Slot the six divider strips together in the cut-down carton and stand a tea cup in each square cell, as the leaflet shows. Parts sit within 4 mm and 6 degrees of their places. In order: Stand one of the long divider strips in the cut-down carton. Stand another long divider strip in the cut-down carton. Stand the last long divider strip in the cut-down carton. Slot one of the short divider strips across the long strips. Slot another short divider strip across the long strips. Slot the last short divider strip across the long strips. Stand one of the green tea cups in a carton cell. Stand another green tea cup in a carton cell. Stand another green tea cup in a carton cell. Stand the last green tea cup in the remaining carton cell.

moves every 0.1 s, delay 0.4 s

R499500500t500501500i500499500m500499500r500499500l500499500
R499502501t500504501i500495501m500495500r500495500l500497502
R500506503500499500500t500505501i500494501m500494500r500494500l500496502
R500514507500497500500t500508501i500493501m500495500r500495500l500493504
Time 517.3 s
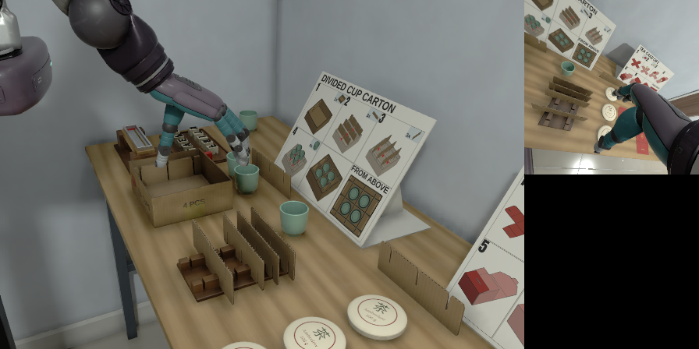C527 R479575419500600500597500522096t515488623i521606624m504606625r487607622l472604602e404450410

R501523511500495500500t500508500i500493500m500494500r500494500l500493503
R500531514500494500500t500505501i500498500m500499500r500493500
R501536516500493500500t500510501i500495500m500496500r500493500l501497501
R501537518500493499500t500506500i500494500m500494500l501491502
R501538520500493499500t500509499i500488500m500488500r500488500l500490502
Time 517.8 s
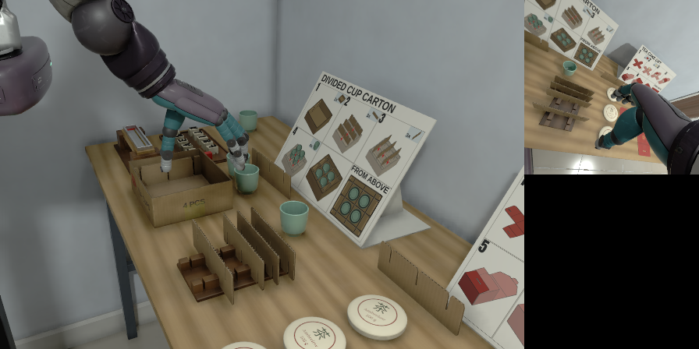C527 R479579420500600500597500524088t515495624i521598626m504600625r488600622l472598605e404453407

R501538521500493499500t500508499i500489500m500488500r500488500l500490502e500567463
R500539521500493500500t500510500i500489500m500488500r500488500l500492501
R500537519500493500500t500511500i500488500m500488500r500488500l500494500
R500536518500493500500t500510500i500494500m500488500r500494500l500494500
R500529515500494499500t500509500i500489500m500488500r500489500l500489500e507540491
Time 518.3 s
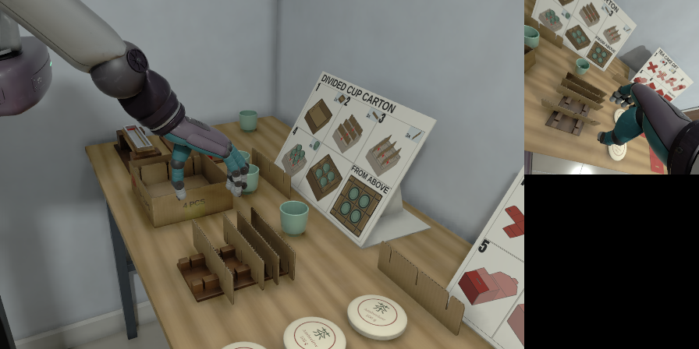C527 R479595427500600500594500534066t515507624i521586626m504589625r488587622l472586609e401478384

R500520512500496499500t500509500i500494500m500493500r500495500l500495500
R499511507t500503500i500494500m500495500r500495500l500495500
Rt500504500i500497500m500497500r500497500l500497500
Rt500502499i500497499m500499499
Rt501510498i500494499m500497499
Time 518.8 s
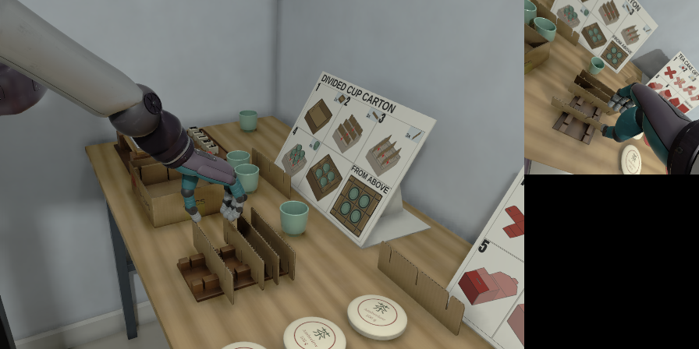C527 R480611435500600500590500544032t515523625i521569626m504570625r488570622l472572609e406502376

Rt500503500i500498500m500499500
Rt500506499i500496499m500498500
Rt499496501i500503500m500500501
hold
R498499501
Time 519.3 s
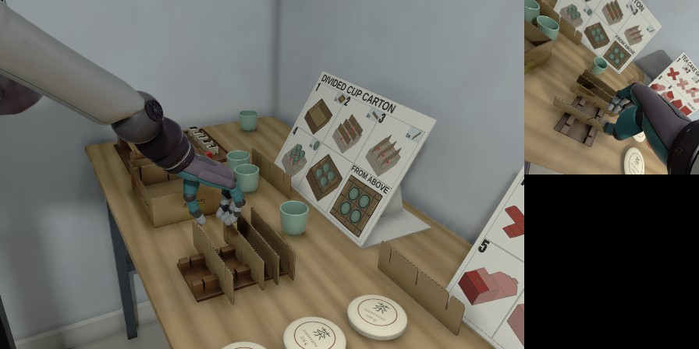C527 R480612436500600500590500544019t516531623i521563625m504566625r488567622l472569609e406504375

hold
hold
hold
R500503500
R500508500
R500516499
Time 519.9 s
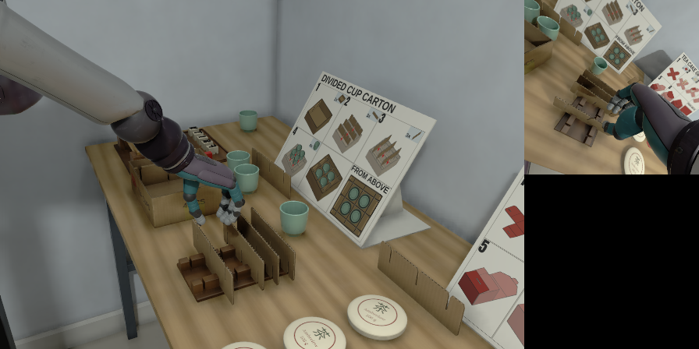C527 R480612436500600500590500544024t515527624i521566625m504566626r488567622l472569609e405504375

R500522499500501500500e498528496
R499526499
R499527500
R499527500e498531498
R500525500
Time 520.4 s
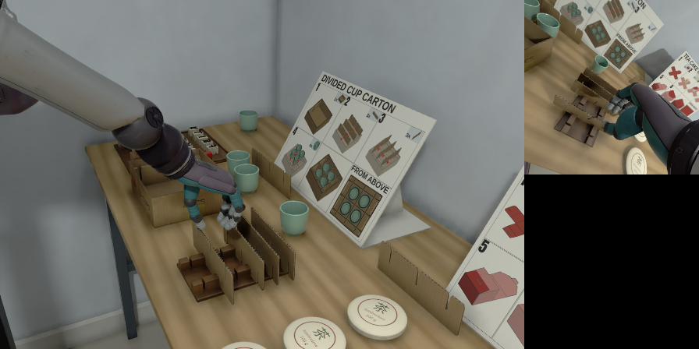C527 R480615436500600500590500544024t515527624i521566625m504566626r488567622l472569609e406507375

R500521500
R500515500
R499508501
R499503501
hold
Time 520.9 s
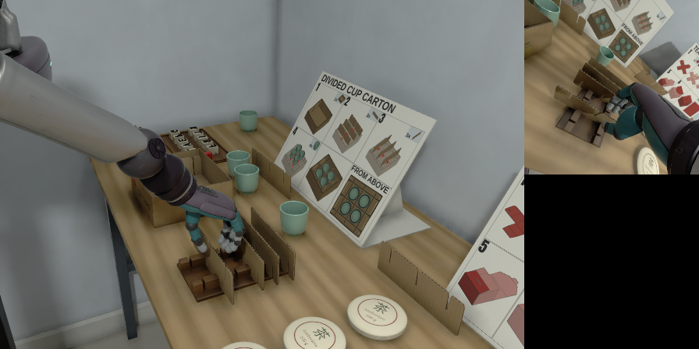C527 R480627435500600500590500544024t515527624i521566625m504566626r488567622l472569609e405520374

Rt500505500i500497500m500494499r500495500l500495500
hold
Rt500505500i500497500m500495500r500494500l500495500
Rt500504500i500496500m500496500r500494500l500494500
Rt500504500m500496500r500494500l500494500
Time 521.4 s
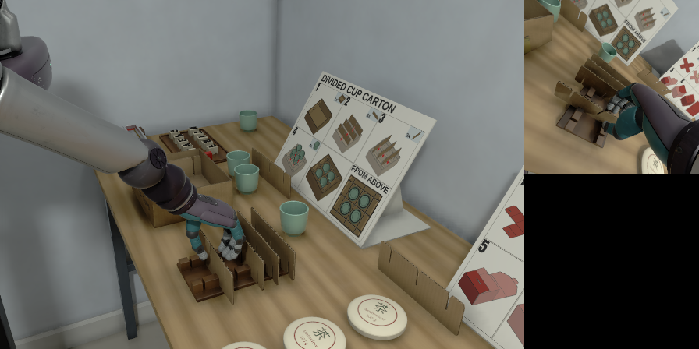C527 R480630435500600500590500544024t515527624i521566625m504566626r488567622l472569609e405524374

Rt500504500i500496500m500495500r500494500l500494500
Rt500504500i500496500m500496500r500494500l500494500
Rt500504500i500496500m500495500r500494500l500494500
Rt500504500i500496500m500495500
Rt500499500i500496500r500499499
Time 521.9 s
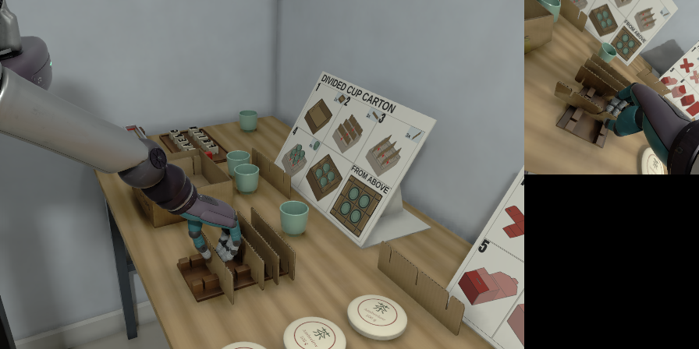C527 R480630435500600500590500544009t515535624i521561625m504558625r488557622l472560609e405524374

Ri500496501m500501500
Rt500500499i500496500m500501499
Rt500505499i500499499m500498499l501497500
Rt501512497i500497498m500495499r500499500l500499500
Rt502517495i499494497m500494498r500498499l500497500
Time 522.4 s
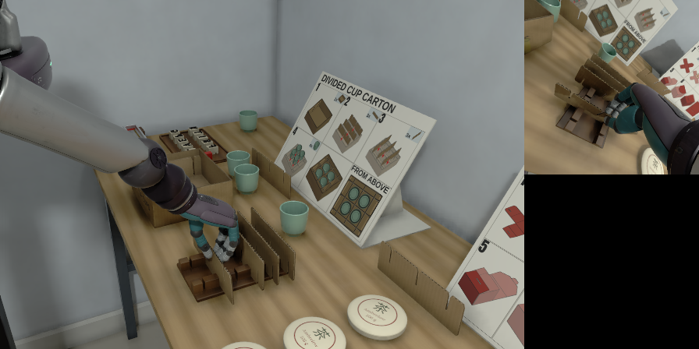C527 R480630435500600500590500544002t515537625i521555625m504553626r487553622l472553609e405524374

Rt502518493i499492496m500494497r501497499
Rt502517494i499492497m501493497
R499496500
R499491500e499494500
R499484501m500492496
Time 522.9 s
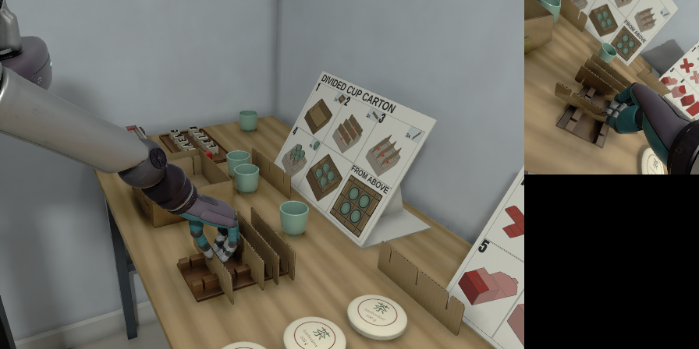C527 R480630435500600500590500544000t515539624i521553625m504553626r487553622l472550610e405524374

R499477500
R498472501
R498469502e499469501
R497468505
R497469508
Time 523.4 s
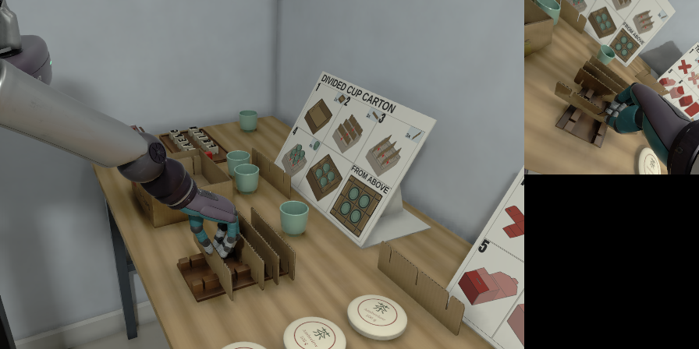C527 R480626435500600500590500544000t515539624i520553625m503552626r488553622l472549610e405520374

R496470510
R495473511e499477504
R495479509t500516494
R496485506
hold
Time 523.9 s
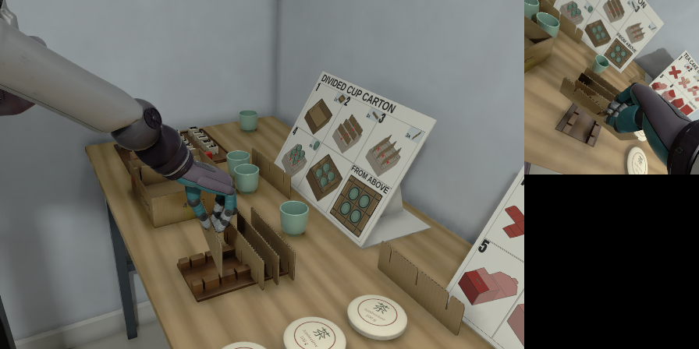C527 R479612437500600500590500544000t515540624i520554625m503551625r488550621l472549610e404507375

R499496502
hold
hold
hold
R499500503
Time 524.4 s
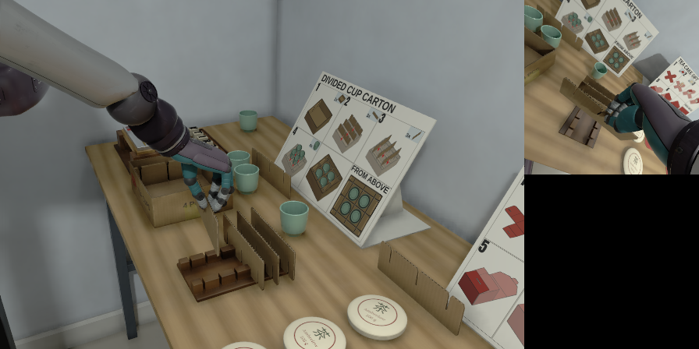C527 R478606440500600500590500544000t515540624i520554625m503551625r488550621l472549610e404502376

R498500506500499500500
R497499513501498500500e502508499
R496498520501497499500
R494498529502496499500
R492499536502495498500
R490500542502494499500e510528499
R489500545502494498500
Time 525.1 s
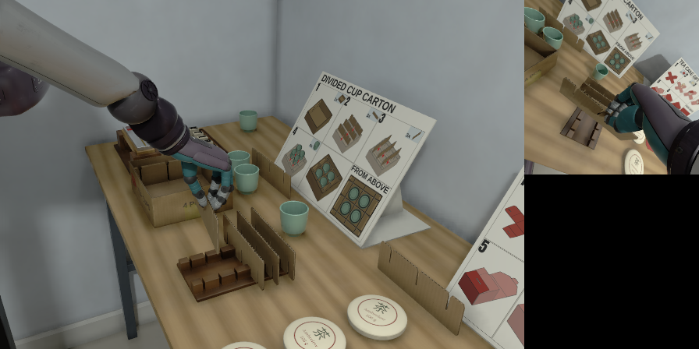C527 R478606441500600501590500544000t515540624i520554625m503551625r488550621l472549610e404502376

R488499547502494499500
R488498548502494499500t499516493
R490498549502495499500e522535507
R490499549502496499500
R489500549
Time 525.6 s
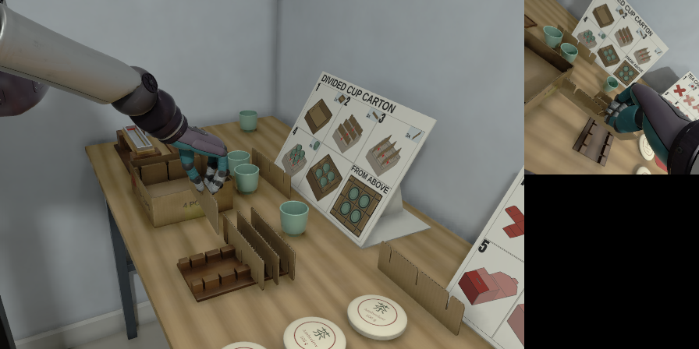C527 R475606457502600504586497551000t515540624i520554625m503551625r488550621l472549610e407513375

R488501548e530540519
R485502547
R482503546e528542525
R479504544500500499500
R478505543e526540530
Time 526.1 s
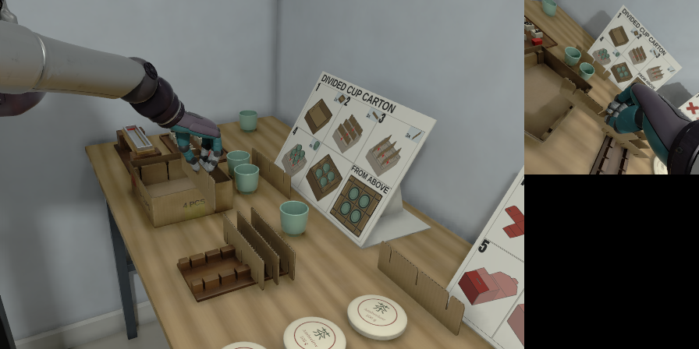C527 R470606478503600506582494557000t515540624i520554625m503551625r488550621l472549610e418527379

R477506540
R479506536t499515494i500492497m501492496e527525532
R481505530e529509530
R484504524e529498527
R488503517e524493521
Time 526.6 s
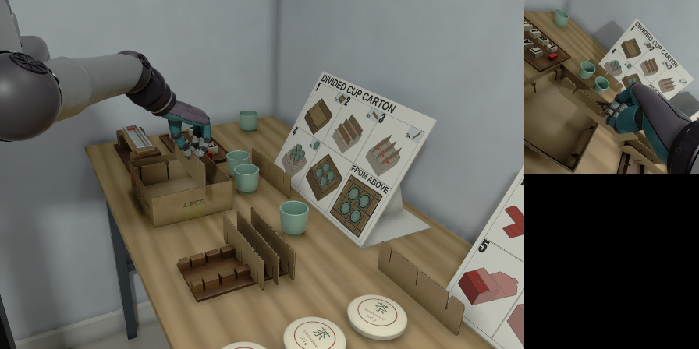C527 R462608500503600507582494557000t515540624i520554625m503551625r488550621l472549610e433548392

R492502510e518493515
R496501505
hold
hold
hold
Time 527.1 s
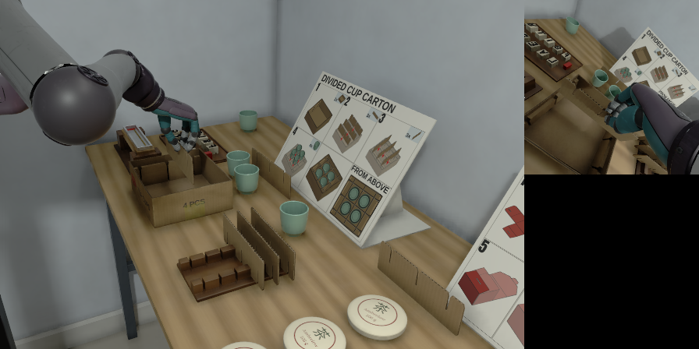C527 R456610511503600506582494557000t515540624i521554625m503551625r488550621l472549610e444549403

hold
hold
R499499499
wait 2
R499501499500499500500
R499503499
R499506498499499499500
R498507499t498515494
R498509500500499499500
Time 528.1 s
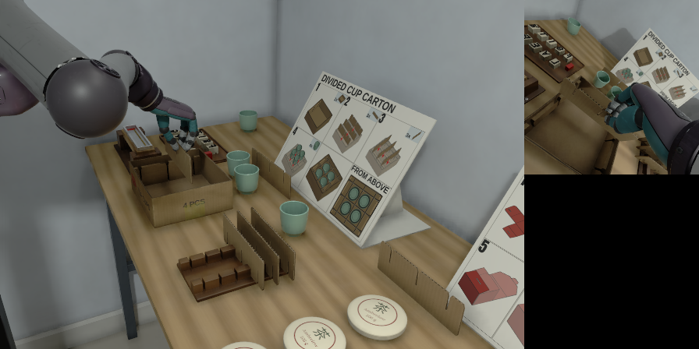C527 R455610512503600507582494557000t515540624i521554625m503551625r488550621l472549610e445549404

R499510501
R499510500
R499509499e503497503
R500507499e507493504
R500506500e508490505
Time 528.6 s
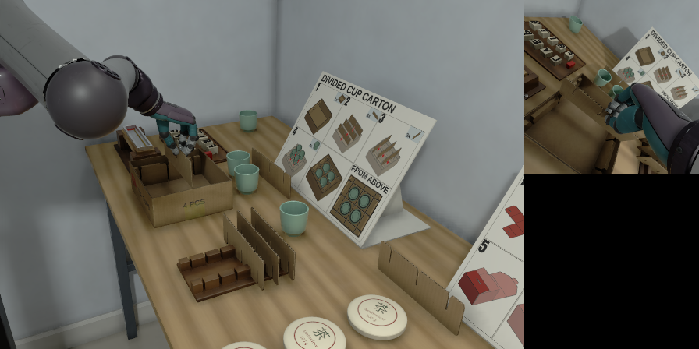C527 R455614512504600506581493558000t515540624i521554625m503551625r488550621l472549610e445549404

Rt498515494i500493497m502492495
hold
hold
hold
R499501499
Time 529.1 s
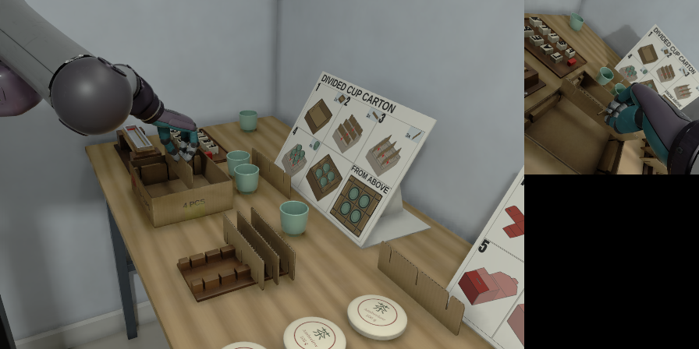C527 R455617512504600506581493558000t515540624i521554625m503551625r488550621l472549610e446548405

R498502499
R498505499
R499507500
R499509500
R499510501
R498510501
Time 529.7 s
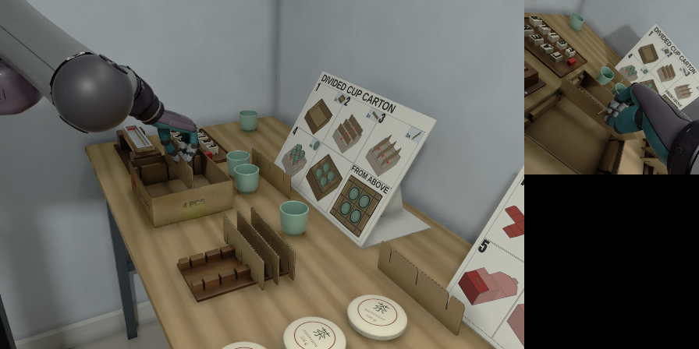C527 R455618512504600506581493558000t515540624i521554625m505551625r488550621l472549610e447548405

R498510500e505500505
R498508499e508494506
R499505499
hold
hold
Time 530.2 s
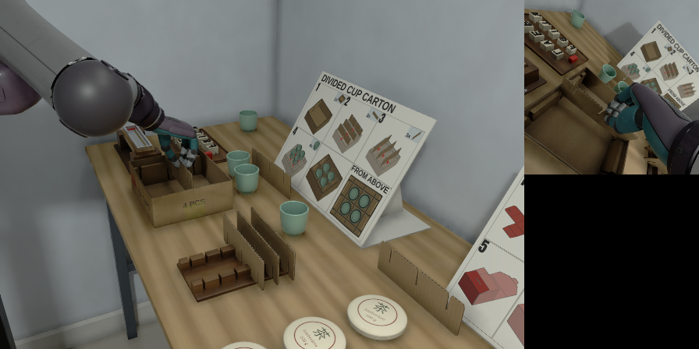C527 R455621512504600506581493558000t515540624i521554625m505551625r488550621l472549610e446549406

hold
R499502500
R499504500
R499507500
R499509500
R499511500e503501505
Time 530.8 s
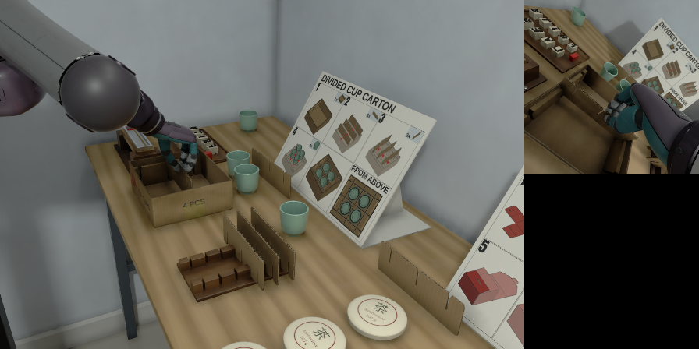C527 R455624512504600506581493558000t515540624i521554625m505551625r488550621l472549610e448548407

R498512500e505498507
R499512499e507496508
R499511499
R499509499e505499506
R499506500
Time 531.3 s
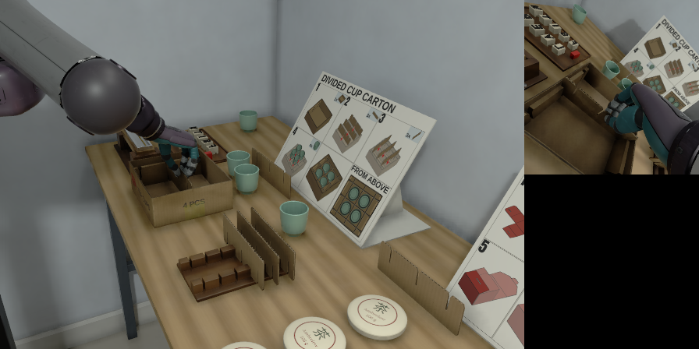C527 R455628512504600506581493558000t515540624i521554625m505551625r488550621l472549610e449549409

hold
hold
Rt499515494m500492496
hold
hold
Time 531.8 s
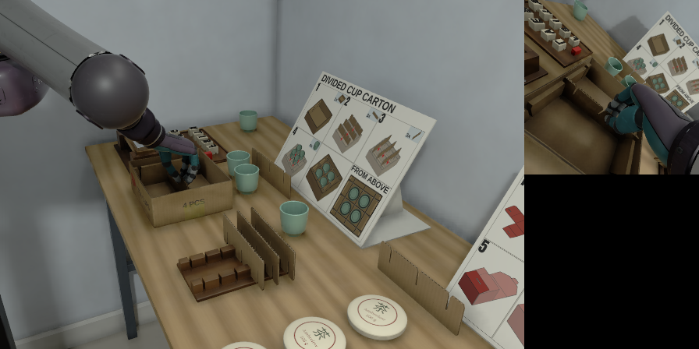C527 R455631512504600506581493558000t515540624i521554625m505551625r488550621l472549610e451548411

R499504499
R499505499
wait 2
R499503500t500508498i500497499m500496498
R500501500t500499500i500499500m500499500
Rt500498500i500502500m500502500r500502500l500502500
R499500500t500496500i500504500m500504500r500505500l500505500
R499499499t500492500i500510500m500509500r500508500l500511500
R498498499t500492500i500508500m500511500r500508500l500513500
R499498499t500495500i500505500r499509501l500509500
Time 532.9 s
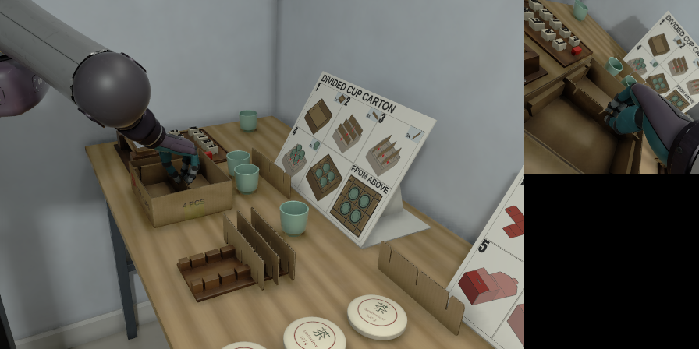C527 R455631512504600506581493558000t515538624i521554625m504551625r488550621l472549610e451548411

Rl500507500
hold
hold
hold
R499495499
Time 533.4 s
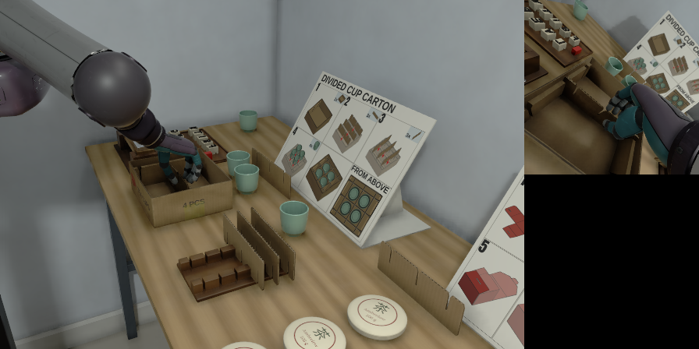C527 R455631512504600506581493558018t515530624i521563625m504563625r488561621l472563610e451548411

R499490499r500501500e500495498
R499482500
R501475501
R510469505499500500500e509477502
R522467509i500501500
R535471513
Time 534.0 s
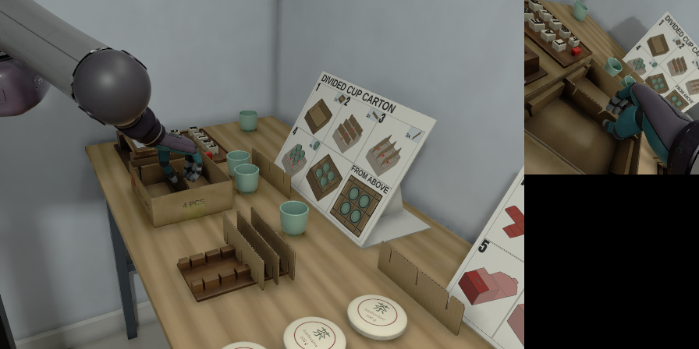C527 R455630512504600506581493558019t515530624i521563625m504564625r487564622l472566610e451547411

R544478515499500501500e515469514
R549486516499501501500
R550491517t500499500r500501500l501501500e513481519
R550496518499501500500
R551500519e513488524
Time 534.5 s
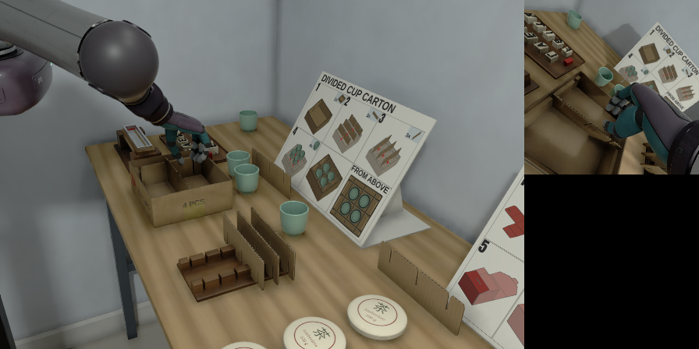C527 R463617515504600505581494558019t515530624i521564625m504564625r487564622l472566610e457533414

R552503519e512492526
R551506519i500501500m500501500e511497527
R549509518499500500500e511500529
R546512518
R540512515
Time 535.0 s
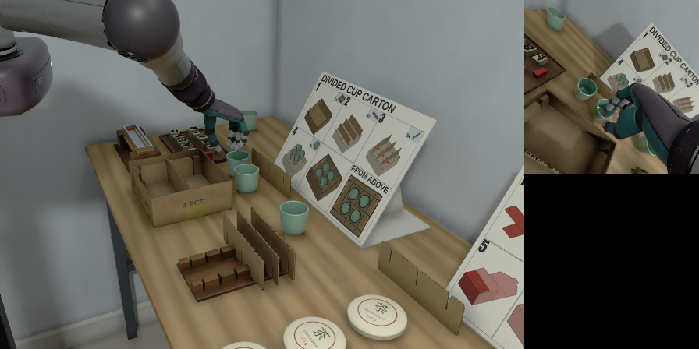C527 R486615523503600503582496558020t515529624i521564625m504564625r487565622l473567610e463526424

R533511512500501499500l500501500
R523509507
R514507504e502507511
R507504502
hold
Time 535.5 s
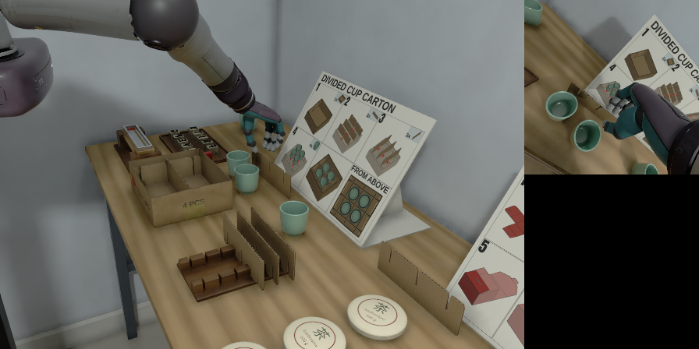C527 R506619530502600502582497558021t515529624i521565625m504565625r487565622l473567610e467526436

hold
hold
hold
R498502499
R498507499
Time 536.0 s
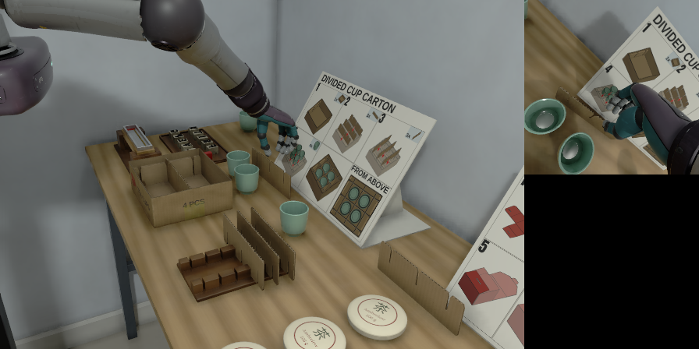C527 R512622532503600502582497557021t515529624i521565625m504565625r487565622l473568610e468528439

R499513499
R499517500500501500500
R499519500e499517504
R499520500
R500517499t500499500
R500513499
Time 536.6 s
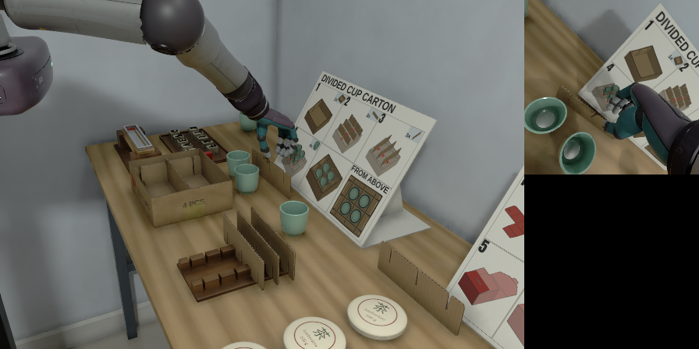C527 R511625532503600502582496557021t515529624i521565625m504565625r487565622l473568610e468530440

R500507499
hold
hold
Rt501504500i500496500m500496500r500495500l500495500
hold
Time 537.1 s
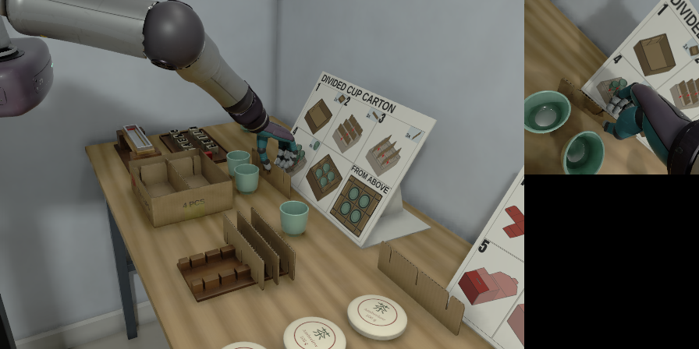C527 R512632532503600502583497556021t515528624i521565625m504565625r487565622l473568610e467535441

Rt500504500i500496500r500495500l500494500
Rt500504500i500495500m500496500r500495500l500494500
Rm500496500r500495500l500494500
Rt500503500i500495500m500496500r500495500l500494500
Rt500504500i500495500m500496500r500494500l500494500
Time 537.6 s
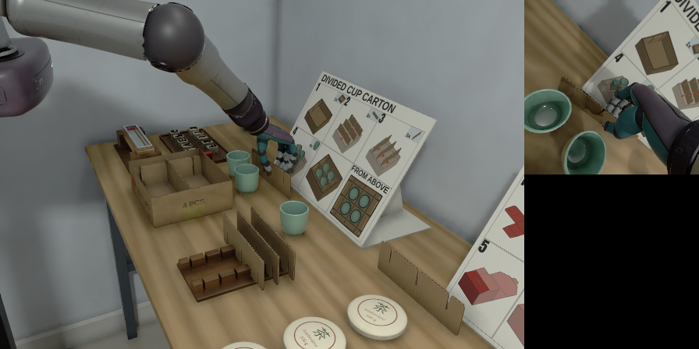C527 R512633532503600502583497556015t515531624i521562625m504561625r487561622l473563610e467536441

Ri500495500m500496500r500495500
Rt500504500i500495500m500496500
Rt500504500i500496500m500496500
Rt500503499i499498499m500501500r500497500l500498500
Rt501509496i499494497m500500499
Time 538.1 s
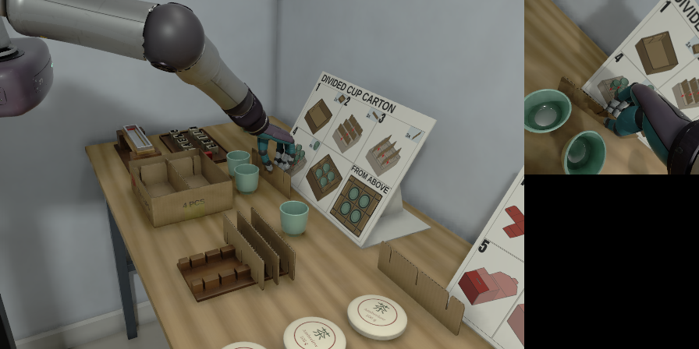C527 R512633532503600502583497556006t515536624i521556625m504557625r487554622l472555610e467536441

Rt502515494i499491496m501498498
Rt502516494r501497499
Ri499490496
Rr501496498l500499500
Rt501514495
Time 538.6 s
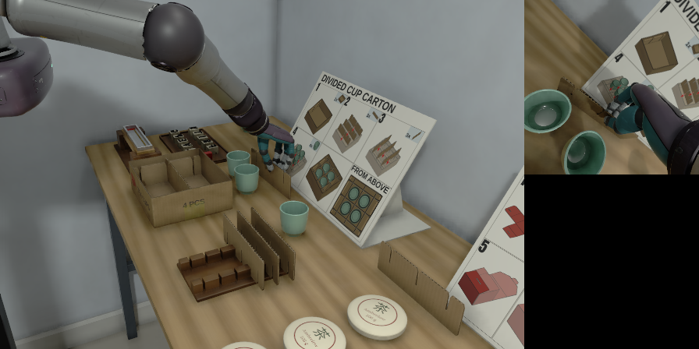C527 R512633532503600502583497556000t515538624i521553626m504554625r487550622l472552610e467536441

hold
hold
R499497499
R499493499
R499487499e500493497
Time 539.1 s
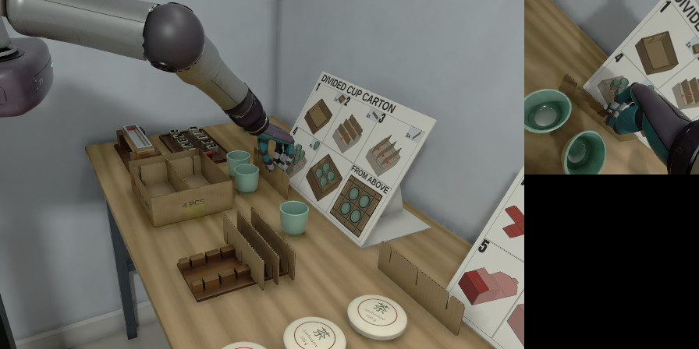C527 R512633532503600502583497556000t516540623i521553626m505552624r488549622l472550610e467536441

R499480499
R499471500
R499463500e502474495
R497459499
R493460496
R484466492501499499500e497478484
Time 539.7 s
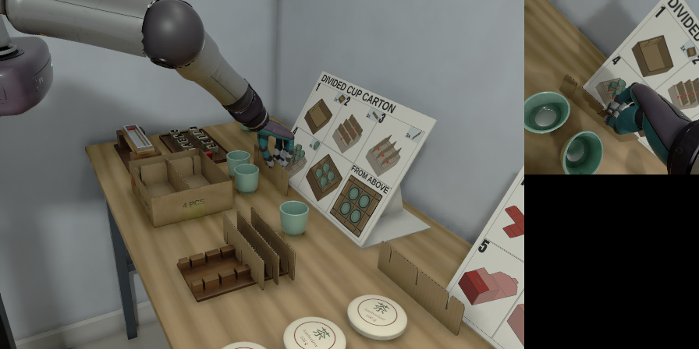C527 R511629532503600502583497556000t516540624i520554626m505552624r487548622l472550610e467532440

R474473490501499497500
R465481489502499496500e492498473
R460487488502499496500
R459493487501499497500e491509476
R459496487
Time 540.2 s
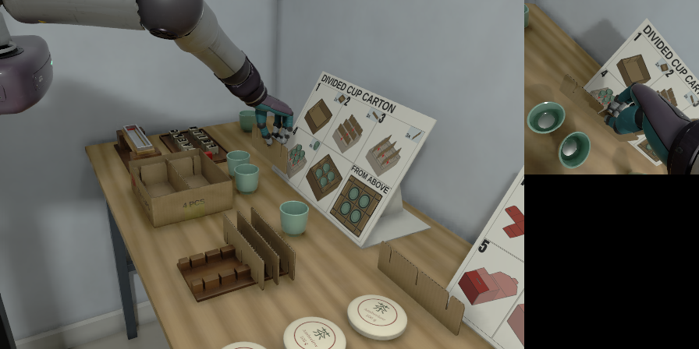C527 R509614531503600502582496556000t516540624i520554626m505552624r487548622l472550610e467522436

R458500487
R458502488
R459503488e494511486
R462504488
R467505489
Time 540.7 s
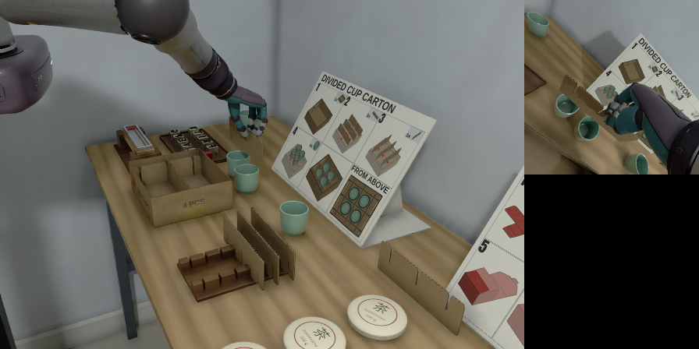C527 R493608526509600504581491558000t516540624i520554626m505552624r487548622l472550610e464523425

R473504490
R481504493
R487504495e496509495
R493502498t500514495r500498499
hold
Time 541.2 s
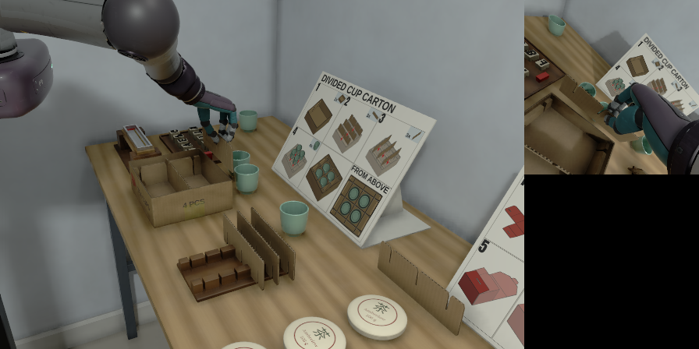C527 R477610521509600504581490558000t516540624i520554626m505552624r488548622l472550610e461527420

hold
hold
hold
R499500499501500500500
R499501499501499500500
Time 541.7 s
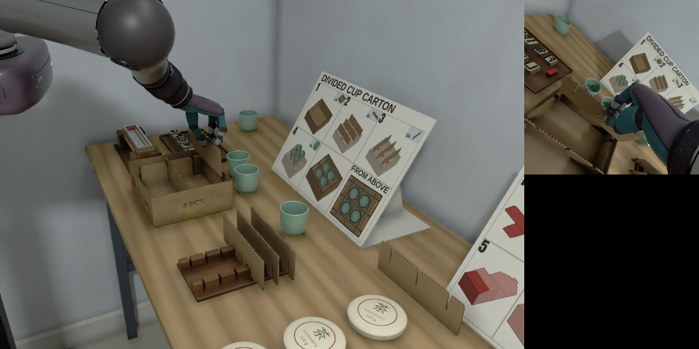C527 R471611519509600504581491558000t515540624i520554626m505552624r487548622l472550610e460530418

R498503499502498501500
R499505500502497501500
R499508499
R499510499
R498510500
R498510500
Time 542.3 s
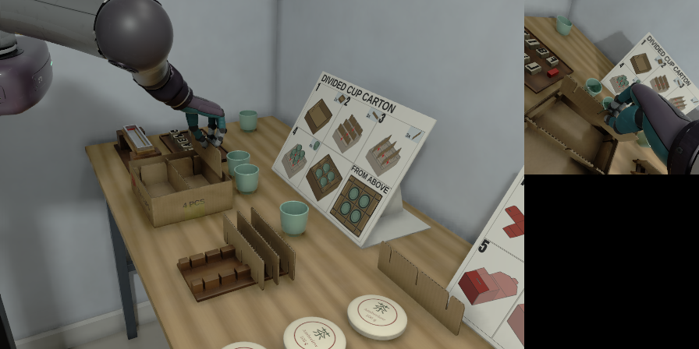C527 R471612519508600506580490559000t515540624i520554626m505552624r487549622l472550610e459530417

R498511500
R499512499
R499512500
R499511499
R499511499
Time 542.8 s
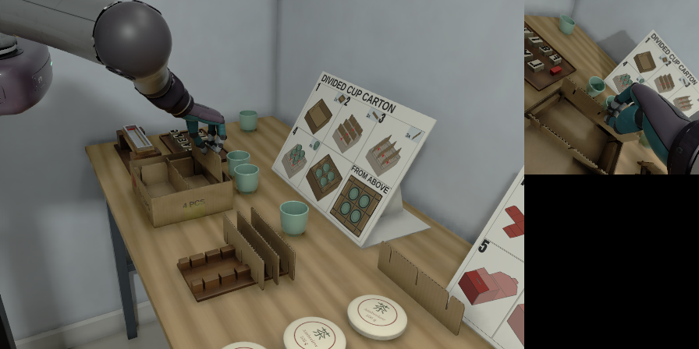C527 R471617519507600507580490560000t515540624i520554626m505552624r487549622l472550610e458533417

R499511499e498511500
R499512499
R499511500t499513495i500488495m499498500
R499510500
R499508500
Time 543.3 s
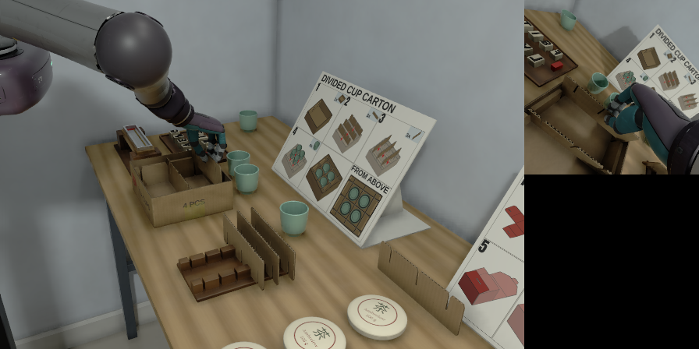C527 R471622519507600507580490560000t515540624i520554626m505552624r487549622l472550610e458536417

R499506500i499490496m500499499
hold
hold
R499500500
hold
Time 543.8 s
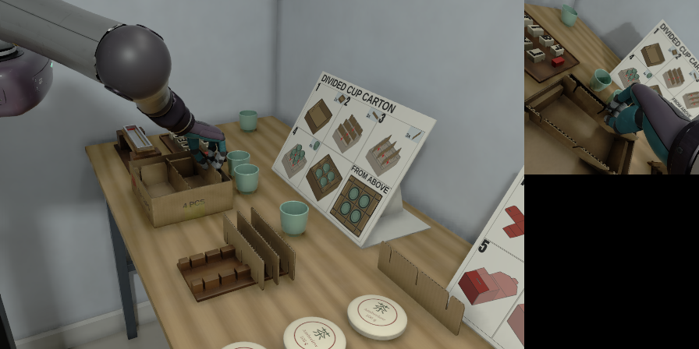C527 R471626519507600507580490560000t515539624i522553626m504552624r487548622l472550610e458540418

hold
Rt499507498i499495498m500499500r500499500
Rt500501500i500499500m500499500r500499500
Rt500498500i500502500m500502500r500502500l500502500
Rt500497500i500503500m500504500r500503499l500504500
Rr500504500
Ri500502500
Ri500503500m500502500r500508500l499507500
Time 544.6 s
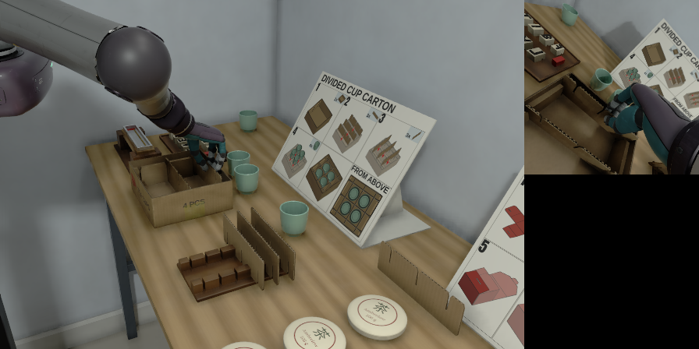C527 R471627520507600507580490560000t516538624i522554626m504552624r487549622l472550610e458541418

Rm500502501l500505500
Rt500499500i499501500m500502501l500506500
Rr501502500
Rm500501500
hold
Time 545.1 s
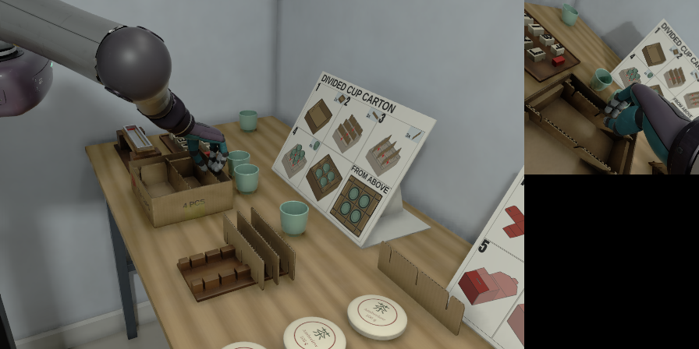C527 R471627520507600507580490560007t515536624i522559626m504557624r487557621l472558610e458541418

hold
R499493499
R499486499t500499500i500501499m500502500r500501500l500501500e500492498
R501476500
R503470501t500496500i500504500m500504500r500504500l500504500
R509468503e505474500
R514470504t500495500i500505500m500505500r500505500l500505500
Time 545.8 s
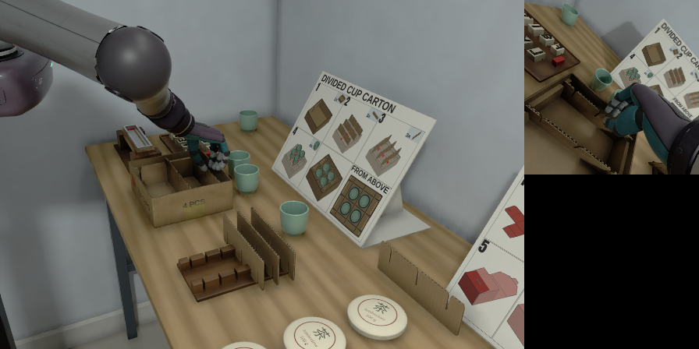C527 R471627520507600507580490560008t515535624i521559626m504558625r488559621l472561610e458540418

R517477504
R515484504
R510491502
hold
hold
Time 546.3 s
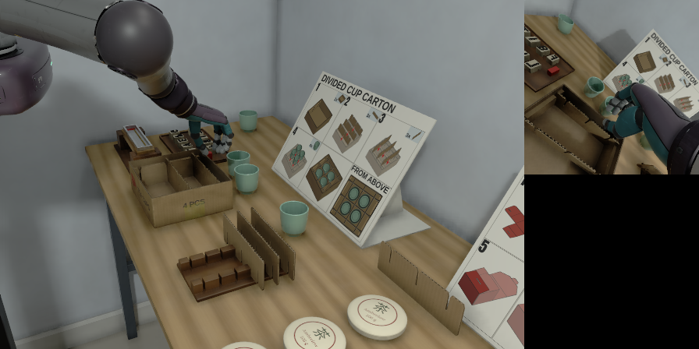C527 R474614520507600507580490560018t515530624i521563625m504564625r488564621l472566610e460529418

R499499500
hold
hold
B501493500
B501482500
B502468500
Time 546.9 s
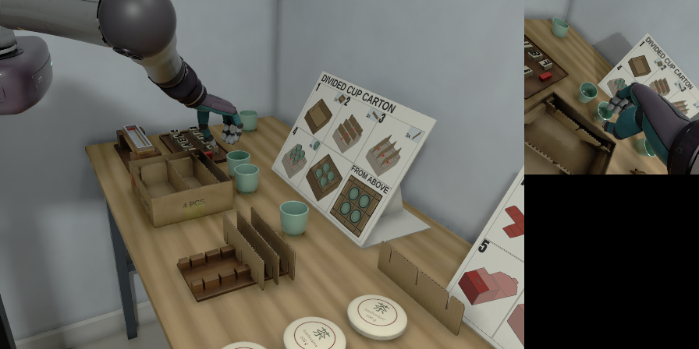C527 R478611521507600507580490560021t515529624i521565625m504565625r488566621l472567610e460526418

B503456499
B505447499
B505441499
B505437499
B505436499
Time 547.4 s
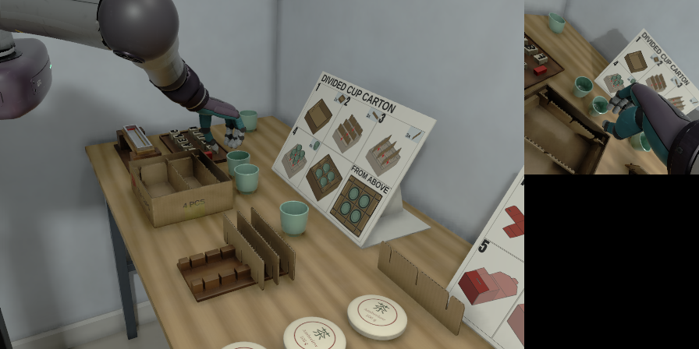C527 R480611513507600506580490560021t515529624i521565625m504565625r488566621l472567610e462526412

B505439499
B504444499
B504451499
B503461499
B502473500
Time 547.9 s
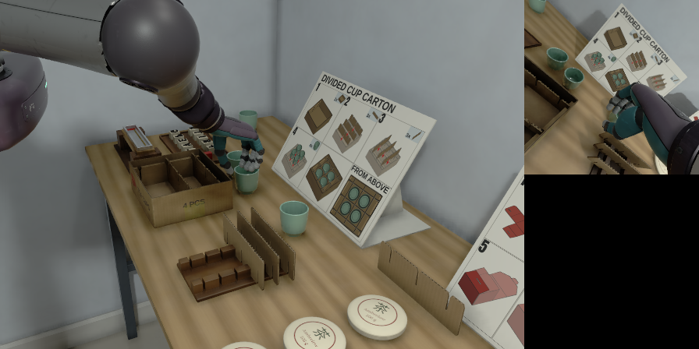C527 R492611478507600507580490559021t515529624i521565625m504565625r488566621l472567610e474526375

B501486500
hold
hold
hold
hold
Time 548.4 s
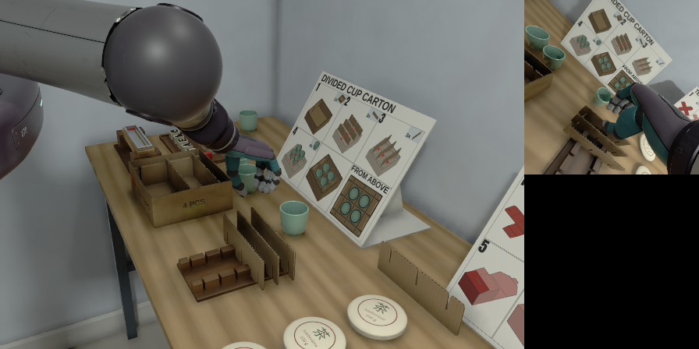C527 R497611460507600507580490559021t515529624i521565625m504565625r488566621l472567610e479526358

hold
hold
hold
hold
R502499498
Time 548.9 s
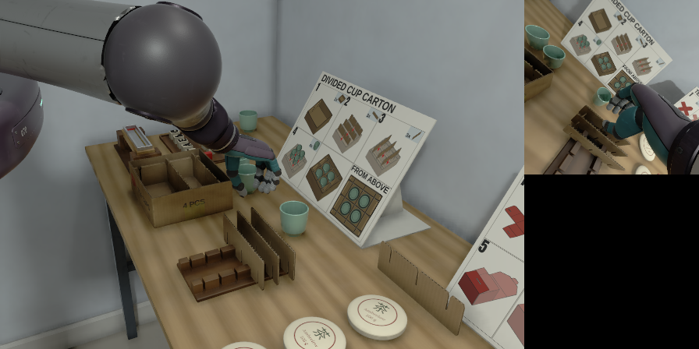C527 R497611460507600507580490559021t515529624i521565625m504565625r488566621l472567610e479526357

R505499496
R512499492
R518500488
R526501482499501500500e495488489
R533502477
R540503474499501501500
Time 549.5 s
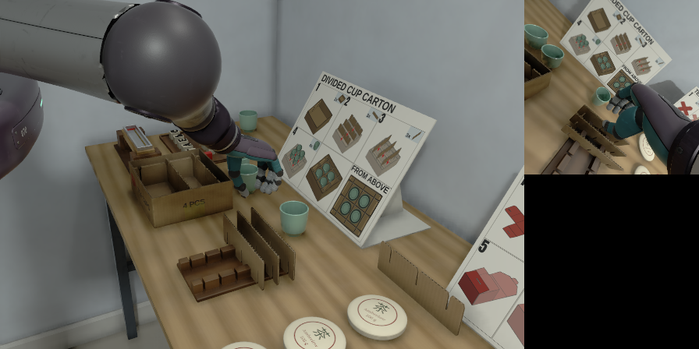C527 R499611459507600507580490559021t515529624i521565625m504565625r488566621l472567610e479525356

R545503472e496482494
R546503472500501501500
R546502472500501500500
R546502472499501500500
R547503473499501500500e504481510
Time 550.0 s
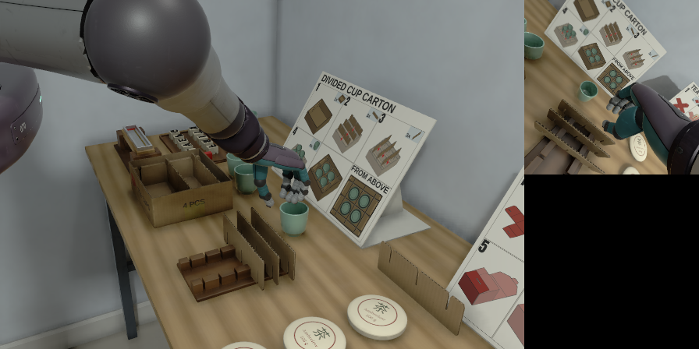C527 R512612451507600505581492559021t515529624i521565625m504565625r488566621l472567610e477520353

R547505474
R547506475500501501500
R548507475
R549507475499501500500
R549508475499501500500
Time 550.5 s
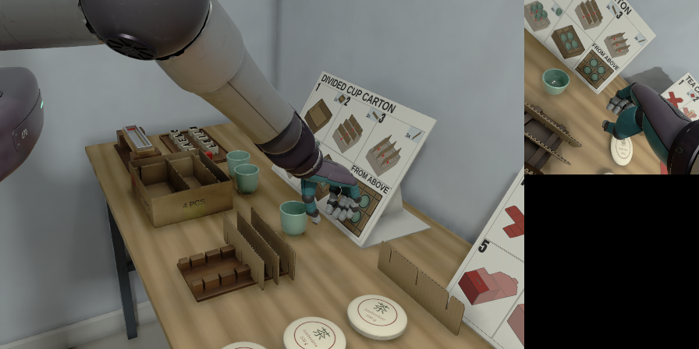C527 R533613438506600504581493558021t515529624i521565625m504565625r488566621l472567610e477511354

R549508476
R547507478
R544507481500501499500
R535508483499501500500
R528507485
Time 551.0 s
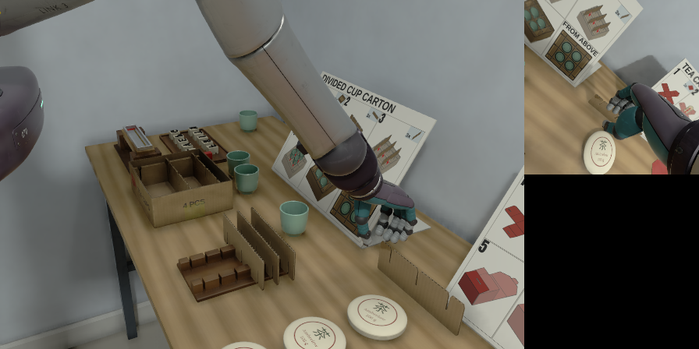C527 R553618427504600504582495557021t515529624i521565625m504565625r488566621l472567610e483501371

R518505490
R511503493
R505502496
hold
hold
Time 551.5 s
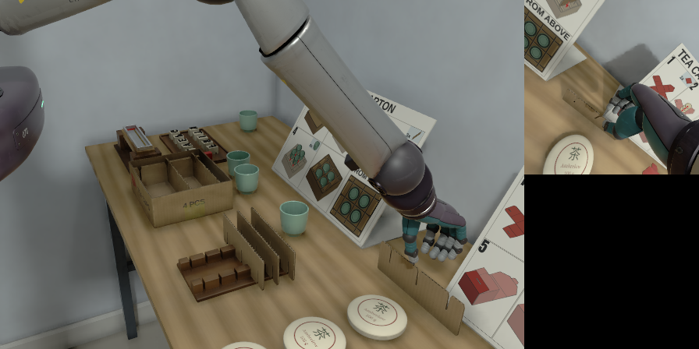C527 R571621420504600503583495556021t515529624i521565625m504565625r488566621l472567610e488505392

R499499500
hold
R499499500
R499503499
R499507498
R499512498
R499515498
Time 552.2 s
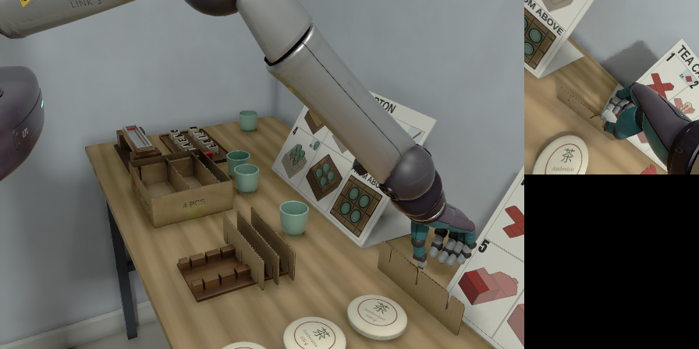C527 R573622418504600503583495556021t515529624i521565625m504565625r488566621l472567610e488509394

R499518499500499500500
R499518500
R499515500e501517503
R498511500
R498506500
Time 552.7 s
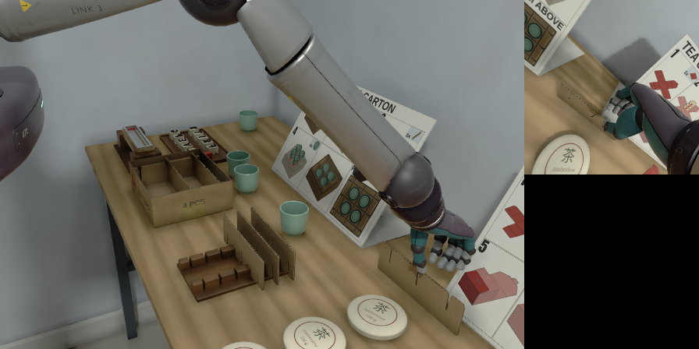C527 R573627418504600503583495556021t515529624i521565625m504565625r488566621l472567610e489514393

hold
hold
Rt500504500i500496500m500496500r500496500l501494500
hold
Rt500504500m500496500r500496500l500493499
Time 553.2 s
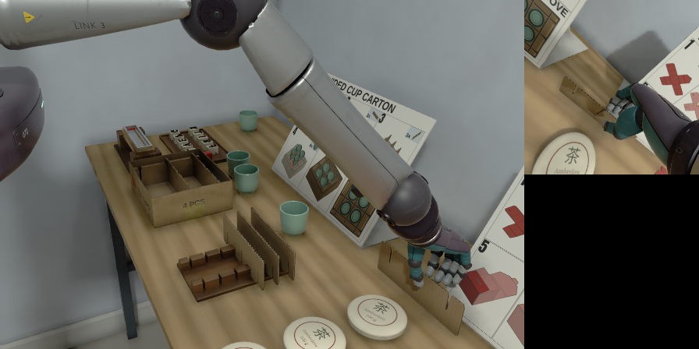C527 R573632418504600503582495557021t515529624i521565625m504565625r488566621l472567610e489518394

Rt500503500i500496500m500495500r500496500l500494499
Rt500503500i500496500r500496500l500494500
Rt500503500i500496500m500495500r500496500
Rt499503500i500496500m500495500r500496500l500495500
Rt499503500i500496500m500495500r500496500
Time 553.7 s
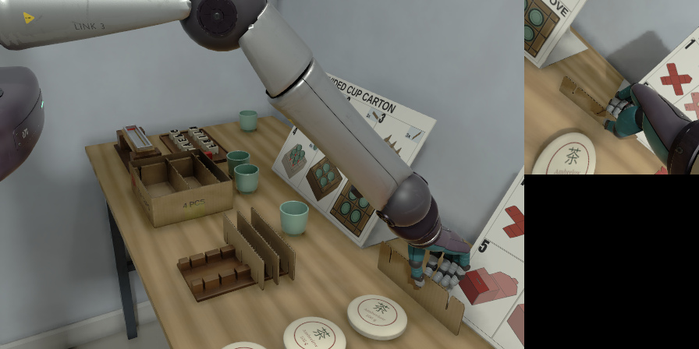C527 R573632418504600503582495557013t515533624i521561625m504561625r488561621l472560609e489518394

Rt500504500i500496500m500495500r500496500
Rt500504500i500495500r500495500
Rt500501500i500499500m501500500r500494500l500498500
Rt501507497i500497498m501499499
Rt501513495i499494497m501497498
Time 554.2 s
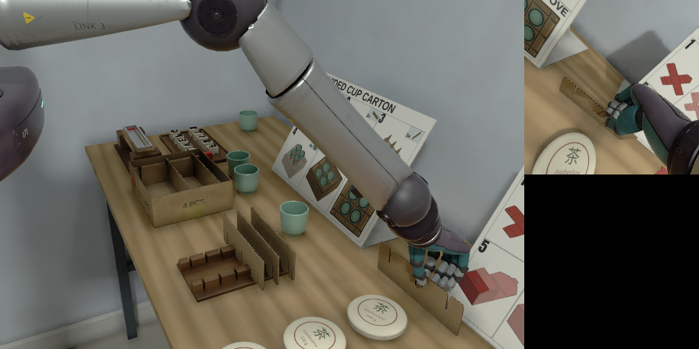C527 R573632418504600503582495557002t515537624i521555625m504554625r488555621l472553609e489518394

Rt502516494i499492497m500496498
Ri499491496r500498499
Rm500496498r500497499l500499500
Rt501514495i500490496
R499497500
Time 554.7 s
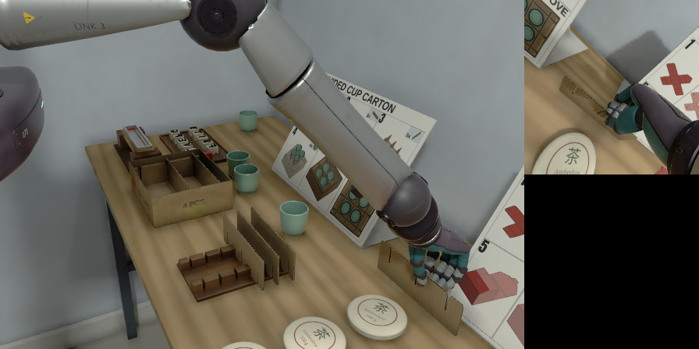C527 R573632418504600503582495557000t515540624i521554625m504552625r488549622l472551609e489518394

R500495500
R499491500
R499487499
R498481498
R497476498
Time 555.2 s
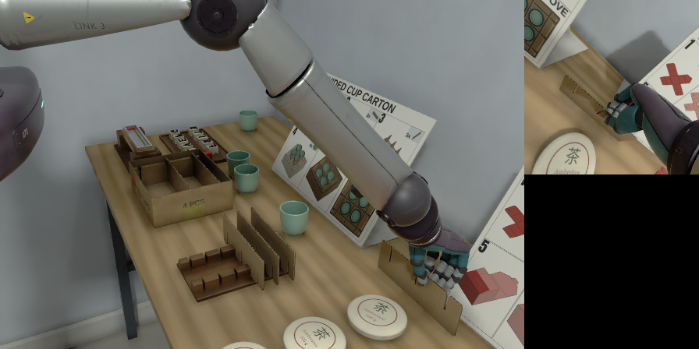C527 R573632418504600503582495557000t516540624i522554625m504552625r487549622l472550609e489518394

R494471498
R489469498
R480468498t500515494r501497499e493461490
R471469500
R461471502
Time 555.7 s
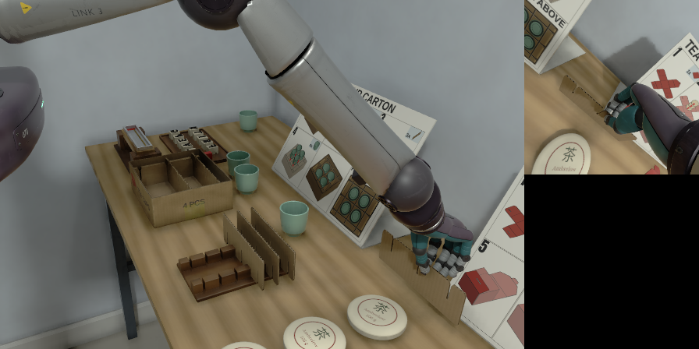C527 R573625418504600503582495557000t516540624i522554625m504552625r487549622l472550609e489512393

R453475504
R447481509
R444487514
R444491520500499501500
R447492525e480529437
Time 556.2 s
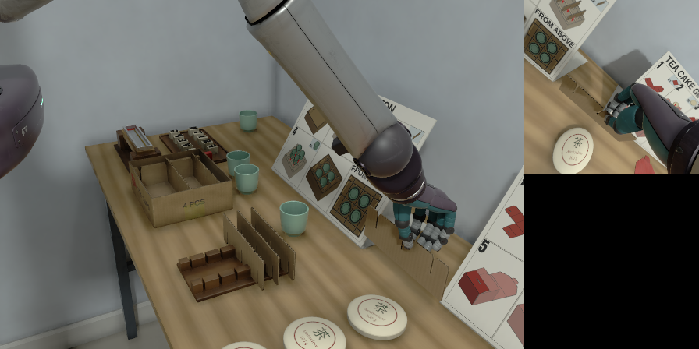C527 R562612418504600503582495557000t515540624i522554625m504551625r488548622l472550609e485495387

R450491530
R452492533500499501500
R453493535e498519487
R453495537m500497499r501496498
R454496538500499501500
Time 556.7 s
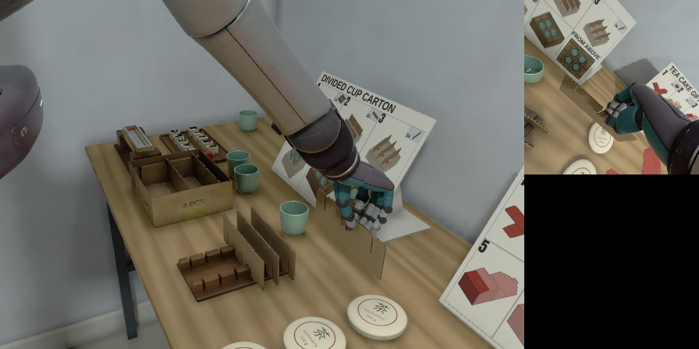C527 R537607427503600502582496557000t516540624i522554625m504551625r488548622l472550609e474498354

R455497538e509517510
R454498539
R452500538e512521516
R451500537499500500500e514522520
R451500535
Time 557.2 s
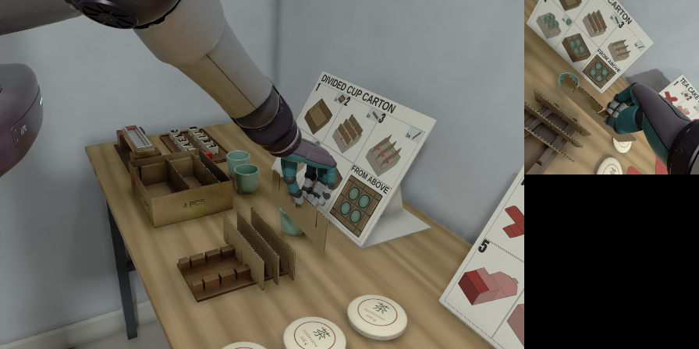C527 R519605441503600502581497558000t516540624i522554625m504551625r488548622l472550609e474504351

R452499535
R453499535e516519533
R453500536
R453501536t499514495i498490496r500497498e515523542
R453502536
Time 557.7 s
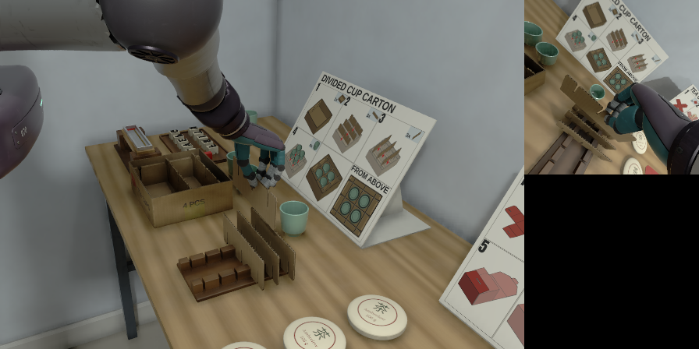C527 R498605457502600501581497558000t516540624i522554625m504551625r488548621l472550609e479513358

R453502536e511524550
R453501536
R453503536
R454504535e502522558
R455502534
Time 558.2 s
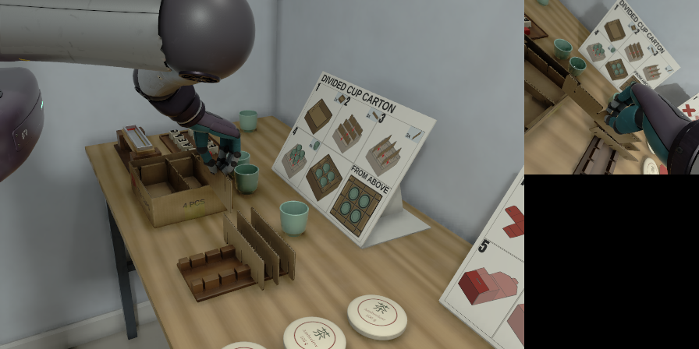C527 R476605475502600501581497558000t515540624i520554625m504551625r487547621l472550609e487524380

R458502531
R462502528e492516549
R466504525
R469505522
R473506518
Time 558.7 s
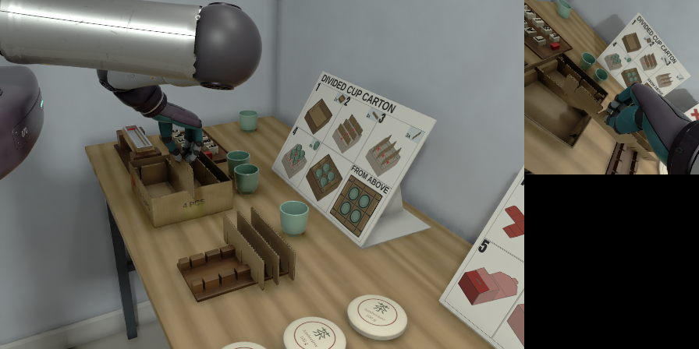C527 R457606491502600501581498558000t515540624i520554625m504551625r487547621l472550609e488532405

R476505516
R481504512e491511521
R484503509t499514494r501499500
R490502506
R494501504
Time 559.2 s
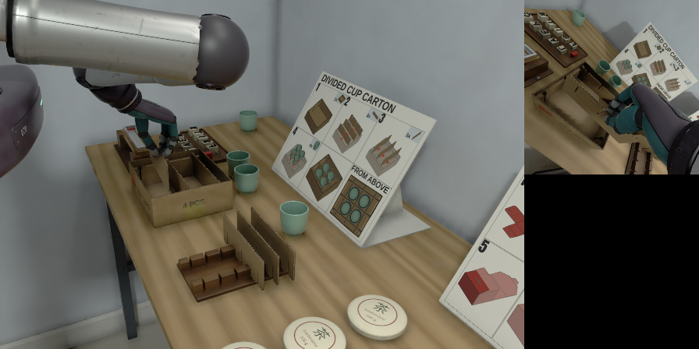C527 R445609500502600501581498558000t515540624i520554625m504551625r487547621l472550609e485537420

R496500502
hold
hold
hold
hold
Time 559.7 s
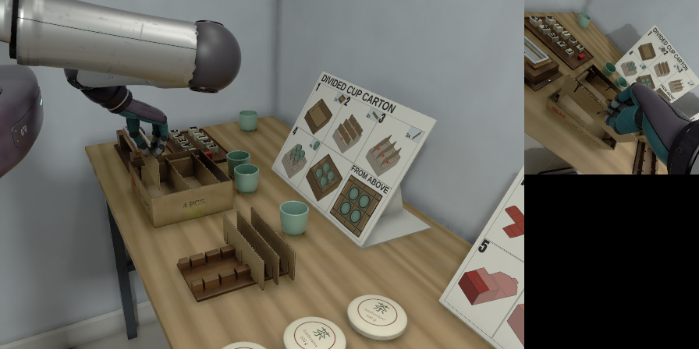C527 R440610504502600501581498558000t515540623i520554625m504551625r488548621l472550609e481540427

R499499499501499500500
R499499499501498499500
R499500499501497499500
R499501498501497498500
R498503498502496498500
R498505499
R499507499501498499500
R499508499
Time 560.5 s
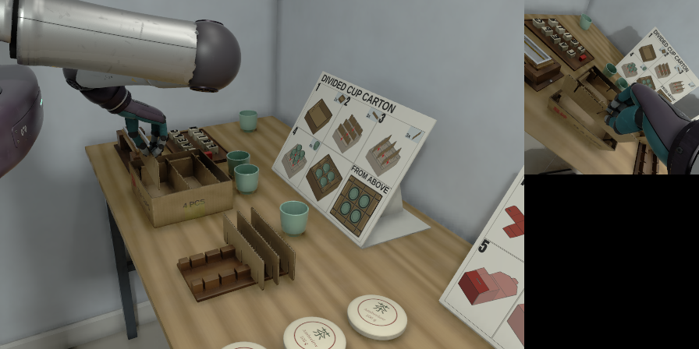C527 R439610504503600502580497560000t515540623i520554625m504551625r488548621l472550609e482540427

R499509499
R499509499
R499508499
R499506499
R499504499
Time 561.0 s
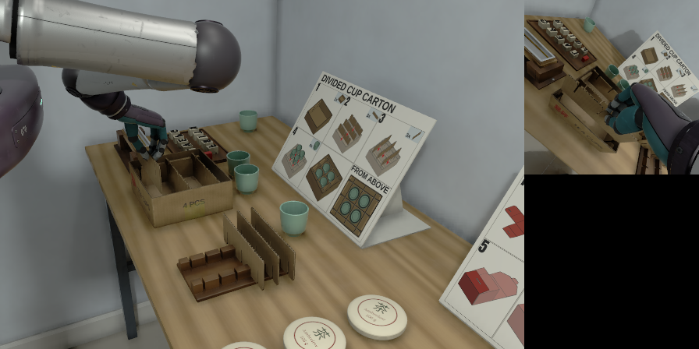C527 R439613504505600503578494563000t515540623i520554625m504551625r488548621l472550609e482540427

hold
hold
Rt498514495
hold
hold
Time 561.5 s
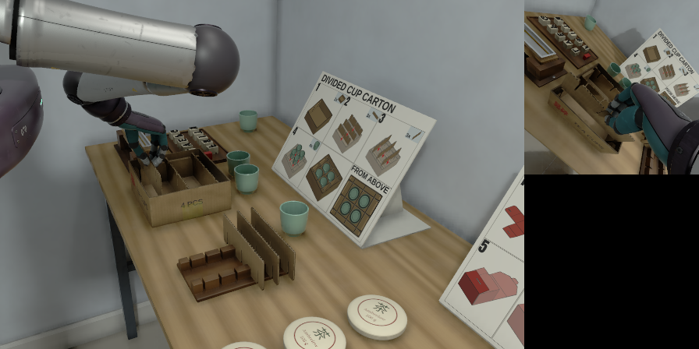C527 R439616504505600503578494563000t515540623i520554625m504551625r488548622l472550609e481542427

hold
hold
R500499499
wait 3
R499499499e499503500
R498499499499501499500
R498499499498501499500
R498501499498501499500
R498504499498501499500
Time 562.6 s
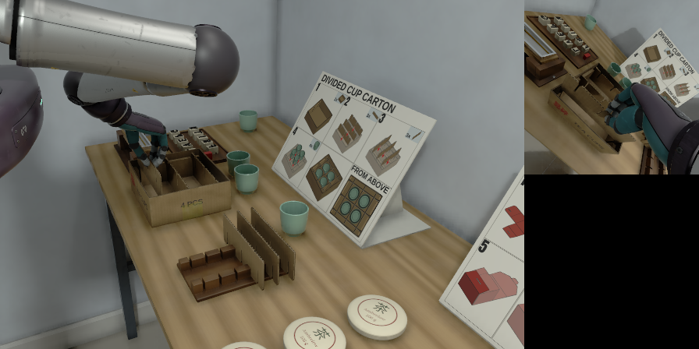C527 R439616504505600503578494563000t514539624i520554625m504551625r488548622l472550609e481542427

R498508499
R498510499
R499511499
R499511499
R500511499e497508500
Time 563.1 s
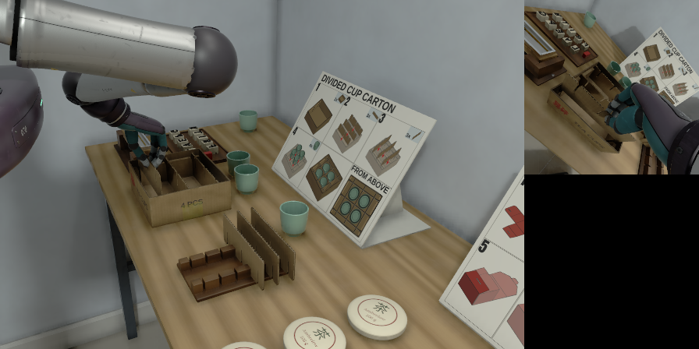C527 R439618504506600501579495562000t514539624i520554625m504551625r488548622l472550609e480543429

R500511499
R500511499
R499510499
R499507499
R499504499
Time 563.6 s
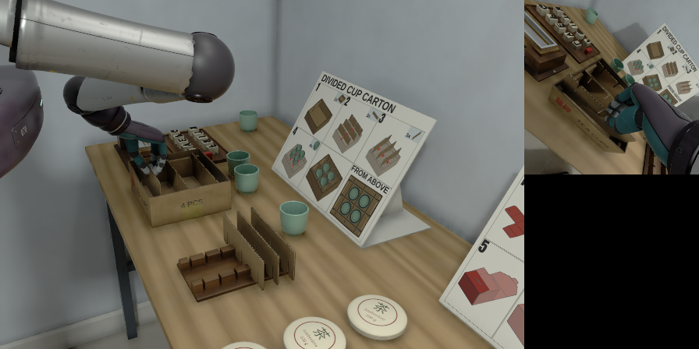C527 R439622504506600500579495562000t514539624i520554625m504551625r488548622l472550609e479545430

hold
hold
hold
Rt500510496i500493497r500498499
Rt500504499i500498499m500499500r500499500
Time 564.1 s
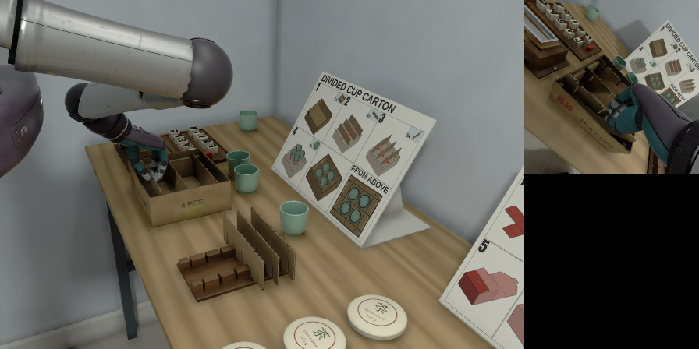C527 R439626504506600500579495562000t514539624i520554625m504551625r488548622l472550609e478547430

Rt500499500i500501500m500501500r500501500l500501500
Rt500497500i500503500m500504500r500504500l500504500
Rt500497500i500503500r500504500
Rm500503500l500503500
Rm500504500r500504500l500504500
Ri500501500r500507500l500506500
Rm500503500r500507500l500507500
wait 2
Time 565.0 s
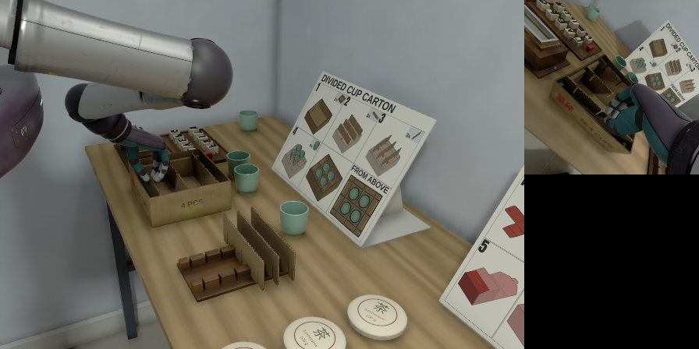C527 R439626504506600500579495562005t515536624i520557625m504555625r488552622l472554609e478547430

R500496499
R500493499
R500486500
R502480499t500499500e504492498
R509477493
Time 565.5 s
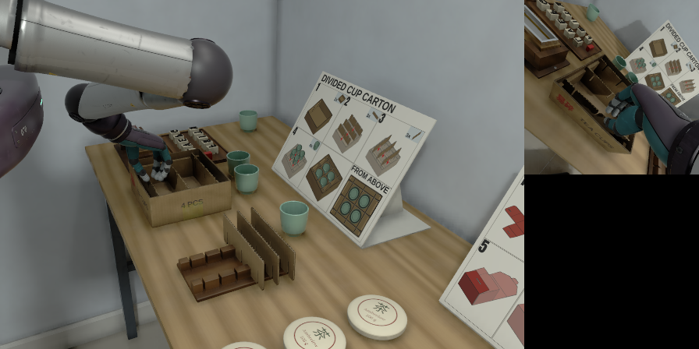C527 R439626504506600500579495562008t515535624i520558625m504559625r488559622l472561609e478547430

R518478485500501500500i501501500
R526482474
R531487465501502500500t500498500i500502500m500502500r500502500l500502500e517484455
R534491460501502500500
R535492459501502500500e513484444
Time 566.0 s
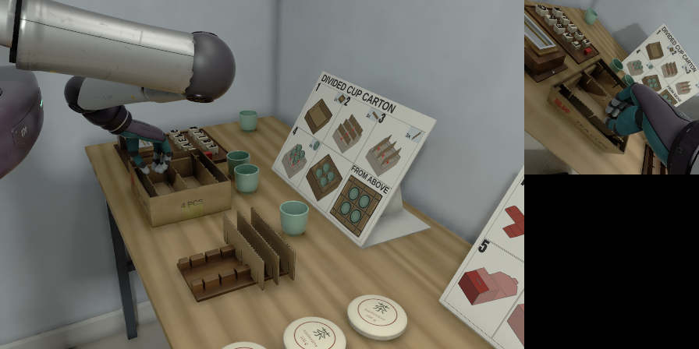C527 R440620504506600501579495562008t515535624i520558625m504559625r488559622l472561609e480544429

R534494458501502500500
R533495458501502500500
R533497457500502500500e503481443
R534498457500502500500
R535501458501502501500
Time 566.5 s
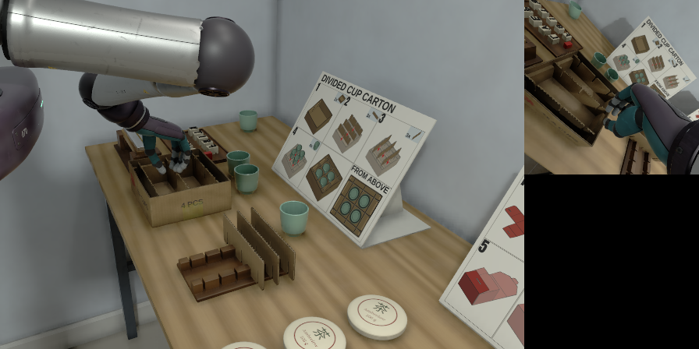C527 R453614490506600502580494560012t515533624i521560625m504561625r488561622l472563609e487536410

R536503458501503500500e493481446
R536505459
R536506458500502500500e487484450
R536509459501502500500
R534511460501502500500
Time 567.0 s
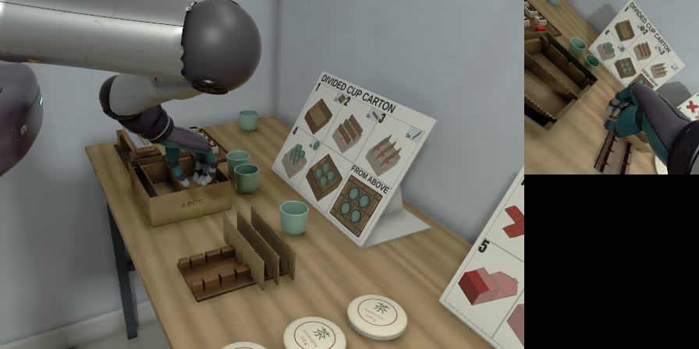C527 R468613472506600502582494557012t515533624i521560625m504561625r488561622l472563609e488528385

R531511463501502500500e485491464
R528511467500502500500
R523510473
R518510478500501500500
R513507485501501500500
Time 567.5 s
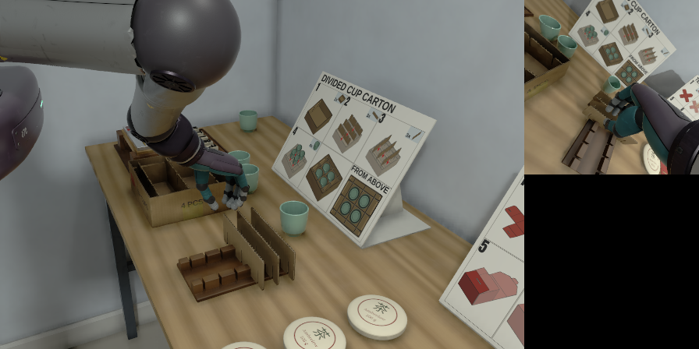C527 R484617454506600503584493554012t515533624i521560625m504561625r488561622l472563609e482521364

R508504490e495501491
R504502495
hold
hold
R499499500
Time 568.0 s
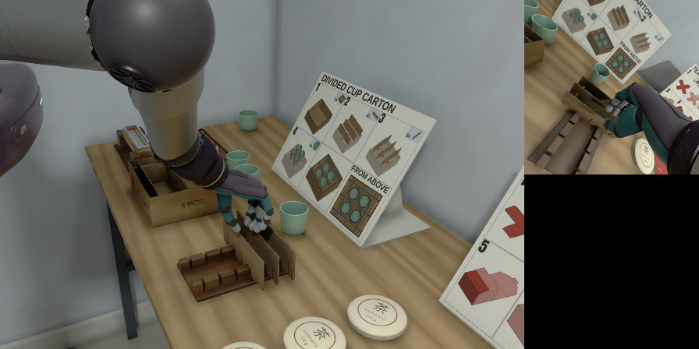C527 R494621443506600504585493553012t515533624i521560625m504561625r488561622l472563609e478518354

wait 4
R499500501
hold
hold
hold
R498502500
R498506501
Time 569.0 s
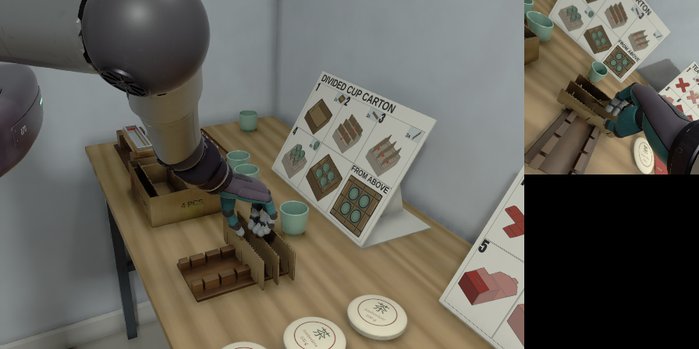C527 R495622442506600504585493552012t515533624i521560625m504561625r488561622l472563609e477519353

R497511502
R497514502499500500500e501516502
R497515501
R498515501
R499512500
R499510500
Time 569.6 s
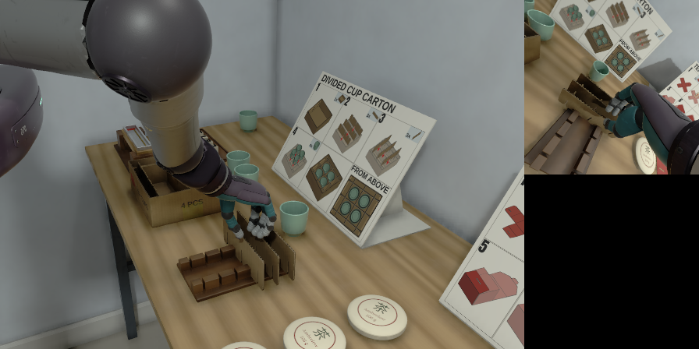C527 R495624442506600504585493552012t515533624i521560625m504561625r488561622l472563609e477521354

hold
hold
R500501500
Rt500504500i500496500m500497501r500494500l500495500
Rm500497501
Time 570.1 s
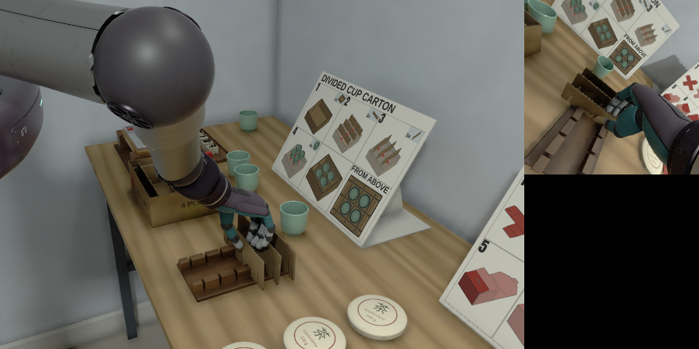C527 R494630443506600503585494552012t515533624i521560625m504560625r488561622l472563609e478526355

Rt500504500i500496500m500496500r500494500l501495500
Rt500504500i500495500m500495500r500494500l501495500
Rm500495500l500495500
Rt500504500i500495500m500496500l500496500
Rt501503499i500498499m500500499r500496499l500495500
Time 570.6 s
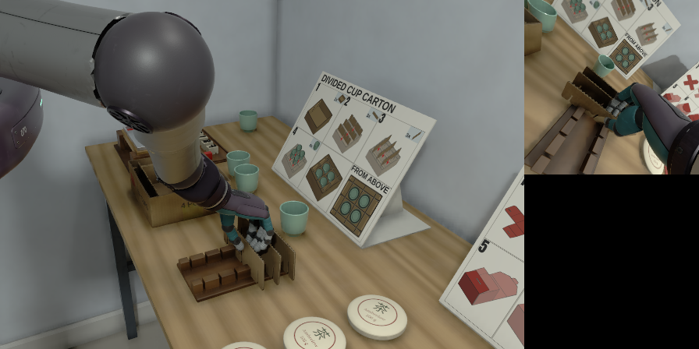C527 R495631443506600503585494552005t515536624i521557625m504556625r488556622l472558609e478527355

Rt501509497i500496498m500499499
Rt502516494i500493497m500497498
Rt502516493i499492496
Rt502516494i499491497m501496498r500497499l500499500
hold
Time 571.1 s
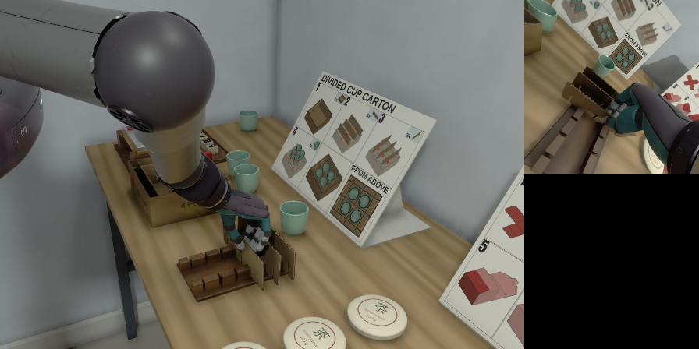C527 R494631443506600503585494552000t515538625i521554626m504553625r488550622l472552609e478527355

hold
R499496499t501515494r501496498
R499492499
R499485499
R499479499
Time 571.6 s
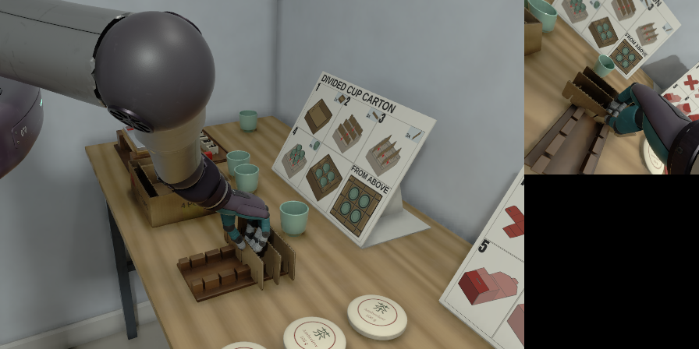C527 R494631443506600503585494552000t515540624i521553625m505552625r487550622l472550609e478527355

R498474500e500479497
R498472500
R497471502i500490496r501498499
R496472503
R494473506
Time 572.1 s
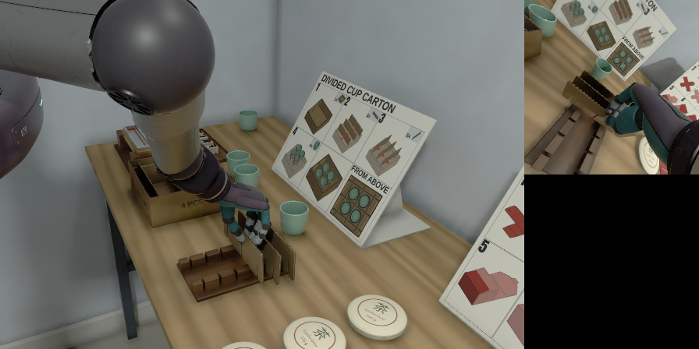C527 R494626443506600503585494552000t515539624i521553626m505552625r487549622l472550609e478523354

R493475507
R493481506t500516494m500497499r500499499e500487503
R495487504
R496493502
hold
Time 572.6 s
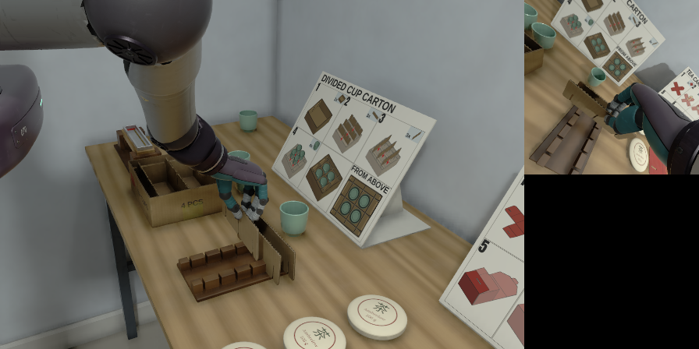C527 R493614444506600503585494552000t516539624i522553626m505552625r488549621l472550609e478512355

hold
hold
R499499501
R499499503500498500500
R498498506500496500500
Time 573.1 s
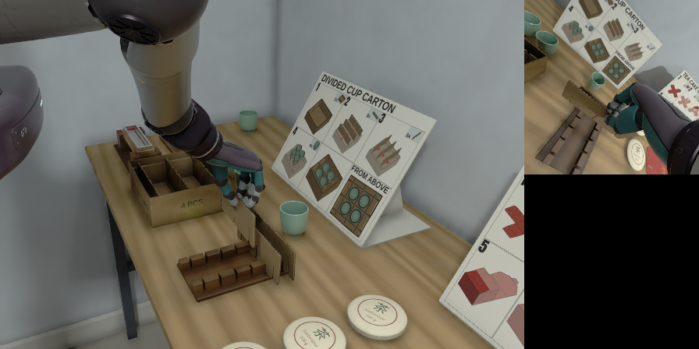C527 R491609446505600503585494552000t516539624i522553626m504552625r488550621l472550609e478508356

R496498510500494500500
R494497514500492500500
R492496519501489500500
R490495523500486499500
R488494526500484500500e506493517
R486494529500482500500
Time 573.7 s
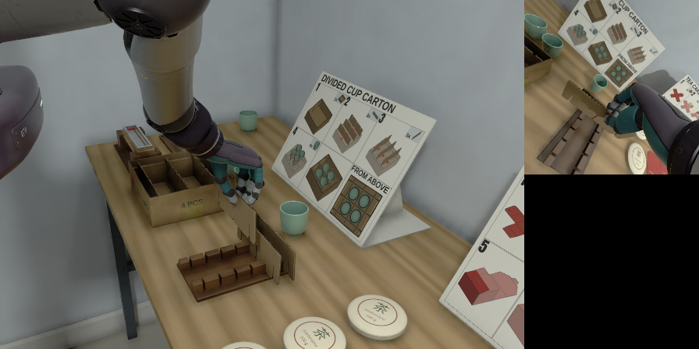C527 R491609449505600503582494557000t516539624i522553626m504552625r488550621l472550609e479507358

R486494531501481500500
R485495533501480500500
R484497534501480500500
R484498534500480500500
R484497534500479500500
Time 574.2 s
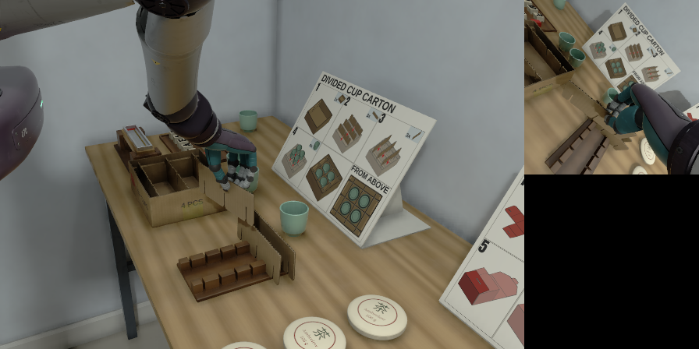C527 R486607459504600504568494573000t516539624i522553626m504552625r488550621l472550609e481504364

R484496533501479500500e505488534
R483496533501479500500
R483498531501480500500
R482499531500480501500
R483500530501479501500
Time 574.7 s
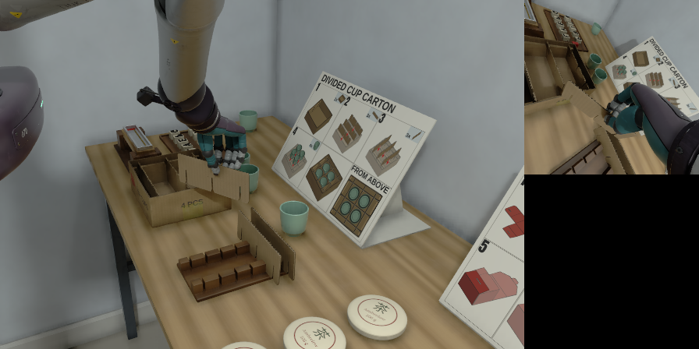C527 R480606474503600506542494591000t516539624i522553626m504552625r488550621l472550609e484499378

R483500530501479500500
R483501530501479500500i498489495
R483501530501480500500
R482503530501480501500
R482504529501480501500
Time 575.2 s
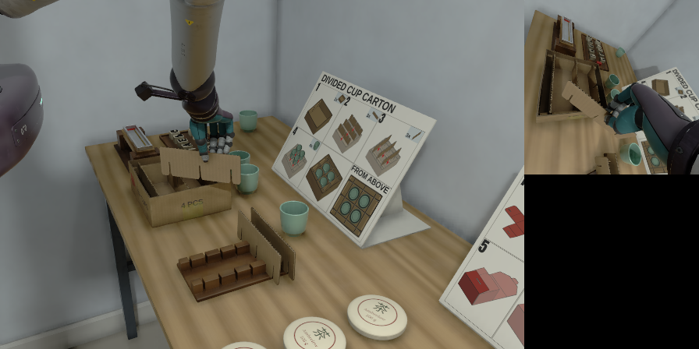C527 R473605489500600507512493599000t516540624i522553626m504552625r488550621l472550609e485493395

R481505528501479501500
R482505527501479500500e490502540
R483504525501481500500
R485503523501483500500
R486503520501485501500
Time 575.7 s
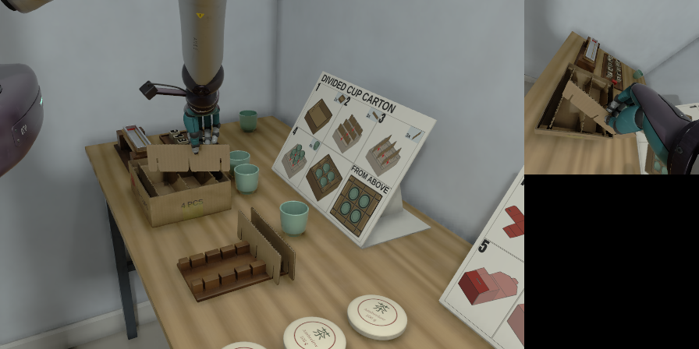C527 R465607504497600508478492597000t515540624i521553625m504552625r488550621l472550609e483492415

R488504516501486501500
R490504513501489500500
R492503510501491500500
R494502507500494500500
R496501504500496500500
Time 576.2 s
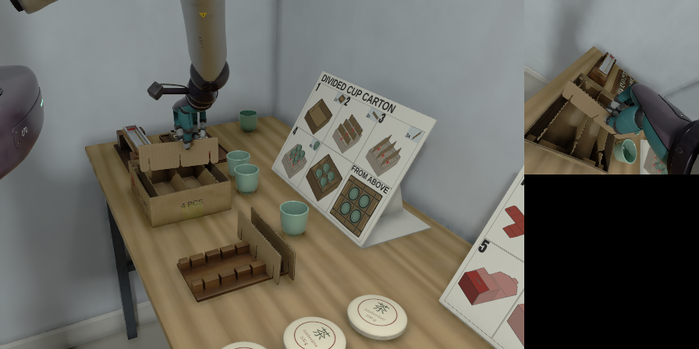C527 R459609513494600508455490589000t515540624i521553625m504552625r488550621l472550609e479493427

R498500502
hold
hold
hold
hold
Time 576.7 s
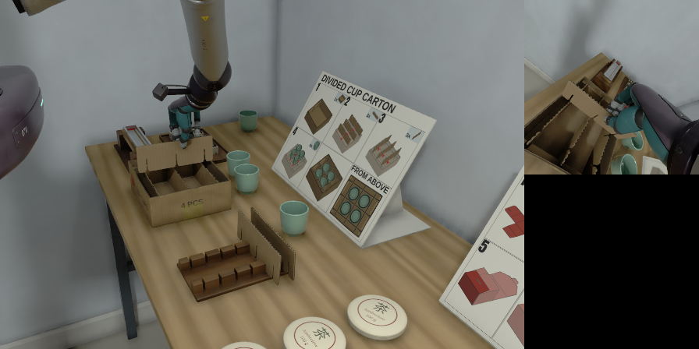C527 R456611517493599507445490583000t515540624i521553625m504552625r488550621l472550609e478496433

hold
R500499498
hold
Rt500516494r500499500
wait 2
R499500499
R499501499
R499502500500499499500
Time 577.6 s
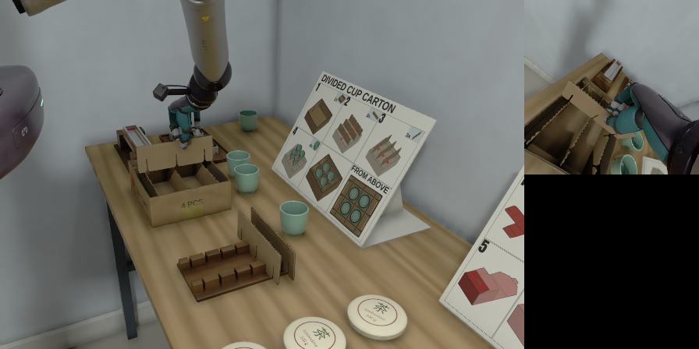C527 R456611517493599507445490583000t515540624i521553625m504552625r487550622l472550609e478496434

R498503500
R498505500
R498507499501500499500
R499509499
R499509499r501497499
R500508499500500500500
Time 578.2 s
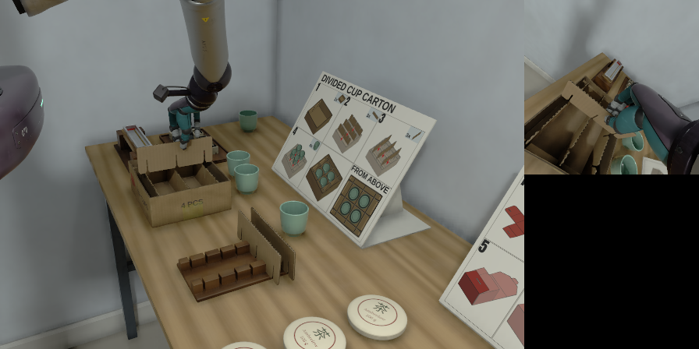C527 R456611518494600507444490583000t515540624i521553625m504552625r487550622l472550609e477497434

R500507499
R500507499
R499507499
R500507499
R500507498
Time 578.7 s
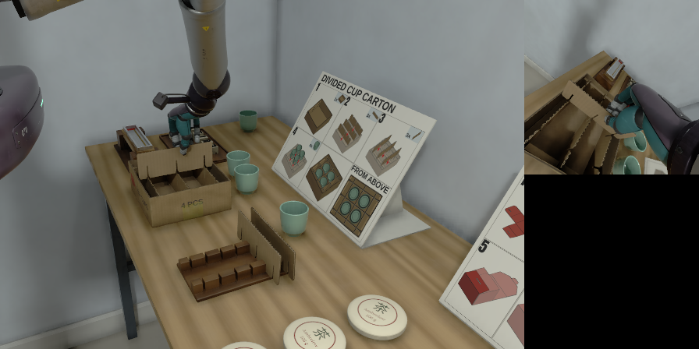C527 R456615518494600508444490583000t515540624i521553625m504552625r488550622l472550609e478500434

R500505498
R499503498
hold
hold
hold
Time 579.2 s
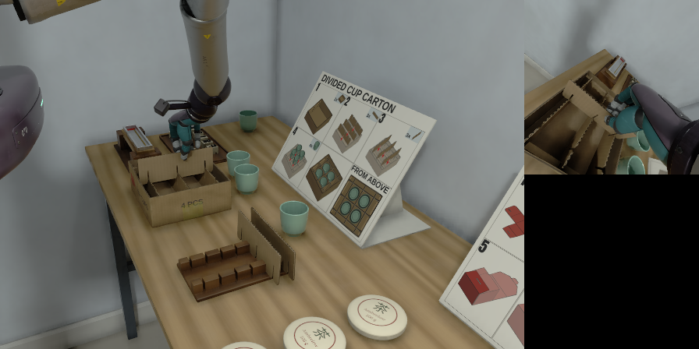C527 R456619518494600508444490582000t515540624i521553625m504552625r488550622l472550609e479504435

R499501499
R499503499
R499506499
R499508499
R500510499
R500511499
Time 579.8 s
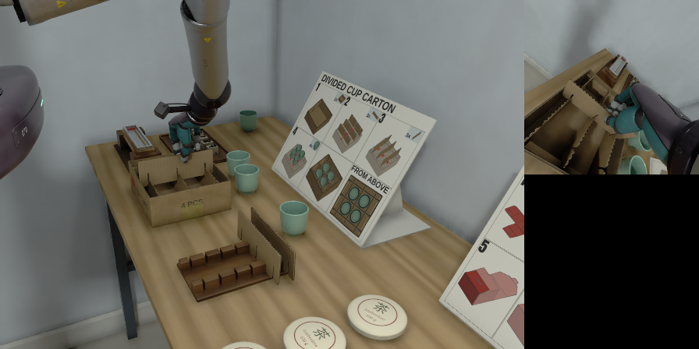C527 R456620518494600508444490582000t515540624i521553625m504552625r488550622l472550609e479505435

R500511499
R499511499
R499508500
R499506500
hold
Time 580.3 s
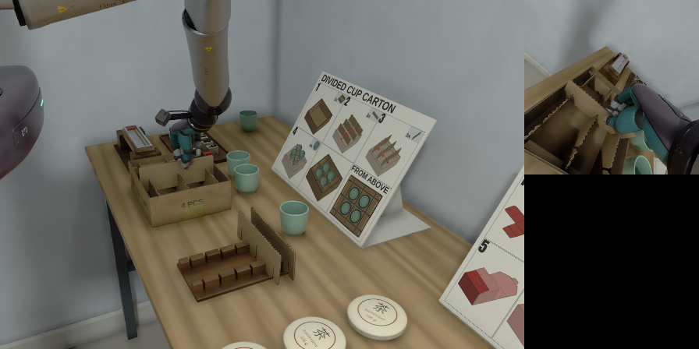C527 R456625518494600508444490582000t515540624i521553625m504552625r488550622l472550609e480509436

hold
hold
hold
Rt500508497i500495498m500499499r500499500
Rt501500500i500499500m500499500r500499500
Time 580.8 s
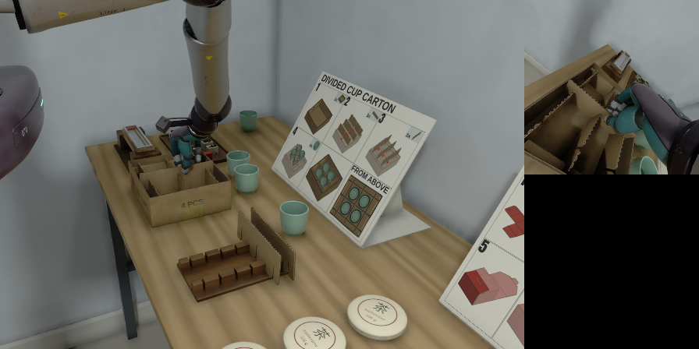C527 R456628518494600508444490582000t515540624i521553625m504552625r488549622l472550609e480511436

Rt500498500i500502500m500502500r500502500l500502500
Rt500496500i500504500m500504500r500503499l500505500
Rt499495500i500507500m500508500r500508500l500511500
Rt499495500i500506500r500507500
Rt500498500i500503500r500508500
Rl500504500
hold
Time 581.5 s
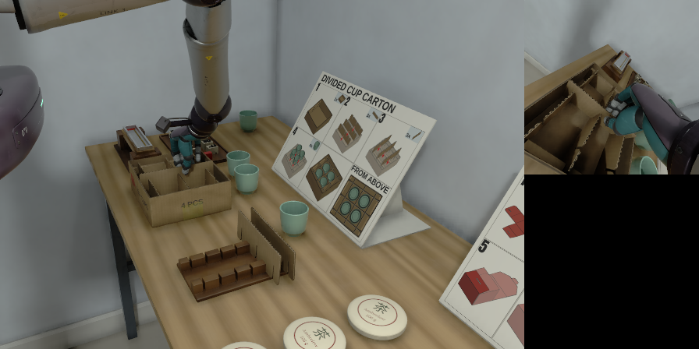C527 R456628518494600508444490582004t515536624i521556625m504555625r488552621l472553609e480511436

hold
R499497499
R499494499
R499488498
R499483497
R501478494500502500500
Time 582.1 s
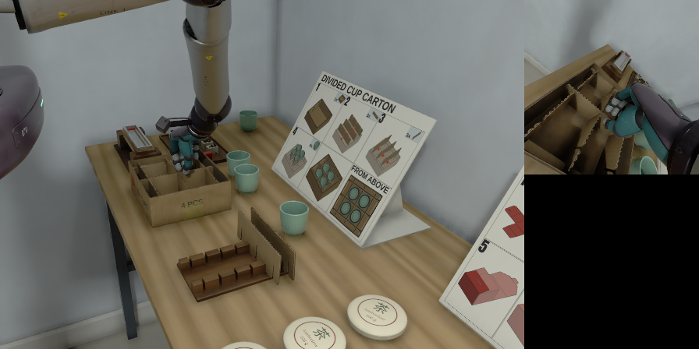C527 R456628518494600508444490582012t515533624i521560625m504560625r488561621l472563609e480511436

R504476490500505500500
R510480483500510500500
R515485476500515500500
R520490471499518500500
R521492468499520500500
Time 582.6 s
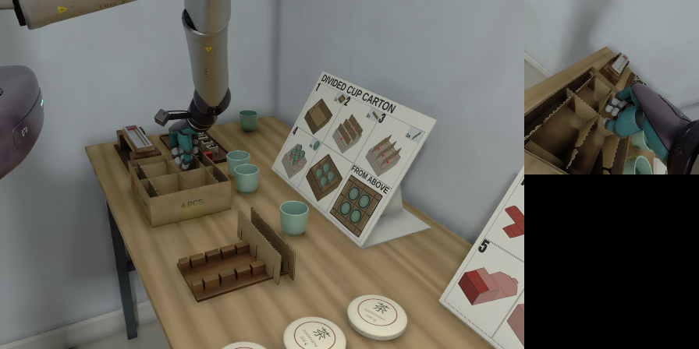C527 R456623517494600508445490583012t515533624i521560625m504560625r488561621l472563609e480507435

R521493466499521500500
R521494463500522499500
R522495463500522500500
R522497463500523500500
R522497465499522500500
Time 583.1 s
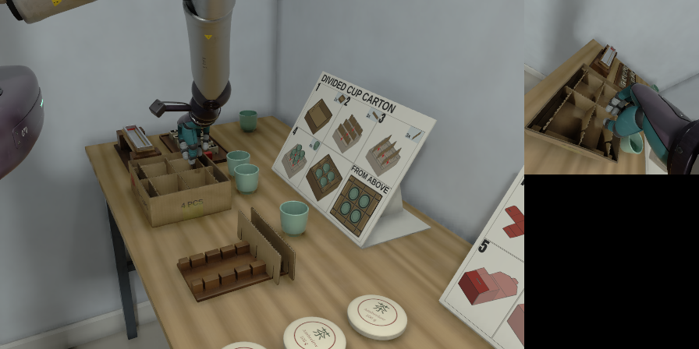C527 R463616508496600508464491593012t515533624i521560625m504560625r488561621l472563609e483500422

R521498465499522500500e503511452
R522498465499522500500
R521499464500522500500
R521500465500522499500
R519502466500522500500
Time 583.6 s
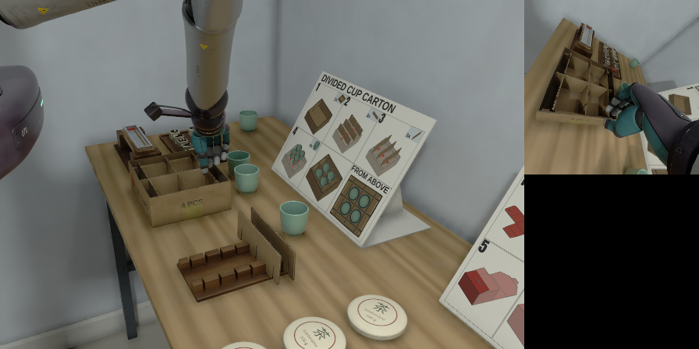C527 R473615492499600508497492600012t515533624i521560625m504560625r488561621l472563609e487502400

R520503466499522500500
R520504466499522500500
R521505466500522500500
R521506466500522500500e489521465
R521507466500522500500
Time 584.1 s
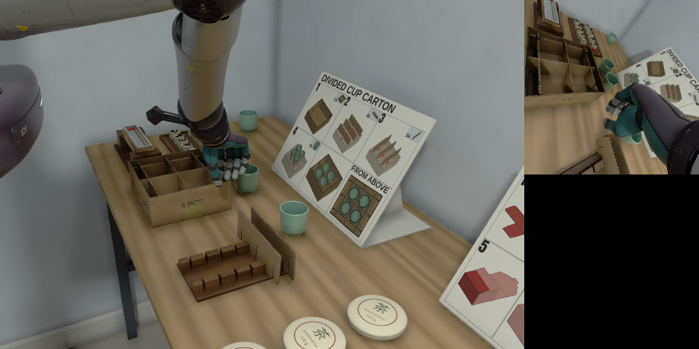C527 R483615476502600508533492594012t515533624i521560625m504560625r488561621l472563609e486510376

R520507467499522500500
R520507469499521499500
R518507472499519499500
R515507475500517500500e491515483
R513507479500514500500
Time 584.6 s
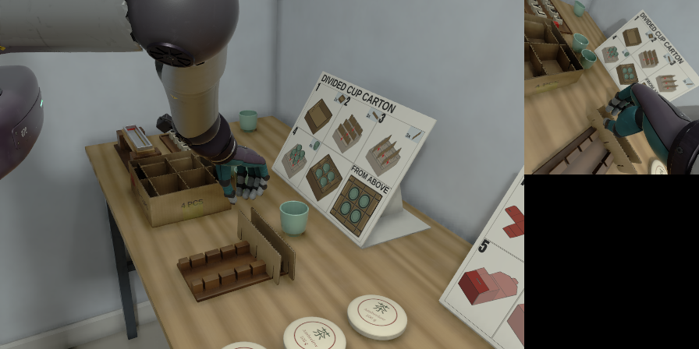C527 R492617461504600506562493578012t515533624i521560625m504560625r488561621l472563609e481517361

R510506483500512500500
R507505487500509500500
R505504491500507500500
R503502494
R501501497499502500500
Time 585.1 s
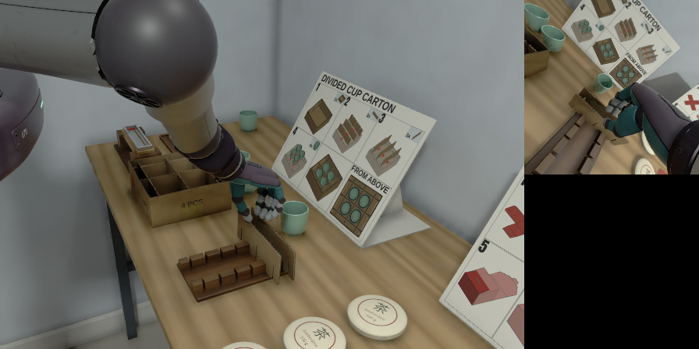C527 R499620450505600505580493560012t515533624i521560625m504560625r488561621l472563609e478522355

hold
hold
hold
hold
hold
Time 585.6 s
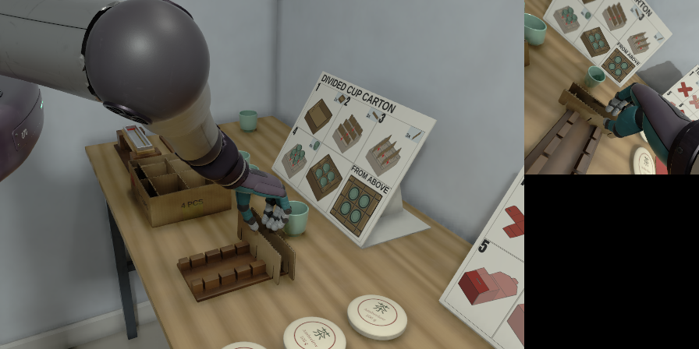C527 R502622446505600504585493552012t515533624i521560625m504560625r488561621l472563609e477524353

hold
R499499501
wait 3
R499503500
R500506500500500499500e498511498
R500511500
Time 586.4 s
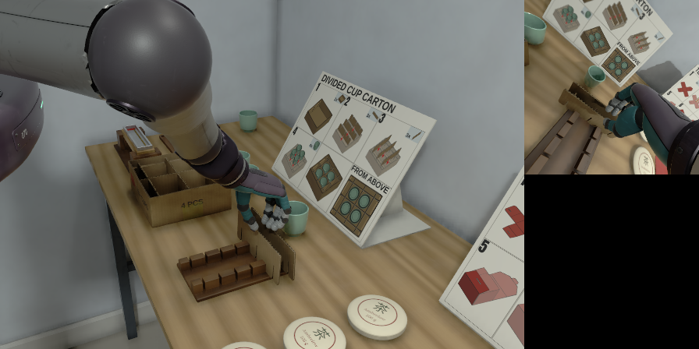C527 R502622446505600503585494552012t515533624i521560625m504560625r488561621l472563609e477524354

R500514499
R500516499
R499516500
R499513500
R499510500
R499507499
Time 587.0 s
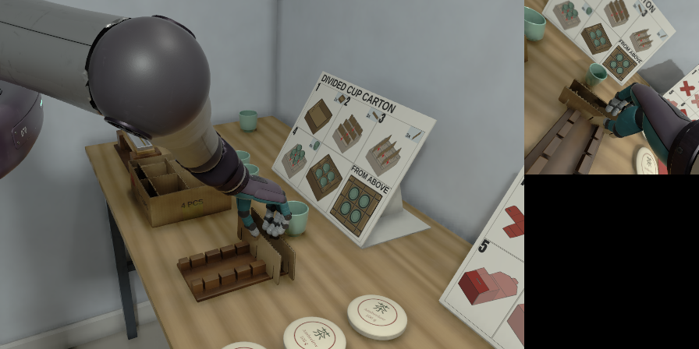C527 R502627446506600503585493552012t515533624i521560625m504560625r488561621l472563609e477529353

Rt500504501i500495500m500497501r500496500l500495500
R499506499500500501500t500504500
Rt500505500i500494500m500497501r500496500l500495500
Rt500506500i500494500m500497501r500496500l500495500
R498506498i500495500m499497501r500496500l500495500
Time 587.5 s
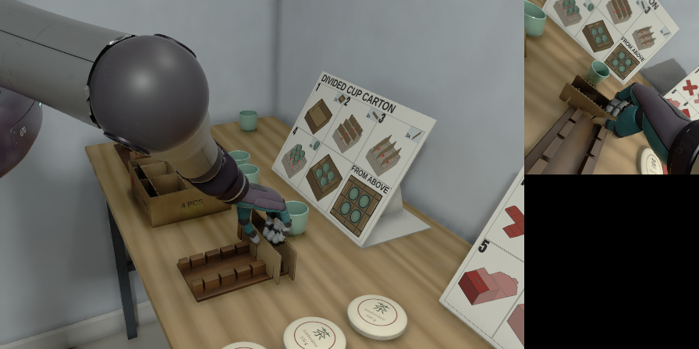C527 R502629447508600504585491552010t515534624i521560626m504558624r488560621l472562609e476532354

Rt500499500i500498500m499497501r500495500
Rt500505498i500495498m500501499r500493500l501495500
Rt501512496i499492497m500500499
Rt502519493i499491496m501498498
Rt502520493i499490496r500497499
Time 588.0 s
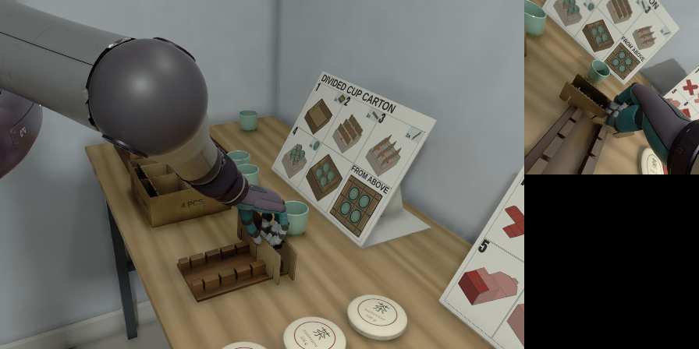C527 R502631446507600504585492552000t515538625i521554627m504553626r488554621l472554609e476533354

Ri499489496
Rt501518493r501496498
Rr501495498
R499497500
R499494500
R499490500
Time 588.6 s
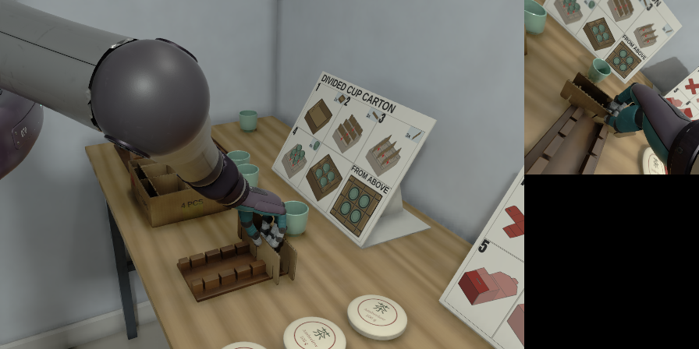C527 R502631446506600504585493552000t515540625i521553626m505553624r487550622l473550609e476533354

R499485500e500490497
R499481499
R499476499
R498471500
R496466502e501473499
R494463505
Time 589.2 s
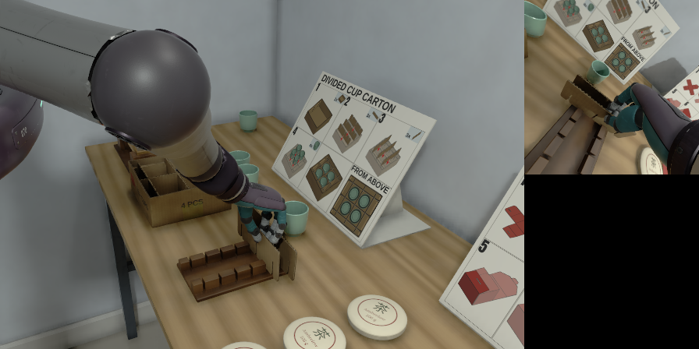C527 R502628447506600504585493552000t515540625i521553626m505553624r487550622l473550609e477530354

R490465511500499500500
R484470521500496500500e507479514
R479478531500491500500
R477486537500486500500
R478491540500482500500e513491529
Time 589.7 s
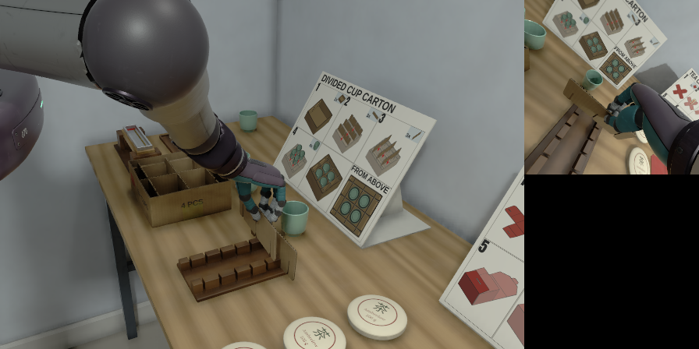C527 R501616447506600504585493552000t515540625i521553626m505552624r487549622l473550609e477520353

R479494539500480500500
R480495538500479501500
R481497537500479500500e510490530
R481497536500479500500
R480498536500480500500
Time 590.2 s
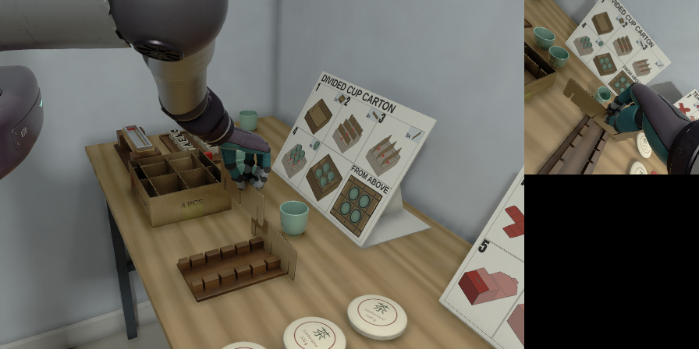C527 R493606460506600505577493564000t515540624i521554626m505552624r487549622l473550609e481513362

R479497535500480500500e506488535
R479497536501480501500
R479498537501479501500
R479499537501479500500t500517493i499488495m500499499r501496498
R478500537501479500500
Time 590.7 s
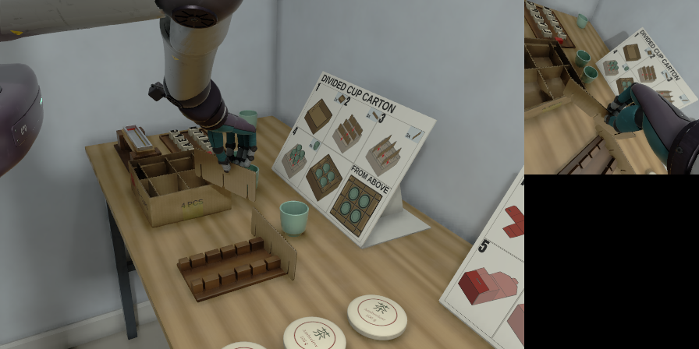C527 R485605476504600505553493585000t515540624i521554626m505552624r487549622l473550609e486507376

R477501537501480500500e497485549
R476501537500480500500
R474502537500479500500
R474501536501479500500
R475502535501479501500
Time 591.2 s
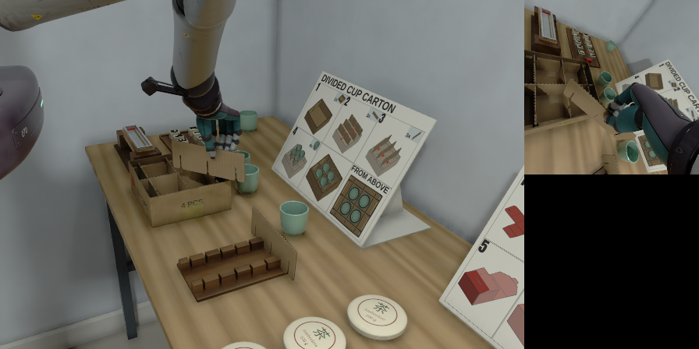C527 R476605493501600507524493597000t515540624i520554626m505552624r488548622l473550609e487501394

R476502534501480501500
R476502534501480500500
R476503533501480500500e473492555
R478504531501481500500
R480504529501482500500
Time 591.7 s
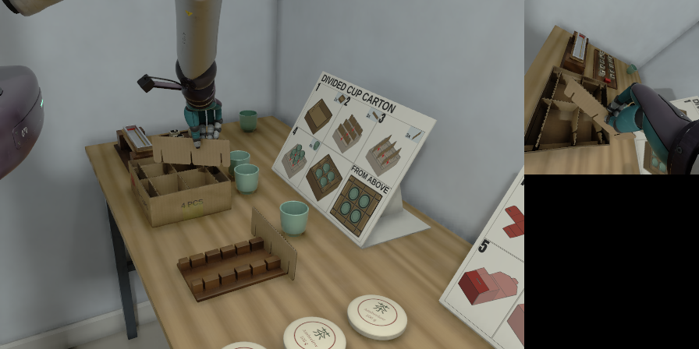C527 R466606510499600507493493599000t515540624i520554626m505552624r488548622l473550609e482493419

R481504525501484500500
R483503521500486500500
R485502517500489500500
R487502514500491500500
R489502510501492500500
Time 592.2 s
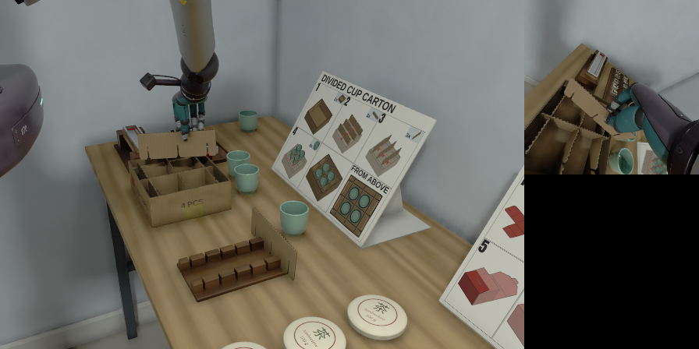C527 R456608525496600508464492593000t515540624i520554626m505552624r488548622l473550609e471490441

R492502507501494500500
R495500505501496500500
R496499503
R498499501500499500500
hold
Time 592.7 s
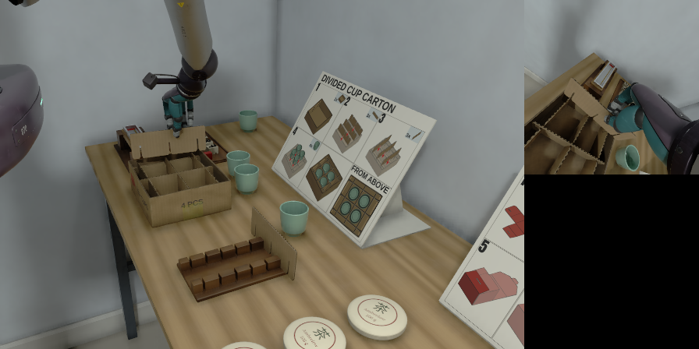C527 R450610533495600507448491585000t515540624i520554626m505552624r488548622l473550609e465493452

hold
R499499499t499516494i500487495m499500500r501496498
hold
hold
Ri499488495m501498499
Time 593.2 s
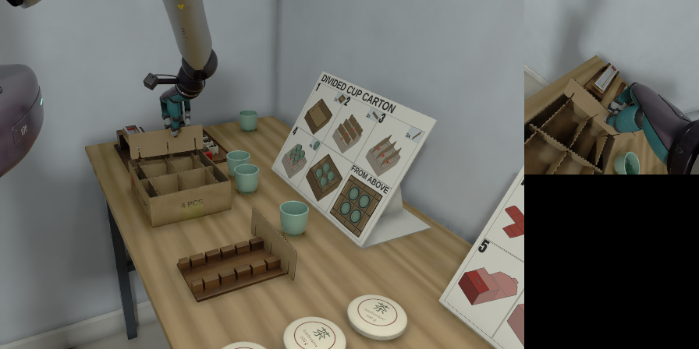C527 R449610534494600507445491583000t515540624i520554626m505552624r488548622l473550609e464493453

R499499498
hold
hold
hold
R499500498500499500500
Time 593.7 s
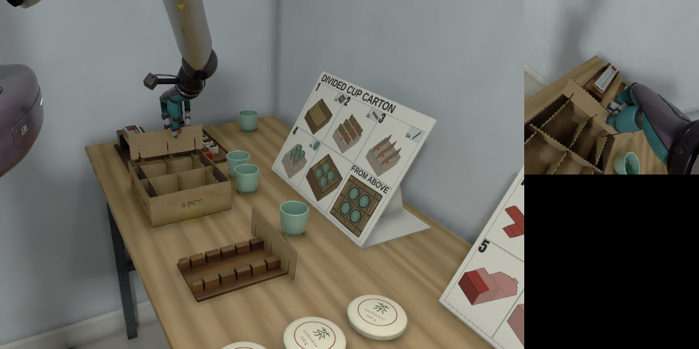C527 R449610534494600507445491583000t515540624i521553626m504553624r488548622l473550609e464493453

R499502498
R499505498500498500500
R499506498501497500500
R499506498501497500500
R500504498
R500502498500499499500
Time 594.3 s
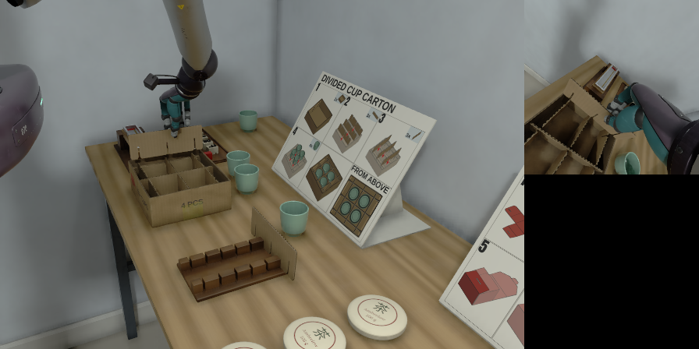C527 R448611534494600507445491583000t515540624i521553626m505552624r488548622l473550609e464494453

hold
R499500499500499500500
R499499499
hold
hold
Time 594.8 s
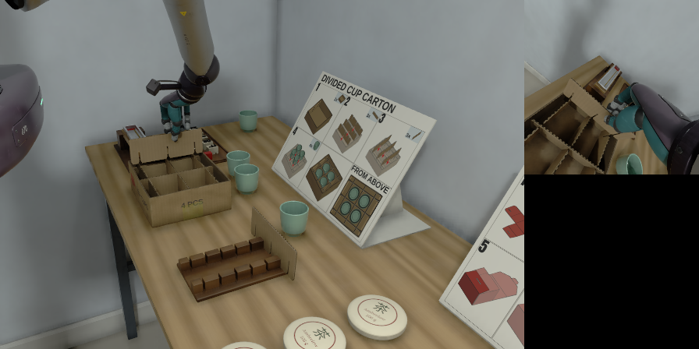C527 R449613534494600507442490581000t515540624i521553626m505552624r488548622l473550609e465496453

hold
R499500499
R499502499
R499504500
R499506500500500499500
R499507500
R499508499
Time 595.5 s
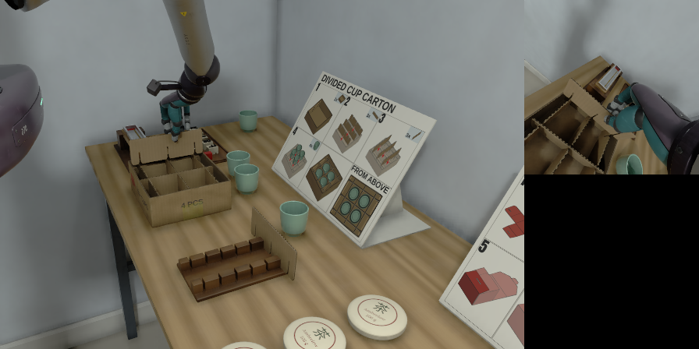C527 R449613534494600507441491580000t515540624i521553626m505552624r488548622l473550609e465497454

R499509499
R499509498
R499509498
R500509498
R500509499
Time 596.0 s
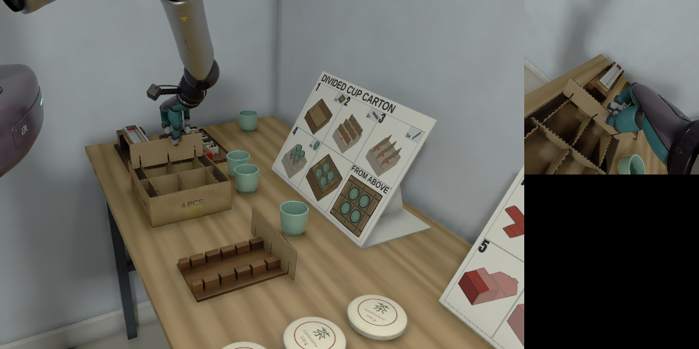C527 R448616534495600507441491580000t515540624i521553626m505552624r488548622l473550609e465499454

R500510499
R499510500
R499510500
R499510499
R499509499
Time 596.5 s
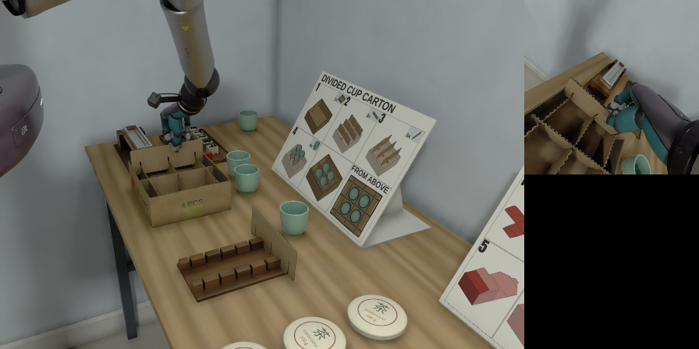C527 R449620534495600507441491580000t515540624i521553626m505552624r488548622l473550609e466503455

R499508499
R499507499
R500506499
R500504499
hold
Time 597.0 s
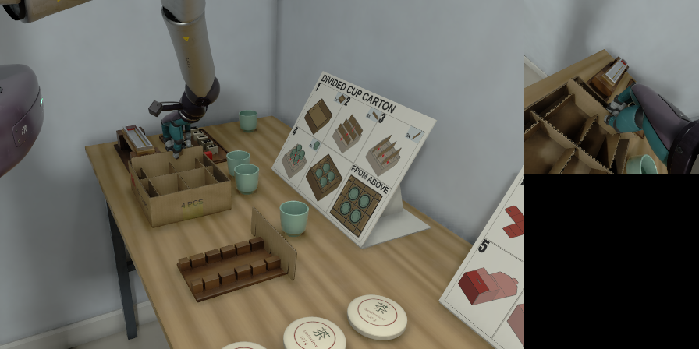C527 R449626534495600507441491581000t515540624i521553626m505552624r488548622l473550609e466508456

hold
hold
Rt500512496i499491497
Rt500504499i500497499m500499500r500499499
Rt500499500i500501500m500501500r500501500l500501500
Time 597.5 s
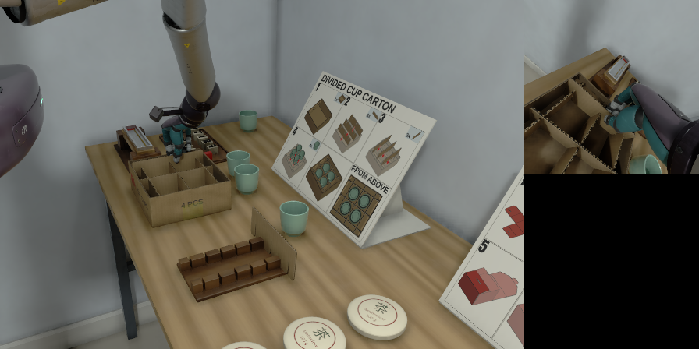C527 R449628534495600507441491580000t515540624i521553626m505552624r488548622l473550609e466509456

Rt500497500i500504500m500504500r500504500l500504500
Rt500495499i500507500m500506500r500504500l500505500
Rt499494499i500508499m500506501r500508500l500510500
Rt499496500i500504499r500508500l500507500
Rm499502501r500508500l500506500
Ri500499500l500504500
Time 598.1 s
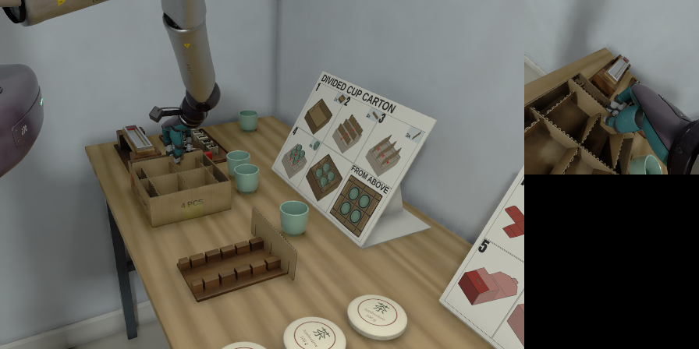C527 R449628534495600507441491580002t516537625i521555626m505553624r488550622l473551609e466510456

Rt500501500m500501500
Rm500501500
hold
hold
R499497498
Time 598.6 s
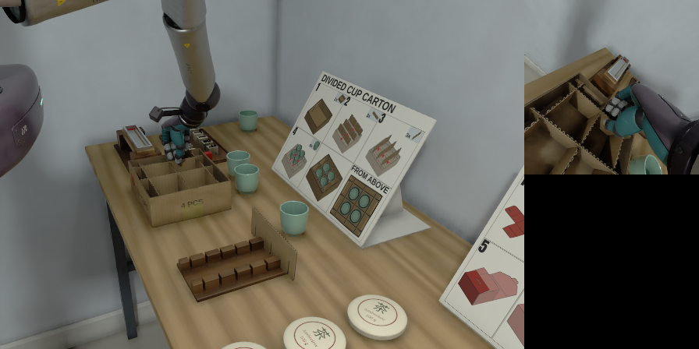C527 R449628534495600507441491580013t515532625i521561625m504559625r488561621l473562609e466510456

R499495498
R499489499
R500484498
R502478496500501500500e497480498
R504476492500503500500
R510478485500508500500
R516483476500513500500
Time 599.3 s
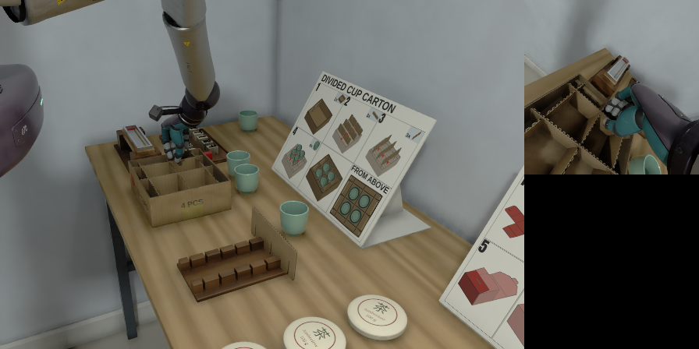C527 R448627534495600507441491580012t515533624i521561625m504560625r488561622l473563609e466508456

R521488469500517500500
R523491465500519500500
R525493464499520500500
R525494462499521500500
R525494461500521500500
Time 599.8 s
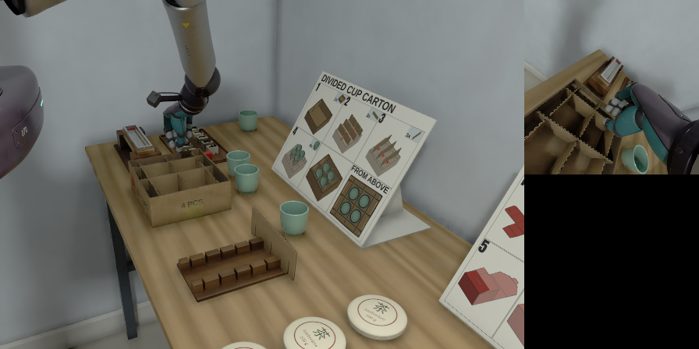C527 R452618530495600508448491585012t515533624i521561625m504560625r488561622l473563609e468499450

R526495460500521500500
R526496461500521500500
R526497462500521500500e518525434
R526498462500521500500
R527499461500522500500
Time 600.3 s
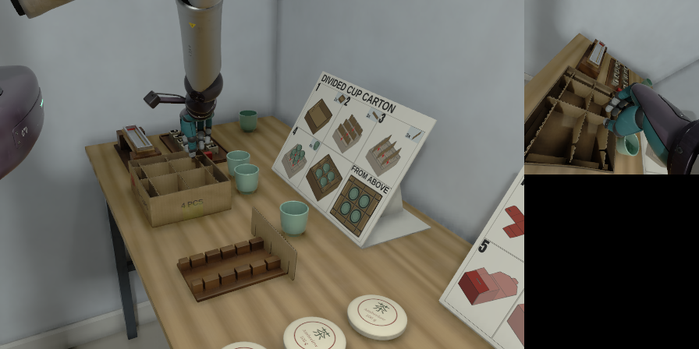C527 R464615513498600508479492597012t515533624i521561625m504560625r488561622l473563609e483500422

R527500461500522500500e503528441
R526501462499521500500e499529445
R526501462499521500500
R526502462499521500500
R526503462500521500500
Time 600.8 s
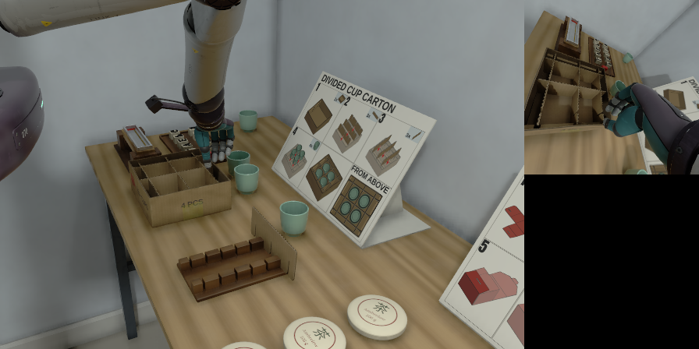C527 R476614496500600508512492599012t515533624i521561625m504560625r488561622l473563609e488511393

R526504462500521500500
R526505462500521500500
R526506462500522500500e487519465
R526507462499521500500
R526508463499521500500e486519470
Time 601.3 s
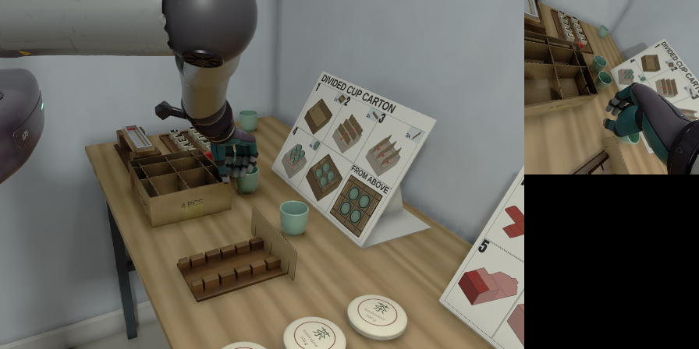C527 R486615481502600507539493592012t515533624i521561625m504560625r488561622l473563609e486519376

R524508465499519499500
R522507468500518499500
R518506472500515500500
R516506476500513500500e491509486
R513506480500511500500
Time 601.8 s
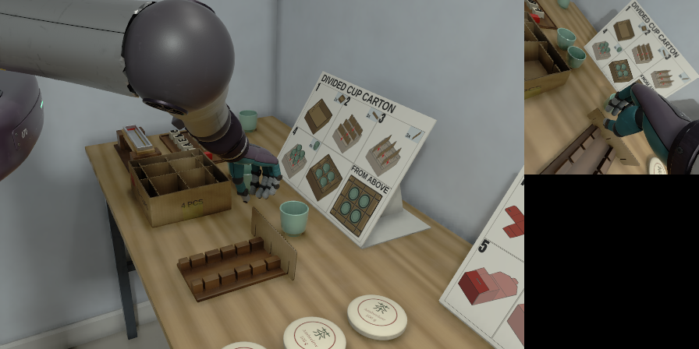C527 R499618463504600505569493572012t515533624i521561625m504560625r488561622l473563609e480528359

R510505484500509500500
R507503489499506500500
R504502492499504500500
R502501496
hold
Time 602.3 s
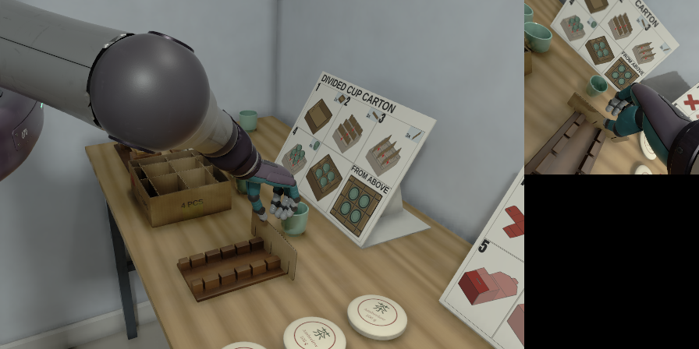C527 R507621452505600505583493556012t515533624i521561625m504560625r488561622l473563609e475532352

hold
hold
hold
hold
hold
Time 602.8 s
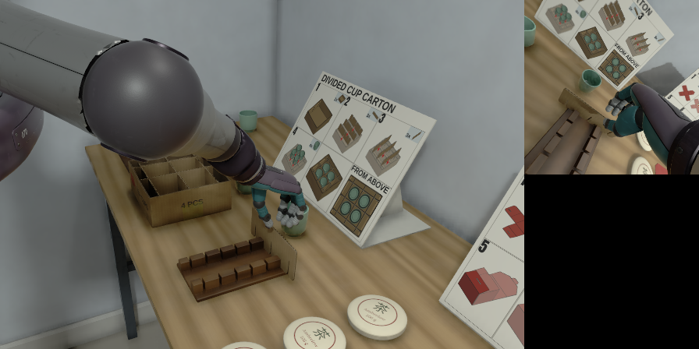C527 R509622449505600504585494552012t515533624i521561625m504560625r488561622l473563609e475533352

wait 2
R500502501
R501506501500500499500e498509500
R501510501
R500514501
R500516500
R500516500
R500513500
R499509500
R499505500
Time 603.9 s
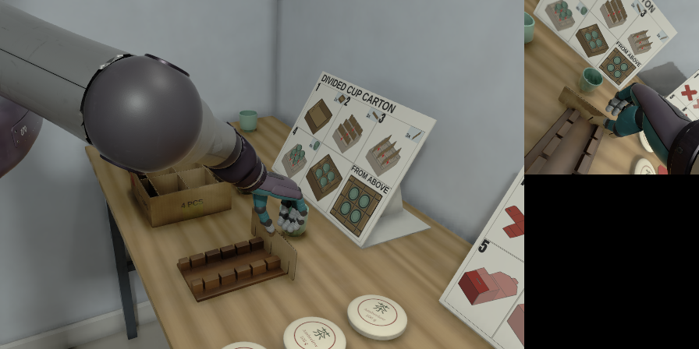C527 R510626450506600503585493552012t515533624i521561625m504560625r488561622l473563609e475536352

hold
hold
Rt500505500i500495500m500496500r500495500l500495500
hold
Rt500505500i500495500m500496500r500495500l500495500
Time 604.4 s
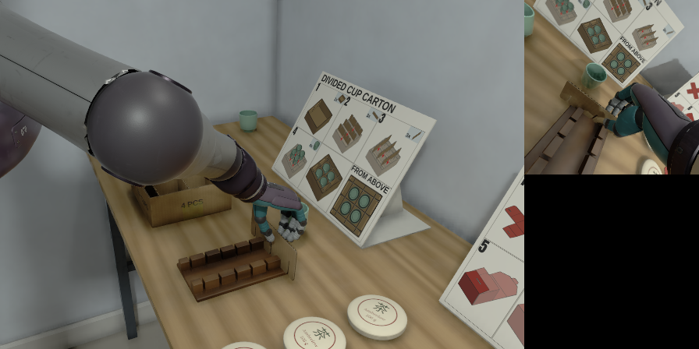C527 R510631450506600504585493552012t515533624i521561625m504560625r488561622l473563609e475539354

Rt500505500i500495500m500495500r500495500l500495500
Rt500505500i500495500r500495500l500495500
Rt500500499i500499500m500495500
Rt500506498i499497499m500500499r500496500l500496500
Rt501513495i499494497m500499498
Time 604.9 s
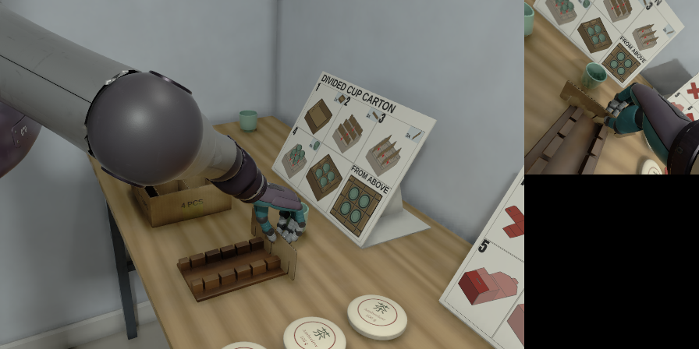C527 R510631450506600504585493552003t515538625i521556626m504556625r488556622l473558609e475540354

Rt502519493i499491496m500499498
Rm500497499r500496498
Ri499491496
Rr501495498
hold
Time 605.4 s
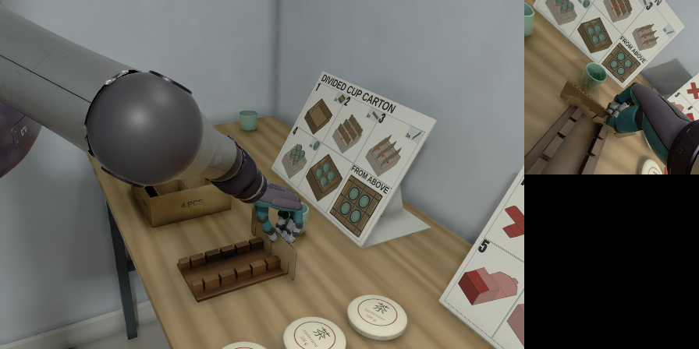C527 R510631450506600503585493552000t515540624i521554626m504553624r487551622l472551609e475540354

hold
R500498500
R500496499e498501497
R500492499
R500487499
R500482500
R499478500
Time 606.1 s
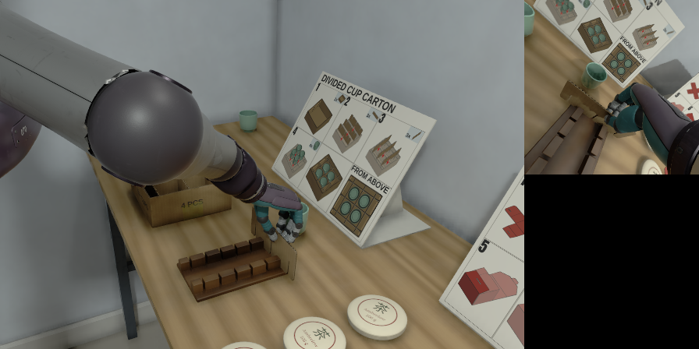C527 R510631450506600503585493552000t515540624i520554625m504553625r487551622l472551609e475539354

R498474501
R497470501e502479497
R495466503
R492464505500499500500
R485469512500495500500t500516494i500489496e504478502
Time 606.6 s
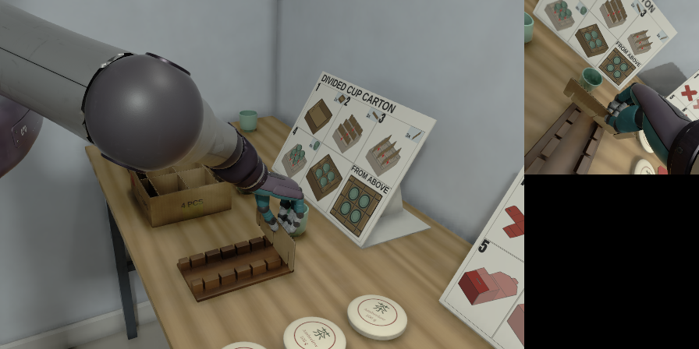C527 R510623450506600503585493552000t515541624i520555625m504553625r488549622l472551609e475534352

R478476519500491500500
R475485524500486500500
R477491525501482500500
R481495523501480500500e507485514
R483497522500479500500
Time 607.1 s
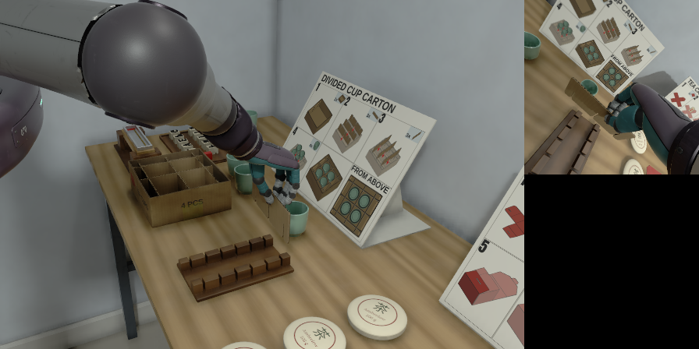C527 R506610453506600504583493556000t515541624i521555626m504553625r488549622l472551609e477524353

R485496521500479500500e507482515
R485497520500479500500
R485497520501480500500
R485497520501480500500
R484499520500479500500
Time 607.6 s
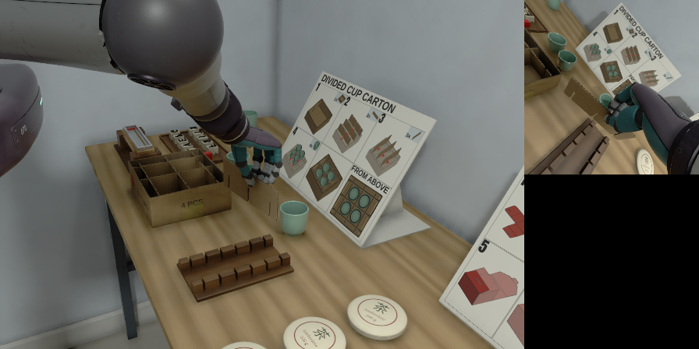C527 R497607464505600505563493577000t515541624i521555626m504553625r488549622l472551609e480517359

R484499520500479500500
R483499521500479500500
R482498522501480501500e505470541
R481499522501480501500
R481500522501479500500
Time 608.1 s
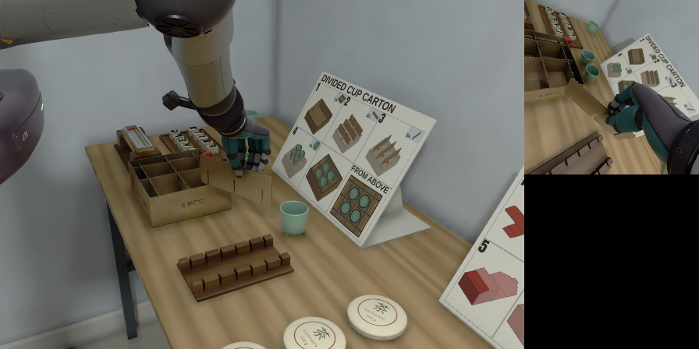C527 R492606472503600507539492592000t515541624i521555626m504553625r488549622l472551609e483509367

R480501520500479500500
R480500519500479500500
R479501519500480500500
R480502519501480500500t499516494m501499499r500497498
R479503519501480500500
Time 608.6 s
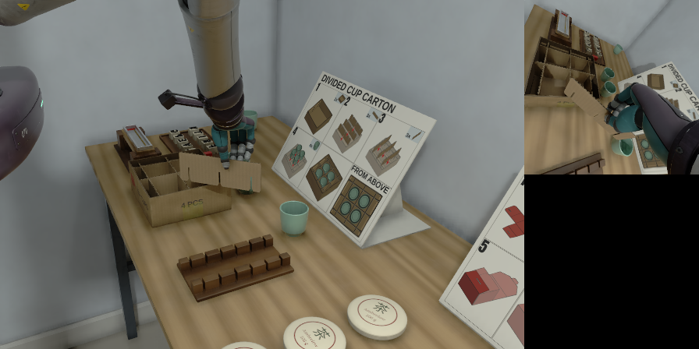C527 R483607483500600508505492600000t515541624i521555626m504553625r488549622l472551609e485493390

R480503518500479500500
R480503517500480501500e490494544
R481503517500482501500
R482503515500484500500
R484503514500485500500
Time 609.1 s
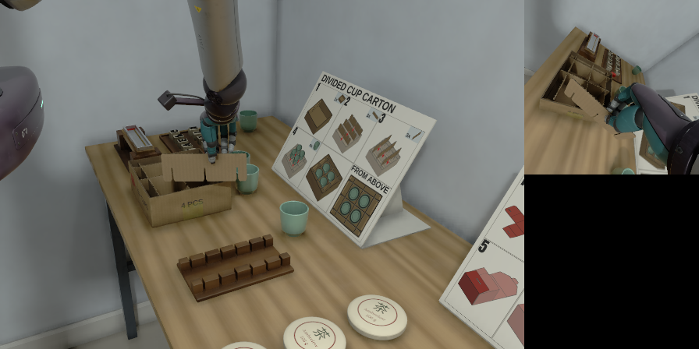C527 R474608492498600508474491596000t515541624i521555626m505553624r487549621l472551609e481487411

R486502511500487500500
R488502509501489500500
R490502507501491500500
R492501505501493500500
R494501504500495500500
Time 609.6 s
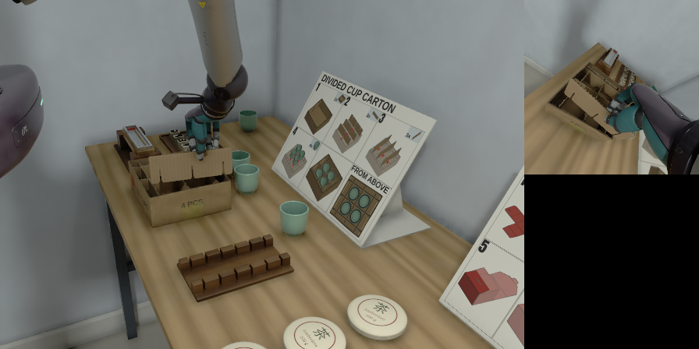C527 R468609498495600507453491588000t515541624i521555626m505553624r487549621l472551609e478486423

R496500502500497500500
hold
hold
R499499499
hold
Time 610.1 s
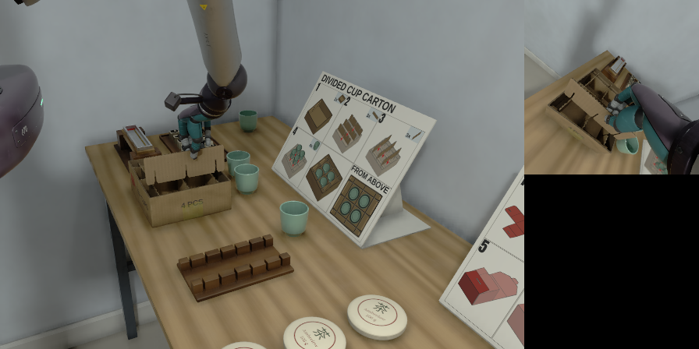C527 R464610502494600507443491582000t515541624i521555626m505553624r487549621l472551609e477488429

hold
hold
hold
R499499498
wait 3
R499501498500499500500
R499502498
R499504498500498500500t498515494m499499500r501496498
R500504499500498501500
R500504499500498501500
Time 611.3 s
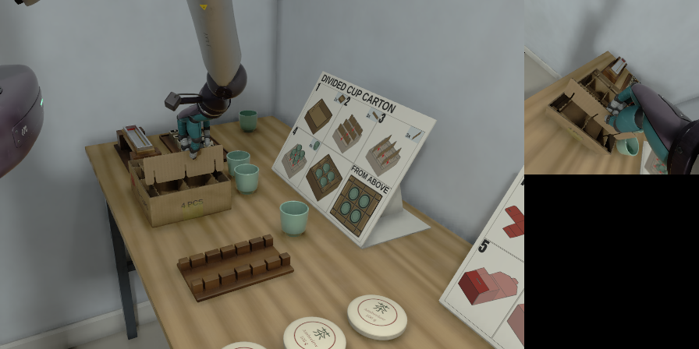C527 R464610502494600507442491581000t515541624i521555626m505553624r487549621l472551609e477488429

R500503499
R499502499500499500500
hold
hold
R500499498
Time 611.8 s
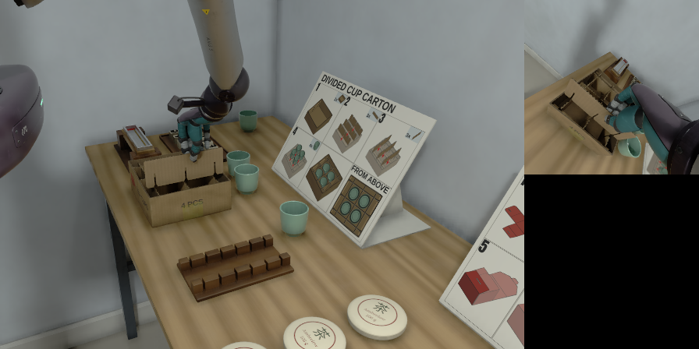C527 R464612502493600507440490580000t515541624i521555626m503553625r487549621l472551609e477490430

hold
hold
R499499499
hold
R499500499
R500502499
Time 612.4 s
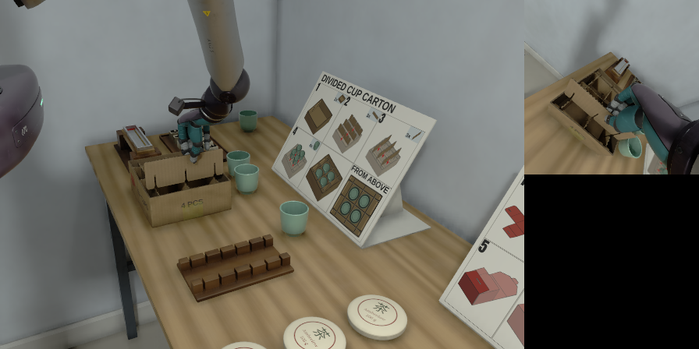C527 R464613501493600507440491579000t515541624i521555626m503553625r487549621l472551609e477490431

R501504499
R500506499
R499508499
R499509499
R499509499
R500510499
R500510498
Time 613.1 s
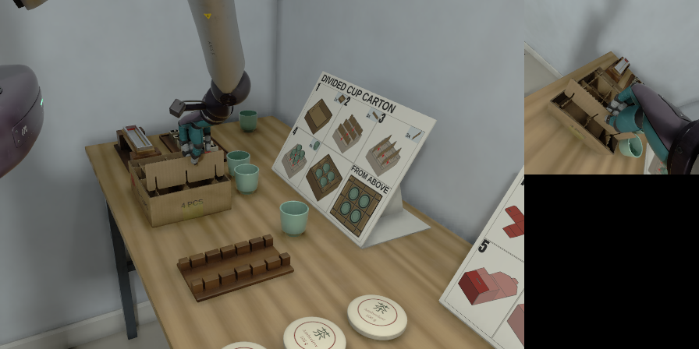C527 R464614502493600507440491579000t515541624i521555626m503553625r487549621l472551609e478492431

R500510498
R499510499e499508506
R498511499
R498511500
R499510499
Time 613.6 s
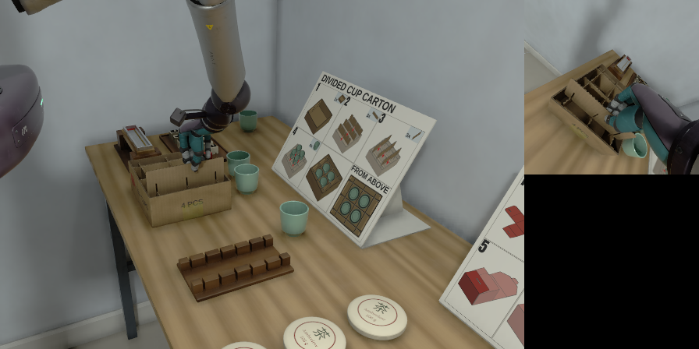C527 R464619502493600507440491579000t515541624i521555626m503553625r487549621l472551609e479496431

R500510499
R500510498
R500508499
R500505499
R500503499
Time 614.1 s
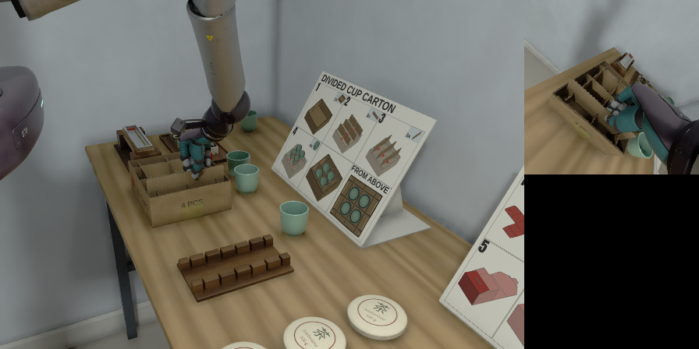C527 R464624502493600507440491579000t515541624i521555626m503553625r487549621l472551609e479500433

R499502499
hold
hold
hold
Rt498511496i500491497m501500500r501498499
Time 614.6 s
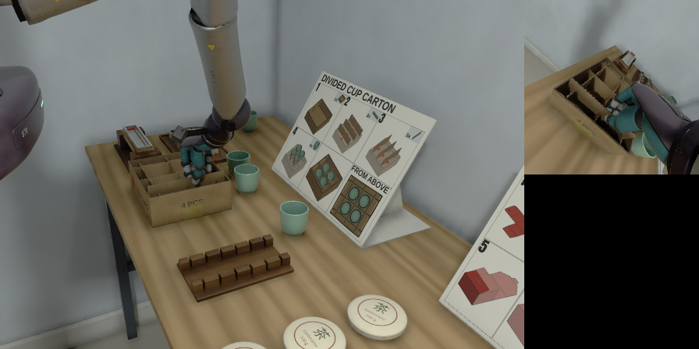C527 R464627502493600507440491579000t515541624i521555626m503553625r487549621l472551609e480503433

Rt499504499i500497499m501500500r500499500
Rt500499500i500501500m500501500r500501500l500501500
Rt500497500i499503500m499503500r500503500l500504500
Rt500495500i500505500m499505500r500505500l500505500
Rt500494499i500506499m500506500r500511500l500511500
Rt500495500i500503500r500508500l500508500
Rt500498500i500501500r500506500l500506500
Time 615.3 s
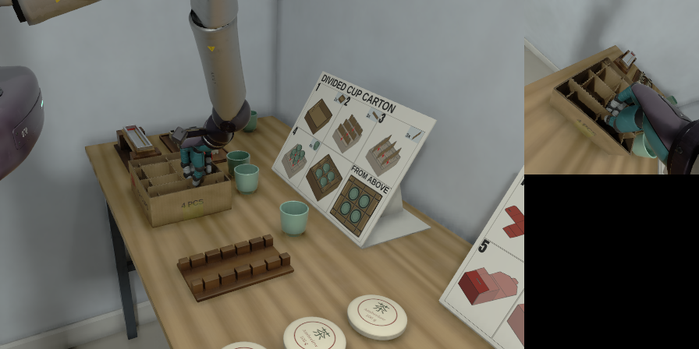C527 R464628502493600507440491579000t515539625i521556626m504554625r487550622l472551609e480503433

hold
hold
R500495499
R500490499
R500482499
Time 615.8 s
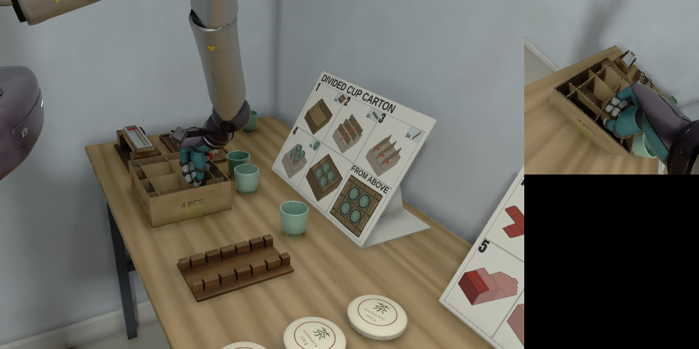C527 R464628502493600507440491579012t515533624i521561626m504560625r487560621l472562609e480503433

R501476498500501500500
R512476494499507499500
R524482488499513499500t500495500i500504500m500505501r500505500l500505500
R535489484499518499500
R539493482499521499500t500495500i500505500m500505500r500505500l500505500
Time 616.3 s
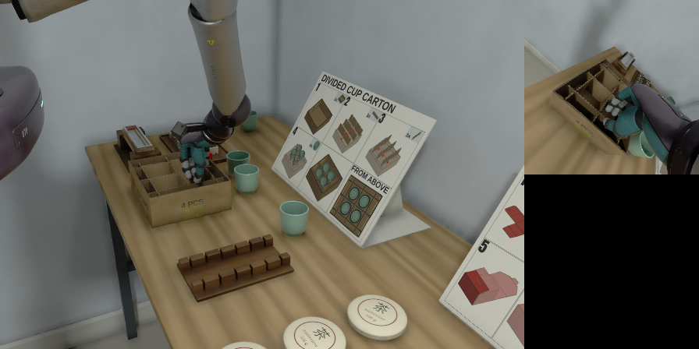C527 R464624502493600507440491579012t515533624i521561626m504560625r487561621l472563609e479501433

R540495481498522498500t500491500i500509500m500509500r500508500l500509500
R541496480498522498500t500495500i500505500m500505500r500505500l500505500
R542497480498521499500t500487500i500512500m500512500r500511500l500512500
R543498481498521499500t500496500i500504500m500504500r500504500l500504500e504497482
R543499481498522499500t500486500i500514500m500514500r500513500l500514500
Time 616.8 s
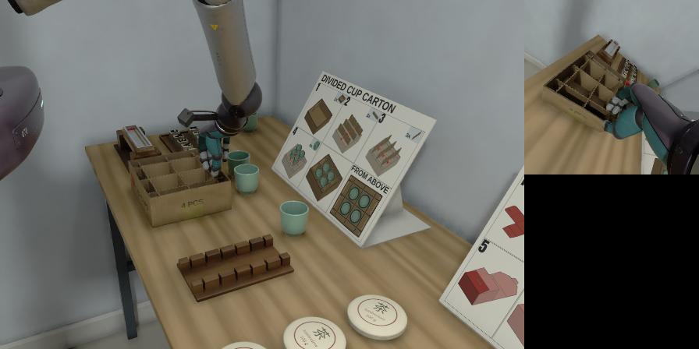C527 R477618496496600506459493591022t515528624i521566626m504566625r487566621l472568609e481494425

R542501481498522499500t500497500i500503500m500503500r500504500l500503499
R541505480498522500500t500486500i500514500m500514500r500514500l501509499
R541507480498521500500t500496500i500503500m500503500r500504500l501502499
R540510482498521500500t500485500i500514500m500514500r500514500l500513496
R538510483499520499500t500495500i500504500m500505500r500505500l500505499e504511494
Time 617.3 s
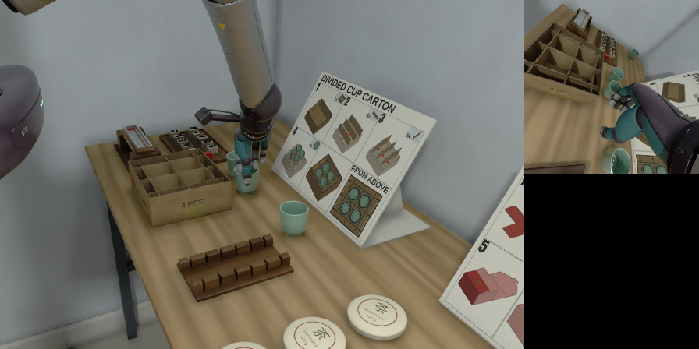C527 R496617488499600504490496599051t515514625i521580626m504580626r487580622l472584610e483493415

R533510486499517499500t501485499i500514499m500516499r500514500l499513495
R527509488499514499500t501487498i500511499m500514499r501513500l500511495
R519507491499510500500i500509499
R512505494499506500500i500505499r500506499
R506501496500503500500
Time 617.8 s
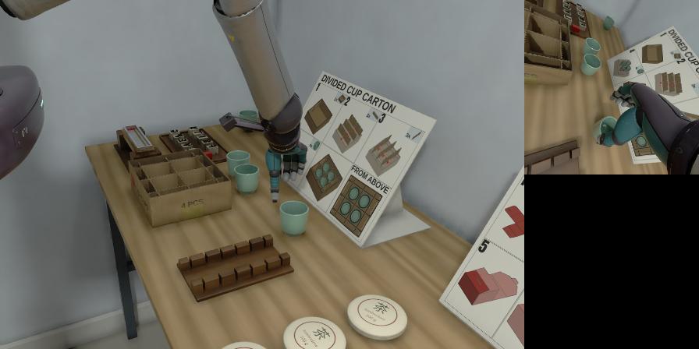C527 R513621480499600501522499598077t515501625i521593626m504593626r487593622l472594607e485496410

R502500498
hold
hold
hold
hold
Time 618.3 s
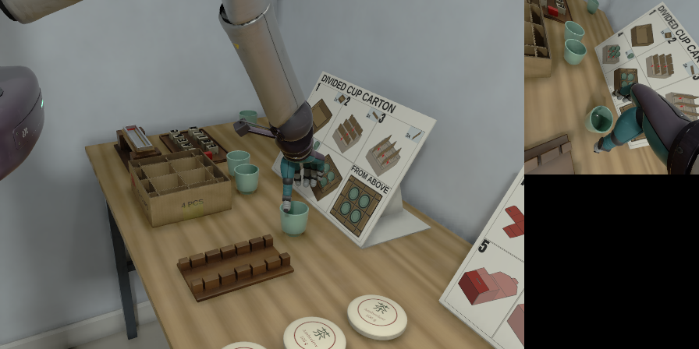C527 R520624477499600500534500594096t515488623i521605625m504606625r487607621l472604603e485499410

Ri499501500m500495501r500499501
Ri497501499m500472497r500482501l500494503
Ri496501499m501446477r501449489l502469506
Ri496501499m502447459r502436459l506441489
Ri497500500m503468455r502456449l506443460
Rm502489471r502483461l504470454
Rr501498484l501495471
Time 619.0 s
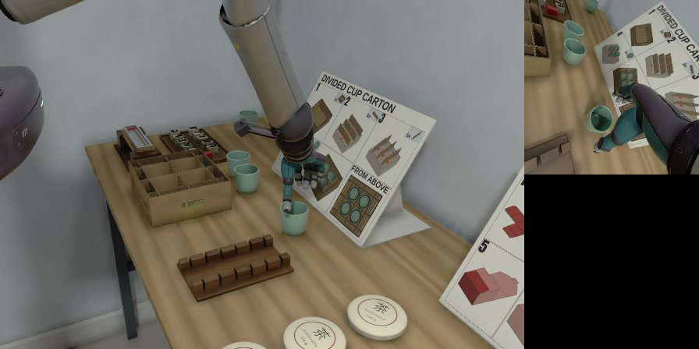C527 R521624477500600500534500594087t515488623i518605624m503576620r487584622l473594608e486499410

Rl500501488
Rm500500499r500501495
Rl500500497
Rr500500498
Rr500500499
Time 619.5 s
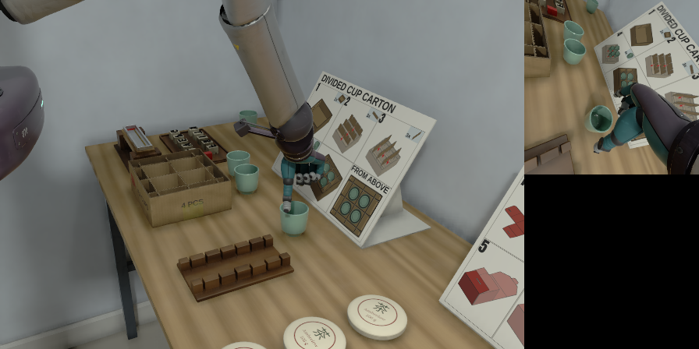C527 R521624477500600500534500594071t516488623i516606624m506543575r490539570l478539564e486499410

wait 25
R499502499t500504501i500499500
R499505499t500511503i500495502m500500499r500500499l500500499
R500510499t499507501i499496501m500500499r500500501l501500500
R500513499t499504501i499494502r500500501
R500516499t500506501i500490502m500500499r500500499l500500499
R500515499t500503500i500495500m500500501r500500499l499500500
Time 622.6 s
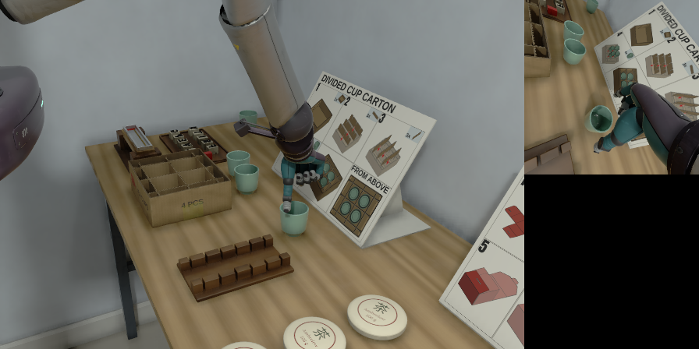C527 R520624477500600500534500594070t516489623i516605624m506544574r490540566l478539560e486499410

R500513499l500499500
R500510499i500500499r500500501l501500501
R499506499l501500500
Rt500504501i500495501m500500499r500500499
Rt500502500i500498500m500500499r500501500
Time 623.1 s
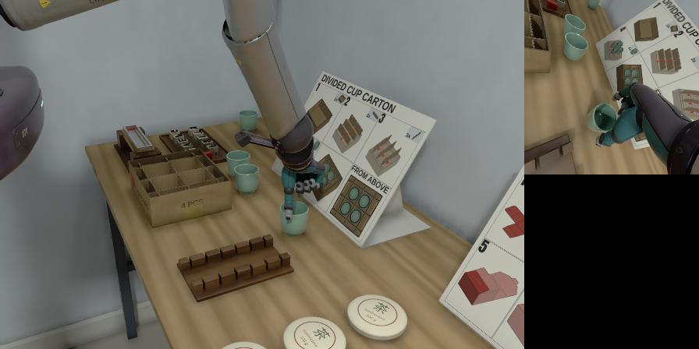C527 R521630477499600500534500594054t515500625i515593627m506544573r490540565l478539559e487505409

Rt500504500i500496500r500500499
R499499499t500509500i500490500m500500497r500500497l500500498
Rt500501499i500497499m500500501r500500501l500500501
Rt500501499i500498499r500500501l500500501
Rt500501499i500497499m500500502l500500501
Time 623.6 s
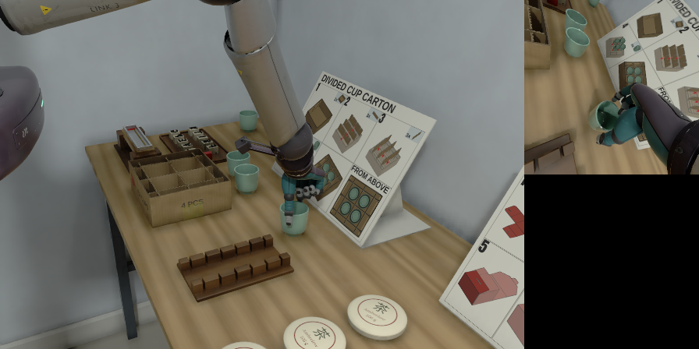C527 R521632477500600500534500594050t515502625i515591626m506544574r490540566l479539559e487508409

Rt500504500i500494500
Rt500505500i500494500
Rt500505500i500494500
Rt500503500i500497500
Rt500509500i501491500m500500498r500500498l500500498
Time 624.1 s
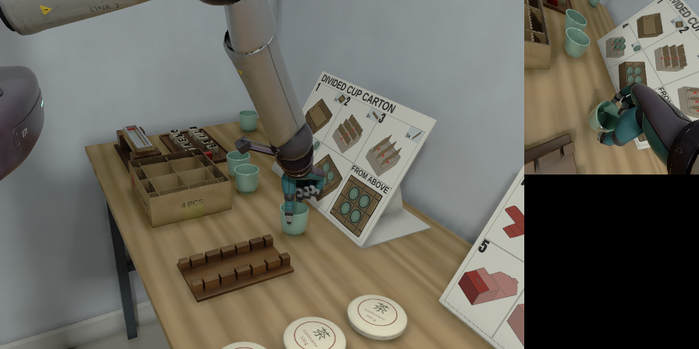C527 R521632477500600500534500594042t515507624i515584625m506543574r490540566l479539560e487508409

Rt500514499i501486499m500500497r500500497l501500497
Rt501515499i502485499m500500497
Rt501516499i501484498m500500497r500500497l501501497
Rt501515499m500500497r500500497
Rm500500497l500500498
Rm500500497r500500497l500500498
hold
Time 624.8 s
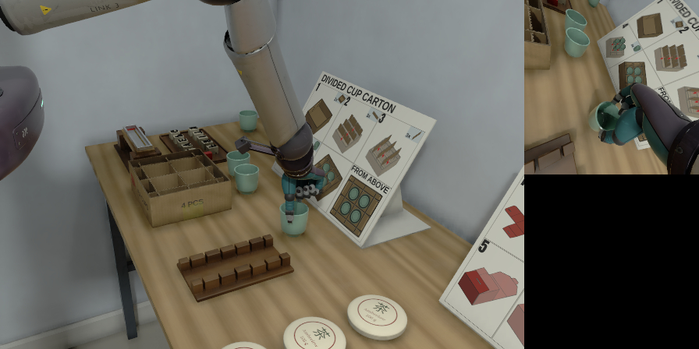C527 R521632477500600500534500594037t515510624i515581625m506544572r490540563l479539557e487508409

Rm500500497r500501497l500501498
hold
R499496499m500500497l500501498
R499493499m500501498r499501499
R499490499
R500488499
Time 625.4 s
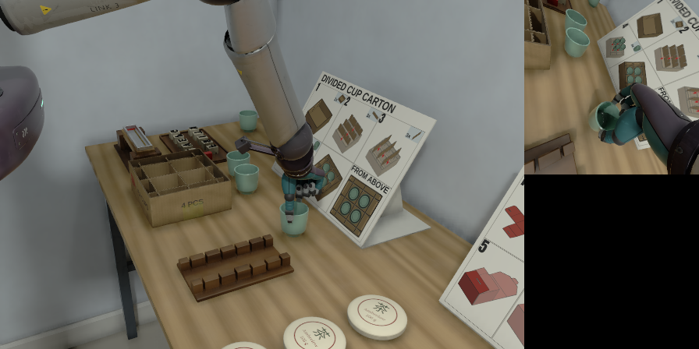C527 R521632477500600500534500594037t515510624i515580625m506544567r490540559l479540553e487508409

R500488499m500501499r500501499l500501499
R499490499
R499493499
hold
hold
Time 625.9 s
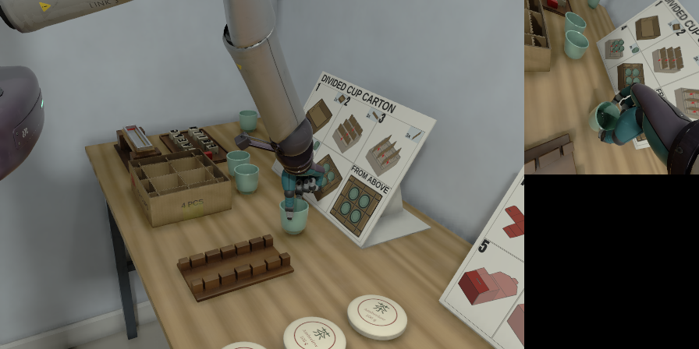C527 R521630477500600500534500594038t515510624i515580625m506545563r490542557l478541551e487505409

hold
R499497499
R499494499
R499489499
R498485499
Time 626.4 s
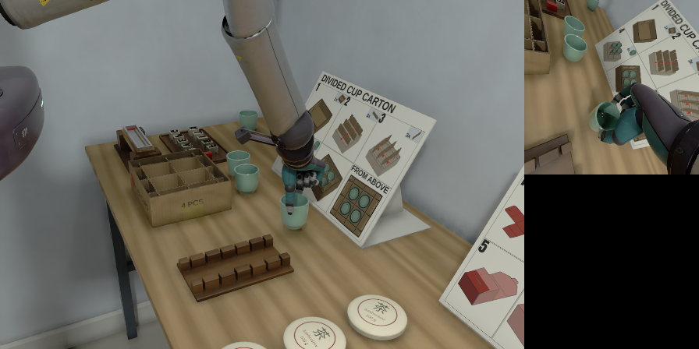C527 R521627477500600500534500594038t515510624i515580625m506545563r490542556l478542551e487503409

R496479500
R492474502
R485471504
R477471507
R470474510
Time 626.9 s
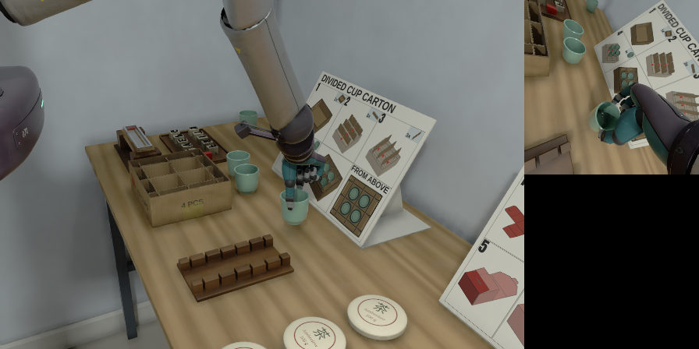C527 R521624477500600500534500594038t515510624i515580625m506545563r490542556l478542551e486500409

R465478512
R462483513
R461488513
R460492513
R458495514e508518483
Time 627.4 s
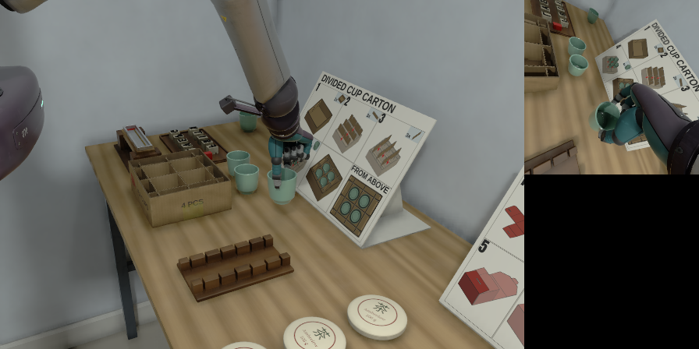C527 R513612481500600500534500594038t515510624i515580625m506545563r490542556l478542551e483490408

R457497514
R457498514
R457498515
R458498515e505521503
R457498515t499515498i502485498r500501500
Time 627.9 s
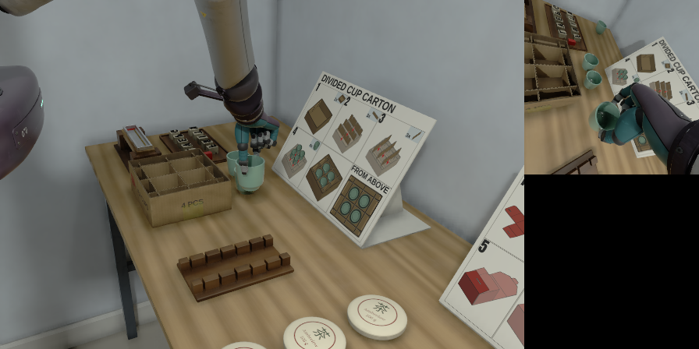C527 R494608488500600500534500594038t515510624i515580625m506545563r490542556l478542551e485493399

R457499514
R456500513
R456501514e503520517
R457502514t501515499
R459503515
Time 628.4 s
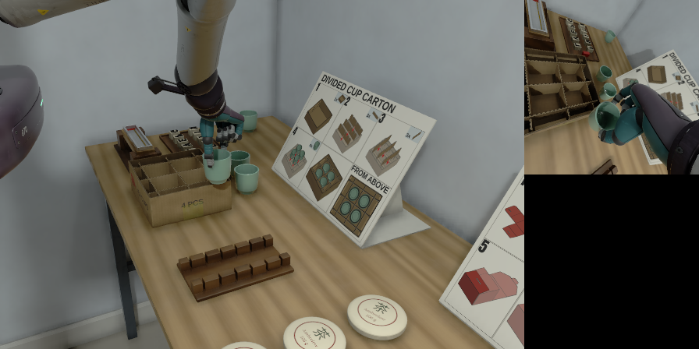C527 R477608494500600500534500594038t515510624i515580625m506545563r490543556l478542551e487500399

R464503513
R468504510e499517519
R474503507t502516499
R480503505
R487500504
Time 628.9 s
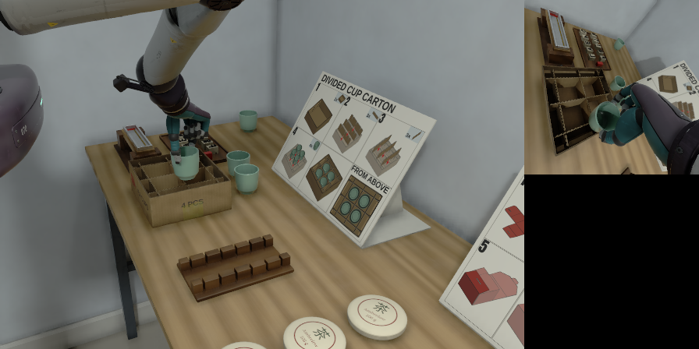C527 R457609501500600500534500594038t514510624i515580625m506545563r490543556l478542551e488510409

R491500502
hold
hold
hold
R499500499
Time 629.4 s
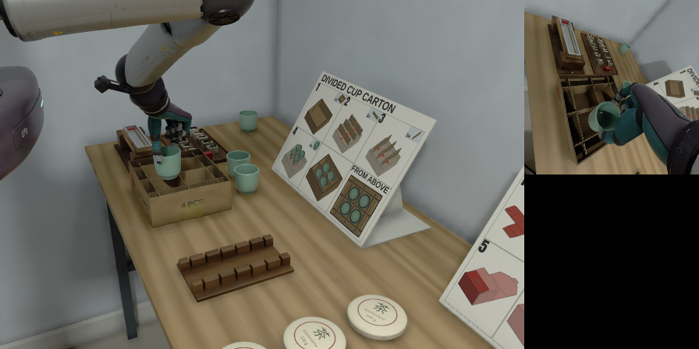C527 R450611504500600500534500594038t515510624i515580625m506545563r490543556l478542551e487514414

R499501499
R498504499501500500500
R497506499
R497508499502500499500
R497510499502500499500
R497512498
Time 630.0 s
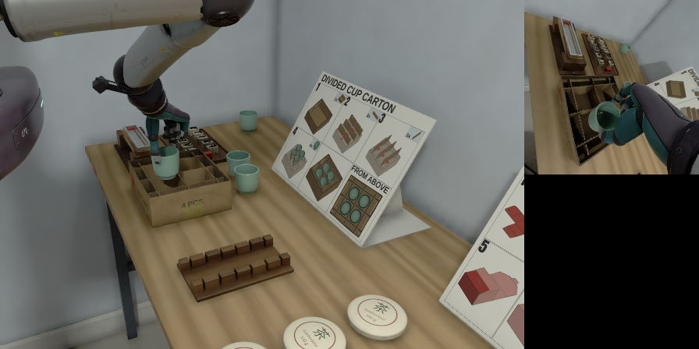C527 R449611504500600500534500594038t515510624i515580625m506545563r490543556l478542551e487515415

R498512498t502516499i501485498e500515499
R498512499
R499512499
R499512499
R500512498
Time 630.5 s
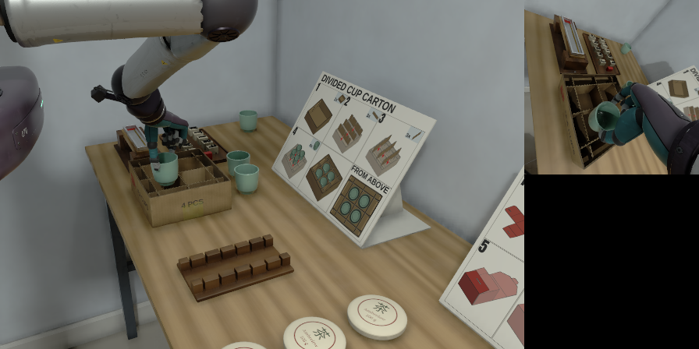C527 R448615504500600502534498594038t515510624i515580625m506545563r490543556l478542551e487519415

R500512498
R500512498
R499512499e499514499
R499512499
R499510499
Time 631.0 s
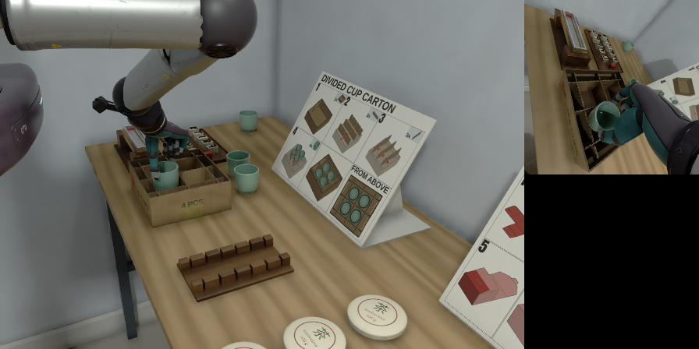C527 R448621504500600502534498594038t516510624i515580625m506545563r490543556l478542551e487525415

R500508499
R499506500
hold
hold
hold
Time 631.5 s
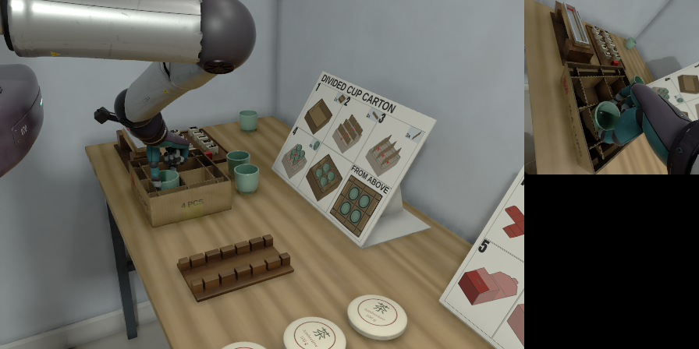C527 R448627504500600502534498594038t516510624i515580625m506545563r490543556l478542551e487530415

R499499498
hold
hold
hold
R500499498
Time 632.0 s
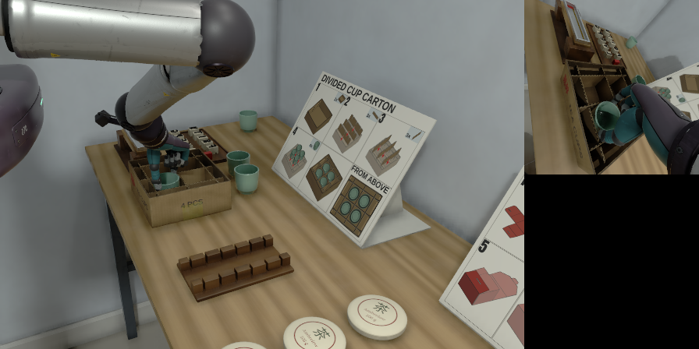C527 R448628505500600502534498594038t516510624i515580625m506545563r490543556l478542551e486531416

R500499497
hold
R501499497
hold
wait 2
Rt500512499i501489499
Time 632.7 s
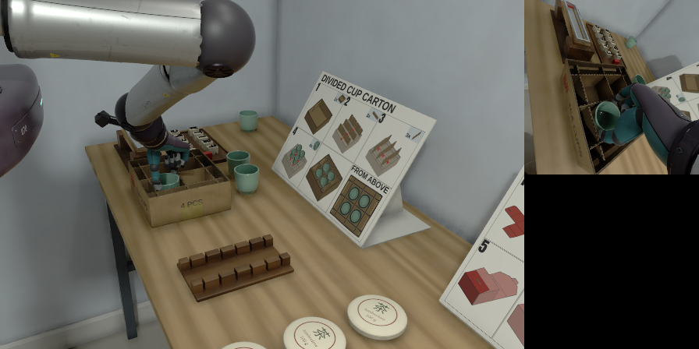C527 R448628504500600502534498594038t516510624i515580625m506545563r490543556l478542551e487531415

Rt500504500i500496500
Rt500499500i500501500
Rt500497500i500503500
Rt500496500i500503500
hold
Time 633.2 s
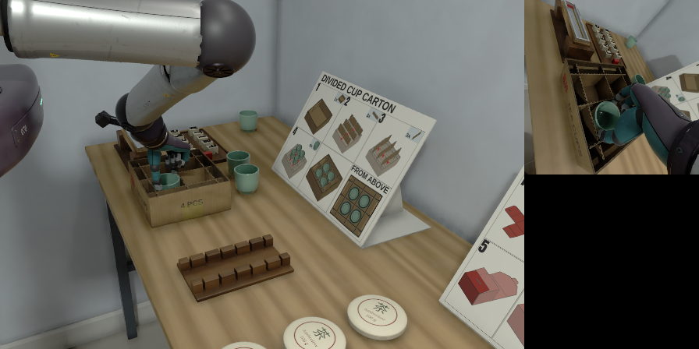C527 R448628504500600502534498594038t516510624i515581625m506545563r490543556l478542551e487531415

Ri500502500
Rt500496500
Ri500503500
Rt500495500
hold
Ri500504500
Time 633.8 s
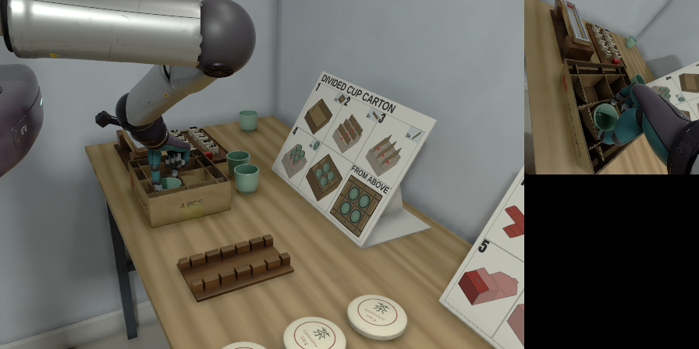C527 R448628504500600502534498594042t516507625i516584626m506545563r490543556l478542551e487531415

Rt500494499
hold
Rt500493499i499504499
R500497499i499505499
R500493499
R501485500t501493500
R503479501e502482500
R512477506499500500500t501500500i500500501m500499502r500499501l500499501
R523479511498500501500t499503500i501498501m500498512r500497510l501497509e501471504
R533485516t499509501i501492501m500498510r500498509l501498508
R537492517t498503500i500501500m500500506r500499505l501499505
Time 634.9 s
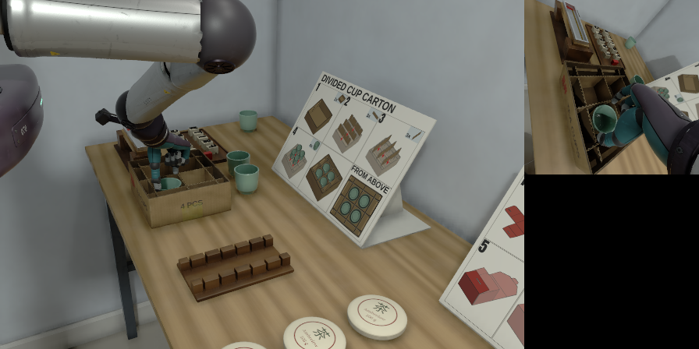C527 R449625504500600502534498594051t516501624i515588625m506545563r490543556l478542551e487527415

R539497517t499501500m500501503r500500502l500500502e497483509
R539499517t500497500i500507500m500500502
R540498517i500504500r500500502e496488512
R540498517500500499500t500496500i500504500
R539500517e494489518
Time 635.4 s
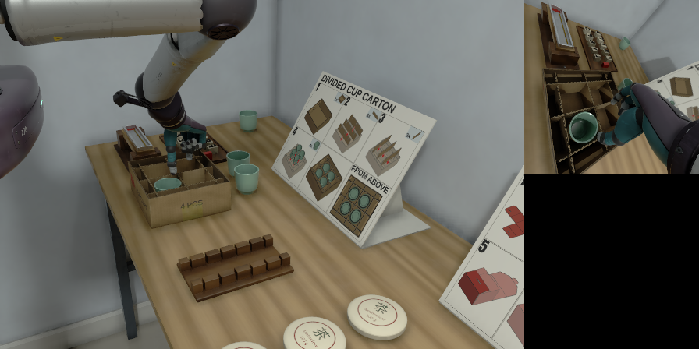C527 R461619510499600500534500594044t515506625i515585626m506543572r490540564l479539558e487516417

R539502517t500497500i500503500e493491520
R538505517500500500500
R536508516t500497500i500503500e490497526
R531510514
R525509511t500498500i500502500
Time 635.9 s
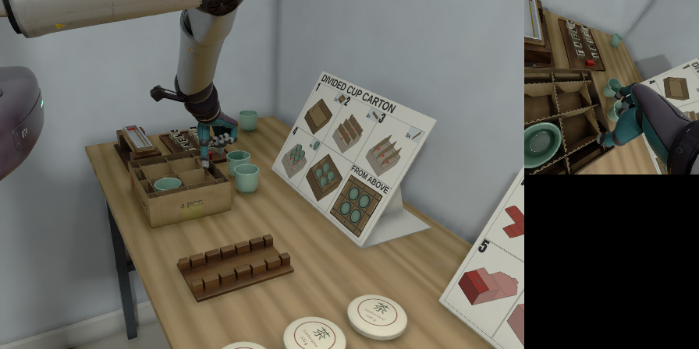C527 R478619517500600500533500594052t515501624i515592626m506543575r490540566l479539559e484511424

R517506508
R511504505
hold
hold
hold
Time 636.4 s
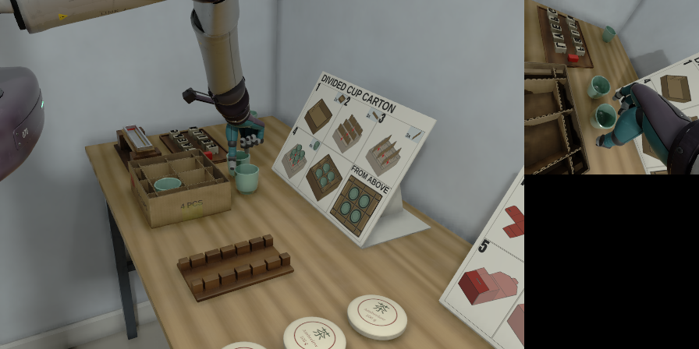C527 R491623524499600500533501594057t515498624i515596626m506543575r490540566l479539559e481510433

hold
R499502499t500503500i500498500m500500499
R500506499t500508501i500493501m500500497r500500498l500500499
R500510499501500500500t500502500i500498500m500500499r500500499l501500500
R501512499t500506501i500494501m500500499r500500498l500500499
R501514500501501499500t500499500i500501500m500500502r500500501l500500501
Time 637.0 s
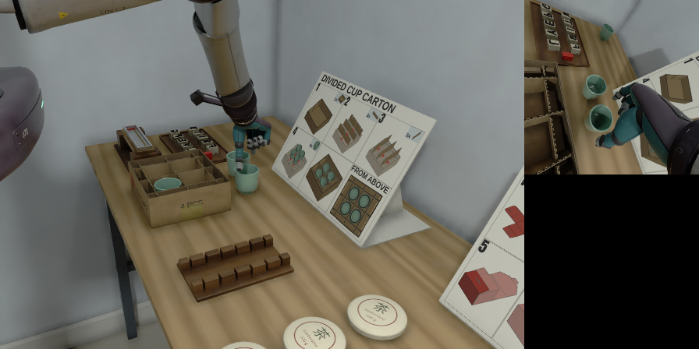C527 R495624525500600500533500594058t515497624i515597626m506543575r490540566l479539559e480510435

R501514500t500505500i500496500m500500499r500500499l500500499
R499512500501500499500t500498499i500503499m500500501r500500501l500500501
R500508500t500504500i500496500m500500499r500500499l500500499
Rt500499500i500501500m500500501r500500501l500500501
Rt500497500i500501500m500500501
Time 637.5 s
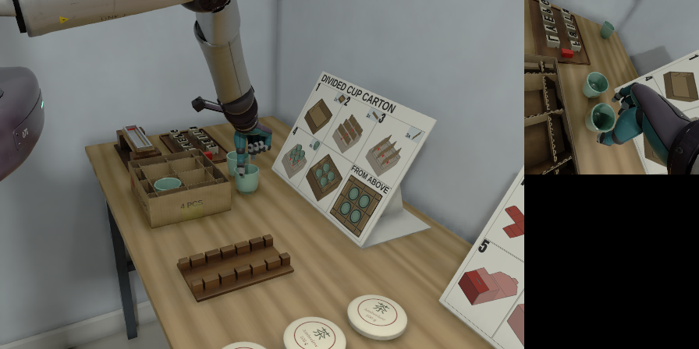C527 R495628525500600501534500594048t515504625i515590626m506543573r490540565l479539559e480514436

Ri500503499
hold
Rt500502500i500497500
Ri500495500
Ri500495500
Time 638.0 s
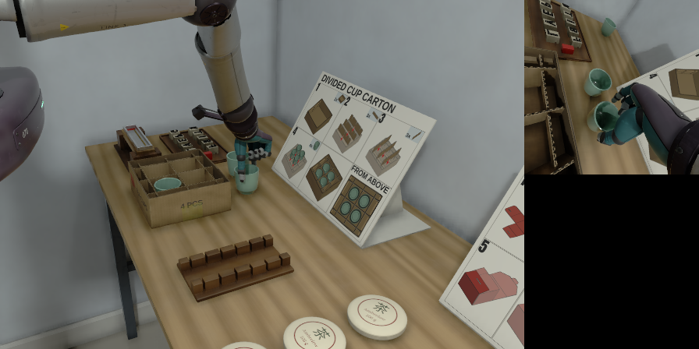C527 R495632526500600501534499594049t515503625i515591626m506543574r490540566l479539559e480518436

Rt500503500i500496500
Ri500495500
Ri500495500
Rt500502500i500495500
Rt500502500i500495500
Rt500503500i500495500
Ri500500499
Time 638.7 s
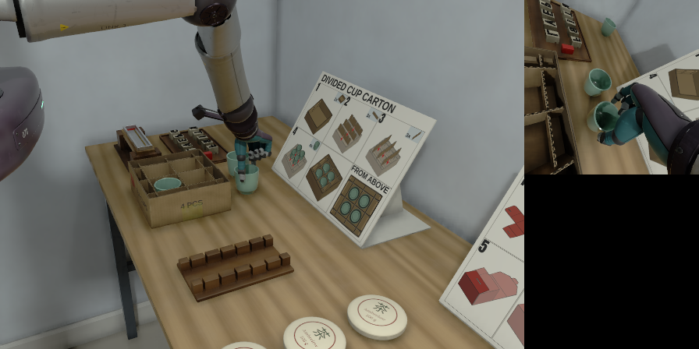C527 R495632526500600501534499594044t515505625i515585626m506543574r490540566l479539560e480518436

Rt500503500i500496500
Rt500508500i501490499m500500497r500500497l500500498
Rt501513499i502485498l501500497
Rm500500497r500500497
Rt501515499i501485498m500500497r500500497l501501497
Rm500500497r500500497
R499498499m500500497l500500498
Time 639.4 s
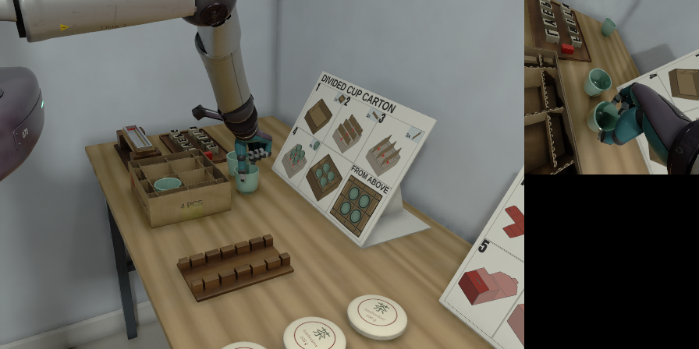C527 R495632526500600501534499594039t515507625i515579625m506543574r490540565l479539559e480518436

R499496499m500500497r500500497l500500498
R499491499
R498485498m500500497r500501497l500501498
R497477498e501483496
R496470497
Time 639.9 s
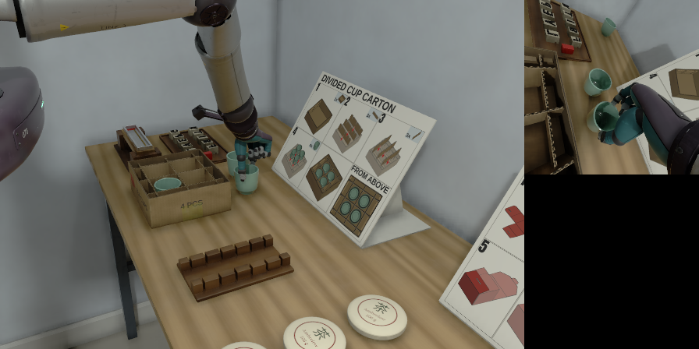C527 R495632526500600501534499594038t515508625i515578625m506543568r490540560l479540555e480518436

R495465496m500501498r499501499l500501499
R492462494501500500500
R488463492
R483466490501500500500m500501499r500501499l500501499
R477473487e506485478
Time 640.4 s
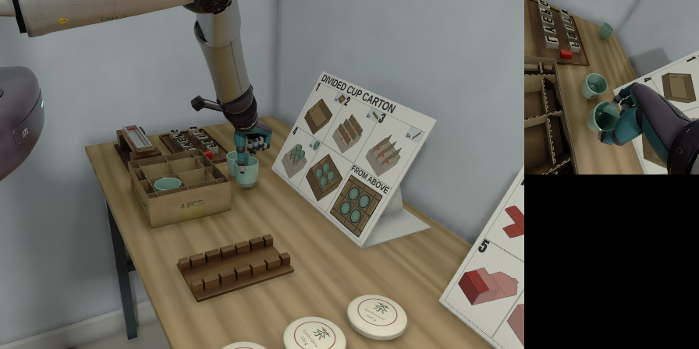C527 R495626526501600501534499594038t515508625i515578625m506543565r490541557l479541552e480513435

R470480485
R467486483
R464492482
R464497482
R463502481e508516483
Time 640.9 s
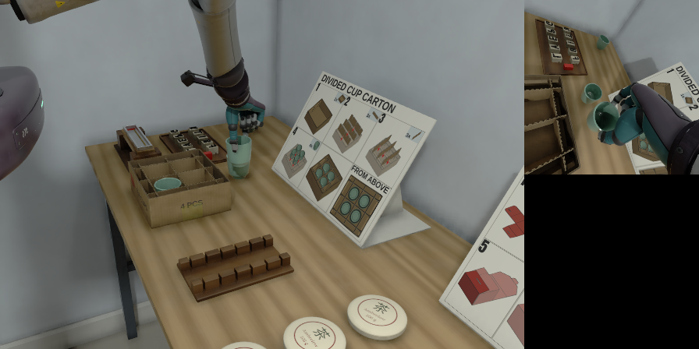C527 R490611523501600502534497594039t515508625i515578625m506545563r490542556l478542551e481501428

R465507482
R468513483
R475516487
R484519491
R491517495
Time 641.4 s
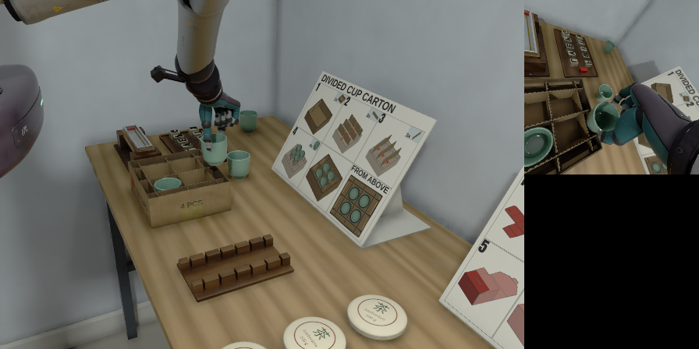C527 R475608516501600503534497594039t515508625i515578625m506545563r490542556l478542551e485502419

R497513498
R499508499
hold
hold
hold
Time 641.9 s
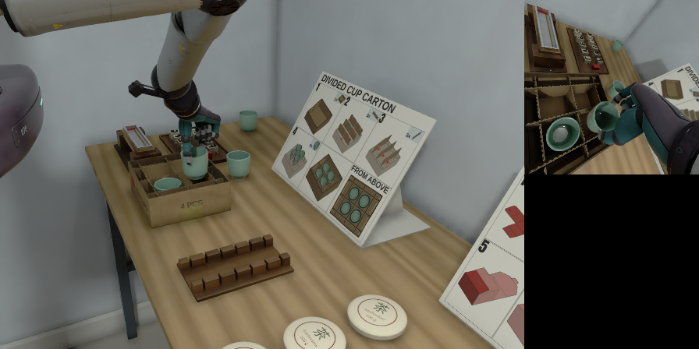C527 R465615511501600503534497594039t515508625i515578625m506545563r490542556l478542551e487513417

R500500499501501500500
R500501499
R499504499501503500500
R499506500500504501500
R498509500500504501500
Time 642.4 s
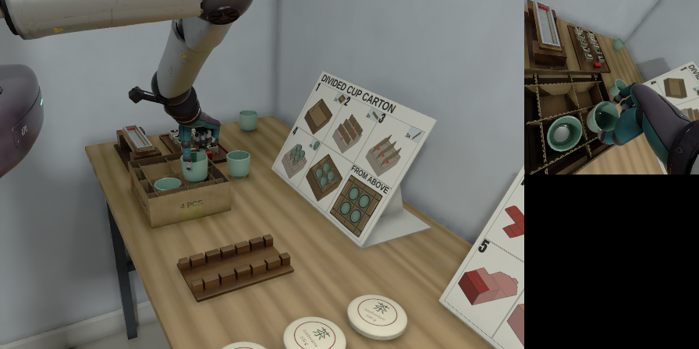C527 R465617511501600503534497594039t515508625i515578625m506545563r490542556l478542551e487514417

R499510500500504501500
R499511499501503500500
R500511499e500518498
R500511498500501500500
R499511498
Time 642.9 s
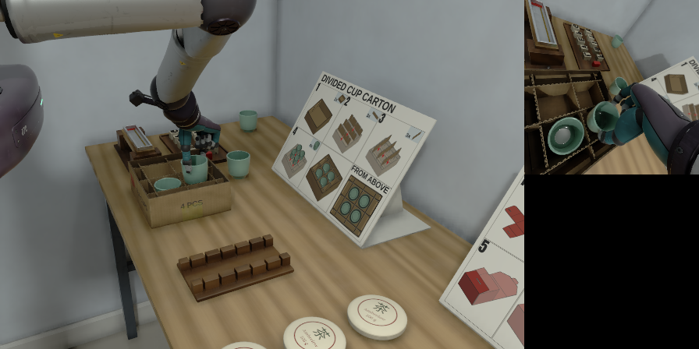C527 R465620511500600503538497592039t515508625i515578625m506545563r490542556l478542551e487519417

R498511499
R498510499
R499507499
R500504499
hold
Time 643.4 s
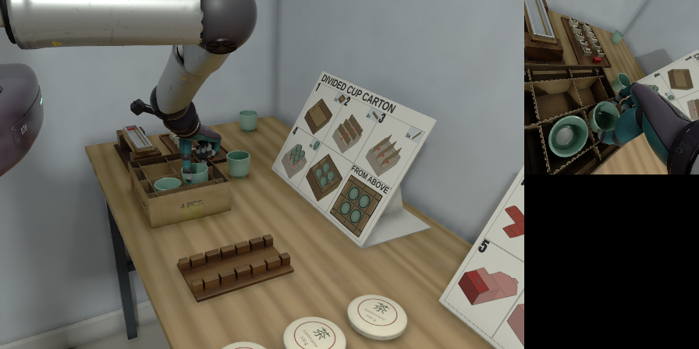C527 R465625511499600503540497591039t515508625i515578625m506545563r490542556l478542551e487524416

hold
hold
R500498498
R500497498
hold
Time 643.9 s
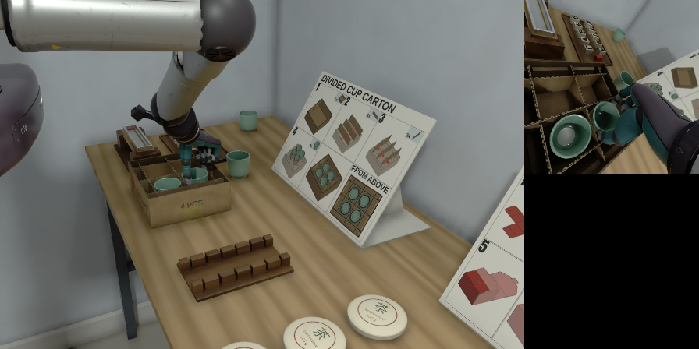C527 R465628511499600503540497591039t515508625i515578625m506545563r490542556l478542551e487526417

Rt500512500i501490499
Rt500504500i501496500
Rt500499500i500501500
Rt500497500i500503500
Rt500495500i500505500
Rt500494500i500511500m500499505r500500503l501498503
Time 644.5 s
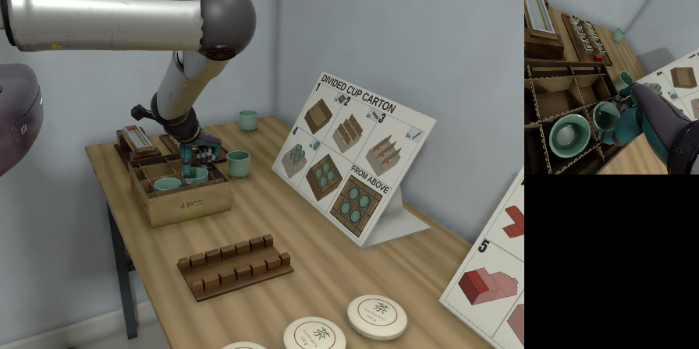C527 R465628511499600503540497591039t515508625i515578625m506545563r490542556l478542551e487526417

Rt500493500i500512500m500498507r500499504l501497504
Rt500492499i500513499m500499508r500498507l500499504
Rt500491499i499514499m500500506r500500504l500499502
Rt500490499i499515499m500500505r500500504l500500502
Rt500489499i498515499r500500502
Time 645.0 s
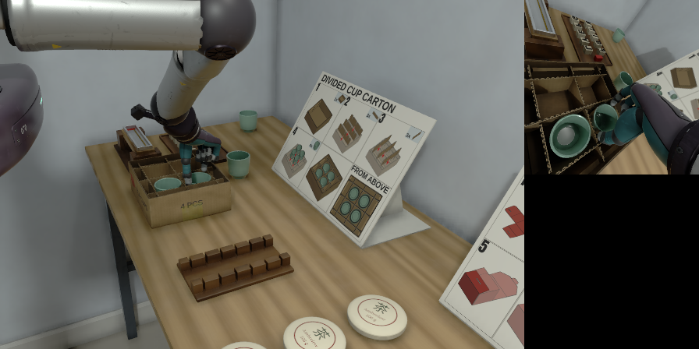C527 R465628511499600503540497592041t515506625i516581626m506544567r490542558l479540553e487526417

Rt500488498i498516498r500500502l500500502
Rt500486498i498516498r500500502
Rt501485498i498517498l500500502
Rt501483498i498517498r500499501
Rt502482497i498518497r500499501
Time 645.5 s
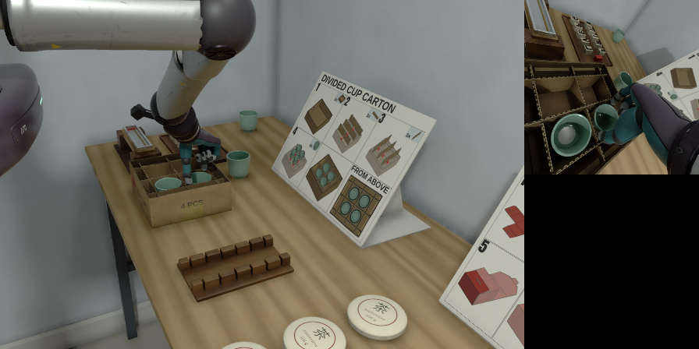C527 R465627511500600503540497592041t514507625i516584626m506543574r490541564l478540556e487526417

Rt502481497i498519497l501500501
Rt501495499i499505499l501499501
Rt502499500i500501500
Rt502500500i500500499
Rt502502500i500499500
Rt501499500
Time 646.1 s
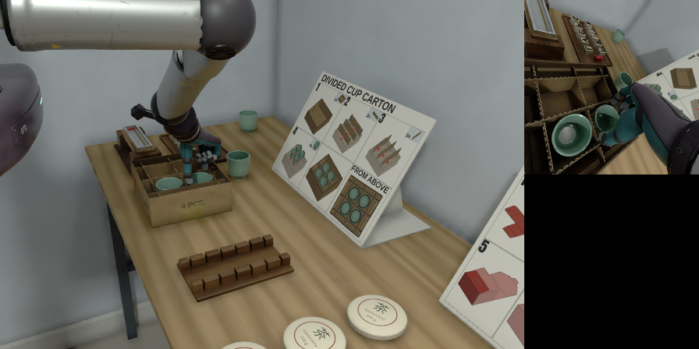C527 R465627511500600503540497592043t513506624i515585626m506543574r490540566l479539559e487526417

Rt501504500i500494500m500500499r500500499l500500499
R499498499t501509500i500490500m500500497r500500497l500500498
R499495499t501511499i500490499l501500497
R500489500t500499500i499505500m500500501r500500501l500500501
R501482503500499500500e500485503
R504479509499497500500l500500502
R510480518497494500500i500503500m500500501
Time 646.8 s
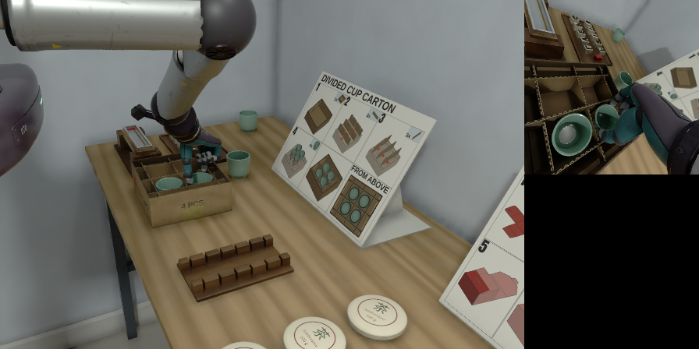C527 R465628511499600503540497592032t515513624i516577625m506543572r490540564l479539558e487526417

R517483526497494500500t500497500i500503500
R520490532e488477533
R521495534500498500500t500496500i500504500
R522499534
R522500534t500496500i500504500e485497533
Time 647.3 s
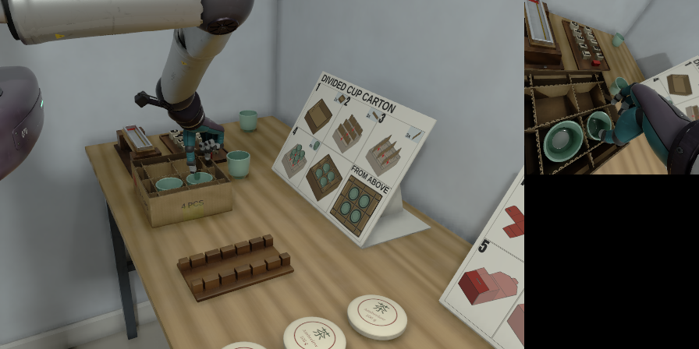C527 R469620516499600500535500594039t515509625i515584625m506543574r490540566l479539559e485514423

R522500535e484500533
R522501535t500496500i500504500
R522504534e486514527
R520508531t500496500i500504500
R518511526
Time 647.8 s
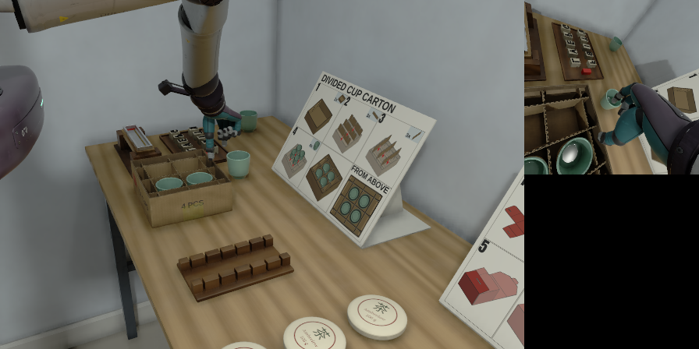C527 R477620530499600500534500594046t515505625i515589625m506543574r490540566l479539559e481511434

R514511519t500496500i500503500
R510508512
R506505506
hold
hold
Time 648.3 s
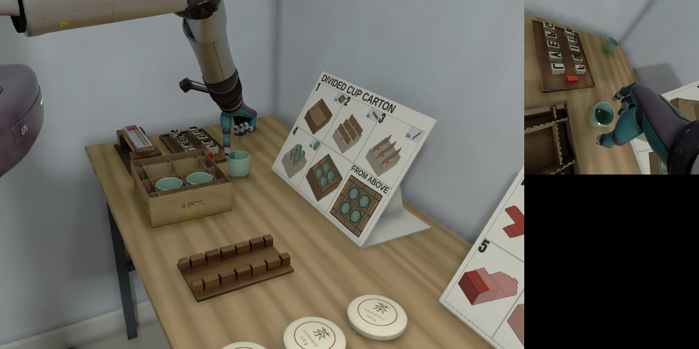C527 R487623544499600500534500594054t515500625i515594625m506543574r490540566l479539559e475517445

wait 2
R498501499t500502500i500498500
R498504499t501507501i501493501m500500498r500500498l500500499
R498508498t500502500i500498500m500501500r500501500l500501500
R498511498501500499500t500506501i500494501m500500499r500500498l500500499
R499513498t500499500i500501500m500500501r500500501l500500501
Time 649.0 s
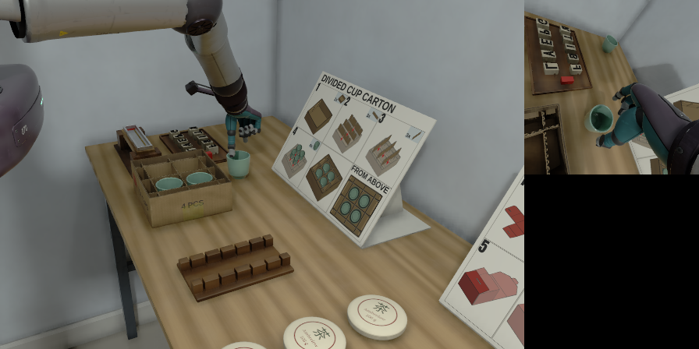C527 R489625547499600500534500594057t515498625i514596625m506543574r490540566l479539559e474523447

R499513499t500504500i500496500m500500499r500500499l500500499
R499511499t500497499i500503499m500500501r500500501l500500501
R499508499t500503500i500497500m500500499r500500499l500500499
R499504499t500497499i500502499m500500501r500500501l500500501
Rt500504500i500496500r499500500
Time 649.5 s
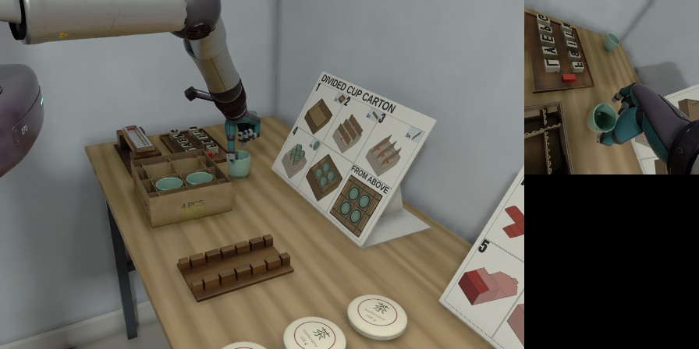C527 R488629547500600501534499594048t515503625i515590626m506544573r490540565l479539559e473525448

Rt500498500i500502500r500500501
R499499498t500499500i500502500
hold
hold
hold
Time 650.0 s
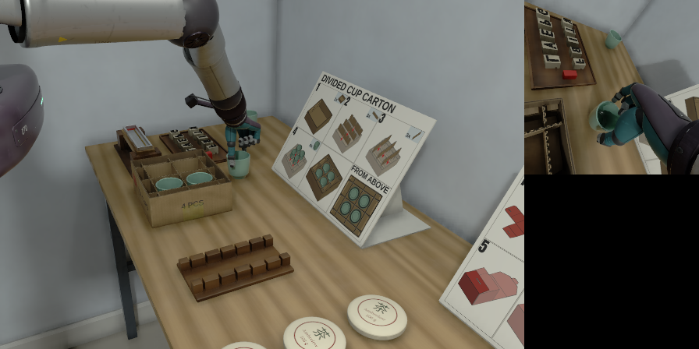C527 R489633547500600501534499594049t515503625i515590626m506544574r490540566l478539560e472528448

Rt500504500i500495500
hold
Rt500504500i500495500
Rt500504500i500495500
Ri500495500
Rt500503500i500495500
Rt500503500i500499500
Rt500503500i500501500
Rt500502500i501496500
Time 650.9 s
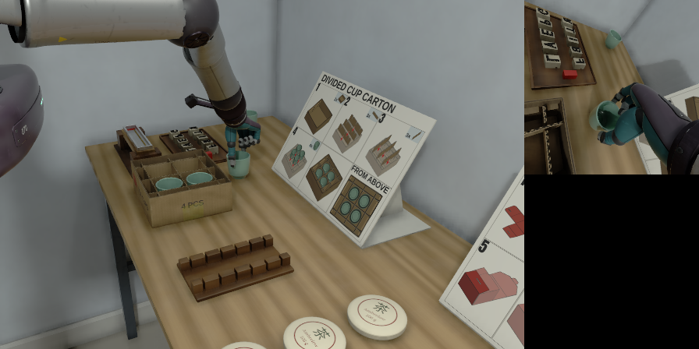C527 R489633547500600501534499594042t515507625i515584625m506544574r490540566l478539560e472528448

Rt500506500i501489500m500500498r500500498l501500498
Rt500511499i501484498m500500497r500500497
Rt501513499m500500497l501500497
Rt501516499i501485498m500500497r500500497
Rm500500497r500500497l501500497
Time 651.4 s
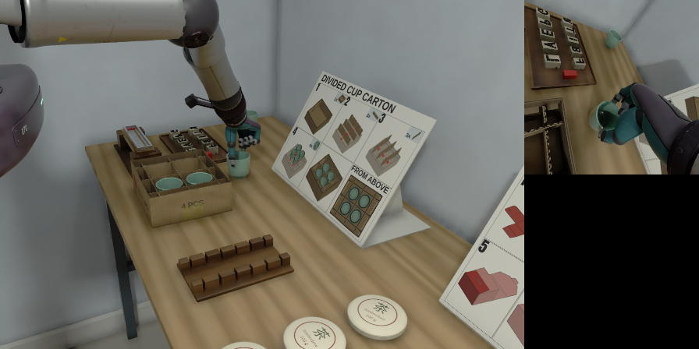C527 R489633547500600501534499594038t515510625i515583626m506544574r490540566l478539560e472528448

R499498499m500500497r500500497
R499496499m500500497r500500497l500500498
R499492499m500500497r500500497l500500498
R499488499
R498482498m500500497r500501498l500501498
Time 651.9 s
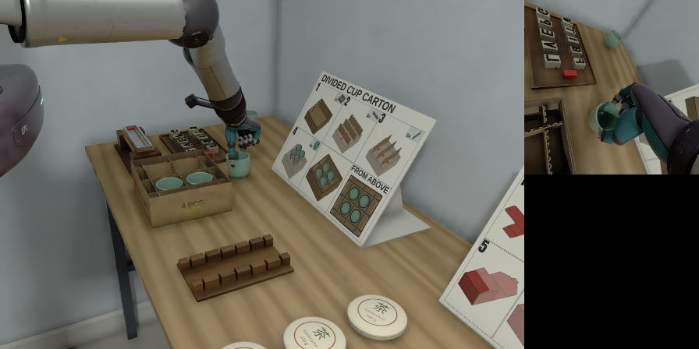C527 R489633547500600501534499594037t515509625i515580625m506544569r490540561l479539555e472528448

R498477498
R497472497
R496468496m500501498r499501499l500501499
R493465495
R489464493
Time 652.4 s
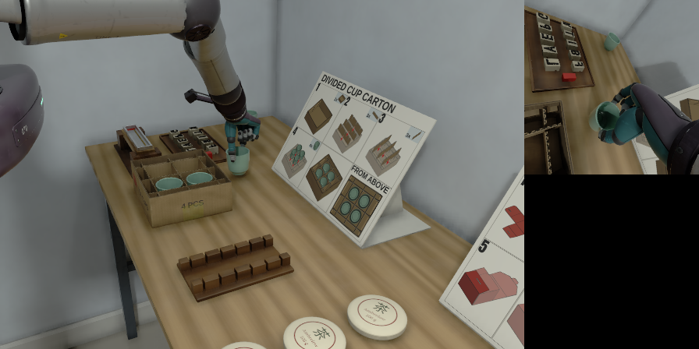C527 R488628547500600501534499594037t515510625i515580625m506544565r491540558l479540552e473526448

R484467490499500500500r500501499l500501499
R477473485
R472480482
R468487479
R465492479
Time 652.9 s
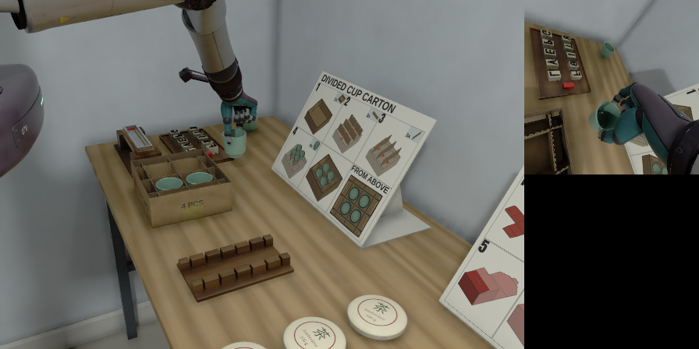C527 R485613545500600501534499594038t515510625i515580625m506545562r490542557l478541551e475511445

R464496479
R463497480
R464498479e505499491
R464498479
R465500478
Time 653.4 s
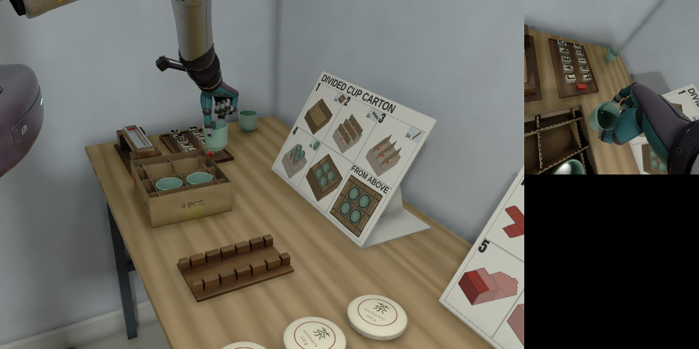C527 R473608538500600500534500594038t515510625i515580625m506545562r490542556l478542551e474500443

R465501479
R465503479e504508495
R465504480
R467506480
R471508483
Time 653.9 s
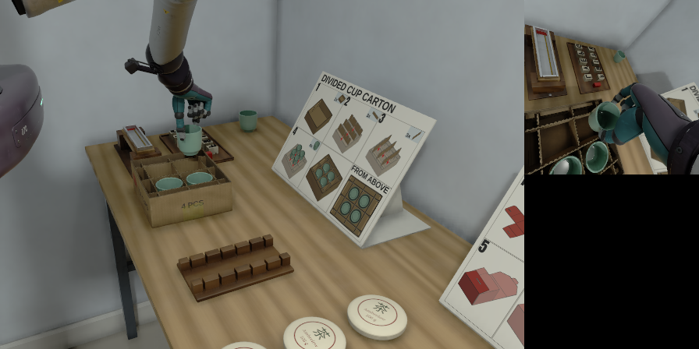C527 R458608529500600500534500594038t515510625i515580625m506545562r490542556l478542551e476499439

R477513486
R484516491
R492516495e503519502
R497513497
R499509498
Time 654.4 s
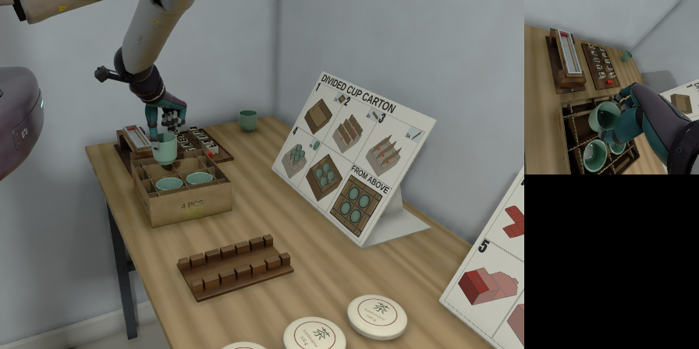C527 R444610521500600500534499594038t515510625i515580625m506545562r490542556l478542551e477503438

R499505499
hold
R499500499
hold
hold
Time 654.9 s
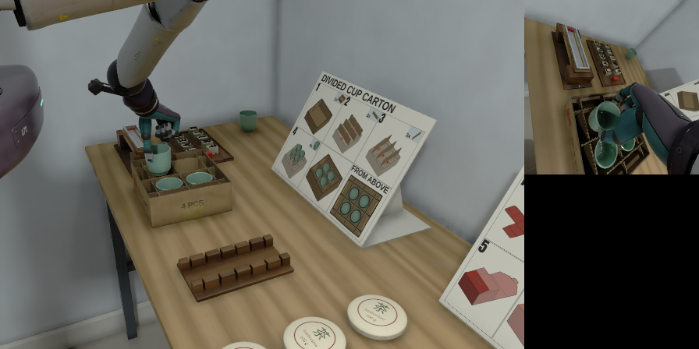C527 R441617520500600500534500594038t515510625i515580625m506545562r490542556l478542551e478510439

R500500499
R500501499
R501504499500501501500
R501507499
R501509499
R501509499501501500500
R500510499
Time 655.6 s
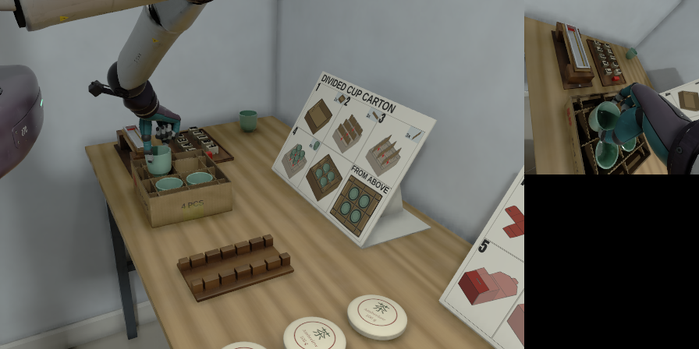C527 R441617520500600500534500594038t515510625i515580625m506545562r490542556l478542551e478510439

R500511498
R499511499
R499510499
R499510499
R499509499500500500500
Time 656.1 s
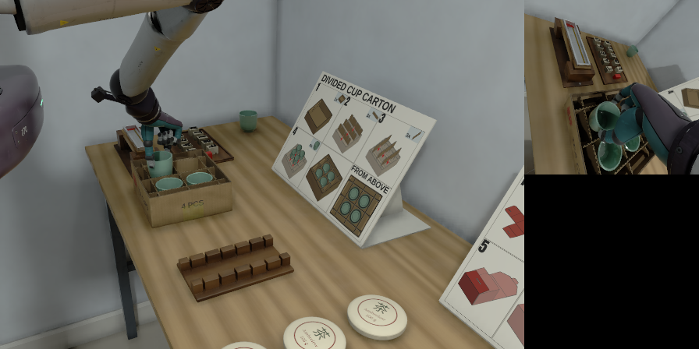C527 R442621520499600501535500594038t515510625i515580625m506545562r490542556l478542551e478514439

R499507499
R499505499
hold
hold
hold
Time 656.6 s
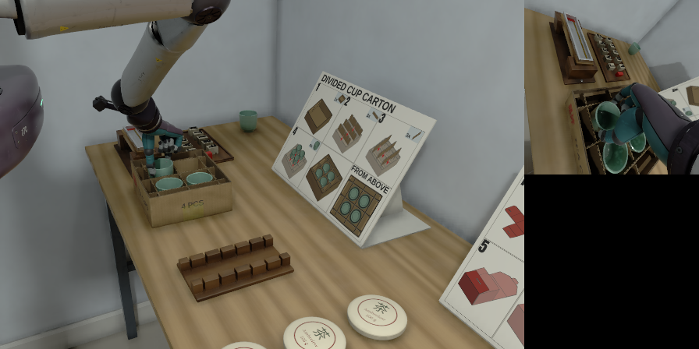C527 R442626520499600501535500594038t515510625i515580625m506545562r490542556l478542551e478518440

R499499500
R499500500t501512499i501489499r500501500
Rt500504500i500496500
Rt500499500i500501500r500499500
Rt500497500i500503500r500499500
Rt500497500i500503500
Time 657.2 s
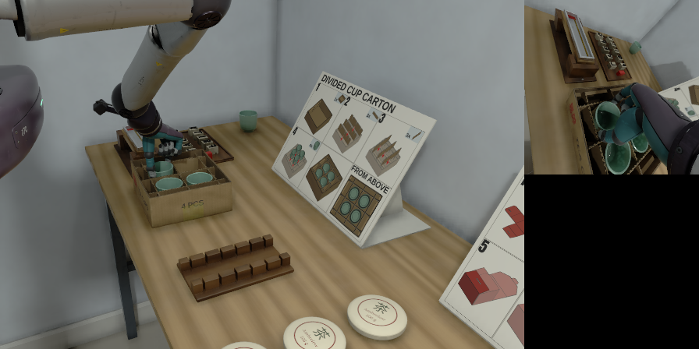C527 R442628520499600501535500594038t515510625i515580625m506545562r490542556l478542551e478520440

hold
hold
Rt500497500
Ri500502500
hold
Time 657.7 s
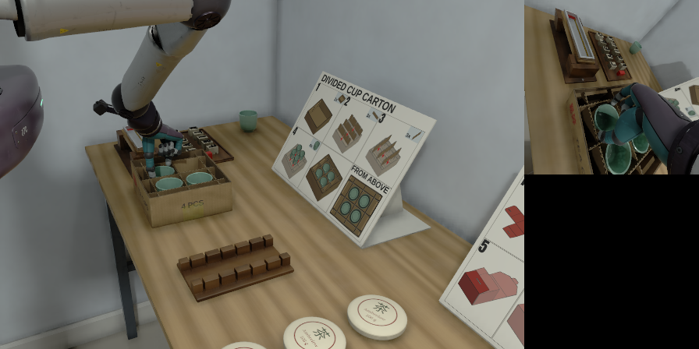C527 R442628520499600501535500594041t515507625i515583625m506545562r490542556l478542551e478520440

Rt500497500
Rt500496500
Rt499501500m500499512r500499510l501497509
Rt500502500i501497500m500499511
Rt500507500i501492500m500499507r500500506l501499505
R500497499t500512499i501487499m500500497r500500497l500501498
R500493499t500500499i500504500m500500502r500500501l500500501e501497498
R501486499i500509500l500500502
R504481498r500500502l500500502
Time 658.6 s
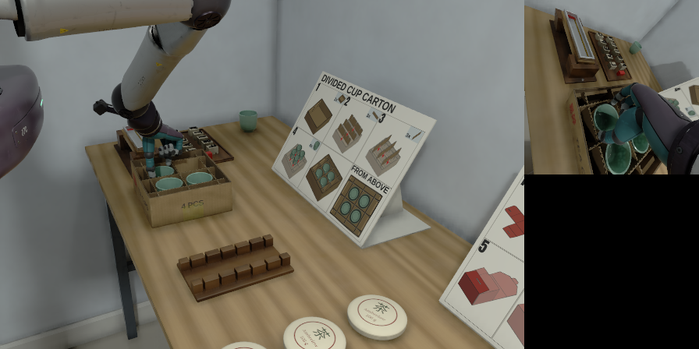C527 R442628520499600501535500594040t515508625i515583625m506543571r490540563l479539557e478520440

R513478497i500503500r500500501l500500501
R523477496499501499500e504476489
R532479496499502499500
R536482497500503500500t500498500i500502500
R538487497500504500500
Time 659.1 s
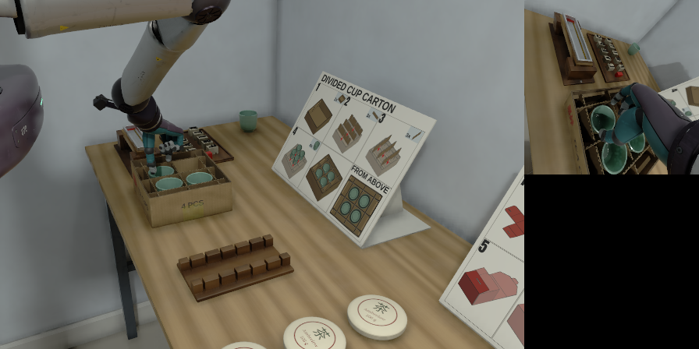C527 R443624520499600501535500594038t515510624i515584625m506543574r490541565l479539559e479517439

R539490497500504500500t500496501i500504500
R539492497500504500500t500497500e502488489
R540492498500504500500t500496500i500504500
R540493497500504500500
R541493498500504500500t500496500i500504500
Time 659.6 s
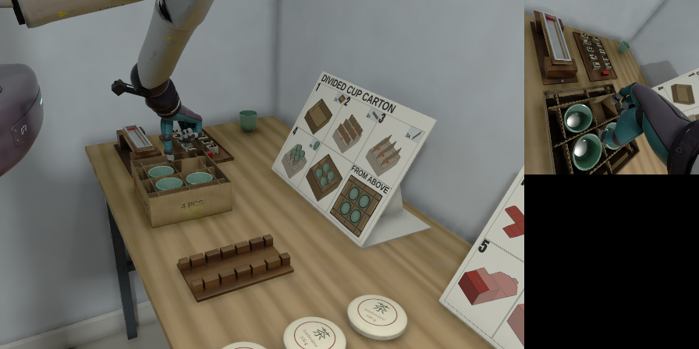C527 R457616519500600500539500592042t515508624i515586626m506544574r490540566l479539559e481505433

R540495497500504500500e501493494
R540496498500504500500t500496500i500504500
R535497497501504499500
R529497498t500496500i500503500
R520498498500502500500i500502500
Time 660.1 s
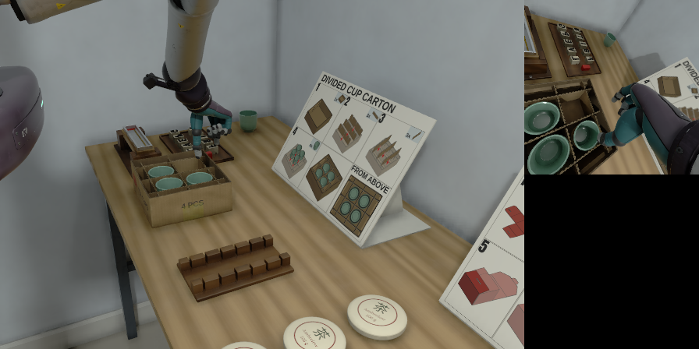C527 R473614518499600500544501590049t515503624i515591626m506544574r490540566l479539559e481501430

R513498499500501500500
R507499499
hold
hold
hold
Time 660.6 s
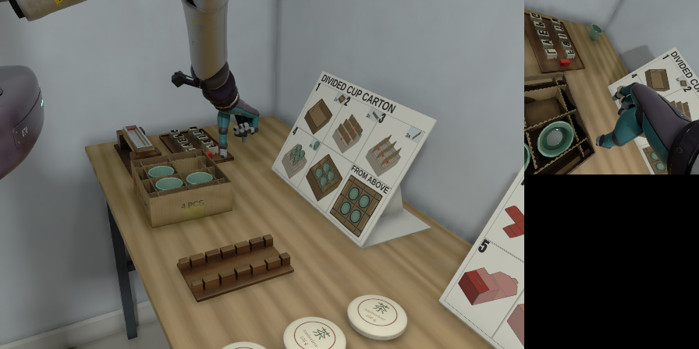C527 R488613518500600500548500588057t515498624i515596626m506544574r490540566l479539559e481499428

hold
B500502500
B500508500
B500517500
B499526500
B499535500
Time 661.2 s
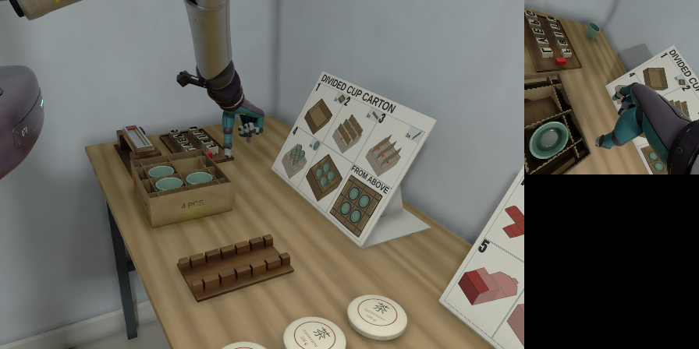C527 R490613518500600500549500587058t515497624i515596626m506544574r490540566l479539559e480499429

B499542500
B499549499
B498554499
B498559500
B498562500
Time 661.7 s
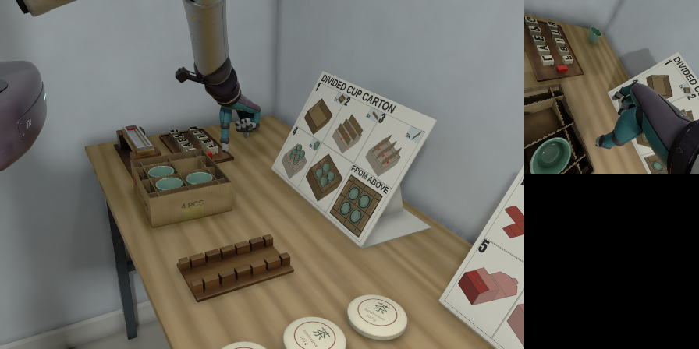C527 R488612527500600500549500587058t515497624i515596626m506544574r490540566l479539559e478499439

B498564500
B498565499
B499565499
B499563500
B498560500
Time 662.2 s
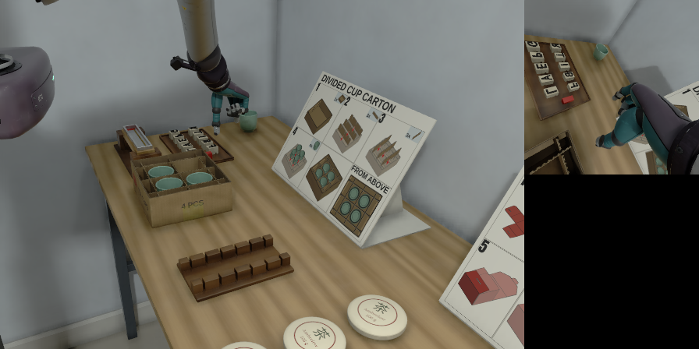C527 R480613560500600500549500587058t515497624i515596626m506544574r490540566l479539559e469499474

B498556500
B498551499
B499545500
B499537500
B499529500
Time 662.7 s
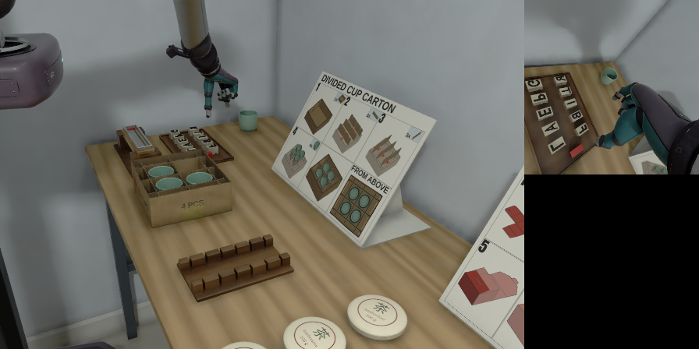C527 R473613589500600500549500587058t515497624i515596626m506544574r490540566l479539559e463499500

B499521500
B500512500
hold
hold
hold
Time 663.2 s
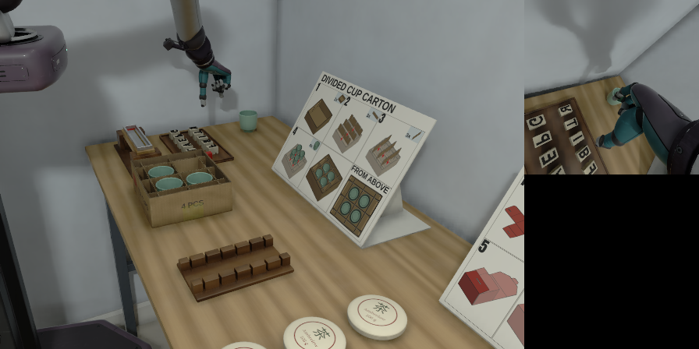C527 R467613611500600500549500587058t515497624i515596626m506544574r490540566l479539559e457498522

hold
hold
hold
hold
R502499501
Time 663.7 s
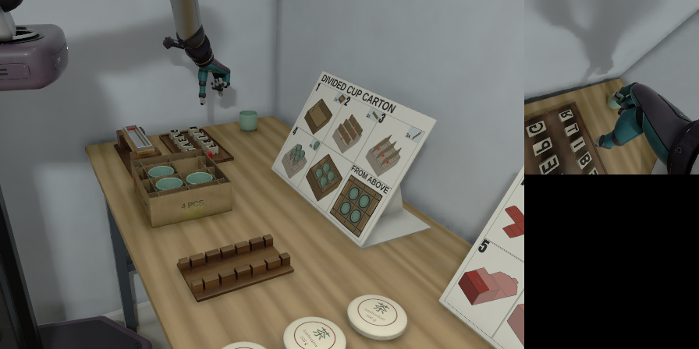C527 R467612613500600500549500587058t515497624i515596626m506544574r490540566l479539559e457498525

R506500504500501500500
R514501509500503500500
R521502514500504500500
R526503518500505500500
R530506520501505500500e492513523
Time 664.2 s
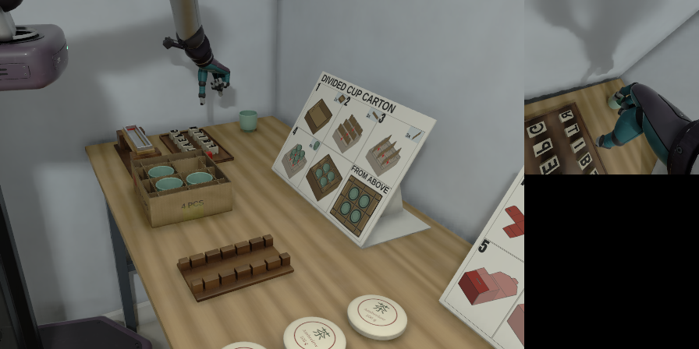C527 R467613614500600500549500587058t515497624i515596626m506544574r490540566l479539559e456499525

R531508521501505500500
R531510520501505500500
R530512520500506499500
R530515518500506499500
R527516517500505499500
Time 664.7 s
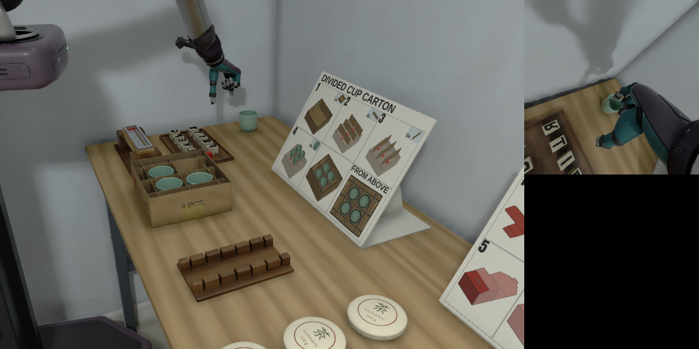C527 R476614620499600500554501584058t515497624i515596626m506544574r490540566l479539559e453500534

R523517514500504500500
R517514510500503500500
R511510506
R506504503501501499500
R502501500501501499500
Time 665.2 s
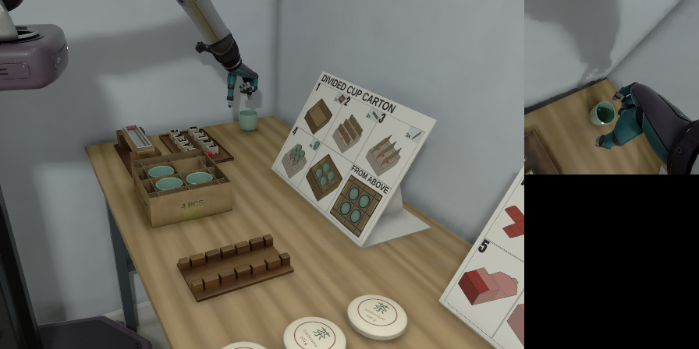C527 R490621630499600500561501579058t515497624i515596626m506544574r490540566l479539559e453518539

hold
hold
hold
R498501498t500501500
R498504497t500506501i500495501m500500499r500500499l500500499
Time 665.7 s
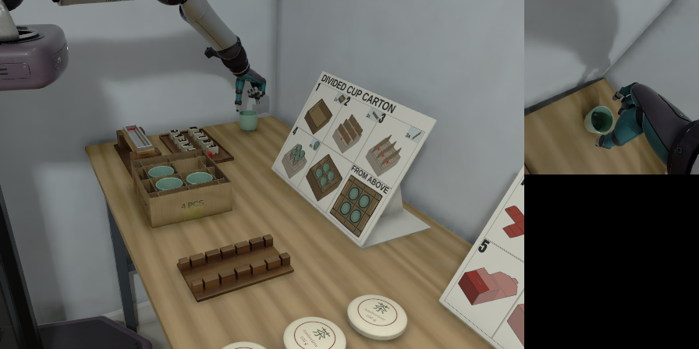C527 R495625633499600500563500578058t515497624i515596626m506544574r490540566l479539559e452524540

R498509497t500503500i500498500m499500500r500500501l500500501
R498511498501500499500t500505501i500496501m500500499r499500500l500500499
R498513499t500500499i500500499m500500501r500500501l500500501
R498513499t500503500i500498500m501500500r500500499l500500499
R499511498t500500499i500500499r501500500l500500501
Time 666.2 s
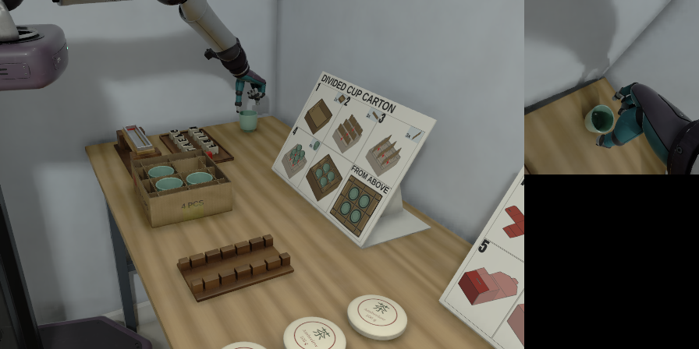C527 R494626632500600500563500578052t515501625i515593626m506544574r490540565l479539559e452525541

R500508498t500504500i500497500r500500499l501500500
R500504499t500509500i500492500m500500497r500500498l500500498
Rt500499500i499500500m499500500r499500500l501500500
Ri500503500r500500501l500500501
hold
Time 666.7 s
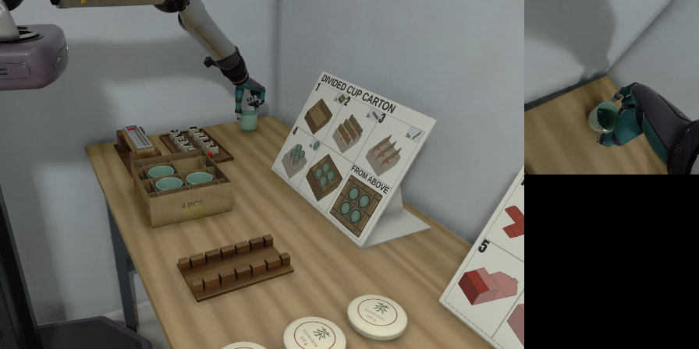C527 R494632632500600501563499578049t515503624i515591626m507544574r491540566l479539560e451529542

hold
Rt500505500i500497500
hold
Ri500497500
Rt500505500i500497500
Rt500504500i500496500
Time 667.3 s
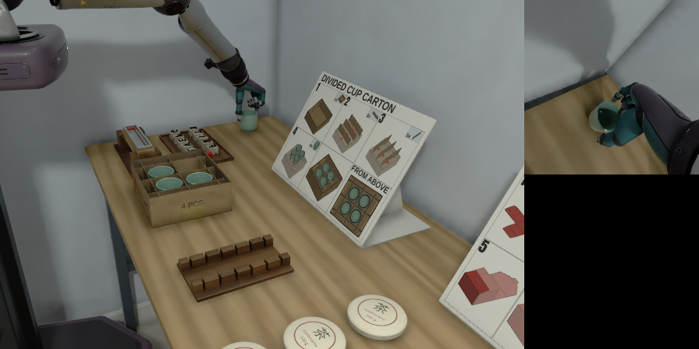C527 R494633632500600501563499578050t515503624i515591626m506544574r490540566l479539560e450530542

Rt500504500
Rt500499500i500496500
Ri500496500
hold
Rt500501500i500501500
Rt500507500i500496500m500500499r500500499l500500499
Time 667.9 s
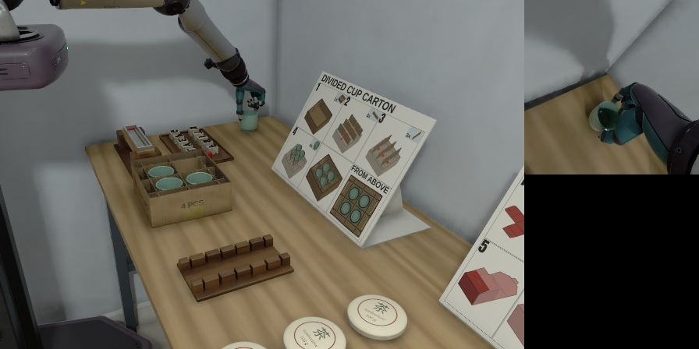C527 R494633632500600501563499578039t515510624i515585626m506544574r490540566l479539560e450530542

Rt500512499i500490499m500500497r500500497l500500497
Rt500515499i501486499l501500497
Rm501500497r500500497
Rt501515498i502484498m501500497r500500497l501501497
R498497498m500500497
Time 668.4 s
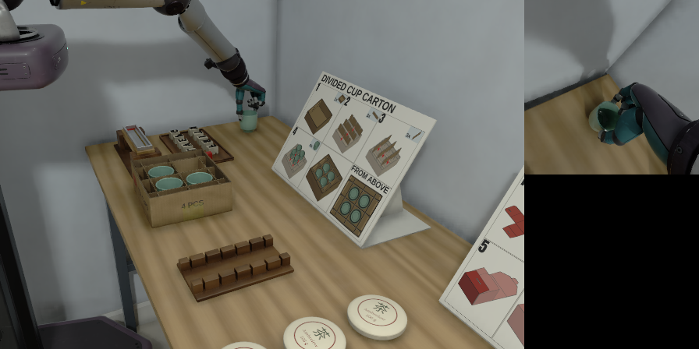C527 R494633632500600501563499578039t515510624i515583626m506544574r490540566l479539560e450530542

R498496498m500500497r500500497
R499493498i501485498m500500497r500500497l500500498
R499490499
R499485498t501516499m500500497r500501497l500500498
R498482497
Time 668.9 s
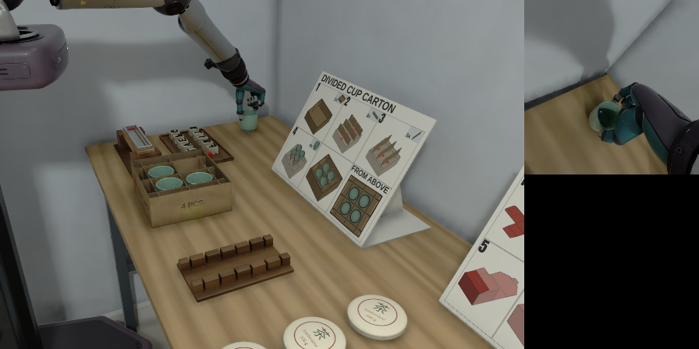C527 R494633632500600501563499578036t515511624i516581626m507544569r490540561l479540555e450530542

R498479494
R497477492m500501498r499501499l500501499
R494476487500499500500
R492476481500498500500
R490478473500497500500r500502499l500501499
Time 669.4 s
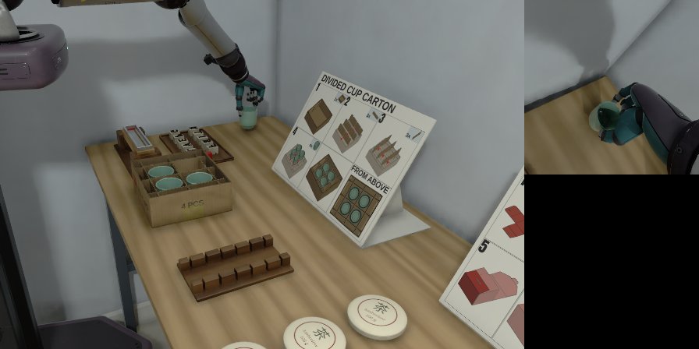C527 R494629632500600501563499578036t515511624i516581625m506544565r491541557l479540552e451525541

R489480468500497500500
R488483464500497501500
R486484462500497501500
R486486460500497500500
R485488459500497500500
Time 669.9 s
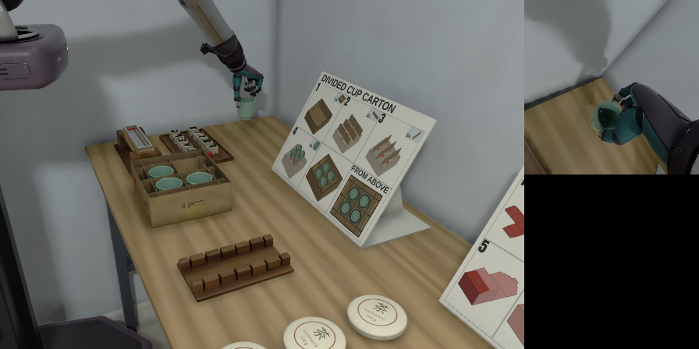C527 R492618625501600501561498579037t515511624i516581625m506545563r490543556l478542551e454508535

R484489459500496500500
R485490459500496501500
R484490459500496501500
R485491459500497500500
R485493458500497500500e507496455
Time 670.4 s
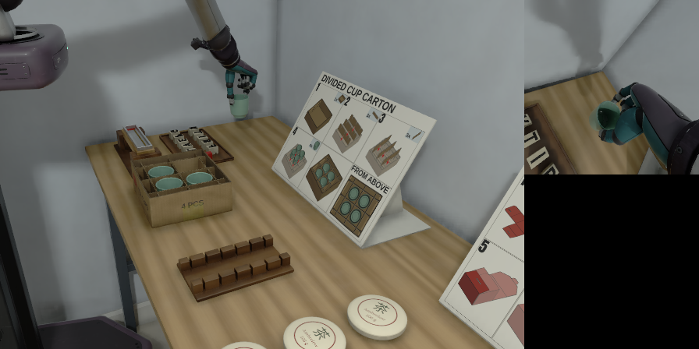C527 R486612609501600502558498582037t515511624i516581625m506545563r490543556l478542551e457497522

R486494458500496500500
R486495458500496500500
R485496459500496500500e501498458
R485497459500496501500
R485498460500496501500
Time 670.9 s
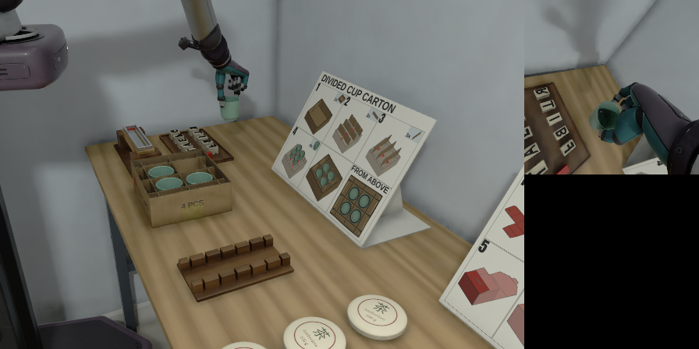C527 R481609593501600502554498584037t515511624i516581625m506545563r490543556l478542551e460494506

R486499460
R486500460500497500500e495503459
R487500459500497500500
R487500459500496500500t502516498i500486498
R487501459500496500500
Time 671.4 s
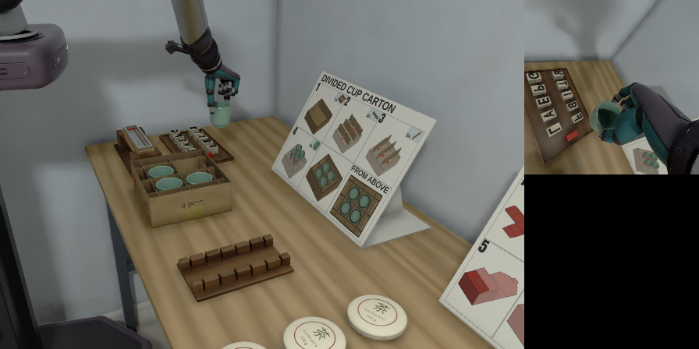C527 R474607574500600502548498588037t515511624i516581625m506545563r490543556l478542551e460493484

R486501458500496500500
R485502458500496500500
R485501458500497501500
R485501460500497501500
R485500462500497500500
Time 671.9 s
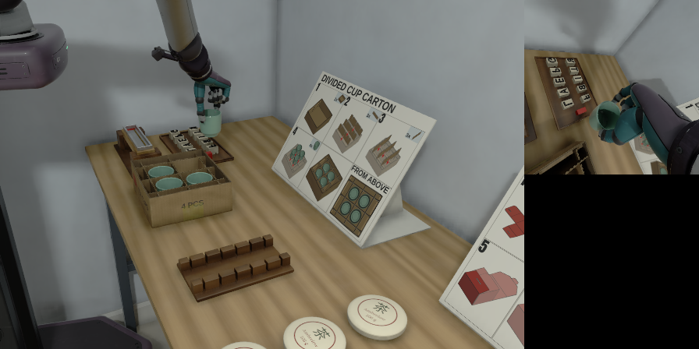C527 R469608558501600502544498590036t516511624i515582625m506545563r490543556l478542551e457493469

R485501465500496500500
R487502468
R489505472500497500500t500515499i502485499
R491508476
R492510482500498500500
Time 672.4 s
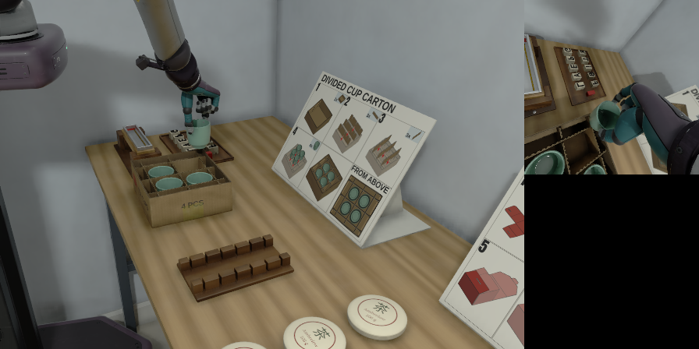C527 R462608539500600502539498592036t516512624i514582625m506545563r490543556l478542551e448493450

R494512487
R496512493
R498511497
R499508500
R500506500
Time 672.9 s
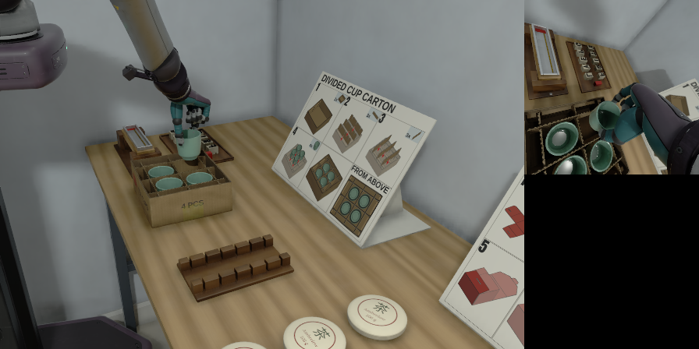C527 R458611528501600502536498593036t516512625i515582625m506545563r490543556l478542551e443494442

hold
Rt499515498
hold
hold
hold
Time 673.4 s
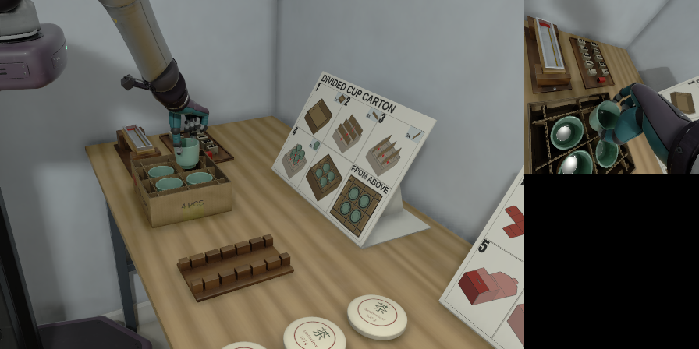C527 R458615527500600502535498594036t516512625i515582625m506545563r490543556l478542551e443499440

hold
hold
R499499501
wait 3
R499500500
R499502500t502515498
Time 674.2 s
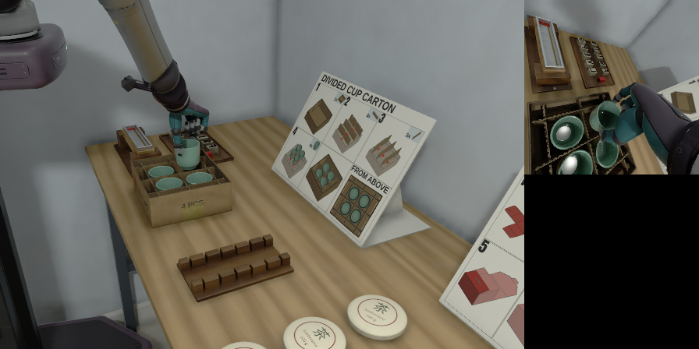C527 R458616527500600502535498594036t514512624i515582625m506545563r490543556l478542551e443500440

R499504501500499500500
R499506501e502509500
R499508501
R499510501500499500500
R499511501
R500511501
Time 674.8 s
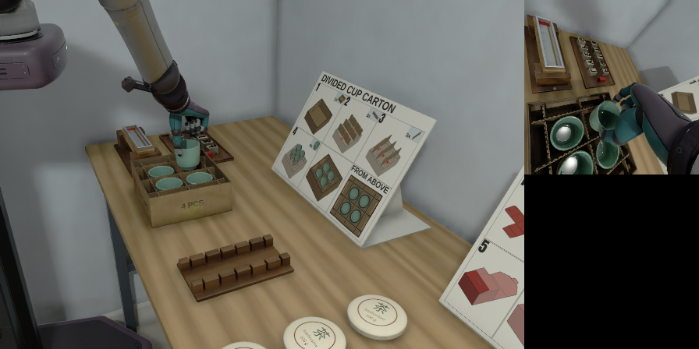C527 R458617527500600502535498594036t515512624i515582625m506545563r490543556l478542551e443500440

R499510501
R499510500
R499510499
R499510499
R499510500
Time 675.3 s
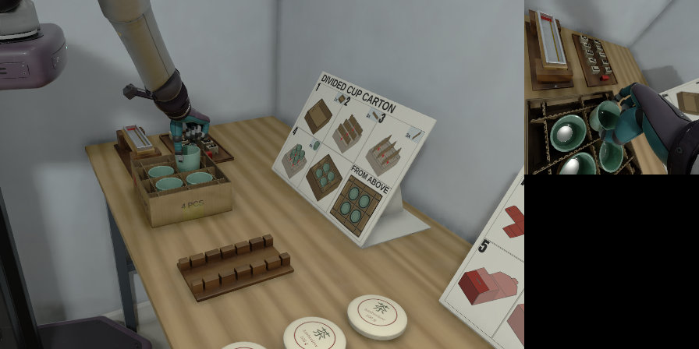C527 R458621527500600502533498594036t515512624i515582625m506545563r490543556l478542551e445505440

R500509500
R500507500
hold
R499501500
hold
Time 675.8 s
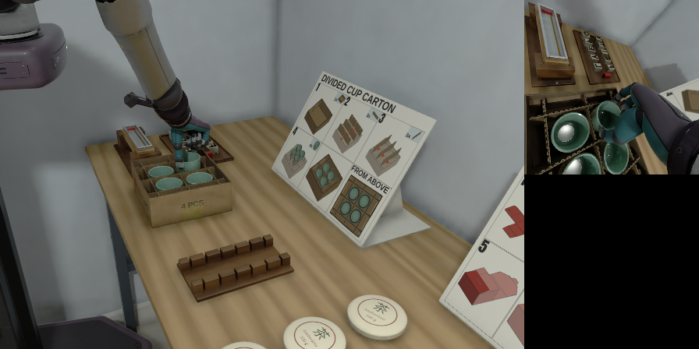C527 R458626527500600502533498594036t515512624i515582625m506545563r490543556l478542551e445510439

hold
R498500500
R498501499
hold
hold
hold
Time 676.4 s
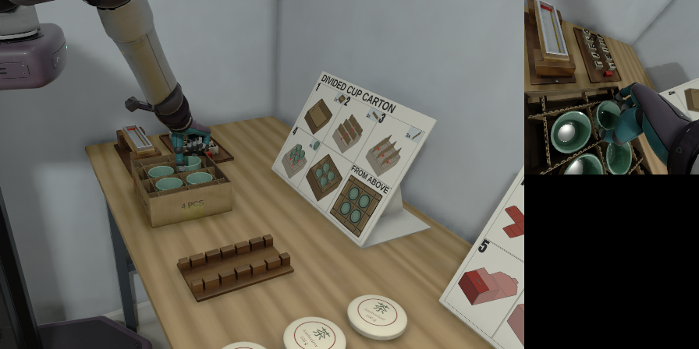C527 R458628527500600502533498594036t515512624i515582625m506545563r490543556l478542551e445512439

Rt500511499i501488499
Rt500504500i500496500
Rt500499500i500501500
Rt500497500i500503500
Rt500496500i500504500
Rt500497500
Rt500497500
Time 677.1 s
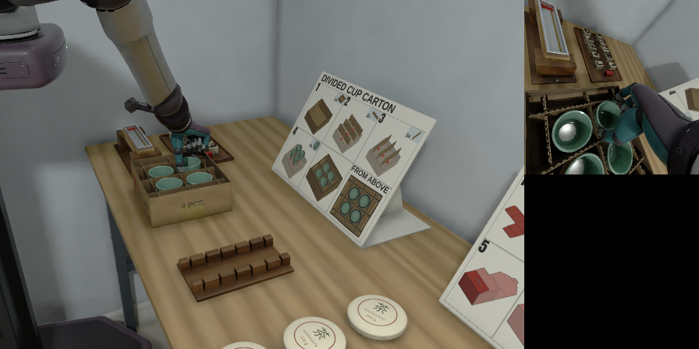C527 R458628527500600502533498594037t515511624i515582625m506545563r490543556l478542551e445513439

Rt499496500i500503500
Ri500503500
Rt499495500i500504500
hold
Rt500494500
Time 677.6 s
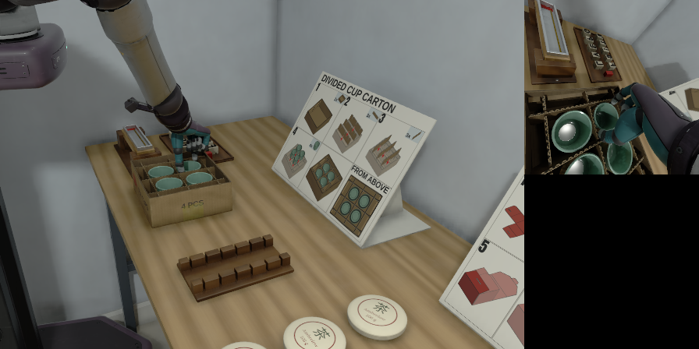C527 R458628527500600502533498594040t516510625i515585626m506545563r490543556l478542551e445513439

Ri501505499
Rt499493499
Rt499497500i501502500m500499512r500497510l501497509
Ri501501500m500499508r500497507l501498506
Ri500501500
R499498500m500500503r500500502l500500502
R499496500i500501500r500500502
R499491500t498497499r500500502
R499487500i500499500r500500502l500500501
R500482499502497500500t500501499
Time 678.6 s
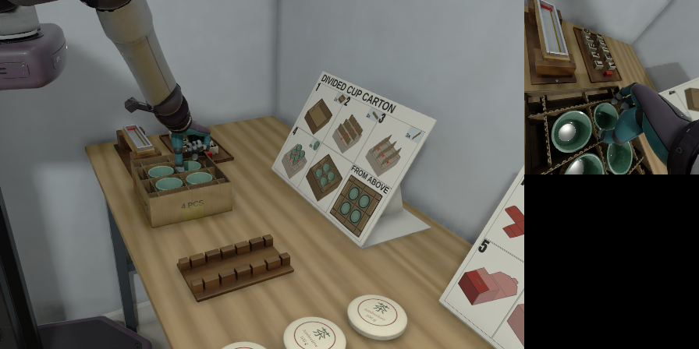C527 R458628527500600502534498594039t516510625i515585625m506544571r490540563l479540557e445513439

R502480498505495501500t501498500i500502500
R503481496508492501500i500503500
R504485495510490501500t500496500i500505500
R504489495510489501500t500496500i500505500
R504491496511489501500t500496500i500505500
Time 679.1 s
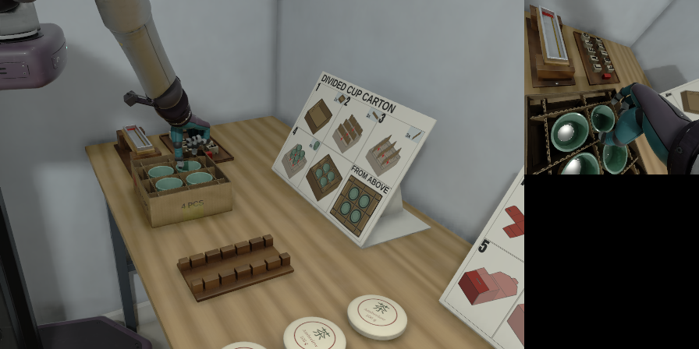C527 R458622527500600504531496595042t515507624i515585625m507543574r490540566l479539559e444507439

R504493496511489501500t500494500i500506500e492507491
R503495496511489501500i500504500
R503496496511489502500t500493500i500506500
R504497496511489502500t500496500
R505499496511489502500t500494500i500506499
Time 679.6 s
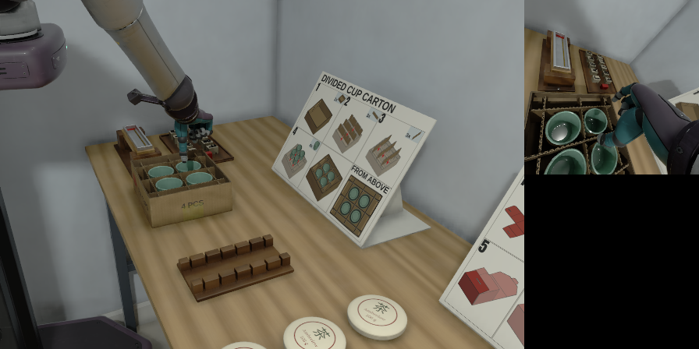C527 R460618526497598518517483597051t515502624i515592625m507543574r490540566l479539559e440507434

R505502496511489501500
R505504496511489501500t500493499i500506499
R505505496510490501500
R504506497509491501500
R503506497507493501500
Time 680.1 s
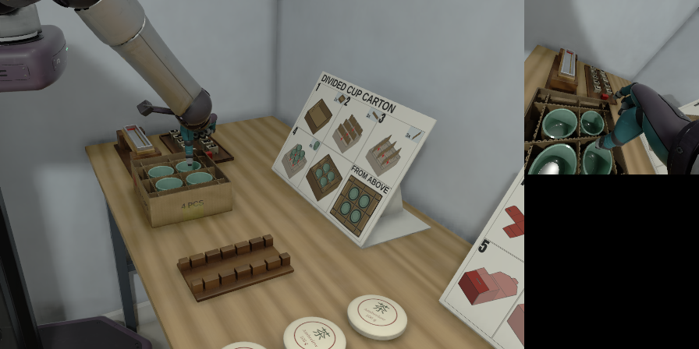C527 R461616525490594533502467594064t515493624i515600625m507543574r490540566l479539559e438512431

R501505498505495501500
R501503499503497500500
hold
hold
hold
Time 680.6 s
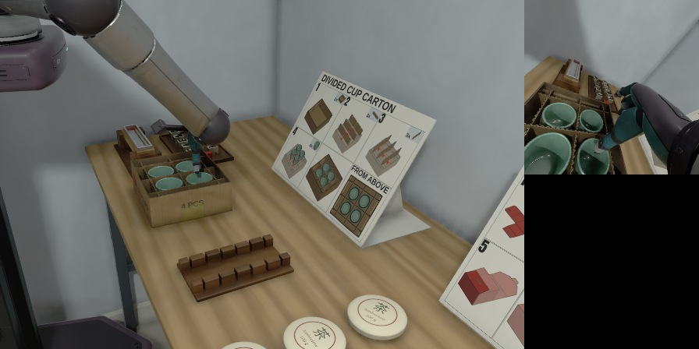C527 R464619523484588544489454588072t515487623i515605624m507543574r490540566l479539559e439522432

R499501500
R499504500
R498508499
R497511499
R497513500
R497513501
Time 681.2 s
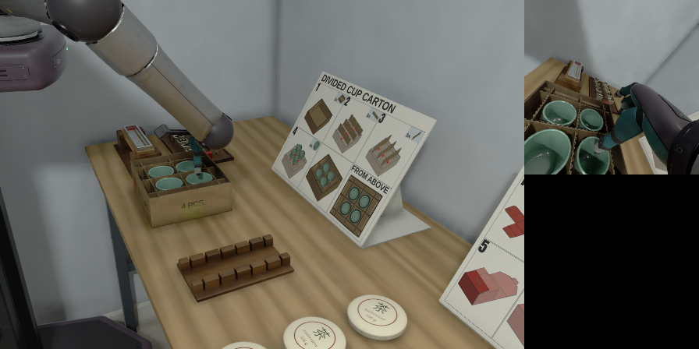C527 R464619523483588545488453587072t515487623i515605624m507543574r490540566l479539559e439523432

R497514501
R497514501
R496514501
R496513501
R496511501
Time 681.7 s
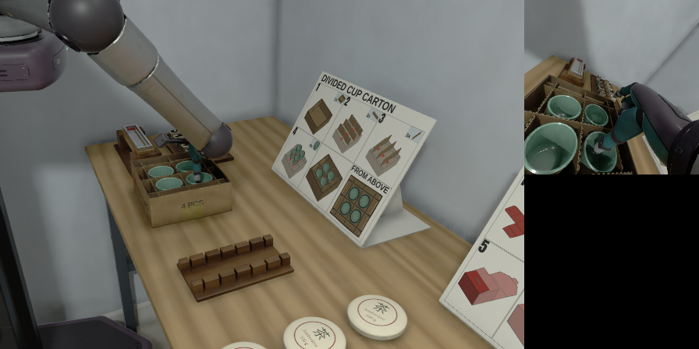C527 R463624523483588545488453587072t515487623i515605624m507543574r490540566l479539559e439527432

R497507501
R498503500
R498501500
hold
hold
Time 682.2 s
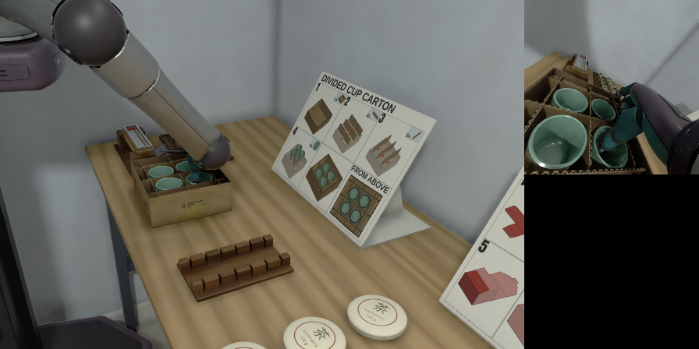C527 R462630524483588545488453587072t515487623i515605624m507543574r490540566l479539559e439532433

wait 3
R498499501
R497499501
R496500501
R496500501
R496500502
R496499502
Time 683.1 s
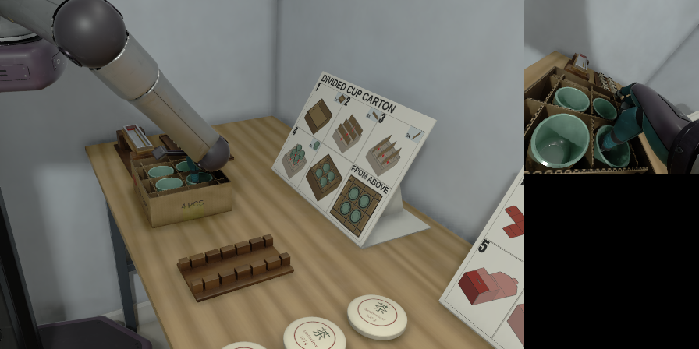C527 R461631524483588545488453587072t515487623i515605624m507543574r490540566l479539559e439533433

R496499501
hold
R497499500
hold
hold
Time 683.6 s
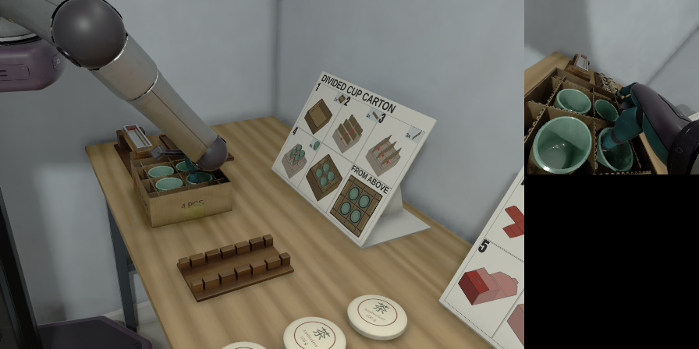C527 R460631524483588545488453587072t514487623i515605624m507543574r490540566l479539559e439533433

hold
R498500501
hold
R497500501
R497499501t501501500
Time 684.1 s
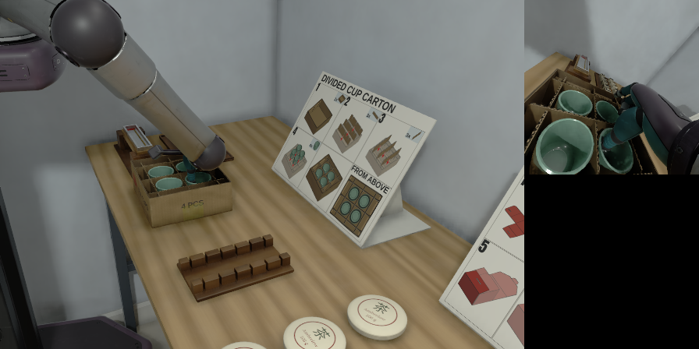C527 R459631524483588545488453587072t514487623i515605624m507543574r490540566l479539559e439533433

hold
R498499500
R500500500
R501500499
R503499499
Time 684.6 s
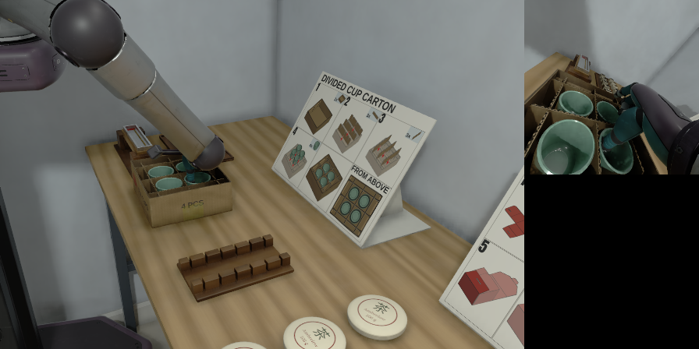C527 R459631525483588545488453587071t515488623i515605624m507543574r490540566l479539559e439533433

R504497499
hold
hold
hold
hold
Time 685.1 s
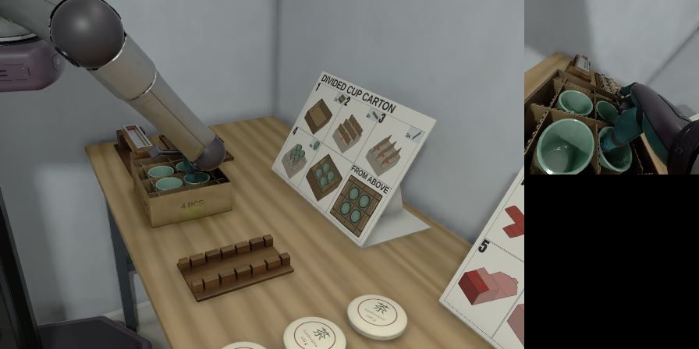C527 R460631524483588545488453587071t515488623i515605624m507543574r490540566l479539559e439533433

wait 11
R499498500
R500497500
R501494500
R502490499
R502485499
R502481499
R502477499
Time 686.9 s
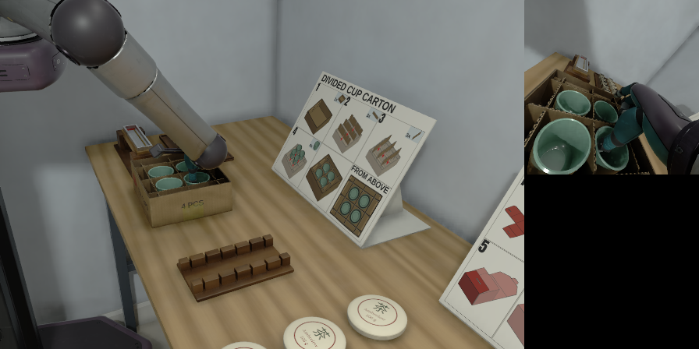C527 R460630524483588545488453587071t515488623i515605624m507543574r490540566l479539559e439532433

R503475499
R504473499499500500500
R506473500497501499500
R507474501494503499500
R509475502491505498500
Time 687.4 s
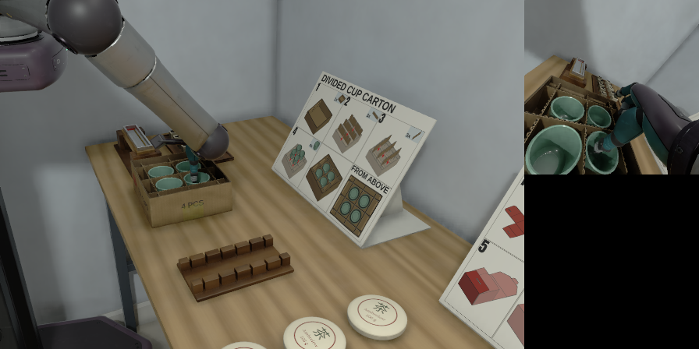C527 R461624524483588545488453587071t515488623i515605624m507543574r490540566l479539559e439527432

R509477503489506498500
R508478504488506497500
R508480504488506497500
R508481503488506497500
R508482502488506497500
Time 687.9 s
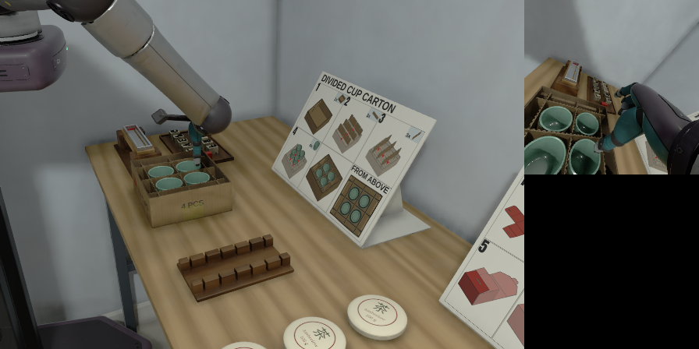C527 R465612523485591540490459590071t515488623i515605624m507543574r490540566l479539559e439515432

R508482502488506497500
R509483503488506497500
R508484503489506497500
R508486503489505497500
R507488502490505497500
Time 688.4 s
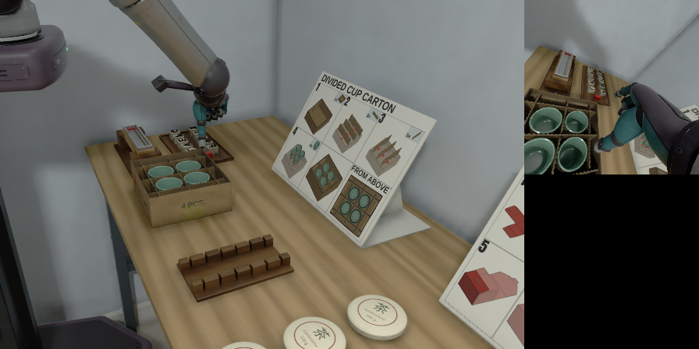C527 R469604524492597524498476597071t515488623i515605624m507543574r490540566l479539559e440497438

R506491502492504497500
R504493502494503498500
R502495501496502499500
R501497501497502499500
hold
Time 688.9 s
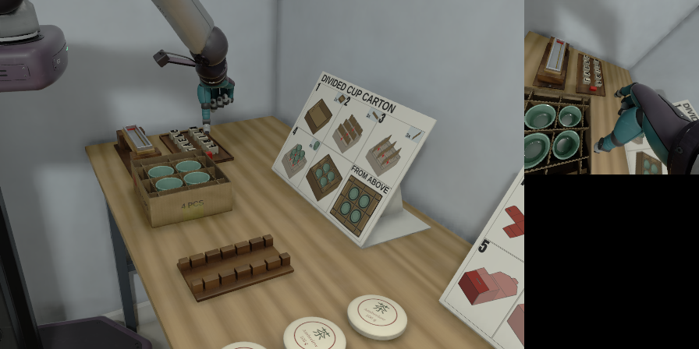C527 R473598524498600507505493600071t515488623i515605624m507543574r490540566l479539559e441481448

R499499500
hold
hold
hold
hold
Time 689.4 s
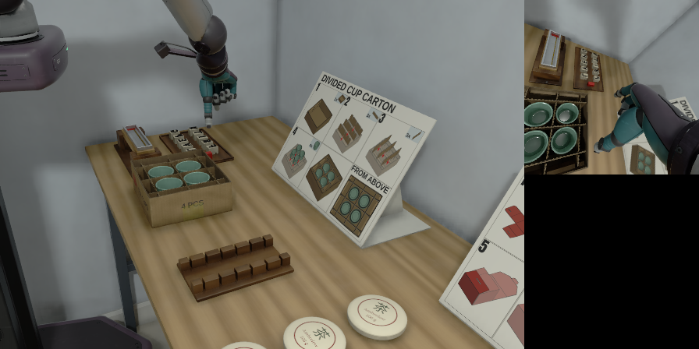C527 R475596525500600501509499600071t515488623i515605624m507543574r490540566l479539559e441476454

hold
hold
hold
hold
hold
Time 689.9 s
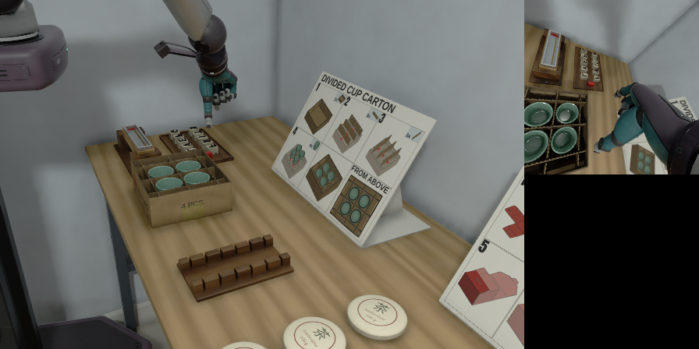C527 R475596525500600501509499600071t515488623i515605624m507543574r490540566l479539559e441476454

hold
hold
hold
hold
hold
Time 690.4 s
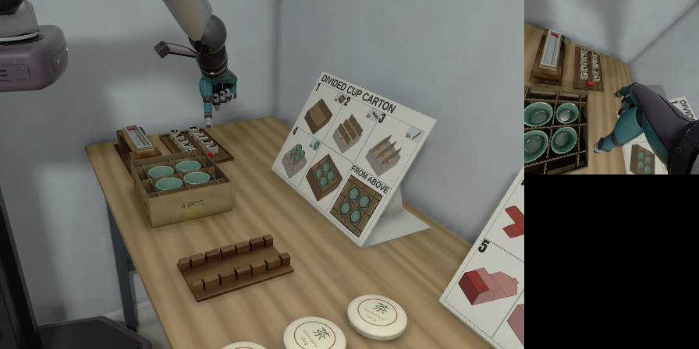C527 R475596525500600501509499600071t515488623i515605624m507543574r490540566l479539559e441476454

done
